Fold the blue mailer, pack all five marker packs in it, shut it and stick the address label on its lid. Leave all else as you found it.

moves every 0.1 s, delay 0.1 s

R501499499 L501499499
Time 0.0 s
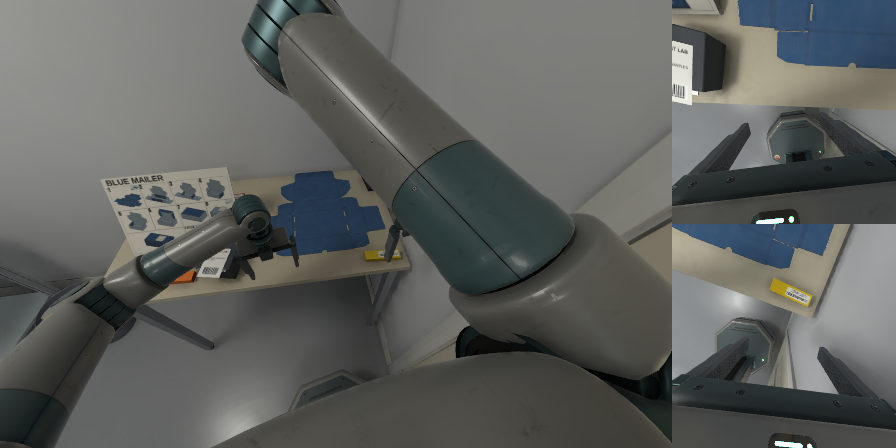C551 R552640337500600500596500530128e489517330 L451664337500600500595500530128e383610288

R501497499 L500496499
R501490499e500491500 L500489499e500490501
R500481499e499483500 L500481499e500482501
R500475499e499476500 L501475499e501475500
R500477498e500478501 L501477499e501476500
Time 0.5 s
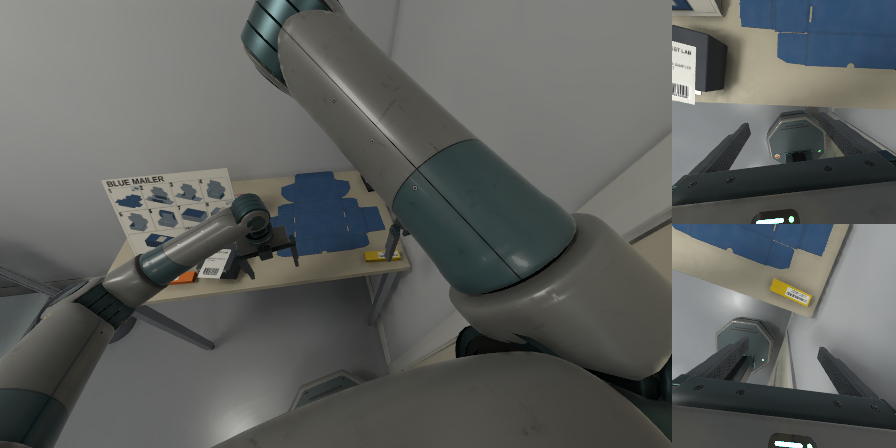C551 R552639336500600500595500530128e489516330 L451663337500600500595500530128e383609288

R501484498e500485501 L501484499e501483500
L501492499
hold
hold
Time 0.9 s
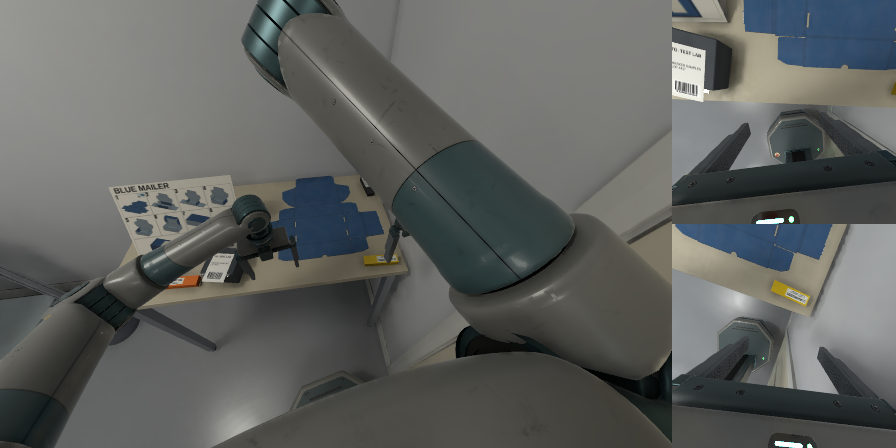C551 R552640337500600500595500530128e489517330 L451664337500600500595500530128e383610288

hold
hold
hold
Re510489503
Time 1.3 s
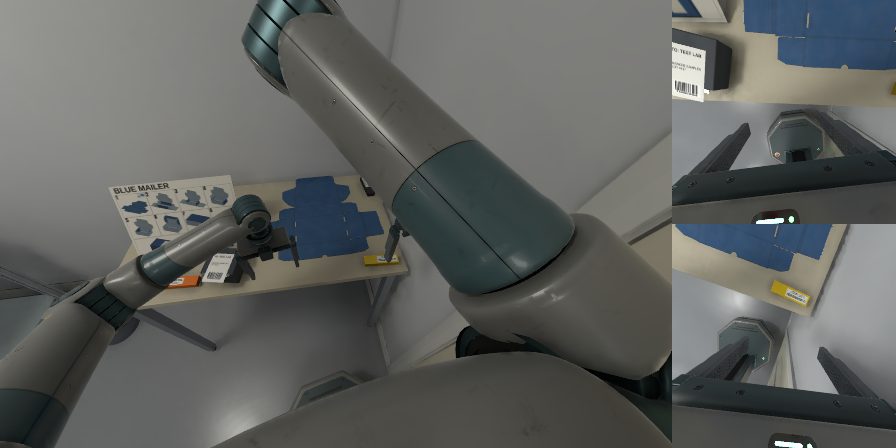C551 R552640336500600500595500530128e489517330 L451664337500600500595500530128e383610288

Re520478506 L500499499
Re529471508
Re528474507
hold
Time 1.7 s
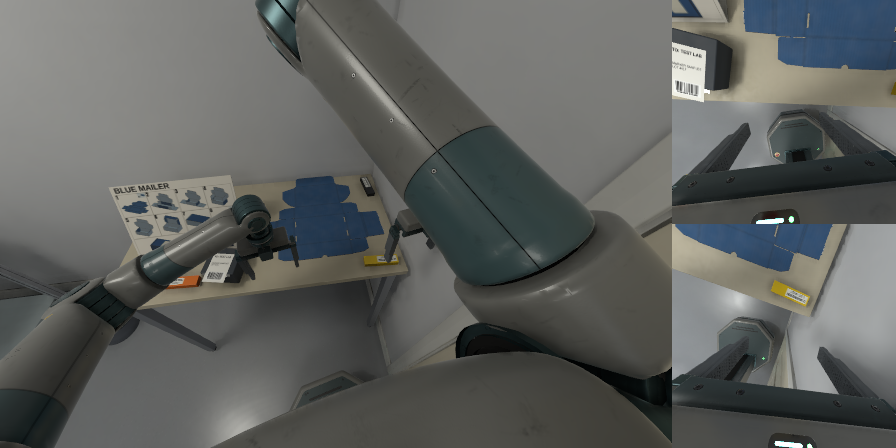C551 R552640336500600500595500530128e494511331 L451664337500600500595500530128e383610288

hold
hold
hold
hold
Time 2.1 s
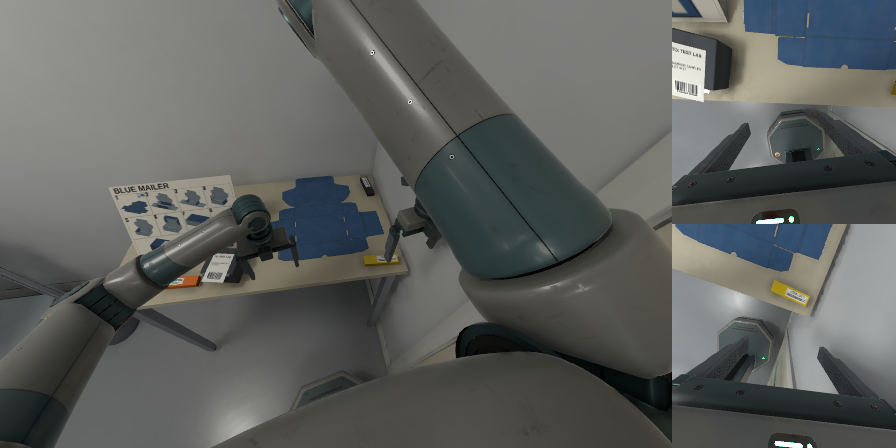C551 R552640336500600500595500530128e498507332 L451664337500600500595500530128e383610288

B502504496
B506511490
B511520482
B515528475
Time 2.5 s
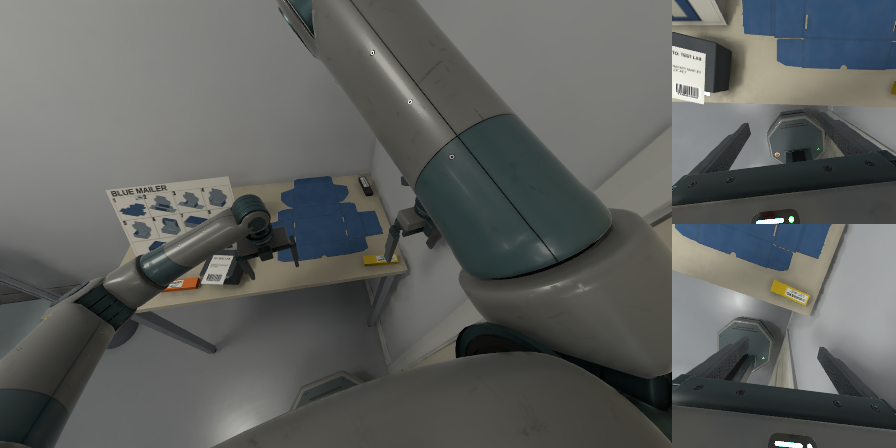C551 R552640337500600500595500530128e497507332 L450664338500600500595500530128e382610287

B519536468
B523543462
B527548457
B530553453
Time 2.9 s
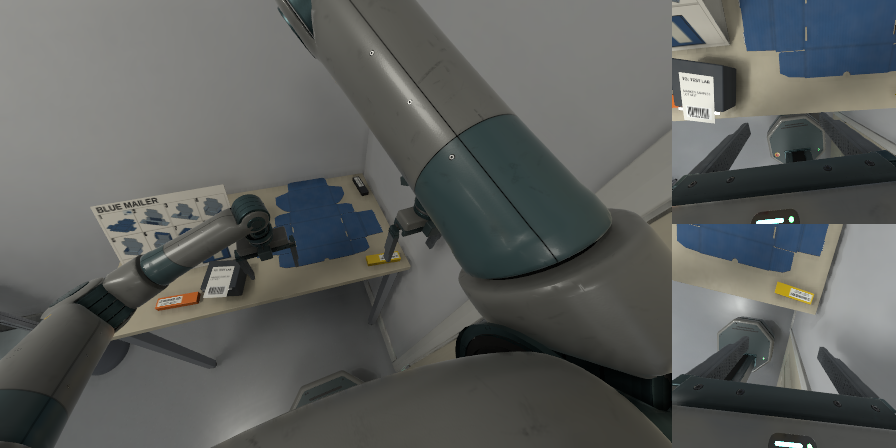C551 R552640337500600500595500530128e499507332 L450664338500600500595500530128e384610286

B532556449
B533559446
B535561444
B535562443
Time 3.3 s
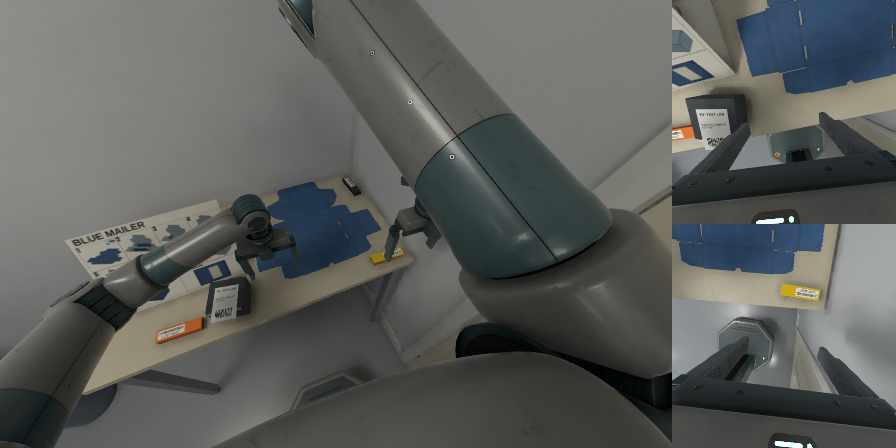C551 R552640337500600500595500530128e500507332 L451664338500600500595500530128e385610285

B535561444
B534559446
B532556449
B529553452
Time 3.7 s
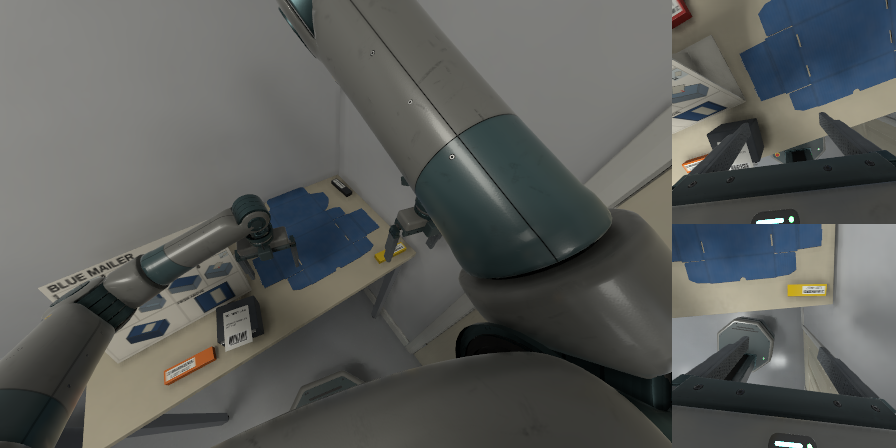C551 R553640337500600500595500530128e500507332 L451664338500600500595500530128e386610285

B527548456
B524542461
B520536468
B515529475
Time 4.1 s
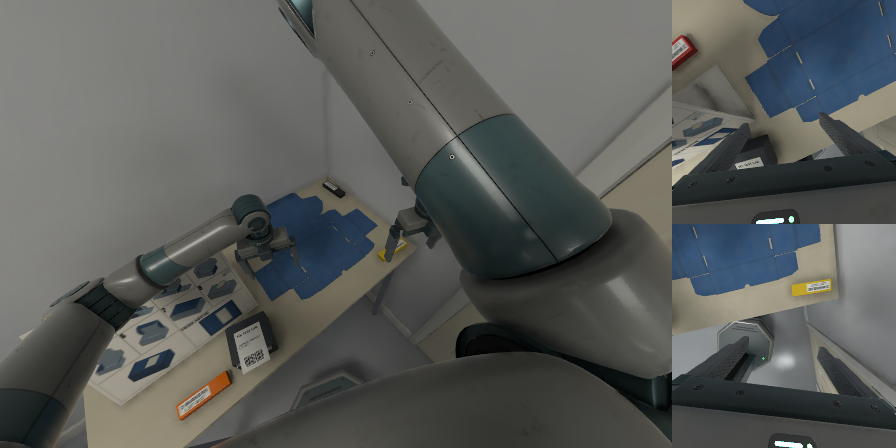C551 R553640336500600500595500530128e500507332 L451664337500600500595500530128e385610286

B511521481
B506512489
hold
hold
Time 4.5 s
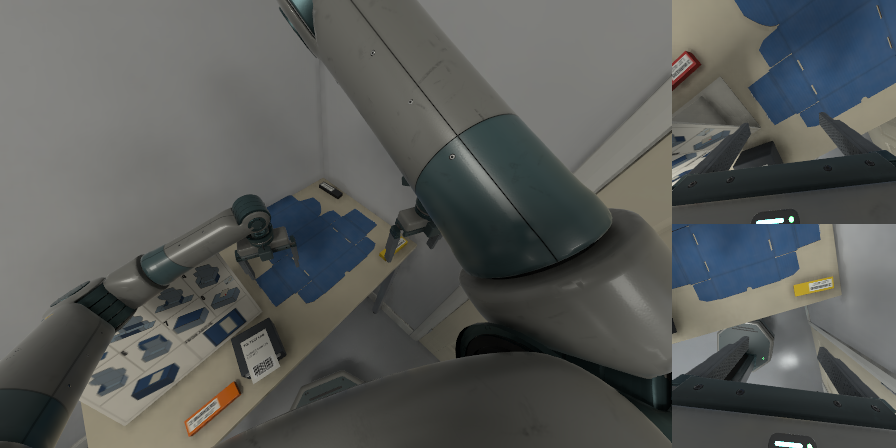C551 R553640336500600500595500530128e500507332 L451664337500600500595500530128e385610287

hold
hold
hold
hold
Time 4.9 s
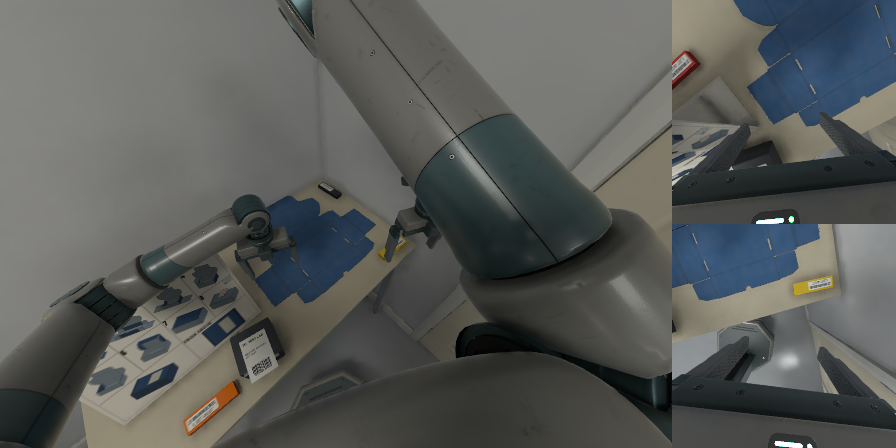C551 R552640337500600500595500530128e498507332 L450664337500600500595500530128e383610288

hold
hold
hold
R497508518500494500460
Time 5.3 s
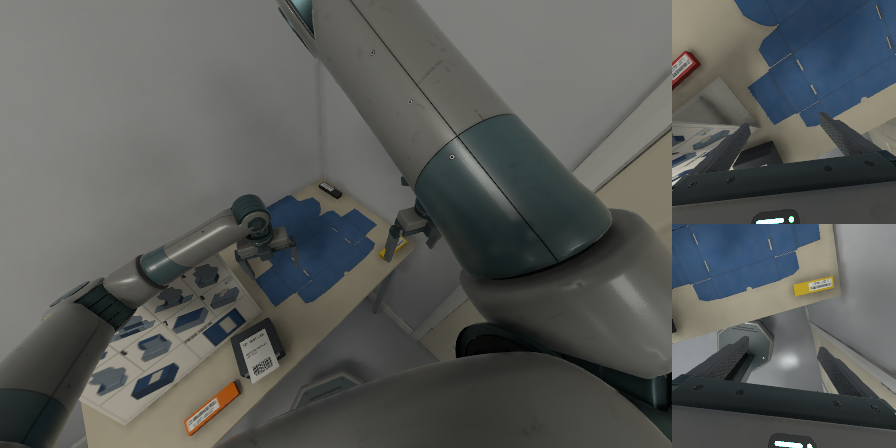C551 R552640336500600500595500530128e499507332 L451664337500600500595500530128e383610288

R493518539500488500460
R489527558500482500460
R487531566500480500460
R486533568501480500460e504535518
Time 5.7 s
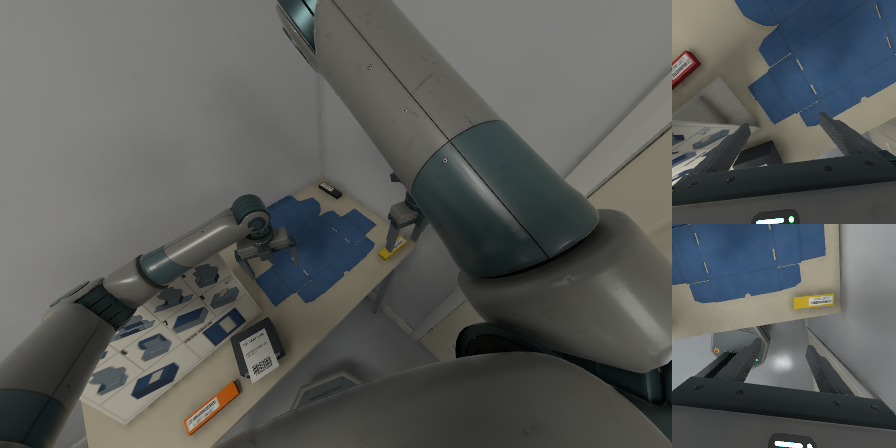C551 R550646350500600499590500543069e498512335 L451664337500600500595500530128e383610288

R485534567501481500460e505538518
R484537564501484500460
R484541562501487500486
R484546560502491500500
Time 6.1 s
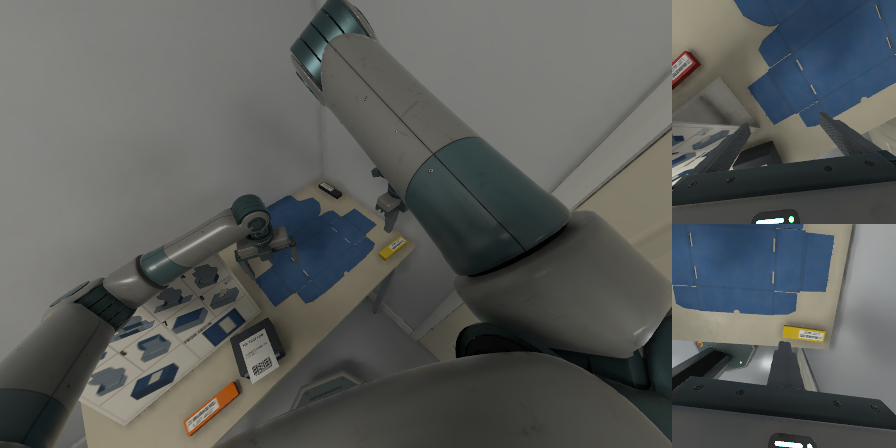C551 R545658373500600499579501561000e500524340 L451664337500600500595500530128e383610288

R483550558
R483551556502498501500e505572511
R483550553
R486543545
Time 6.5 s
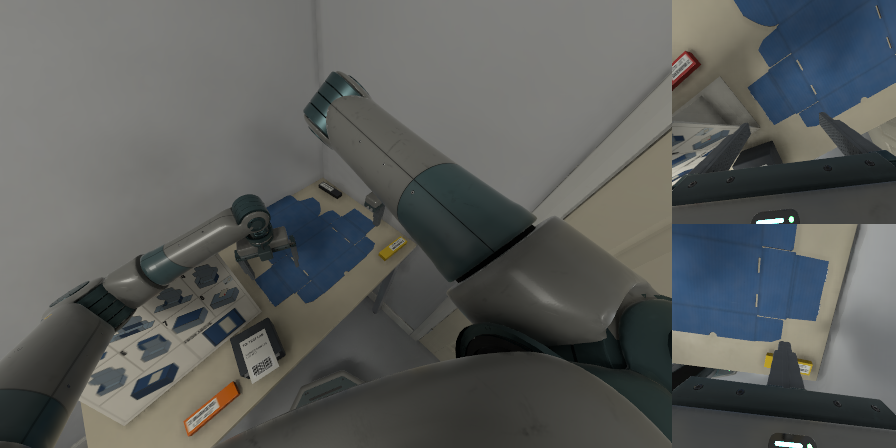C551 R540675393500600499575500566000e502545345 L451664337500600500595500530128e383610287

R489535535
R494521520e510537503
Re504520500
R500502501501500500500
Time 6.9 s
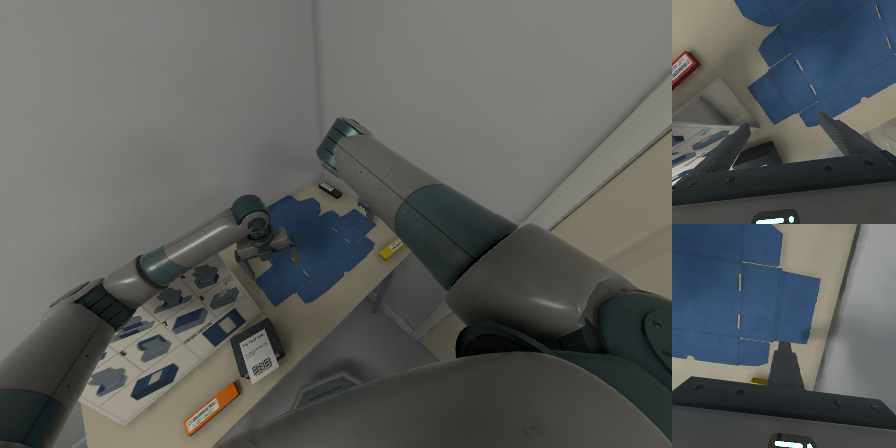C551 R537687404500600499575501566000e506563347 L451664337500600500595500530128e383610287

R500499499
hold
hold
hold
hold
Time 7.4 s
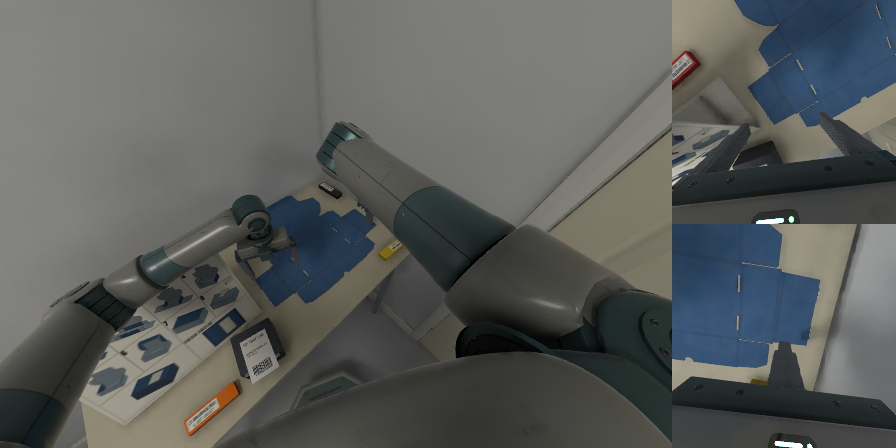C551 R537687405500600500575500566000e505565347 L451664337500600500595500530128e383610287

R501498499
hold
R501498498
hold
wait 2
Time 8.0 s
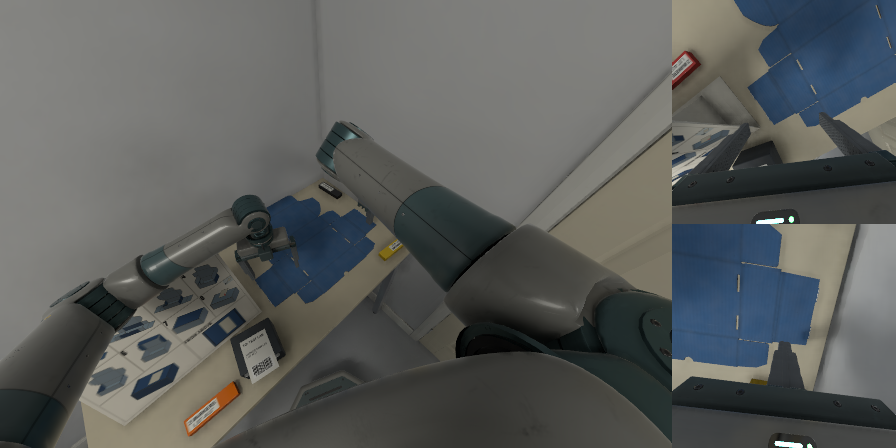C551 R537687405500600500575500566000e505564347 L451664337500600500595500530128e383610287

Re499509499
Re493517494
Re488526489
Re486531486
Re488534485
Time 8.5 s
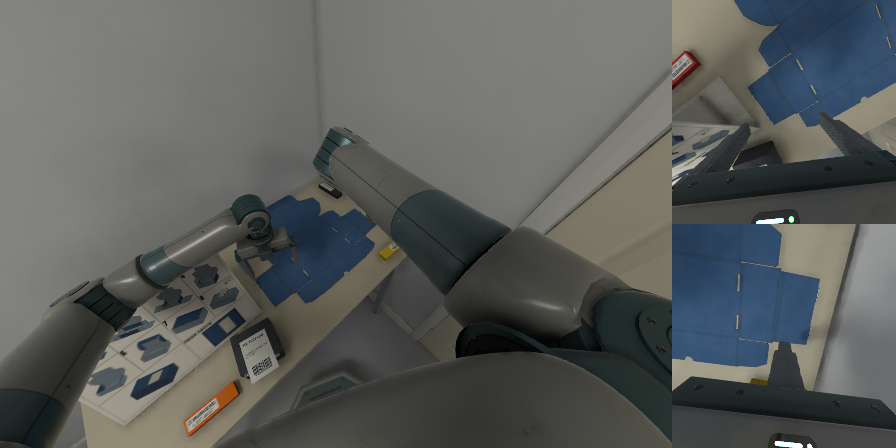C551 R537687405500600500575500566000e503568345 L451664337500600500595500530128e383610287

Re490535485
Re493536485
Re495536485
Re498536486
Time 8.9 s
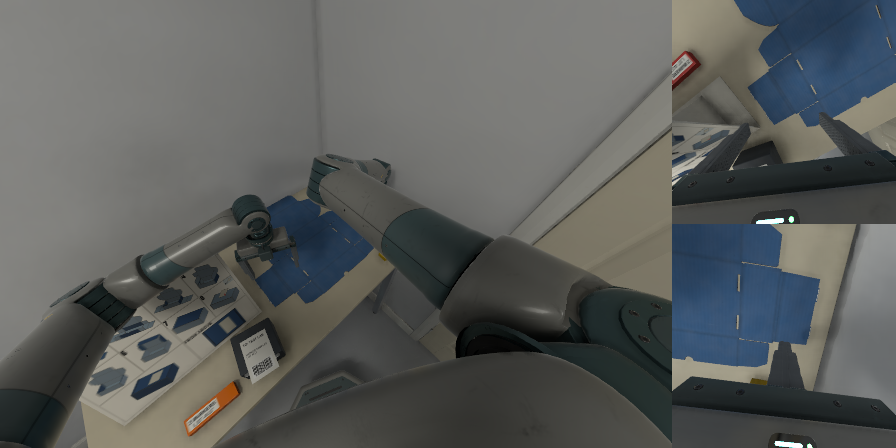C551 R537687405500600500575500566000e498579340 L451664337500600500595500530128e383610287

R500499499e501536486
Re504536487
Re506536487
Re508535487
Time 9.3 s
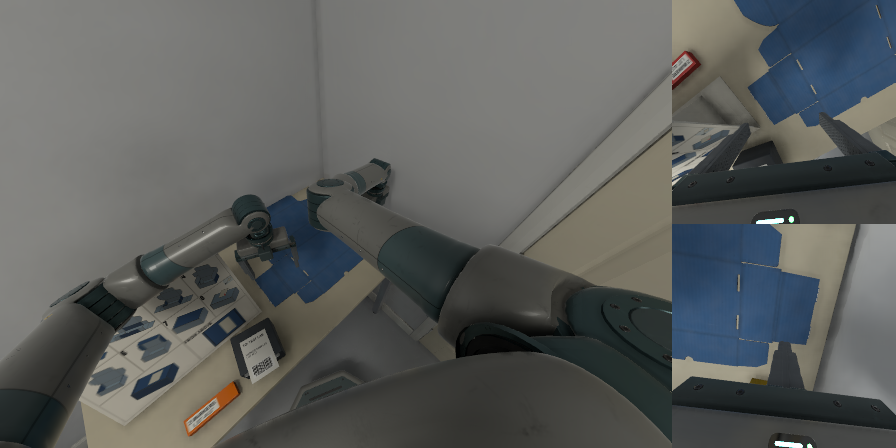C551 R537687405500600500575500566000e497591335 L451664337500600500595500530128e383610287

Re511535488
Re514534489
Re516533489
Re518532490
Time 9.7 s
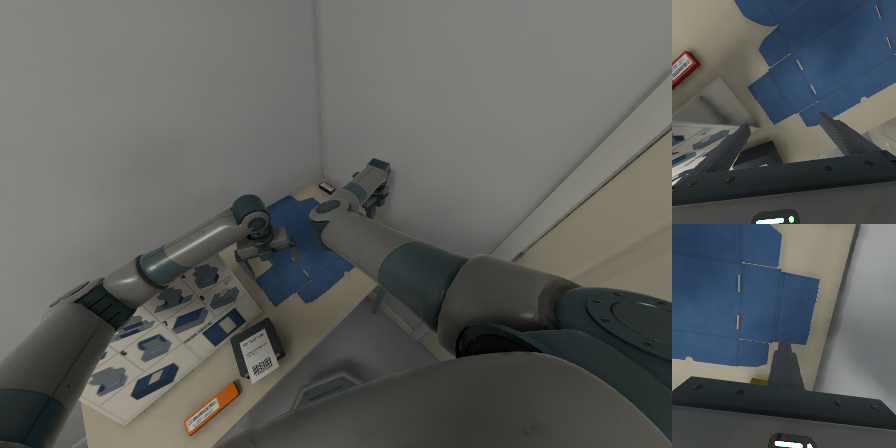C551 R537687405500600500575500566000e499602330 L451664337500600500595500530128e383610287

Re521531491
Re523530492
Re525529492
Re527527493
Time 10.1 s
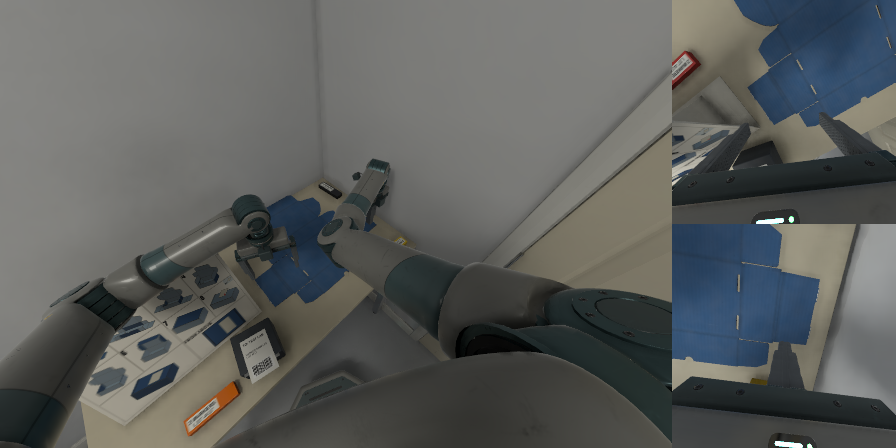C551 R537687405501600500575500566000e505613326 L451664337500600500595500530128e383610287

Re528525494
Re530523495
Re532521497
R500499499e533519498
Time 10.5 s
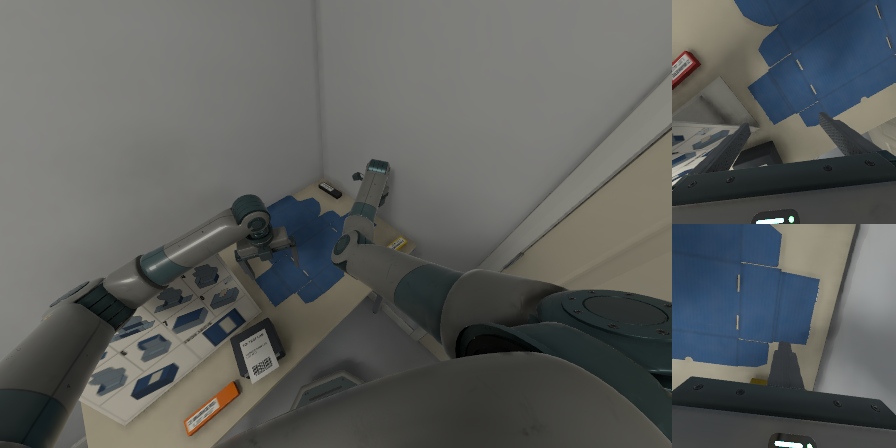C551 R537687405501600500575500566000e513622323 L451664337500600500595500530128e383610287

Re534517499
Re535515499
Re536513500
Re536510502
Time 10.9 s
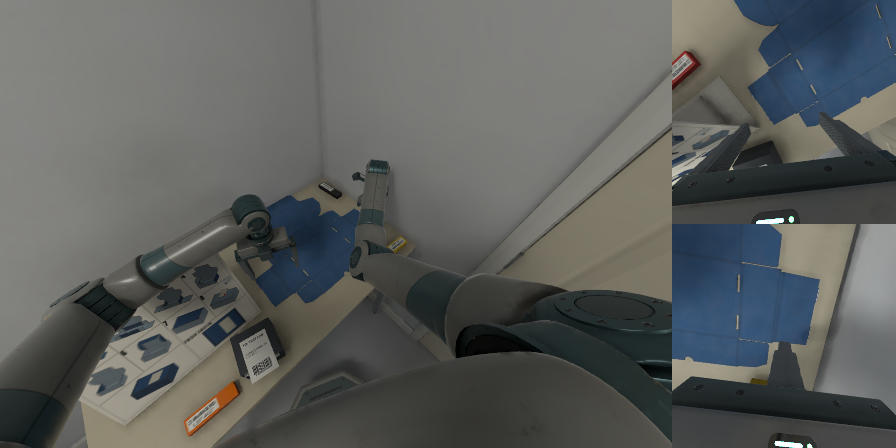C551 R537687405501600500575499566000e524629321 L451664337500600500595500530128e383610287

hold
Re516502503
hold
R500499499
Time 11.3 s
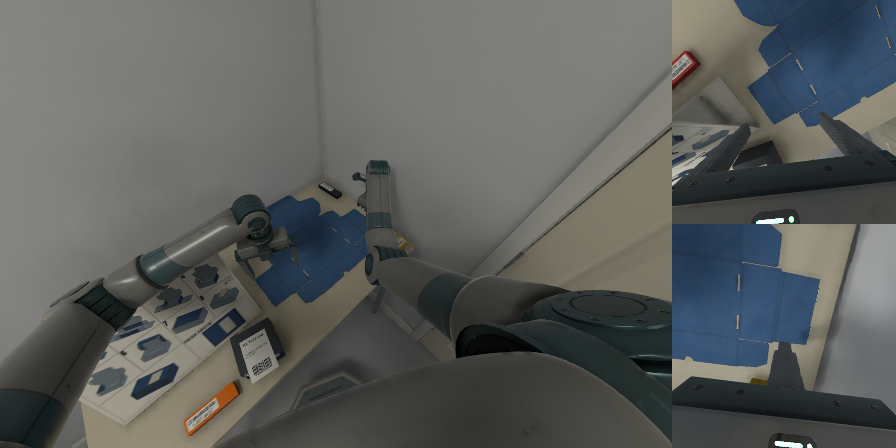C551 R537687405500600500575500566000e533632320 L451664337500600500595500530128e383610287

hold
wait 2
R500498500501500500500
R500495503502500500500
R500492507503501500500e507498504
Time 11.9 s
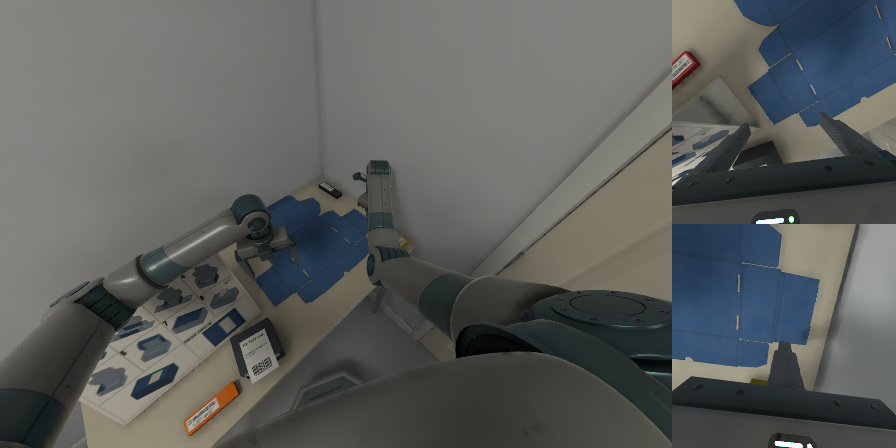C551 R537687405500600500575500566000e534633320 L451664337500600500595500530128e383610288

R499487511505502500500e513498505
R499483515507502499500e518499506
R497479517509502499500e521499506
R494477517510502500500e524499506
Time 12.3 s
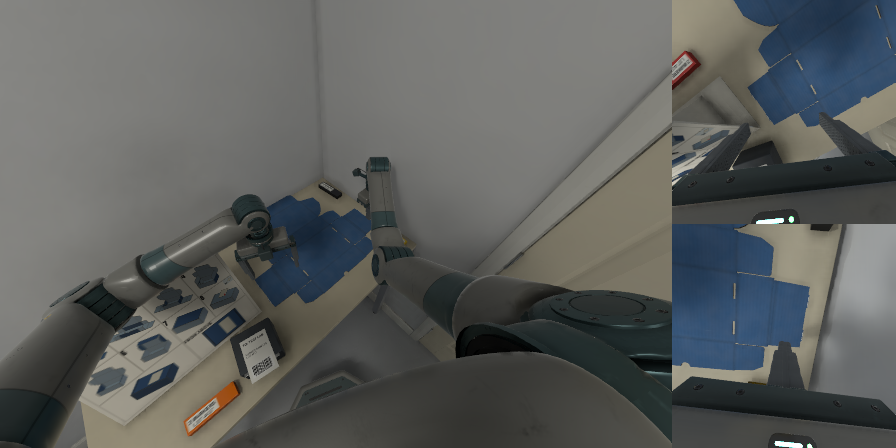C551 R537682409501600506576495565000e537633321 L451664337500600500595500530128e383610287

R490477515510501501500e528498506
R486478512509501501500e530497507
R481481507508500502500e533497507
R478486499506499502500e535497506
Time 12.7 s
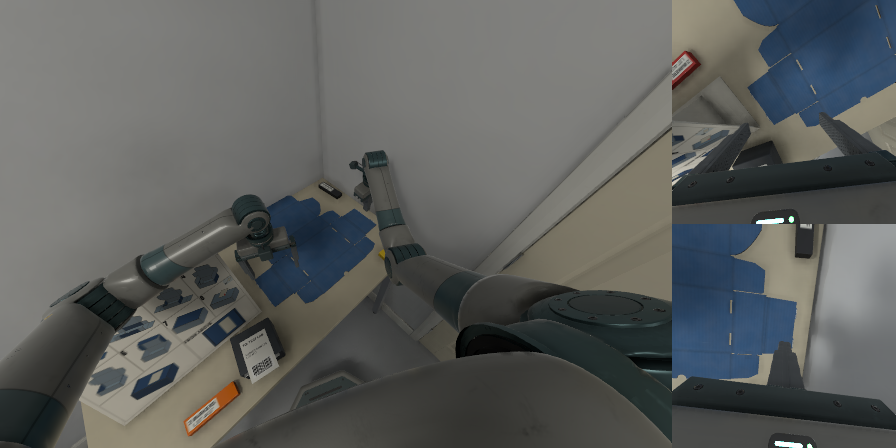C551 R533675415502598518577487562000e546633322 L451664337500600500595500530128e383610288

R475493491504498503500e537497504
R474501481502497503500e537496502
R475508472499497503500e537495501
R478515463496497502500e537494501
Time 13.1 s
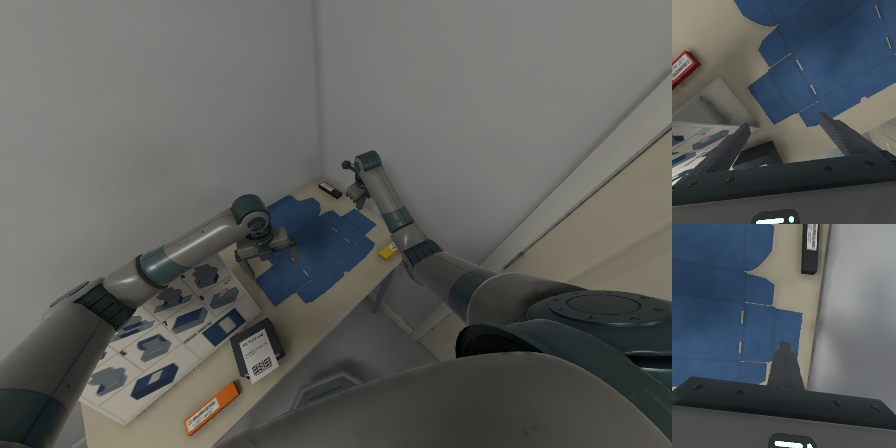C551 R525673412500597523576485563000e558632323 L451664337500600500595500530128e383610287

R482521456494498502500e536494501
R486526450492498501500e534494500
R491528447490499501500e531494499
R497528447489499500500e528494499
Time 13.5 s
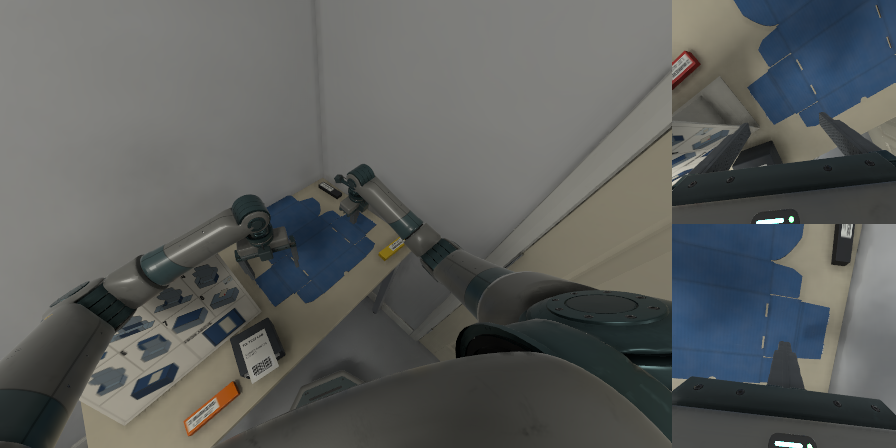C551 R518681398498599517575490566000e571631322 L451664337500600500595500530128e383610287

R501526449489500499500e524494499
R503523454490500499500e520495499
R504518461491501499500e515495499
R504513470493501499500e511496499
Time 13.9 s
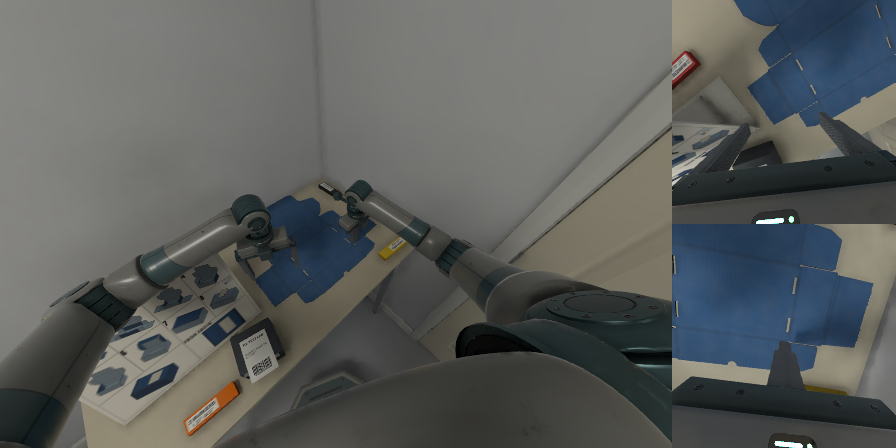C551 R518690382499600505575497566000e580629321 L451664337500600500595500530128e383610288

R503507480e506497500
hold
hold
R500500498
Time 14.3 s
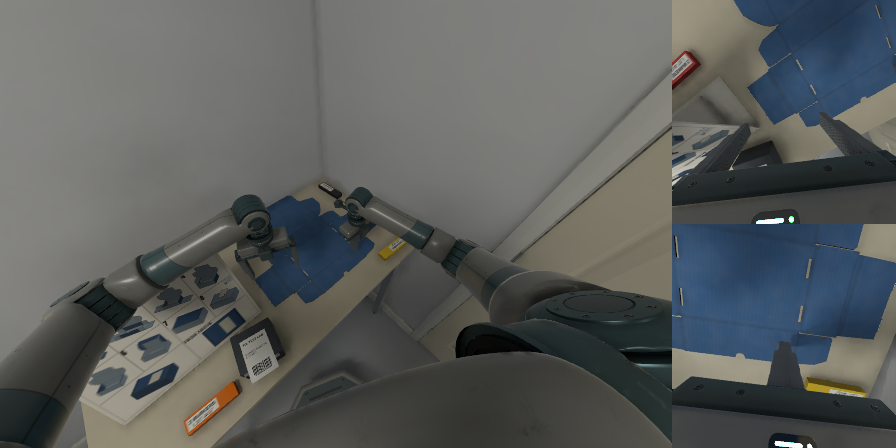C551 R519693375500600500575500566000e584628320 L451664337500600500595500530128e383610288

hold
hold
hold
R500502499 L508511489500489500460e501502499
R500505499 L517525479500478500460e505512494
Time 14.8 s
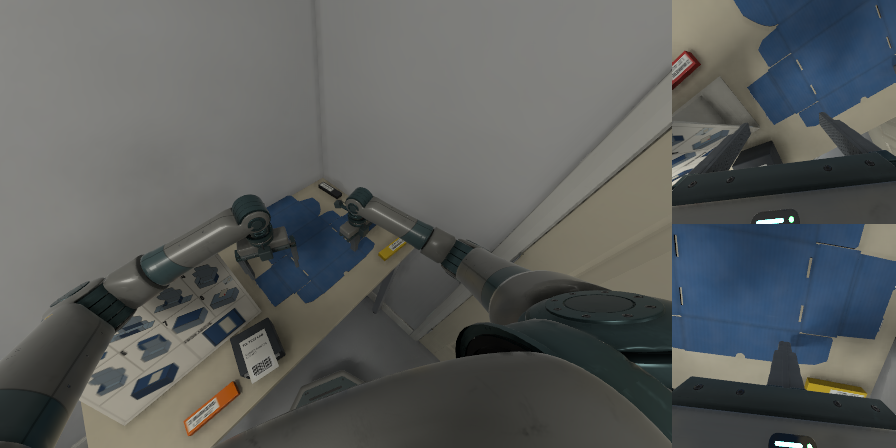C551 R519693375500600500575500566000e584628320 L451664337500600500595500531125e383610288

R500507499 L523542471500473500460e512526487
R499507498 L525553471500476500460e516535481
R499506498 L520558476500487500460
R499506498 L516557483501497500460
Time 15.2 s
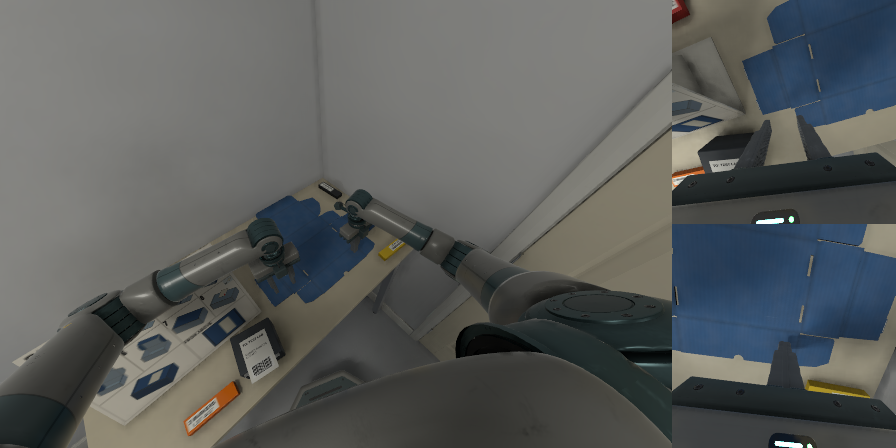C551 R519696375500600500575500566000e584629320 L458678329500600500583500556033e386616284

R500505499 L510547489501504500470
R500504499 L506536493501506500500
L502521496
hold
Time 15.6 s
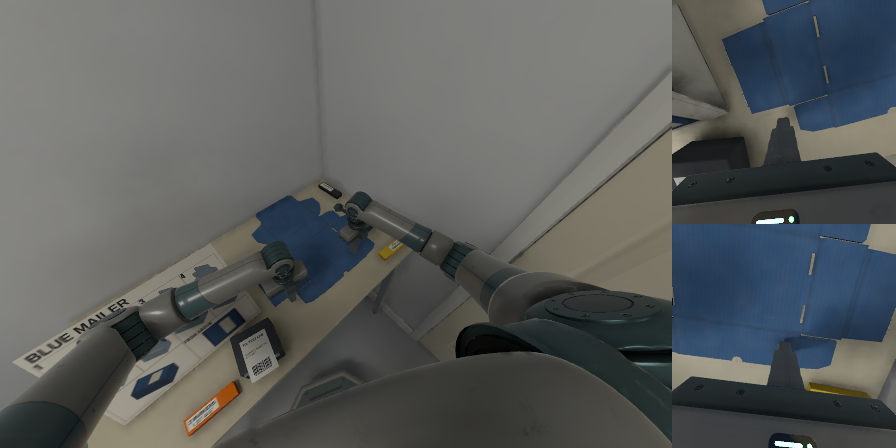C551 R519698375500600500575500566000e583630319 L461694325499600500584500554000e390625279

hold
hold
L500499499
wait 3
R499499499 L500498498
hold
hold
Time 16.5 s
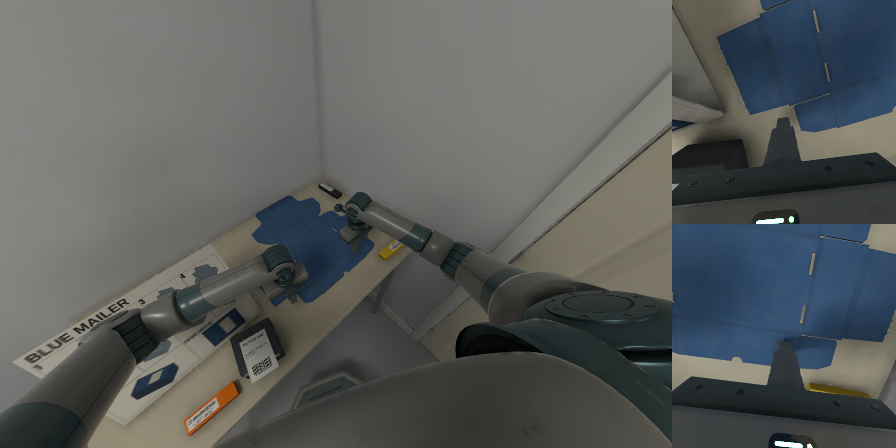C551 R519698375500600500575500566000e583630319 L461696325500600501585500553000e390626278

hold
R499502501500499500500 L499504502
R498506502 L498510505
R498508502 L500513505499500499500
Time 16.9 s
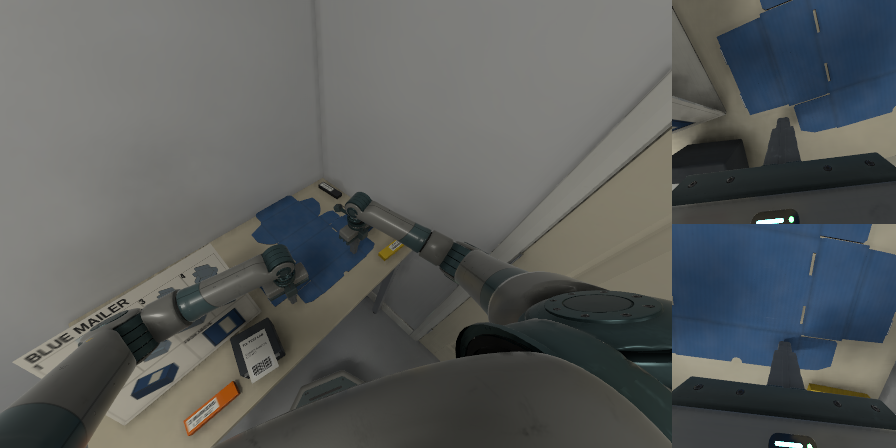C551 R518698376500600500575500566000e583630320 L461696325500600501585500553000e390626278

R499508500 L502512505
R500507500 L506508506
R500507499500500500500 L509504507
R500509499 L508500506
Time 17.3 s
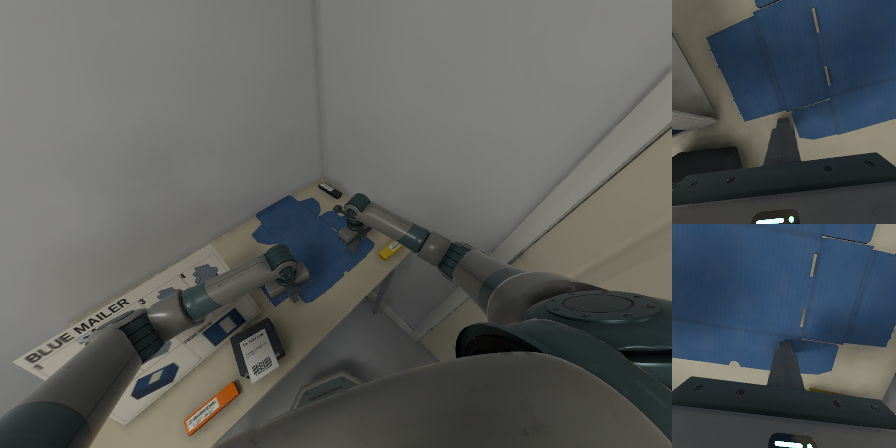C551 R518700377500600500575500567000e582630320 L462700328500600500585500553000e393627279

L505496504502500501500
L502491503507500505500e501497505
L503487504513500508500
L504484505518501511500
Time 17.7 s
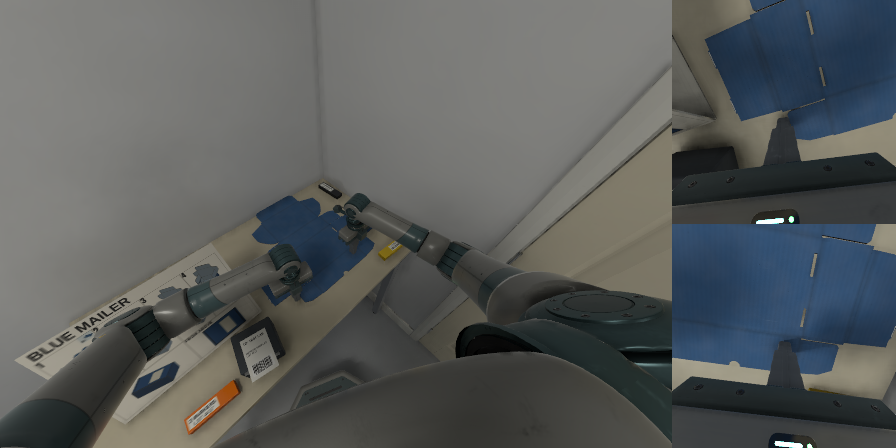C551 R518700377500600500575500567000e581630321 L464699329497600503585501553000e395627281

L506483506519499511500
R500510498 L508483506518492505500
L510484507514485497500
L513484509508484487500
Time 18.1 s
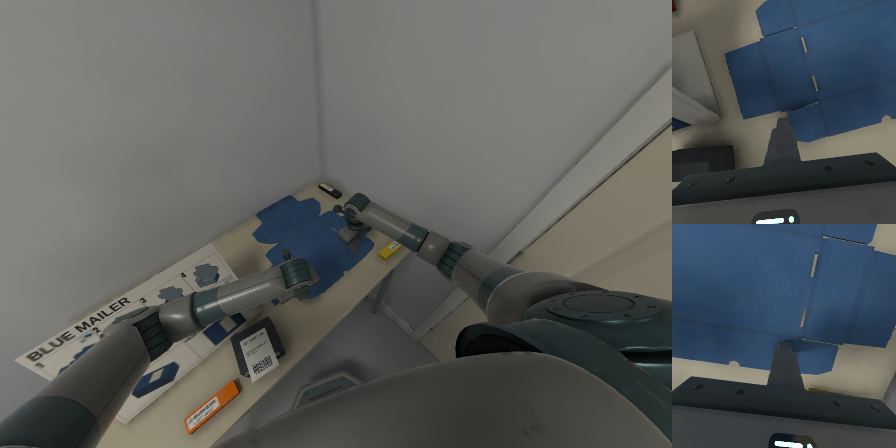C551 R518700378500600500574500567000e581630321 L465694331486596524582498557000e397628282

L515483511501488481500e490502491
L517484514495496480500e489494500
L520486517490502483500
L524493522486504490500
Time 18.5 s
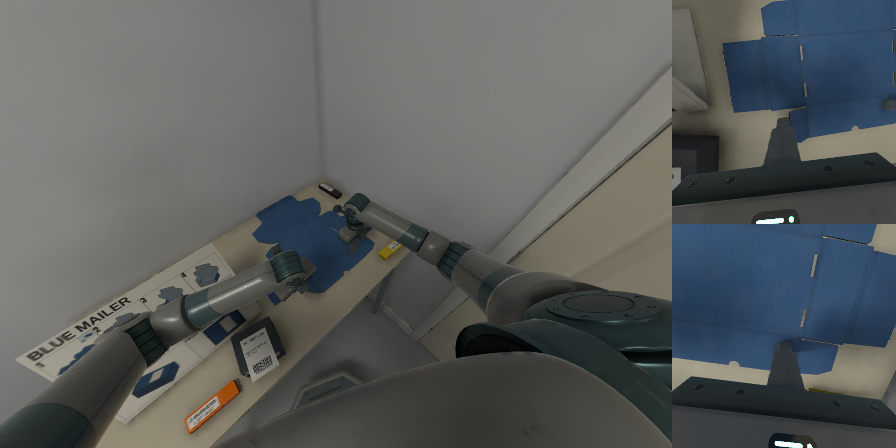C551 R518700378500600500574499567000e581630322 L469688334501597522573484567000e395629279

L527499524484503496500
L529505526487502501500
L528509526492501502500
L525515523500500499500
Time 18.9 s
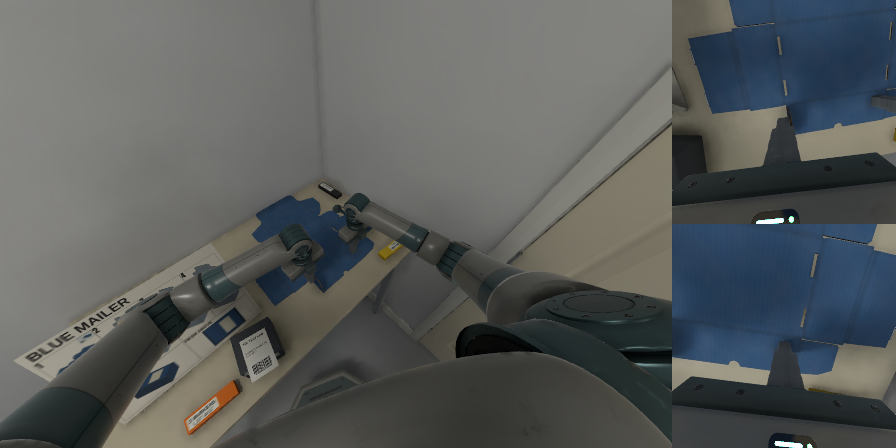C551 R518700377500600500574500567000e581630321 L478689342506600505574492566000e403625288

R501507499 L521520519505500495500
R504495502500499500500 L515523513506500494500
R509483508500498500500 L510522509
R523480522500495500500 L505518505e506504498
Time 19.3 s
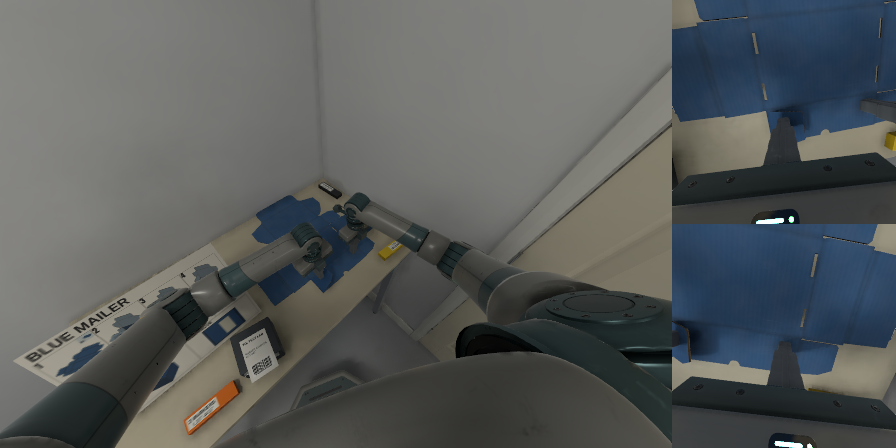C551 R518700377500600500574500567000e581630321 L485695347510599508574487566000e412626290

R536484534500492500500 L503514501e505501500
R544493541500491500500 L501508499
R545498542500491500500
R539500538501492500500
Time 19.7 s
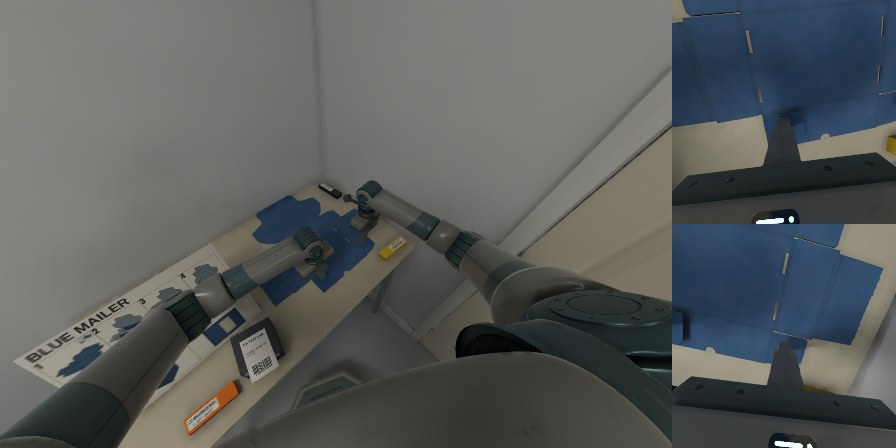C551 R530695388500600499568501573000e586624324 L486699349510599510574486566000e413627289

R532502530501493500500
R519506518501495500500
R509511507
R501512500
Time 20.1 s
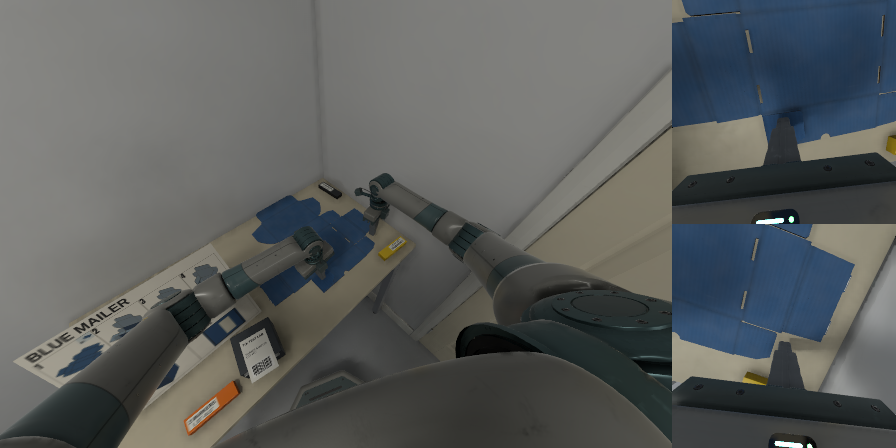C551 R541697397500600499562501578000e588620328 L486699348510599510574486566000e413627289

R497512496
R493508494
R490505491
R491500492
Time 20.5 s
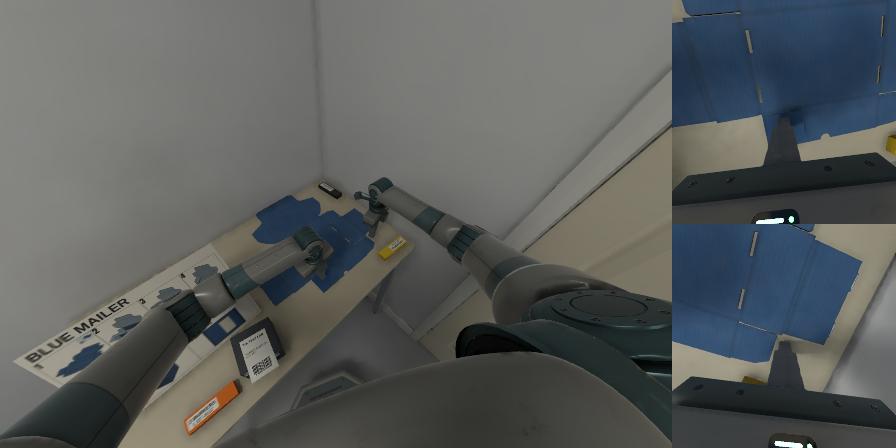C551 R540701397500600500562500579000e587621327 L486699349510599510574486566000e413627289

R495496495501500501500
R496491496504500506500
R495487495508500513500
R494484494512499517500
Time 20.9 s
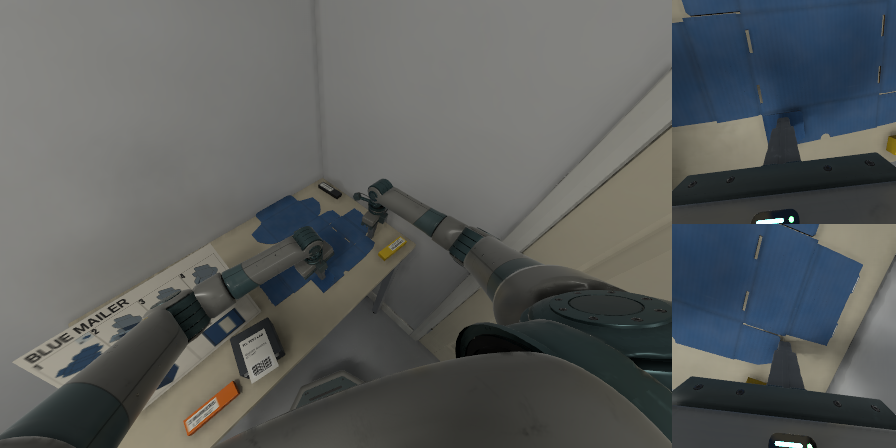C551 R539699396497600503562499578000e588622325 L486699348510599509574486566000e413627289

R493482493512500519500
R492483491506507517500
R490485489498514515500
R488485487488516509500
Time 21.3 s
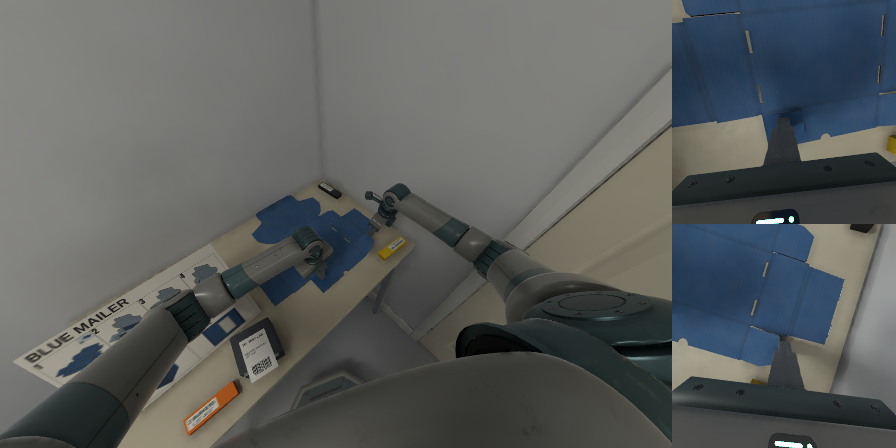C551 R537694395478596517566502575000e601623316 L486699349510599509574486566000e412627289

R485484485481513503500
R482485483480505496500
R479487481482498491500
R476492478489495486500
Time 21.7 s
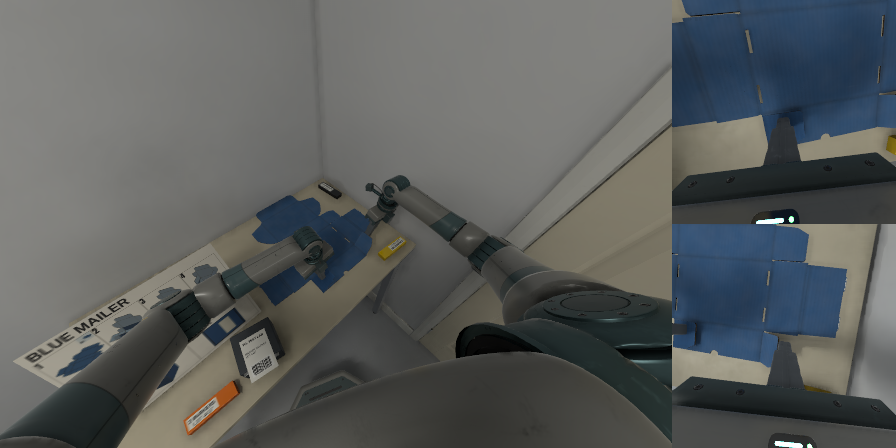C551 R533689390477597502575516564000e598623319 L486699349510599510574486566000e412627289

R475497475495496484500
R473504472500498486500
R473509472502500491500
R475516475499500499500
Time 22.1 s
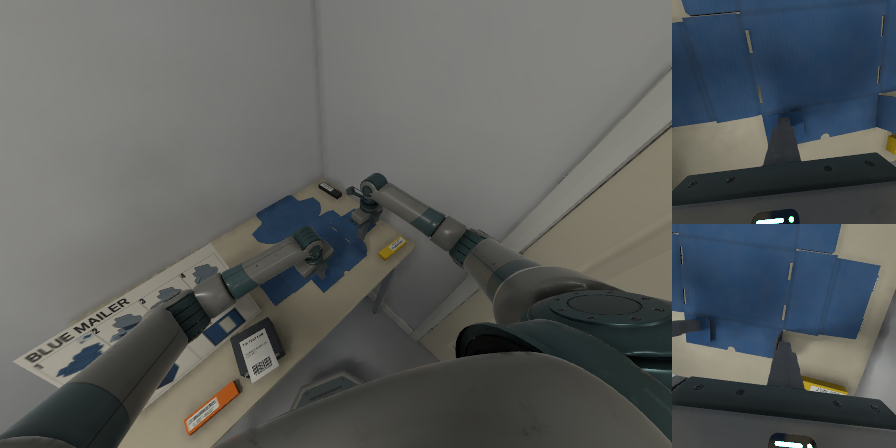C551 R525688382493600495574508567000e589623325 L486699349511599510574486566000e413627289

R479521479495500505500
R485524485
R490524489
R494520494499500501500
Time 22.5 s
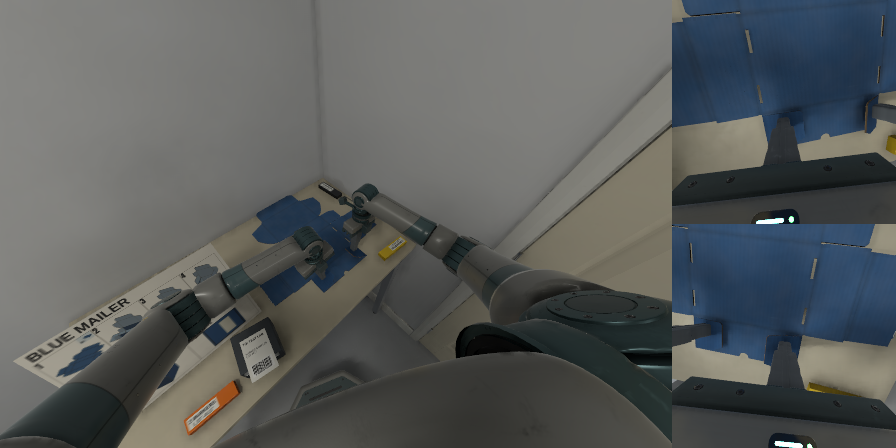C551 R518695376490599491574513566000e585627322 L486699349510599510574486566000e413627289

R497515497
R498509499
hold
hold
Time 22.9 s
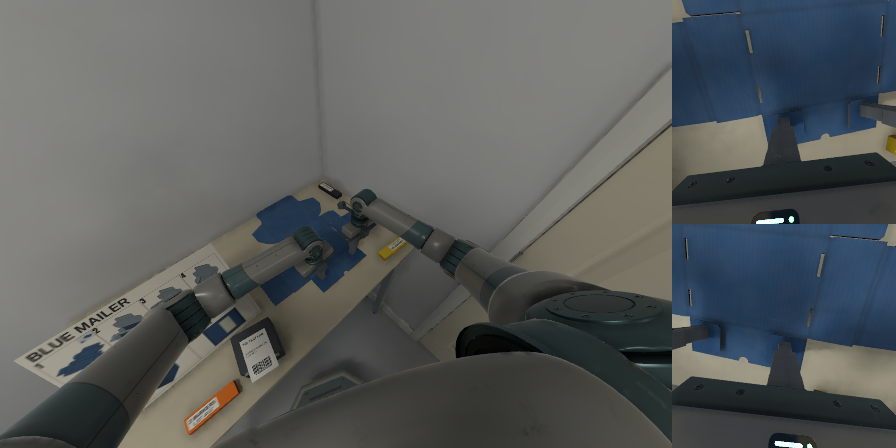C551 R516699376490599491574514566000e583629322 L486699349510599510574486566000e413627290

hold
R504506497 L505506496
R509506493 L510505492
R517506487 L518505486
R525506481 L525504480
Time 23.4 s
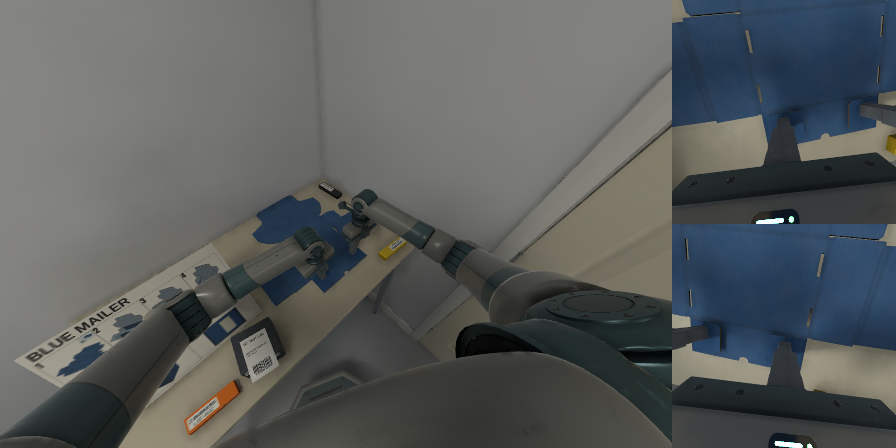C551 R518699375489599491574514566000e584629321 L488699348510599510574486566000e414627289

R530506477 L529504477
R531505476 L531504476
R530505478 L530504477
R528505480 L527504479
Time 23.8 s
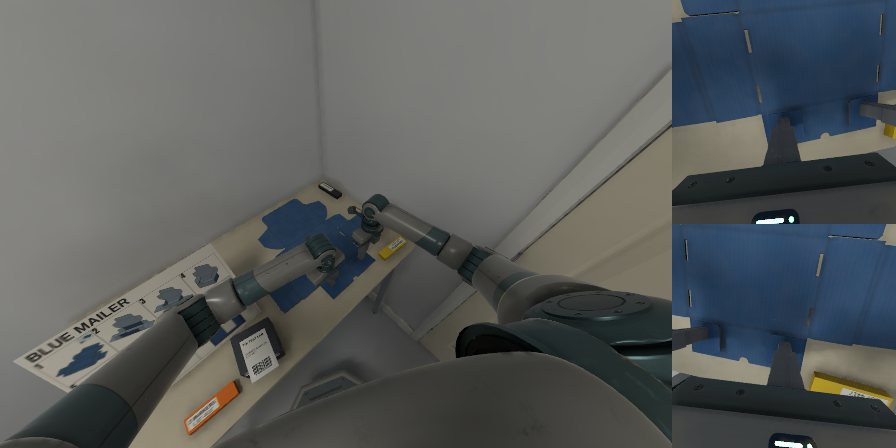C551 R526699368489599491574514566000e593629316 L497699341510599510574486566000e418630288

R522506483 L521504483
R516506487 L515501487
R510506491 L505484489498501501500e502495507
L495466493496501503500e496486514
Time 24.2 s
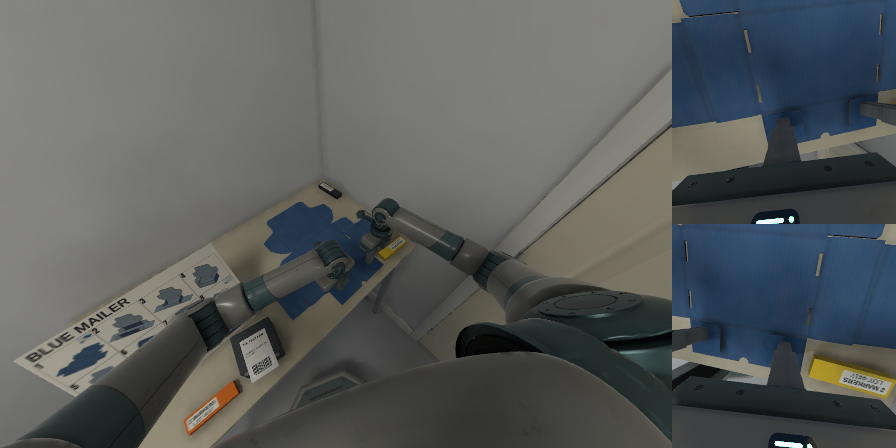C551 R533699363489599491574514566000e601628311 L503698336510599510574486566000e423632287

L478458510496500504500e489477521
L463465527495500505500
L452479543495500505500
L449490552496500504500
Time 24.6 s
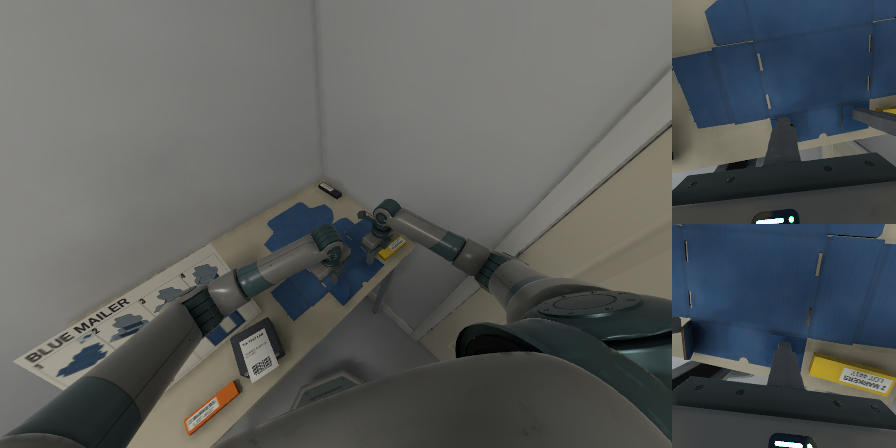C551 R533699363489599491574514566000e602628310 L496687341505600505575492566000e420627292

L449498556497500503500
L450503556497500503500
L454514551e503478519
L461525543499500502500
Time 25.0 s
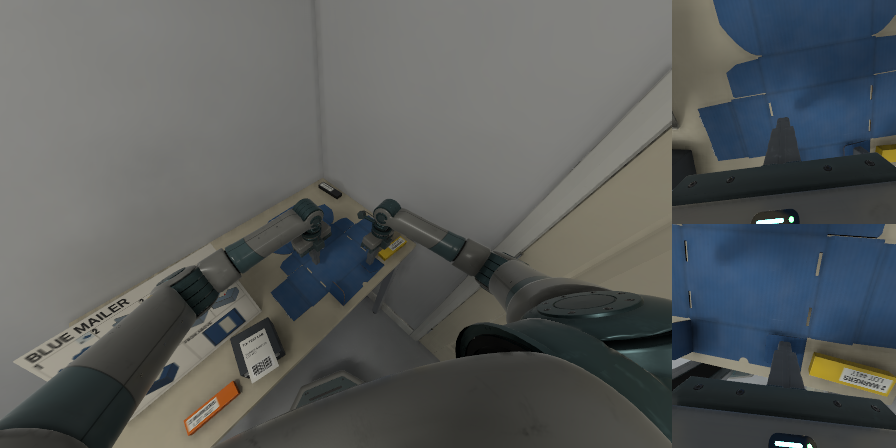C551 R533699363489599491574514566000e602628310 L479687360502600500575499566000e418618299

L471529532
L481527521
L490517511
hold
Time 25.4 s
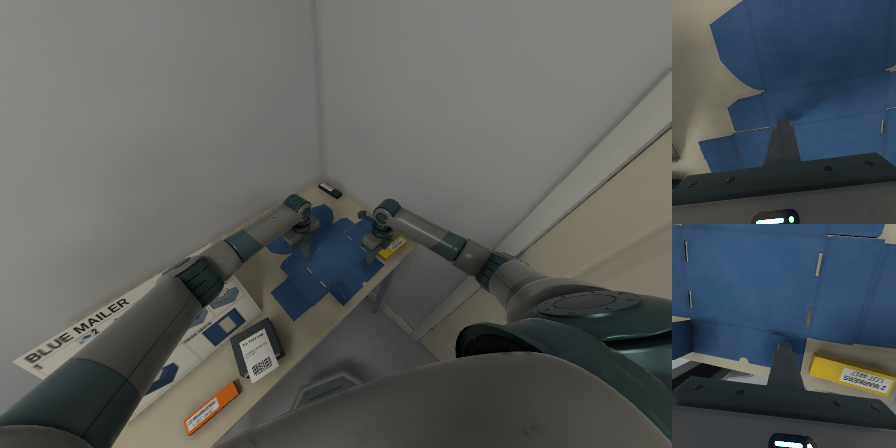C551 R533699363489599491574514566000e602628310 L470696371501600499575500566000e421614302

L499502500
hold
hold
hold
R504488501501499498500
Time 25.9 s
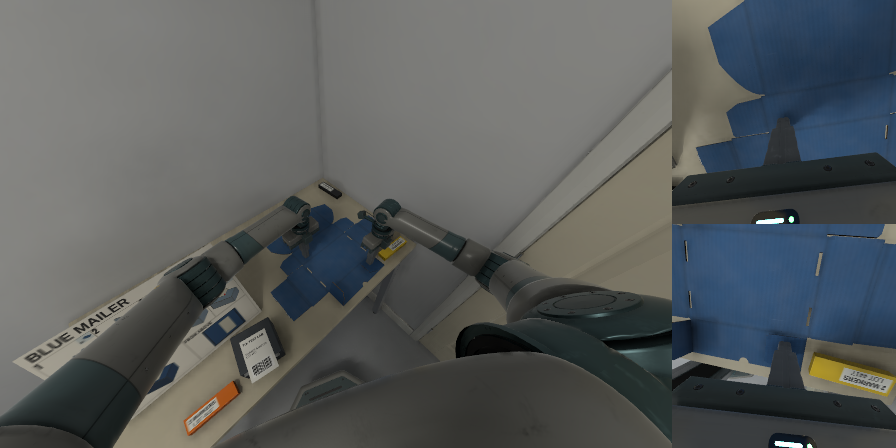C551 R533699363489599491574514566000e602628310 L469697372500600500575500566000e422614302

R505472509502499496500
R499461527505499495500
R491463542506499494500
R481475554505499494500
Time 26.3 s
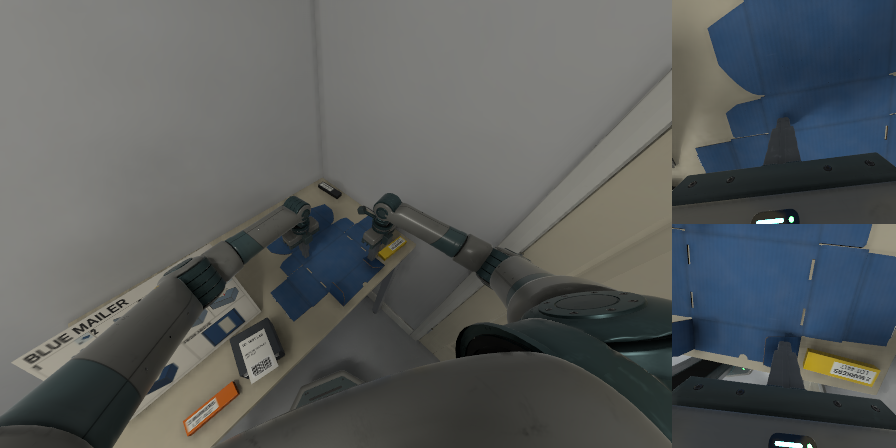C551 R534692366492599493574510567000e602625313 L469697371500600500575500566000e421614302

R476486562505499494500
R476496566
R482502568503500497500
R487506567
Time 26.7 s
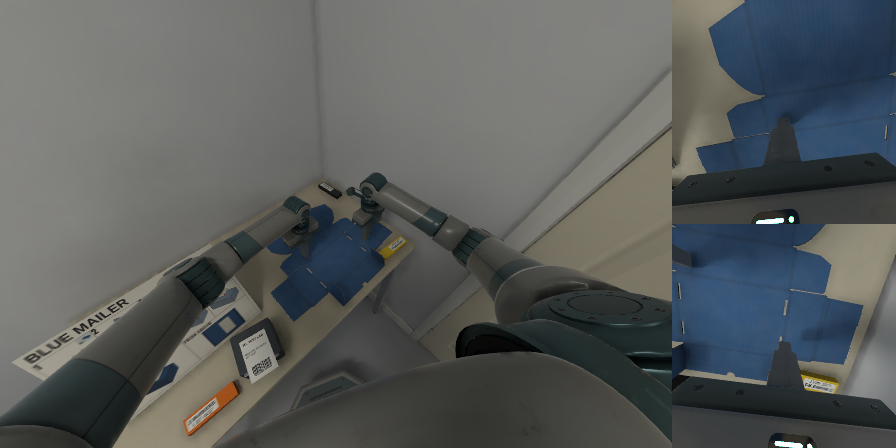C551 R528686386499600498573502568000e588621326 L469697371500600500575500566000e422614302

R490507566
R492509560502498500500
R494511554502495500500
R496514543502491500500
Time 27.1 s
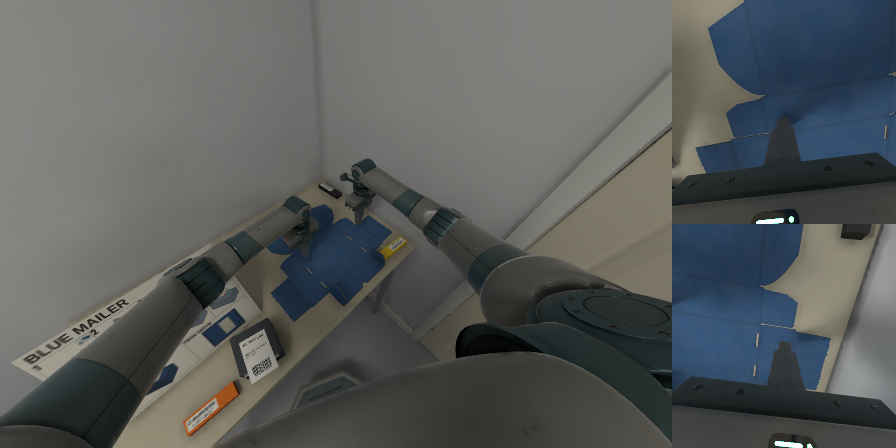C551 R525689409500600498573502568000e570614337 L469697371500600500575500566000e421614301

R497517532502486500500
R499515519502486500500
R500509509
hold
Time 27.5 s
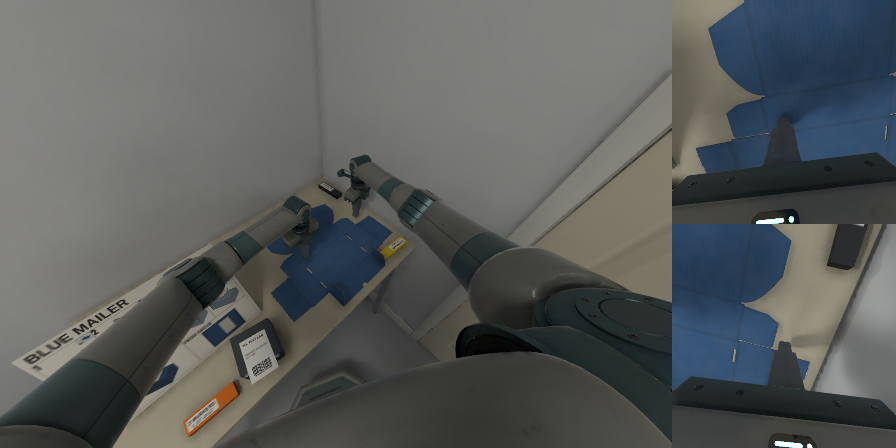C551 R524695421499600498564502577000e553605344 L470697371500600500575500566000e422614301

R500500499
hold
hold
R499504496 L496503498500499500500
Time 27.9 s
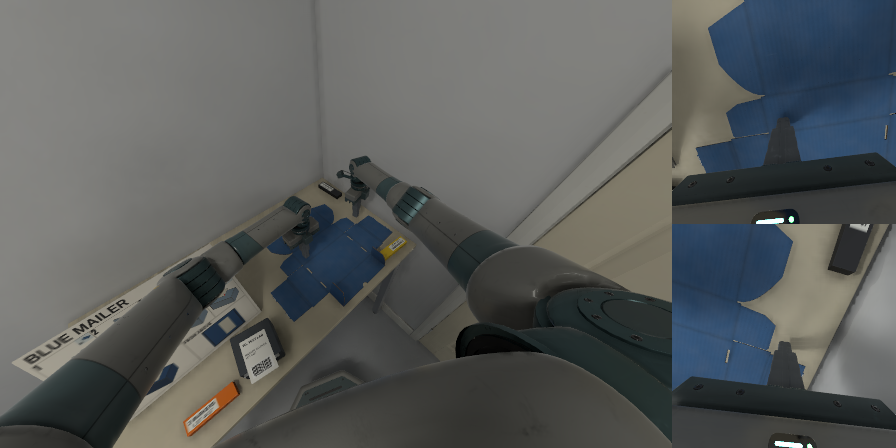C551 R524696423500600499561501579000e551605345 L469697371500600500575500566000e422614301

R498509494501500499500 L494507497500498500500
R497512493 L495509497
R496510493 L498509498
R494507491 L499508498
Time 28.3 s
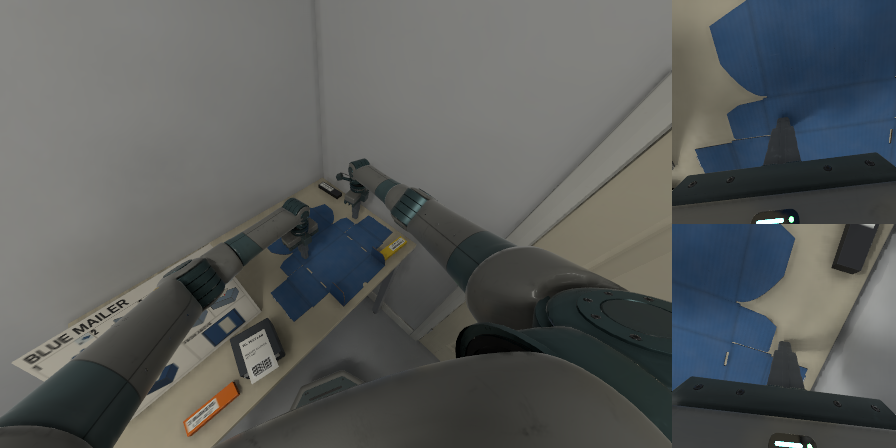C551 R524699422500600500561500579000e550606344 L468699371500600500574500568000e422615301

R492504489 L500507498
R493500491 L499508498
R495496494500500501500 L500509498
R496493496503500506500
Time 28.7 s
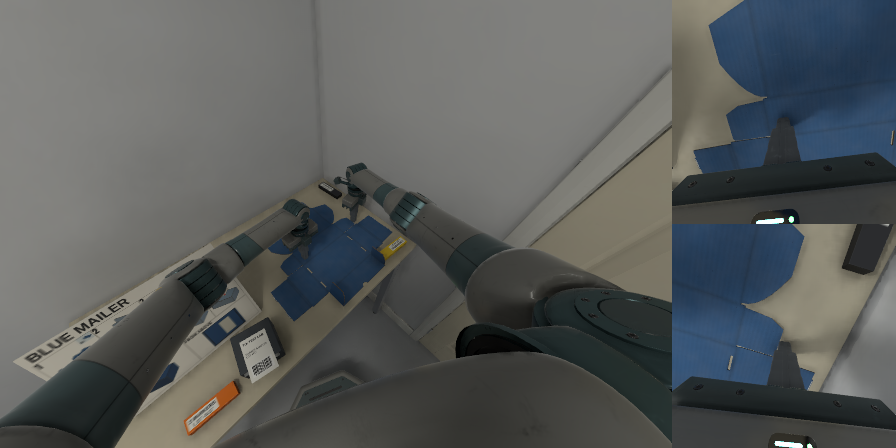C551 R522701421501600501561499579000e550608344 L468700372500600500574500568000e422615302

R495489496507500511500
R494486495510499516500 L500509498
R493483494512499519500e561523477
R492482492508505518500
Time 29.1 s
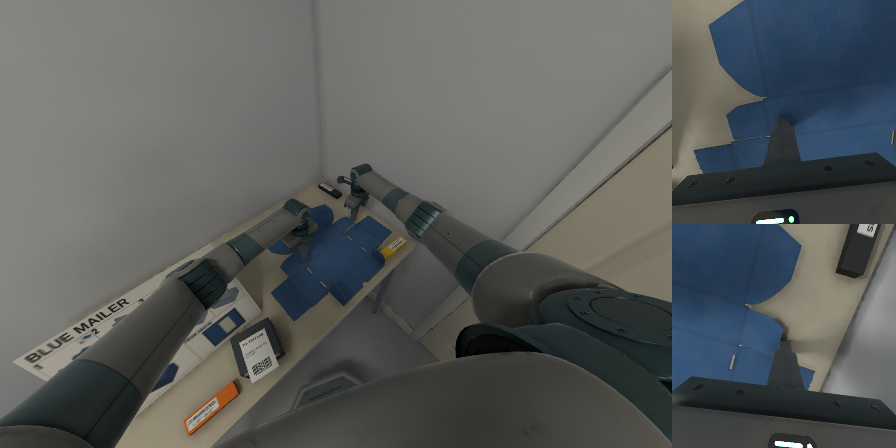C551 R521698420492599508561498579000e563614339 L468700372500600500574500568000e423615302

R491483490501513516500
R489484488491516510500
R487484486482514505500
R484484483479507498500
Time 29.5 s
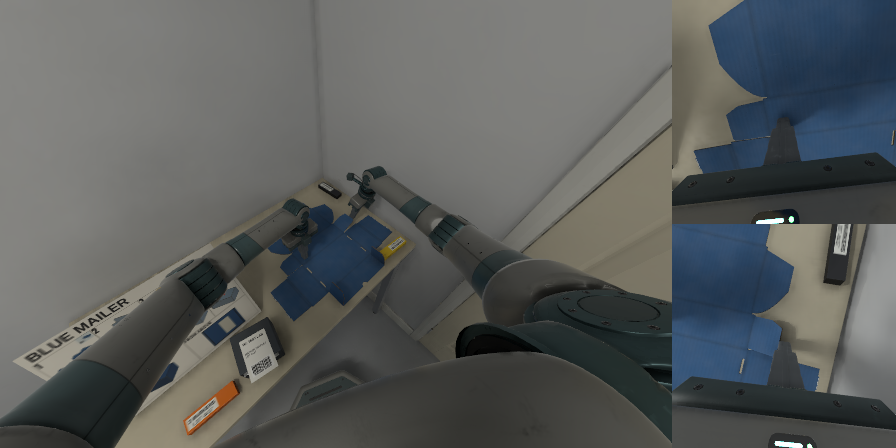C551 R519692419476596516570506572000e575618334 L468700372500600500574500567000e422615302

R481485481481499492500
R476490478487496487500
R474495477494496484500
R473503475499498485500
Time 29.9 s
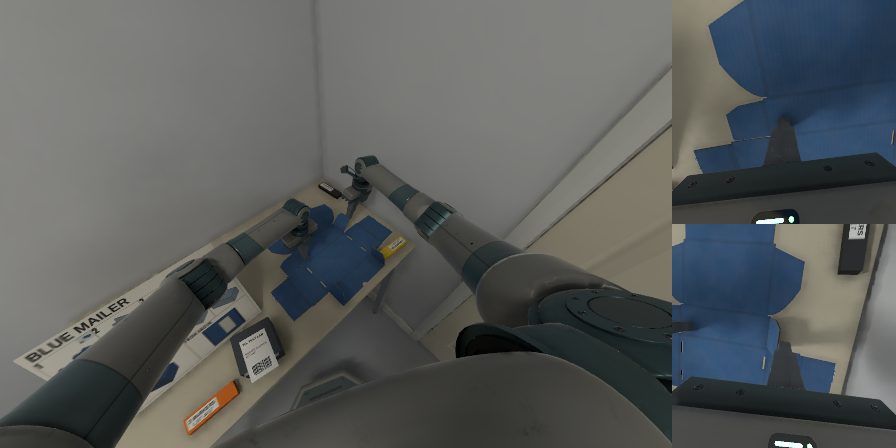C551 R514687413482598496573516566000e565612340 L468700372500600500574500568000e422615302

R473509474502499489500
R475515476500500497500
R477521478496500503500
R483524483494500506500 L497499494
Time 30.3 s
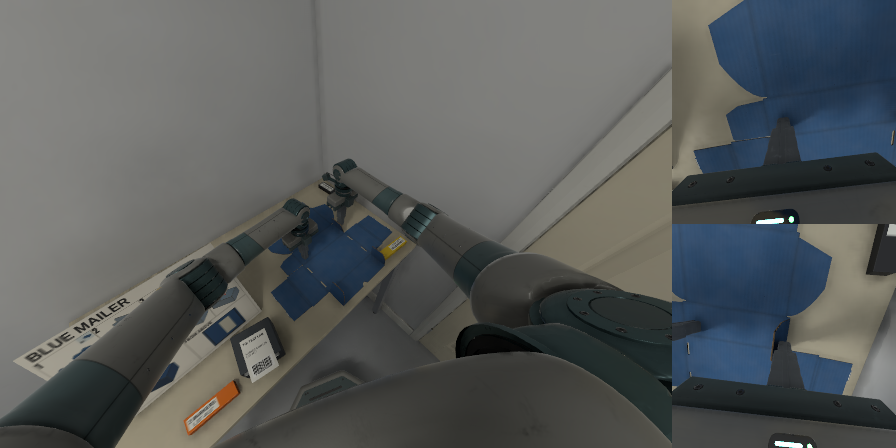C551 R505690405495600496573506568000e558614340 L468700372500600500574500568000e423615302

R487524488 L493485490500501500500
R493520492 L481480479500504500500
R496515493 L467481468500507500500e449502482
R498509494 L457491458500509500500e442505474
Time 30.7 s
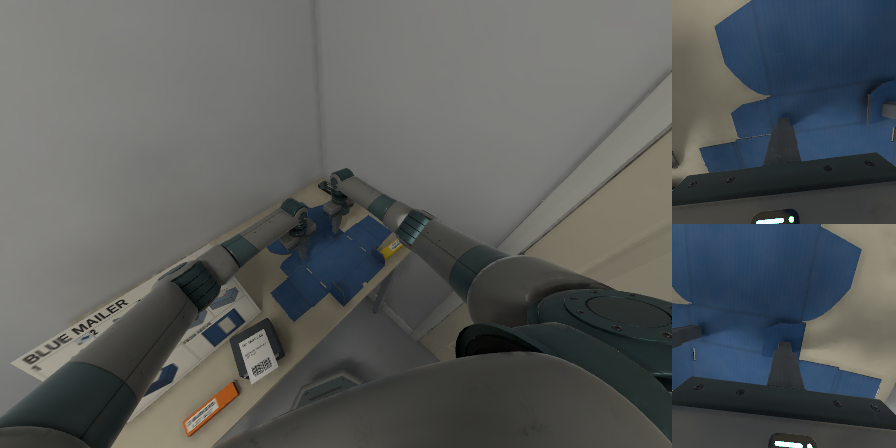C551 R500698400490599490573514567000e554617336 L466696368500600500575500567000e417616299

L454498454500510500500e443505470
R499506496 L458501458499509500500
L464502465499508500500
L475506477499506500500
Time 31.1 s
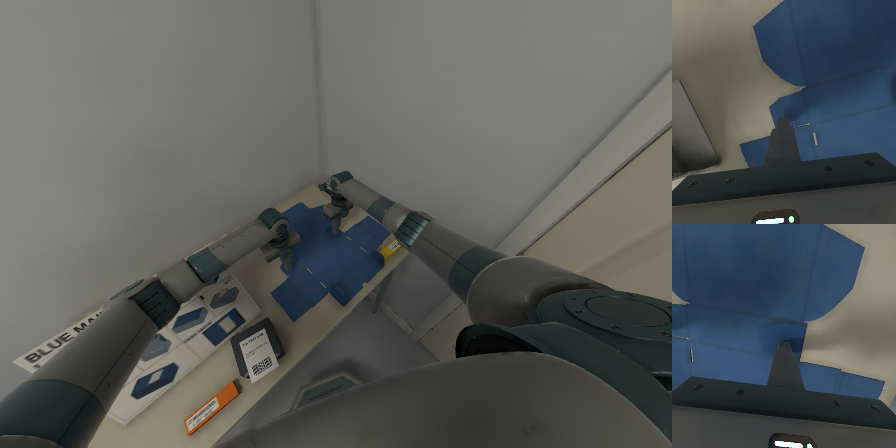C551 R500699400490599491573513567000e554618337 L452695356500600501581500558000e397618291

L487511488
L497513498
L502512502
L505509505
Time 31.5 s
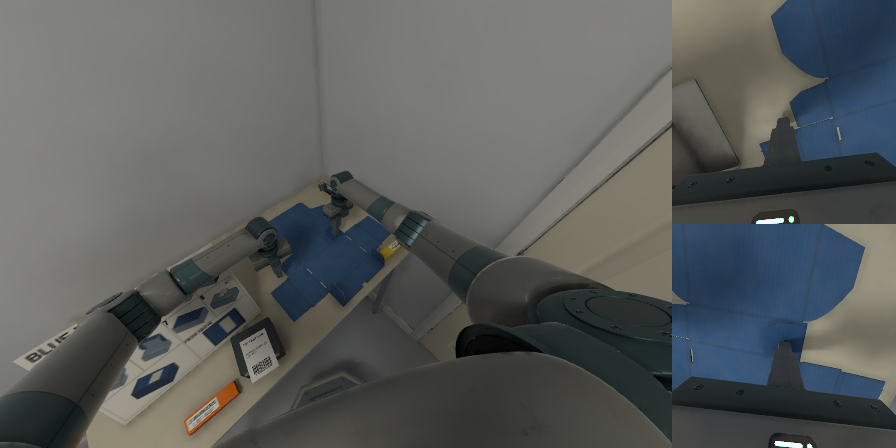C551 R500699401490599491573514567000e554618337 L445698351500600501584500554000e391619286

L508506507
L508502507
L505498505
L503493504505500503500
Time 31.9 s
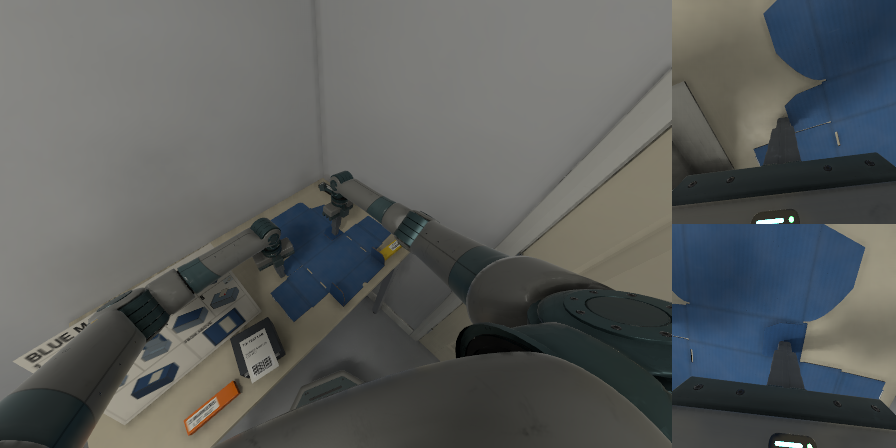C551 R500699401490599491573514567000e553618337 L447700352499600500584501554000e394620287

L503488504511500507500
L505484505517500510500
L507483506520500511500
L509483506519495507500e497504494
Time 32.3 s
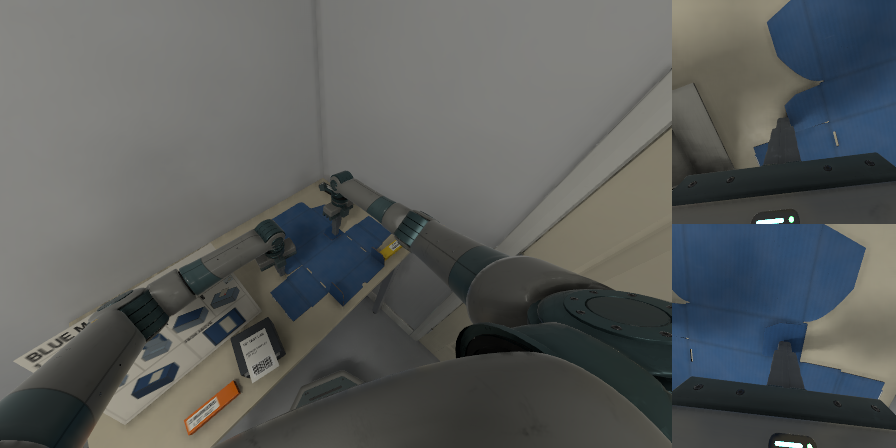C551 R500699401490599491573513567000e554618337 L447698353492599509584502554000e394620287

L511484506516488500500
L513484508510484490500
L515483510504486482500
L518483514497493479500
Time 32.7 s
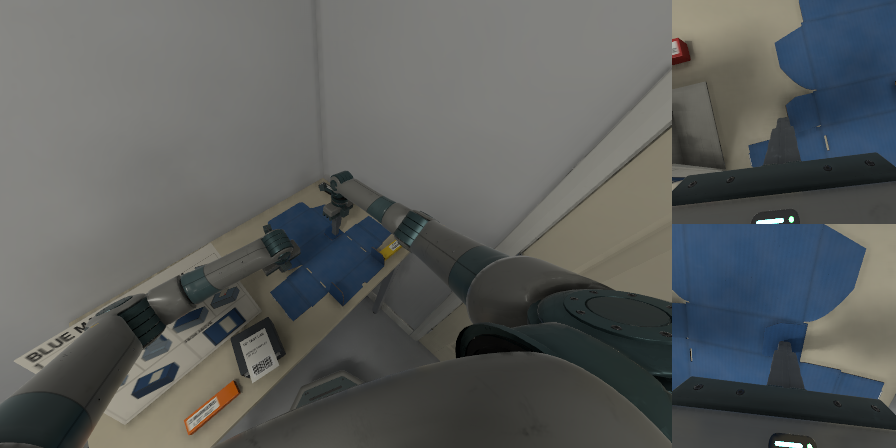C551 R500699401490599491573513567000e554618337 L449692355486596526577494563000e393622284

L520485517492501481500
L523491522488504487500
L525496524485503494500
L528502526486502499500
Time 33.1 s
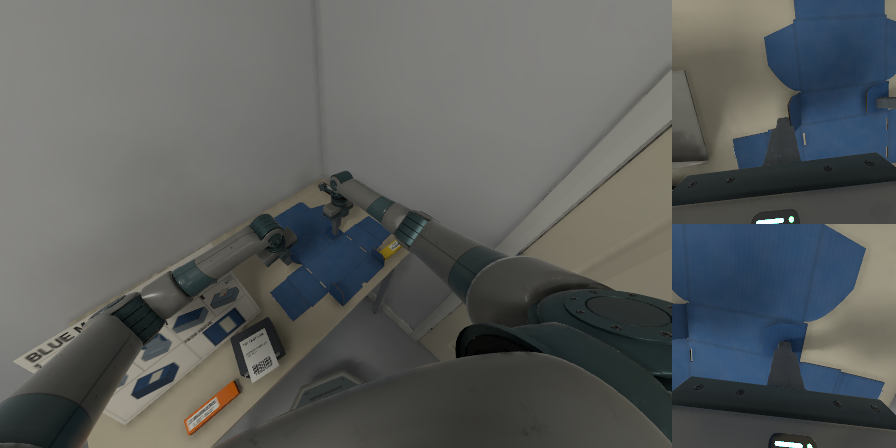C551 R500699401490599491573513567000e554618337 L455687360505598518572484567000e393620286

L528507526490501502500
L525513523497500501500e540492524
L522518520504500497500e524501508
R502490499501500498500 L516522514506500495500
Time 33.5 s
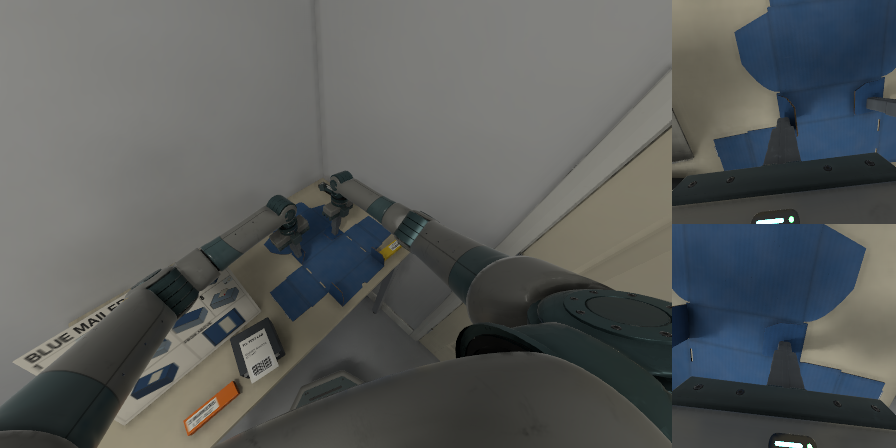C551 R499699400490599491573514567000e553618337 L464689368505600504573494568000e409616298

R506469502503500497500 L511524509505500495500
R513452496506500494500 L506521505
R521448485509500492500 L504516502
R520463479507500492500 L502510499
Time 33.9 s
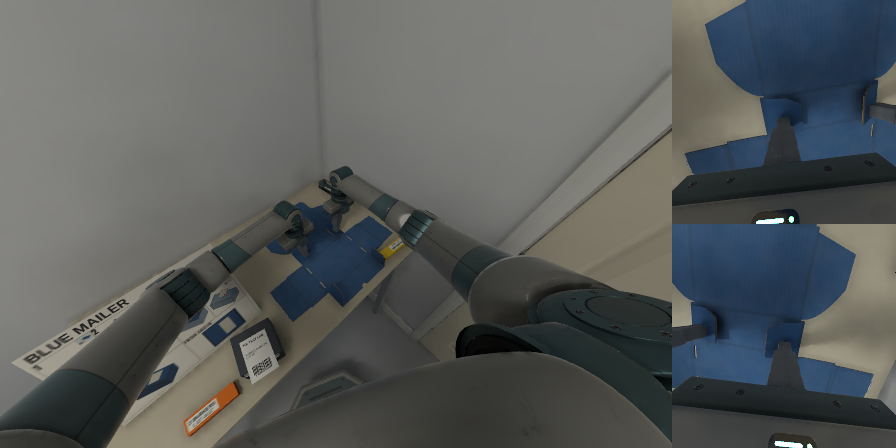C551 R502691400493600494573509567000e559617336 L470697372510599509573487567000e414618296

R513479485504500495500 L501506498
hold
hold
R500500500
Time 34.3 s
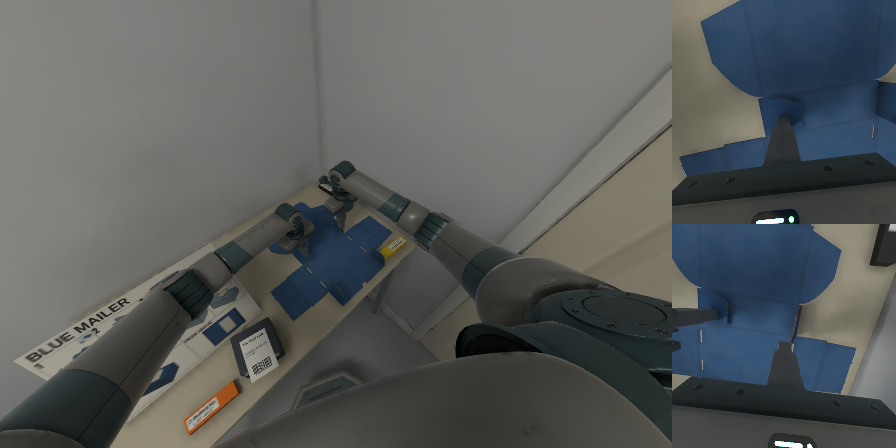C551 R506682396500600501574500568000e566618336 L470699373510599510573486567000e415619298

hold
hold
hold
hold
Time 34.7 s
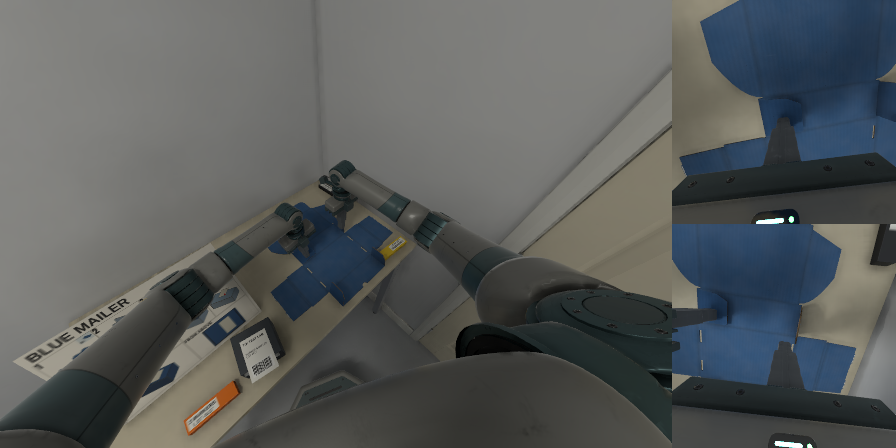C551 R506682396500600500574500568000e566618336 L470698373510599510573486567000e415619297

R500500500
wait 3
R502495480 L497487497499501502500
R505491460e524510488 L494468496497503504500
R509489441500501500500 L490453504496514506500
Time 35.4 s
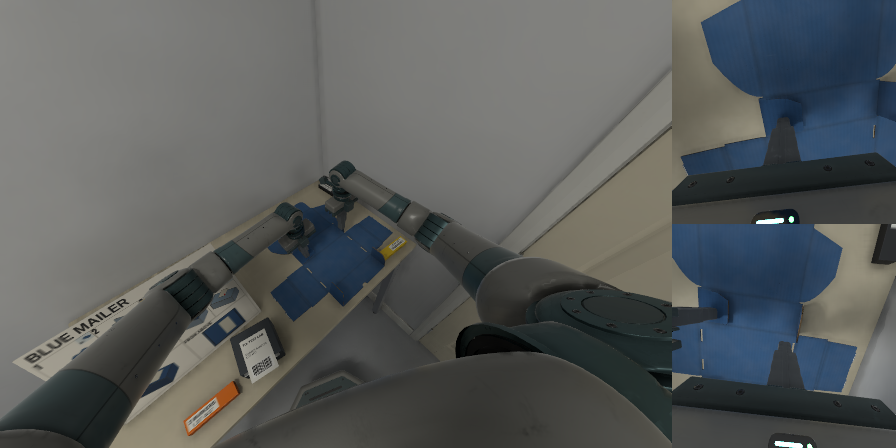C551 R507682393500600500574500568000e567618335 L470697372509599509573487567000e415618297

R513489431 L488451511495526507500
R517493427 L486462518496538507500
R520497428e543506478 L484475520497543507500
R522500428e543502479 L481487518499546505500
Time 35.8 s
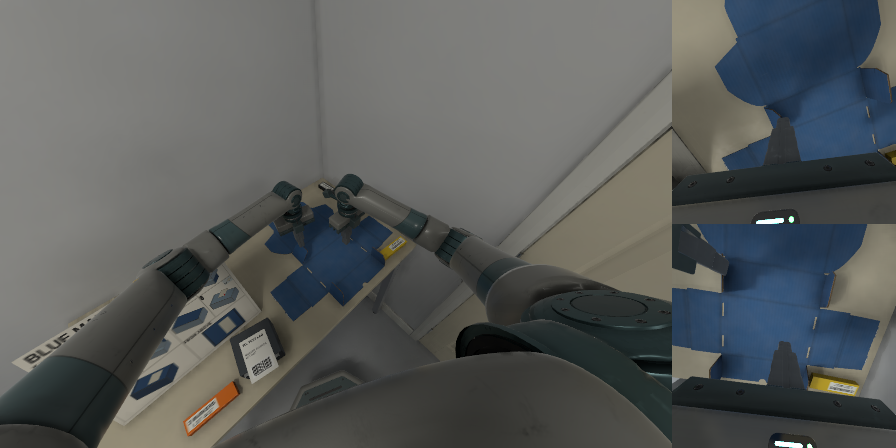C551 R511678371500600501574499567000e580624327 L466683377503600503591496541000e414608304

R522501427499500500500e542500479 L479494514501546502500
R518504425e538499480 L477499511502547500500
R513506424500500501500e532501479 L477500509503547499500
R504510424 L477501508503547499500
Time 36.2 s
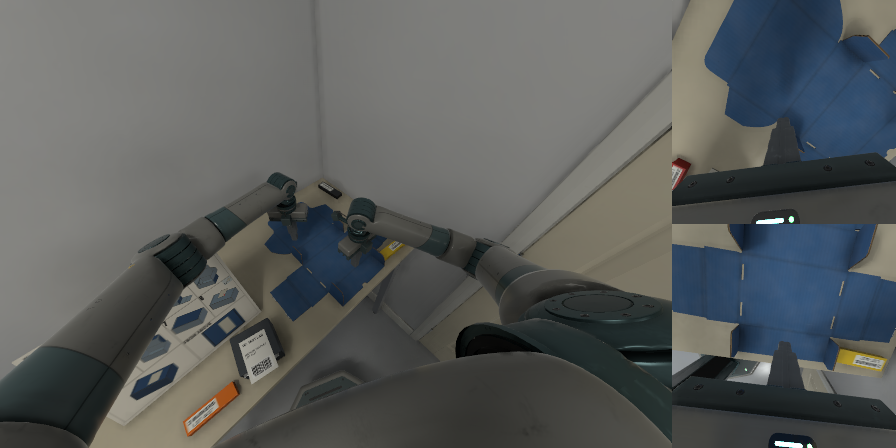C551 R517679347500600502574499567000e594625318 L459681382501600502599499488000e414601308

R497515426501500502500 L478503507504546499500
R489522435501500502500 L481510501504544499500
R484527448501500502500 L484518493503539500500e487503494
R482528466 L492524485502527500500
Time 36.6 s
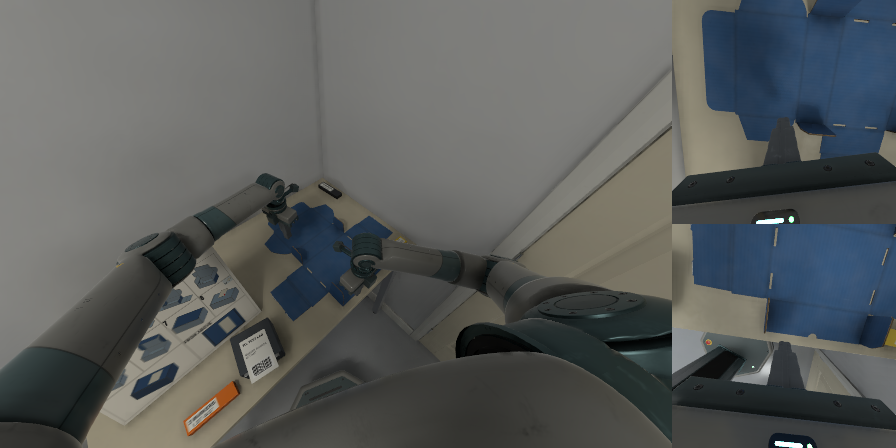C551 R515685323498600504574499567000e600629309 L452683384504600504579499439000e410599308

R483525481 L497524482
R488516492 L501517486
hold
hold
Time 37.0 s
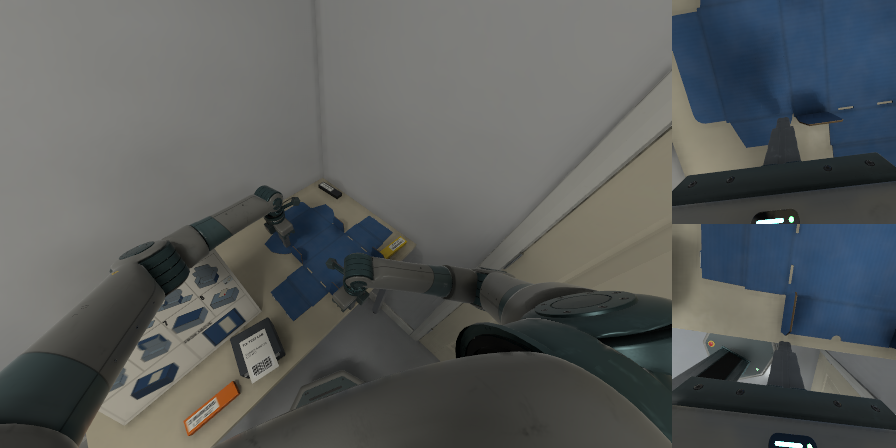C551 R510693317497600504574500567000e596635304 L451691380505600505567500426000e406603305

R500500499
hold
L499499498
R498499500 L501499497
R496499502501499501500 L504499495
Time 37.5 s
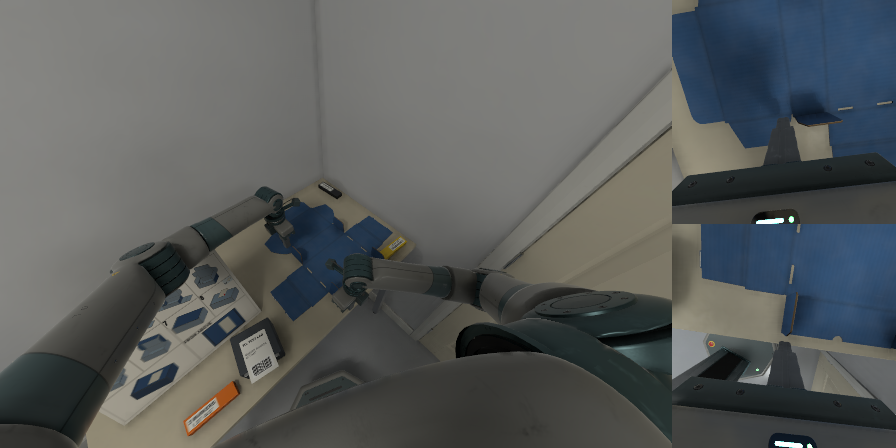C551 R510693317497600503574500567000e595636304 L451691380505600505567500426000e406603305

R494499503 L507499493
R493499504 L507499492
R492496504500500500500 L508496491
R492490505 L508490490
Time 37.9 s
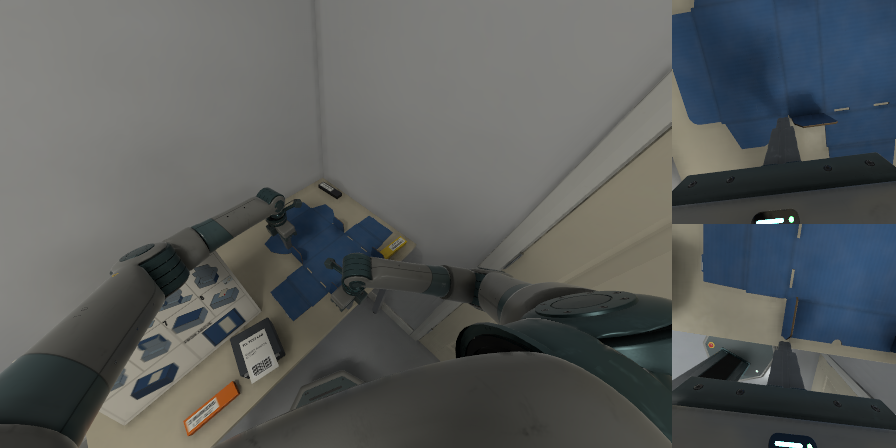C551 R509693318496600504574500567000e595636304 L453691378505600505567500426000e406604304

R491485507 L508486490
R490483508501500500500 L509483489
R489483509503500503500 L511484487
R487484511507500506500 L513486486
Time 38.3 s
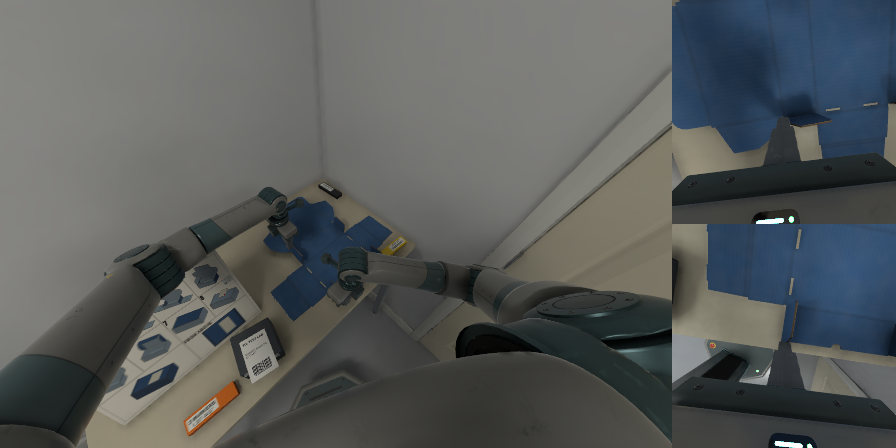C551 R506690320497600503574500567000e591635307 L455687375504600505568501426000e403603304

R486485513510500509500 L514487484
R485487514512500511500 L516488483
R484490515512500512500 L517490483501500501500
R484493516512500512500 L518492483504500504500
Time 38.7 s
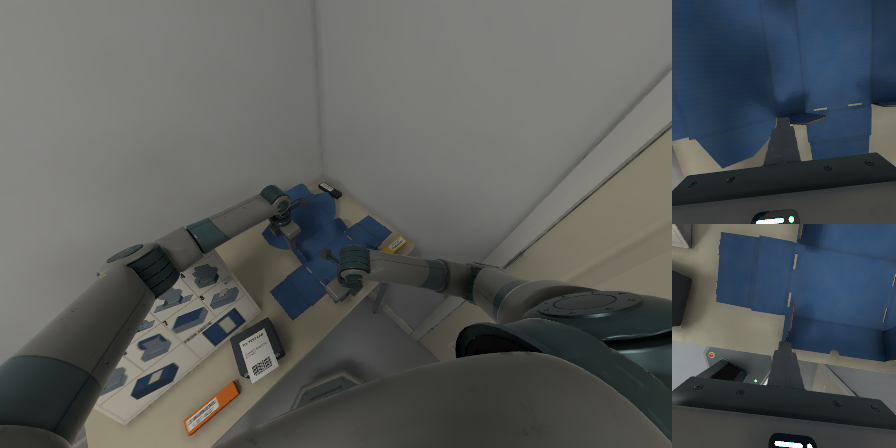C551 R503685324489599512574500567000e592635308 L459682372504600506567502426000e401602303

R484496516512500511500 L518495483507500506500
R484498516512500511500 L518497482508501507500
R484499515512500511500 L517499482509501508500e505503500
R485499514511500511500 L517500481509501508500e508503502
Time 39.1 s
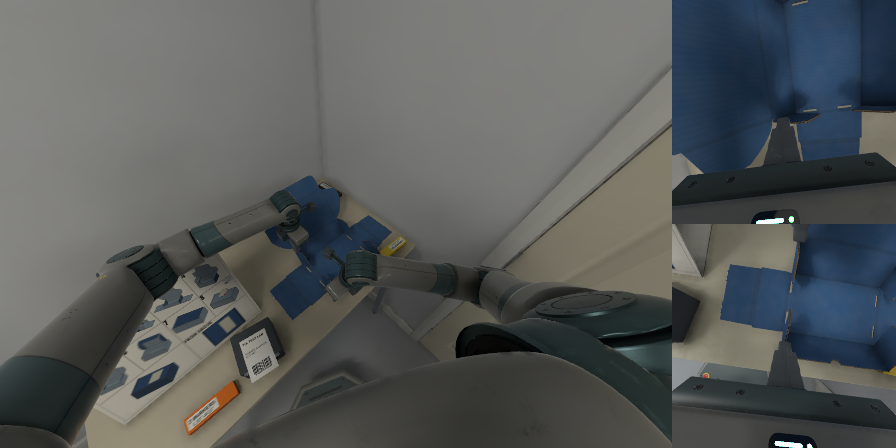C551 R498682330477594525574500567000e596635305 L464680367498599513567511427000e401603303

R486499513511500511500 L517502481508500508500
R487498513511500511500 L517504481507500506500
R487498513511500510500 L516507482505500505500
R486500514510501509500 L515509483504500504500
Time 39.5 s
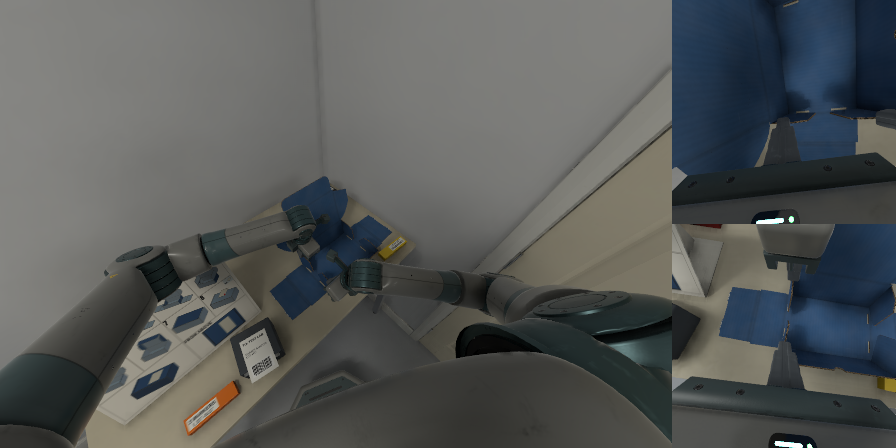C551 R493681334466586537574500567000e600636301 L469680361488596524565525429000e404604303

R488502511508501507500 L512508486
R491503507 L507506491501500501500
hold
hold
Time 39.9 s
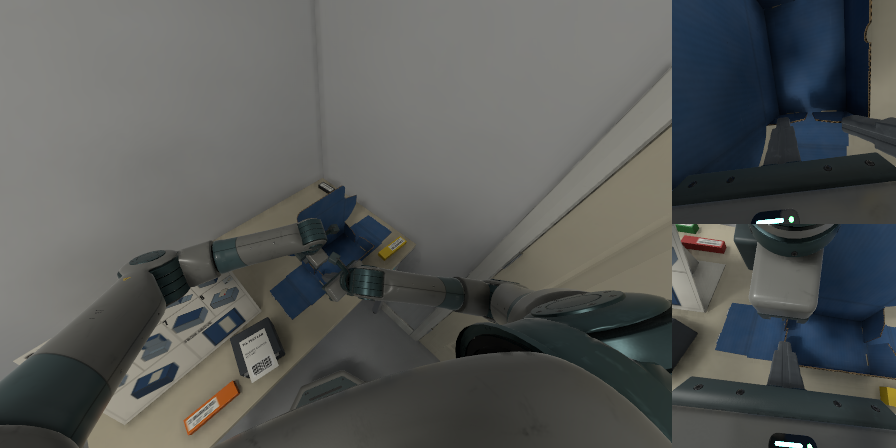C551 R490680338459579545574500567000e601637297 L473682357485595528564531430000e407607303

hold
hold
R498504501501500501500
R496504504503499502500
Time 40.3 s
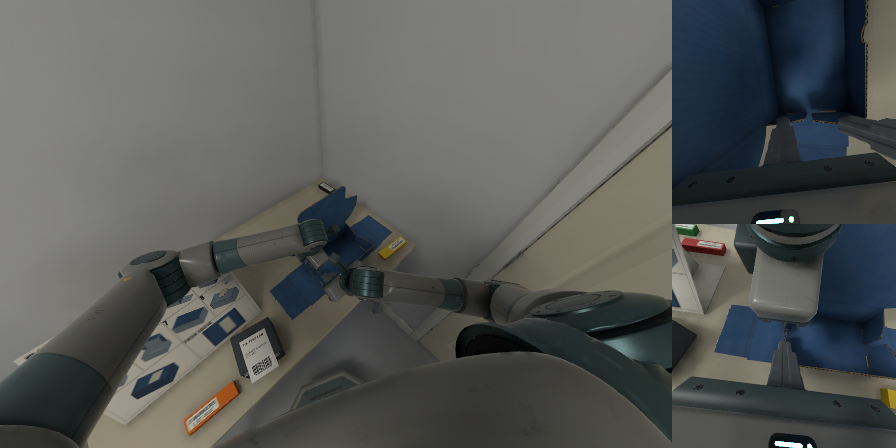C551 R489680339459579546574500567000e601637297 L473682357485595528564531430000e407607303

R494505505504500503500e501500499
R494505505504500503500e501501498
R495505503
R498504501501500501500
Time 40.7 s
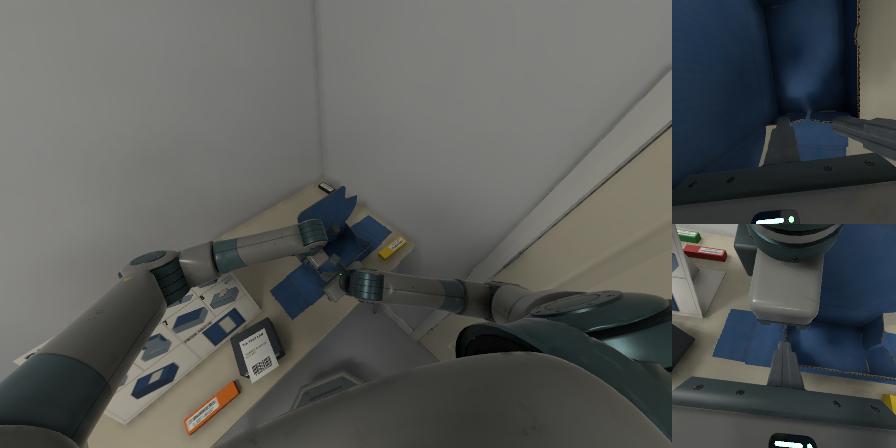C551 R488681341456575549574500567000e601637296 L473682357485595528564531430000e407607303

hold
hold
hold
L504500494493500494540
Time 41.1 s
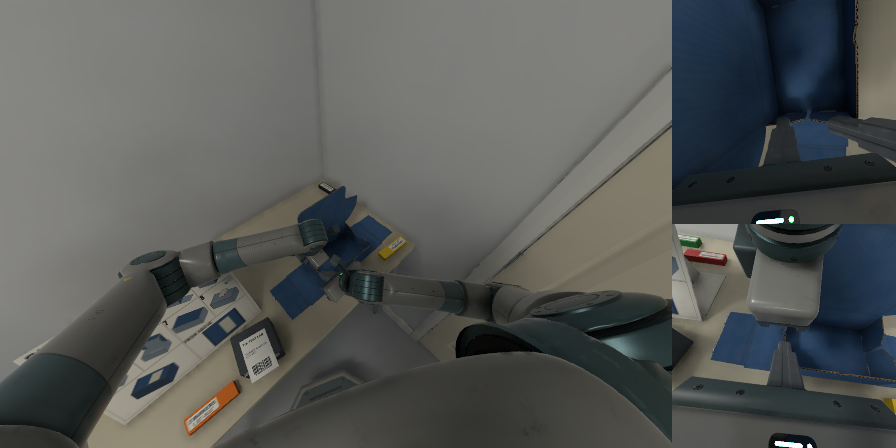C551 R487681341454573550574500567000e602637295 L473682357485595528564531430000e407607303

L509500489487501488540
R500504498 L515503483482501483529
L516505481482500483500
L514504485487500487500
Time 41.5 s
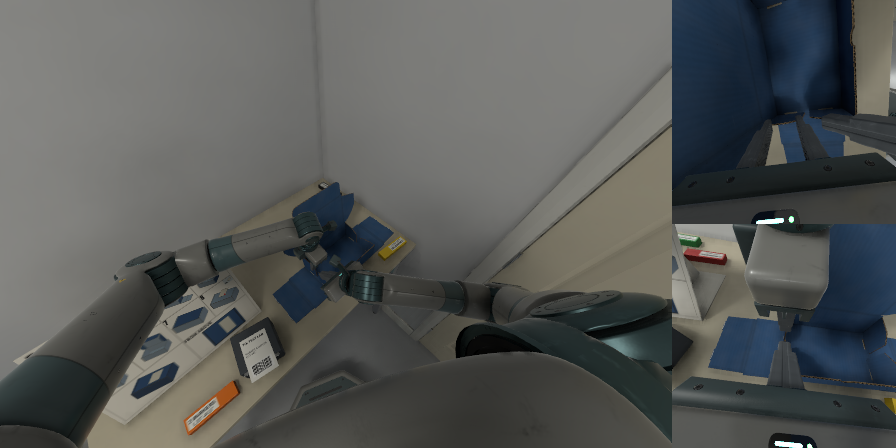C551 R487681341455574550574500567000e601637296 L475682354494598517566516427044e405608302

L511506488
L506509492
R503500497 L504511493
R514489498498500499500 L503513494
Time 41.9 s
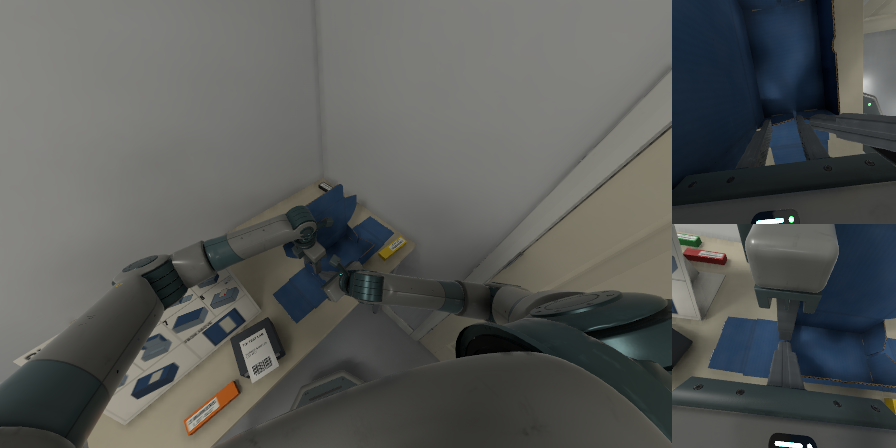C551 R487681341455574550574500567000e602637295 L479683351504600507567502426045e405609301

R527477502497501498500 L502513495
R541475517493504497500
R549482534488508495500
R551490548482516495500
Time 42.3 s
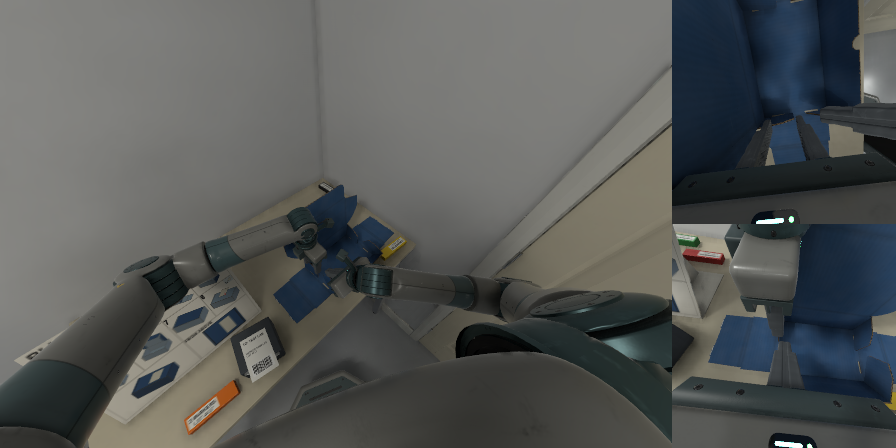C551 R495676343457576548575501566000e607633298 L479683351503600508567504426045e405609302

R547494553477525496500e505471534
R539496550475533498500 L502513494
R531498545475538499500
R525500540475540499500
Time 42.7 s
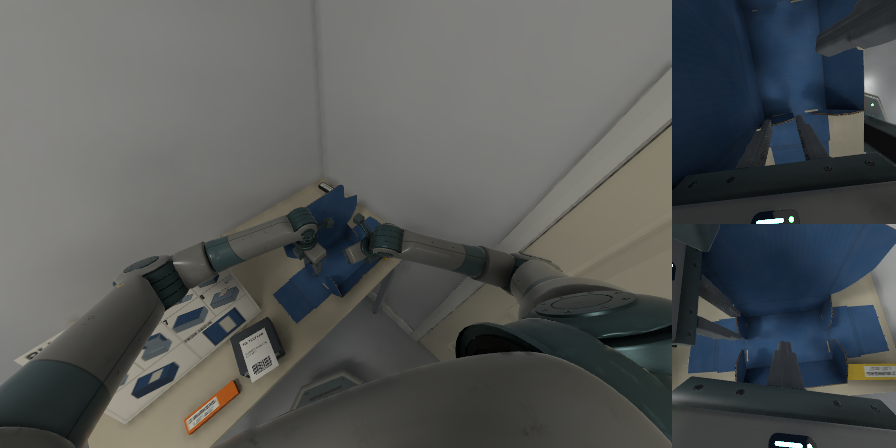C551 R511673359470588538589511544000e612622308 L479683351503600508567504426045e405609301

R522501538476540499500
R519502536477541499500
R515504534479542499500
R509506532481543500500
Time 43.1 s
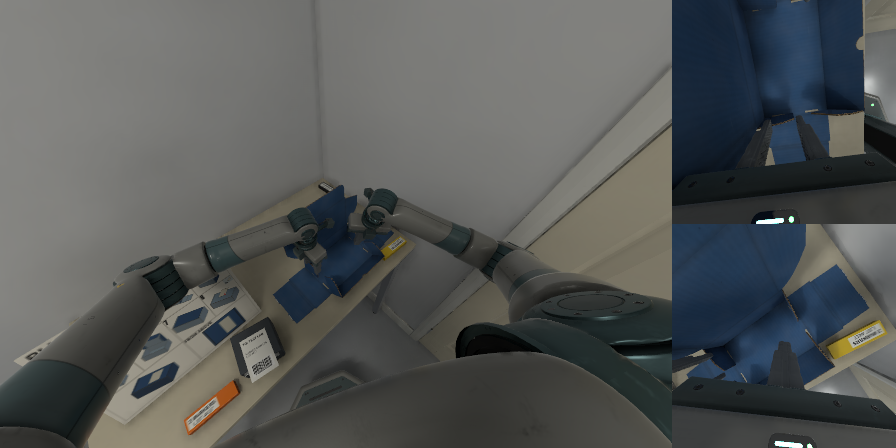C551 R520674372484597521598517494000e603623316 L479683351503600508567504426045e405609301

R504508530483543500500
R501509528484542500500
R500509525487538499500
R500506517491526499500
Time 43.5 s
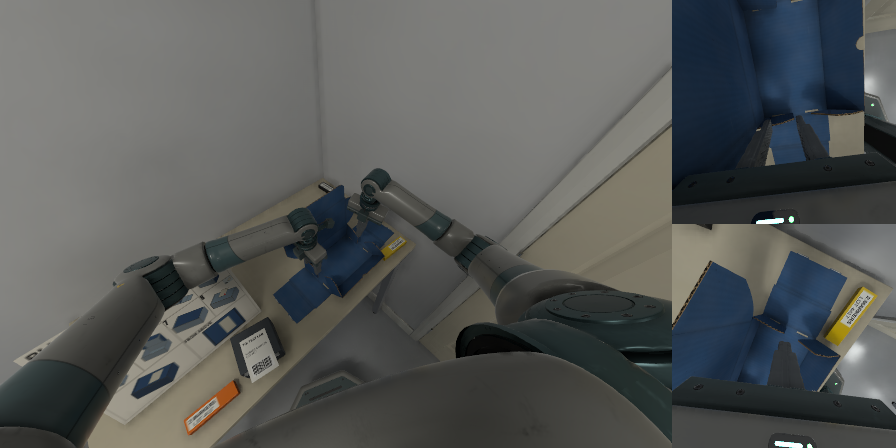C551 R523676383490599505582511444000e590625322 L479683351503600508567504426045e405609301

R500503508
hold
hold
hold
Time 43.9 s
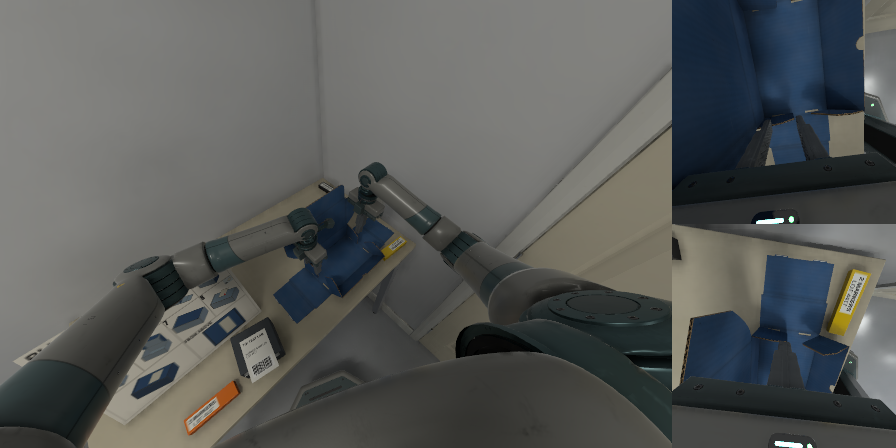C551 R523678387491600499567505426000e584625325 L479683351503600508567504426045e405609301

R509492492499499498540e508494502
R519485484497498496540e520487504
R528485474497498496539e534484499
R531492468e539490490
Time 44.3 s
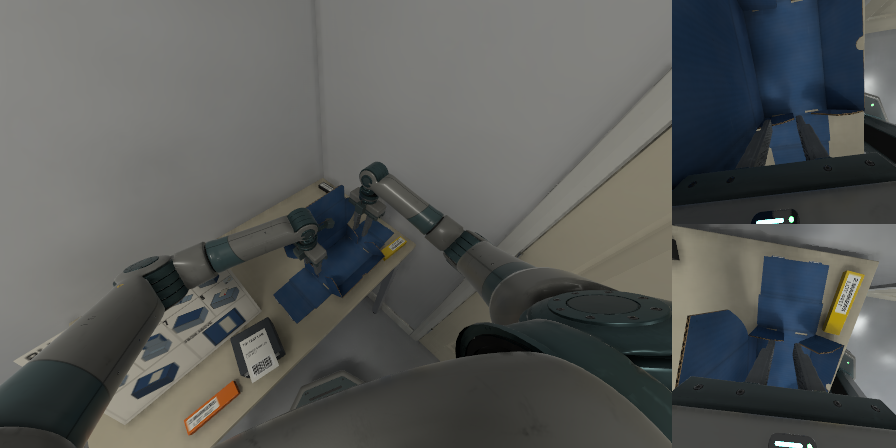C551 R525676385493600498568503426040e587624325 L479683351503600508567504426045e405610301

R529502468
R524509474
R514513484
R506514492
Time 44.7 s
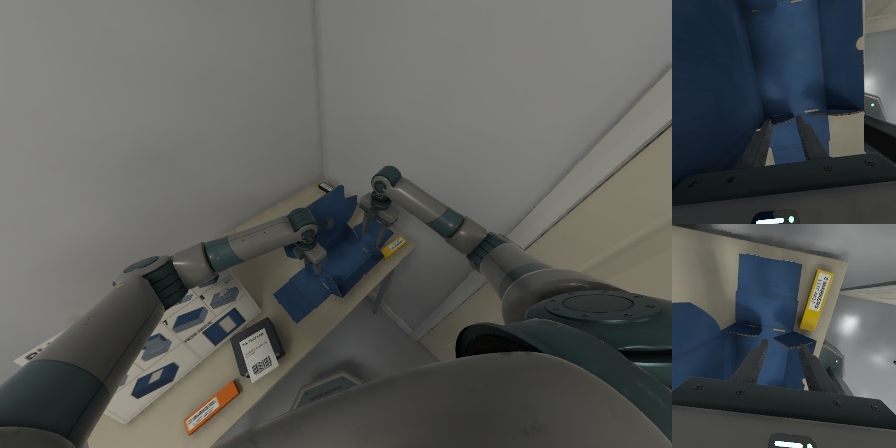C551 R535675375495600497568501427058e599621320 L479683351503600509567504426045e405609301

R501512498
R498509502
R496506503
R494504505
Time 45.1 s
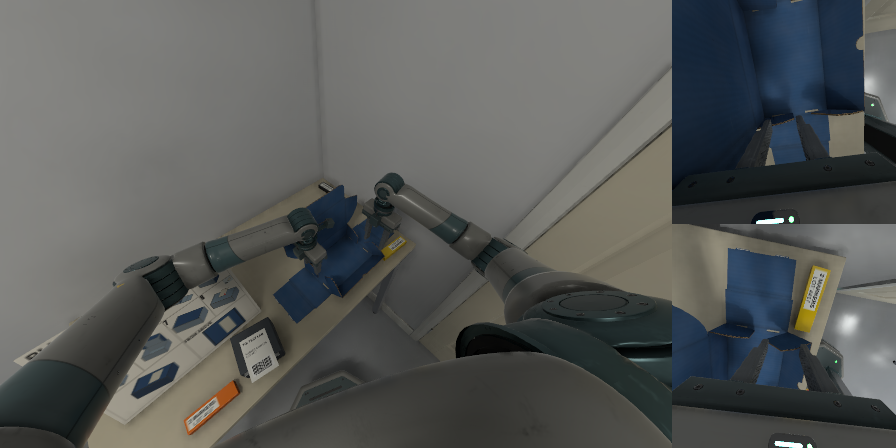C551 R536680373495600496568500427058e600623318 L479683351503600509567504426045e405609301

R491501507
R489499510
R486500512
R486501513
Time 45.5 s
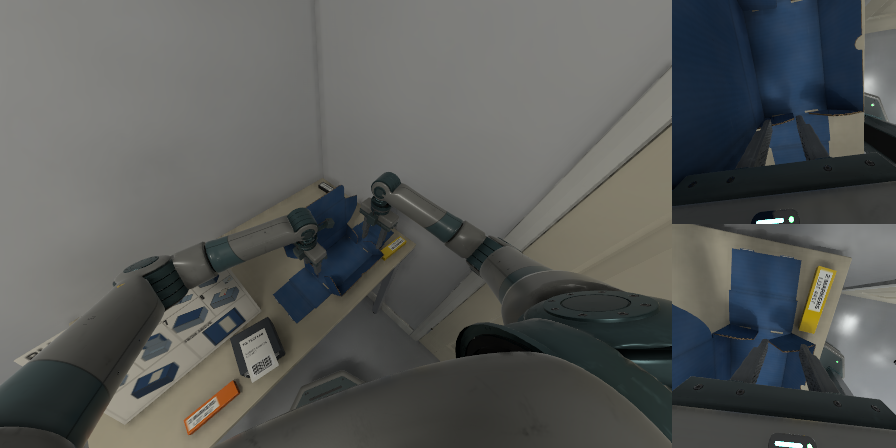C551 R534680376495600496568500427058e597623320 L479683351503600509567504426045e405610301

R485503513
R486505511
R487506511
R488507510
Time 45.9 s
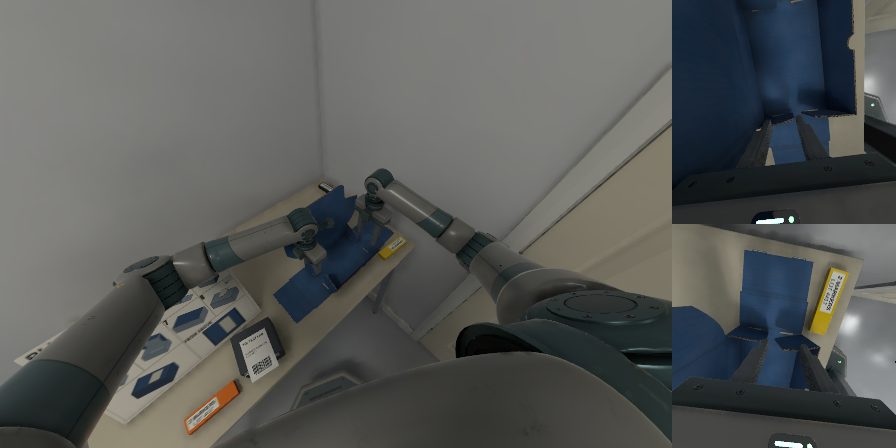C551 R530680380495600495568500427058e592623323 L479683351503600509567504426045e405610301

R490508509
R492509508
R494509506
R496509503
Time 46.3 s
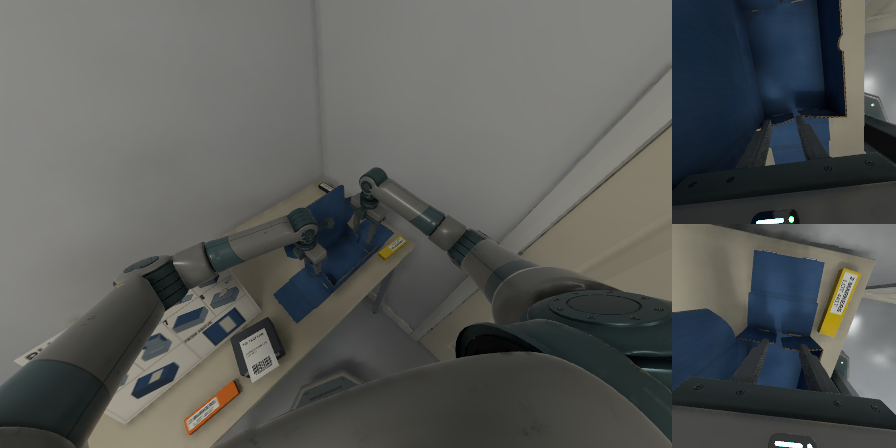C551 R526682383495600495568500427058e587623325 L479683351503600509567504426045e405610301

R498509501
R499510499
R500511499
R501512498
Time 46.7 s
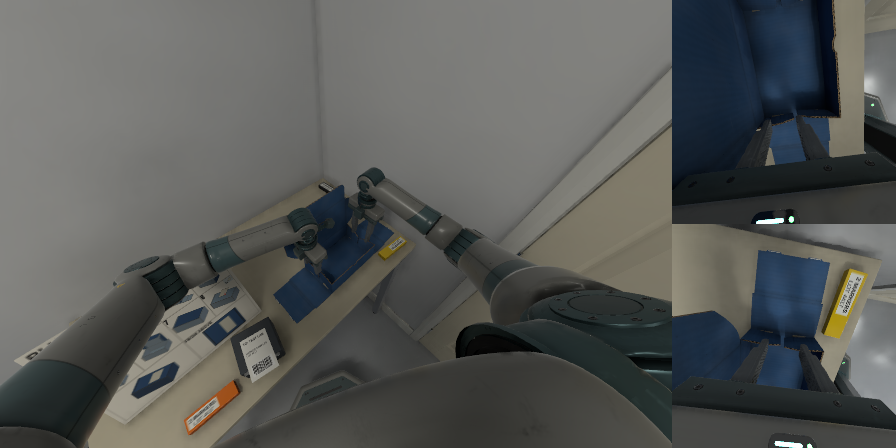C551 R525683385495600496568500427058e586623326 L479683351503600509567504426045e405610301

hold
hold
R502514498
R502516498 L502511495
R502517498 L502502495
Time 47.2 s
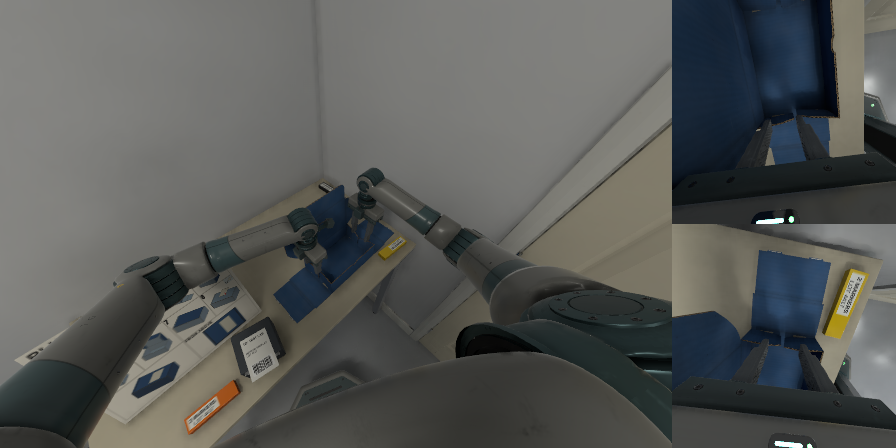C551 R525683386495600496568500427057e585623327 L479683352503600509567504426045e405610302

R502519498 L500491492495499497500
L497481477495490498500
L490474463495480499500e478500490
L477480451495467501500
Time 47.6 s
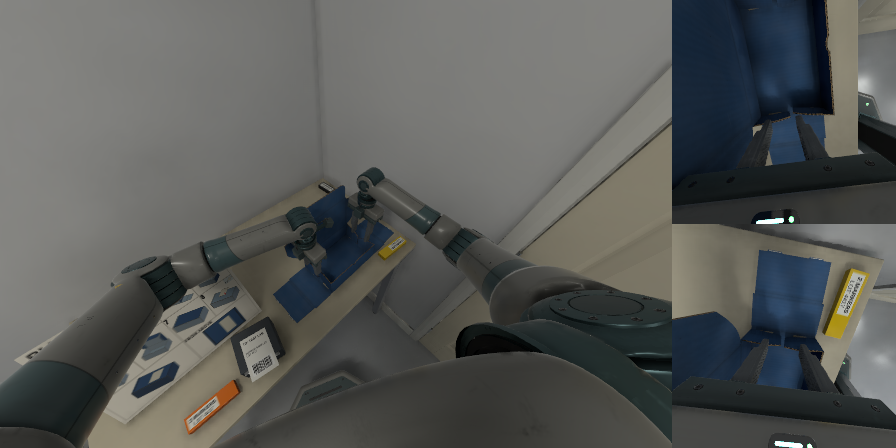C551 R525683386495600495568500427057e585623327 L479681349504600506569501428044e404609301

L466491449495458502500
L462502456495452502500
L466509466496450501500
L473514476497449501500
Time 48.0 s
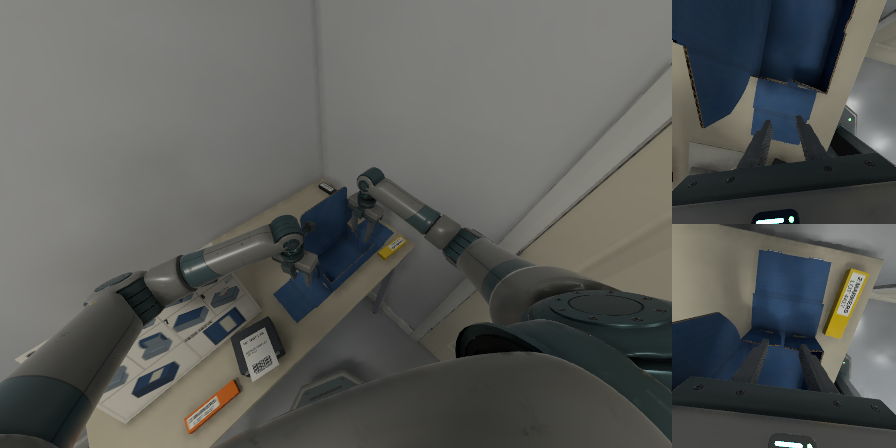C551 R525683386495600495568500427057e585623327 L469676333502600503593499464044e393614293

L478518481498449501500
L479526484499450501500
L480534484499454500500e494527463
L482537487500465500500e494522467
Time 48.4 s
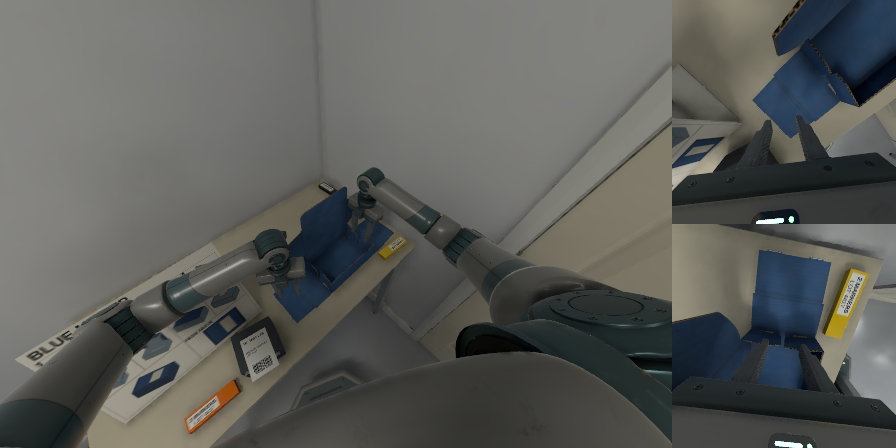C551 R525683386495600495568500427057e585623327 L460682325500600501597500523044e389623281

L487534490500476500500
L493522495
L497511498
hold
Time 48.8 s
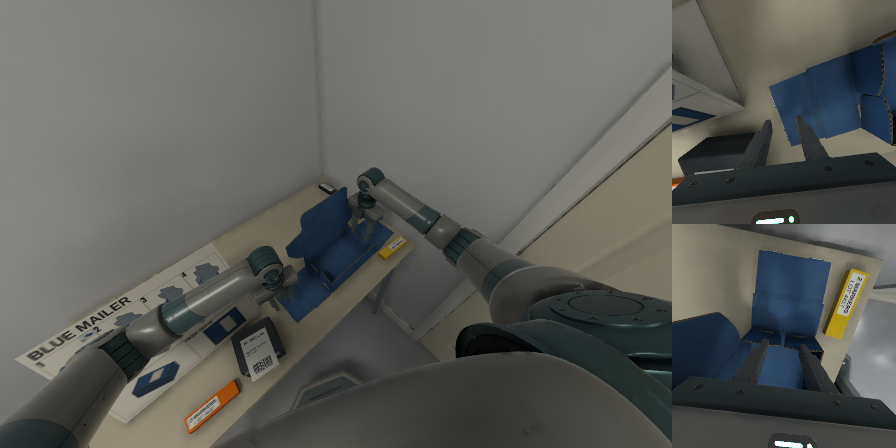C551 R525683386495600495568500427057e585623327 L455693321500600500584500555044e387630272

hold
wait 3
L501501502
L502501503
L502501503
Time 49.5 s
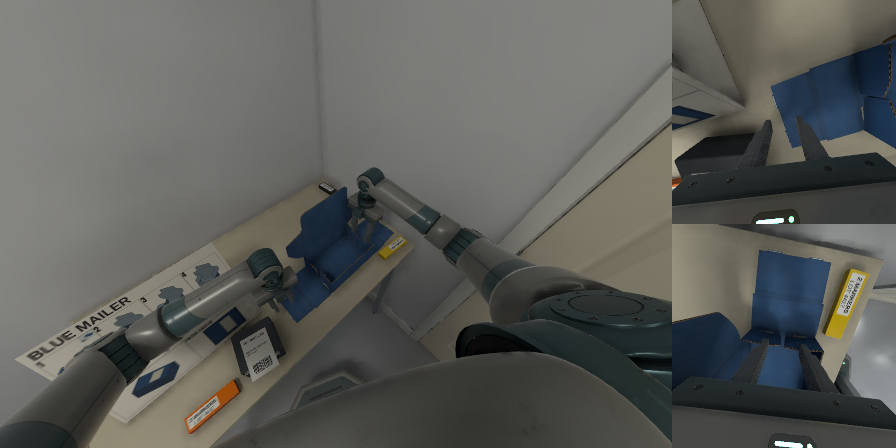C551 R525683386495600495568500427057e585623327 L454694321500600500584500555044e387630271

hold
hold
L491503492500500500460
L483507485500500500460
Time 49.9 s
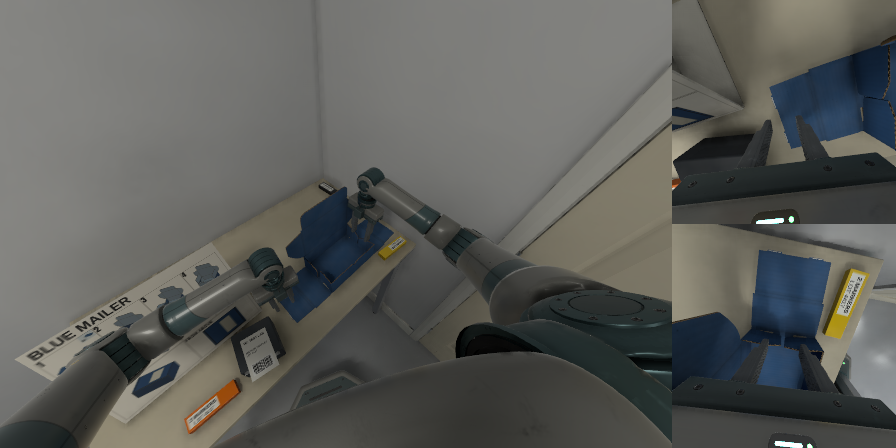C551 R525683386495600495568500427057e585623327 L455694322500600500584500555044e387630271

L483512485500500501460
L491515493500500500486
L500515500
L503513504
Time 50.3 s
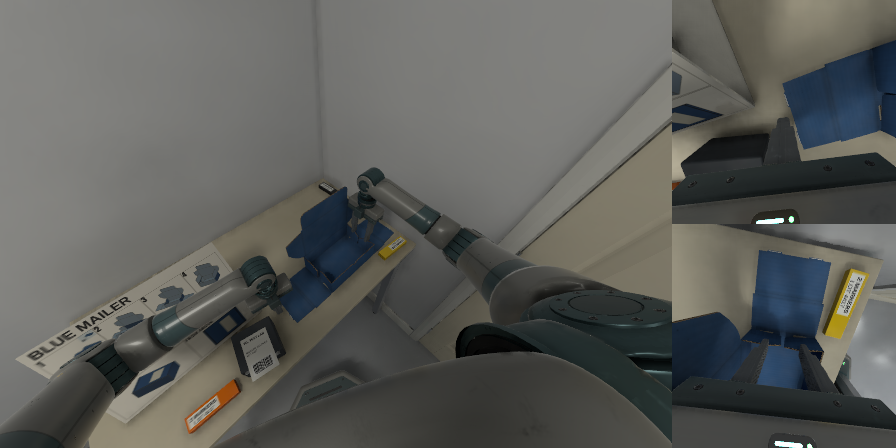C551 R525683386495600496568500427057e585623327 L450698318500600501584499555000e383631266

L506509506
L507506507
L505501505
L503497504501500501500
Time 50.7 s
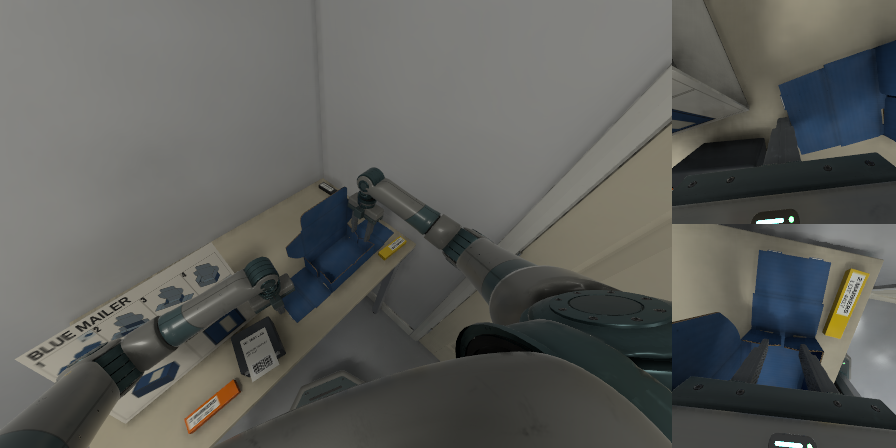C551 R525683386495600495568500427057e585623327 L451701319500600500584500555000e385632266

L503492503506500505500
L504488504513500509500
L505485505518500512500e504502501
L506484507519499511500
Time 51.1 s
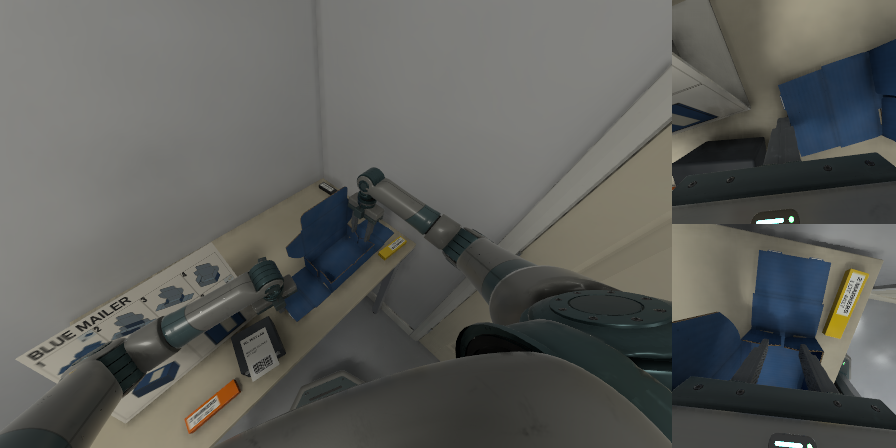C551 R525683386495600495568500427057e585623327 L451698319493599509583501555000e386632267

R502519497 L508485507517492505500
L510487507514485497500
L512489507511484487500
L513490508508487480500
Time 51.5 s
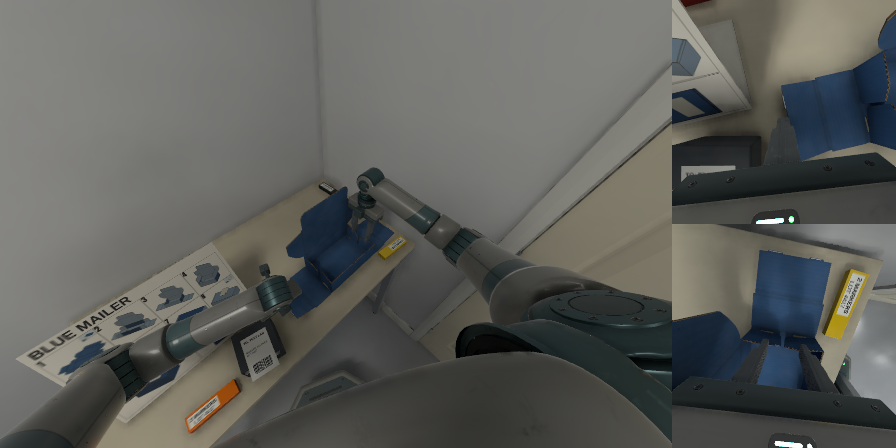C551 R525684386495600496568500427057e585623327 L453694321486596526577494564000e388634266

L513493509502494477500
L514497510497500478500
L514504511492505481500e485490499
L513510512491507485500
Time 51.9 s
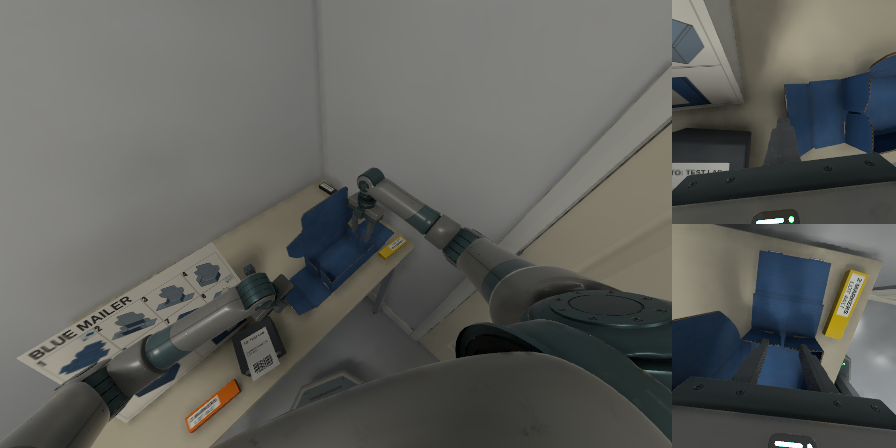C551 R526684387496600496569500427057e586623328 L456691323507596526569477569000e383635259

L514513514493505492500
L512512512494503499500
L512505511492501505500
L511499510489500510500
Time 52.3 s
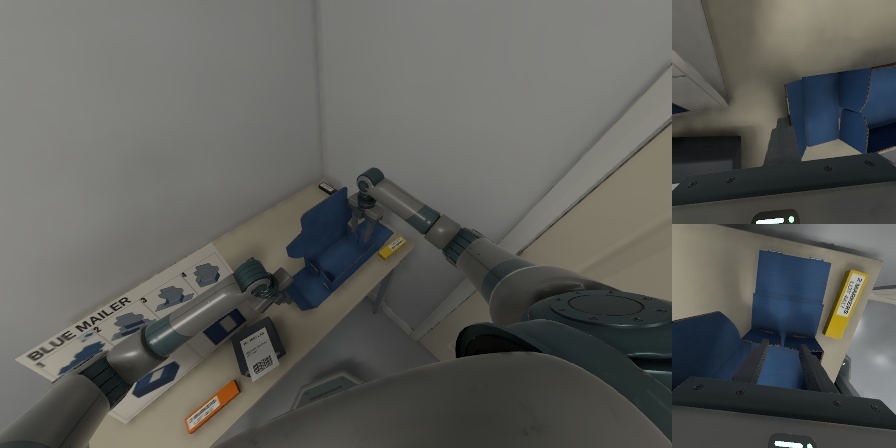C551 R525684386495600496569500427057e585623327 L459695326516597516571477567000e382633261

L512494511486500515500
L512493512483500518500
L512493511481500520500e552482561
L511495510480500521500e552473564
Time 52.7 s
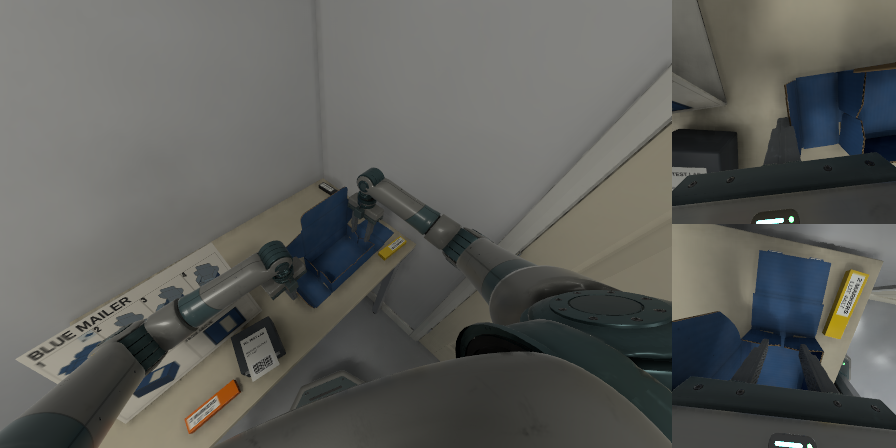C551 R525684386495600496569500427057e585623327 L462693329500600500573500569000e394631275

L510496509481500520500e549468559
L508497507485500516500e539469548
L504494504498500502500e498474523
L500490501513500487500e455486492
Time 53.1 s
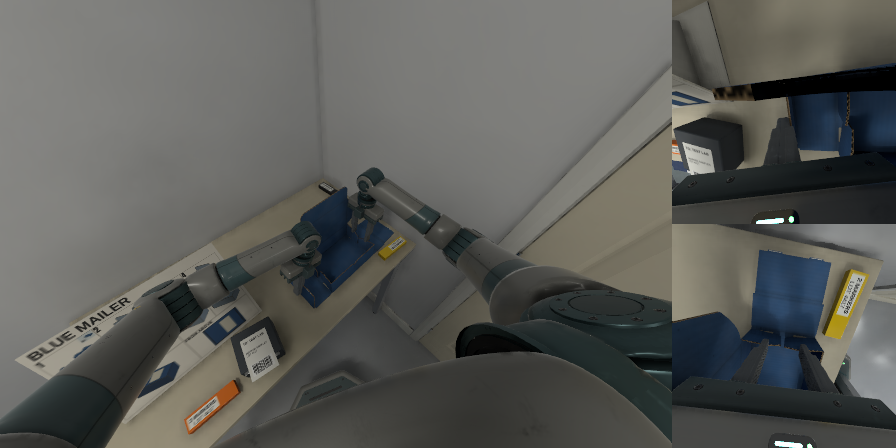C551 R525683386495600495569500427057e585623327 L465692331479596481570529566000e410622294

L499486500525500474500
L501482502532500466500e418515432
L507480507536500463500e425521417
L512479513537500462500
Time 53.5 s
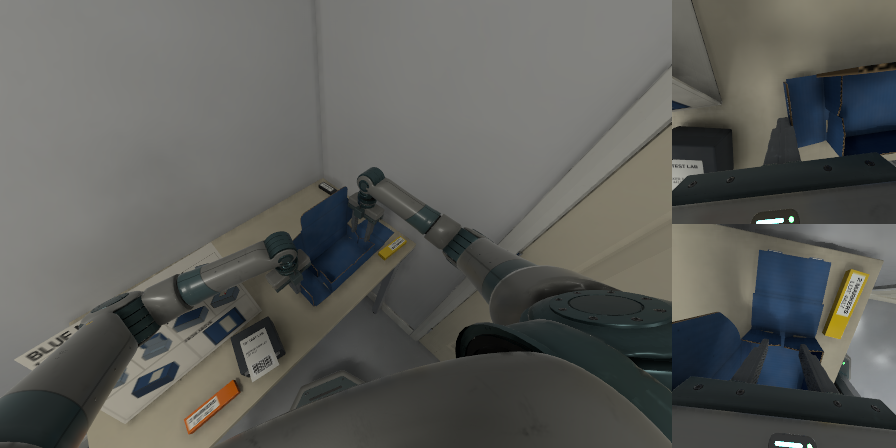C551 R525683386495600495568500427057e585623327 L466688332508599507572489568000e392620287

L512482513530500471500
L508488509518500482500
hold
hold
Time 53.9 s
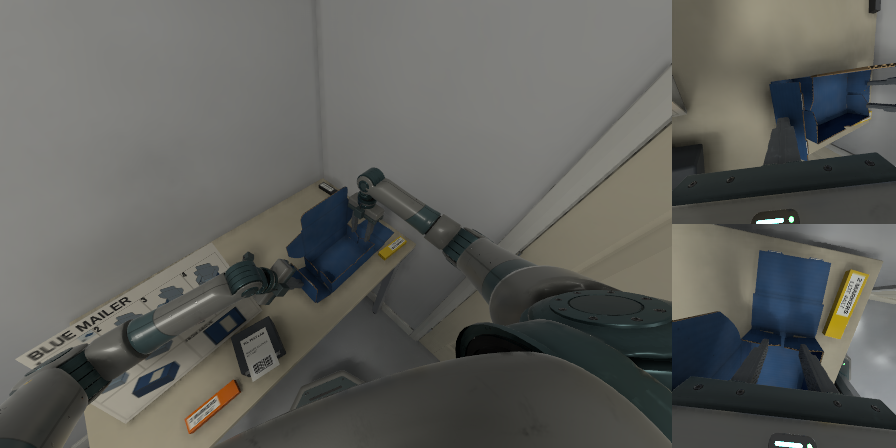C551 R525684387495600496569500427057e586623327 L469682335537585536562448559000e375626263

hold
hold
L503501508504500496540
L505503515508500492540
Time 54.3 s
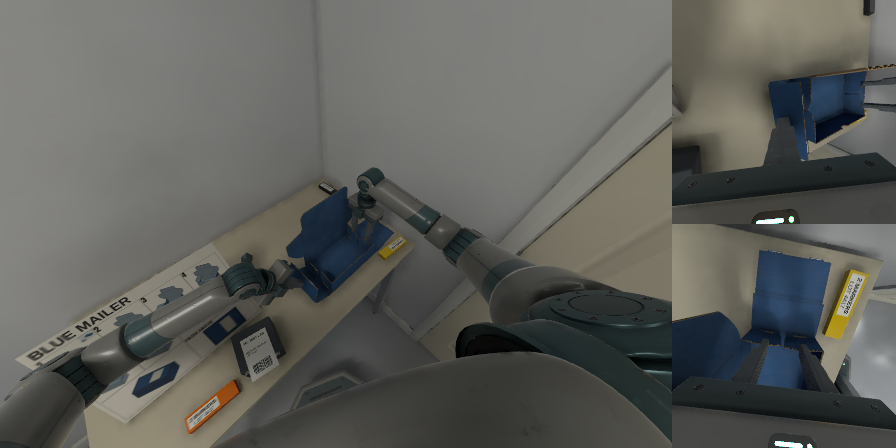C551 R525684386495600496568500427057e585623327 L469682335539585537562447558000e374627262

L503511518511500489540
L502518516512500488524
L504515515509500491500
L509504516
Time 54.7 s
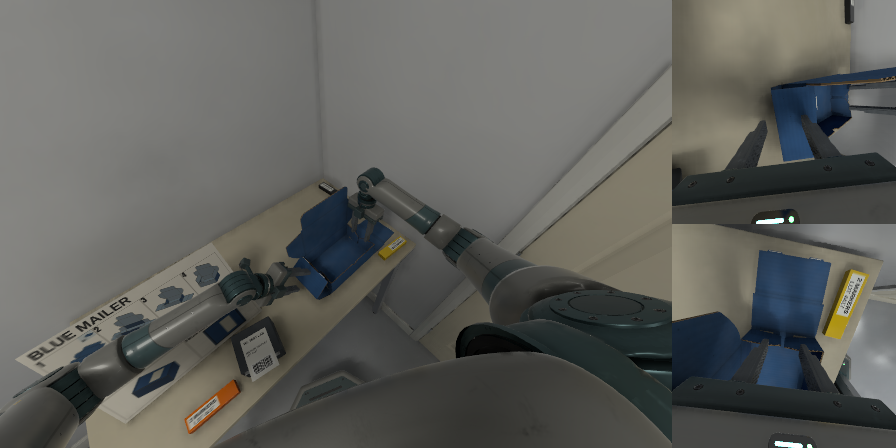C551 R525684386495600496568500427057e585623327 L470686340549574546554433551064e373629256

L515492517501500500500
L519486518497499504500
L521487518492499508500e521493543
L523489519488500512500
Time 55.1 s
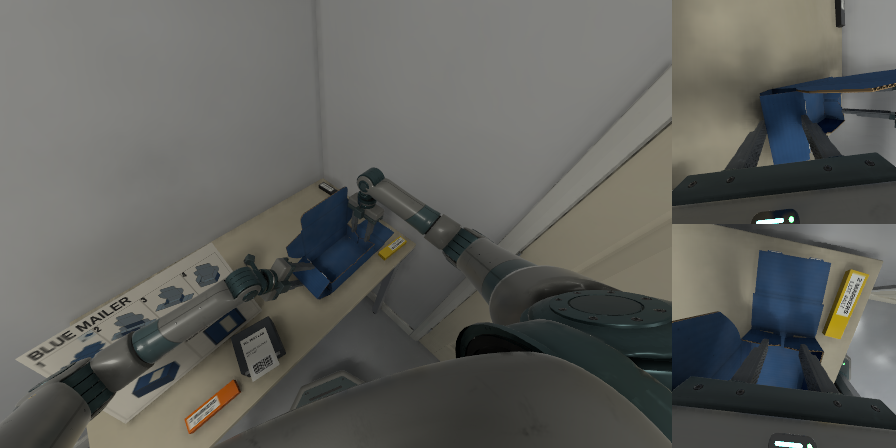C551 R525684386495600496568500427057e585623327 L474684345549573547554432550064e377631258

L523495521483500517500
L523501521478500522500
L521506520473500528500
L517508516470502531500
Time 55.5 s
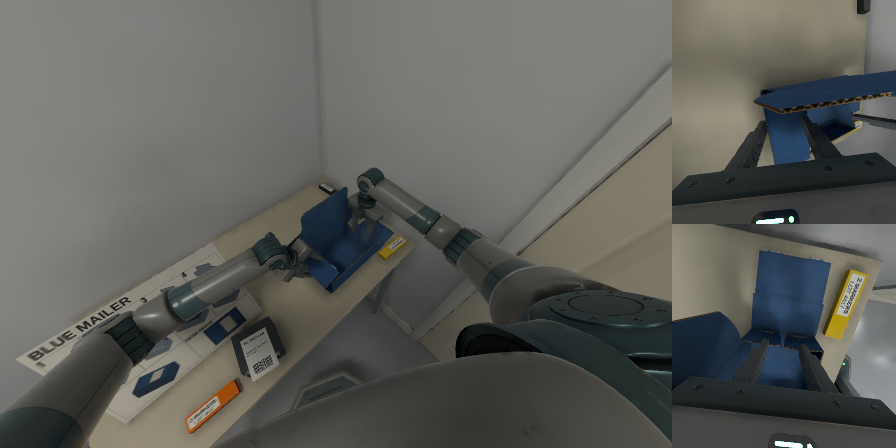C551 R525684386496600496568500427057e585623327 L482683352533589531565455561064e389626278

L511507508474509531500
L504506501479517528500
L500505497483523525500
L498505497484526523500
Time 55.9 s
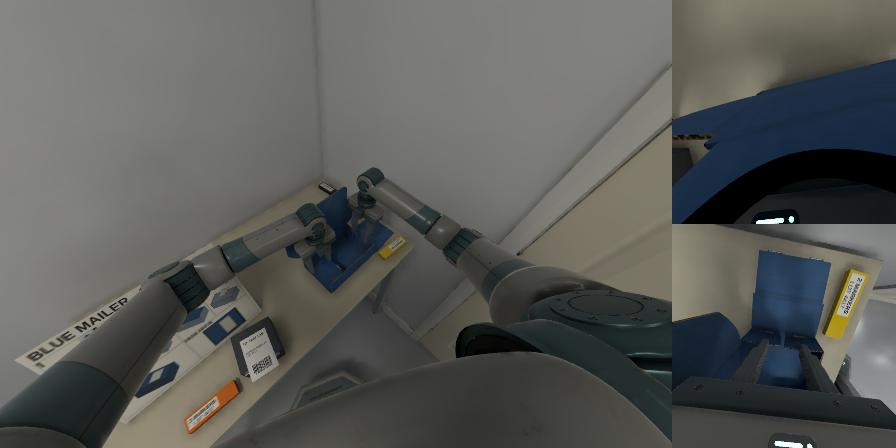C551 R525684386495600496568500427057e585623327 L485685354501600502580498559064e414615301

L495504498487530524500
L493503499489532525500
L492500499492532525500e549481514
L493500498494525521500
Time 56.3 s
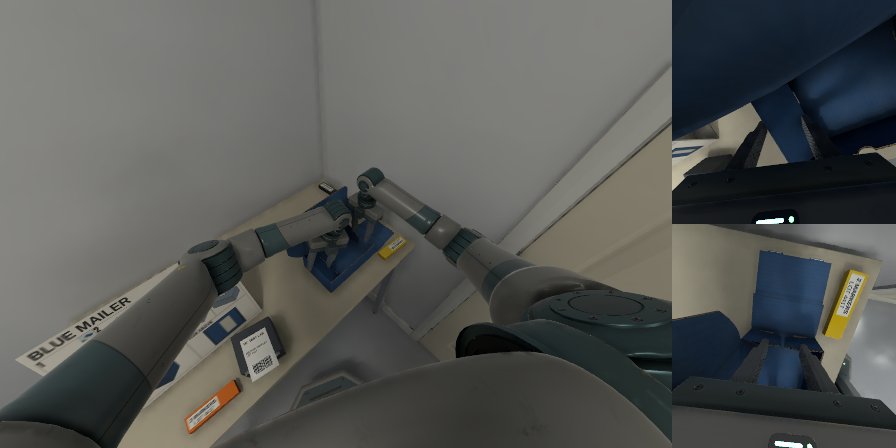C551 R525684386495600496568500427058e585623327 L483687353471595492591530528065e433607310

L495504496500503503500
L497511493505481484500
L499515491509468475500
L499517490510465476500
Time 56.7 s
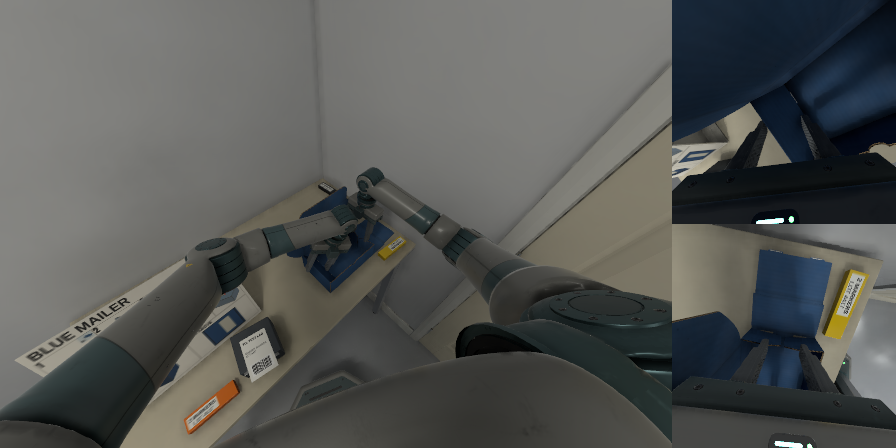C551 R524684386495600495568500427058e584623327 L482688351471595493591530529064e436606310

L501516491511466480500e451529472
L502517492510469483500
L501517494507478488500
L500518496
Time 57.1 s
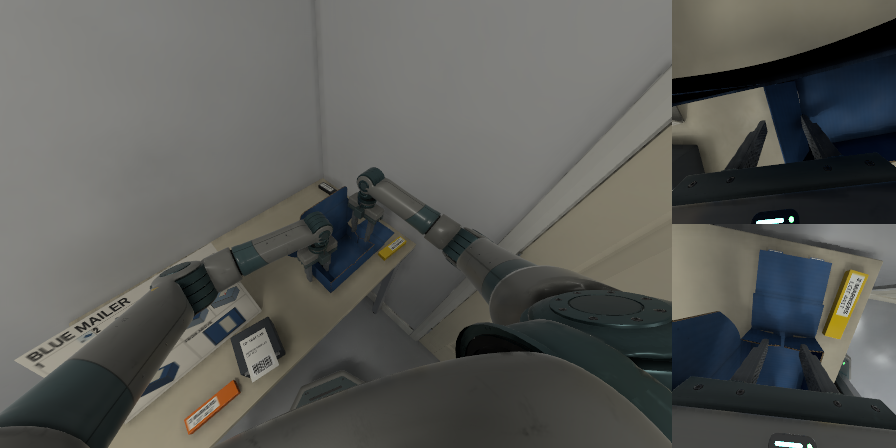C551 R525683386495600495568500427058e585623327 L483693349496600499577504563064e418616302

L500514498501496498500
hold
hold
hold
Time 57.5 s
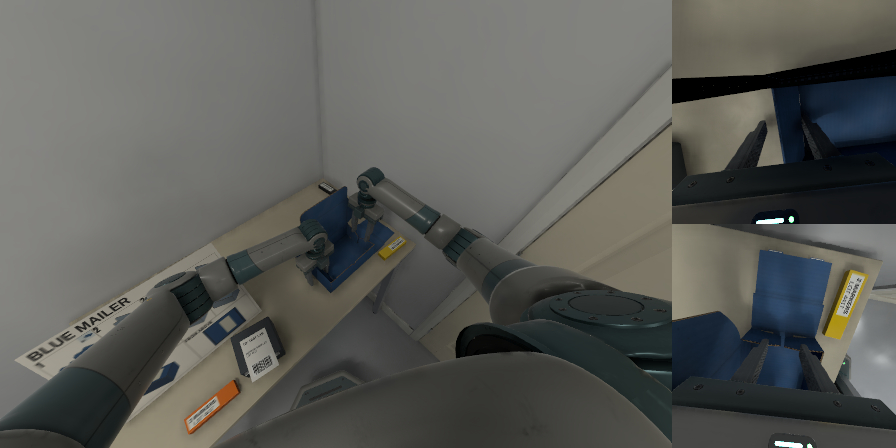C551 R525683386495600496568500427058e585623327 L483697348500600500573500568064e415620298

L499501500
hold
R501515496 L498501501500500500460
R501508496 L497501502500501500460
R501503496 L496501502500501500460
R502499497 L494501499499500501465
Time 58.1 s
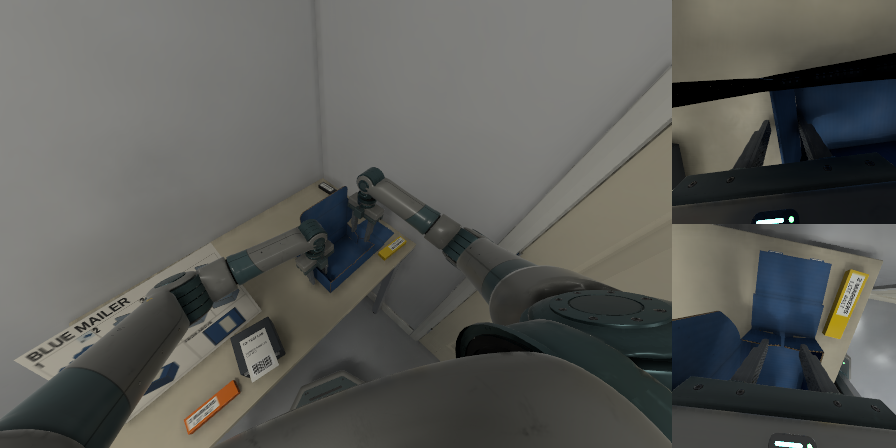C551 R525683386495600495568500427058e585623326 L483697348501600501574499568035e415620297

R501498496 L496499499500500501500
hold
hold
R501499498
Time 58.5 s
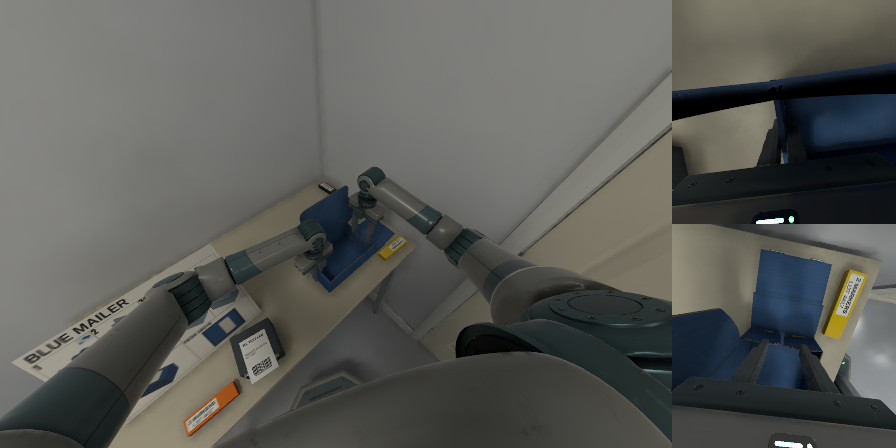C551 R525683384495600495568500427058e586623324 L482698347500600500574501567009e415619296

hold
hold
hold
hold
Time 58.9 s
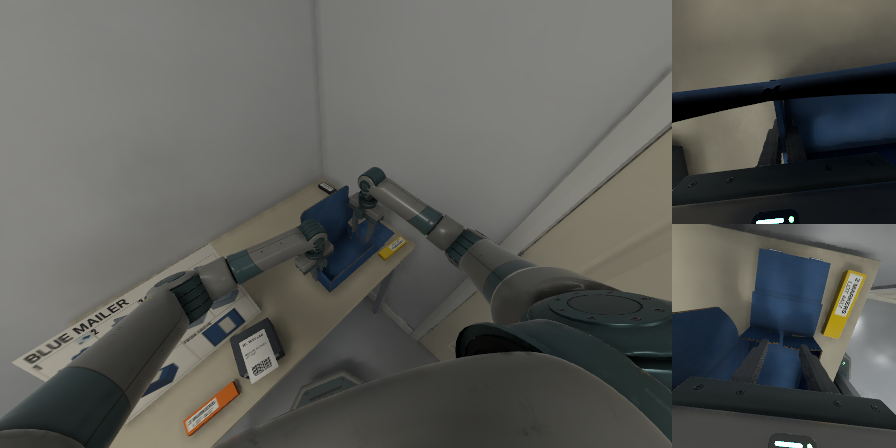C551 R525683384495600496568500427058e586623324 L482698347499600500574501567008e415619296

hold
hold
R499500498 L499499497
R499500497 L498498497
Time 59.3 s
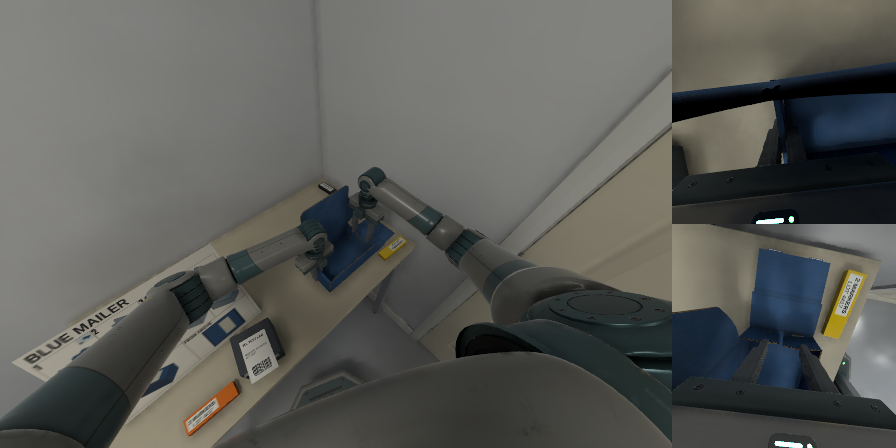C551 R525683384495600496568500427058e586623324 L482698347499600500574501567008e415619296

hold
R499500498
hold
L500499499
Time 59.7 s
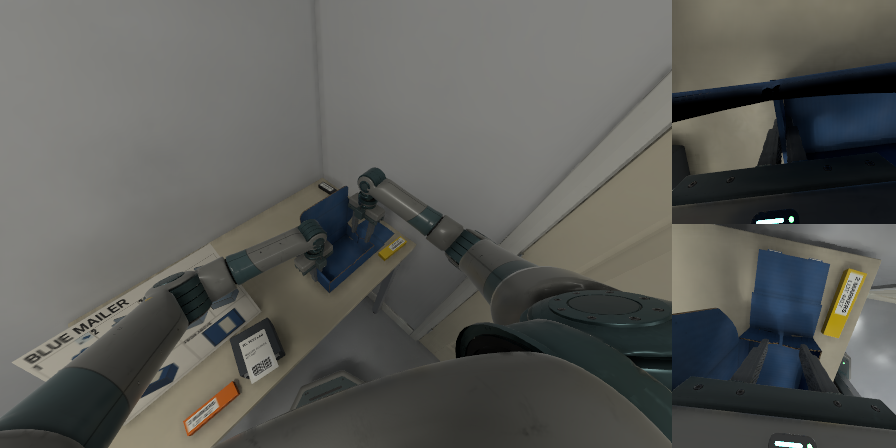C551 R525683384495600496568500427058e586623324 L481698347499600499574502567008e414619296

hold
L500499499501499499540
L499498501501500499540
L498497502501501499540
L497496501501501499519
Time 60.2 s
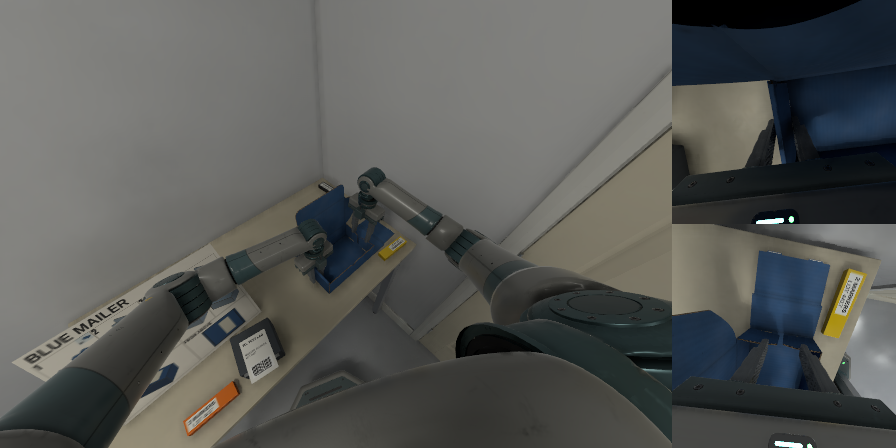C551 R525683384495600496568500427058e586623324 L481697347499600500574501567045e414619296

R500501498 L498494501500502500500
L498489502497511505500
R500502498 L497484504493521511500
R500503498 L496480507491529516500
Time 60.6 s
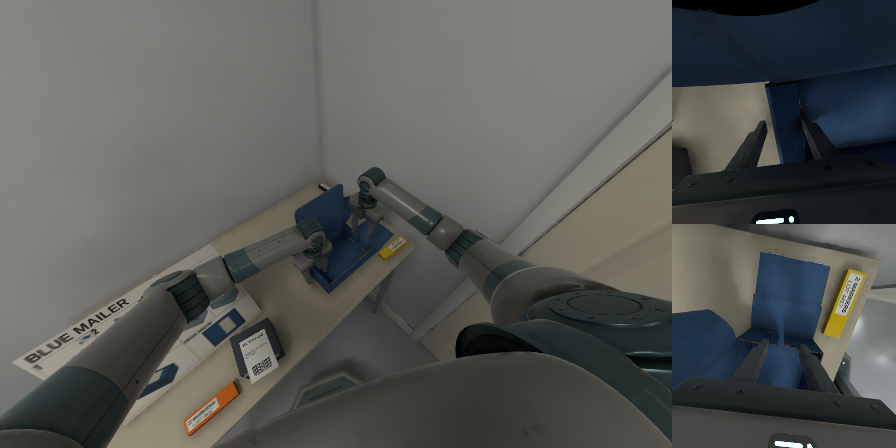C551 R525682384495600496568500427058e586623324 L481696348498600499577502564064e414618297

R500504499 L496479508489532519500
R500505498 L496479507489536526500e558466530
R499507497 L497480505490540533500e571468525
R499508497 L498481503493538537500
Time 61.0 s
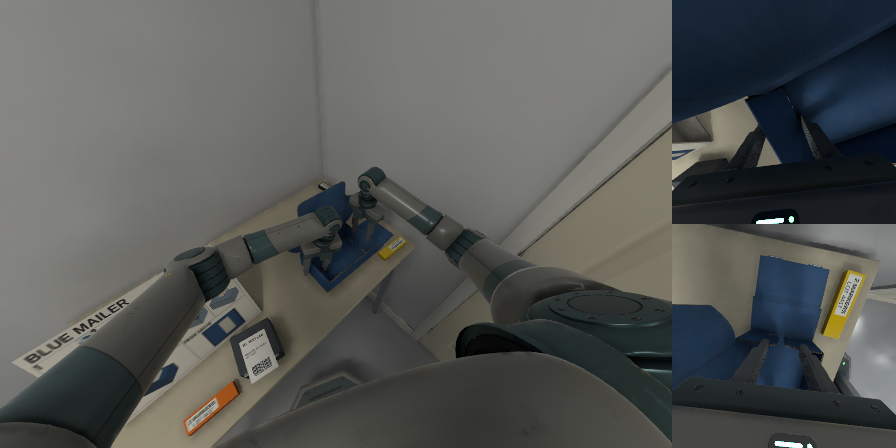C551 R525682384495600496568500427058e586623325 L480690351475597493591526531064e428608307

R498509496 L501483503497534535500
L503488502500533526500
L503495500501535517500
L503500499499536510500
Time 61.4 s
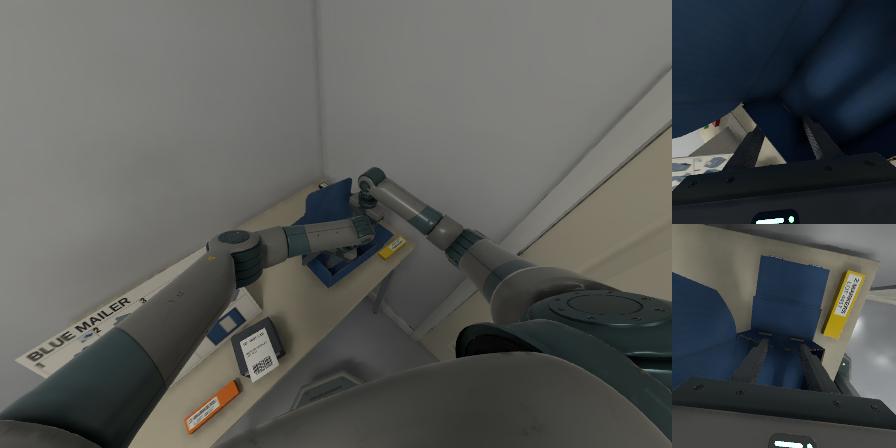C551 R525682385495600497568501427059e586623326 L478684353440580507580560495068e447602312

L503501498498533507494e489492505
L503502496496527506500
L503503494495521507500
L503508493495514508507
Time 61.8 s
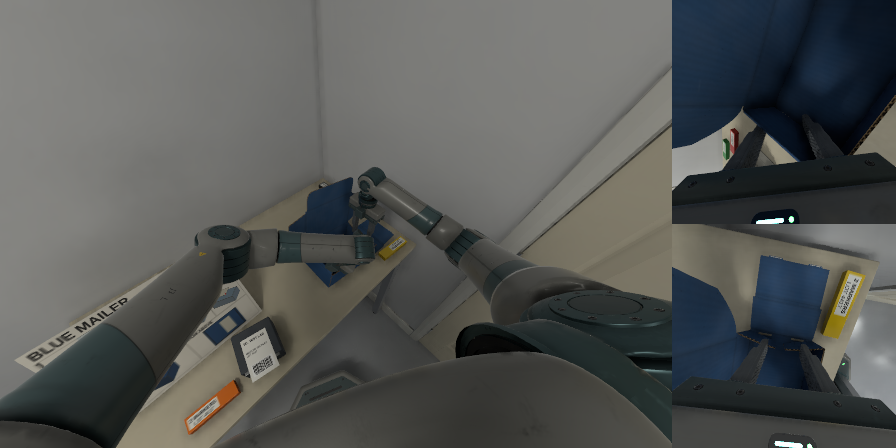C551 R526682385496600496568500427059e587623326 L478682353444577531573563474067e440599313

L503513494
L504517494
L504520495
L505520496
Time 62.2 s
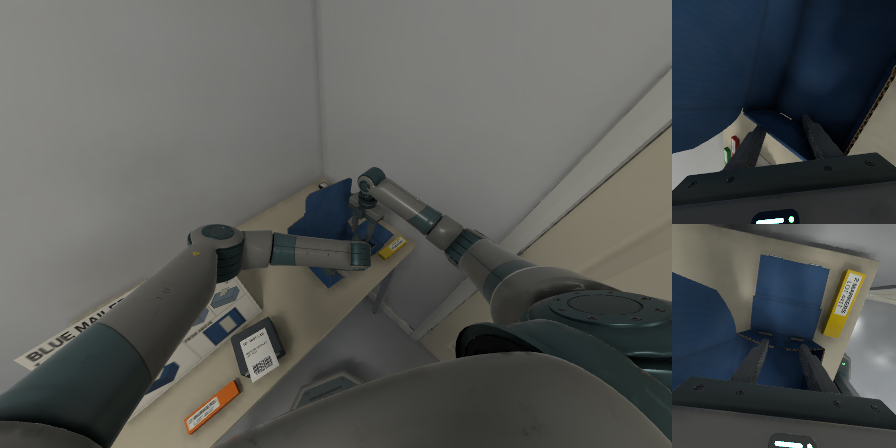C551 R526682385496600496568500427058e587623326 L478684353447577535572563471067e438599313

L506520497
L507517497
R501509500 L508515496
L509513495
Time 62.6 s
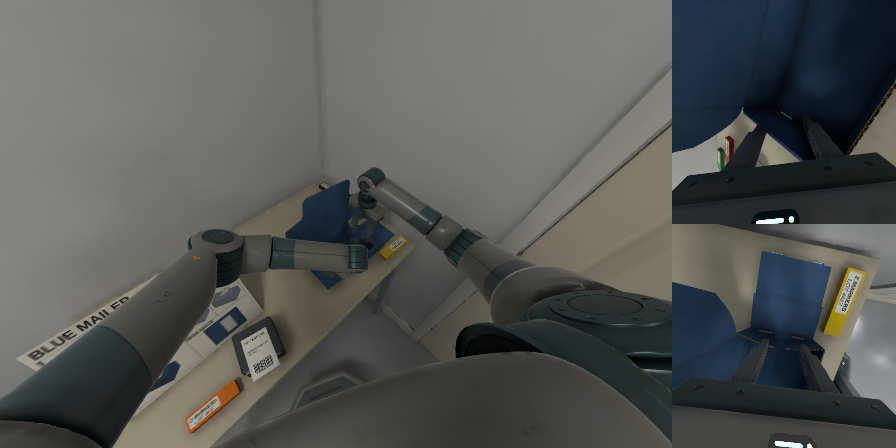C551 R526682385496600496568500427058e587624327 L477688354448578536574562474067e438602313

hold
hold
hold
hold
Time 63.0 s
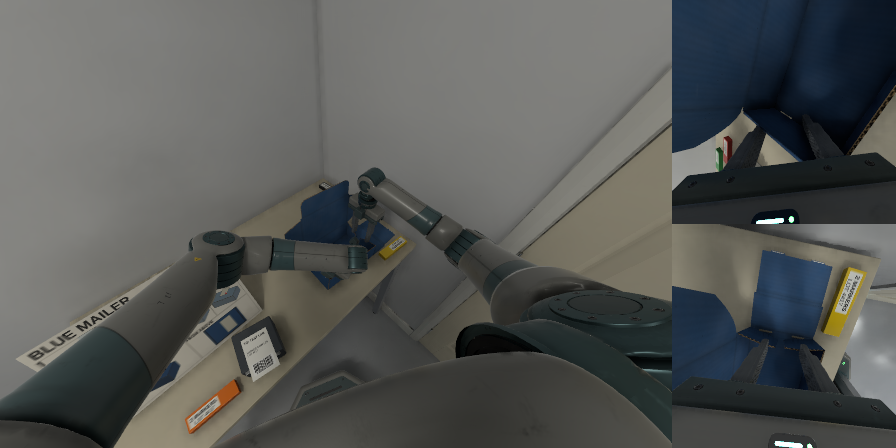C551 R526682385495600496568500427058e587624326 L477689354448578535575561474067e438602312

hold
hold
L505508495494508508500
L503508496497505504500
R501510500 L500509497500503501500
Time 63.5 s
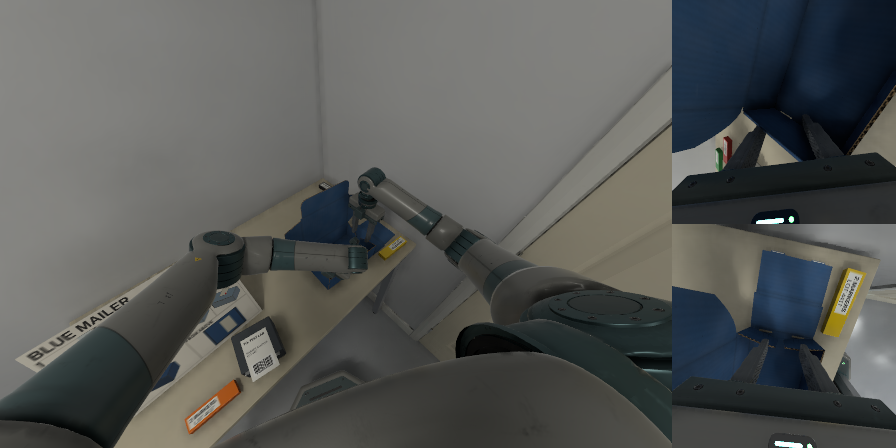C551 R526682385495600496568500427058e587624326 L477689354448578535575561474067e437603312

L498509497501501498500
R500511499 L498509497502500497500
R500512499 L497508498501498497500e495502498
R500513499 L497507498492487498500e510500500
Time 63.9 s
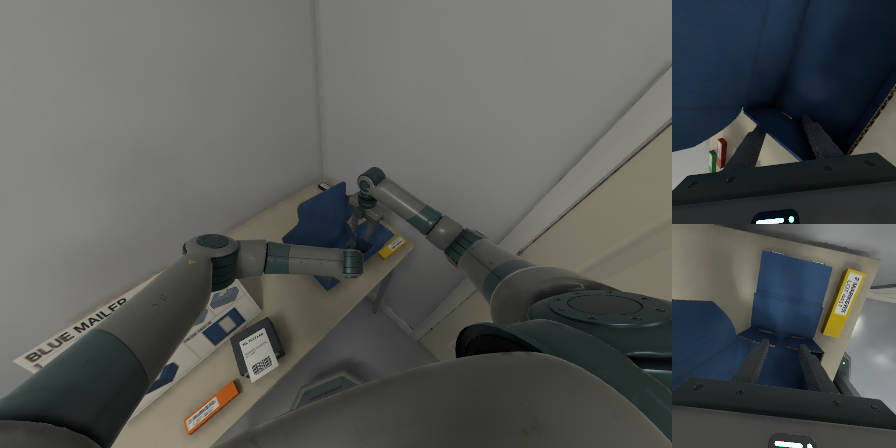C551 R525682385495600496568500427057e586623326 L476691353452579538577559477067e433604311

R500514499 L497506498481476498500
L498506495478467491500
L500507492484463482500
L501508491494462476500
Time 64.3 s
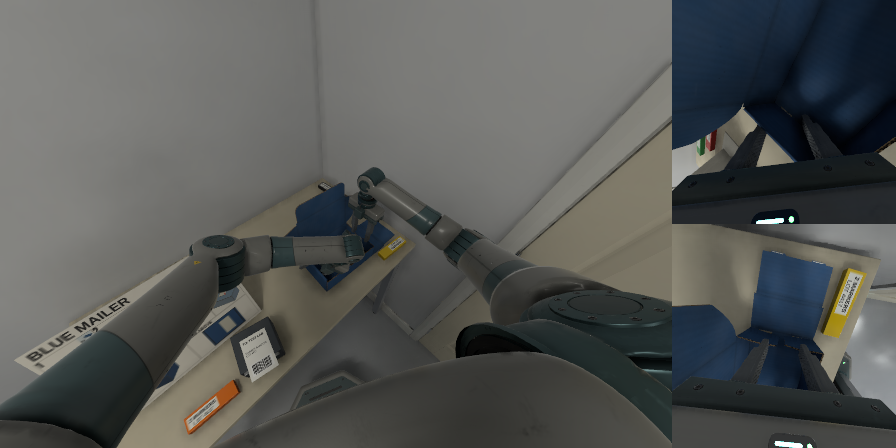C551 R525683385495600496568500427057e585624326 L475693353449585515584553489065e437605311

L500508491501462474500
L500506493504470479500
hold
hold
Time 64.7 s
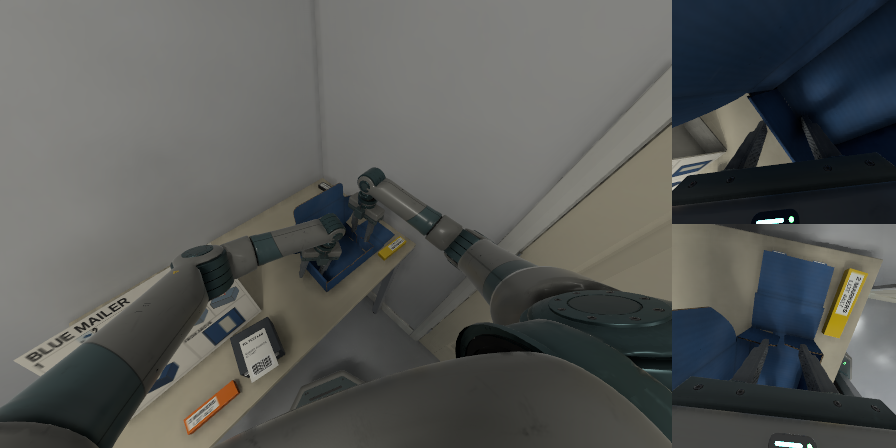C551 R525683385494600496568501427056e586624326 L475695350473596493593528525064e427610307

hold
hold
hold
hold
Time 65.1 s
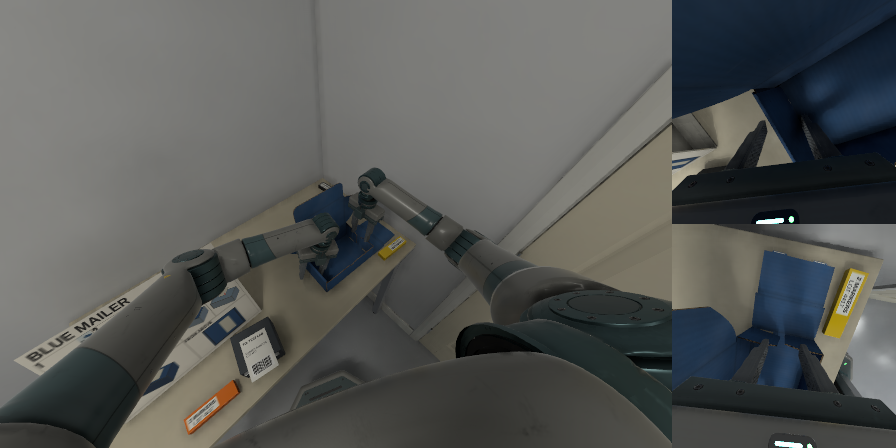C551 R525683385494600497568502427057e586624326 L476695349477597493592524530064e424611306

hold
L498502501
hold
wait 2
L502499505500499499500
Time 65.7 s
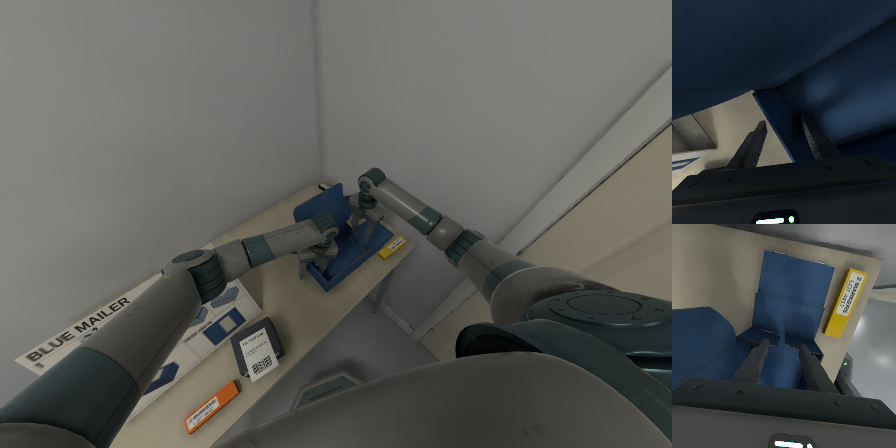C551 R525683385494600497568502427057e586624326 L475696350477597493592524530064e424611306

L504497509500497498500
L507493510501496496500e503494505
L509488509501495496500
L508483507501497497500
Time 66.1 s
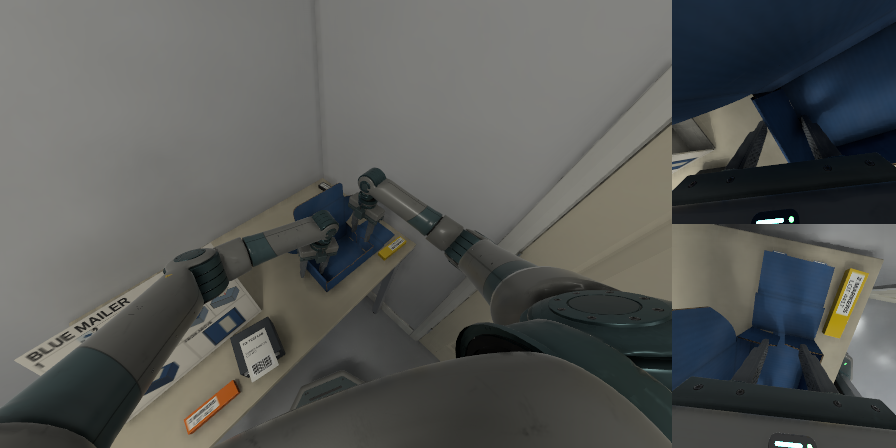C551 R525683385494600497568502427057e586624326 L477695352479598493592522533064e425610307

L505480505500500500500
L501479503499506504500
L498481501497511509500
L495485500496516513500
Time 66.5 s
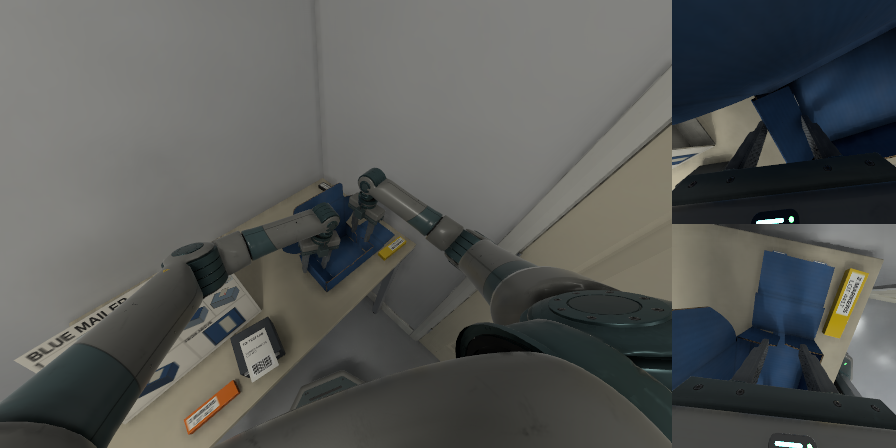C551 R525683385494600497568502427057e586624326 L479689354480598493592521533064e425607309

L494489499495520518500
L494492500496524522500
L496494501497526525500
L496496501499527525500
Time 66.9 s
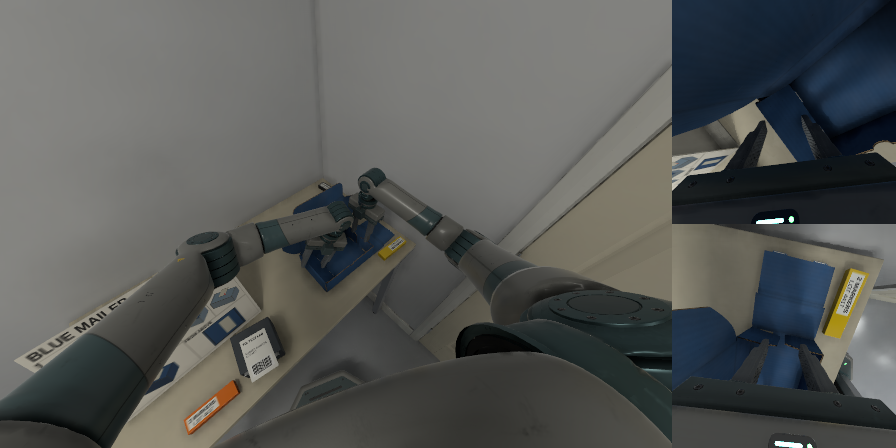C551 R524683385494600497568502427057e586624326 L478684354461592496591539512065e434602312

L498496501500528522500e532493503
L498498500502529518500e516494502
L498499500502529513500
L497501499502528507500
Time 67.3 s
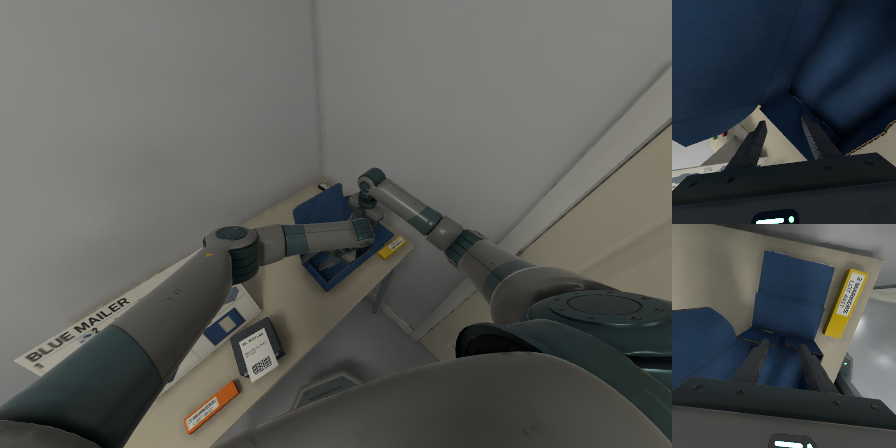C551 R524683385494600497568502427056e585624326 L477683354440579513577562485064e445600313

L497501499500524503500
L497501499500516501500
L497502498499508501500
hold
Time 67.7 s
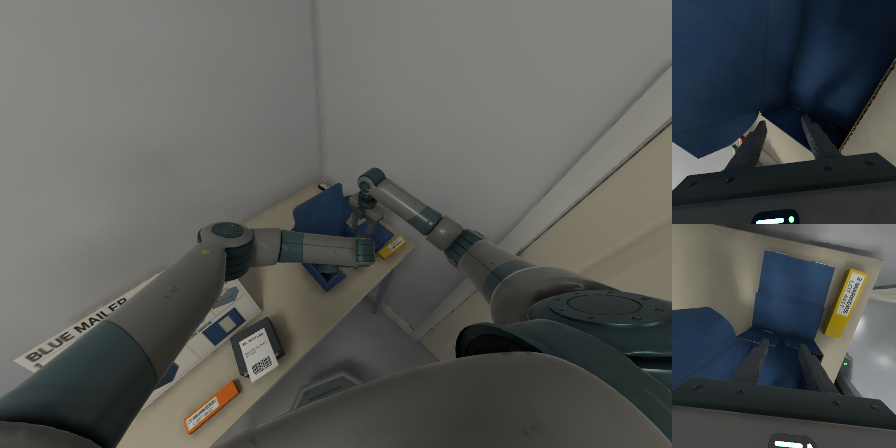C551 R524683385494600497569502427056e585624326 L477683354442575533566567466065e441598314

hold
hold
hold
hold
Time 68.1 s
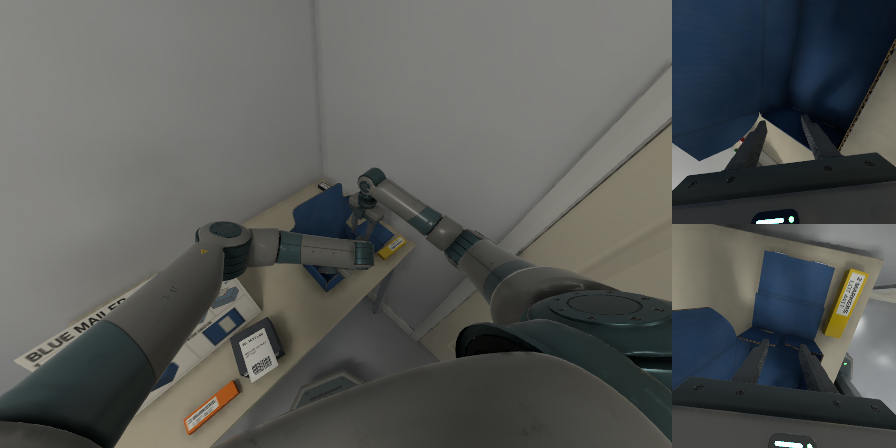C551 R524683385494600497569502427056e585624326 L477683354443574534565567464064e440598314

hold
hold
hold
hold
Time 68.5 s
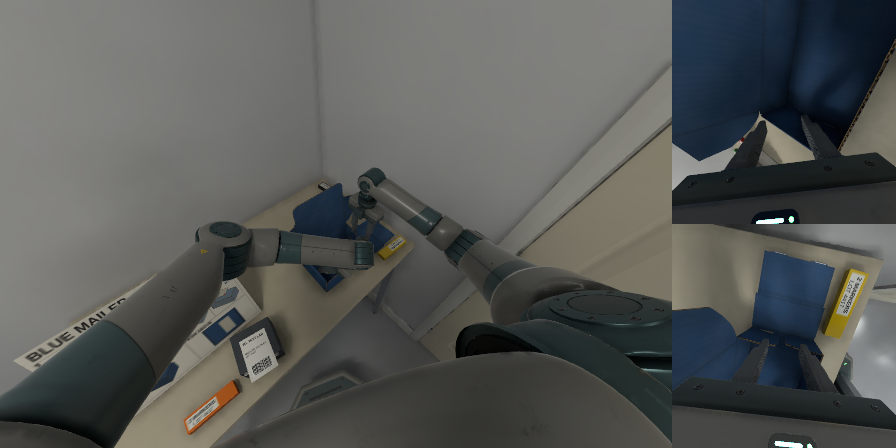C551 R524683385494600497569502427056e585624326 L477683354443574534565567464064e440598314

hold
hold
hold
hold
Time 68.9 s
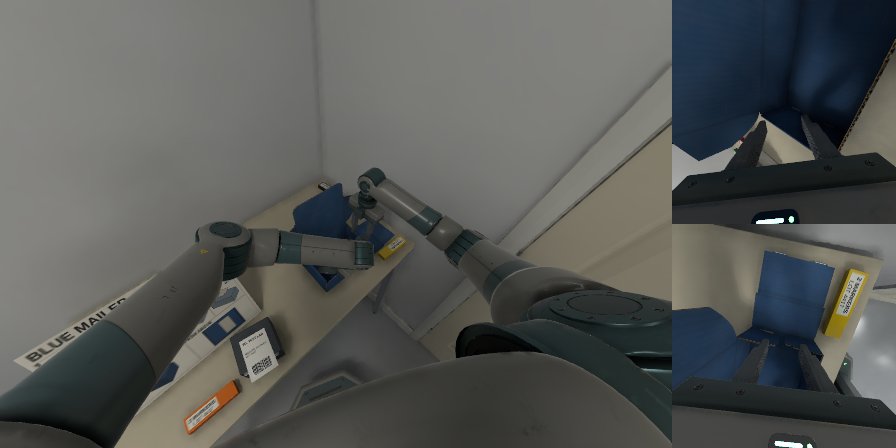C551 R524683385494600497569502427056e585624326 L477683354443574534565567464064e440598314

hold
hold
L497501496499502501500
L497502494499504501500
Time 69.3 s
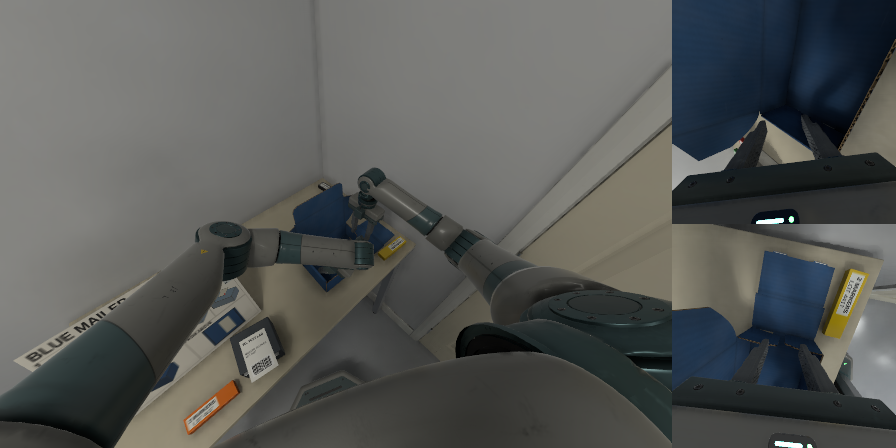C551 R524683385494600497569502427056e585624326 L477683354443574534565567464064e440598314

L497506494499504501500
L496511494
L496516494
L495518495497500501500
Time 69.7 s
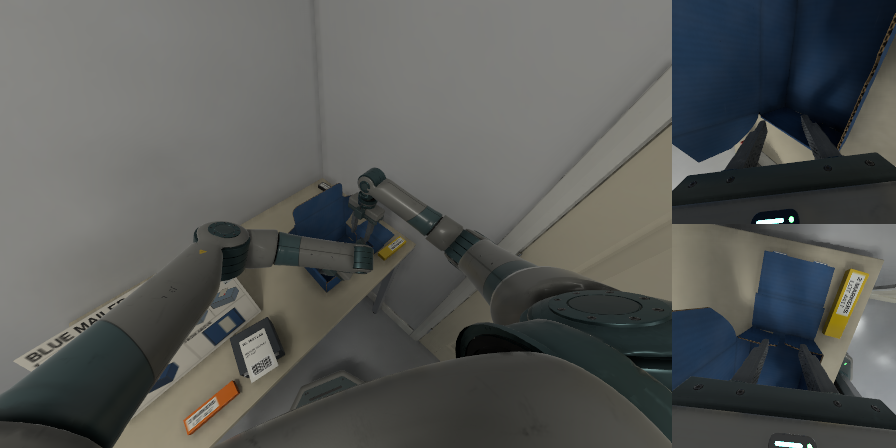C551 R524683385494600497569502427056e585624325 L477684354444574538564567462064e439598314

L494517496
L494517497
L494518497
L494518497
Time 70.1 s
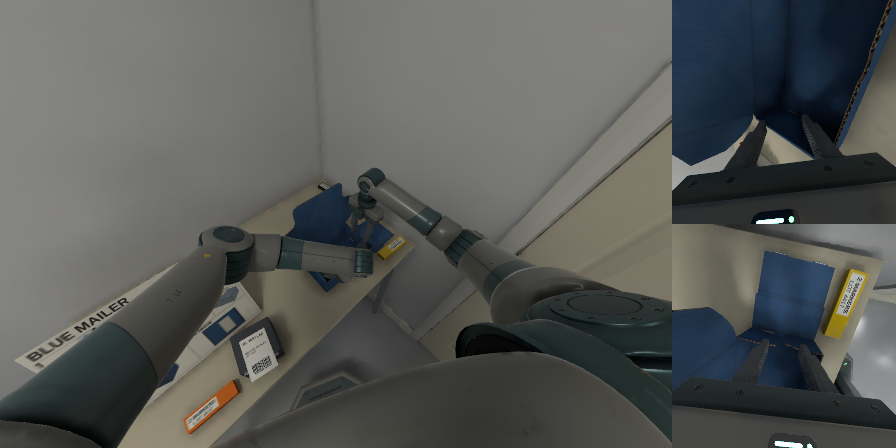C551 R524683386494600497569502427057e585624326 L477687354443573539562569462066e441600313

hold
hold
L495516496496499496507
L495516496495500496500e494501500
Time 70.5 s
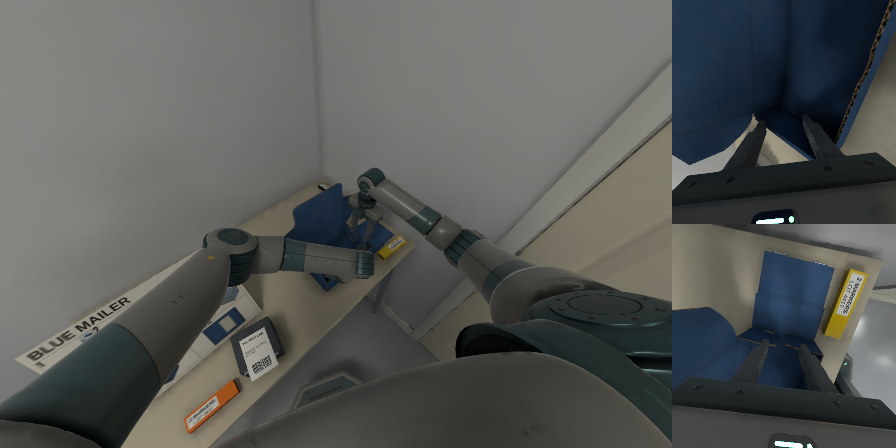C551 R524683386494600497569502427057e585624327 L477687354442571539561570463067e442601313

Le494501500
L495516496494500496505
hold
hold
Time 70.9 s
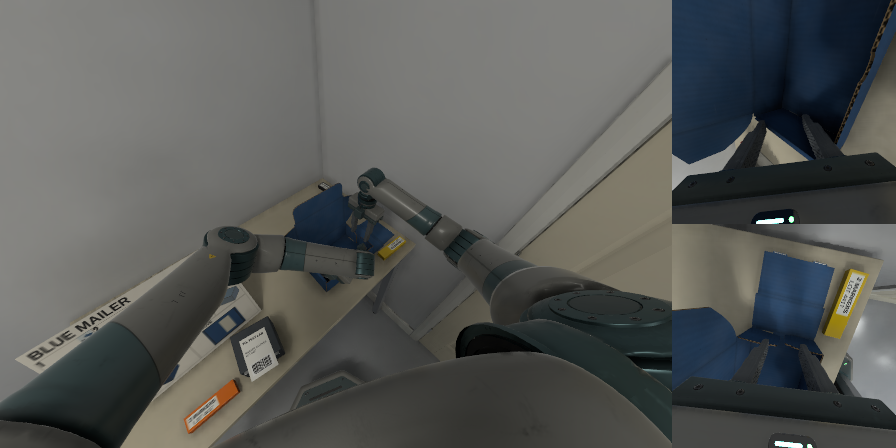C551 R524683386494600497569502427057e585624327 L477687354442571540561571464067e443600314

R500510498 L499506499494500496500
R500506498 L504497502494501496500
R500497498 L510486508492502493500
R502488499 L516478515492500489514
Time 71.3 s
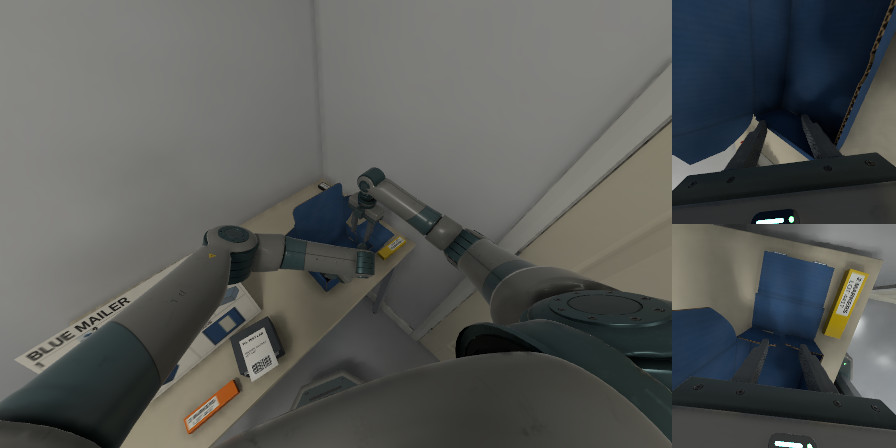C551 R524683386494600497569502427057e585624326 L478687354442572538561569462064e443600313

R509481503e507488507 L521479517492490482500
R518475508 L523487513491478476486
R526478512 L521497507492467474500
R527483514 L517503504494462474500
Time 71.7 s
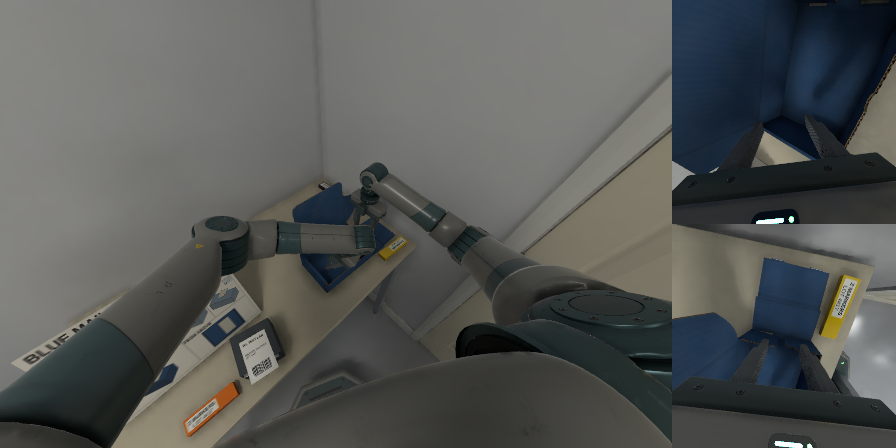C551 R527678385495600496568500427058e588621325 L485681357453585525576553462066e441595313

R523491513 L511507501498459476500e491513495
R516496510 L506510499502457479500
R509499506 L504511497504456481500
L503511496505456482500
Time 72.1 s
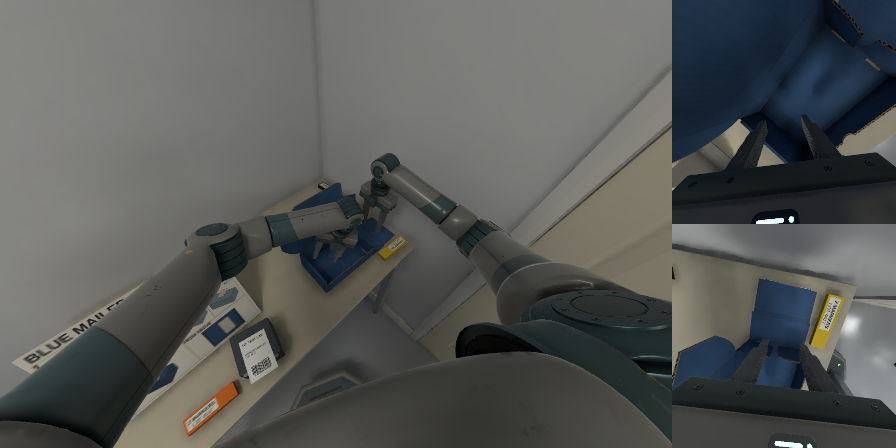C551 R535674390495600496568500427058e592617327 L489682359473596503596527502064e437599312

L504512496505456482500
L504514496505458484500
L502521497504469488500e485523484
L500526497502482493500
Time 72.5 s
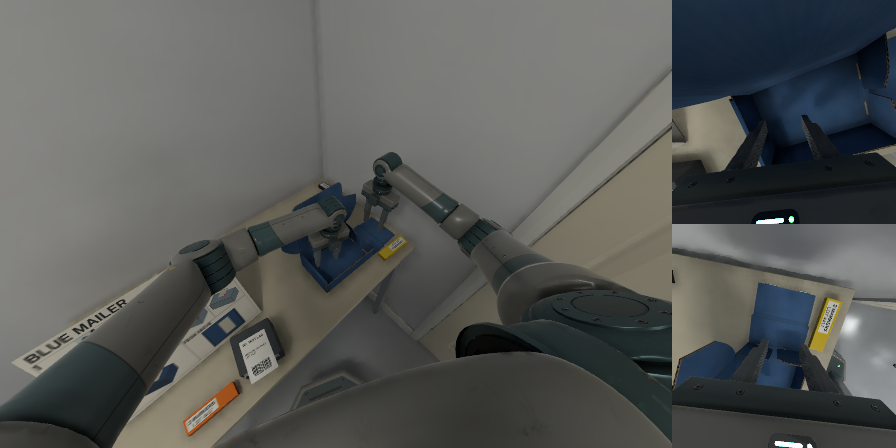C551 R537674390495600496568500427058e593617327 L491687358494600499586506551064e428608307

L497528497
L496525496
L496519496
R499499498 L497514496
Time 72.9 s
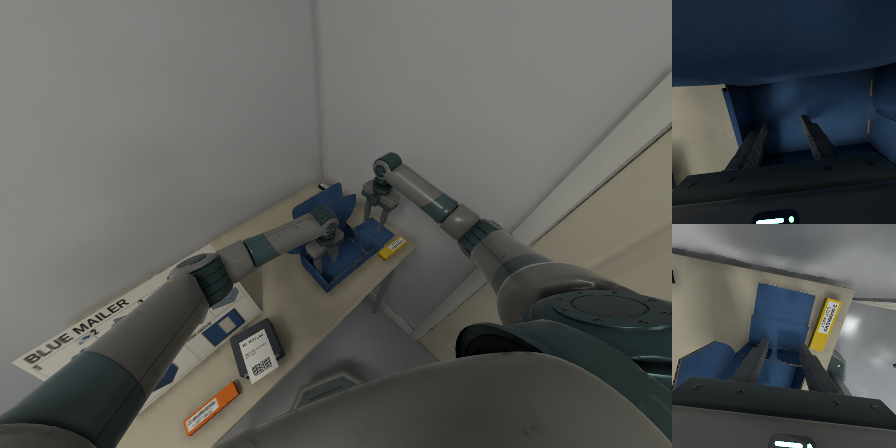C551 R537674391495600496568500427058e593617327 L491696357500600500576500564064e426613303

L497511497
L498509498
L498508498
R499500499500498500500 L497511497
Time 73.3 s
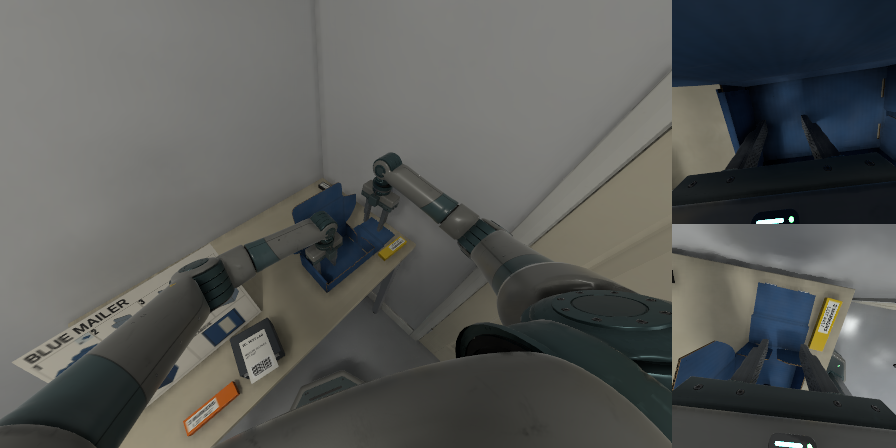C551 R537674391495600496568500427058e593617327 L490700357500600500577500564064e427615302

R495502498501485499500 L494511493500499500500
R491505497502470499500 L490511487500498500500
R487506497503459499500 L484511478500496500500
R486505496503454499500 L478511469500495500500e470513484
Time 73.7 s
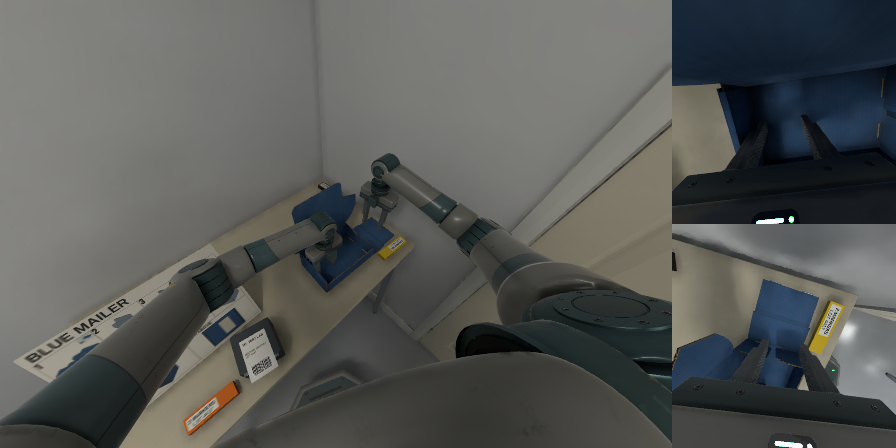C551 R535675390496600496578501438058e592616328 L489700357500600501576500565062e426616302

R485505496503453499500 L474511460500494500500e463514480
R485505496503453499500 L472511453500493499500
R486507497503454499500 L472511451499493499500
R488511498502454499500 L473511450499493499500
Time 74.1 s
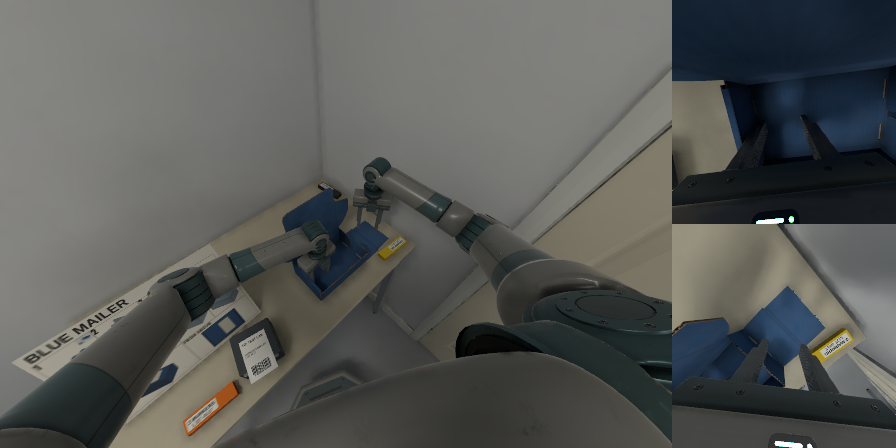C551 R531677390499600498599501488058e591614330 L482700347499600501572500569063e414618297

R491517501502453500500 L475512451500493500500
R494523504501453500500 L477511451500493500500
R495529506501453500500 L480511457500494500500
R496531507501454500500 L483512463499495500500e479509478
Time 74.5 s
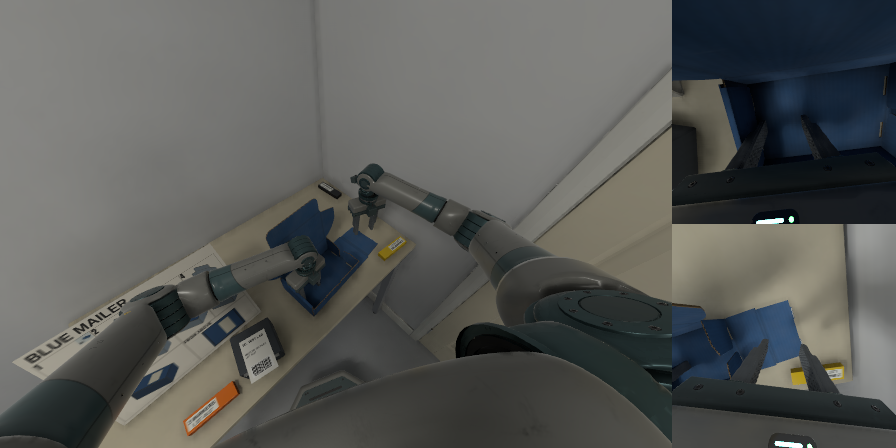C551 R528683390500600500591500542058e590613332 L475700333500600501566499575063e402623289

R497530507500457500500 L489512474
R499526507500463500500 L494512484
R499517505501475500500
R499508502501487500500 L498512492500500499500
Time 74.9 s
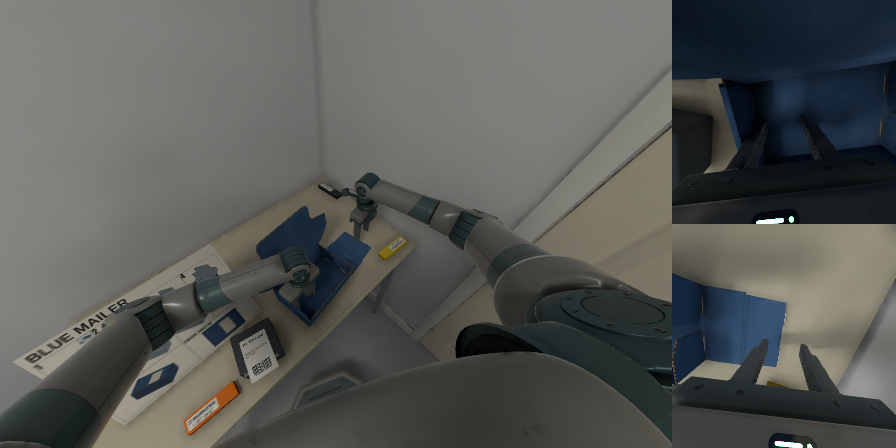C551 R527693393500600500559500581058e587613333 L471700326499600501563500578063e397624285

hold
hold
hold
hold
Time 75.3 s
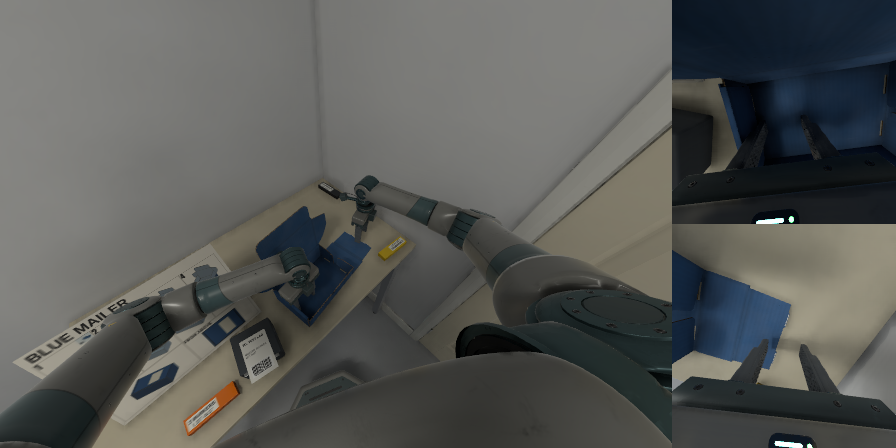C551 R527696394500600500549500587058e586613333 L471700326500600501563500578063e397624284

hold
hold
R499498499
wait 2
R499499506500500500460 L498513495
R498500510500500500460 L499515498
R498505509500501500460 L499515499
R498510504500500500481
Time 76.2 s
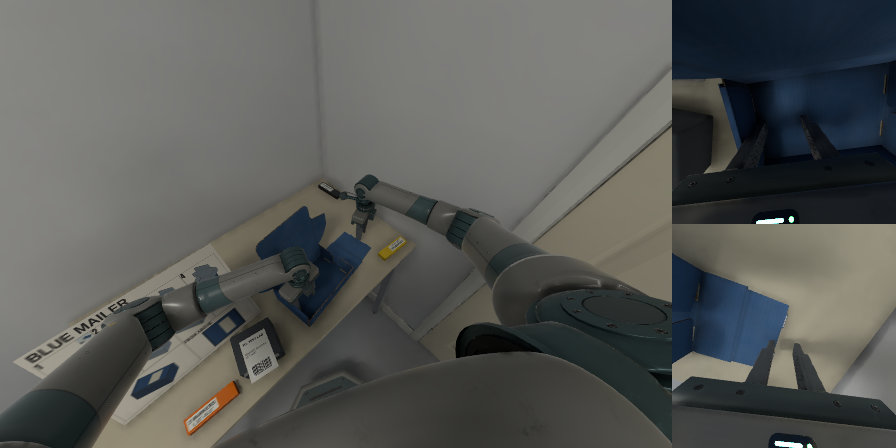C551 R527696396500600500549500587019e585613335 L471700326500600501563500578063e397624285

R498514500
R497513498500500500500
R496510496
R495506494
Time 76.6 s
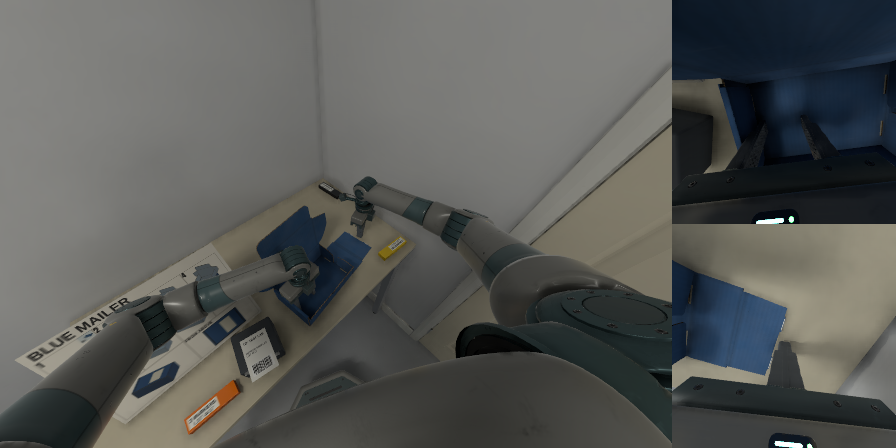C551 R527700397500600500549500587000e582614335 L471700327500600500563500577063e398624286

R496501494
R498496496501500501500
R498492496503500507500
R498488495506500513500
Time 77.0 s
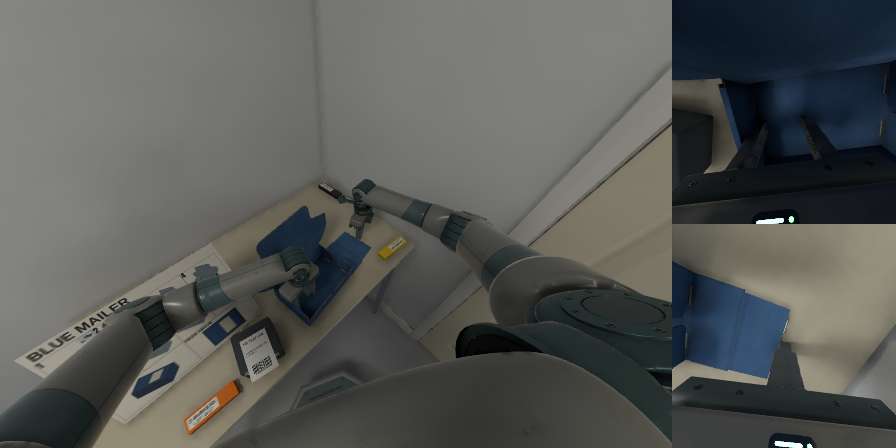C551 R526700396500600501550499587000e582615334 L471700327500600500563500578063e397624286

R497485494509499519500e546500480
R495484493509500520500
R495485491503507518500
R494487490495514514500
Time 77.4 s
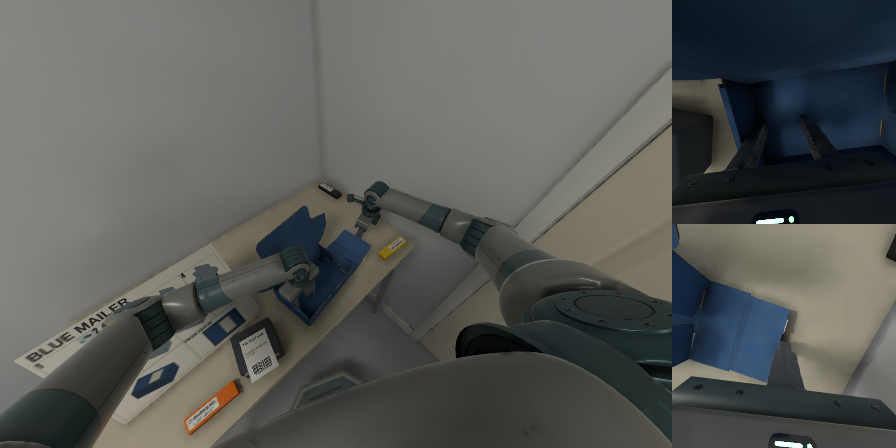C551 R525696395483598512550499587000e596615328 L471700327500600500563500577063e397624286

R493490488485516509500
R492492487479513505500
R491495486477507499500
R490498486479500494500
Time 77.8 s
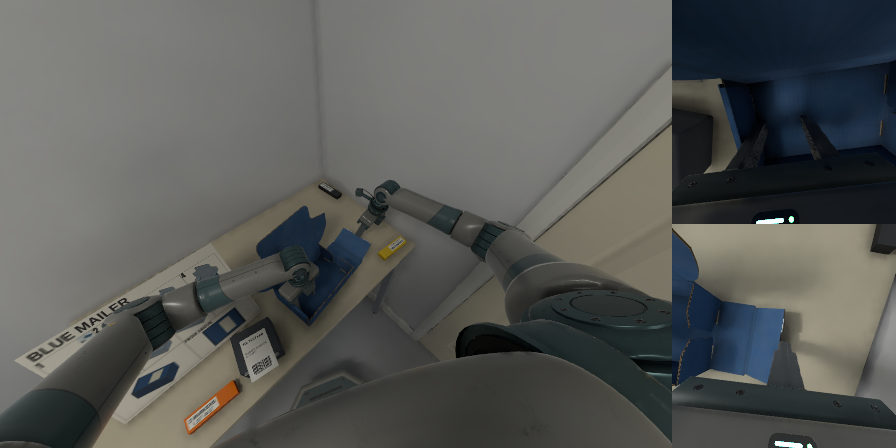C551 R524692393471596506563514576000e599615326 L471700327500600500563500577063e397624286

R489506486482495490500
R489513486486492489500
R489515488493494491500
R491511489499497493500
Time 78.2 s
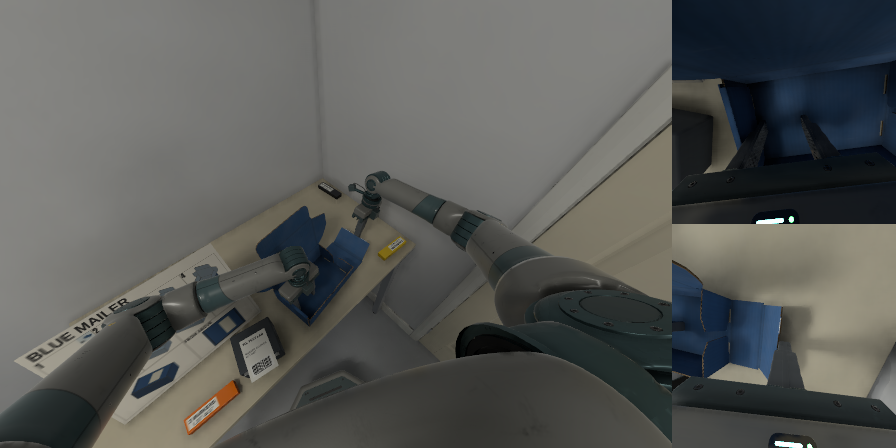C551 R521692390480597485563525574000e586613334 L471700327500600500563500577063e397624286

R492505489506499492500
R490499489512500490500
R489495489517500487500
R489493489519500485500
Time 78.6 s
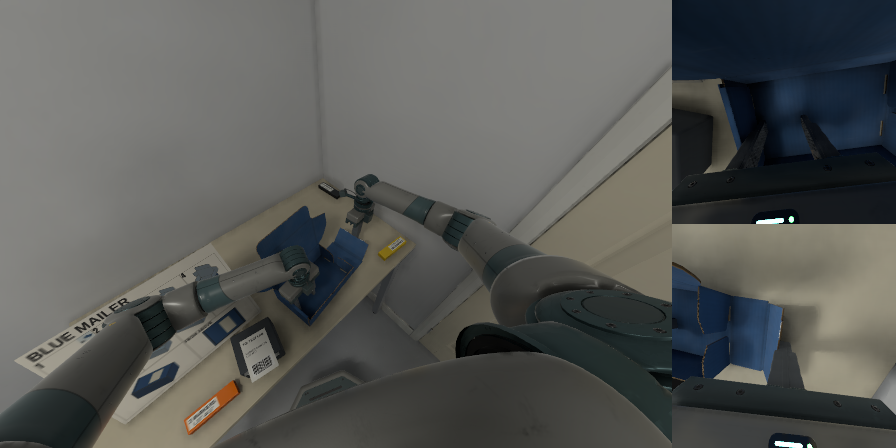C551 R519694387490599488563516576000e584614335 L471700327500600500563500577063e397624286

R489494489521500484500
R490495489522500483500
R490497489521500484500
R492498491516500487500
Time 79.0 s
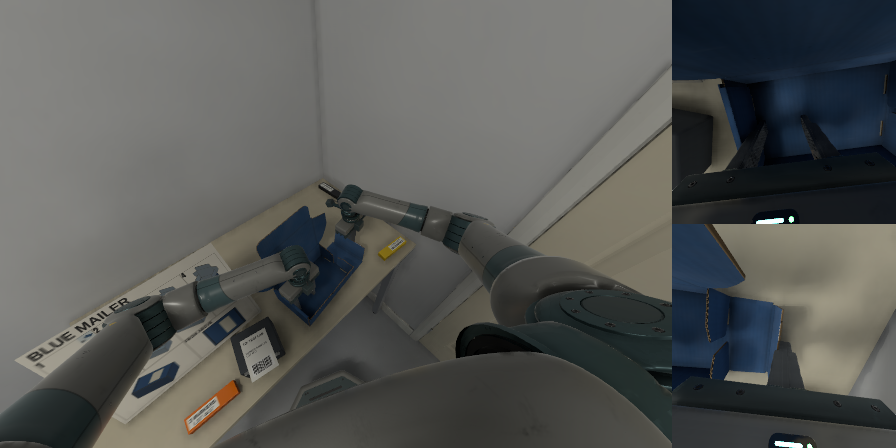C551 R516692383509599511563486576000e583616334 L471700327500600500563500577063e398624286

R496495495500500500500
R500490499482500514500
R502485500467500525500
R498481497461500531500
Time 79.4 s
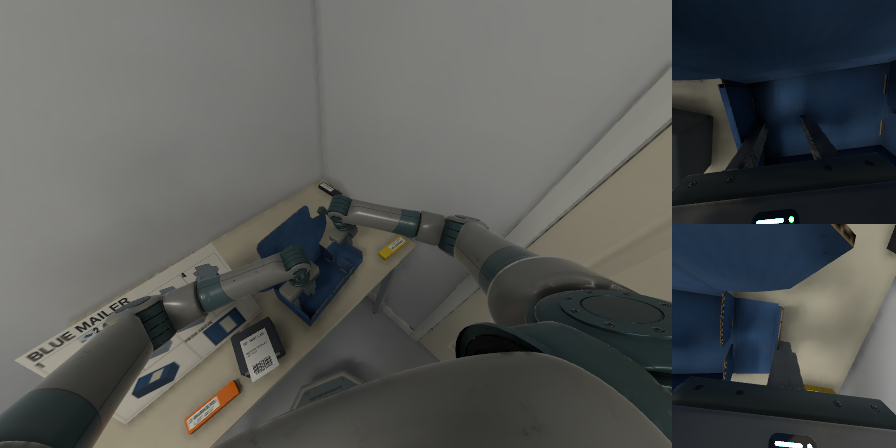C551 R515690381513598516562480575000e582616334 L472700327500600500563500577063e398624286

R492479491459500533500
R487479487461501532500
R488484488472500524500
hold
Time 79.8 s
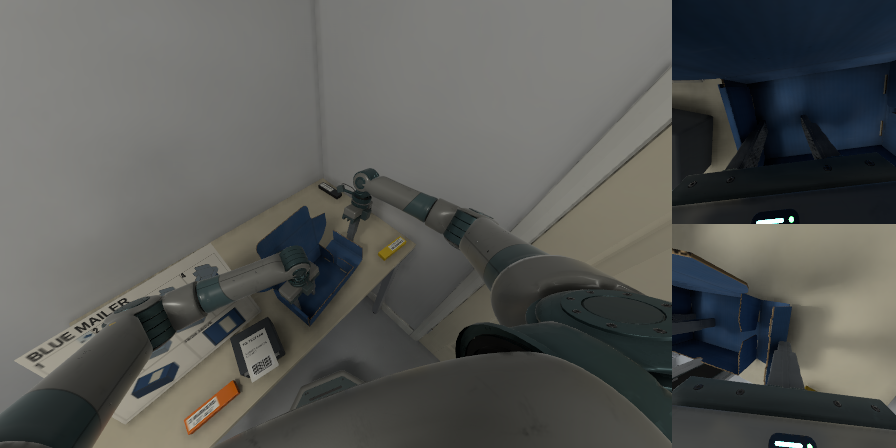C551 R513685379477593470559537571000e584613335 L471700327500600500563500577063e397624286

hold
hold
hold
R493500497495501503540
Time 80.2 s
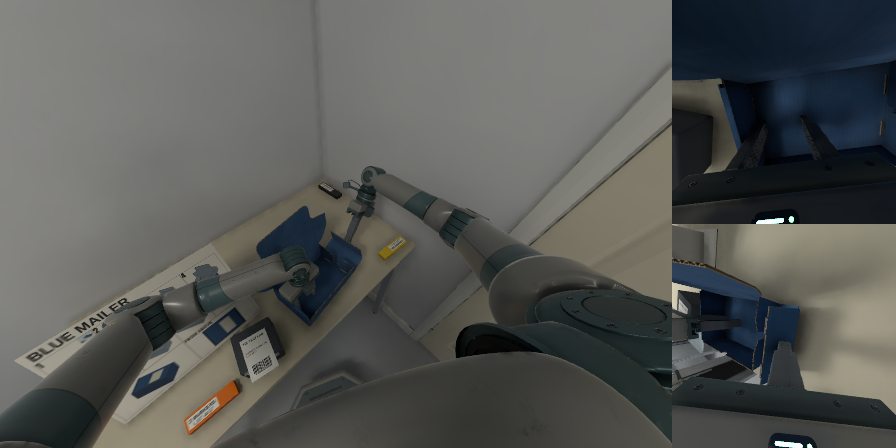C551 R511682377466585459554553566000e582614336 L471700327500600500563500577063e398624286

R488503495491500507540
R485512496487500510540
R485520497487500510524
R485516493490500507500
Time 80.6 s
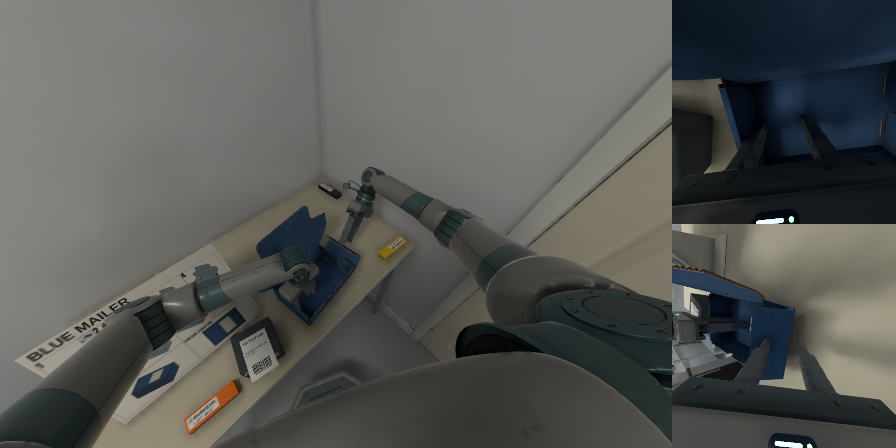C551 R508683376461579453550561561053e577615337 L471700327500600500563500577063e397624286

R485504487494500504500
R484493482500500500500
R484488479504501496500
R483486478509501493500e524504492
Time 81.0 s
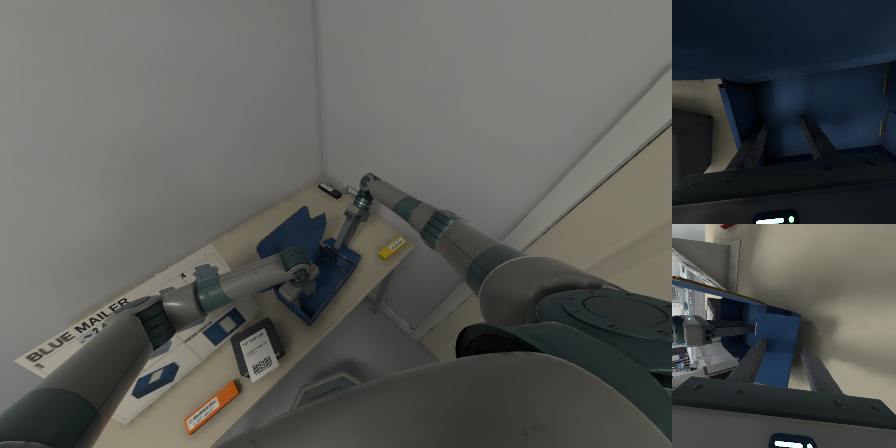C551 R504686373456572446545570555064e571617336 L471700327500600500563500577063e398624286

R483488477513500489500e523501494
R482494476518500485500
R482500476523500482500
R484506478529500478500
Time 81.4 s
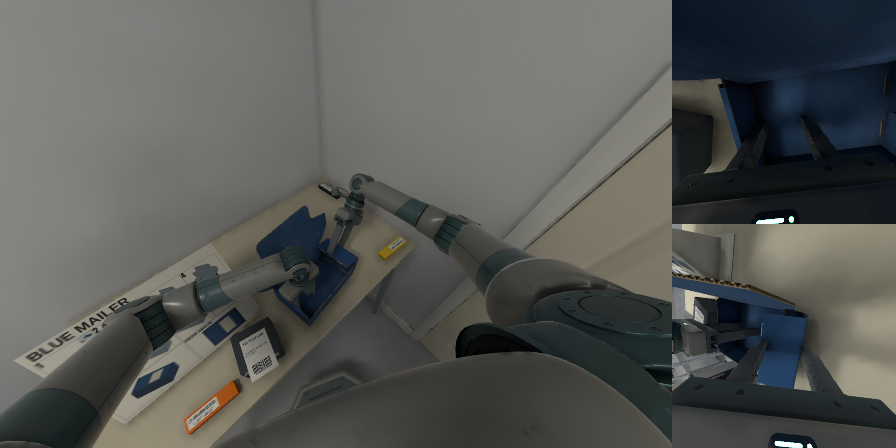C551 R498682366466584457554555564064e579618334 L471700327500600500563500577063e397624286

R486508483532498476500
R491508490532491479500
R496507497528483483500
R501507502525477486500
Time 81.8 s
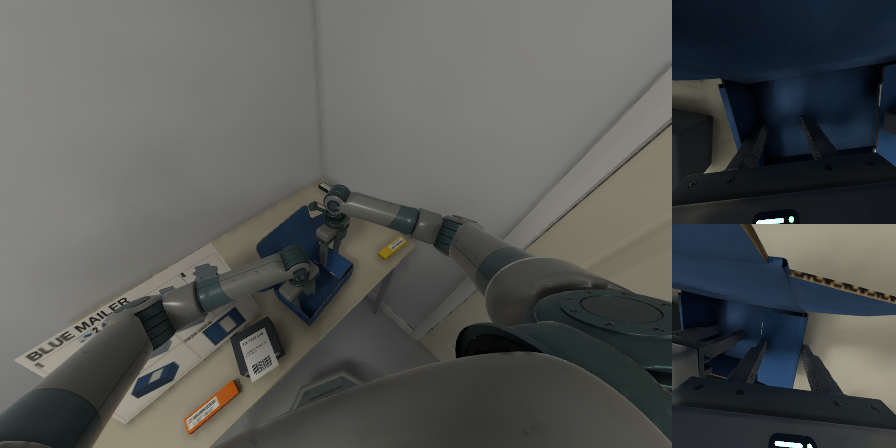C551 R493684360492599489561513578064e577618334 L471700327500600500563500577063e398624286

R502507503523474488500
R502505506524471490500
R502503508523469492500
R502497510519474495500
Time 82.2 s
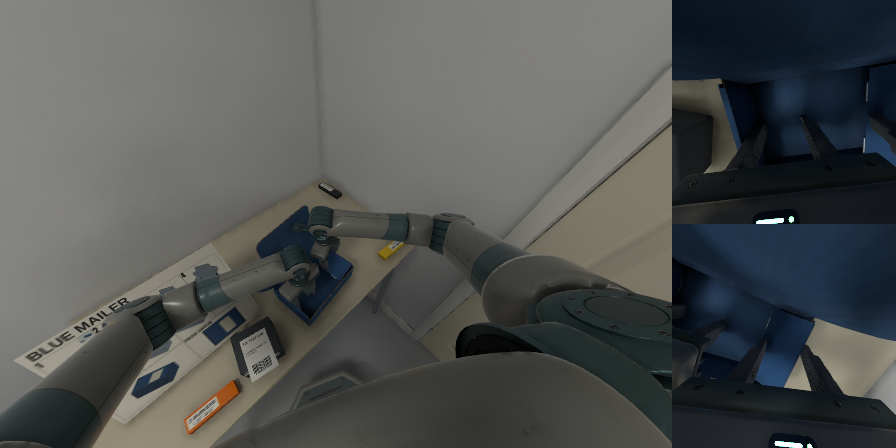C551 R494686361507598519536480591065e573617336 L471700327500600500563500577063e398624286

R504493508515481496500
R504492506519482497500
R503493504523479498500
R502497502526474500500
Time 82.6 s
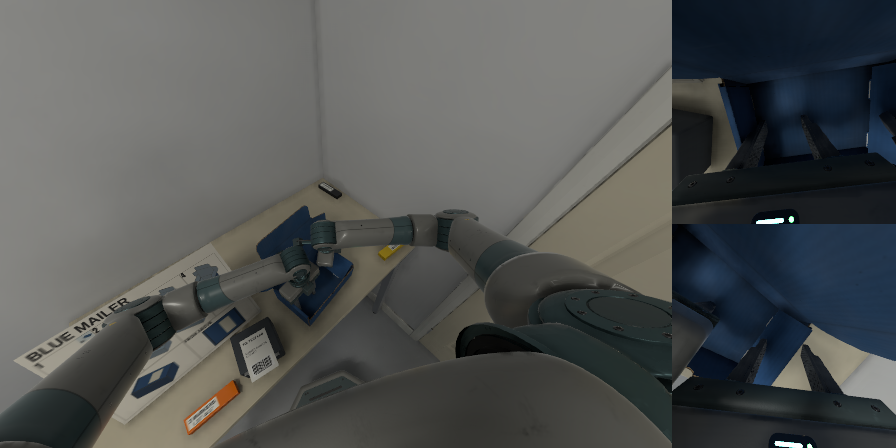C551 R495684364504592538512462592065e576615337 L471700327499600501564499577063e398624286

R503500501526471501500e530496493
R504500503521470501500
R505500504515470501500
R504501505509472501500
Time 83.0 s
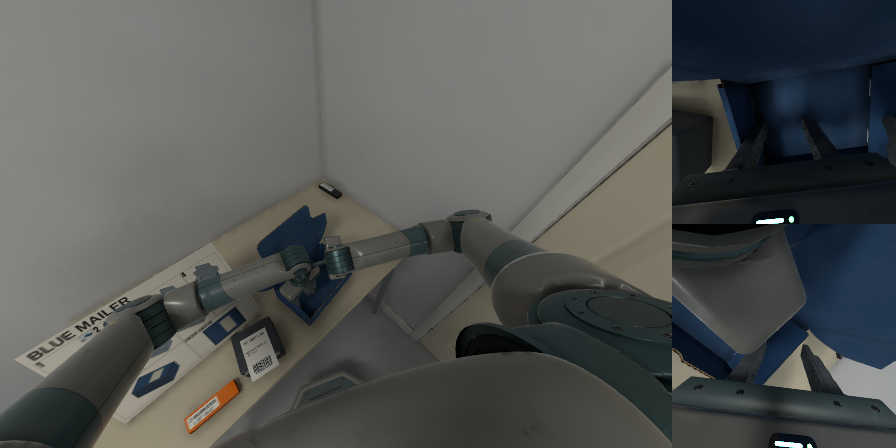C551 R494682364487579560486439578064e585613335 L472700327500600500564500577063e398624287

R506502506505476500500
R506504507502484499500
hold
hold
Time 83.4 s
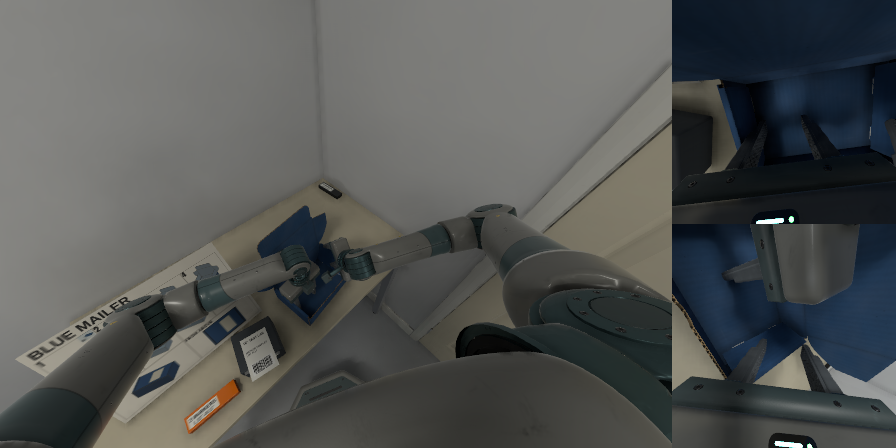C551 R494682364467574558466433566064e596607335 L472700328500600500564500577063e398624287

hold
R507503508502500498500
hold
hold
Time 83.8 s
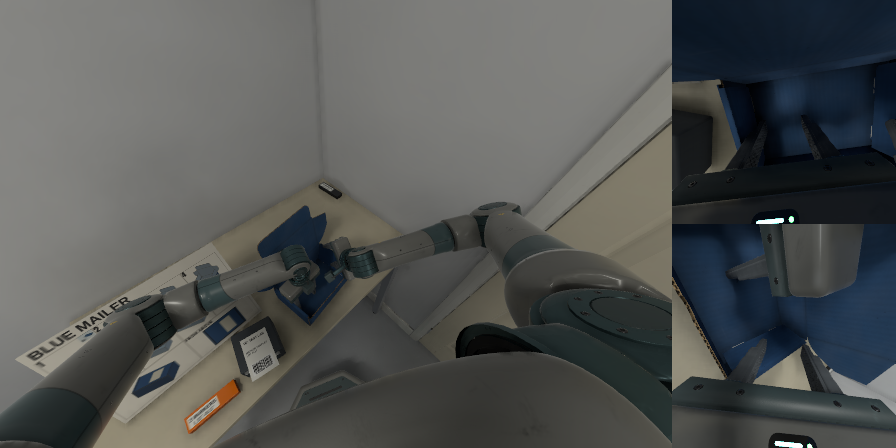C551 R494682364465575557464434566064e597606335 L472700328500600500564500577063e398624287

hold
hold
hold
hold
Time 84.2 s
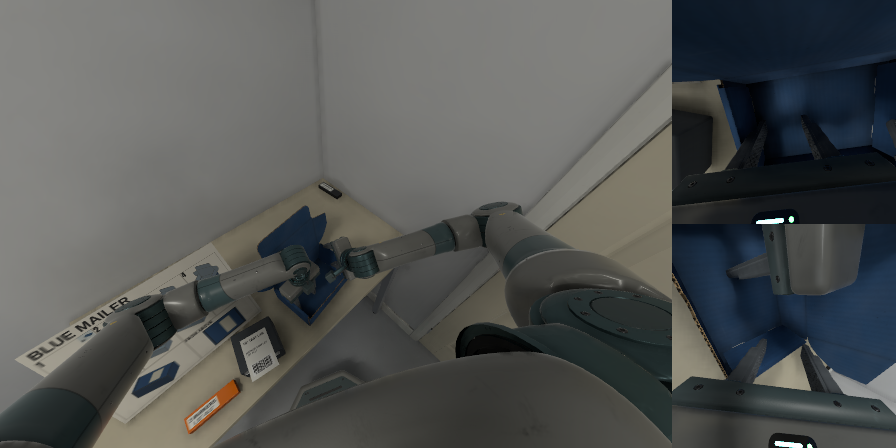C551 R494682364465574557464433565064e598606334 L472700328500600500564500577063e398624287

hold
hold
hold
hold
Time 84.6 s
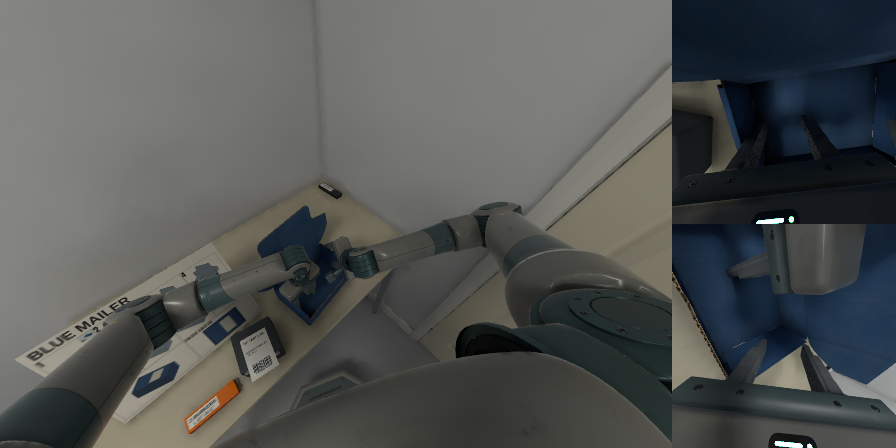C551 R494682364465574557464433565064e598606334 L472700328500600500564500577063e398624287

hold
hold
hold
hold
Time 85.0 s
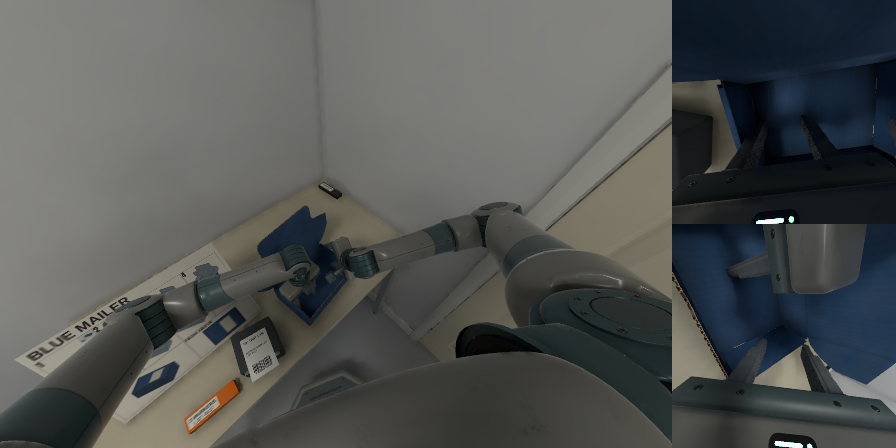C551 R494682364465574557464433565064e598606334 L472700328500600500564500577063e398624287

hold
hold
hold
hold
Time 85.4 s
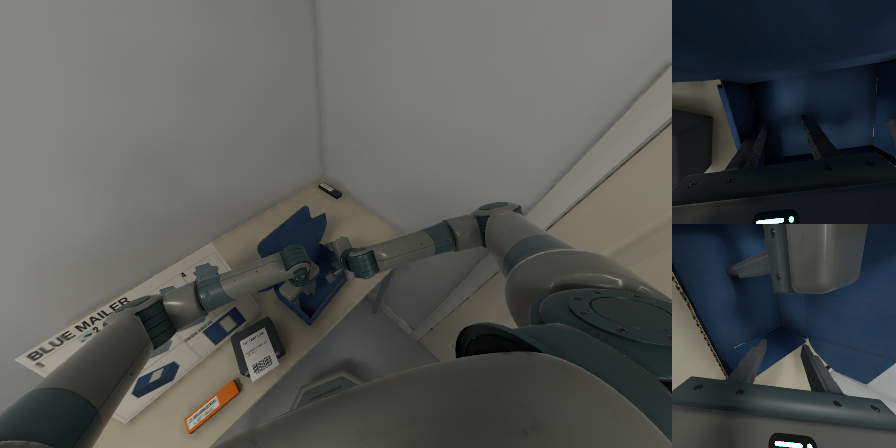C551 R494682364465574557464433565064e598606334 L472700328500600500564500577063e398624287

hold
hold
hold
R505503507501498498500
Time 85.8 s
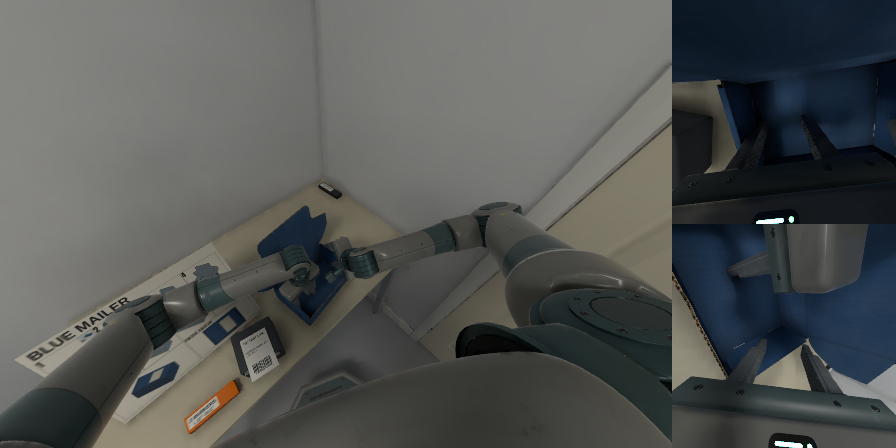C551 R494682364465574557464433565064e598606334 L472700327500600500564500577063e398624287

R506504509501496498500
R508504510501496498500
R509504512
hold
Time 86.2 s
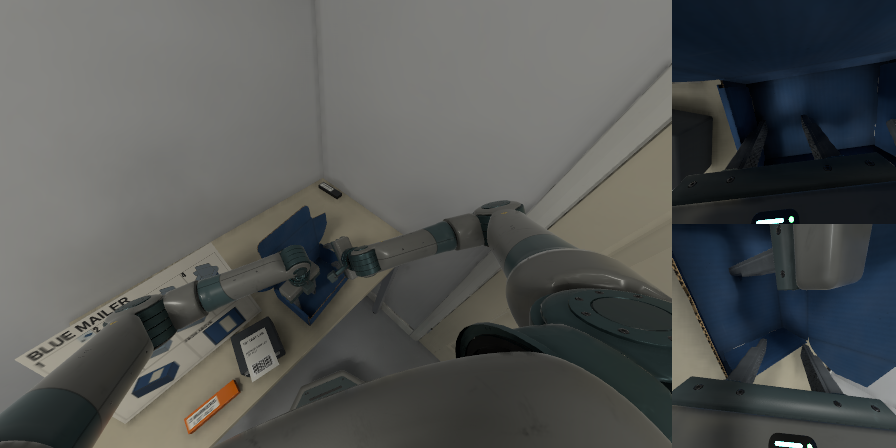C551 R494683364463575555461434564064e599605334 L472700328500600500564500577063e398624287

R509503512
hold
hold
hold
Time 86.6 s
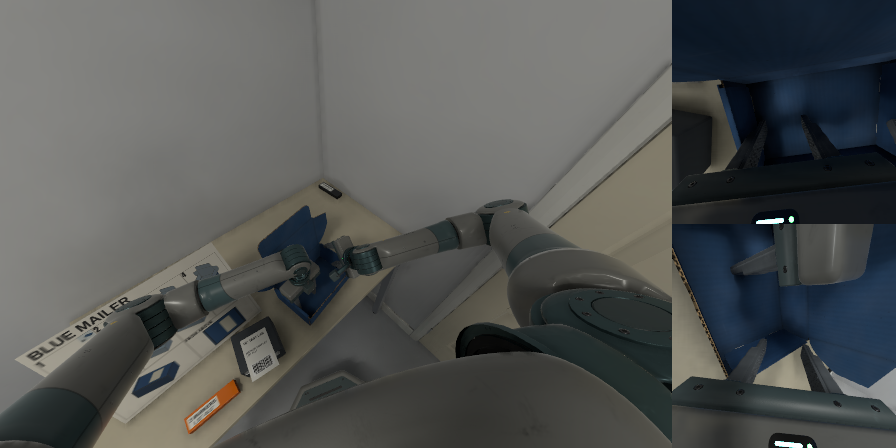C551 R494683365462575554461434564064e600604334 L472700328500600500564500577063e398624287

hold
hold
hold
hold
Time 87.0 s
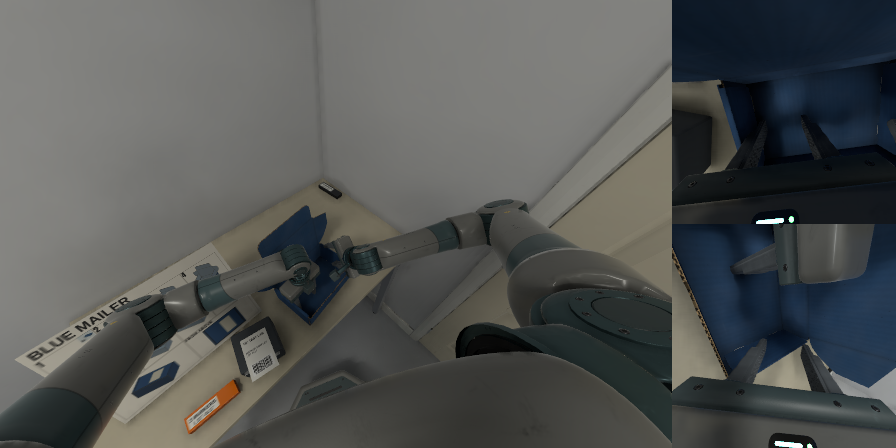C551 R495683365462575554461434564064e600604334 L472700328500600500564500577063e398624287

hold
hold
hold
hold
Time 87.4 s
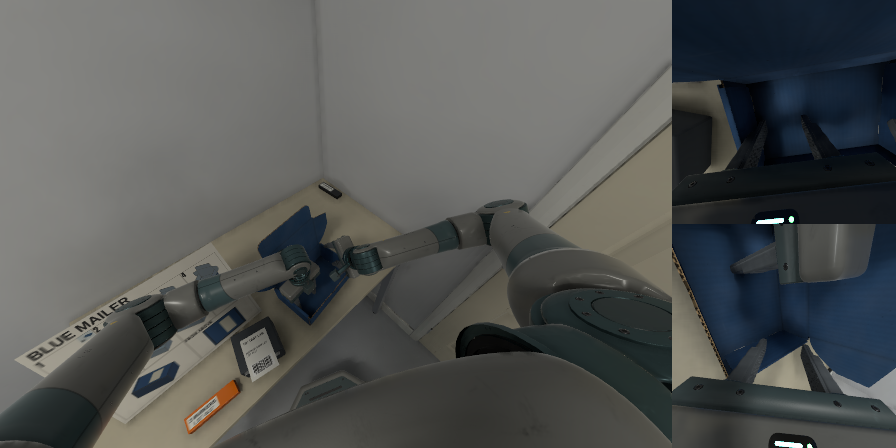C551 R495683365462575555461434564064e600604334 L472700328500600500564500577063e398624287

hold
hold
hold
hold
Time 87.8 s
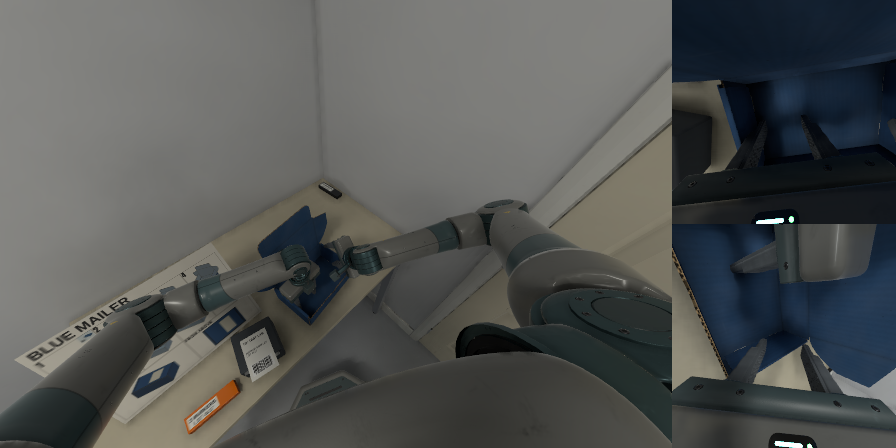C551 R495683365462575555461434564064e600604334 L472700328500600500564500577063e398624287

hold
hold
hold
hold
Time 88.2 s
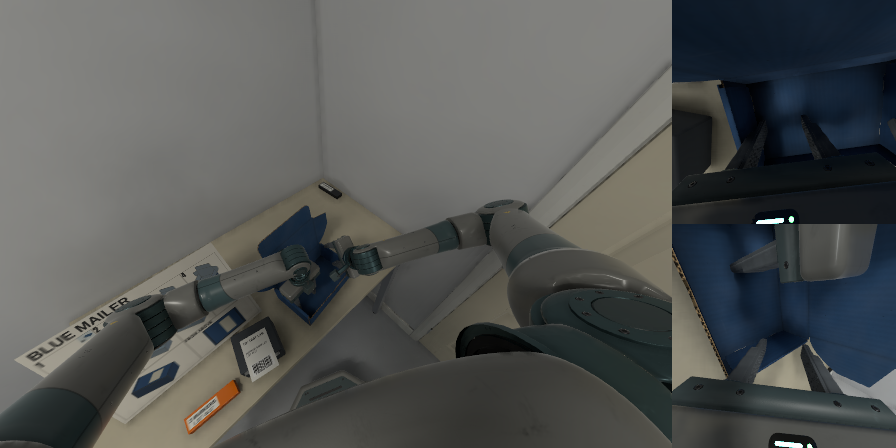C551 R495683365462575555461434564064e600604334 L472700328500600500564500577063e398624287

hold
hold
hold
hold
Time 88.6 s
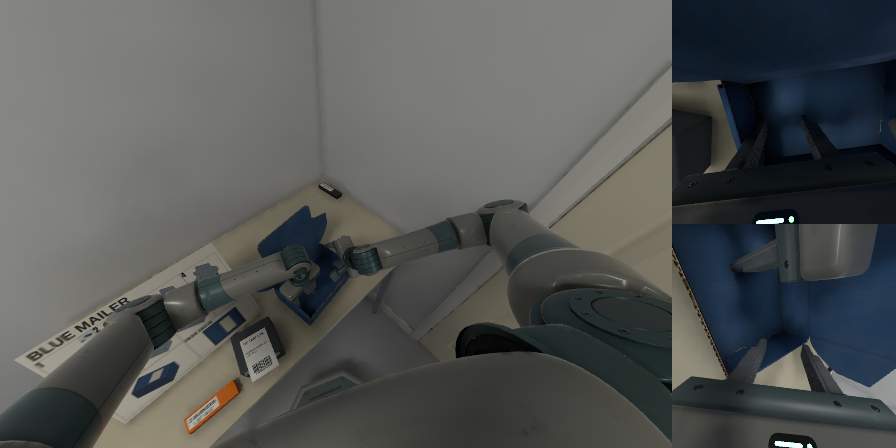C551 R495683365462575555461434564064e600604334 L472700328500600500564500577063e398624287

hold
hold
hold
hold
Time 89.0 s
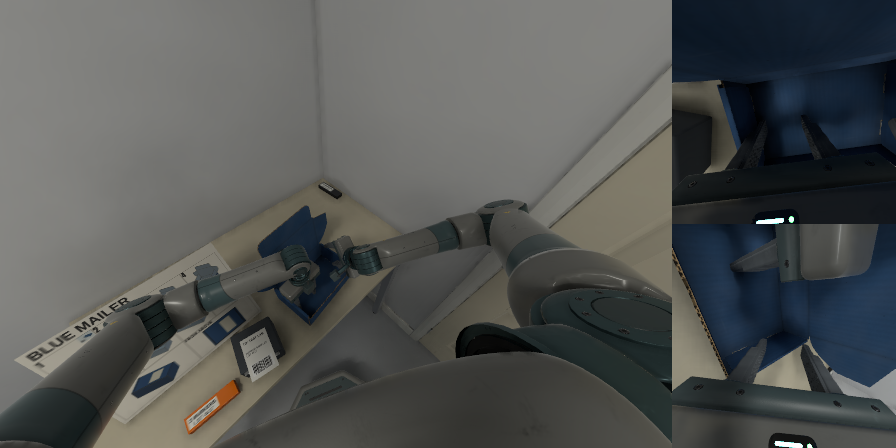C551 R495683365462575555461434564064e600604334 L472700328500600500564500577063e398624287

hold
hold
hold
R506501509
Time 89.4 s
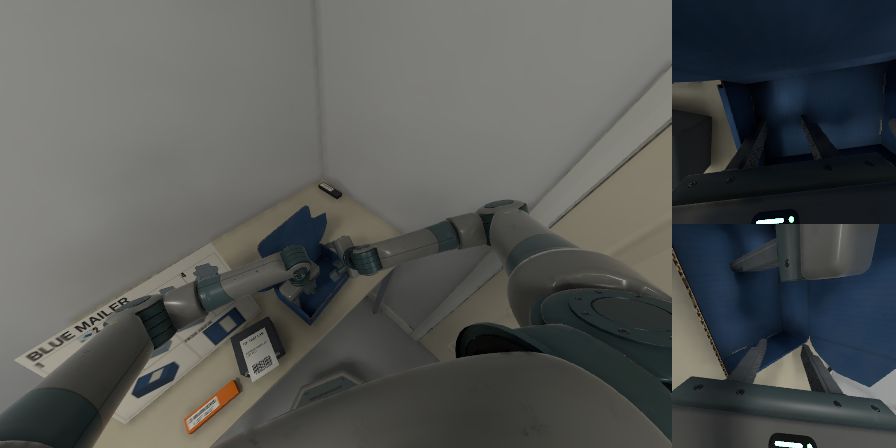C551 R495683365463575555461434564064e600604334 L472700328500600500564500577063e398624287

R506503510502500498500
R506507510
R506511510
R506514510
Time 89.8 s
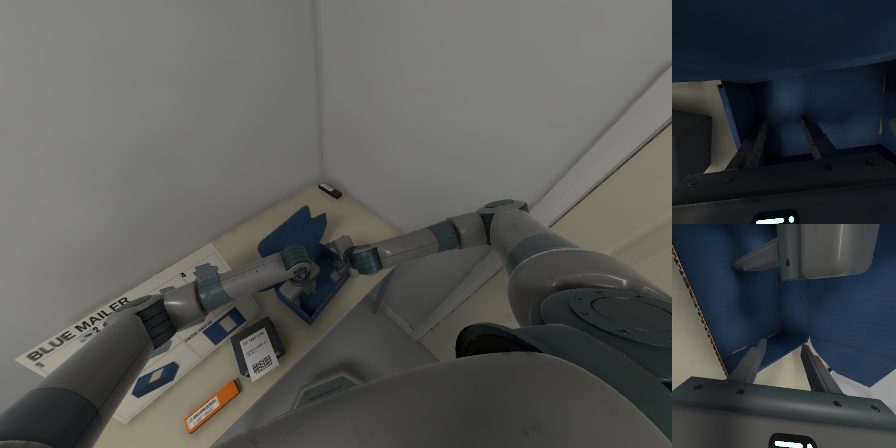C551 R495684365462575555460434563064e600604334 L472700328500600500564500577063e398624287

R506516510
R507515510
R507517510e496505499
R507518510e495504500
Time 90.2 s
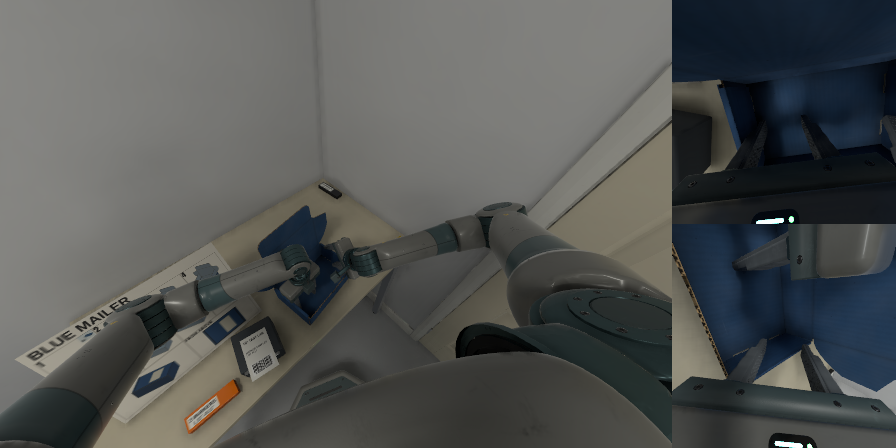C551 R495686366461574555461433563065e600606334 L472700328500600500564500577063e398624287

R508519510e495503501
R508518510
hold
hold
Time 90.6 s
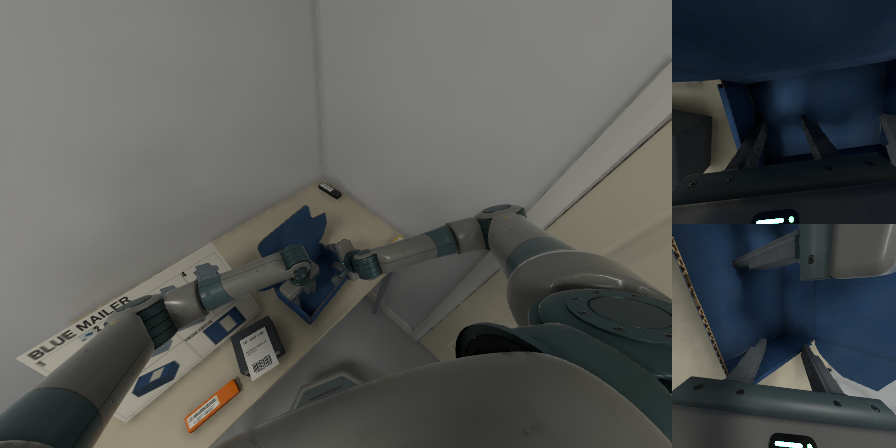C551 R494687366460572557462430561066e600607334 L471700329500600501564500577063e398624288

Re497506498
Re500514490
Re503521483
Re503525478
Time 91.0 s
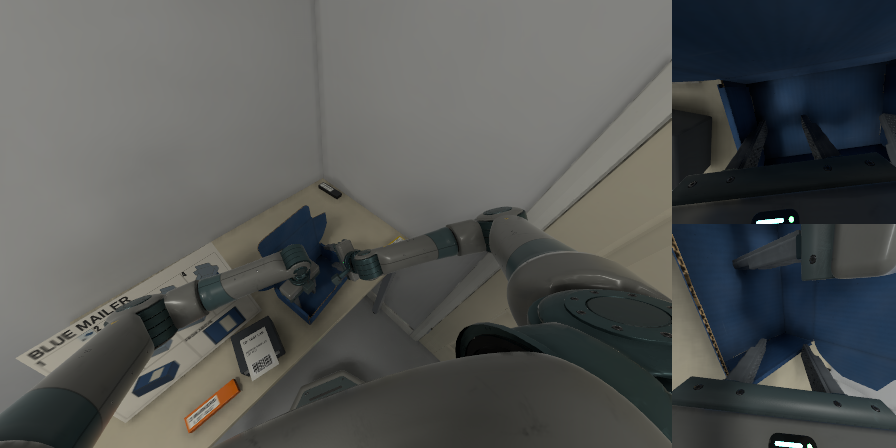C551 R494687366460571557462430560066e600609332 L472700329500600501564500577063e398624288

Re502526476
Re501527475
R507516509498502495500e500527475
Re499528474
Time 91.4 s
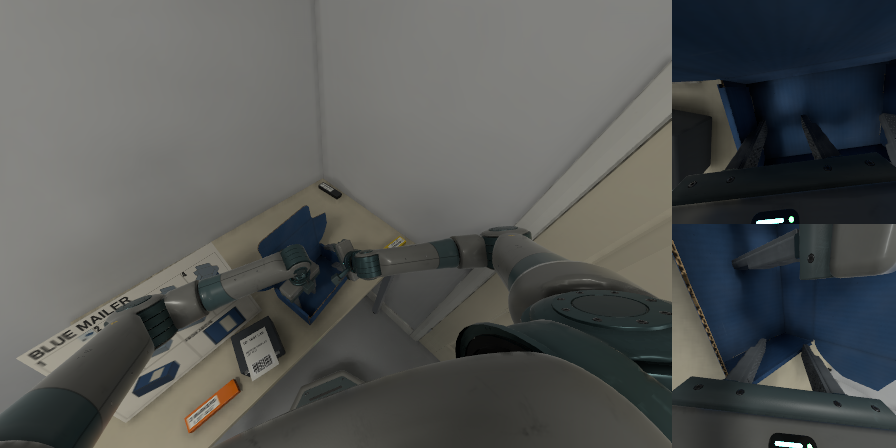C551 R494687367460572557462430561067e603617323 L472700329500600501564500577063e398624288

Re497527473
Re496527472
R508516508498501495507e494527471
Re493527470
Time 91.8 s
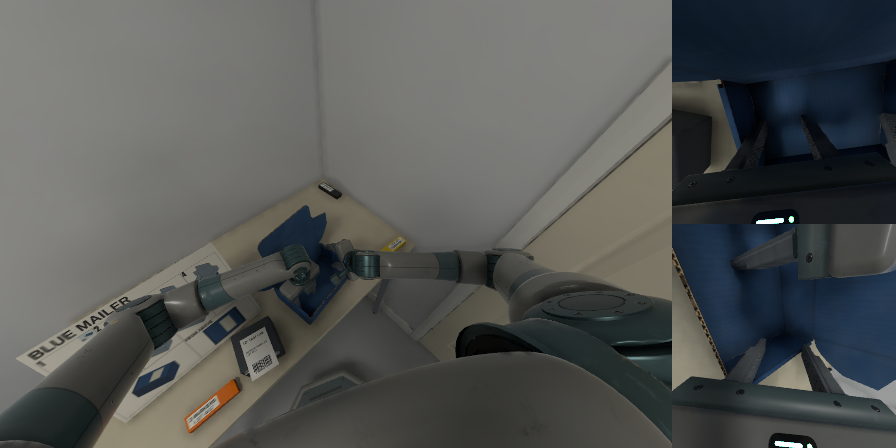C551 R494687367460572557463430561067e603626313 L471700329500600501564500577063e398624288

Re491527470
R508516508e490522475
hold
hold
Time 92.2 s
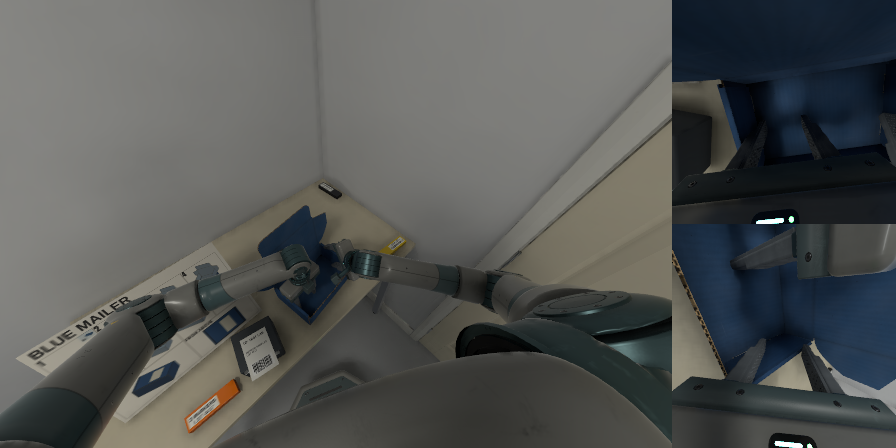C551 R494687367460572557463430562067e602635303 L472700329500600501564500577063e398624288

hold
hold
Le497499499
Le494488509
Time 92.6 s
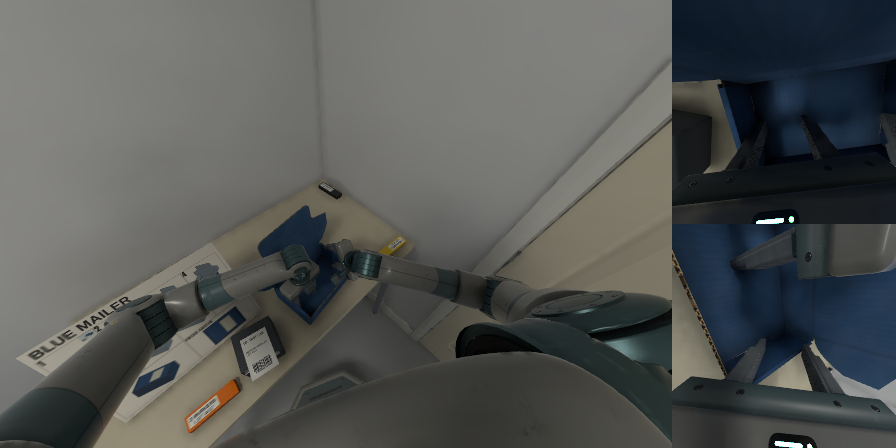C551 R494687367460572557463430562067e601636301 L472700329500600501564500577063e398624288

Le492478517
Le493472521
Le495469523
Le498468523
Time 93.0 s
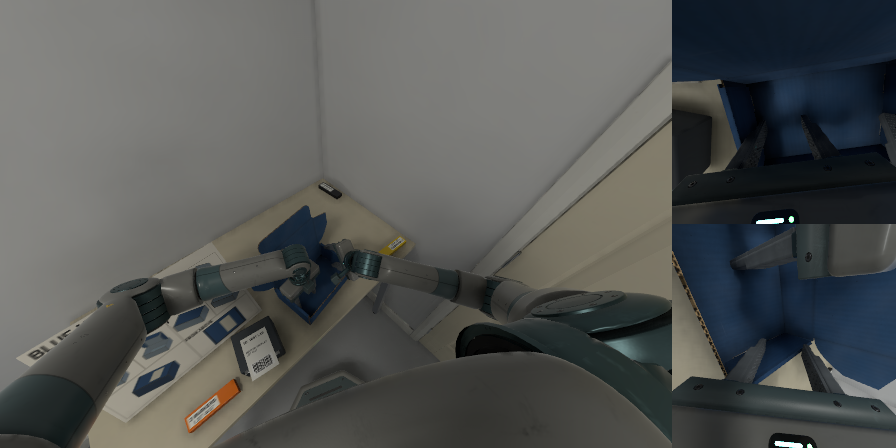C551 R494687367460572557463430562067e601636301 L472700329500600501564500577063e397617294

Le501468524
L498515497e504468523
Le507468523
Le510469521
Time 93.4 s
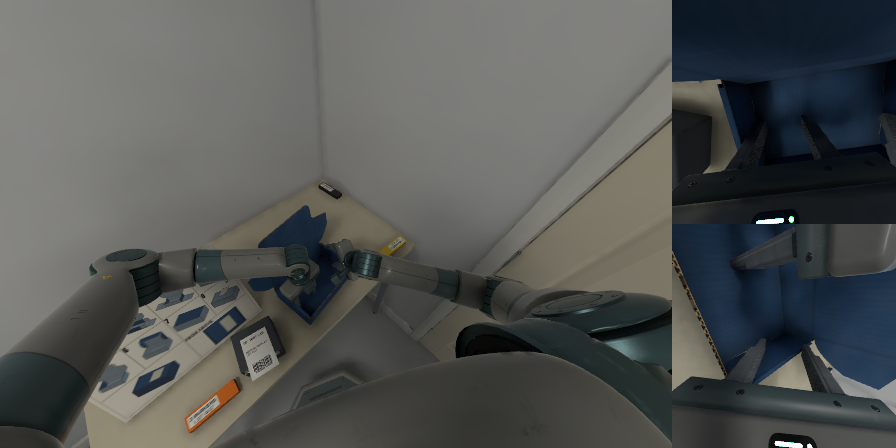C551 R494687367460572557463430562067e601636301 L472700329500600501564500577063e397603304

Le509479515
hold
hold
L497515497
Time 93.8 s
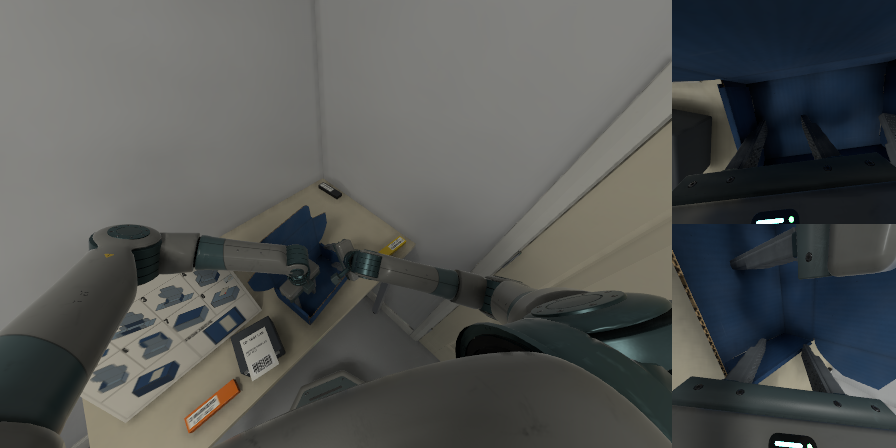C551 R494687367460572557463430562067e601636301 L472700329500600501563500577063e399593310

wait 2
R505509503
R502501497
R499487493
R497472491497501494500 L497514498
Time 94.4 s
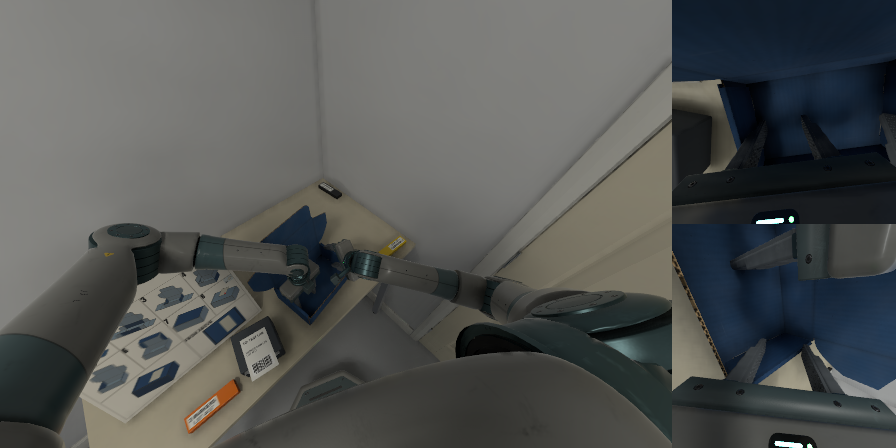C551 R494687366461572557463431562066e601636300 L472700328500600500563500577063e400592310

R503456496494501493500 L497506502
R516452502488501487500 L497494506
R539464511483501479500 L497471507
R559480516479502472500 L498446506e489463508
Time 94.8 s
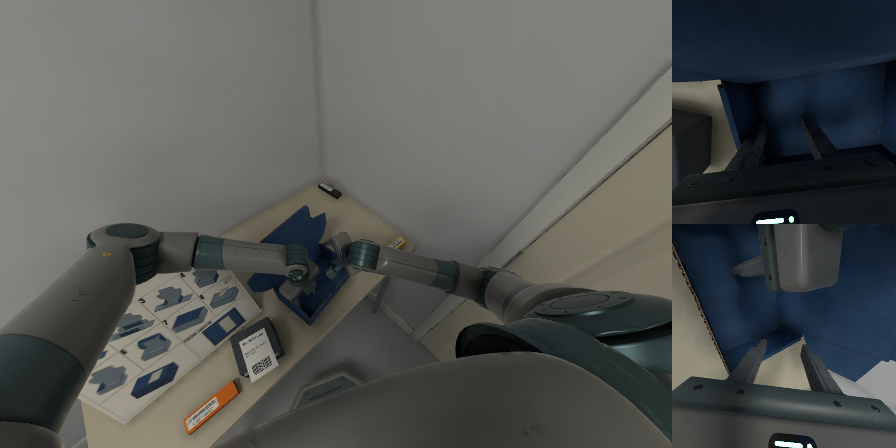C551 R496675363468579553457438566064e598633307 L471699328500600500563500577064e399592309

R574493518478502468500 L496427499501503500500e484449509
R580498518478502467500 L492421492501507501500e480442507
R580501519482502470500 L481423483502515502500
R579503520487502473500 L471426475503522503500
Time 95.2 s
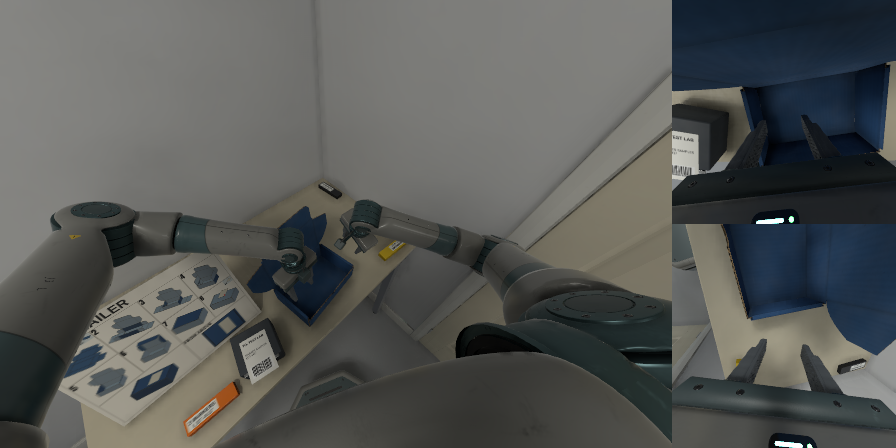C551 R518671368498595532444473578064e598620320 L470679328500600501565499576064e394577310

R577506521494501478500 L462430470503527503500
R574510522499499482500 L459433468503529503500e459441480
R565521519503498487500 L454436470504531503500e457441471
R553532515505498491500 L450439473504533503500e451441461
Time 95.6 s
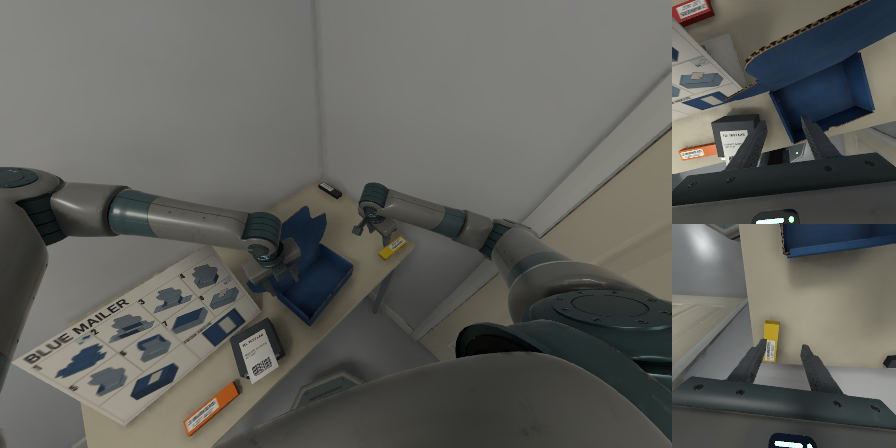C551 R544673375525595521441498580064e604612324 L459654320498600506584498555064e381557306

R534539508 L443446482504535503500e445448449
R517538504503499497500 L438453492505536502500e442455437
R504526501 L434460501505537501500
R500514499 L432465508505537501500
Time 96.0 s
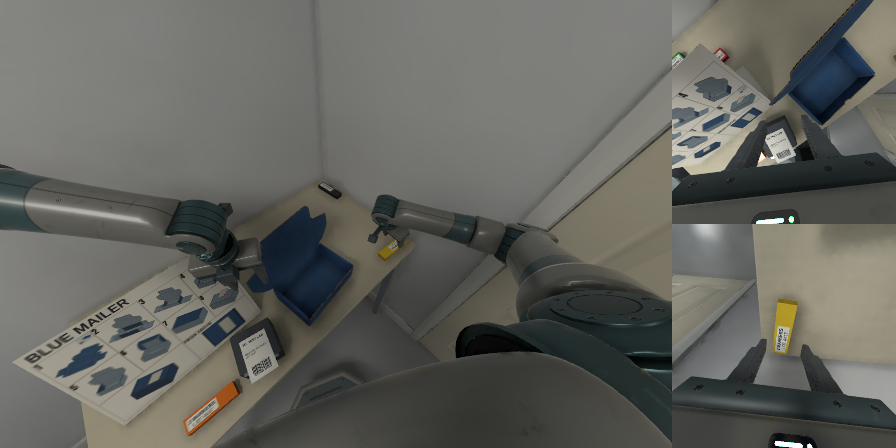C551 R558685379532592525439500579064e609612320 L441635314499599513598498517064e363539291

L432470512504535501500
L432474514504534501500
L432478519504532500500
L431483526504530500500e478502449
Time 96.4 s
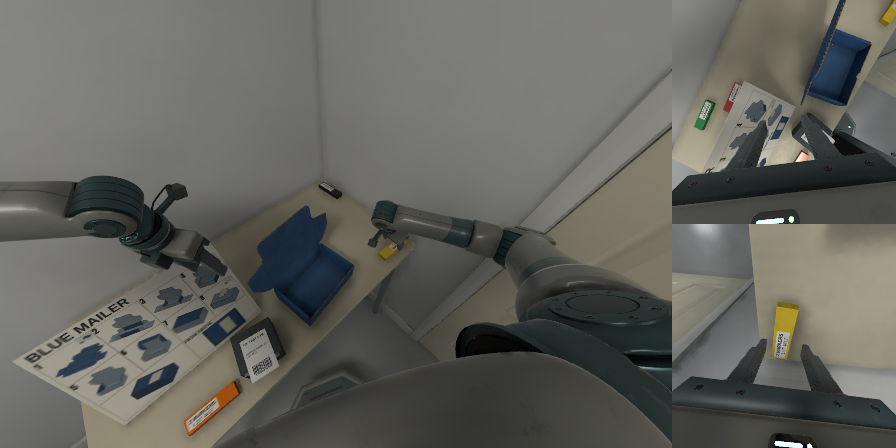C551 R559688379532591525439500579064e610613319 L419624319506598517597498476064e346532265

L430489535503526500500
L431493542502523501500
R500500500 L433499547501520501500
L436503548501519501500
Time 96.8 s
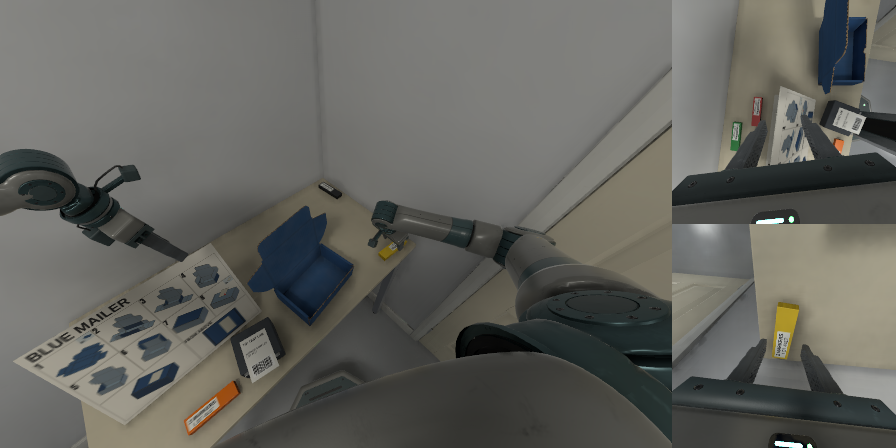C551 R559688379532591525439500579064e610613320 L395620330513598517584499446064e339534252

L446519542501516501500e506514523
L459541532501512501500
L475563520
L488576510501503502500
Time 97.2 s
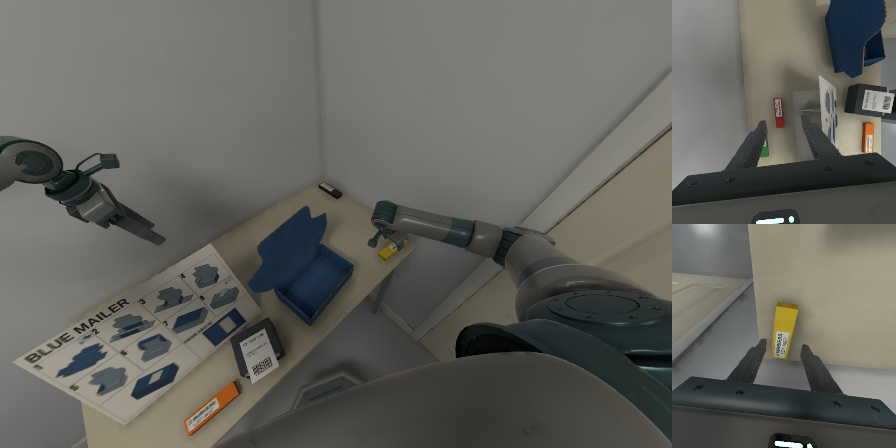C551 R559688379532591525439500579064e610613319 L376625345516598515572498431064e340538256

L496582504e507539522
L499583501e509539522
L501582500e511540523
L503580500
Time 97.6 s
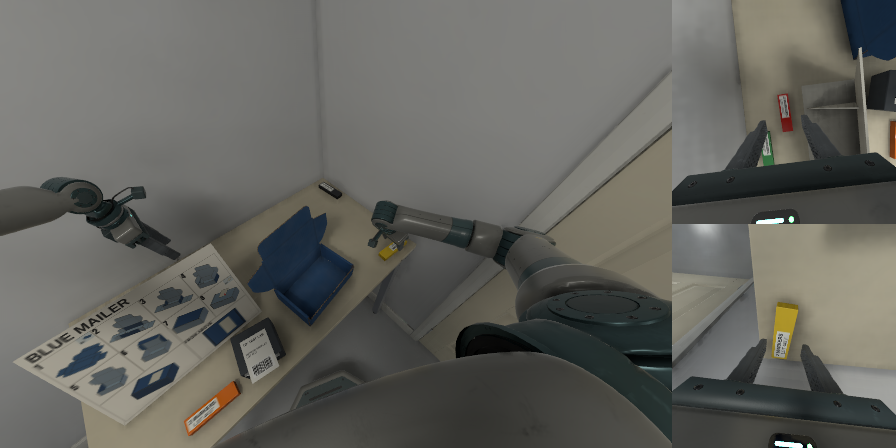C551 R559688379532591525439500579064e610613319 L372651349516598514570499429064e342551263

L504572499
L505560498
L505541498
hold
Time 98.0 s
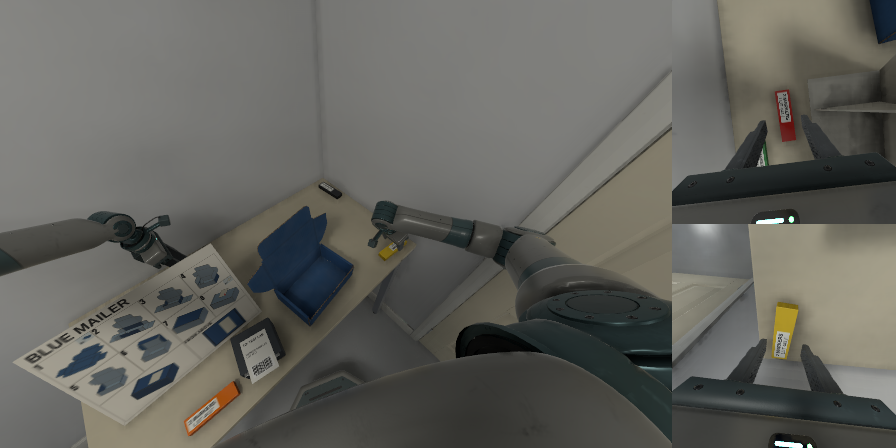C551 R559688379532591525439500579064e610613319 L372676349516598515570499429064e346565268

hold
L502501499500500500500
hold
hold
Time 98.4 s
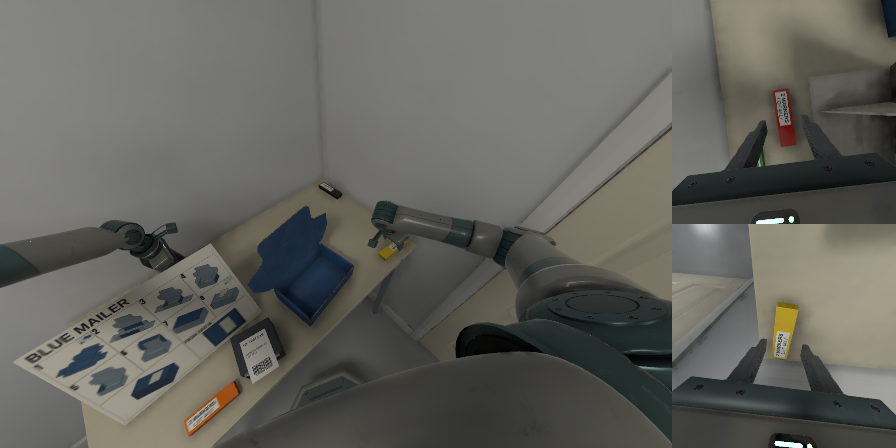C551 R559688379532591525439500579064e610613319 L373682349515598515570500429064e347568269

hold
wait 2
L502498498
R501499499 L502497497
hold
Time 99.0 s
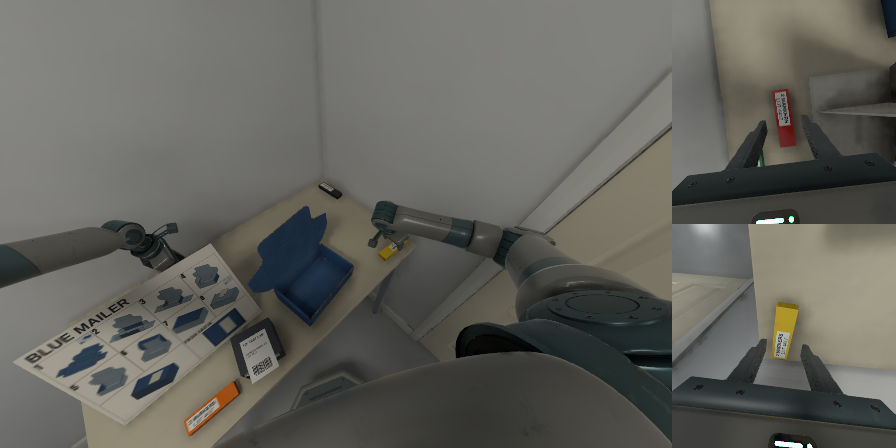C551 R559688379532591525439500579064e610613319 L373682349515598515570500429064e347568270

hold
L501499499
hold
hold
R502511499500500500496 L501520501500500500496e508512510
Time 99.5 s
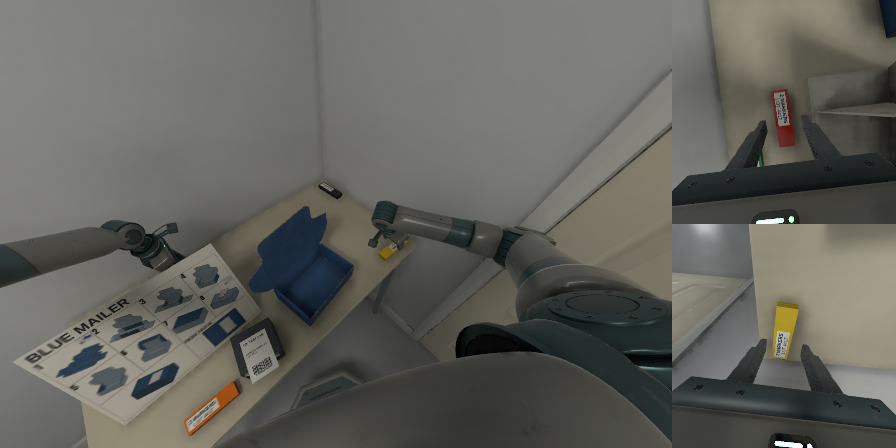C551 R559688379532591525439500579064e610613319 L374681348515598515570500429064e347568269

R503523499 L501540502e514526515
R503529499 L502551502e518534517
R502525500 L501544502
R500516499 L501527500
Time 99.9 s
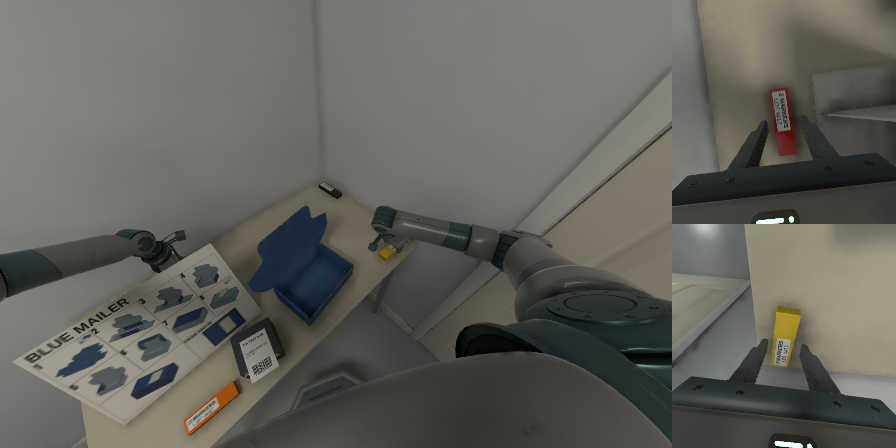C551 R560695379533591525439500579060e609615318 L374694349516598514570499429060e350574273

R500507498 L500513499
hold
hold
hold
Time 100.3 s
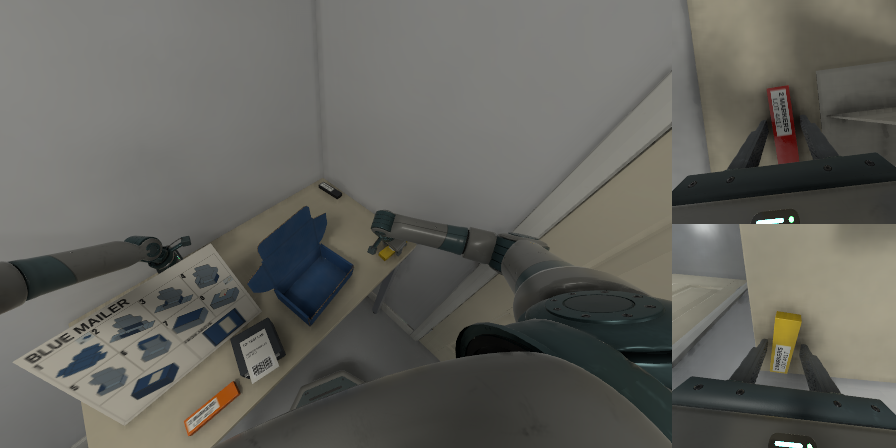C551 R560698379532591525439500579060e608617317 L374699349516598515570499429060e352579274

hold
L500499499500500500460
L500499498500500500460
L500498498500500500460
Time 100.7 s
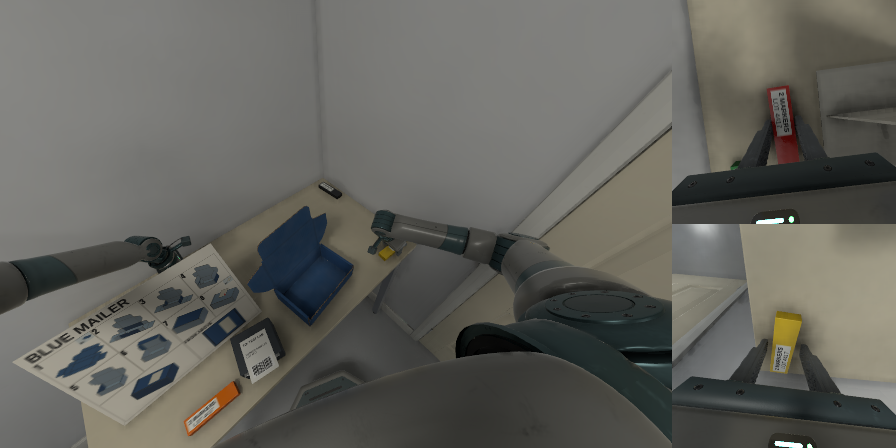C551 R560699379532591525439500579060e608617317 L374699349516598515570499429036e352579274

L501498498500500500490
L501490499500500500490
L501474498500500500490
L500454498e488470492
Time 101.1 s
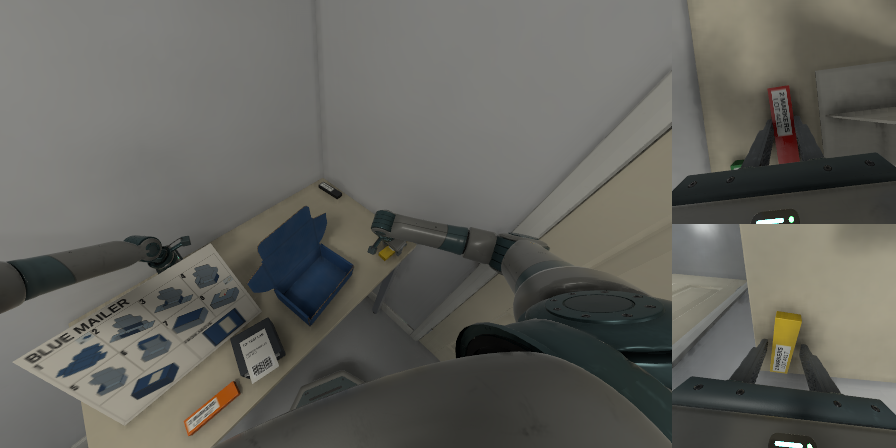C551 R560698379532591525439500579060e608617317 L374698349516598514570499429036e352579274

L500435497e484459488
L501424497500500500500e484453487
L504418498e486453486
L504416499e489454487
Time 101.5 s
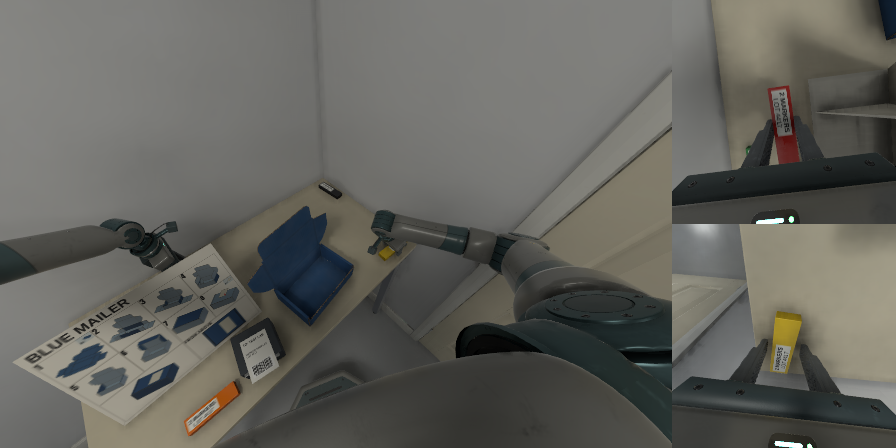C551 R560698379532591525439500579060e608617317 L374677349515598515570500429036e347566270

L503416499
L501416499
L500417499e495463487
L500417498e497462488
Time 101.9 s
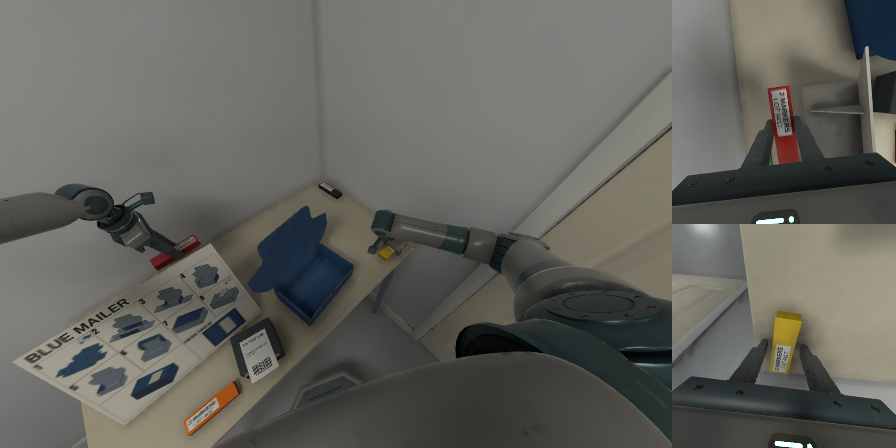C551 R560698379532591525439500579060e608617317 L374649349515598515570500429036e342551264

L503418495499499500500e498463487
L515428487499496500500e498467485
L532446475500492500500e497474483
L548467463500488500500e497479483
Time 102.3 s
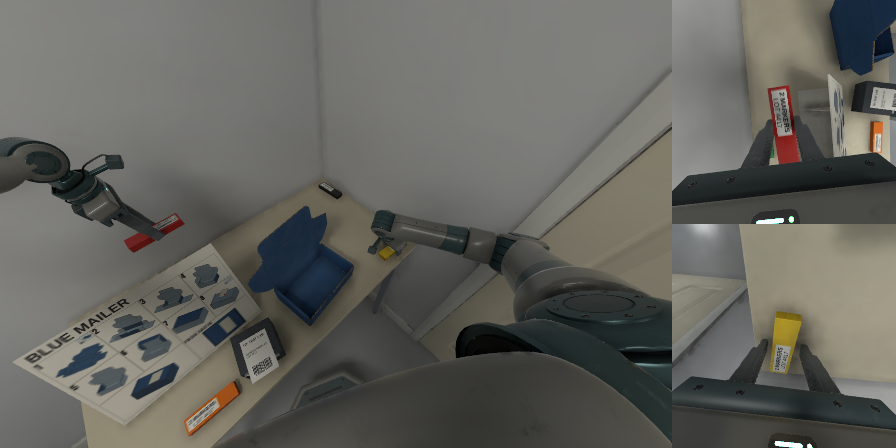C551 R560698379532591525439500579060e608617317 L377623347515598516572500431036e341538258

L558484454500486499500e498485486
L564495451499484499500e500488494
L567501451499483499500e504489504
L569505456499480499500e508490517
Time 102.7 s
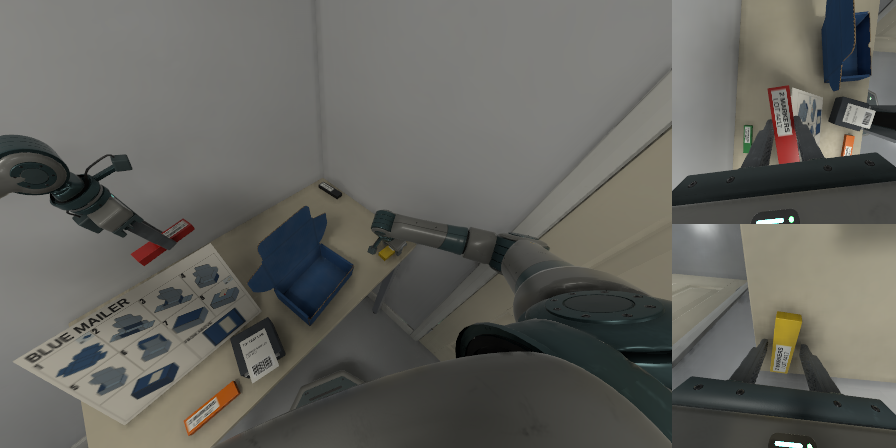C551 R560698379532591525439500579060e608617318 L395617332511598518583501444036e339532252

L570509462499477499500e514494533
L570513470499474499500e519510549
L570516477499470499500e524530562
L569519483500467499500e531551571
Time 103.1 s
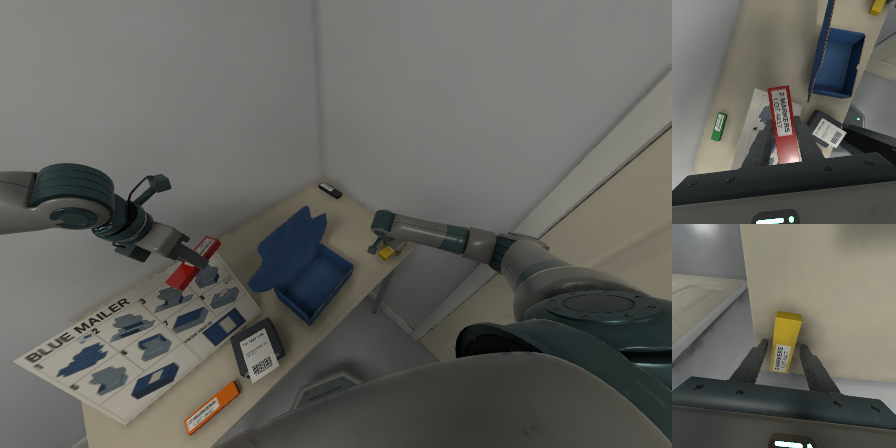C551 R560698379532591525439500579060e608617318 L418620319506598520595501469036e343530261

L570520486500464499500e541563577
Re498500502 L571522487501462499500e556560580
L572526489501461499500
L571531493501461499500
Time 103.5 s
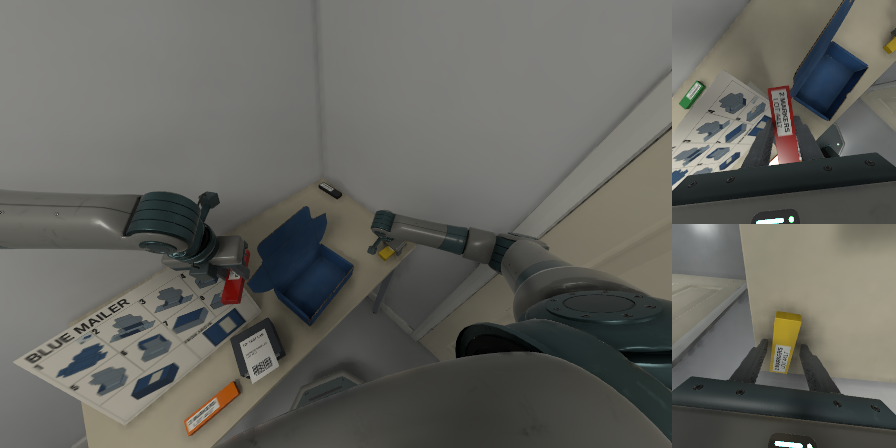C551 R560699379532591525439500579060e608617317 L442628314497598520599501511036e358548286

L565540503501462499500
L557549513501464499500
L544557524501467499500
L533562530501470499500e545550515
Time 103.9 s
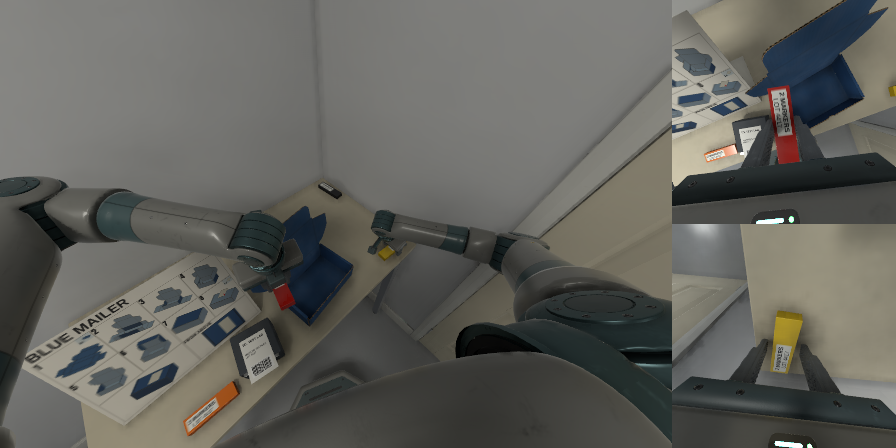C551 R560699379532591525439500579060e607616317 L463642315489598518585501552036e384564308

L522566533501474499500e535553504
L515567531501479499500e527553497
L504562524501487499500
L496552516
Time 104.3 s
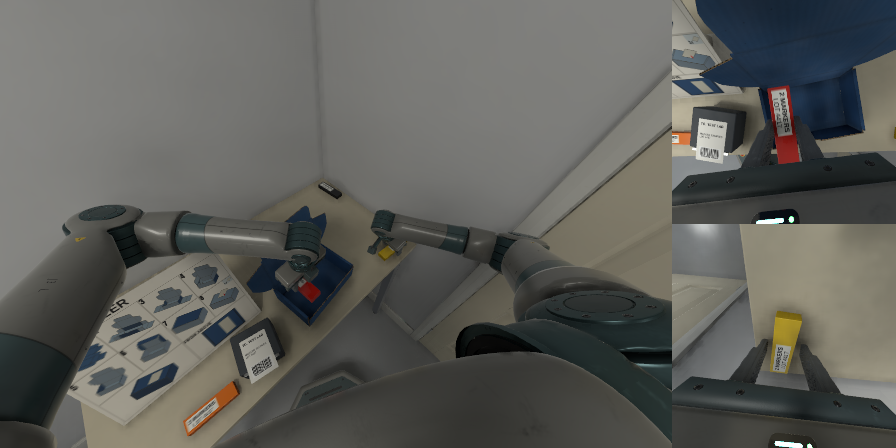C551 R559698379532591525439500579060e607616317 L472664326484598513566501575036e398582311

L492532508
L493515503
L496504500501500500500
hold
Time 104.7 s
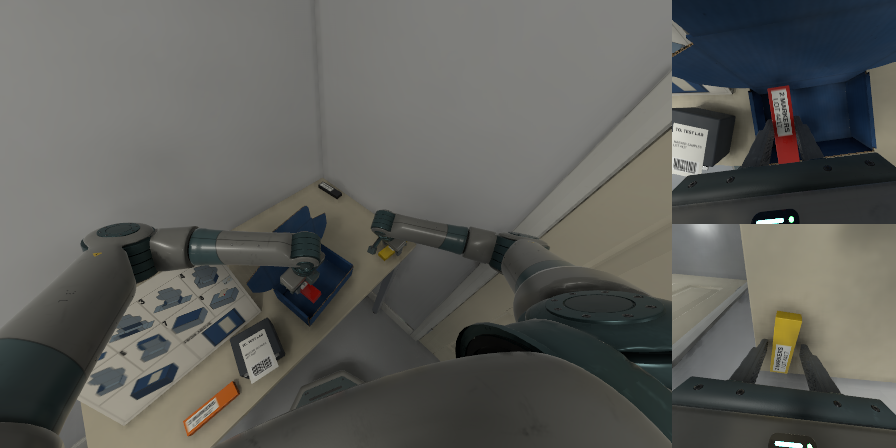C551 R560698379532591525439500579060e608616317 L471675329484598514564500577036e399591308

hold
hold
hold
hold
L498498499
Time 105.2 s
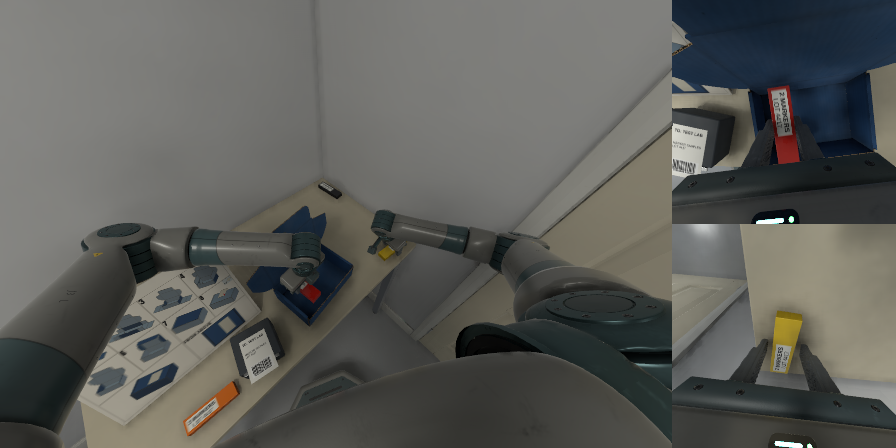C551 R560698379532591525439500579060e607616317 L470675329484598514564500577036e399591308

L498498499
hold
hold
L499502499
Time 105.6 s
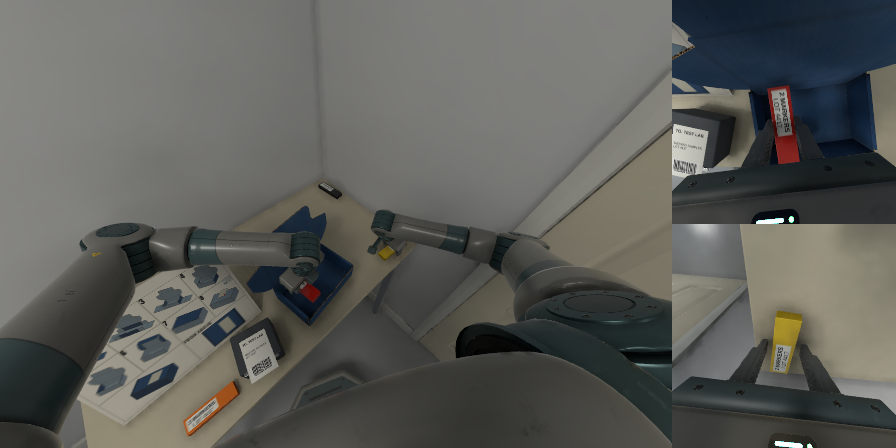C551 R560698379532591525439500579060e608616317 L470675329484598514564500577036e399591308

L499518498
L499535497e506519494
L500549496e509526491
L500552497500500500500e510528490
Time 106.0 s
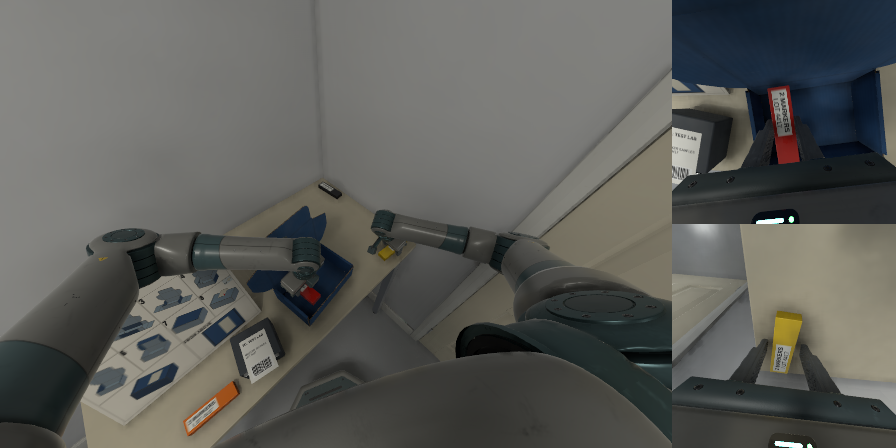C551 R560698379532591525439500579060e608616317 L470682329484598513563500577036e399594307

L500543498e508524491
L499531498e506517493
L499516499
hold
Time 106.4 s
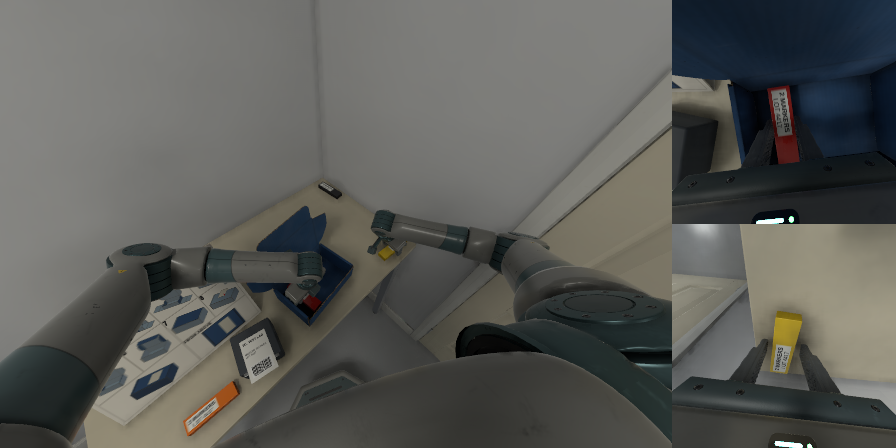C551 R560698379532591525439500579060e607617317 L470697329483598513563500577036e402602304

hold
hold
hold
R499499499500500500460 L500499498500500500516
R499499499500500500460
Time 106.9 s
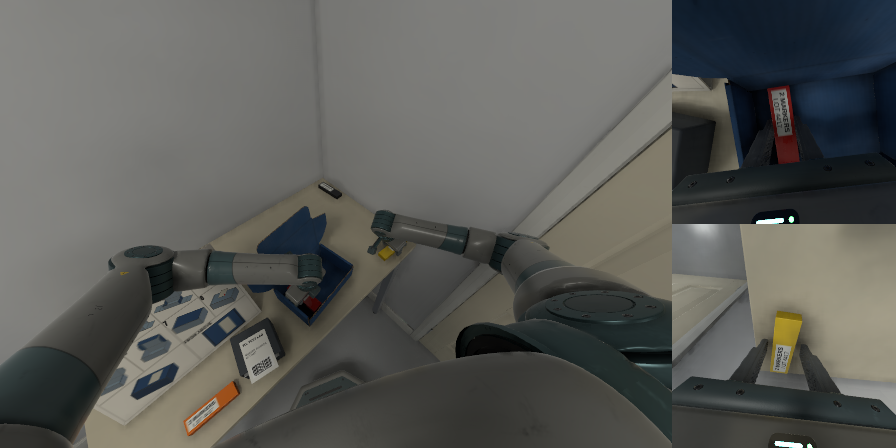C551 R560699379532591525439500579060e607617317 L470698329484598513563500577036e403604303

R499499499500500500460
R500499499500500500490 L499499499
R500499499500500500490 L499488499
R500499499500500500490 L500468498
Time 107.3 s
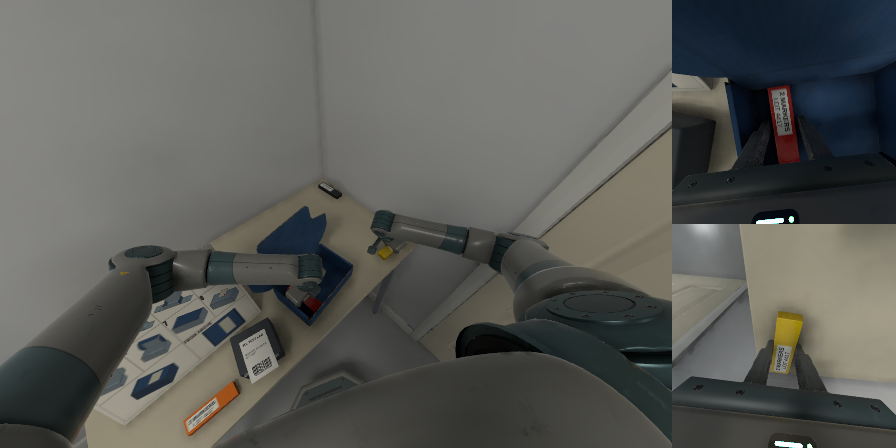C551 R559699379532591525439500579036e607617317 L470698329484598513564500577052e403604303

R500491499 L500446497e490472511
R499477498 L498431495500502500500e487461514
R499460498 L494425490500506500500e481456512
R499445497500499500500 L488425481500512500500e475452508
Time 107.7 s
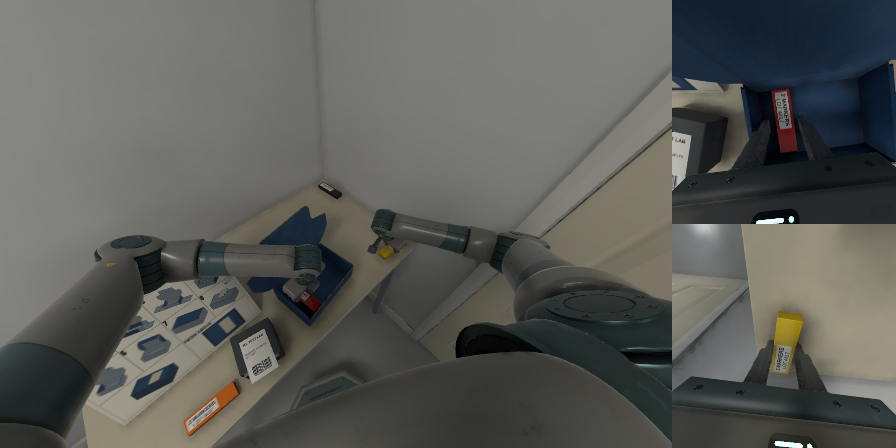C551 R560696379532591525439500579036e608616318 L470684328484598514564500577052e400596306

R492441495500493500500 L483426472500518500500
R479445490499482500500 L479426468500521500500
R464458484500470499500 L475427467499523501500
R453474479500460499500 L471429468499524501500e463443490
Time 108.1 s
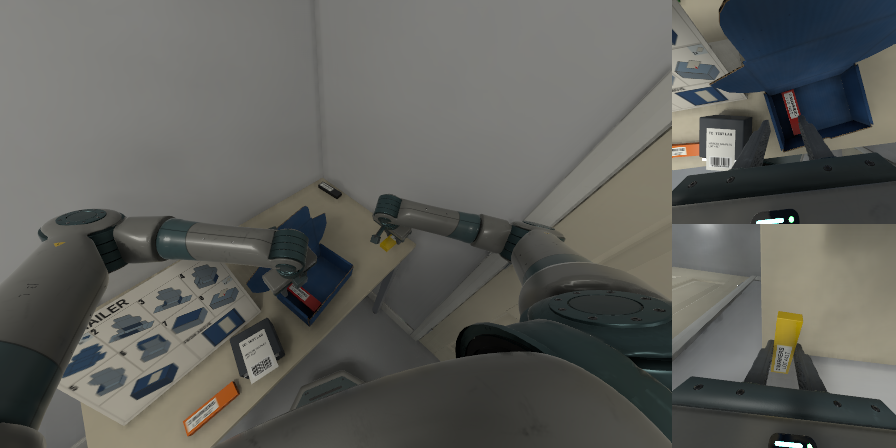C551 R557678378530591528433499574036e612609320 L465658321487598517576499564052e390580308

R446486477500455500500 L462437473499526501500
R442493476499453500500 L450447480499528501500
R438497475499453500500 L438459488499529501500
R435500473500452500500 L430469496499529500500
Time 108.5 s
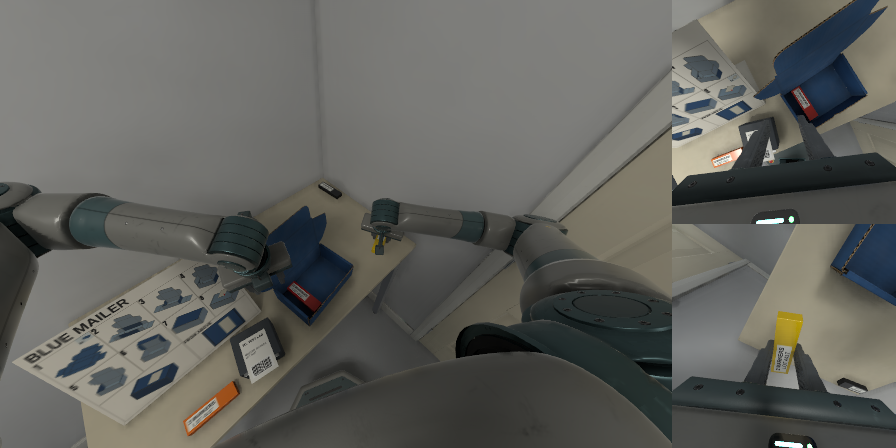C551 R540671372514591539406500533036e612606322 L453636313492598520592499539052e374561302

R432501472500453501500 L426475501499529500500
R432502471500453501500e481505509 L424476503500529500500e436475410
R433503472500454501500 L425477505500529501500e447479411
R434505471500455501500 L425479506501529501500e458483413
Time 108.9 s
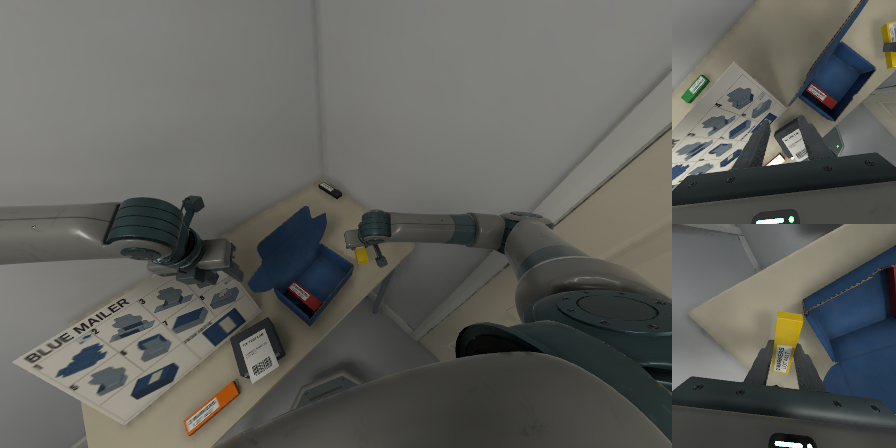C551 R518672363492591540402501478036e608607326 L430627313499598521600499505052e350551276

R440506472499458501500 L426483509501527501500
R446504475499462501500 L425486513501525502500
R460503482499472501500 L424491517501522502500
R478501490500484500500 L424495521501520503500
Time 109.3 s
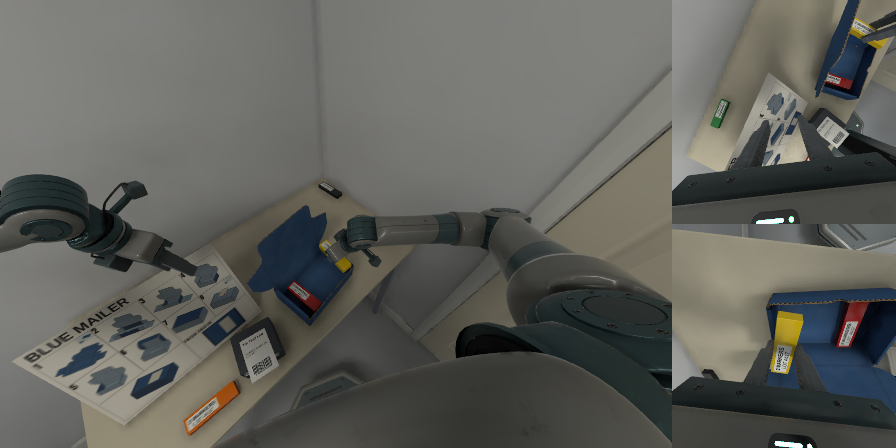C551 R496674355473592530426500433036e599608331 L404620317506598521596500474052e336546248

L424499524502518503500
L425501525502517504500e497502485
L425502525502516504500e498502491
R501500499500500501500 L426503525502516504500e500500500
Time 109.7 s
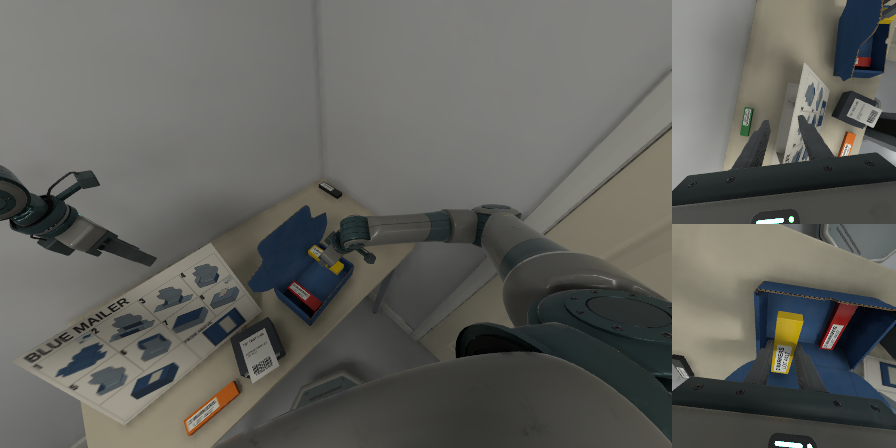C551 R490674352469592526436500423036e596608333 L378620326508598520588502453052e333548237

R501500499 L426506526503516504500
L427509527503516505500
L433519526502514504500
L442535521502512504500
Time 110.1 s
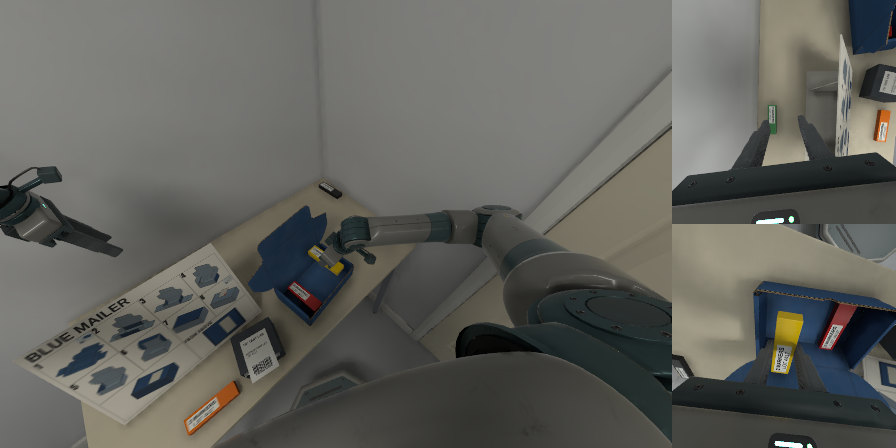C551 R490674352469591526436500423036e597608333 L353622335509597521577506437052e333549237

L458554515501509503500
L475568509501505503500e505527521
Re499500500 L490576506e507530521
L499579502e507532519
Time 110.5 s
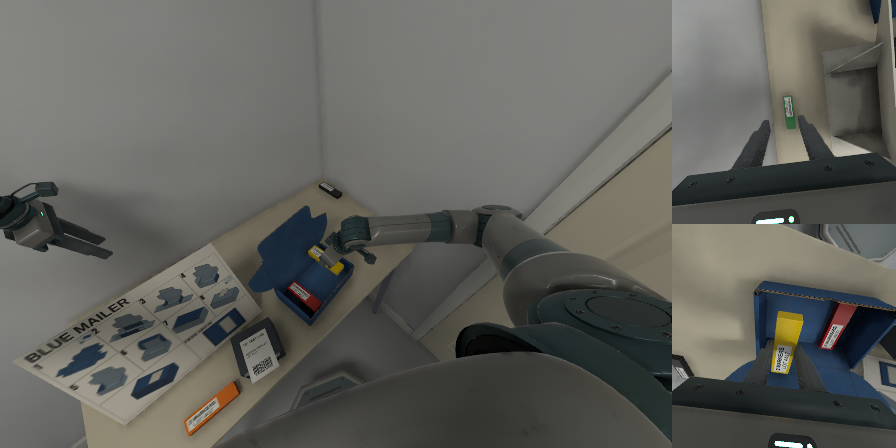C551 R490674352469591526436500423036e597608333 L336637342510597521569509428052e335555243

L503578501e509534519
L505579499e511537520
L505572499e512536520
L504561499e512532518
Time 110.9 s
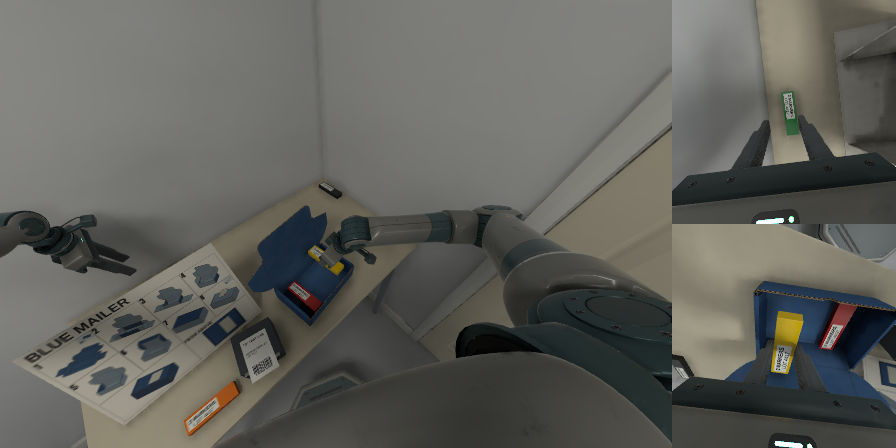C551 R490674352469591526436500423036e597608332 L335664342509597521569510428052e337566249

L504544499
hold
L502508499
hold
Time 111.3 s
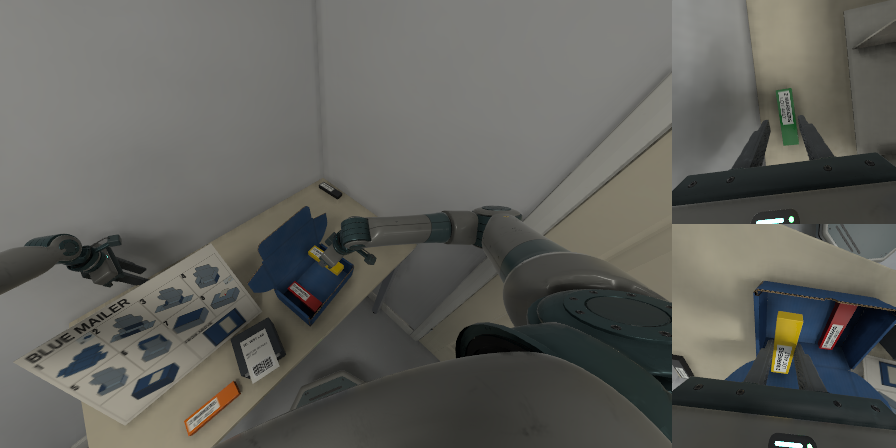C551 R490675352469591526436500423036e597608332 L335682342509597522569510428052e341575253

hold
hold
L502499500
hold
L503499500
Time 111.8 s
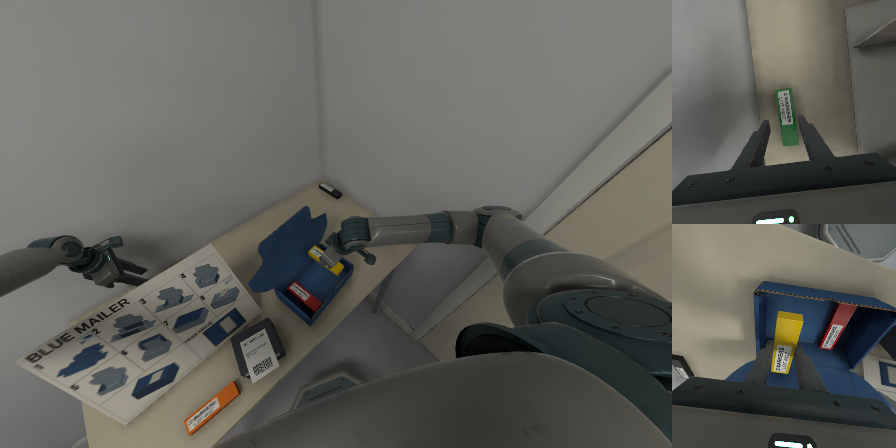C551 R490675352469591526436500423036e597608332 L335682342508597522569510428052e341576253

L504498500
hold
hold
hold
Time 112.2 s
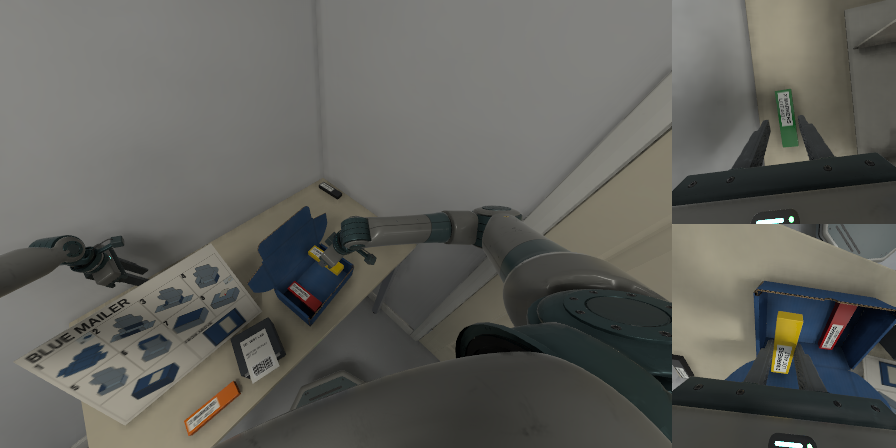C551 R490675352469591526436500423036e597608332 L336682342508597522569510428052e341576253

R501517498 L501512499500501500508
R502536497 L501524500
R501551497 L501535500
R501554497 L500536500
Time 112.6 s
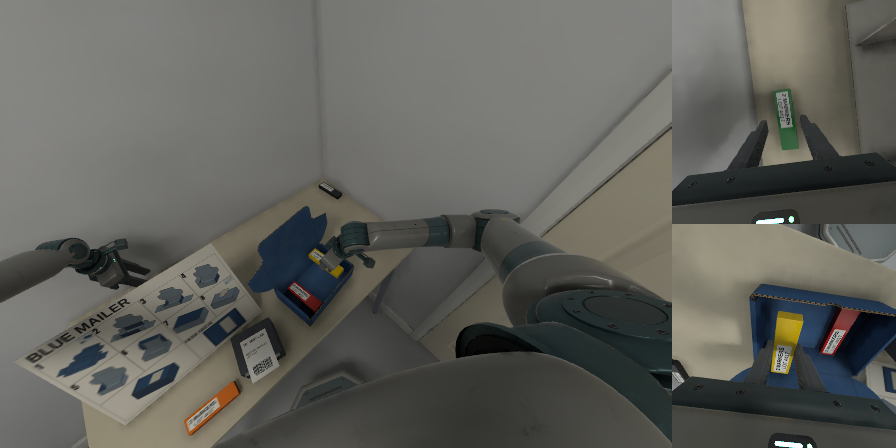C551 R490682352469591526436500423036e596610331 L336687343509597522568510428060e342578254

R500544498 L501531499
R501532499 L501523499
R502517499 L502513499
hold
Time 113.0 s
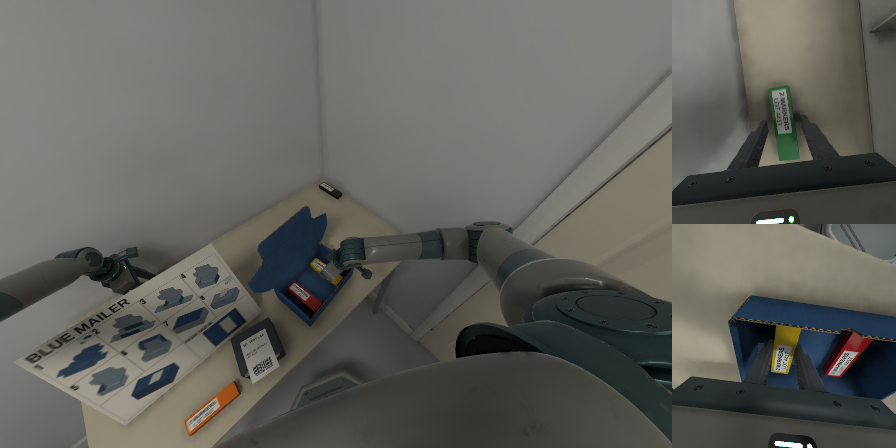C551 R490697352469591526436500423036e595617327 L336698343509597522568510428060e345585257

R501501499
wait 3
L501498499
hold
hold
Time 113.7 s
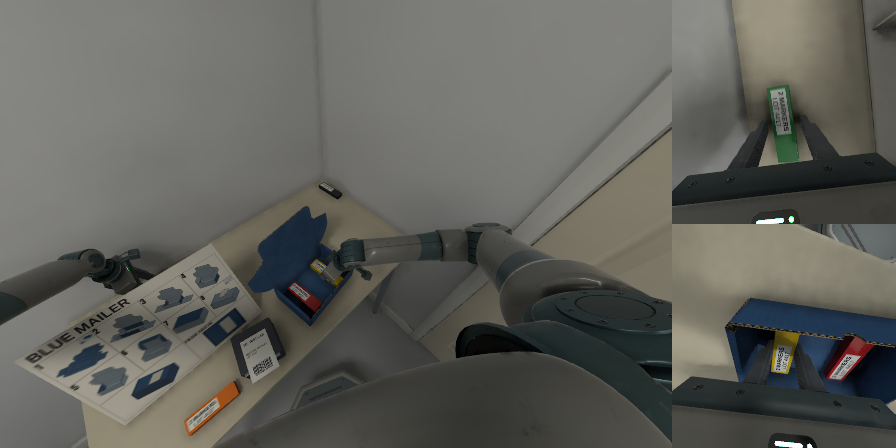C551 R490698352469591526436500423036e595617326 L336699343509597522568510428060e346587258

R501499499500500500516 L501498499500500500460
L501498499500500500460
L501498499500500500460
L501498499501500500490
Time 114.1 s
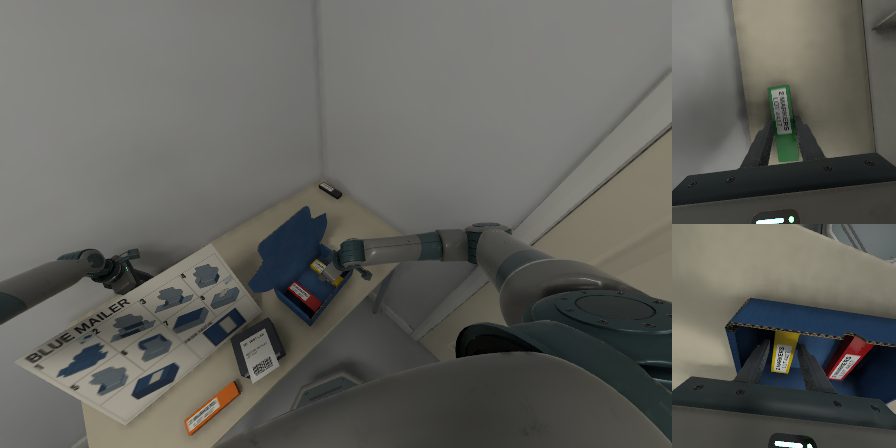C551 R490698352469591526436500423052e594617326 L336698343509597522568510428037e346586258

R501487499 L501498499501500500490
R501466499 L501498499500500500490
R502444500500501500500 L501490499e499492503
R502430500500502499500 L502474499
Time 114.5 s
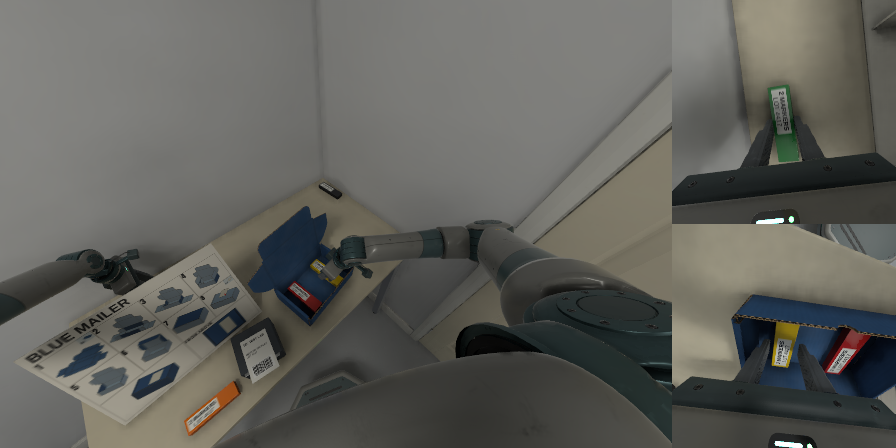C551 R490692352469591526436500423052e595616327 L336698343509597522568510428037e346586257

R506435503497511499500 L502452499
R511453508494526498500 L502433498
R518474513490539498500 L502421498500500500500e483457482
R521487517489546498500 L501416498
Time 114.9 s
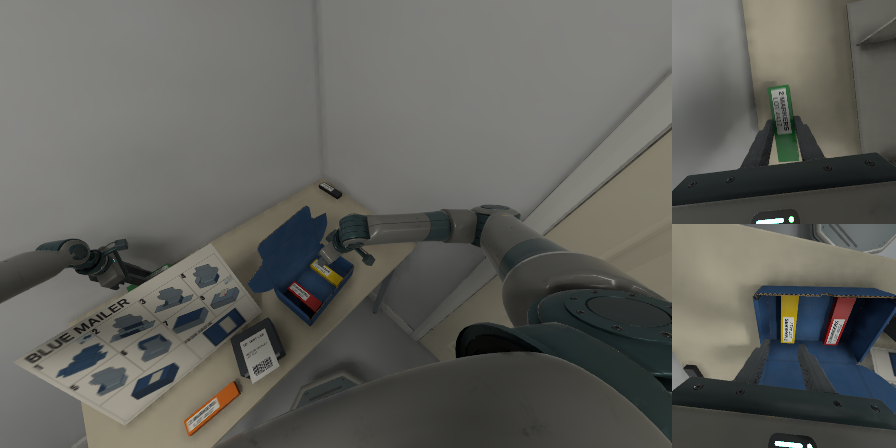C551 R493672353474593527423498436052e596608333 L336682342508597522568511428037e342578254

R523493518488549498500 L501416498
R523495519488549497500e482510500 L502416497
R522495518488549497500 L505416497
R522495516489549498500 L507416497499499499500
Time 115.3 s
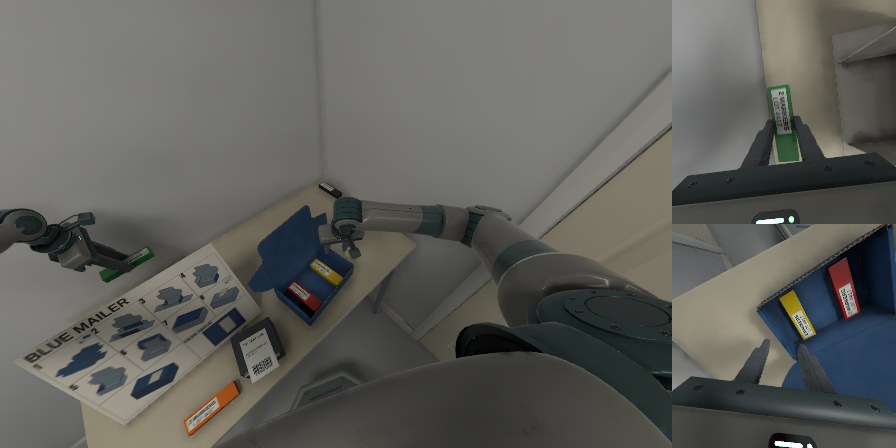C551 R500669360491597523401494488052e591610334 L336654342508597522569511428037e336563246

R522496515490549500500 L517422494499497499500e496470490
R521496516491549502500e494504499 L533430489499494498500e497472487
R521497517493549505500e500508494 L551445482498491498500
R520498518495549508500e506511490 L566463478498488497500
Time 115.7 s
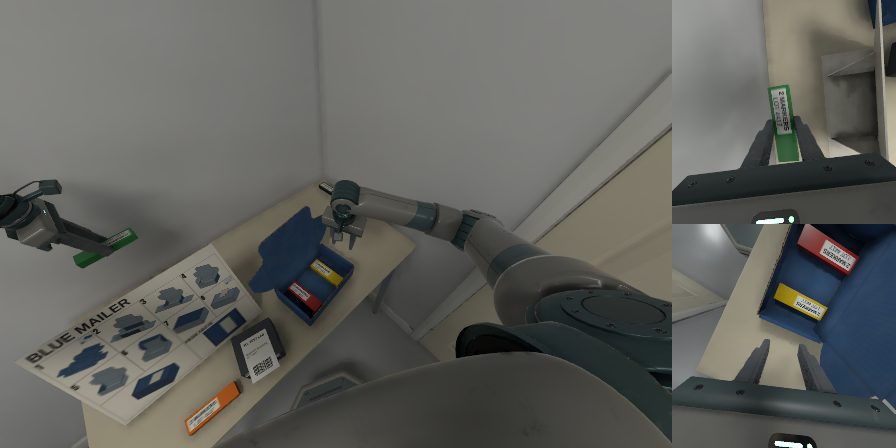C551 R507668365501599513411495545052e588613333 L343629340508597522572510431037e335553241

R520498518497549510500e512513485 L575478476498486497500
R520498519500548512500 L580486475498485496500
R520499519501548513500 L582489475498485496500
R520499519502548514500 L582489475497486496500
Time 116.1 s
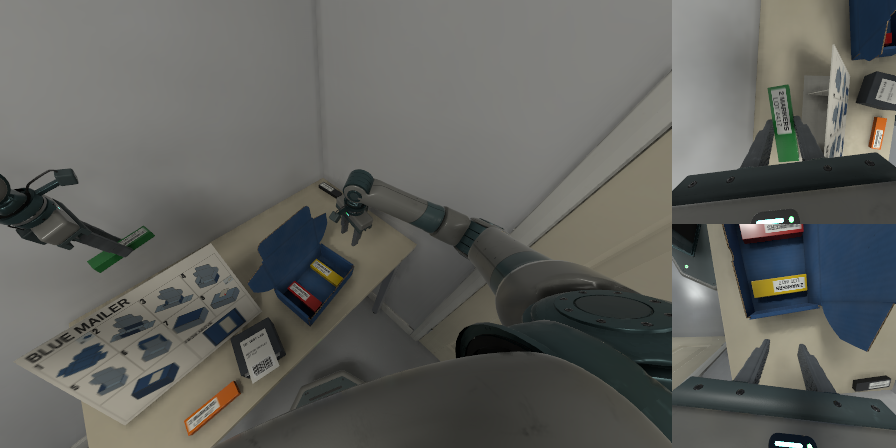C551 R513668372495599510451488587052e591617329 L366621331507597522582507444037e333548237

R519499520502548514500 L583489475497485496500
R520498520502548514500 L582490474497485496500e508491531
R520498520502548514500 L582494475498482497500e509491537
R520498520502548514500 L581499478499480497500e515491549
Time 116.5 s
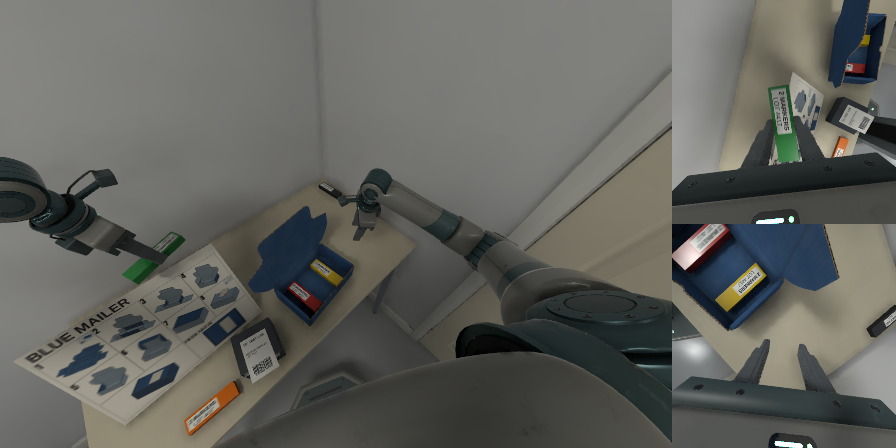C551 R520667379487597518508483598052e597621321 L393618323506598521591503459037e335547242

R520498520502548514500 L581507481499477497500e523497563
R520498520502548514500 L580512486499474498500
R517499516501540512500 L578519488499471498500
R511500510501525507500 L578522491500469499500
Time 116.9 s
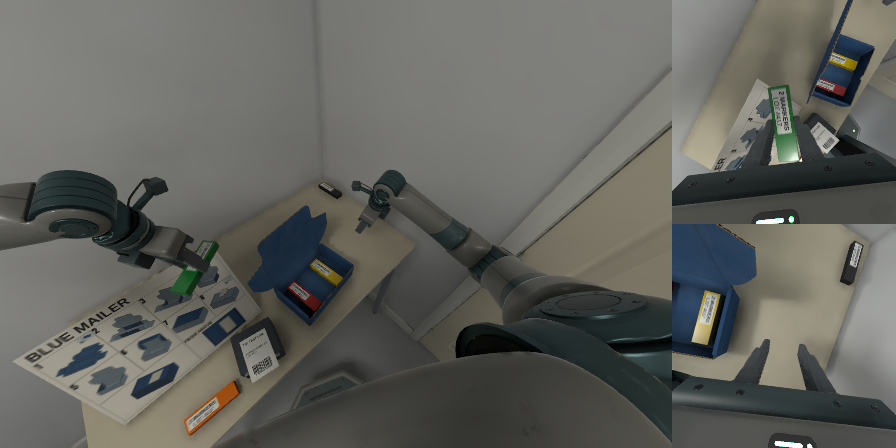C551 R527667385484594529562487577052e599627314 L420620316502598521599501486037e341544261

L578523492500468499500
L579523492500468499500
L577526497500468499500
L574531504500469499500e584533567
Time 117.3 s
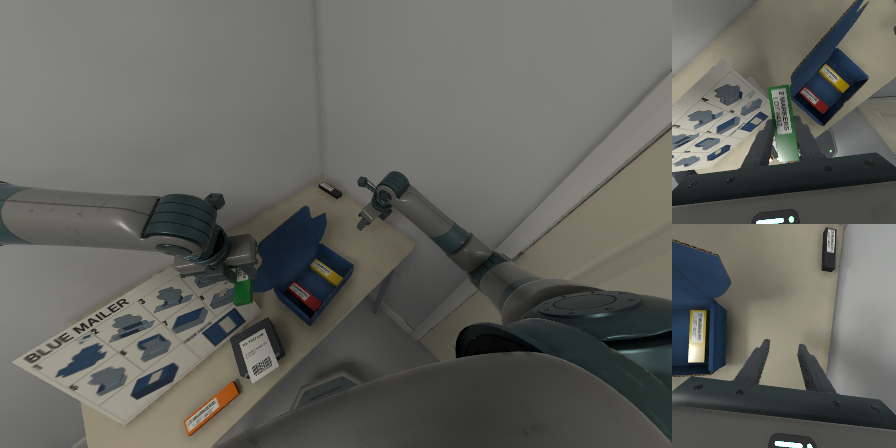C551 R528667387485594532574490567052e599629311 L446628313495598520597501524037e362550291

L566538515501471499500
L555543527501474499500
L545548537501476499500
L538550544501477499500
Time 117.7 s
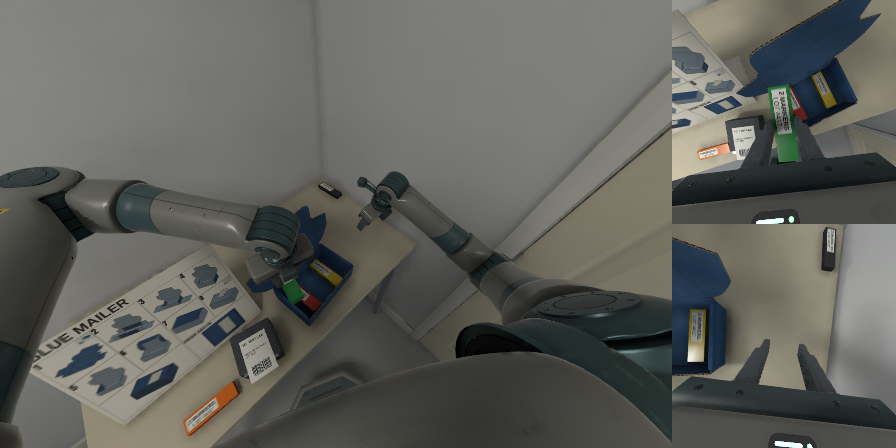C551 R528667387485594532574490567052e598629311 L468641319488598517584501554037e389562311

L533553545501479499500
L530556544501481499500e542538507
L521556536502486499500
L508553526502491500500
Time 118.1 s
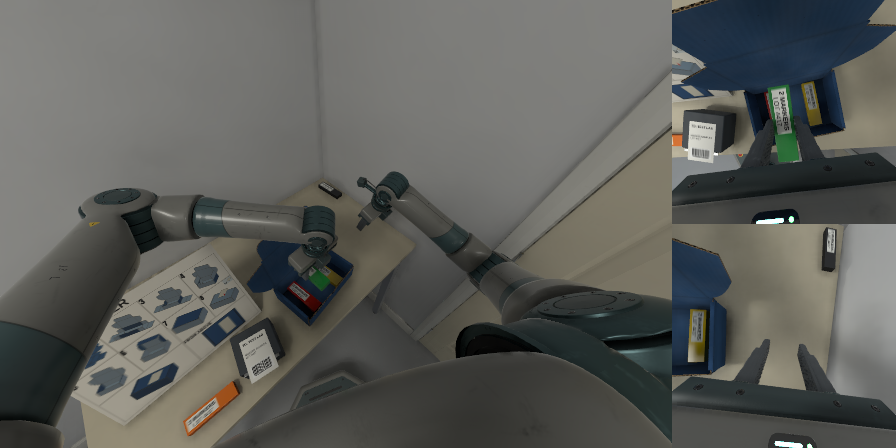C551 R528667387485594532574489567052e598629311 L480660333484598513568501573037e406577315

L497541515
R499498498 L493524506
L494509502
L497501500
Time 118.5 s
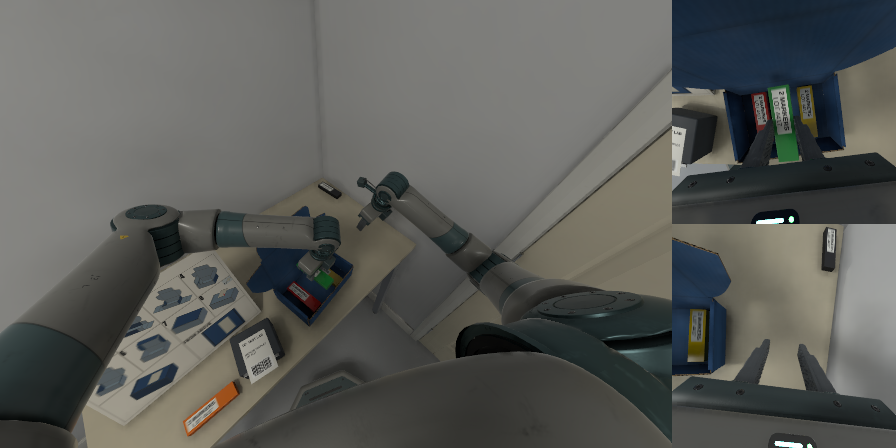C551 R528667387485594532574489567052e598629310 L481673339483598514564500577037e412586314

hold
hold
hold
hold
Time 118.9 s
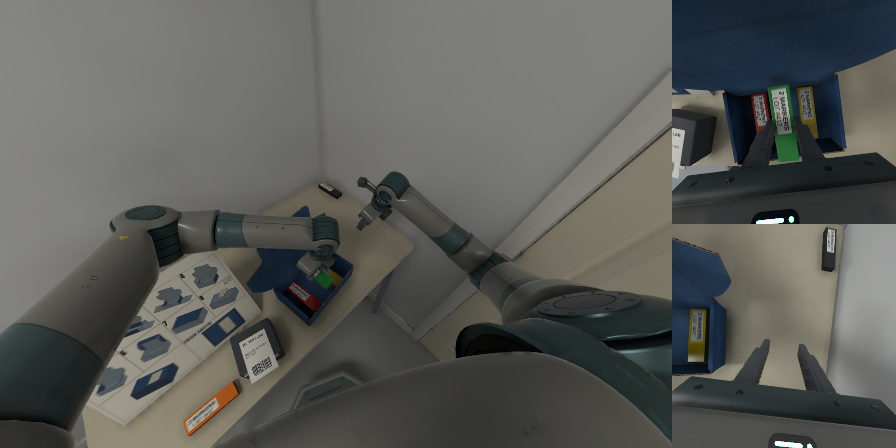C551 R528667387484594532574490567052e598629310 L481673339483598514564500577037e411586314

L498499498
R498498498 L497499498
hold
hold
hold
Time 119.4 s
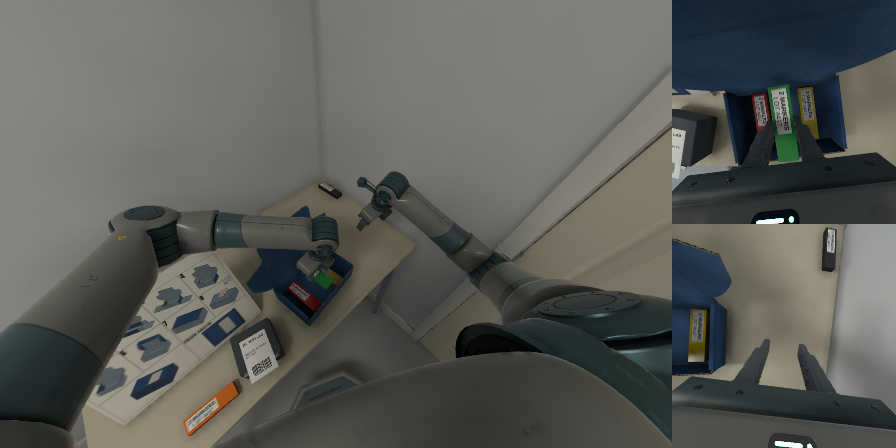C551 R528667387485594532574490567052e598629311 L480673339484598514564500577037e411586314

L499519501
L498538503e507521494
L498555502e510530491
L498556502e511530490
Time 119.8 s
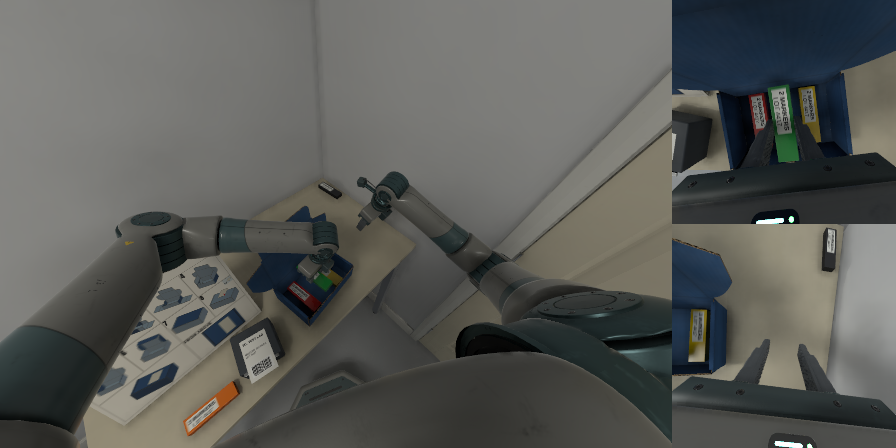C551 R528667387485594532574489567052e598629311 L480681340483598513564501577037e412589313

L499547500e509526491
L499533499
L499517498
hold
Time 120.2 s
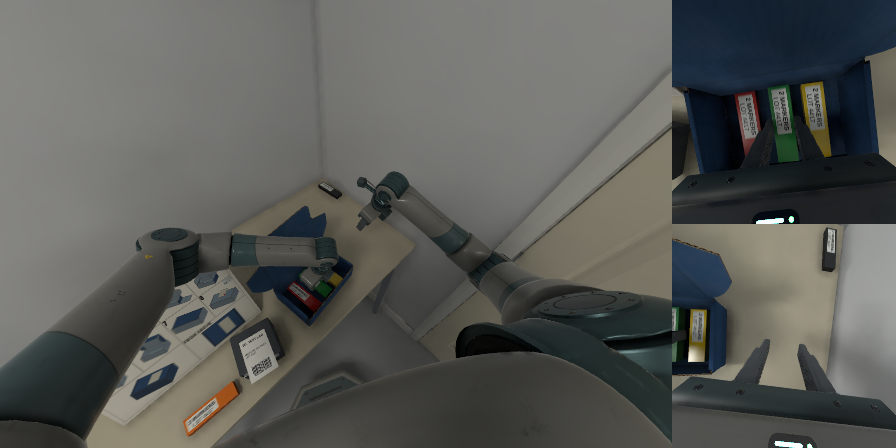C551 R528667387485594532574490567052e598629311 L480697340483598513564500577037e415598310

hold
hold
L499499499
R499499499
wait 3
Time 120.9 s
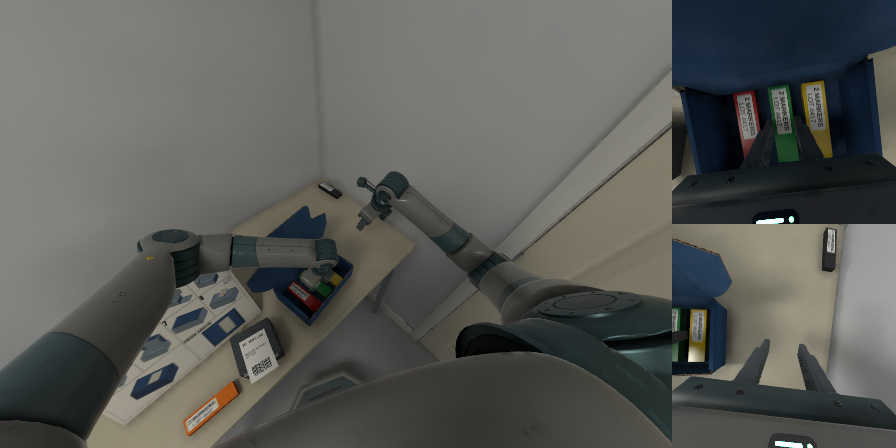C551 R528667387485594532574490567052e598629311 L480697340483598514564500577036e415599310

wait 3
L500499499500500500514
L500499499500500500513
hold
L499488499
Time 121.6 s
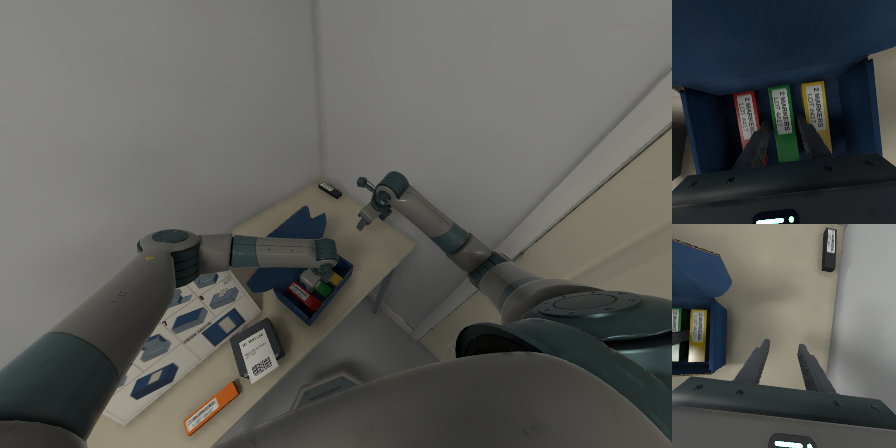C551 R528667387485594532574490567052e598629311 L480697340483598514564500577050e415599310

L498471499
L497453499e488475508
L497440496500499499500e486467510
L499441482499499499500e484468508
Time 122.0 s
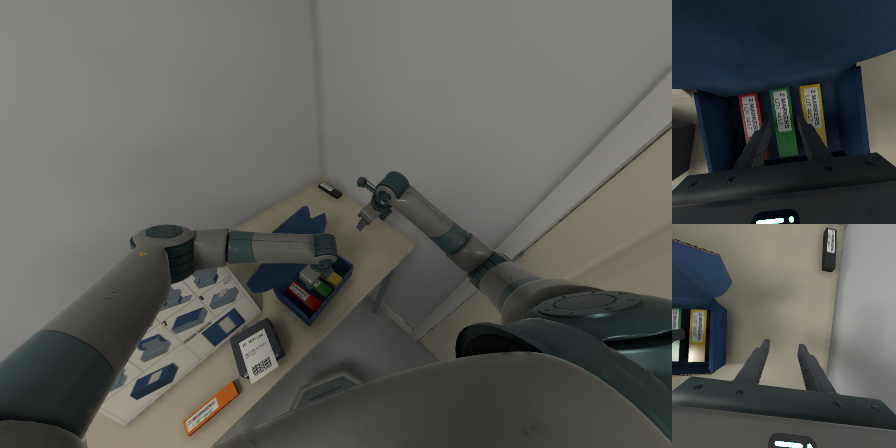C551 R528667387484594532574490567052e598629311 L480689340483598514564500577049e413595311

L501450463498500498500e484477504
L502465446497500498500e483489499
L500475438497500497500e484498495
L500483440497500497500e487502494
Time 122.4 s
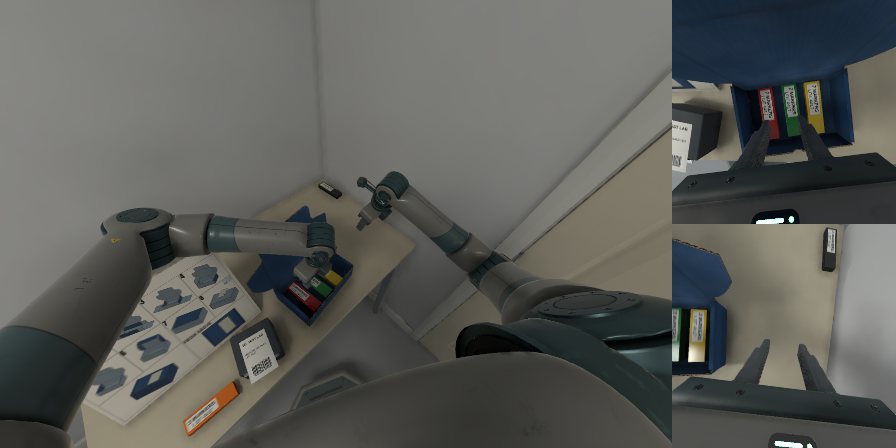C551 R528667387484594532574490567052e598629311 L480672331486598513564499577049e407586313

L500487448497500497500
L501492462
L501496478
hold
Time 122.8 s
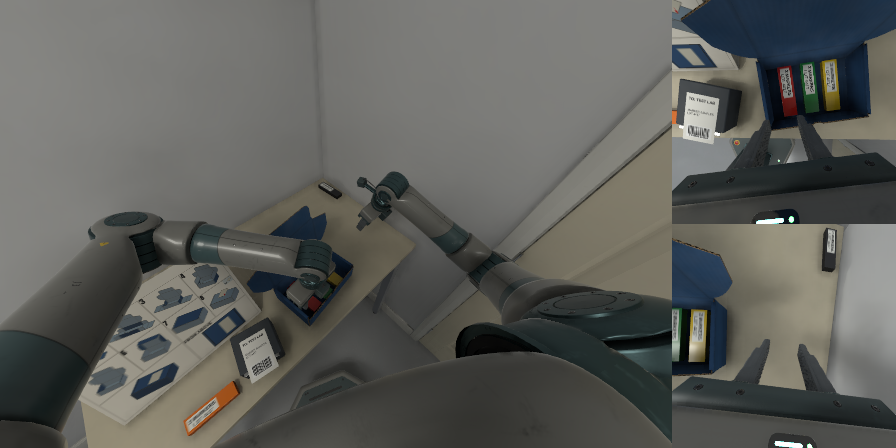C551 R528667387485594532574489567052e598629311 L480667314489599510564499577049e403588311

hold
hold
hold
B501500500
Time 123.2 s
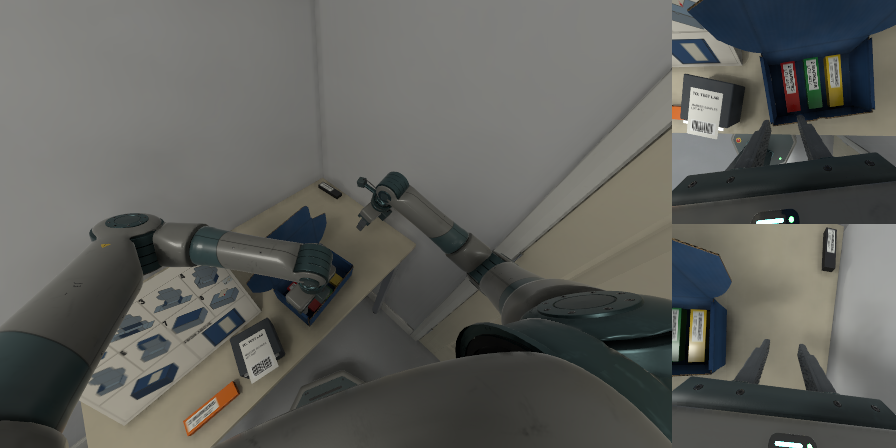C551 R528667387485594532574490567052e598629311 L480667312489599509564500577049e403588311

B508499503
B520496507
B532494512
B540493514
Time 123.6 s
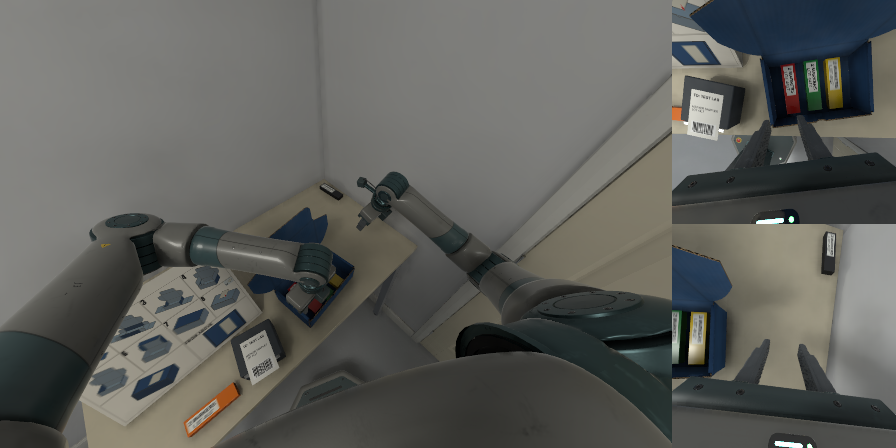C551 R528666388484593532574489567052e598630313 L480666313489599510564499577049e403588313

B542494515
B538494513
B529495510
B515497506
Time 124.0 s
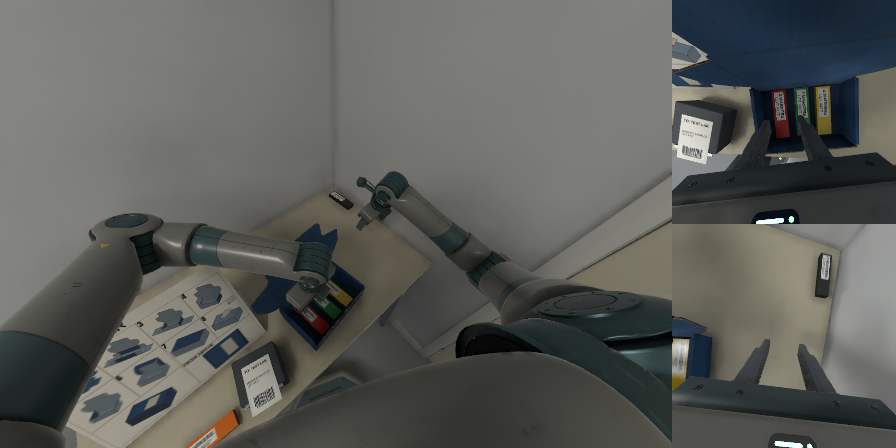C551 R528668386485594531574490567052e598629309 L480667311489599509563500577049e403588309

hold
hold
hold
hold
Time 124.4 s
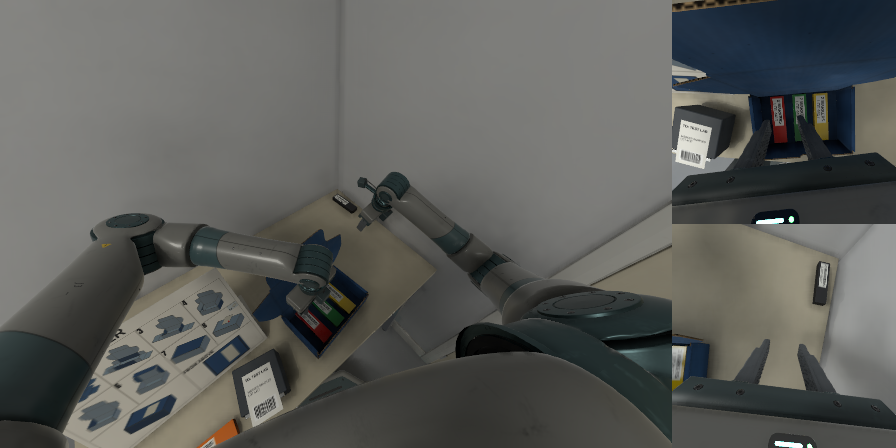C551 R528666386485593532574489567052e599629310 L480666311489599509564500577049e404588311

hold
hold
hold
hold
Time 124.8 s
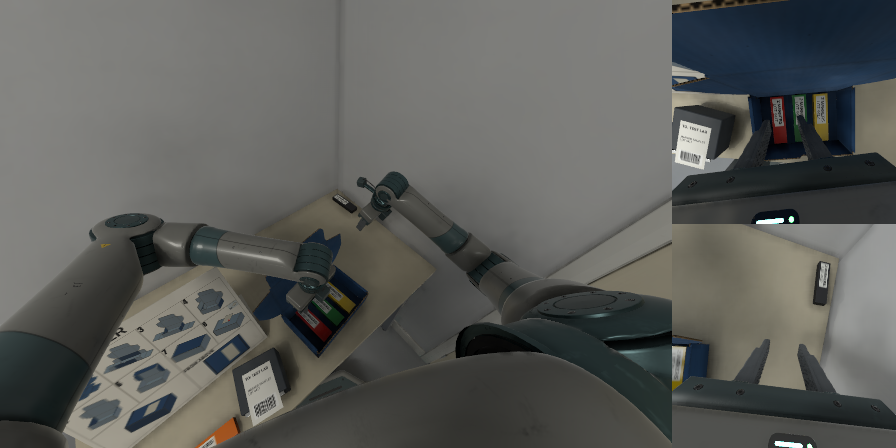C551 R528667387485594531574490567052e598629310 L480667312489599509563500577049e404588310

hold
hold
hold
R498500502500500500506
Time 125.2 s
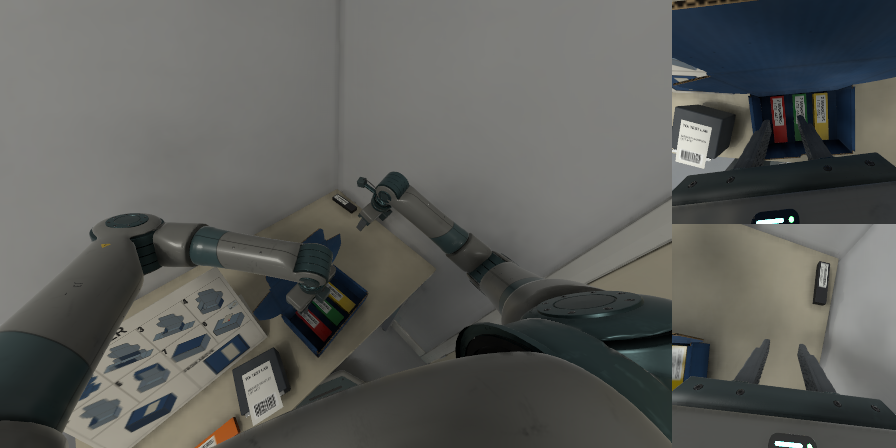C551 R528667387485594532574489567052e598629311 L480667312489599509564500577049e403588311

R495503517501501500500
R490506534503502500500
R486510552504502499500
R484511561505502499500
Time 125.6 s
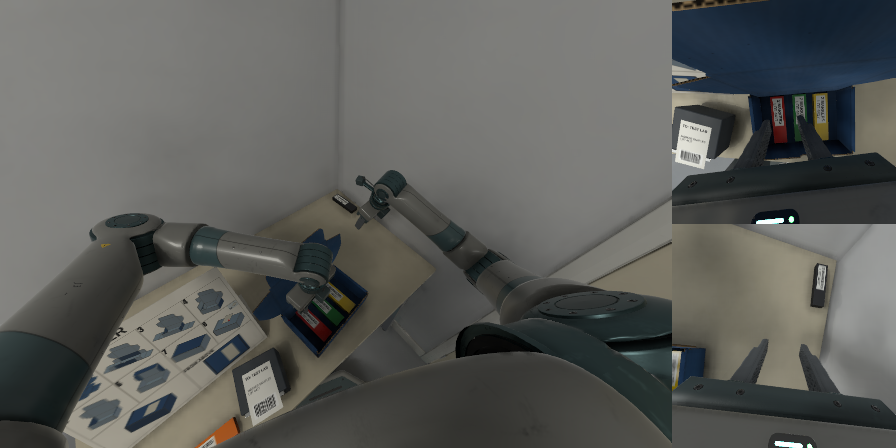C551 R527668392485593533574489566058e595629313 L480667312489599509564500577049e403588311

R484511567506503499500
R484511568506503499500
R483514568506503499500
R480518566505502499500
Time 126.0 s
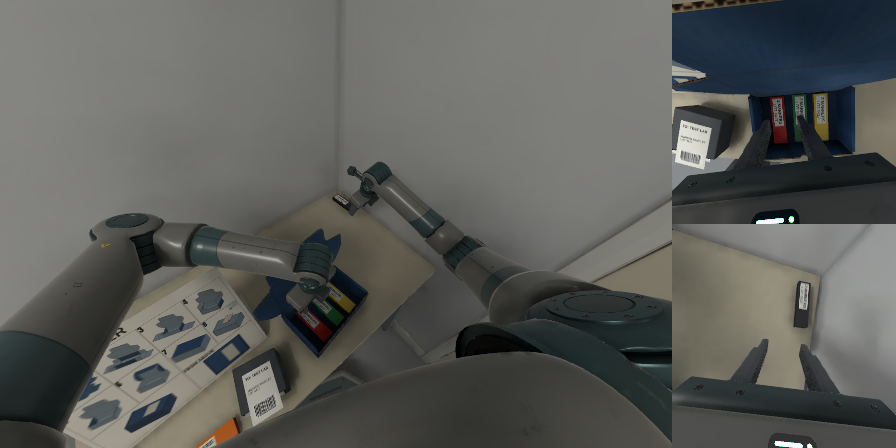C551 R522673414487592538576485563058e583627322 L480667312489599509564500577049e404588311

R477523561505502500500
R475527554
R477525542
R481520530
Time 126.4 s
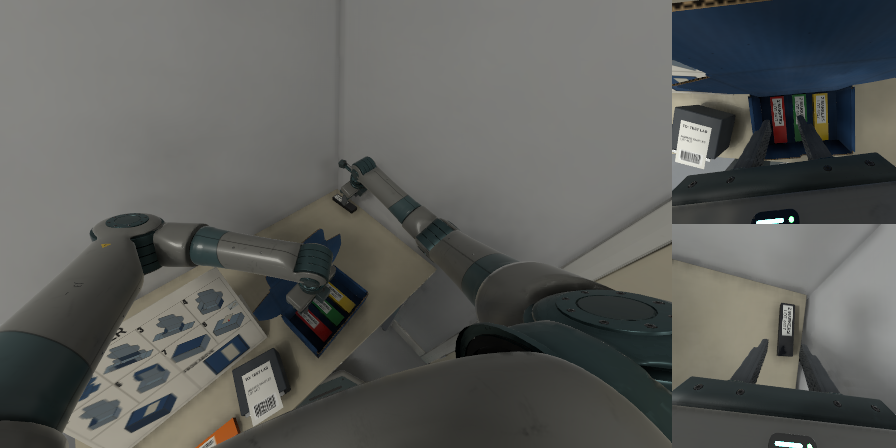C551 R516681436488590541577482561058e566621333 L480667311489599509564500577049e404588311

R488511516
hold
hold
hold
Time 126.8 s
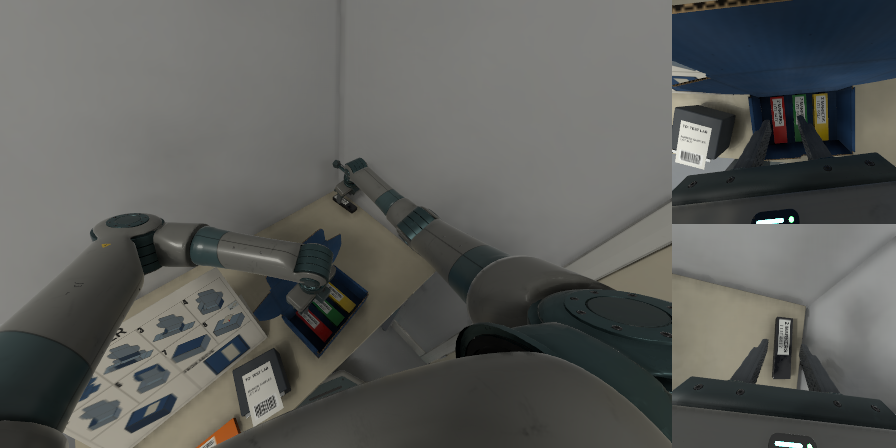C551 R511686444488590542577482561058e555616337 L480667311489599509564500577049e404588310

hold
hold
R502512503500500499500
R505524506
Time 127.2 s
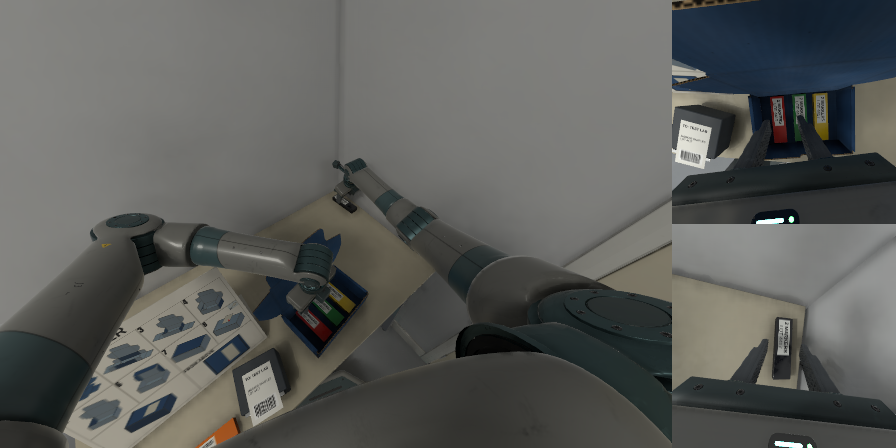C551 R511686444488590543577481560058e555616338 L480667311489599509564500577049e404588311

R505530505
R503526501
R500515499
hold
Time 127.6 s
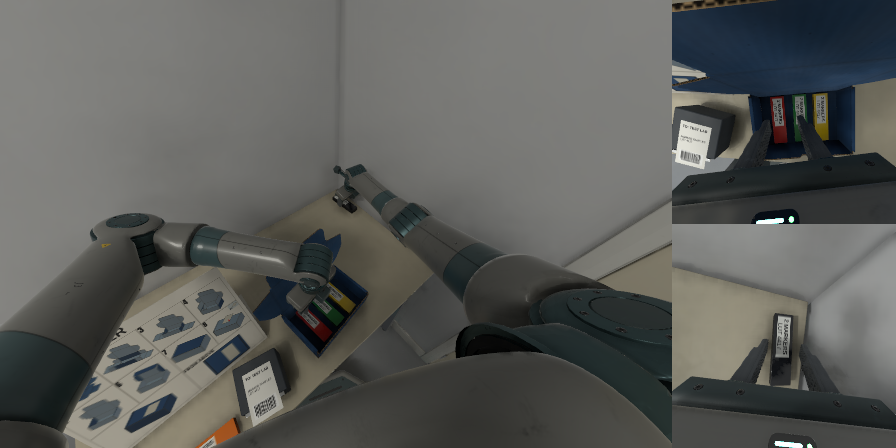C551 R513695446489590542577481561058e549614339 L480667311489599509564500577049e404588310

hold
hold
hold
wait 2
R500498497
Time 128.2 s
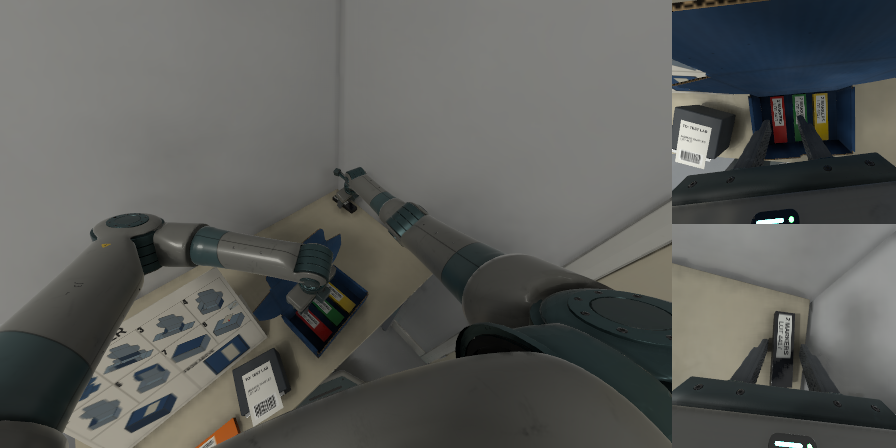C551 R513697446489590543577481560058e548614339 L480667311489599509564500577049e404588311

hold
hold
hold
R500497498500500500460
R500497498500500500460
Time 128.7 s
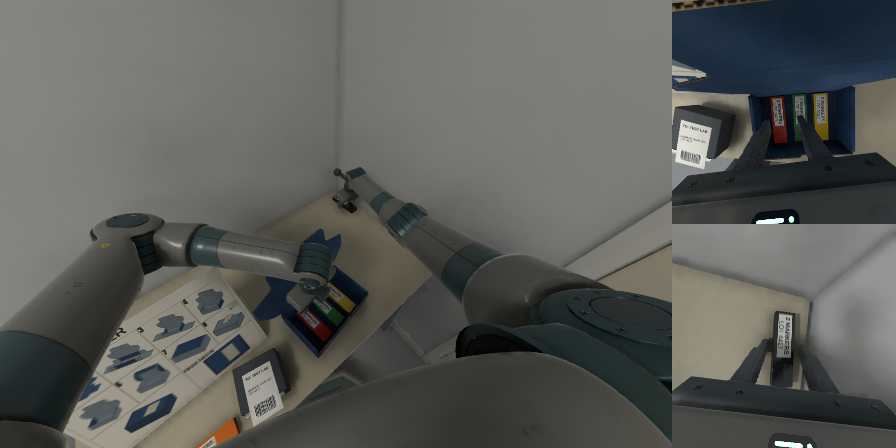C551 R513697446489590543577481560058e548614339 L480667311489599509564500577049e404588311

R500497498500500500460
R500498497500500500490
R500498497500500500490
R500498497500500500490
R500495497
R499483494
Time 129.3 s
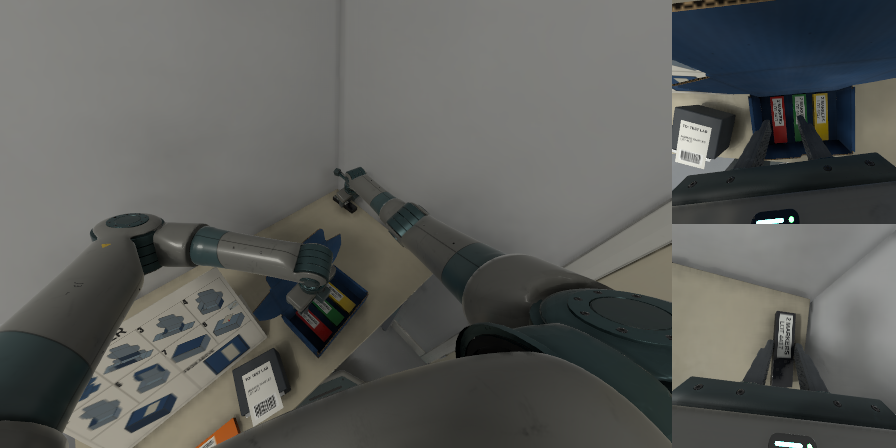C551 R513697446489590542577481561039e548614339 L480667311489599509564500577049e404588311

R498469488
R501457477500500501500
R505453467499500502500
R510456455497500504500
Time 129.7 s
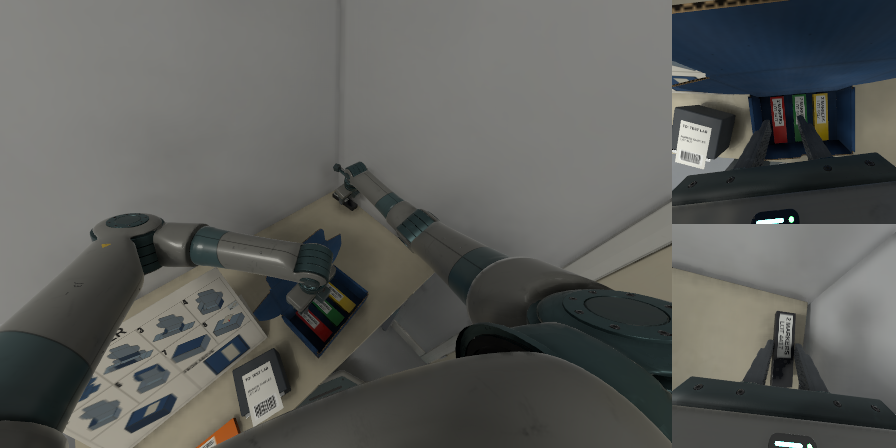C551 R513688441489590543577481560039e555617336 L480667311489599509564500577049e404588310

R515463442495500506500
R521472432494500507500
R526479426494500507500
R530485426495500506500
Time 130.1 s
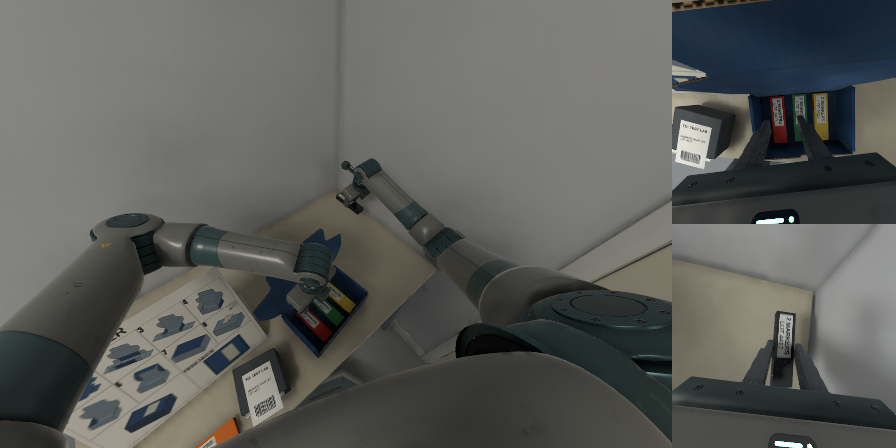C551 R517676422483590539579489561039e573625327 L480667311489599509564500577049e404588311

R534489428495500504500e559511461
R537492429496500504500
R539493429496500503500
R536494434496500503500
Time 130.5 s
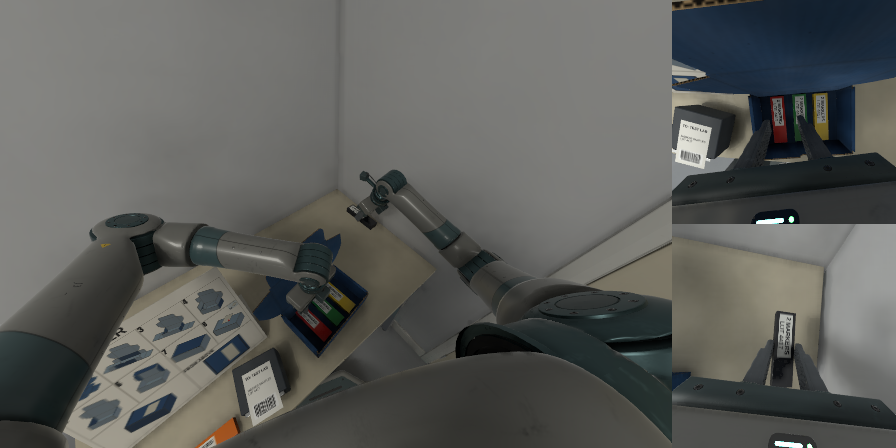C551 R528672398478591536579496561039e593630313 L480667312489599509564500577049e403588311

R530494443497500502500
R521495459
R511497477498500501500
hold
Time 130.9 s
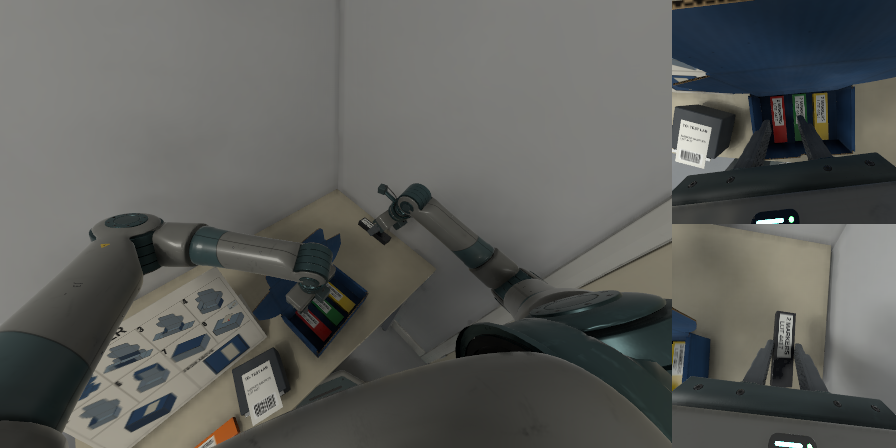C551 R538670381476591533580499560039e609630299 L480667312489599509564500577049e403588311

hold
R500499499
hold
hold
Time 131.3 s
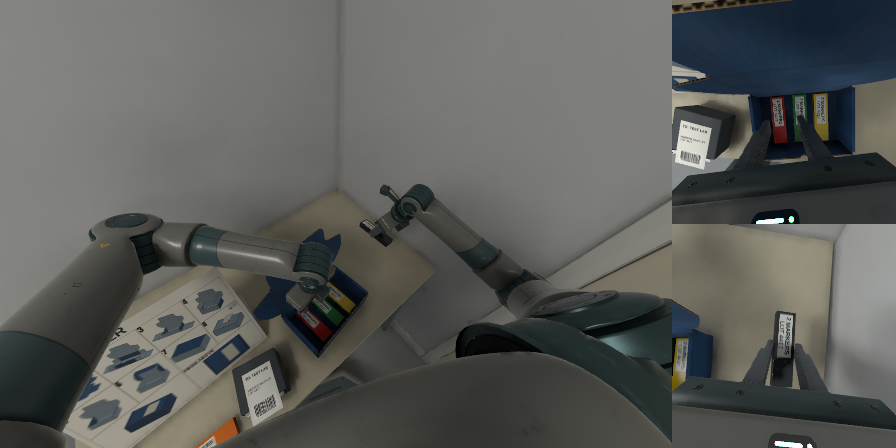C551 R538671379475592532580500561039e611630297 L480667312489599509563500577049e403588311

hold
B496500502
B486501508
B471503516
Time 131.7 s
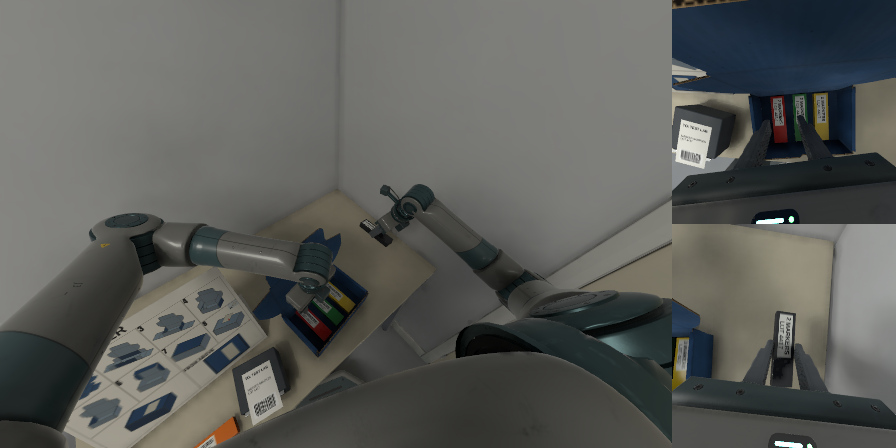C551 R538671379475592532580501561039e611629297 L480667311489599509564500577049e403588311

B458504523
B447504528
B442504531
R500499499501500500500 B441504532
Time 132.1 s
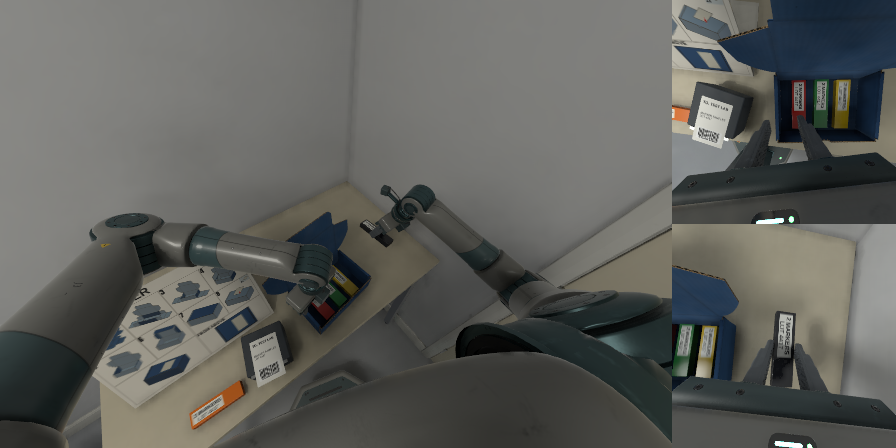C551 R539670378475591532580500561039e612629298 L480666311489599509564500577049e404588314

B446504529
B454504525
B467503519
B482501511
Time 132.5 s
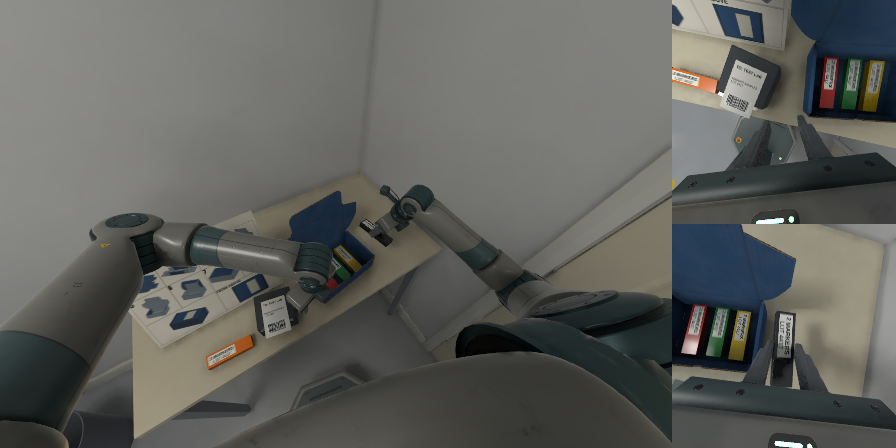C551 R538670381475591533580500561039e611630300 L480667313489599510564500577049e403588315

hold
hold
hold
hold
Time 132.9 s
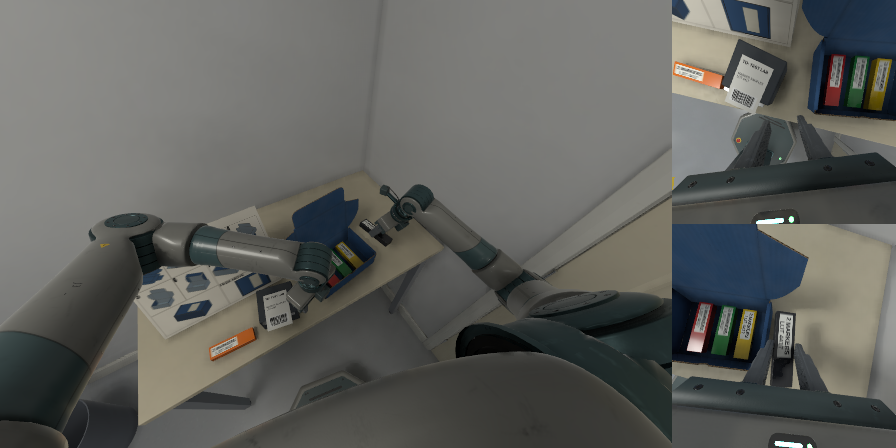C551 R538671380475591532580500561039e611630297 L480667312489599509564500577049e403588310

hold
hold
hold
hold
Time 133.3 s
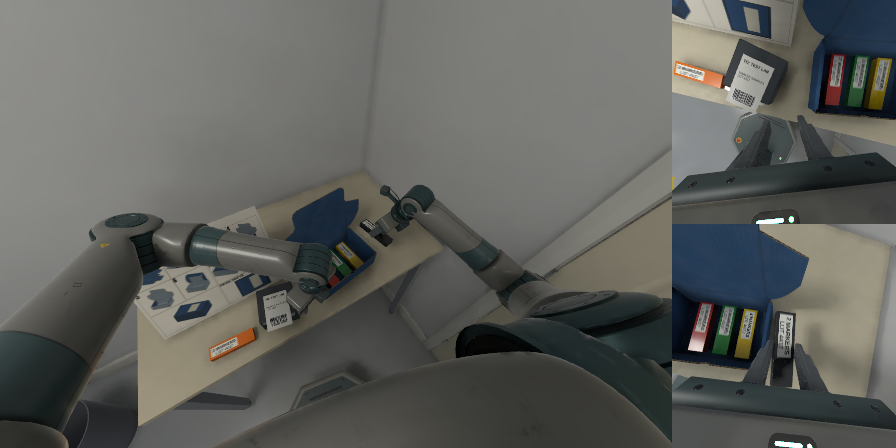C551 R538670380475591533580500561039e611630298 L480667312489599510564500577049e403588311

hold
hold
hold
hold
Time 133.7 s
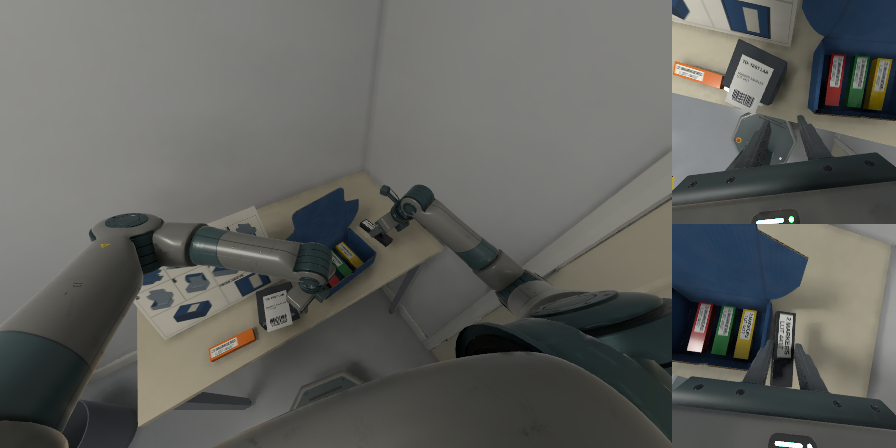C551 R538671379475591532580500561039e611630297 L480667312489599509564500577049e403588311

R489497494502501498500 L483499493498515499515
R478497490503502496500 L467500489496531499500
R468497485504503494500 L452501486495544498500e446473483
R462497483505504493500 L447502483495548498500e444470479
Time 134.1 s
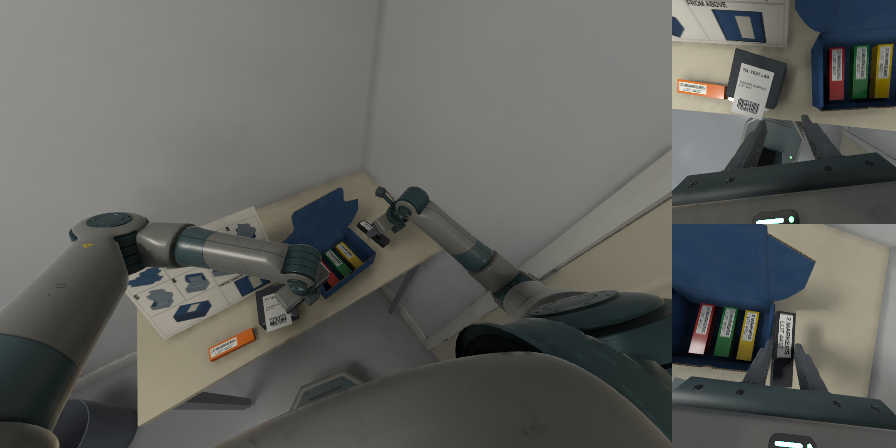C551 R534670378478591535580497560039e608631298 L473667310491599509578501562064e397586309

R461497481505504493500 L445502482494549498500e444466476
R462499481505504493500 L446502481494550499500e447465474
R464504482504504494500 L446502481494550499500
R468512485504504494500 L447503480495550499500
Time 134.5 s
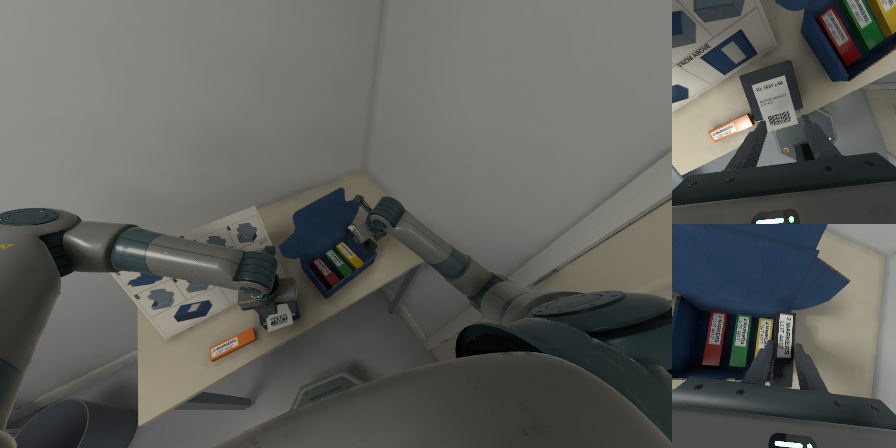C551 R522670373488591541582487555039e598637300 L455668305498600505600502508064e379575302

R476522490 L446504480496550500500
R485532495502501497500 L446506479497550500500
R493537498 L446510478498550500500e460483460
R498537499 L447514478499550500500e463491457
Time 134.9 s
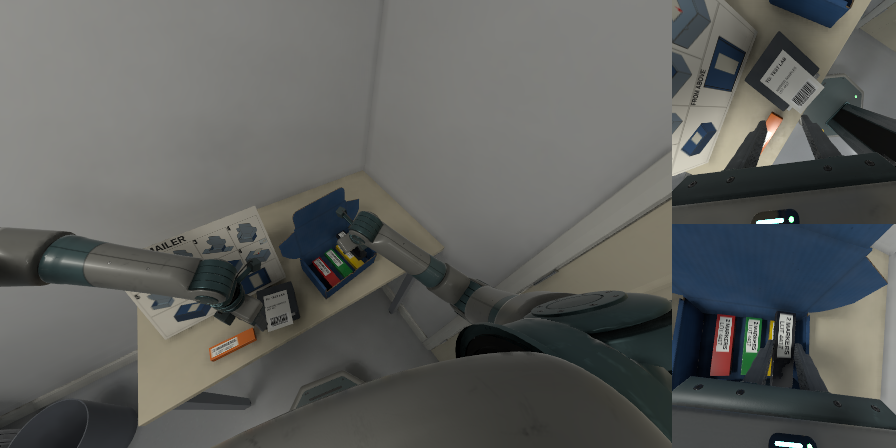C551 R514678370494590543583481552039e588642299 L437670299500600502587500451064e364565292

R501531500 L450525479499547501500e464510452
R501524500 L455536482500542501500e471526452
R501516500 L468544487500528501500e481542458
R500510499 L481543493500515501500e492541472
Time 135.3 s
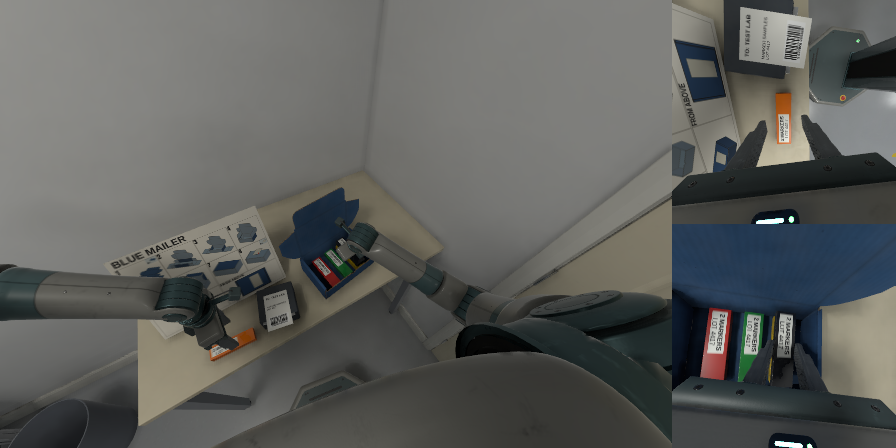C551 R514689371494590543583481552039e588644295 L420679293501600500550500414064e351567276

L493530497
L498515500
hold
hold
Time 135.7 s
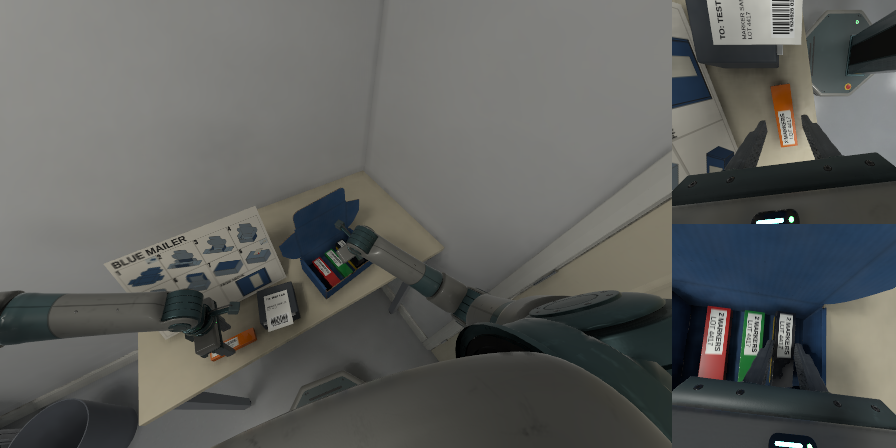C551 R514691370494590543583481552039e588645294 L417689292500600500543500410064e349577269

L501499499
hold
hold
hold
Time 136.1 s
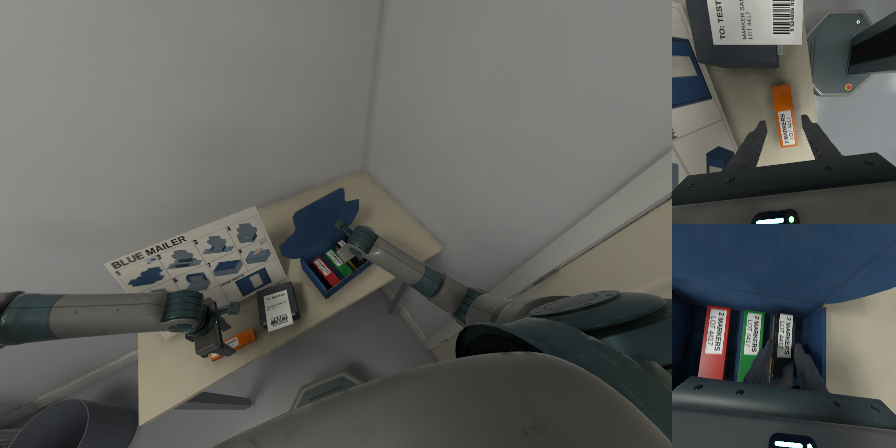C551 R514691370494590543583481552039e588645294 L417689292500600500543500410064e349578269

R502500500 L502499500
L503499500
hold
hold
hold
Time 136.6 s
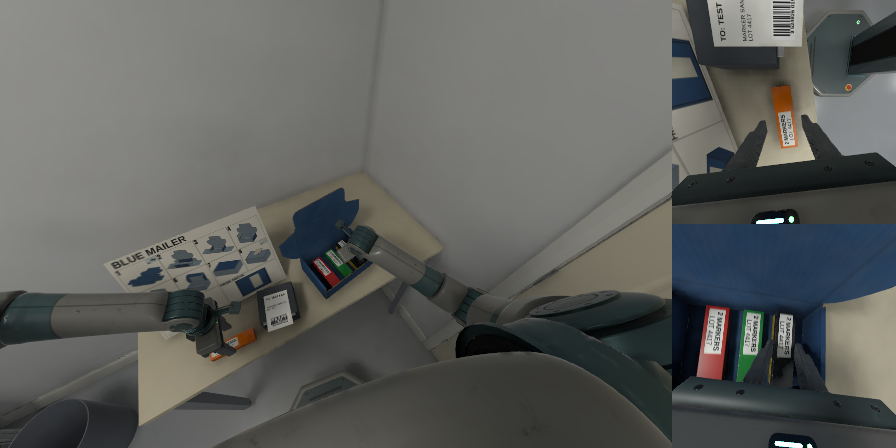C551 R514691371494590543583481552039e588645294 L417689293500600500543500410064e349578270

R500499500500500500516 L501508498500500500496
R500496500 L501517498
R501479499 L501523497
R504459500 L501523498
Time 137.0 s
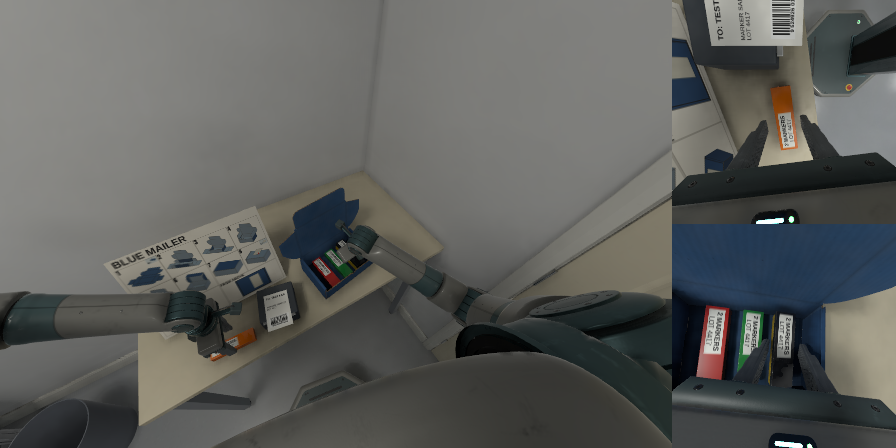C551 R514691371494590543583481552055e588645295 L418692293500600500543500410060e349579270

R511444505496498500500 L501518498
R520443512491495499500 L501514498501499500500
R535455522484490498500
R545470529478487498500 L501503499
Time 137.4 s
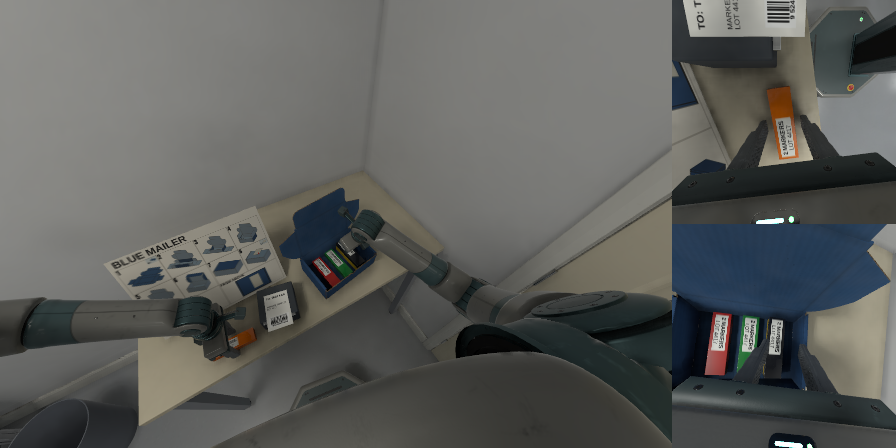C551 R517676372493591540582483555055e590640301 L418699292500600500543500410060e351584270

R547481530477487498500 L501500500500500500500
R541486526480489499500e515464536
R526490516488493500500e510474524
hold
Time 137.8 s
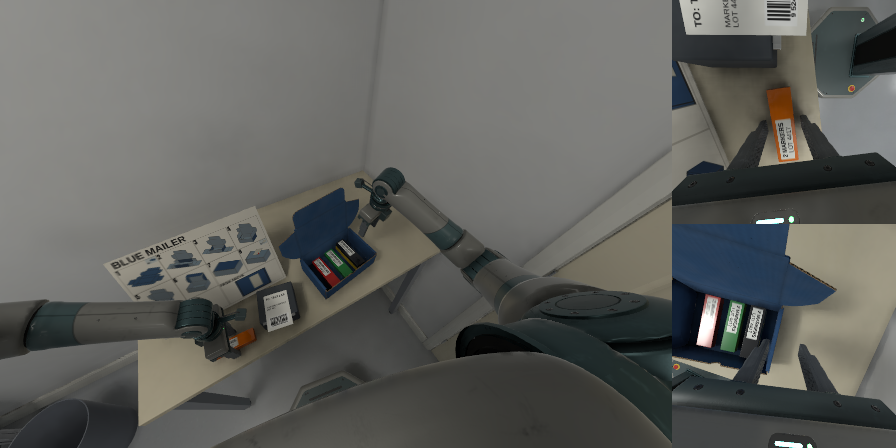C551 R531668381490598515573496569055e596628315 L418700292500600500544500410060e351585269

hold
hold
R500499499
R500500500500500500500 L500500499
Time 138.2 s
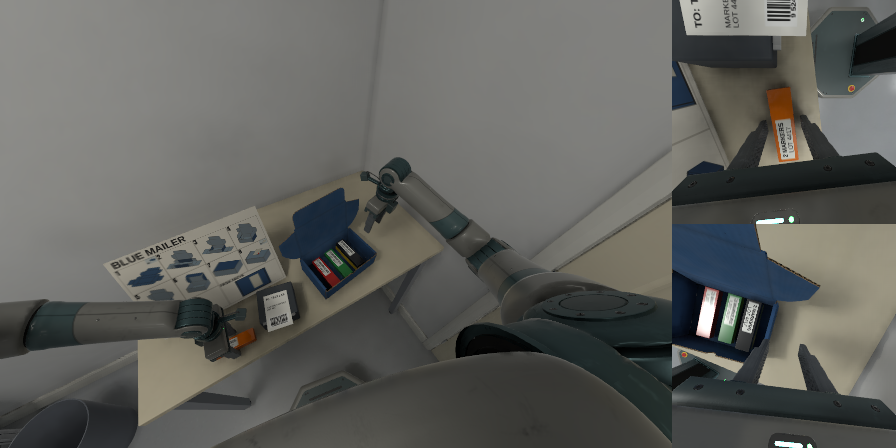C551 R535667383490599510571500571055e598624318 L418699292500600500544500410060e351585269

hold
R500499499
hold
hold
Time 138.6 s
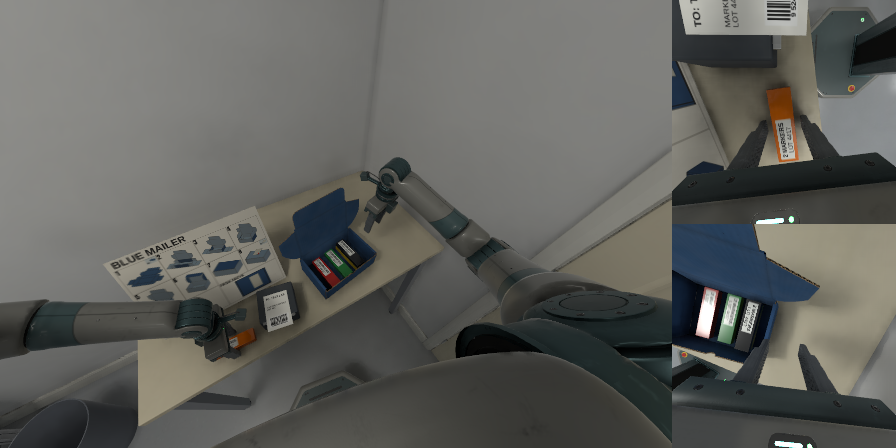C551 R535667383490599510571500571055e598624317 L418700292500600500544500410060e351585269

R500499498
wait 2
L499499499500500500460
L499499499500500500460
L500499499500500500460
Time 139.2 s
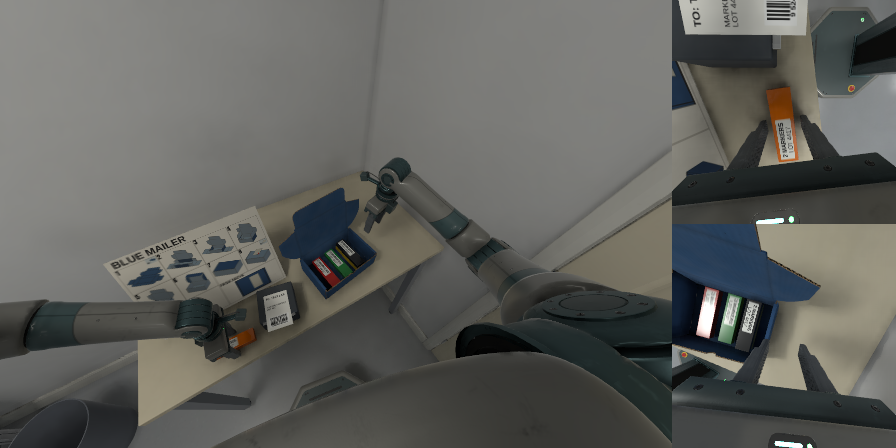C551 R535667383490599510571500571055e598624317 L418700292500600500544500410058e351585269

L500500499500500500490
L500492499500500500490
L500478498500500500490
L500458498e491474499
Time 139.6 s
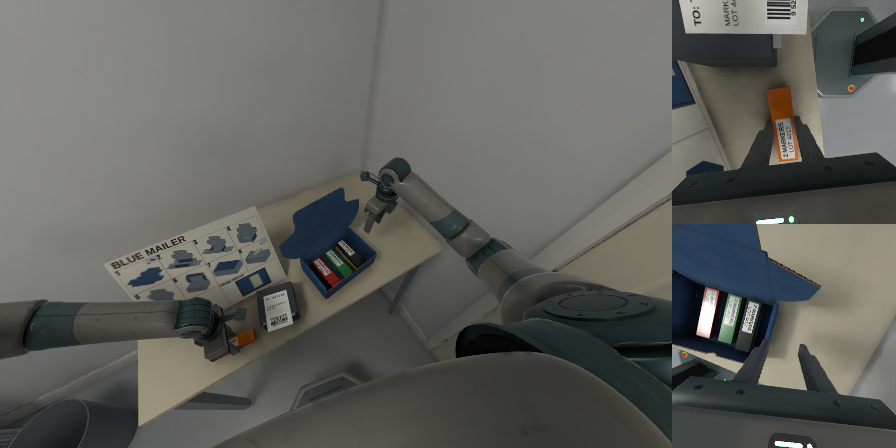C551 R535667383490599510571500571055e598624317 L418699292500600500544500410036e351585269

L500440497e487462497
L505433501500496500500e491458503
L515435509500489500500
L531450521499479500500
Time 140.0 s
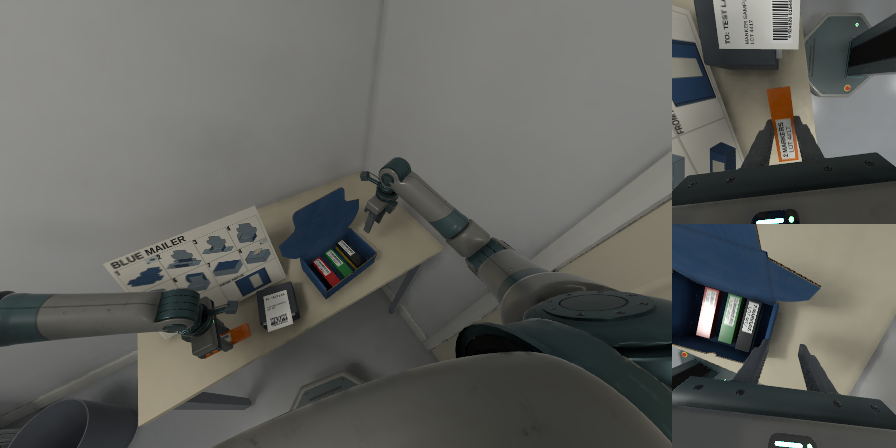C551 R535667383490599510571500571055e598624317 L418682292501600501545501411036e347574268

L547470532499469500500
L558487541499462500500
L563496545500458500500e550522557
L564499547501457500500e552522553
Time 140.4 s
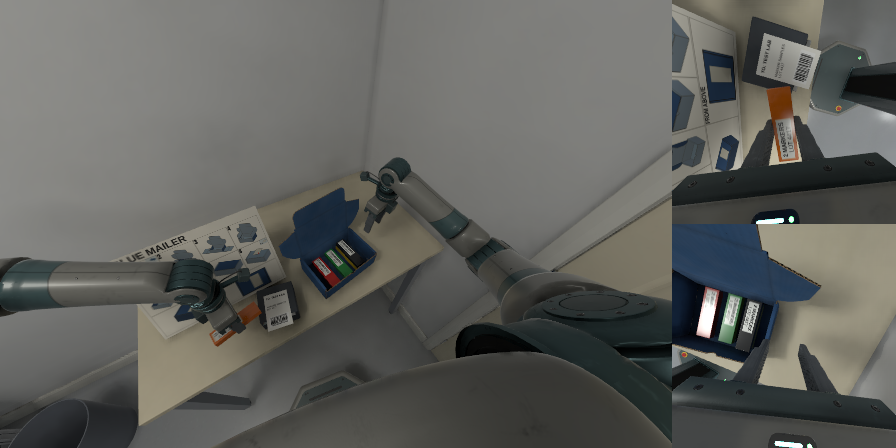C551 R535667383490599510571500571055e598624318 L431669301500600500570500429036e355572280

L562501546501457499500e554522547
L560502547501458499500
L558503550501458499500
L557504553501458500500
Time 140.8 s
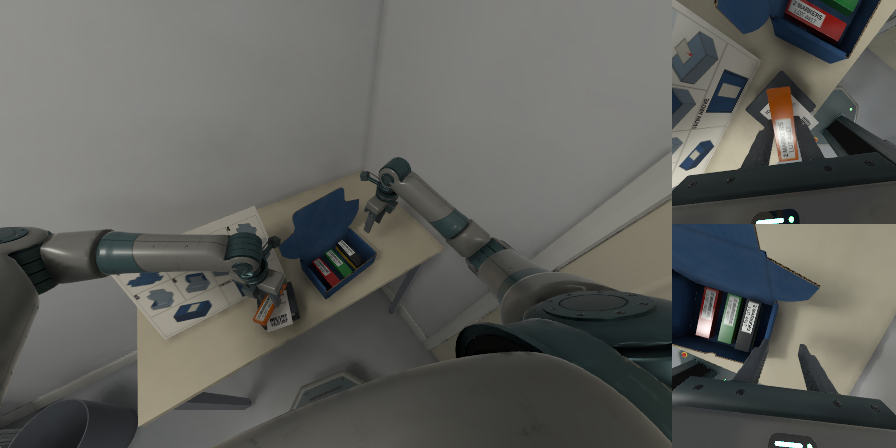C551 R535667383490599510571500571055e598624317 L452670316500600500596500472036e373579297

L556505556501459500500
L555505556501459500500e562517528
L554505555501460500500e563514524
L549505549502463500500e560512520
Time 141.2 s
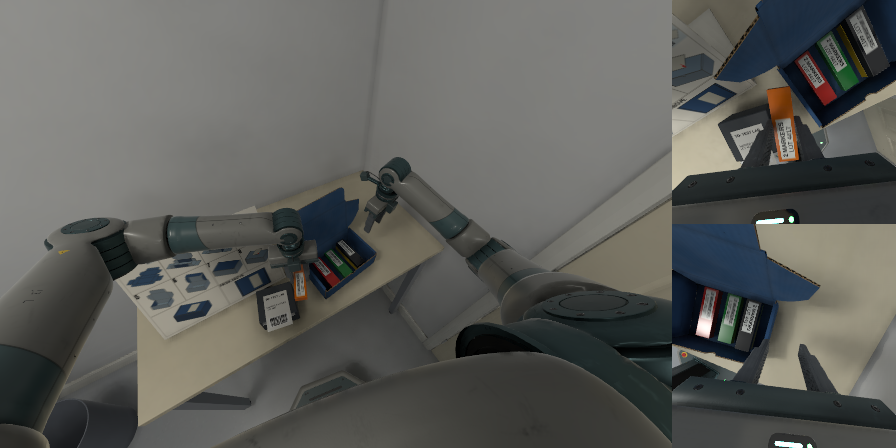C551 R535666383490599510571500571055e598624317 L472671335499600499598501521036e394586307

L542505542502468499500e552511514
L529504530502477499500
L515502517502487499500
hold
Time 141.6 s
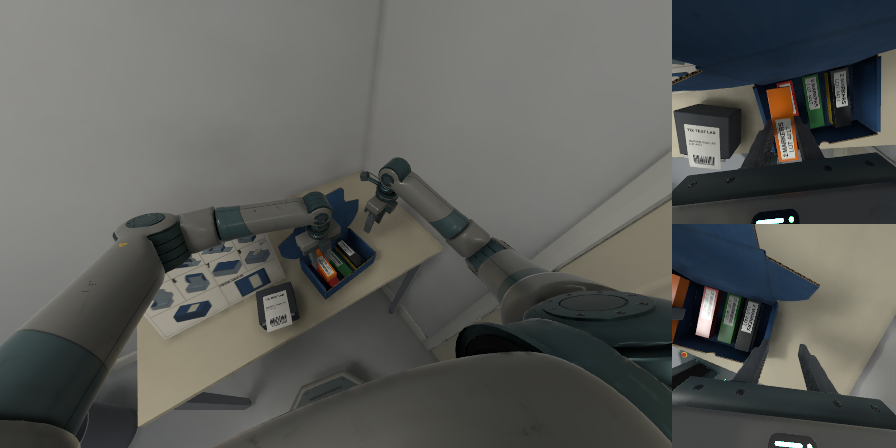C551 R534667383490599510571500571055e597624317 L488674349500600499582501557036e413590312

hold
hold
hold
L498517500
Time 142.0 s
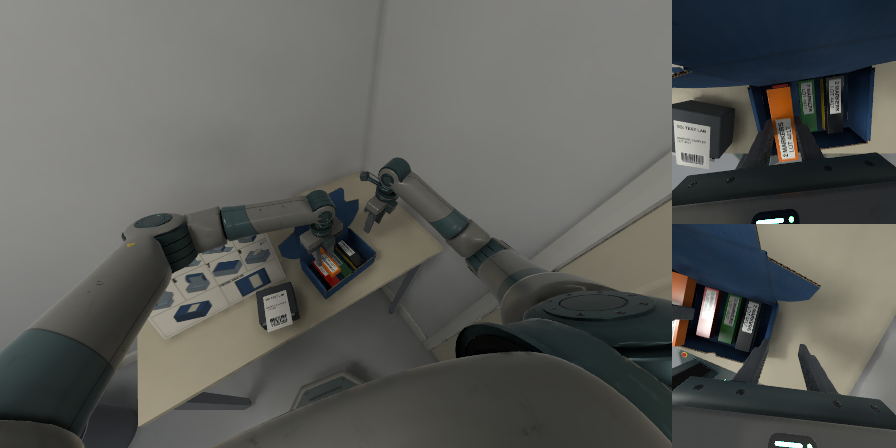C551 R534667383490599510571500571055e598624317 L489674351500600501580499560036e414591313

L497534500500499501500
L497546499
L498544498
L499534498e509517494
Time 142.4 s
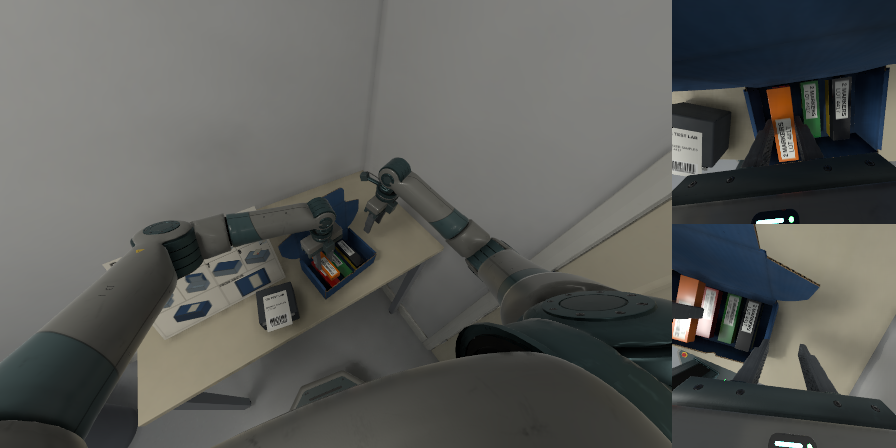C551 R534667383490599510571500571055e597624317 L489683352500600500579500561036e416596311

L499522498e507510497
L500511499
hold
L500500499
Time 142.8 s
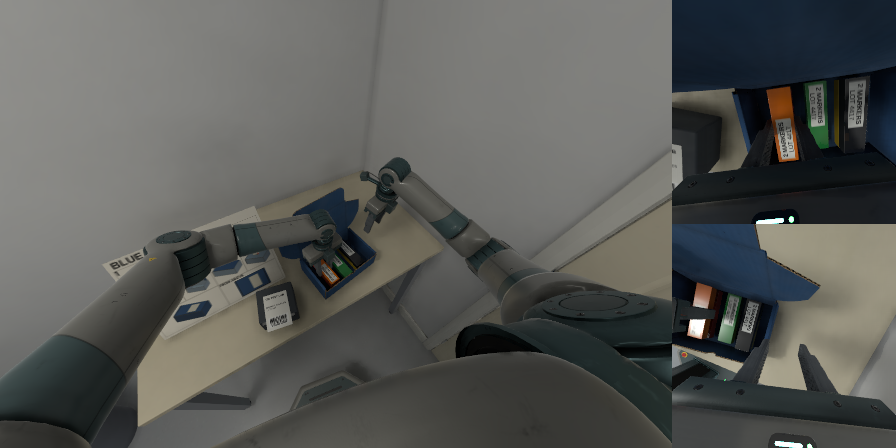C551 R534667383490599510571500571055e597624317 L488693352499600500579500561036e419600309

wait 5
L499498499
hold
hold
Re503493505
Re511483510 L499499498
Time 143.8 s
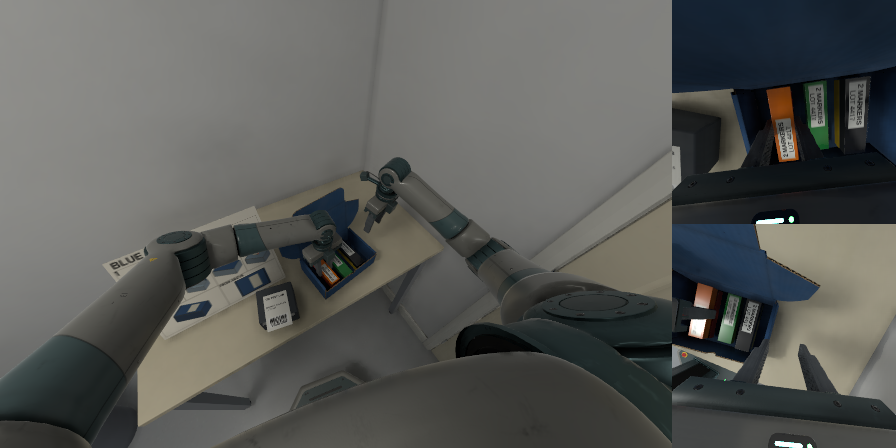C551 R534667383490599510571500571055e597624317 L489693352499600500579500561036e419600309

Re518473514
Re520468516
Re519466516
Re517466516
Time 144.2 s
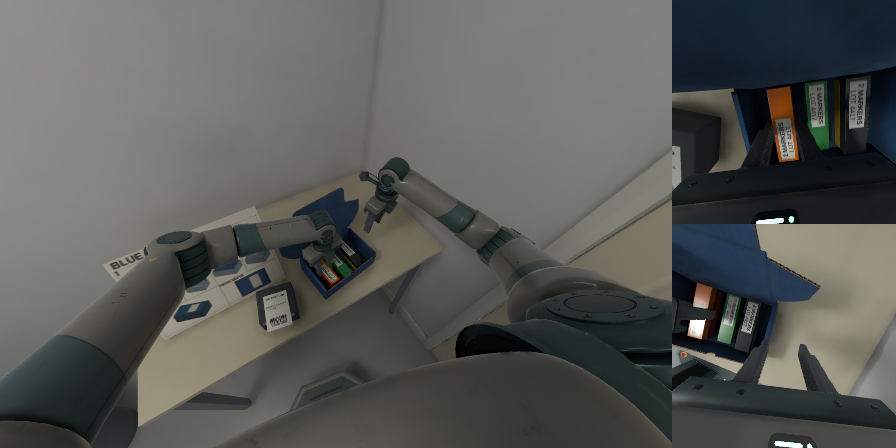C551 R534667383490599510571500571055e603617320 L488693352499600500579500561036e419601309

Re515466516
Re513467515
Re511467515
Re508467515
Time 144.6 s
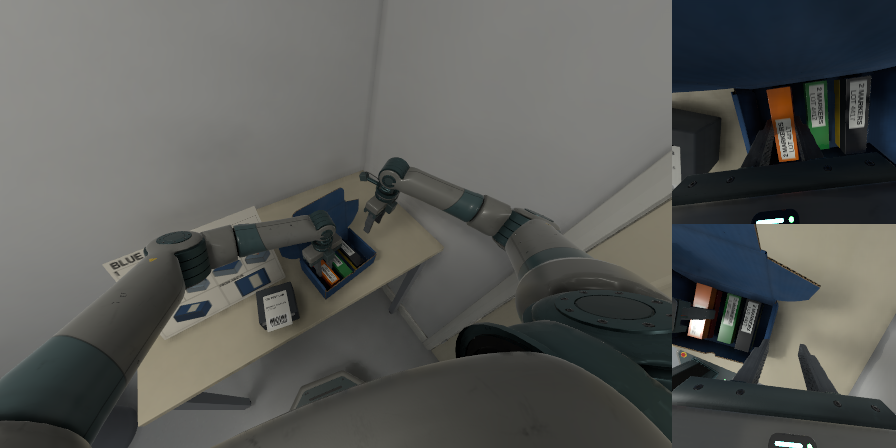C551 R534667383490599510571500571055e609605325 L488693352499600500579500561036e419601309

Re507468514
Re505467514
Re503469513
Re501470513
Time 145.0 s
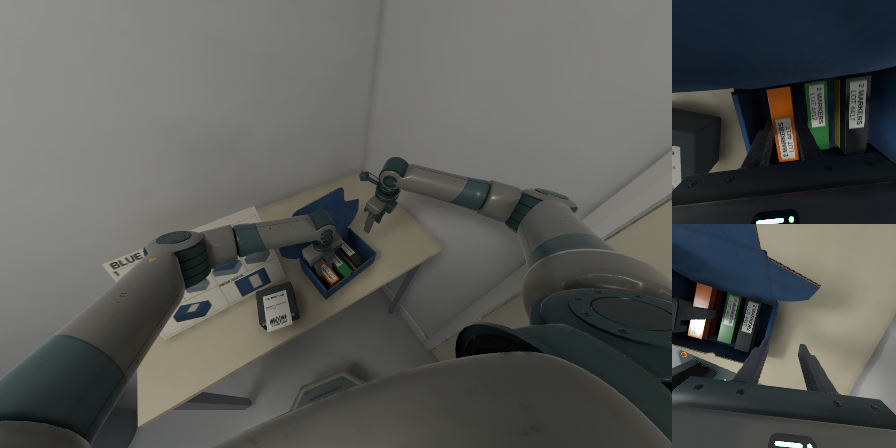C551 R534667383490599510571500571055e612594330 L488693352499600500579500561036e419600309

Re499471513
Re498470513
Re498470512
Re496471512
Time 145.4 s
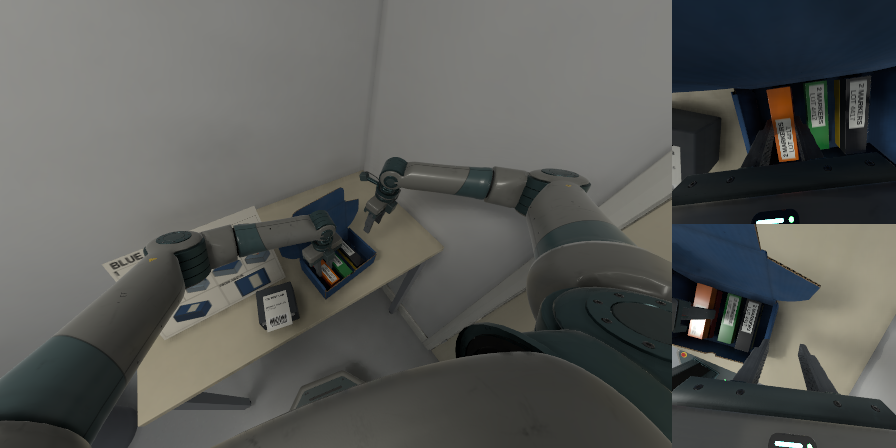C551 R534667383490599510571500571055e613583334 L488693351499600500579500561036e419601309

hold
hold
hold
hold
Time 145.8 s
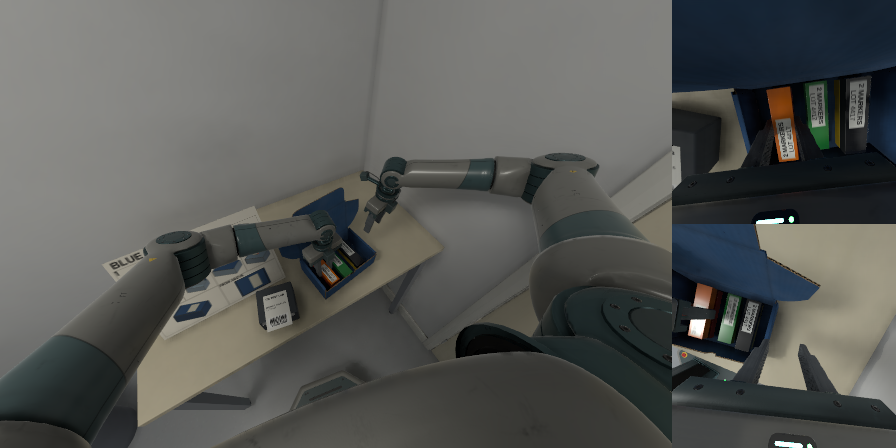C551 R534666383490599510571500571055e613576336 L488693351499600500579500561036e419600309

R498493503496495500540 L499499499500500499514
R496487507493490501540 L499495499500500499513
R494481510490487501537 L499478498
R494480511489485502500 L499457499
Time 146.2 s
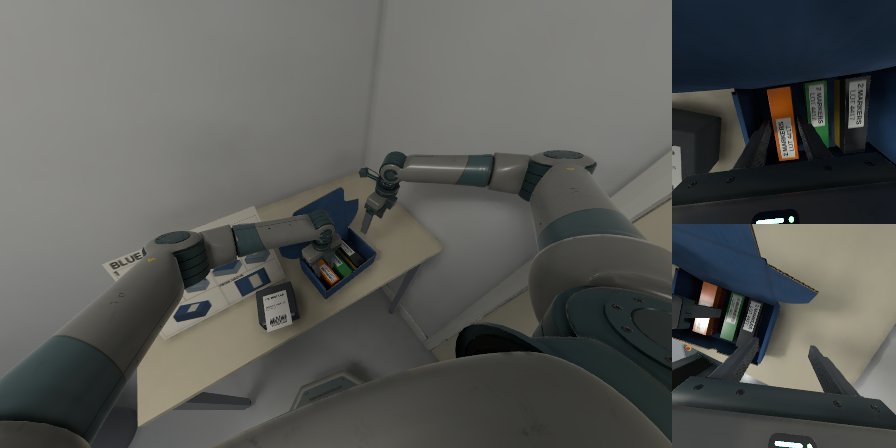C551 R534664385489599504566504575095e611575338 L488692352500600500579500561049e418600309

R494479511488485502500 L501437503e492466513
R494479512488485502500 L504426507e497457517
R494479512488485502500 L507422514
R494479512488485501500 L509423519
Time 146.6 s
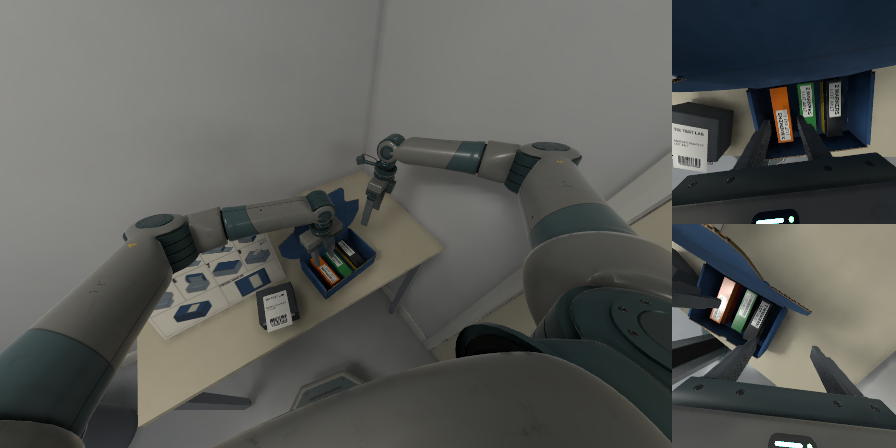C551 R532658389487598488551517584100e606573342 L489672353500600501579499561049e415591313

R493479512488484501500 L506424523
R493478512489485502500 L501424526
R494477512489485502500 L494425526
R495477512489485501500 L490428527e506456509
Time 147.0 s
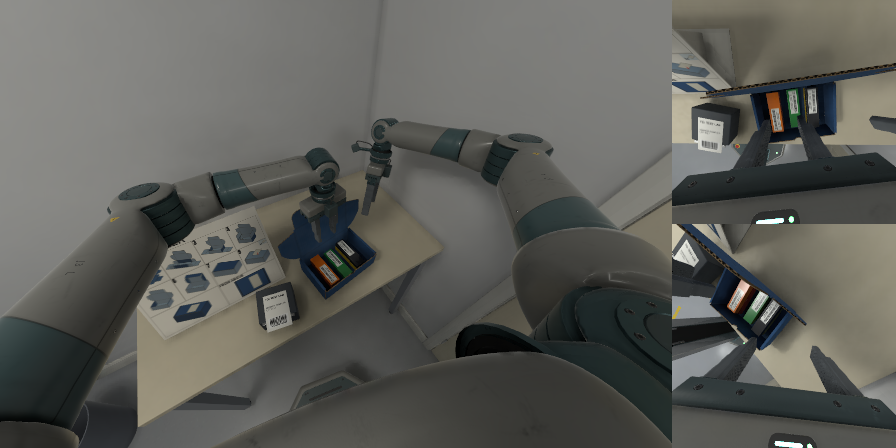C551 R530651394488595472535531589100e594572347 L491646362500600501579499561049e417576317

R495478512489485501500 L485437529e507458508
R495479511489486501500 L481450531
R496483508491488501500 L480473528
R496485506493491501500 L482492523
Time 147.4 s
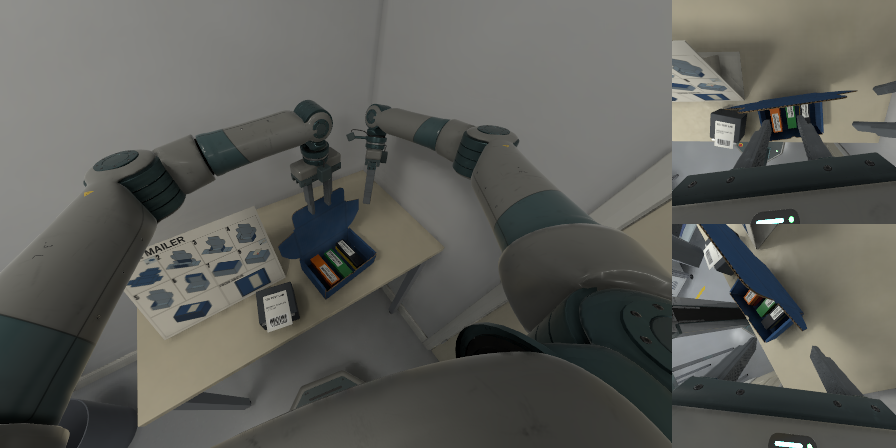C551 R529644398491590457518544588100e580570353 L487626372500600500579500561049e418562320

R498491502496494500500 L487502514
hold
hold
hold
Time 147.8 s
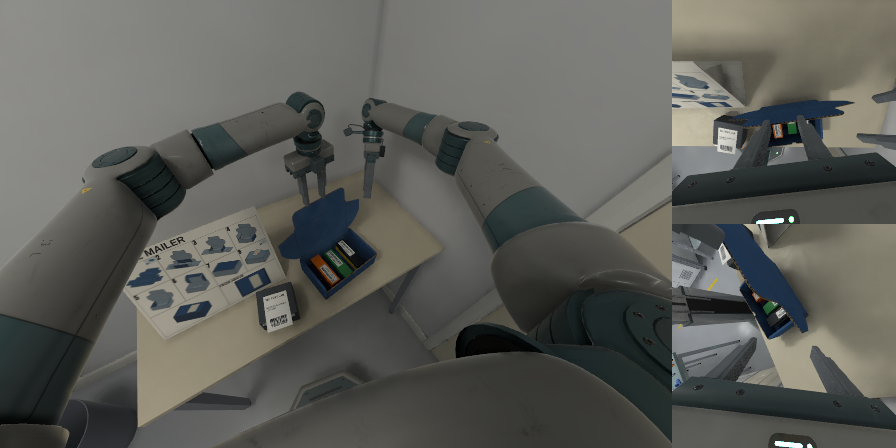C551 R529641400494587452512548587100e570569355 L483626377500600500579500561049e419560320

hold
hold
hold
hold
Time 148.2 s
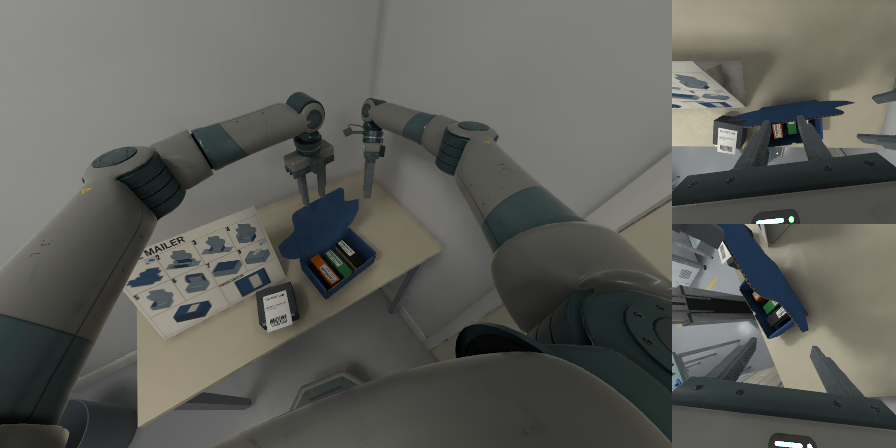C551 R529641400494588452512548587100e570569355 L483626377500600500579500561049e419560320

hold
R499498497
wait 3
R499499498 L500502499
L500504499
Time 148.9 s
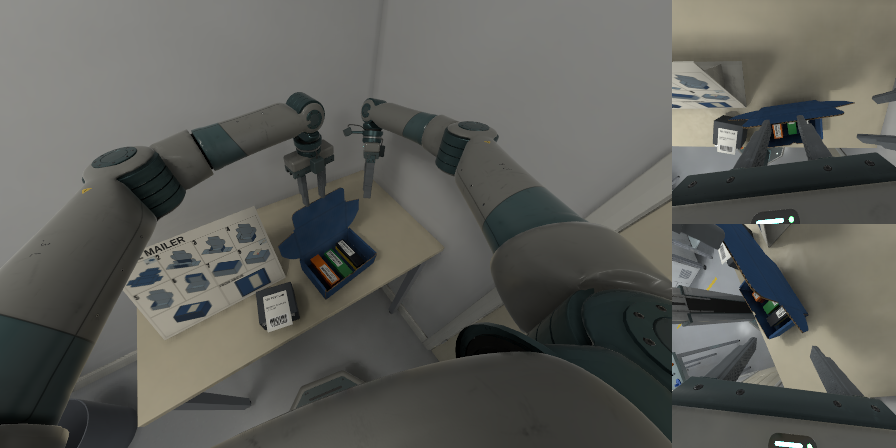C551 R528641400494588452512548587100e570569355 L483626377500600500579500561049e419561320

L500505499
L501503498
L504501494
L507502490
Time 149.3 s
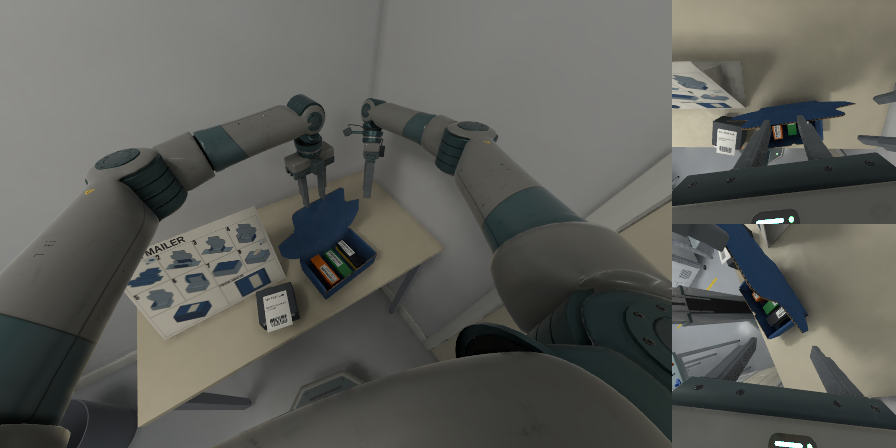C551 R528641400494588452512548587100e570569355 L483627378500600500579500561049e419561320

L511503486
L513505484
L515508481500501500500
L517512478
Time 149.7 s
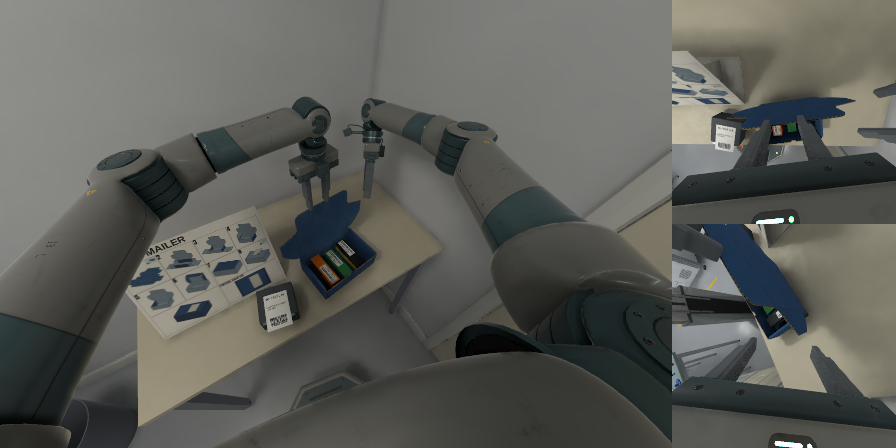C551 R529641400494588452512548587100e570569356 L487627374500600501579500561049e420562321

L519517476
L520523475
L518531478e506519499
L514535482e504520498
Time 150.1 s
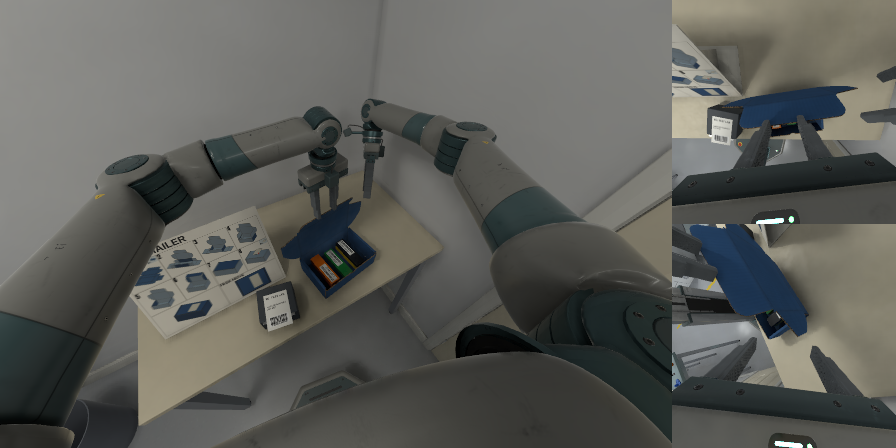C551 R528641401494588452512548587100e569569357 L493630367499600501579500561049e421564322

L510534486
L506532489
L504531491
L501528494
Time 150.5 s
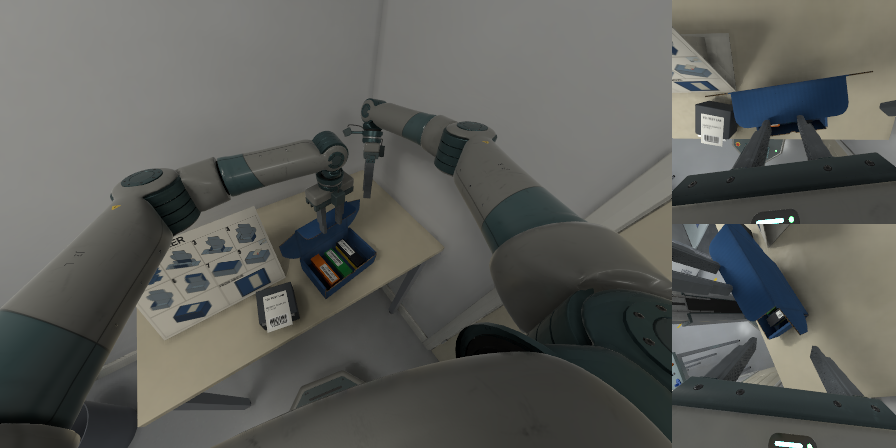C551 R528641400494588452512548587100e569569355 L496641362500600500580500561049e422570319

L498526499
R496499497 L495524503
R480499494e484499501 L495517503
R464502490e475501502 L496509501
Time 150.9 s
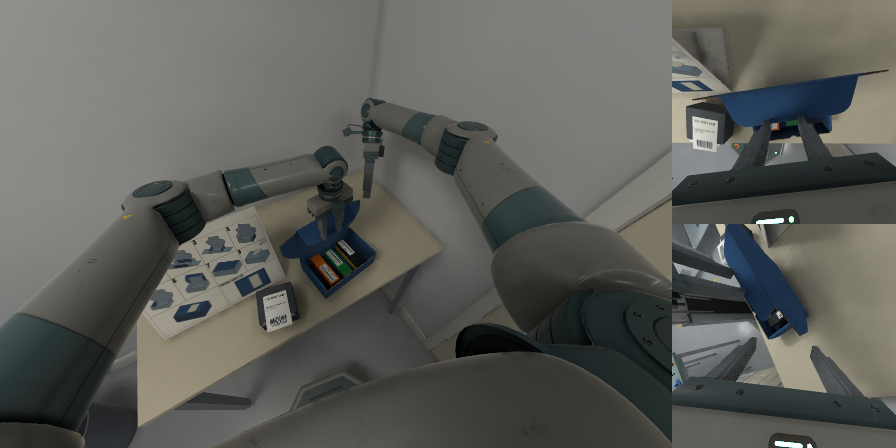C551 R528641400494588452512548587100e569569356 L496650362500600500580500561049e422576319

R456512487
R459523486500501500500
R471531487
R484530489
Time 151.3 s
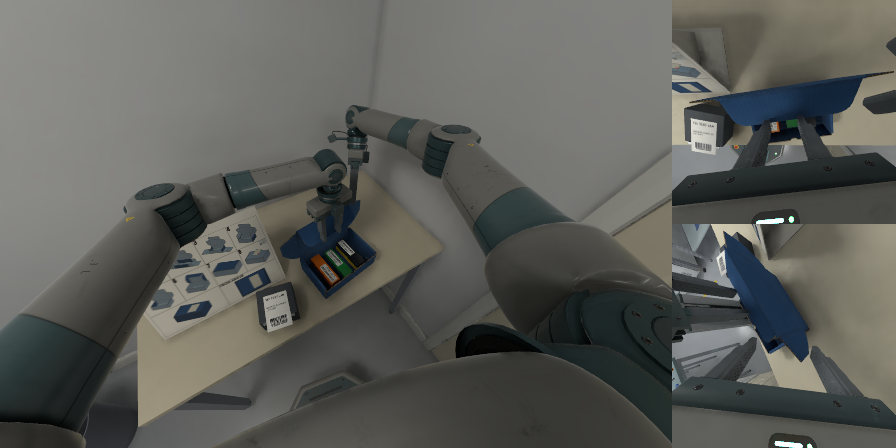C551 R515647397494588452512548587100e563571356 L495651362500600500580500560049e423577318

R493521493
hold
hold
hold
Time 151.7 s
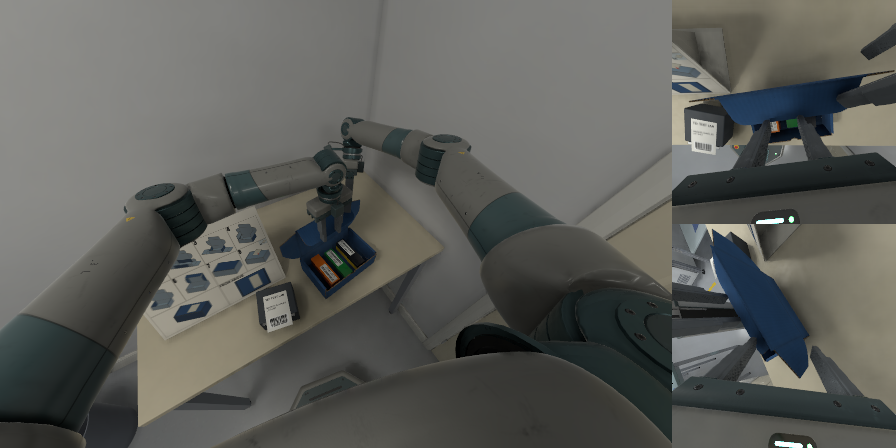C551 R512653395493587452513548587101e560576355 L495651362500600500580500561049e422577318

hold
L496480498500500500540
L491462496500502498540
L477456494502512492540e459481495
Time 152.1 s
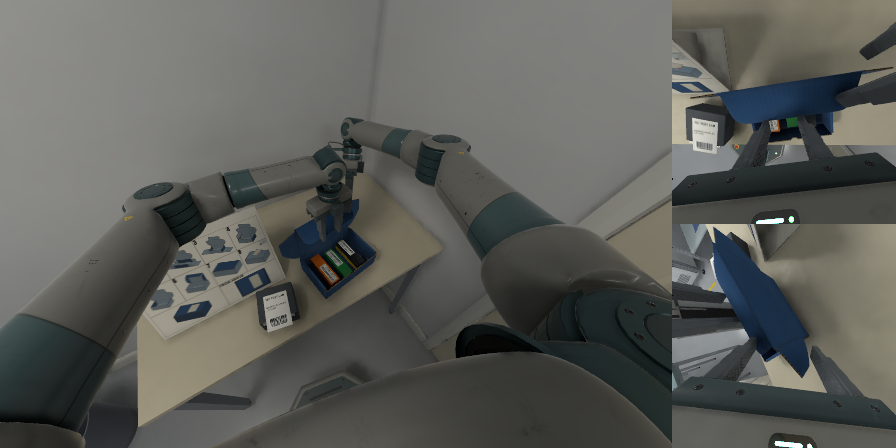C551 R512654395493587452512549587101e559576355 L495649362500600500580500560067e422577318

L462467492504525485517e432491483
L450481492506534479500
L445491491506539476500
L445497490506540475500
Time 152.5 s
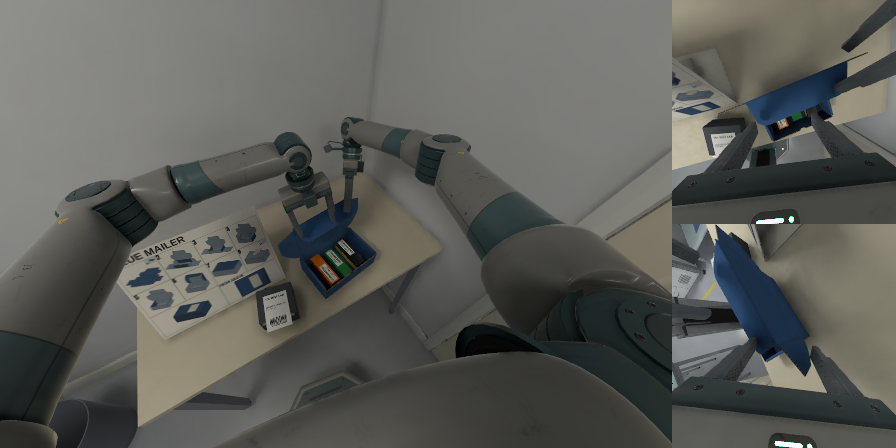C551 R512653395493587452512549586101e559576356 L483638361517598502592483536099e403572315

L448502490507539476500
R500500498501500500500 L462519493506531481500
L478537497504522487500
L493544500502512493500
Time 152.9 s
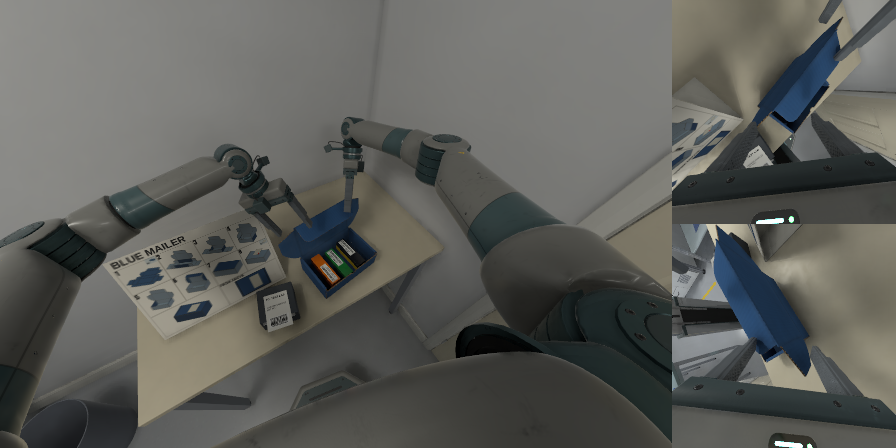C551 R512653395493587452512549587101e560576356 L467641359543590496590457494099e381581301

L500538501
L502523501
R501500498
hold
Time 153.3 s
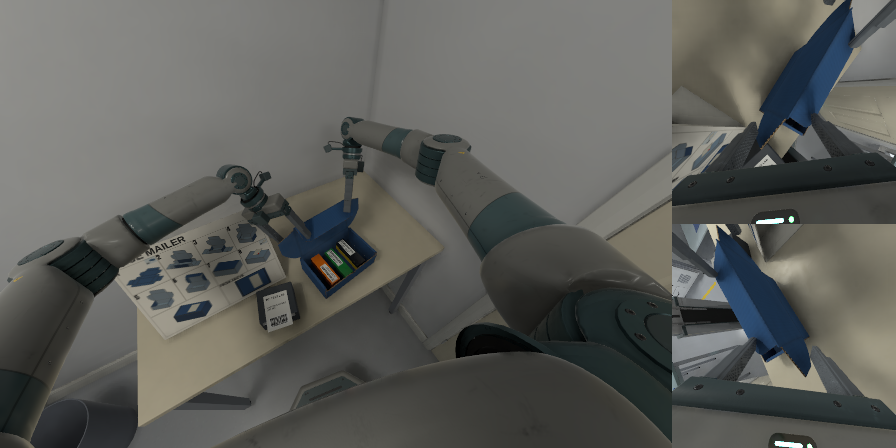C551 R512653395493587452512549587101e560576356 L466653359546588493588453487100e381590298

hold
hold
R500500496501514500500 L501499500500485499500
R500499494501526500500e535502496 L502499500500471498500e484504486
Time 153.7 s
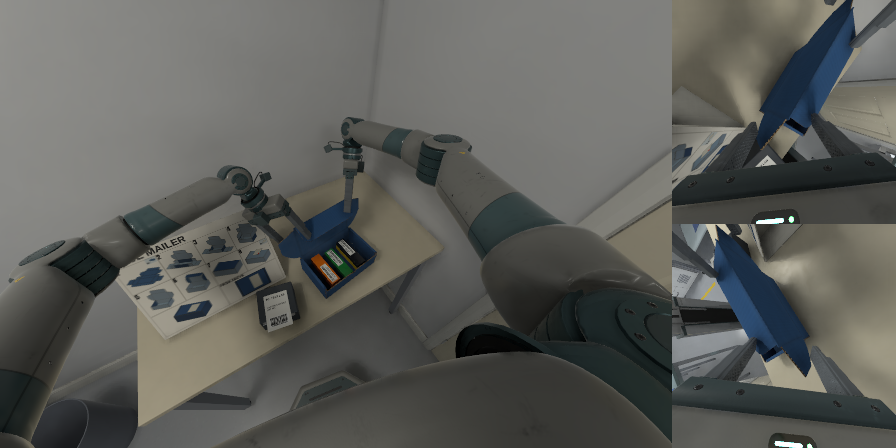C551 R512653395493588452513548587101e560576356 L466653359546588494588453488100e381591298

R502499489501532500500e549502494 L506498497500466499500
R503499485501530500500 L511496494500469500500
R503500481500527500500 L515498493500473500500
R502501479499526501500 L518499494501474499500
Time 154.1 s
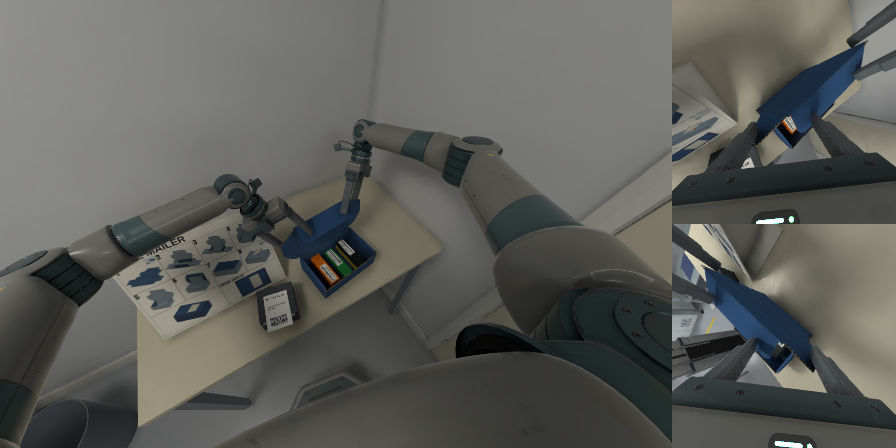C551 R512653392478588459541547578101e576576353 L468653359546588511586453520100e376592293

R498501479498525501500 L519501497501476498500
R494501479498524502500 L521501499501477497500
R489501479498519501500 L522501504501481498500
R487500480499514501500 L522501507500486499500
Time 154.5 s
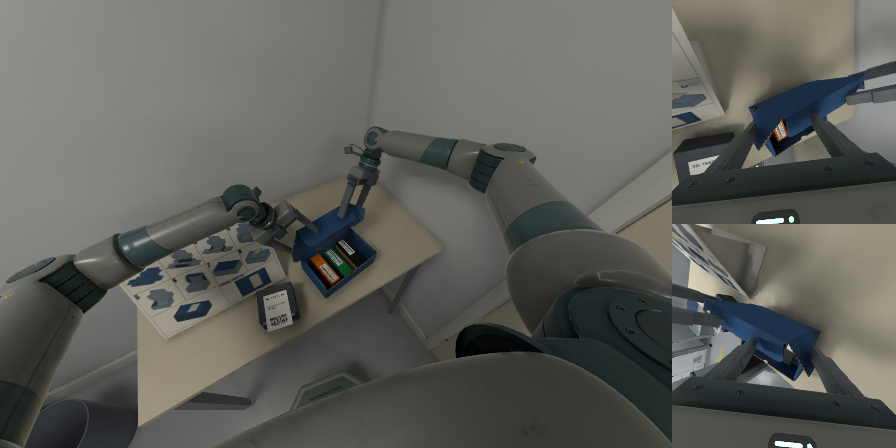C551 R512653386466588466561548563101e591577349 L474653358542587524577451542100e376595292

R485500482500509500500 L520500510500491500500
R486500485 L515500509499495500500
R489500489500502499500 L510500506
R493500493500501499500
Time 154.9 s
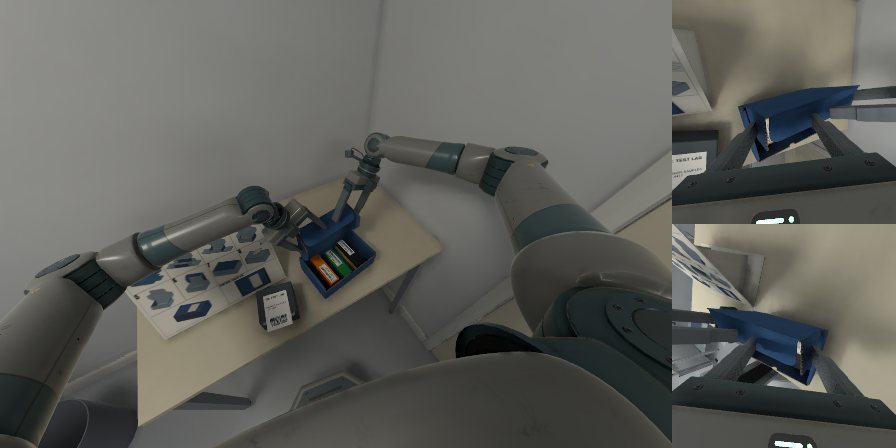C551 R508653381463588469567548556101e596578346 L480653361539587528572452550100e382598295

L503500501500500500500
hold
hold
R497495500494506507500e502504498 L501500499
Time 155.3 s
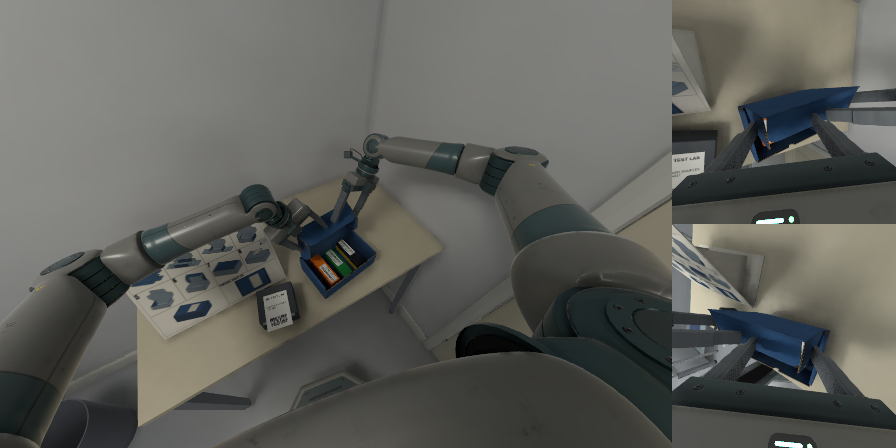C551 R507653380463588470568547556101e596578346 L481653361539588528572452551100e383598296

R497490504490514513500 L500500498
R496489508492527510500e522501489
R496491510498537502500e527491489
R496494509502538496500e525484491
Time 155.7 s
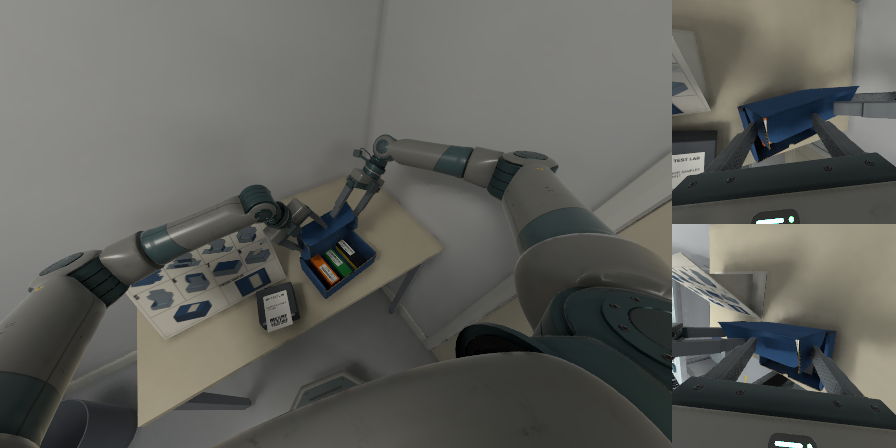C551 R507651382449582473572558538101e600579343 L481653361539588528572452550101e383598295

R497499505502526496500
R498503500501512499500 L500501497500502499500
R500504496500501502500 L502501494501504498500
R503506492499496503500 L505501490502507496500
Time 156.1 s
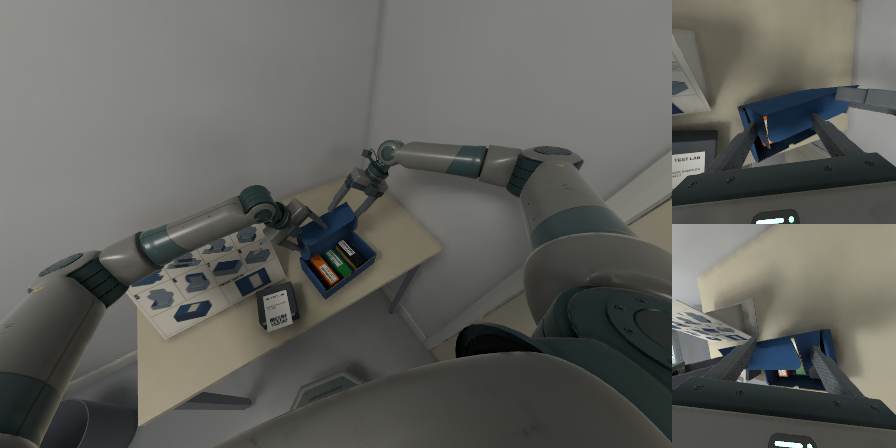C551 R506651385447584490583554518101e607575341 L481653361539587528572452550100e383598296

R506507487498493505500 L508501486503511495500
R508509484498490505500 L509501483503514494500
R511510481497487505500 L509503480503515494500e491504490
R512511480498485504500 L510505478502516494500
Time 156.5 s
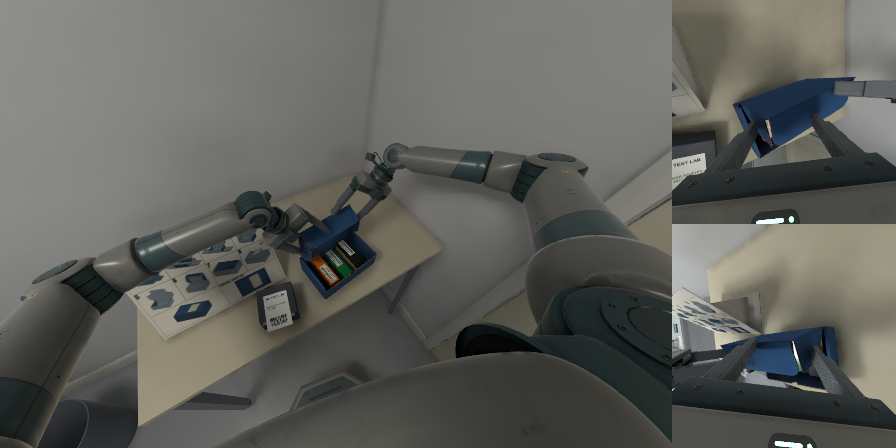C551 R508652381443580484577560523101e610577339 L483653356547584525575446539100e380599293

R513513479498483503497 L511507477501515496500
R512514478498482502496 L511509476500514498500
R512516478498480501500 L513511476500513500500
R512519479499481500500 L514514477500512502500
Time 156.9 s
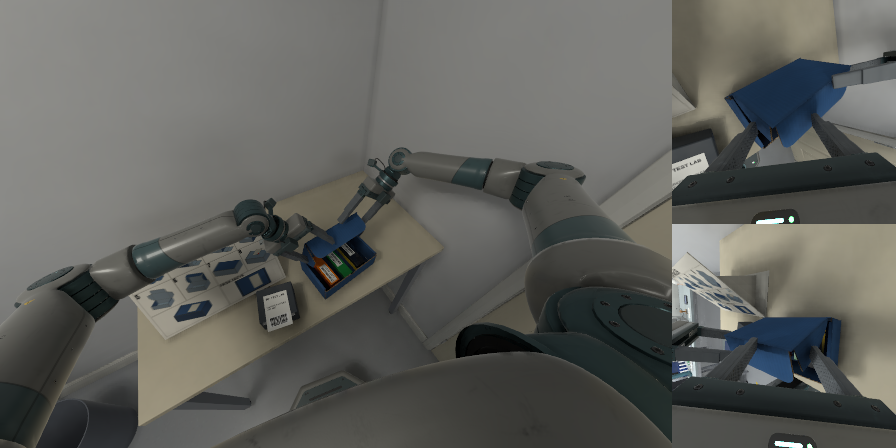C551 R513655375442576470567565535098e611581337 L487656349554582518578443525100e378601291

R513520480500484499500 L516517478499510503500
R514522480502489496500 L516519478499508503500
R516522481506496491500 L515521480499507503500
R515519484509500489505e511491496 L512520483499505503500
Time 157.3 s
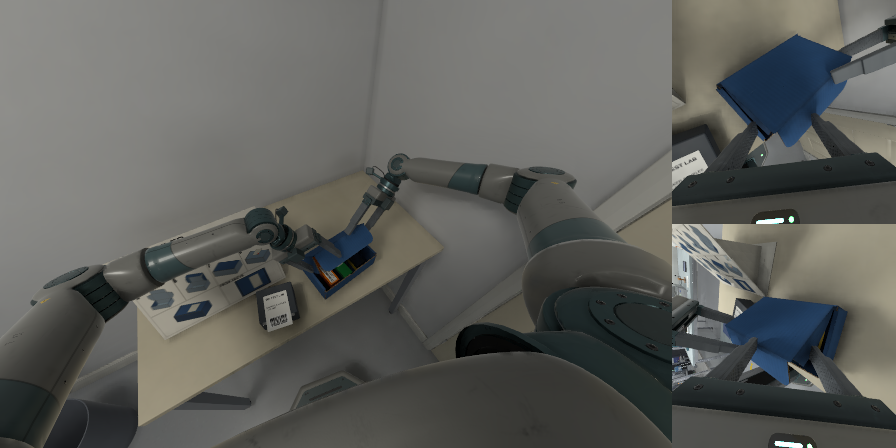C551 R517661368448576460560565546098e609584337 L492662341553584511582446517100e381603291

R510512489507501491500 L507513489
R504505495504501495500 L504505494500502501500
R501501498501500498503
hold
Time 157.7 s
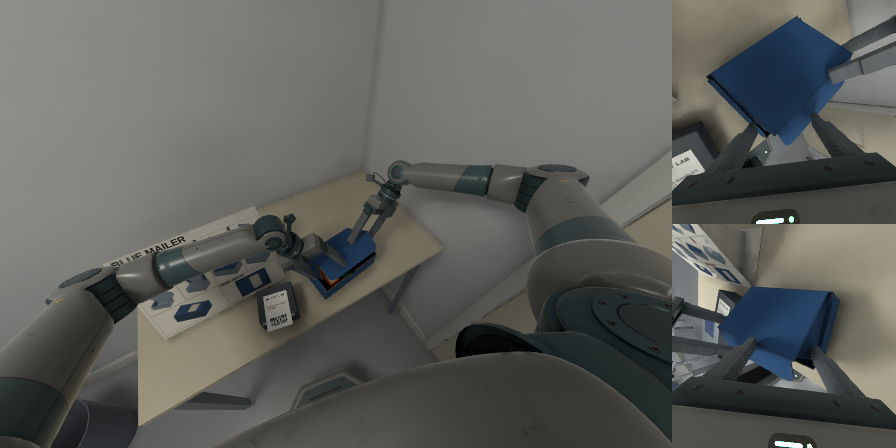C551 R521665365455583466566556550103e612582335 L494666338551585509584448514100e384606292

hold
hold
hold
L504501495498485504500e512520495
L508502491496470509500e530542488
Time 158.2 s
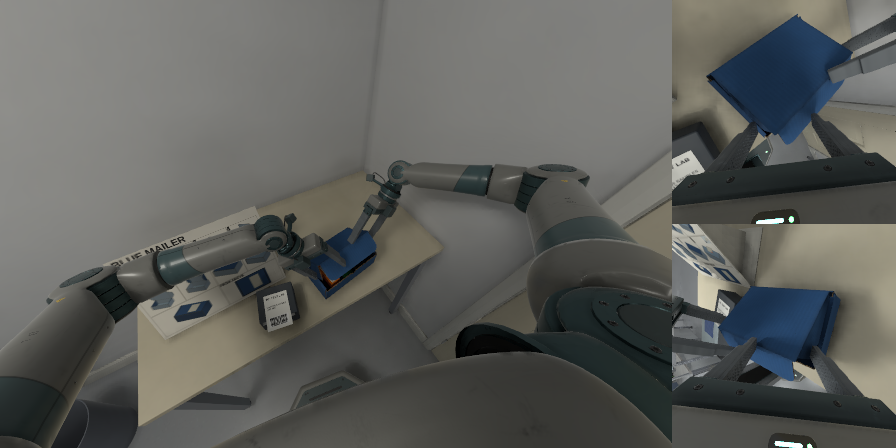C551 R521665365455583466566556550101e613581335 L494666338551586508584448513100e385606292

R498498503 L511502488495461511500e542550488
R496494509 L510500489496462511500e544539494
R488489520 L507500493497471508500
R477484530 L503501496
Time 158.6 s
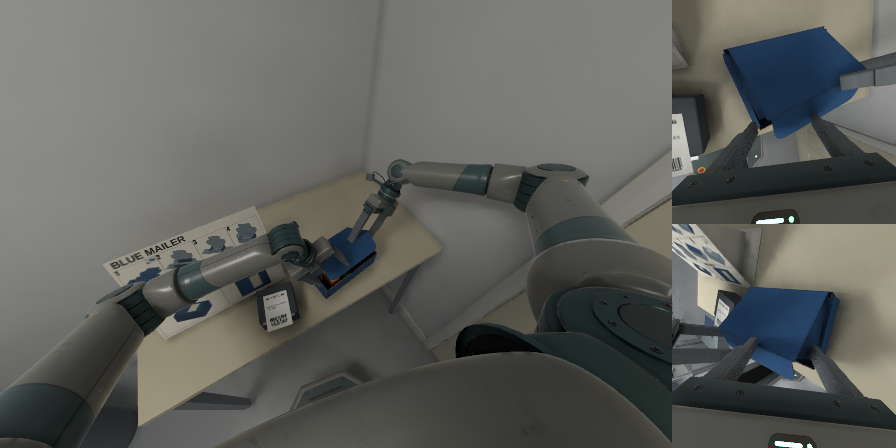C551 R521664366455583466566556550100e612581336 L497667335536591520579459546100e395619289

R468485537
R463491538
R461498523500490500500e443504525
R458501503500475500500
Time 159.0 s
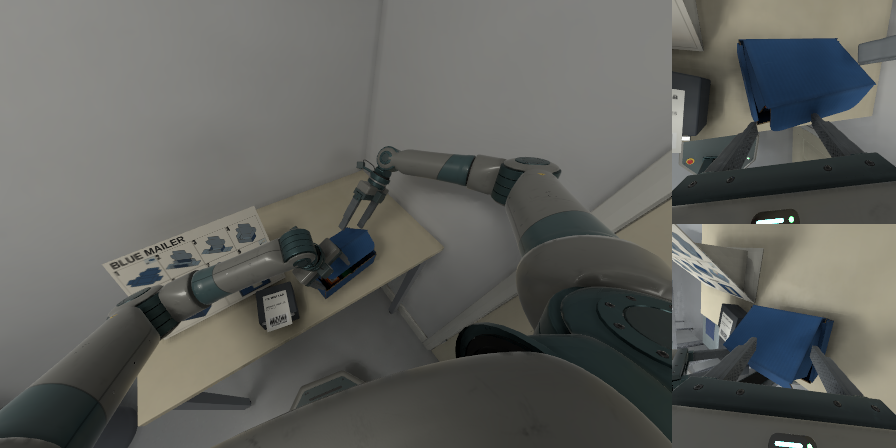C551 R512660378455583466566556550100e600582343 L498667334530593523573462557100e400621289

R456505486500463501500
R454511478499458501500
R457519479499458500500 L500499499497501501500
R462524481499461500500 L502498500492502502500
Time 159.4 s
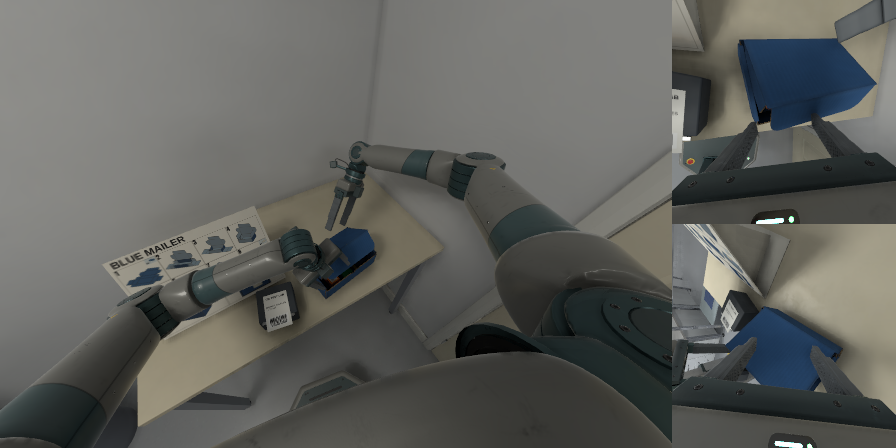C551 R498662378469582451544558569100e576584351 L498667334530593523573462557100e400621289

R472529483499471500500 L504497501487503502500
R484532484500483500500e449515495 L507497501485503502500
R494532485504493499500 L507497500485503502500
R501527486510498498500 L508498497488502501500
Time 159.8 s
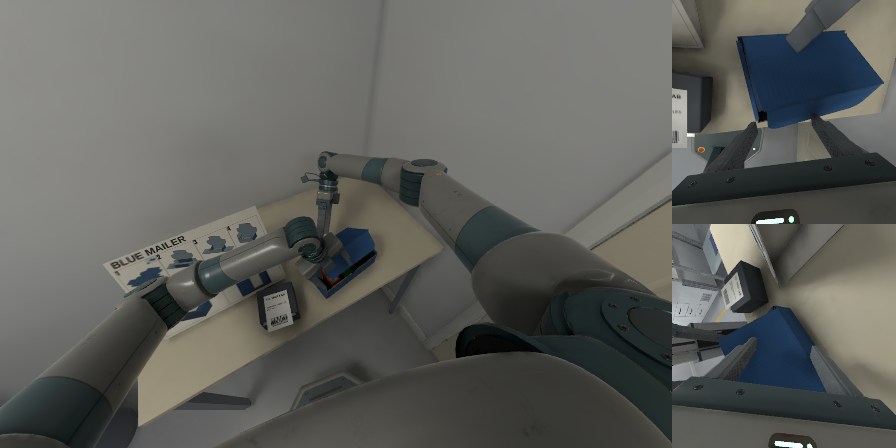C551 R488671372489580442516559579100e551590352 L500667334528595511575471559100e405618293

R503518488512500498500 L509501494490501502500
R503508492 L511504489491501502500
L509505488492501502500
R500502497
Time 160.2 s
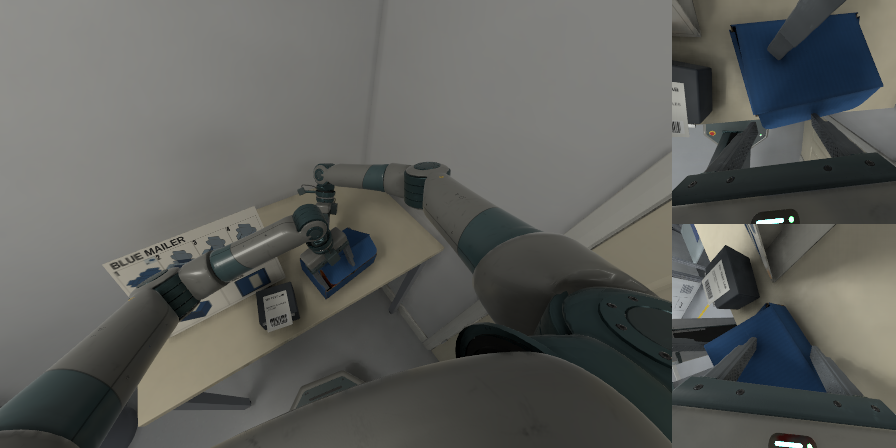C551 R487679369492586450515551585100e555590351 L502667333526597498577481561099e410617297

hold
hold
hold
L500499499500500501500
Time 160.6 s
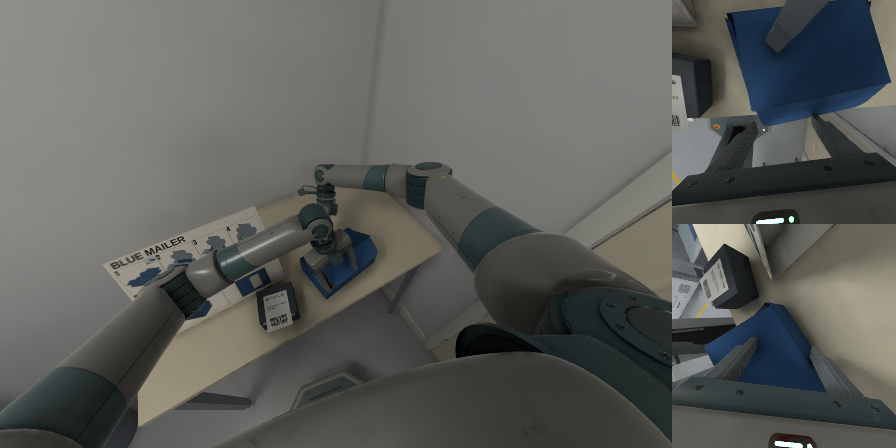C551 R488679369492586450515550585100e556591351 L504668331525597493578484561099e412617297

L500503500499500503500
R500501498 L498507502497500505500
R500501498502501500500 L496509505497500507500
L493509508498499509500
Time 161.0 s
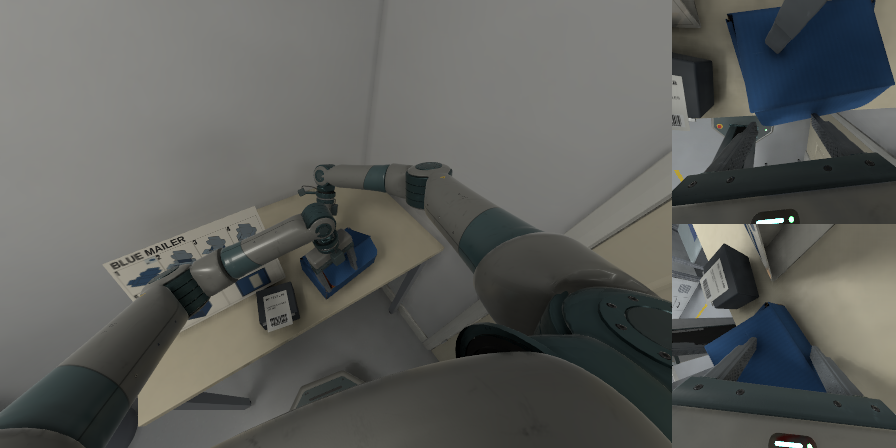C551 R488679369492586451515550585100e556591351 L504670332521597491578488561100e414616298

L491509510500499509500
R500500499502500500500 L491509509501499507500
R500501498505500499500 L493510506502500505500
R500502497507500499500 L497511501503500503500
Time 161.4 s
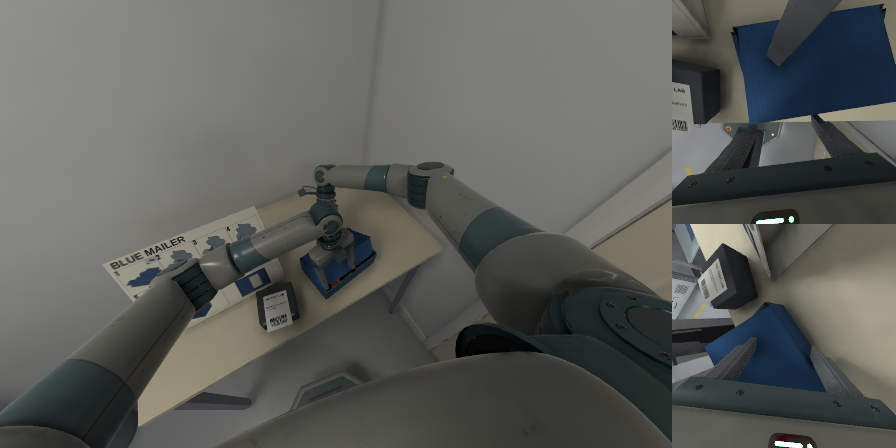C551 R487679369491587452516549586101e556591351 L501673335512599491579496562100e418614301

R499503497509500498500 L500511498502500502500
R499504496509500499500 L501509497
R499504497509500499500 L501507497
R500504497508500499500 L501506497
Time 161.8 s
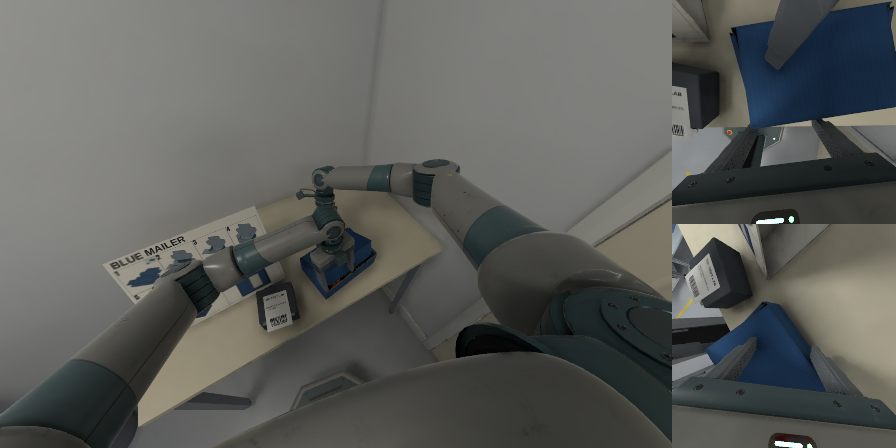C551 R487680368493592461516540590100e559589352 L501677335510599492579497561099e419615300

hold
hold
R499501498
R499501498501501500500
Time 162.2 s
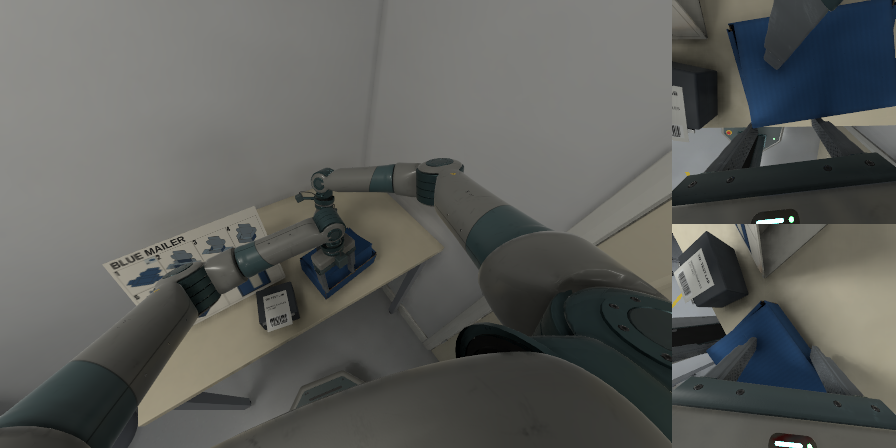C551 R488681368494594465516535592100e561588352 L502678335510599492579496561099e420616300

hold
hold
hold
R499501498502501500500 L502496494e500497502
R499501498504501499500 L505492489
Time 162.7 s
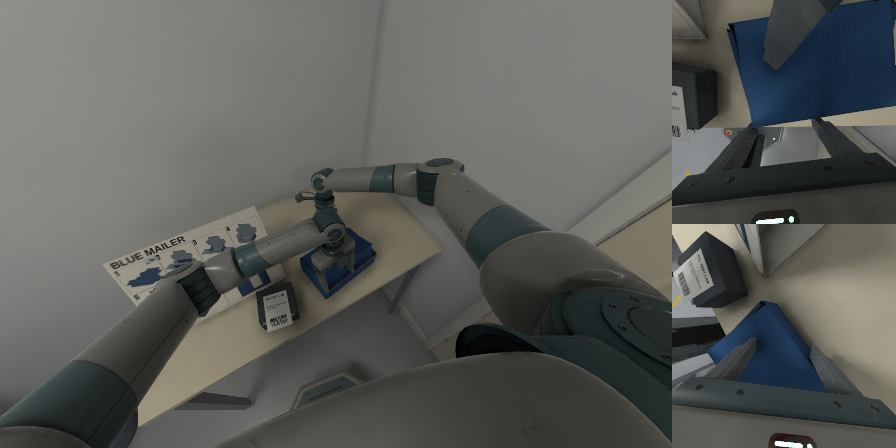C551 R488681368494594466517535592100e562588352 L502678335510599492579497561100e420616300

R499502498506501499500 L506486487
R499503498508501499500 L505483487
R499505497511501499500 L503486491
R499506497512501498500e502495502
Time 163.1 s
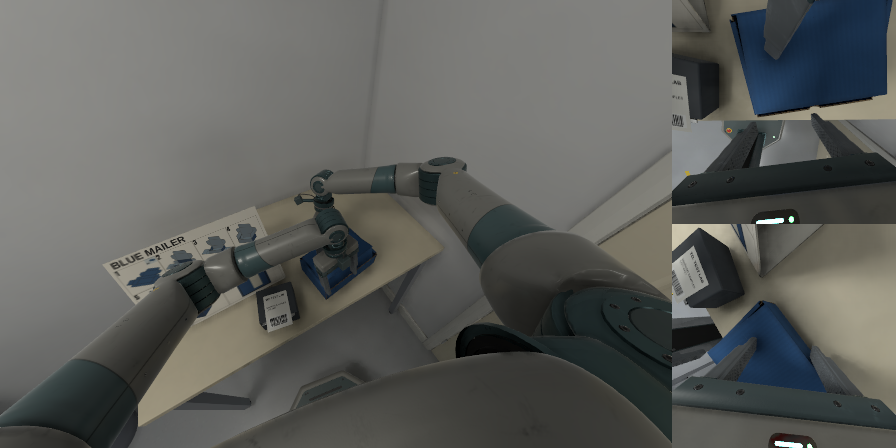C551 R488682368495596472518529594100e563588352 L504674331510599493579496561099e420615300

R499506497512500498500
R499505497511500498500
R498504497510500499500
R499502498508500499500
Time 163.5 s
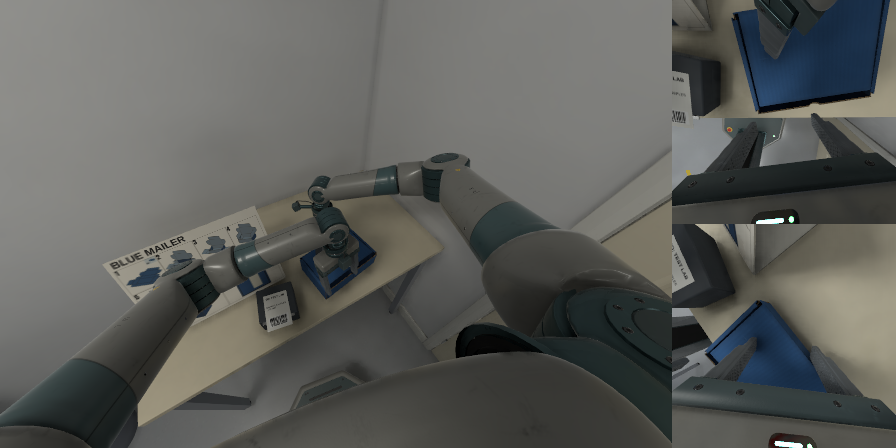C551 R488683367497599484518516597100e564586353 L504673330510599493579497561099e420615301

R499502498506500499500
hold
L499499499
hold
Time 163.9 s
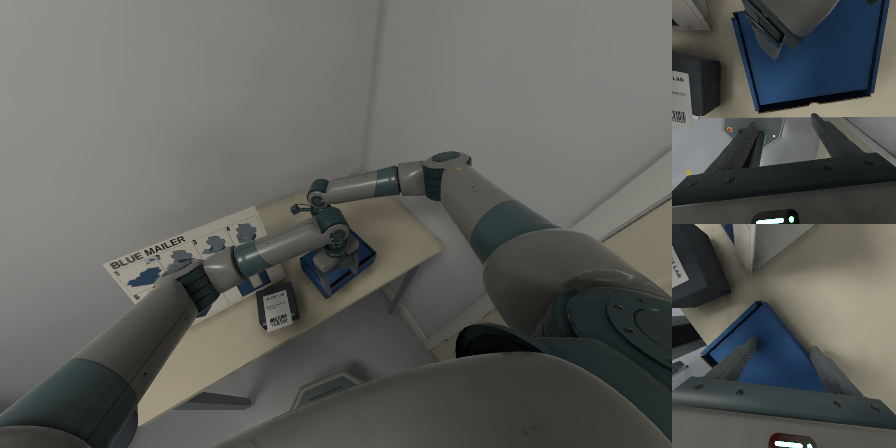C551 R487683367498599490518510598100e565585353 L504673330510599493579497561099e420615301

hold
R498489501 L501504487505511495460
R498475505502500500500 L503509474509522490460
R506465512504499503500 L505513463514531487460
R518464516506498506500 L506513459516534486484
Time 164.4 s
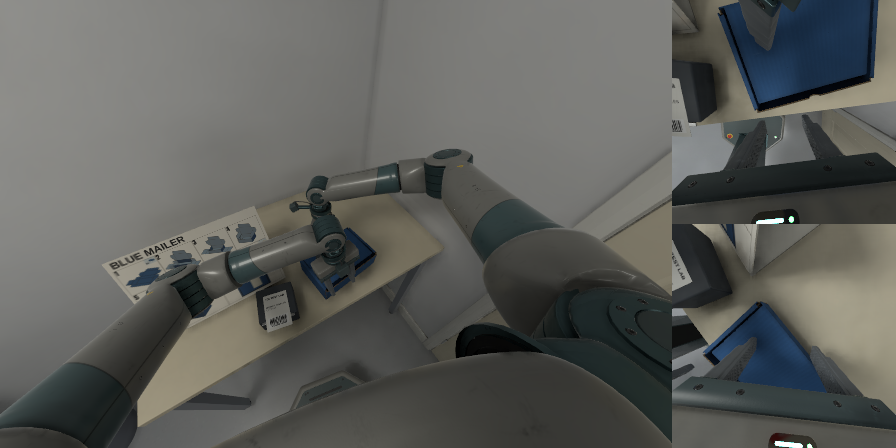C551 R487679368498600491518509598100e565583353 L504675325516599497587488549059e416617298

R529468520508496508500e547480497 L506514459518535486500e461512473
R535473521508495510500e552482493 L506514460520534487500
R536477522506495511500 L504513462522532488500
R537482521504495512500 L502511463525530489500
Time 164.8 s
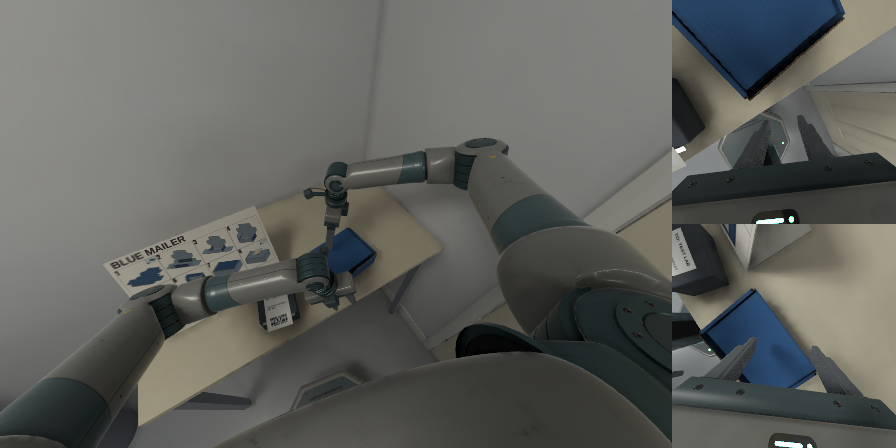C551 R497668375489599500513502599100e580576352 L506680313533594508594467506050e403622290

R537486521503496513500 L498509465528528491500
R537489521502496513500 L495506468531526493500
R535491521501496513500 L492503472533523496500
R531492520501496511500 L489501477535520498500
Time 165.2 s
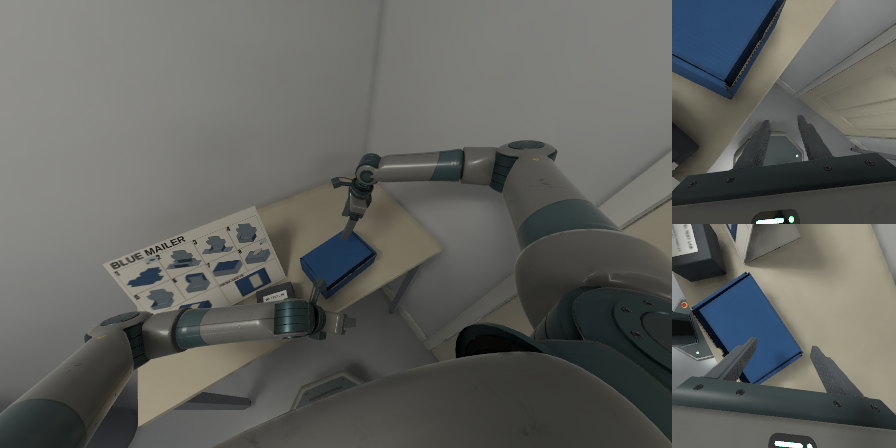C551 R510664383474597502507500600100e598574346 L505683302548584525585463463050e391626277

R521495513 L484499483537516501500e471512451
L478497488538513505500
R502498501500500501500 L470495493539509509500
R499499499 L464493496539506513500
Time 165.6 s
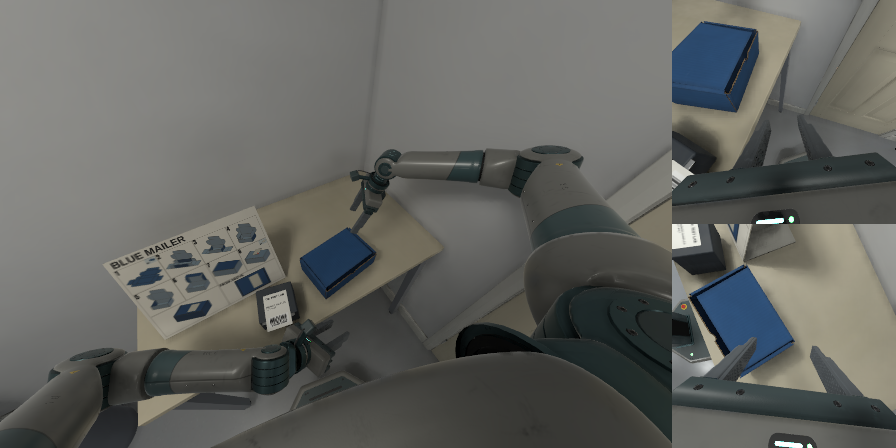C551 R516663387466594502504500600100e607574341 L499683296553570548576486436050e380631262

L460493497537504517500e482506451
L457493497536502521500e485503458
L456493497534501524500e488501465
L456493496531500527500e491501470
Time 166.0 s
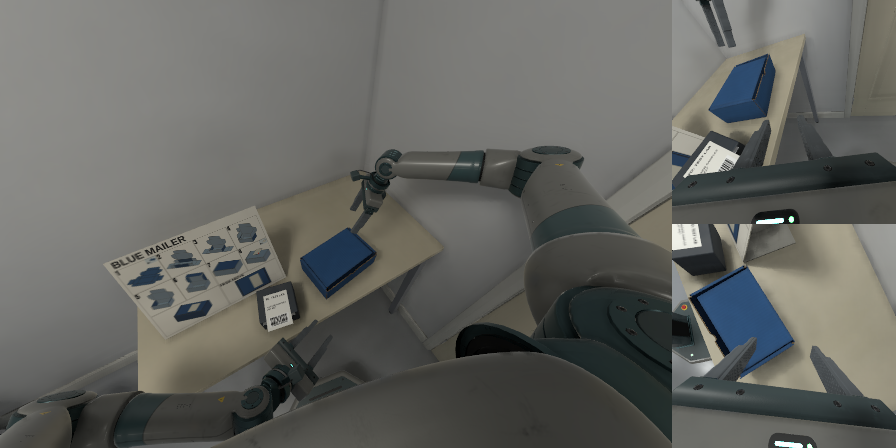C551 R517663387466594502504500600100e608574341 L486681296545553572570529435050e373633245

L458492495528500530500e493501476
L458493494526500533500e495500481
L460497491523500535500e496500484
L462498490520501536500e497500487
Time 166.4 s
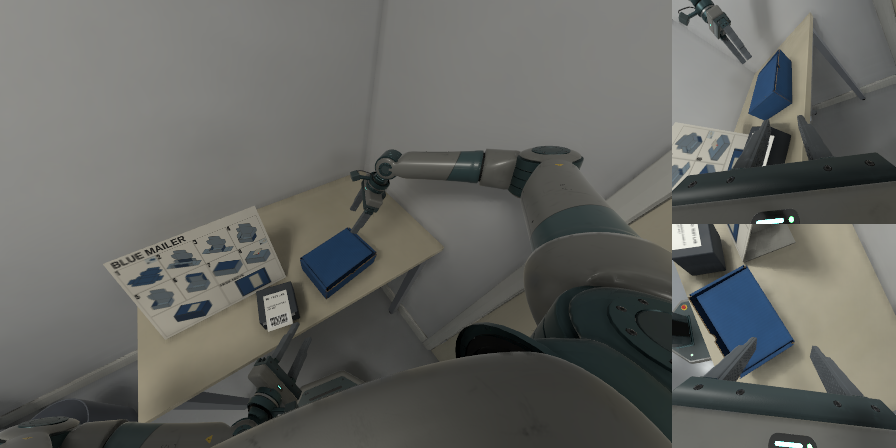C551 R517663387466594502505500600100e608574341 L472679295530538587551571452050e370633236

L466501489517501537500e498501489
L470501489514501535500e499501491
L479501492509500525500
hold
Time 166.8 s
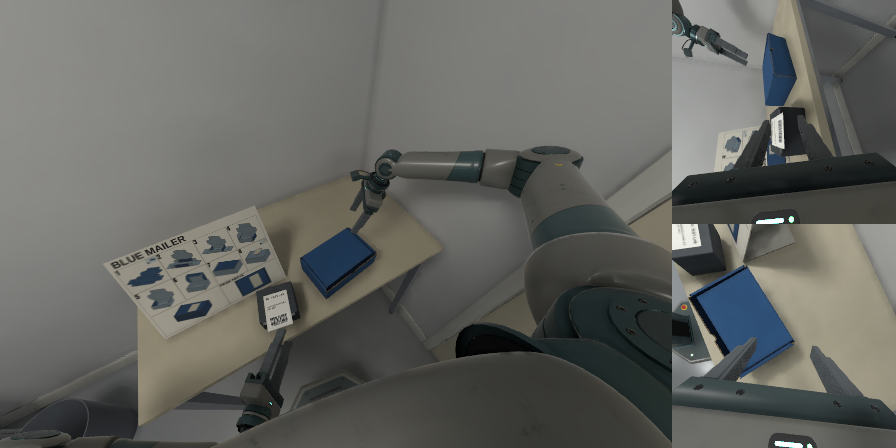C551 R517663387466594502505500600100e608574341 L460680292517529594515594468050e369633231

hold
hold
hold
hold
hold
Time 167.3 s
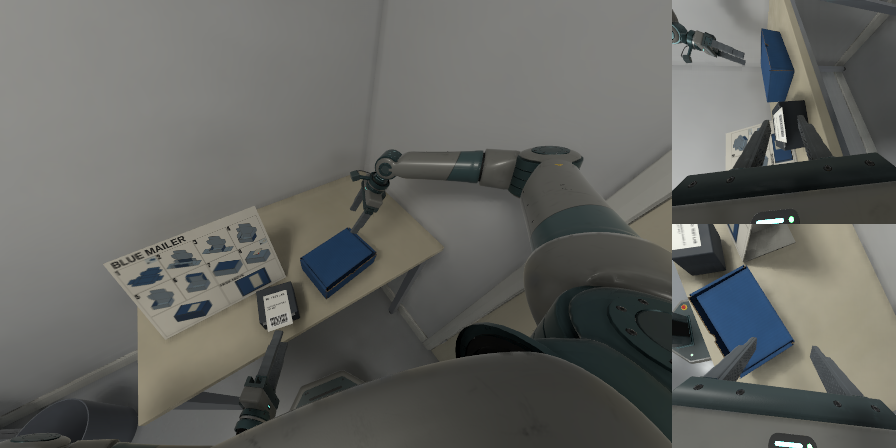C551 R517663387466594502505500600100e608574341 L459680291515528595509595470050e369633231

R500499499 L500500499
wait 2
L497500508500500500487
L494499517
L492499524
L492499524e495492516
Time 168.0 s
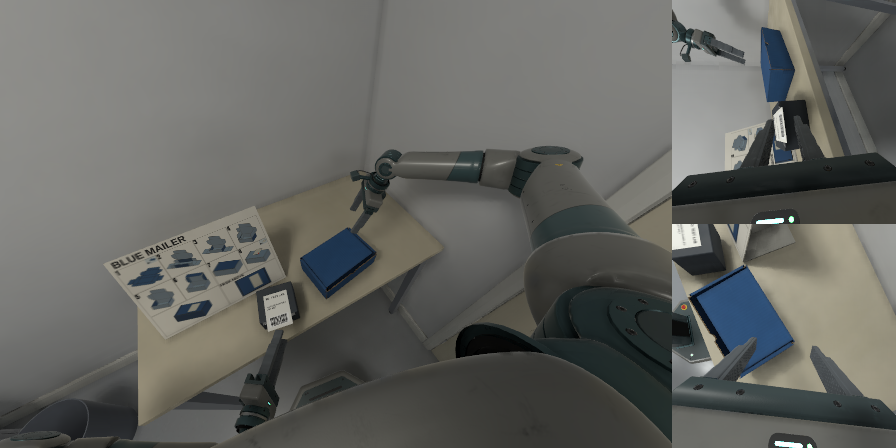C551 R517663388466594502505500600100e607574341 L458680294515528595509595470037e369633232

R500499499 L493499519
L495500514
hold
L498500503
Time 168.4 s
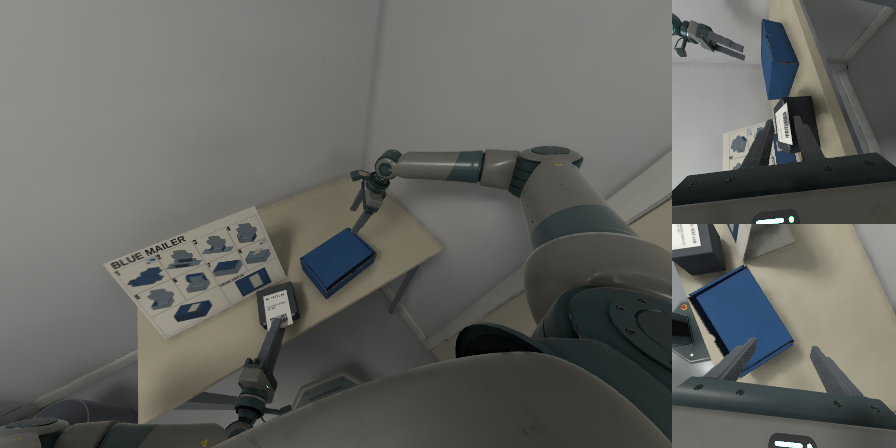C551 R517663387466594502505500600100e608574341 L456680301515528595509595470037e367631236

L499499500
hold
hold
hold
R500499499500500500460 L500499499500500500463
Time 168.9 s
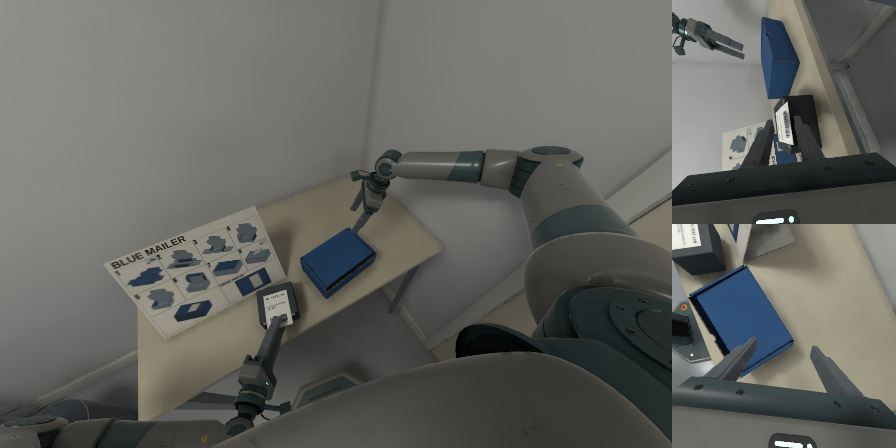C551 R517663388466594502505500600100e608574341 L455680302515528595509595470037e367630236

R500499499500500500460
R500499499500500500460
R500499499500500500460
R500499498500500500460
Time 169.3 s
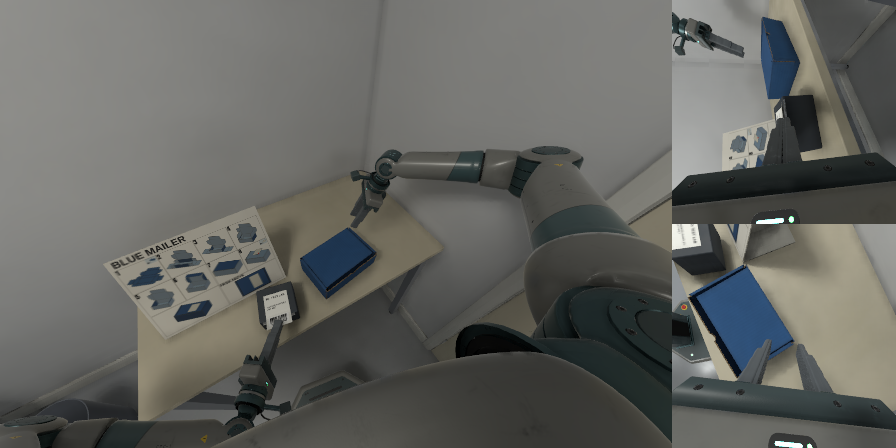C551 R517663388466594502505500600045e608574341 L455680302515528595509595470000e367630236

R499499498500500500480
hold
hold
R500499499
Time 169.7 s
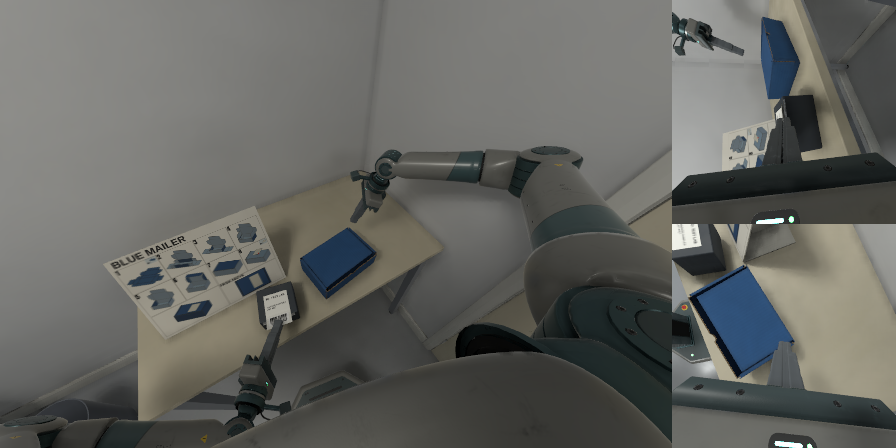C551 R517663387466594501505500600000e608575341 L455680302515528595509595470000e367630236

hold
L500496499
L499489499
L499478499
L499466500e491491504
L505456506501499500500e496494511
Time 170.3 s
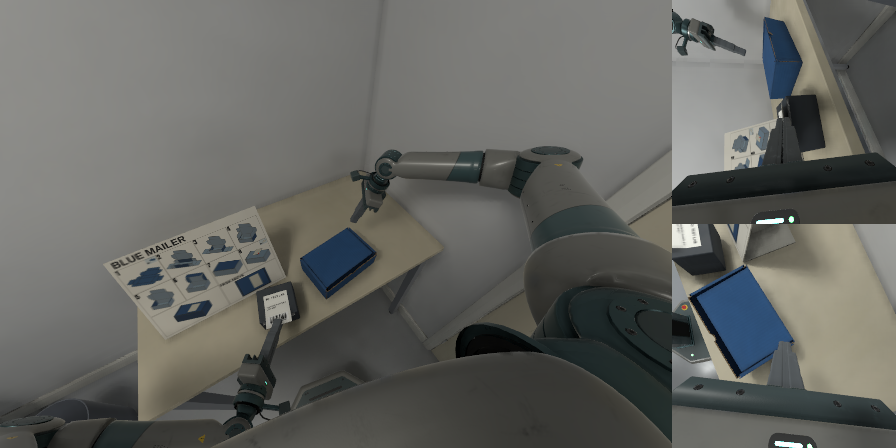C551 R517663387466594501505500600000e608575341 L455677302515528595509595470000e366629236

L514451517501497500500e508502522
L528458531501495500500e528515534
L542475544500492500500e551527545
L552491551500491500500e568534549
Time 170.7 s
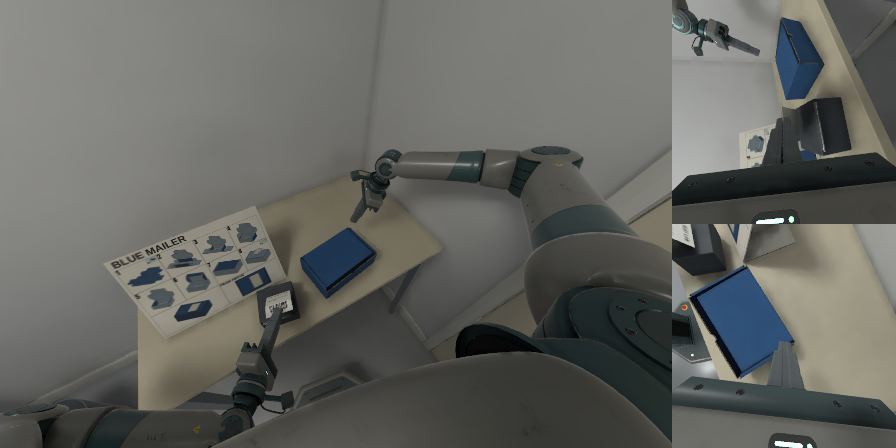C551 R517663388466594501505500600000e608575341 L459662308512528595510595471000e368630242

L557499554500489500500e578533549
R499501498 L558500553500489500500e582527545
R496504495 L558499553500489500500e583520542
R492509493 L557499553500490500500e583513539
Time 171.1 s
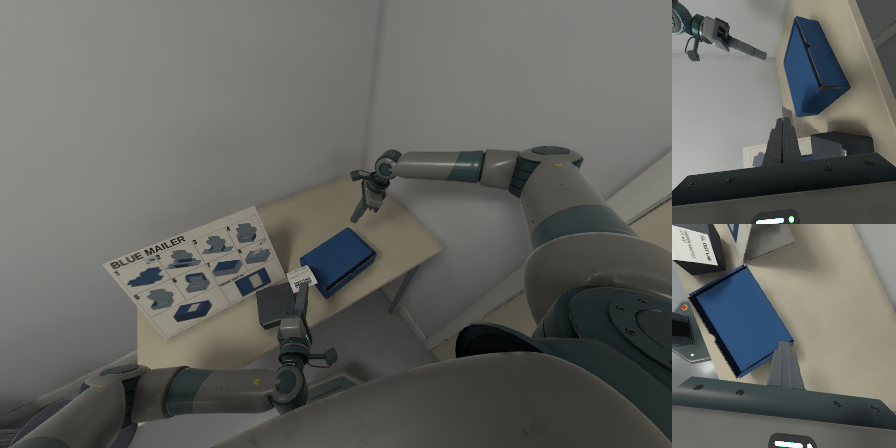C551 R517663387466594501505500600000e607574341 L478660325501528596513595472000e393641257

R490513492 L557499553500490500500e583507537
R489513492 L556500554500490500500e583501533
R491513493 L556501553500490500500e584495530
R492511494 L547514544500491499500e572495520
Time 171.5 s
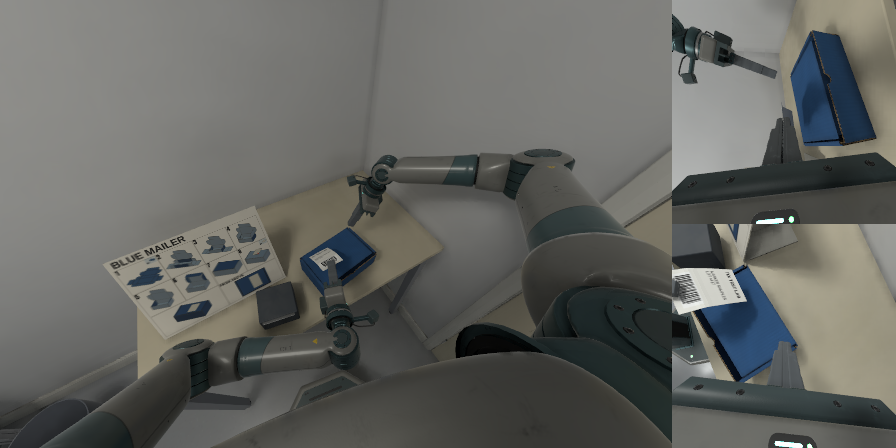C551 R514667385466594501504500600000e605577342 L498660343489527595516595474000e421644269

R493509494 L533534529e553499506
R494507494 L517547514e531503495
R495505494 L505546504500500500500e516504492
R496503495 L500533499
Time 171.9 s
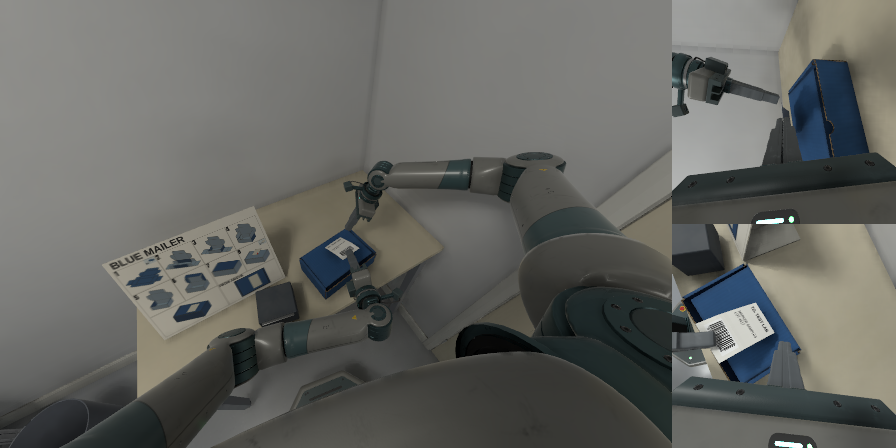C551 R511671384466594501504500600000e603579342 L511669355480527594519595476000e441644272

L498518498
hold
hold
L499500499499500500500
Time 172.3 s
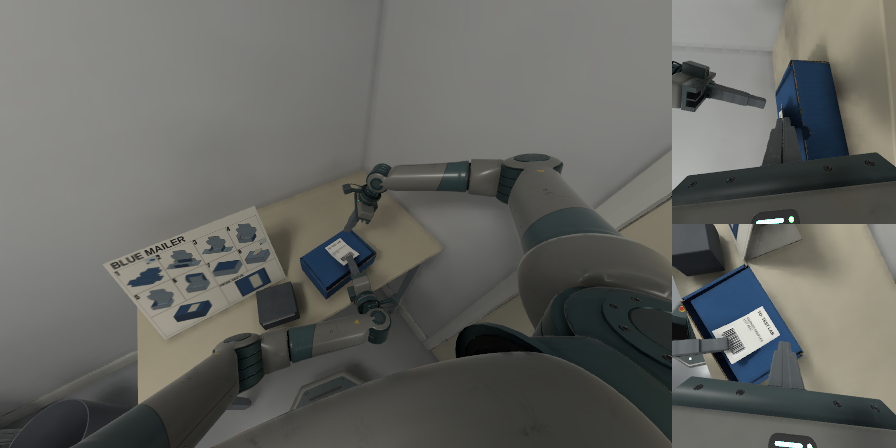C551 R511672383466594501504500600000e603579342 L512678356481527594519595476000e444645270

hold
hold
R485501486
R471504474e485505506
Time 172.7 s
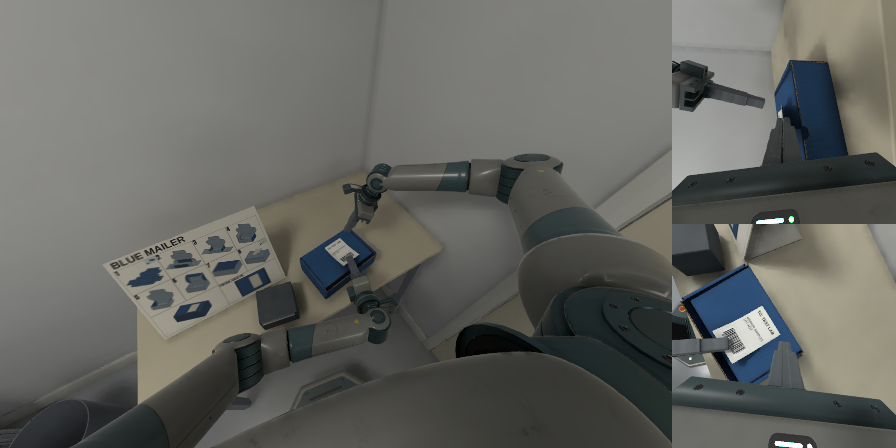C551 R511672383466594501505500600000e603579342 L512678356481528594519595476000e444645270

R461510465e478509508
R461513468 L499499499
R473518477
R485519487
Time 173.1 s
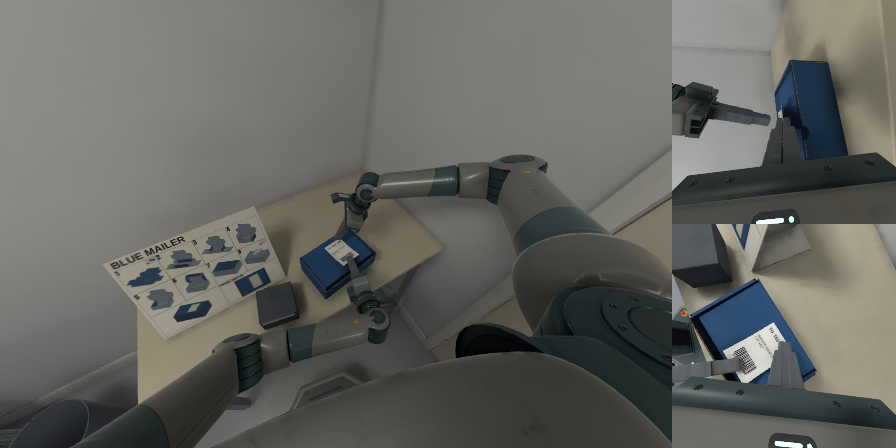C551 R500675375466594501505500600000e597582344 L512678356481528594519595476000e444645270

R495516495
R499511498
hold
R500504498
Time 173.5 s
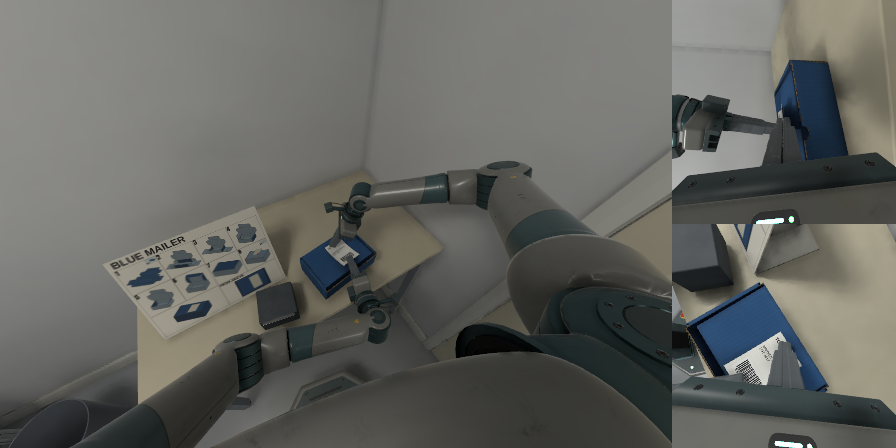C551 R496681372466594501504500600000e594586344 L512678356481528594519595475000e444645270

hold
hold
R500504498500500500500
hold
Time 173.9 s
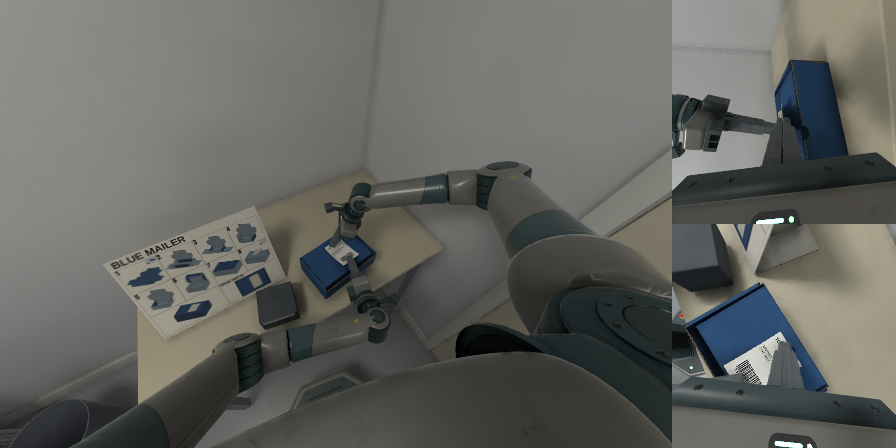C551 R496681372466594502504500600000e594586345 L511678356481528594519595476000e444645271

hold
L500499498500500500514
L500499498500500500508
L501499496
L507496485
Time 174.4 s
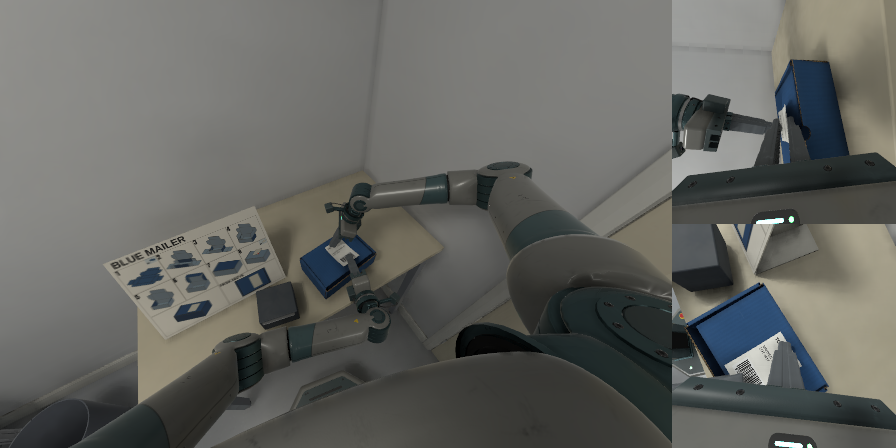C551 R496681372466594502505500600000e594586345 L511678356481528594519595476014e444645271

R500503498 L510490471
R501497497 L497481456
R503491494 L474474451e465510485
R511490484 L457471453e452507486
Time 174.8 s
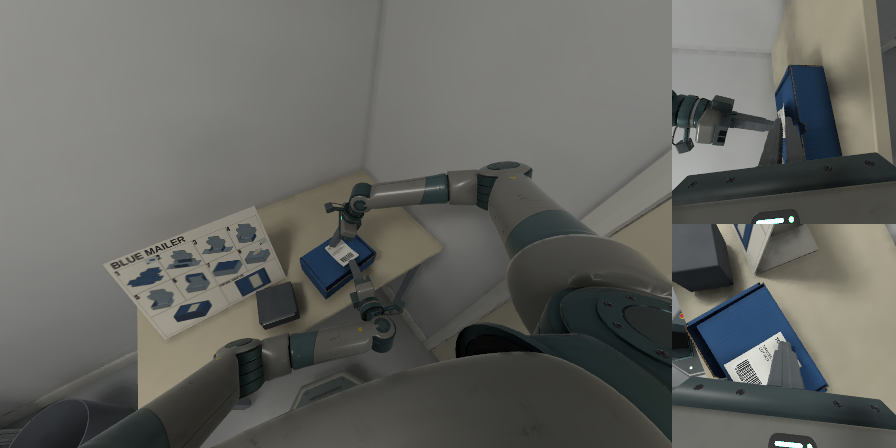C551 R496681372466594502504500600000e594586345 L513675348481528594519595475006e444647267

R517493476 L454472456e453508479
R517502477 L462477465e464509473
R512508484 L472482475e476508476
R505510492 L484488486
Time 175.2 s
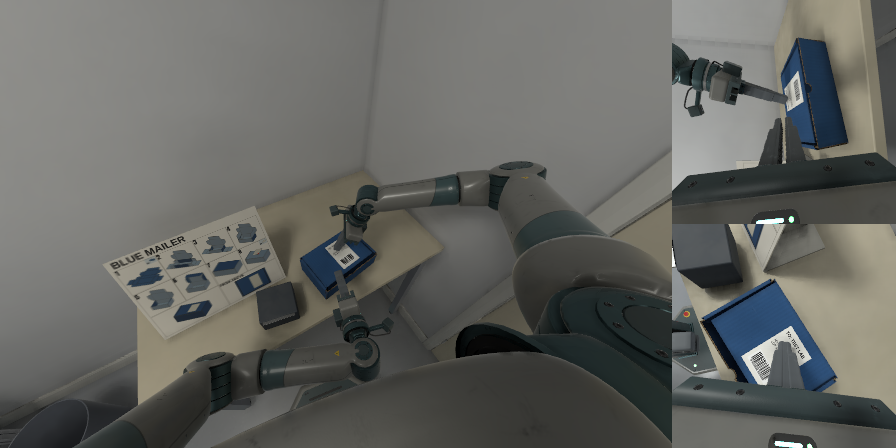C551 R501679366466594502505500600000e601585342 L500666334482529594519595475006e428650261

R502509498
R500506500
R499506500
hold
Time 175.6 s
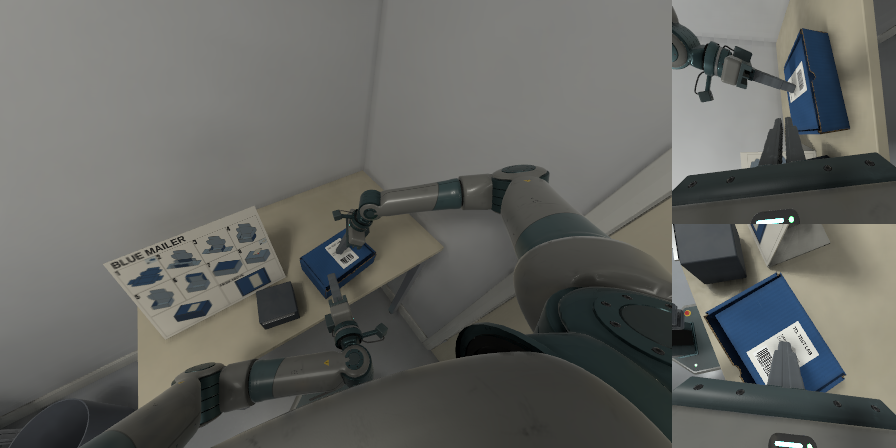C551 R502681365465594502504500600000e601586342 L496664331481528594519595475006e424651258

R500505499
R501499498
R503492495
R511491484
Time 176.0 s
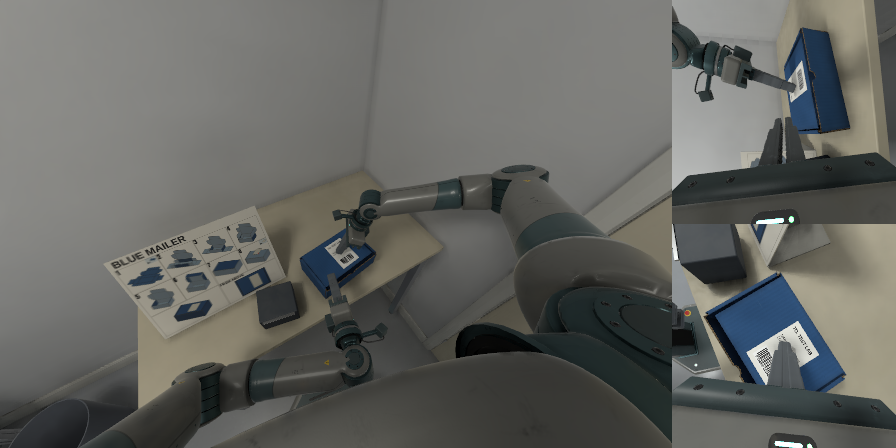C551 R502681365466594502504500600000e601586342 L495664331481528594519595475006e425651258

R518493475
R517501475
R511507484e510501494
R504509493e500502499
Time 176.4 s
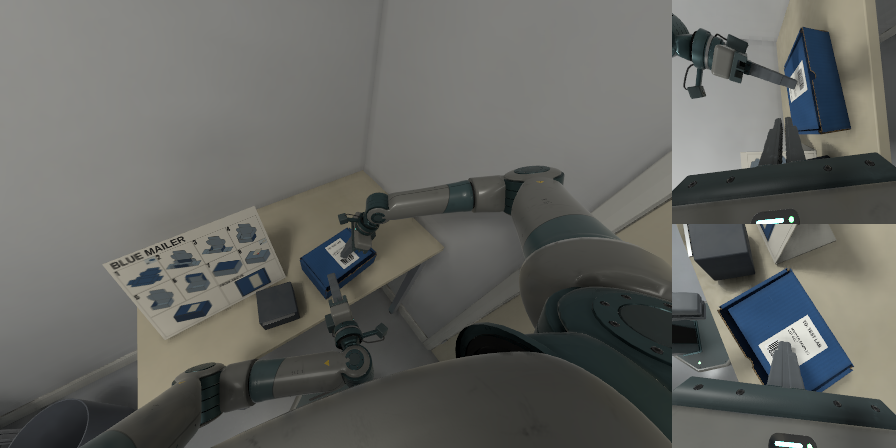C551 R507679358466594502505500600000e607585338 L496664331481528594519595476006e425651257

R500508499 L498500500
R499505500
R499506499
hold
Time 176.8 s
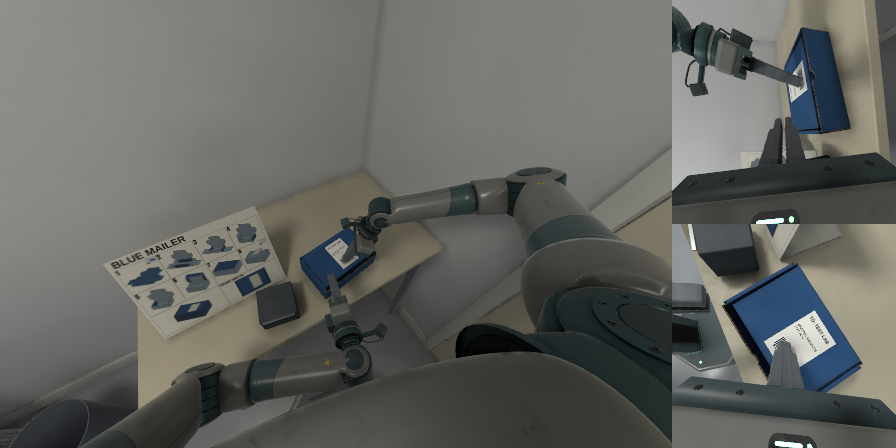C551 R508681357466594502504500600000e607585338 L495664331481528594519595476006e424651258

R499504499
R499496499
R499487498
R499485498
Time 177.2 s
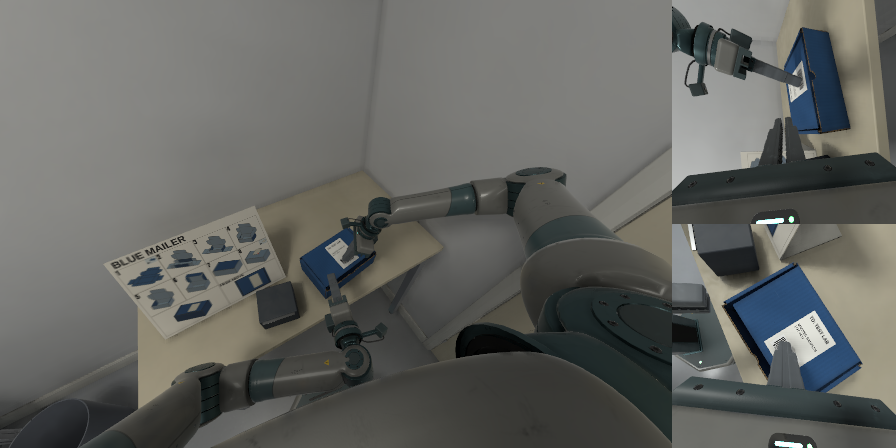C551 R508681357466594502504500600000e607585338 L495664331481528594519595476006e424651258

hold
hold
hold
hold
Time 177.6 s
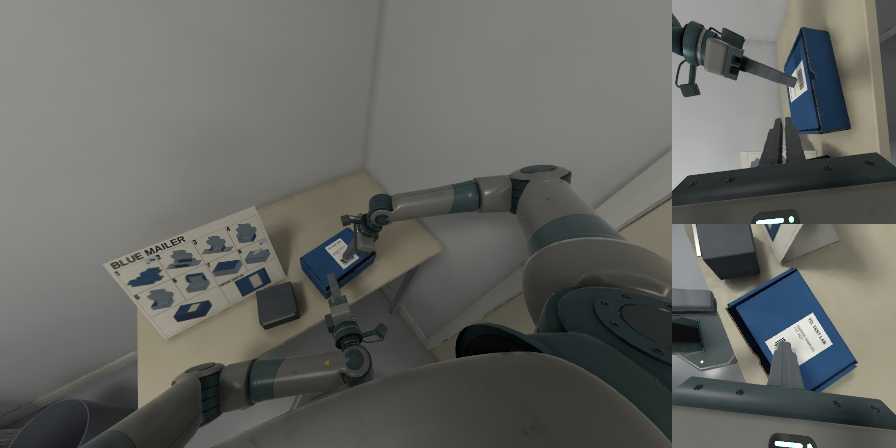C551 R508678356466594502505500600000e608583338 L495664331481528594519595476006e425651257

hold
hold
R500483509500500500540 L492496491500500500540e494504488
R501467520500500500540 L484493483500500500540e487507476
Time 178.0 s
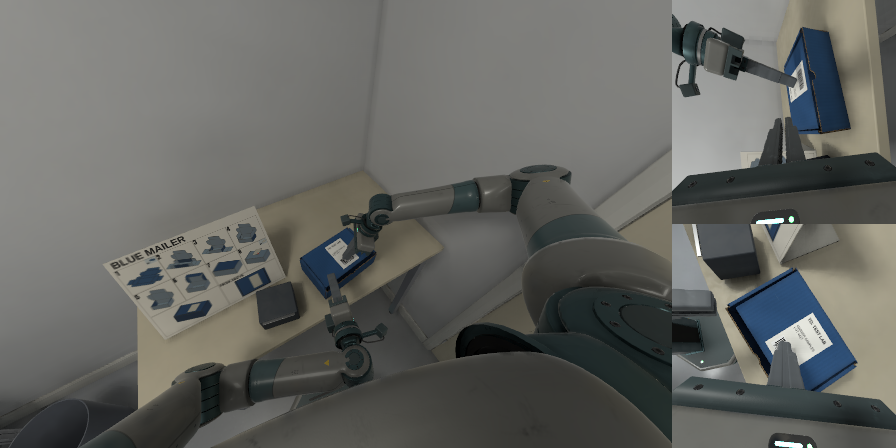C551 R508678356466594502505500600000e608583338 L495664331481528594519595475006e425651257

R503454535500500500540 L475489474500500500536e479509466
R505453542500500500521 L470486470e476509460
R509456551 L469485469e474506463
R511461554 L471486471e475503471
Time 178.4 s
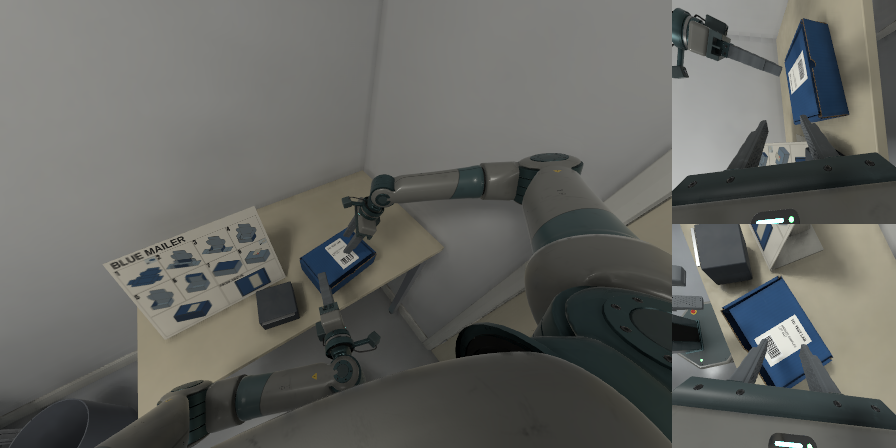C551 R509666366466594501504500600060e609576339 L489661324481529594519595475060e419653248

R510468550 L476488476
R507475541 L481491481e484501480
R504484526 L487494488e491501484
hold
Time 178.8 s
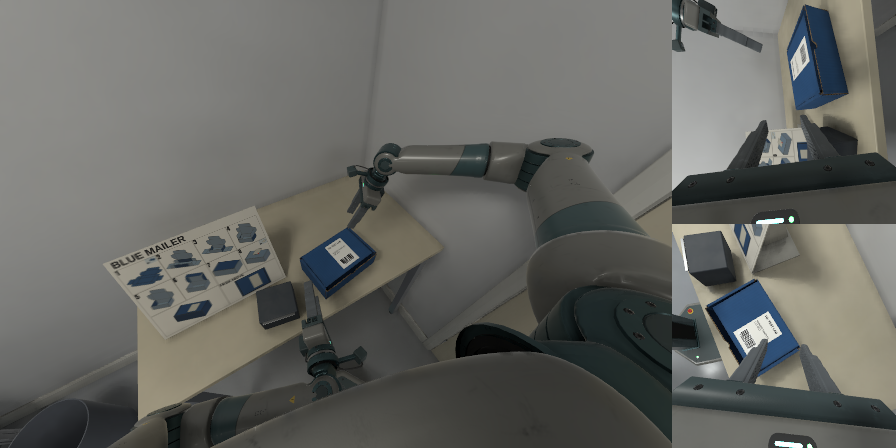C551 R513654384465594501504500600060e608570341 L480657316481528594519595475060e411654239

hold
hold
hold
hold
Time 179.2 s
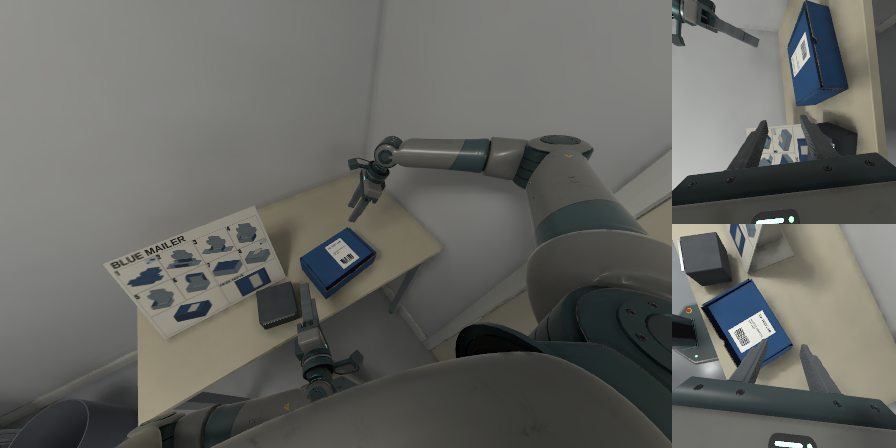C551 R514652387466594501505500600060e608569342 L478656315481528594519595475060e410654236

hold
hold
hold
hold
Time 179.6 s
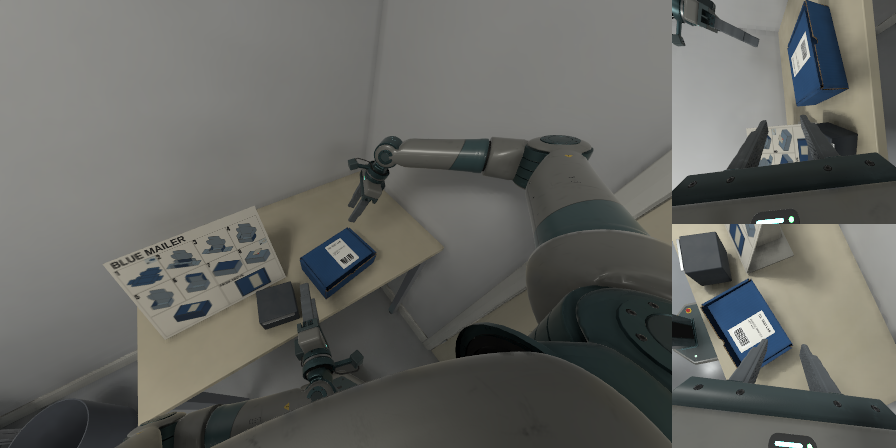C551 R514652387466594501505500600060e608569342 L478656315481528594519595475060e410654236

hold
hold
hold
hold
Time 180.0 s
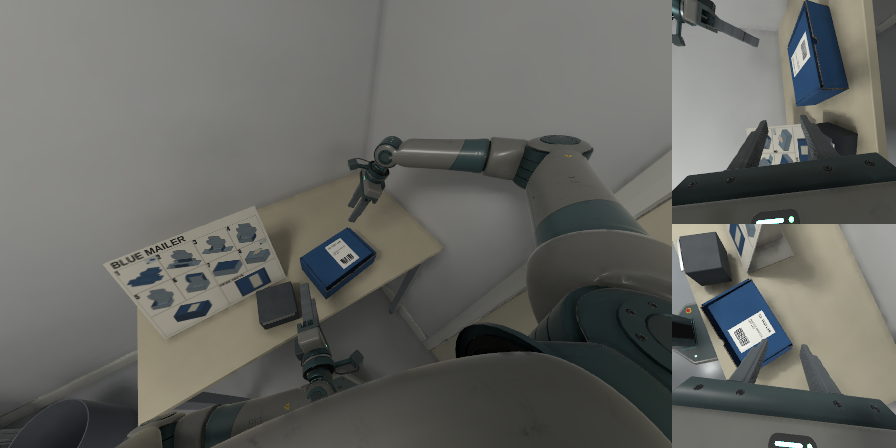C551 R514652387466594502505500600060e608569342 L478656315481528594519595475060e410654236

done
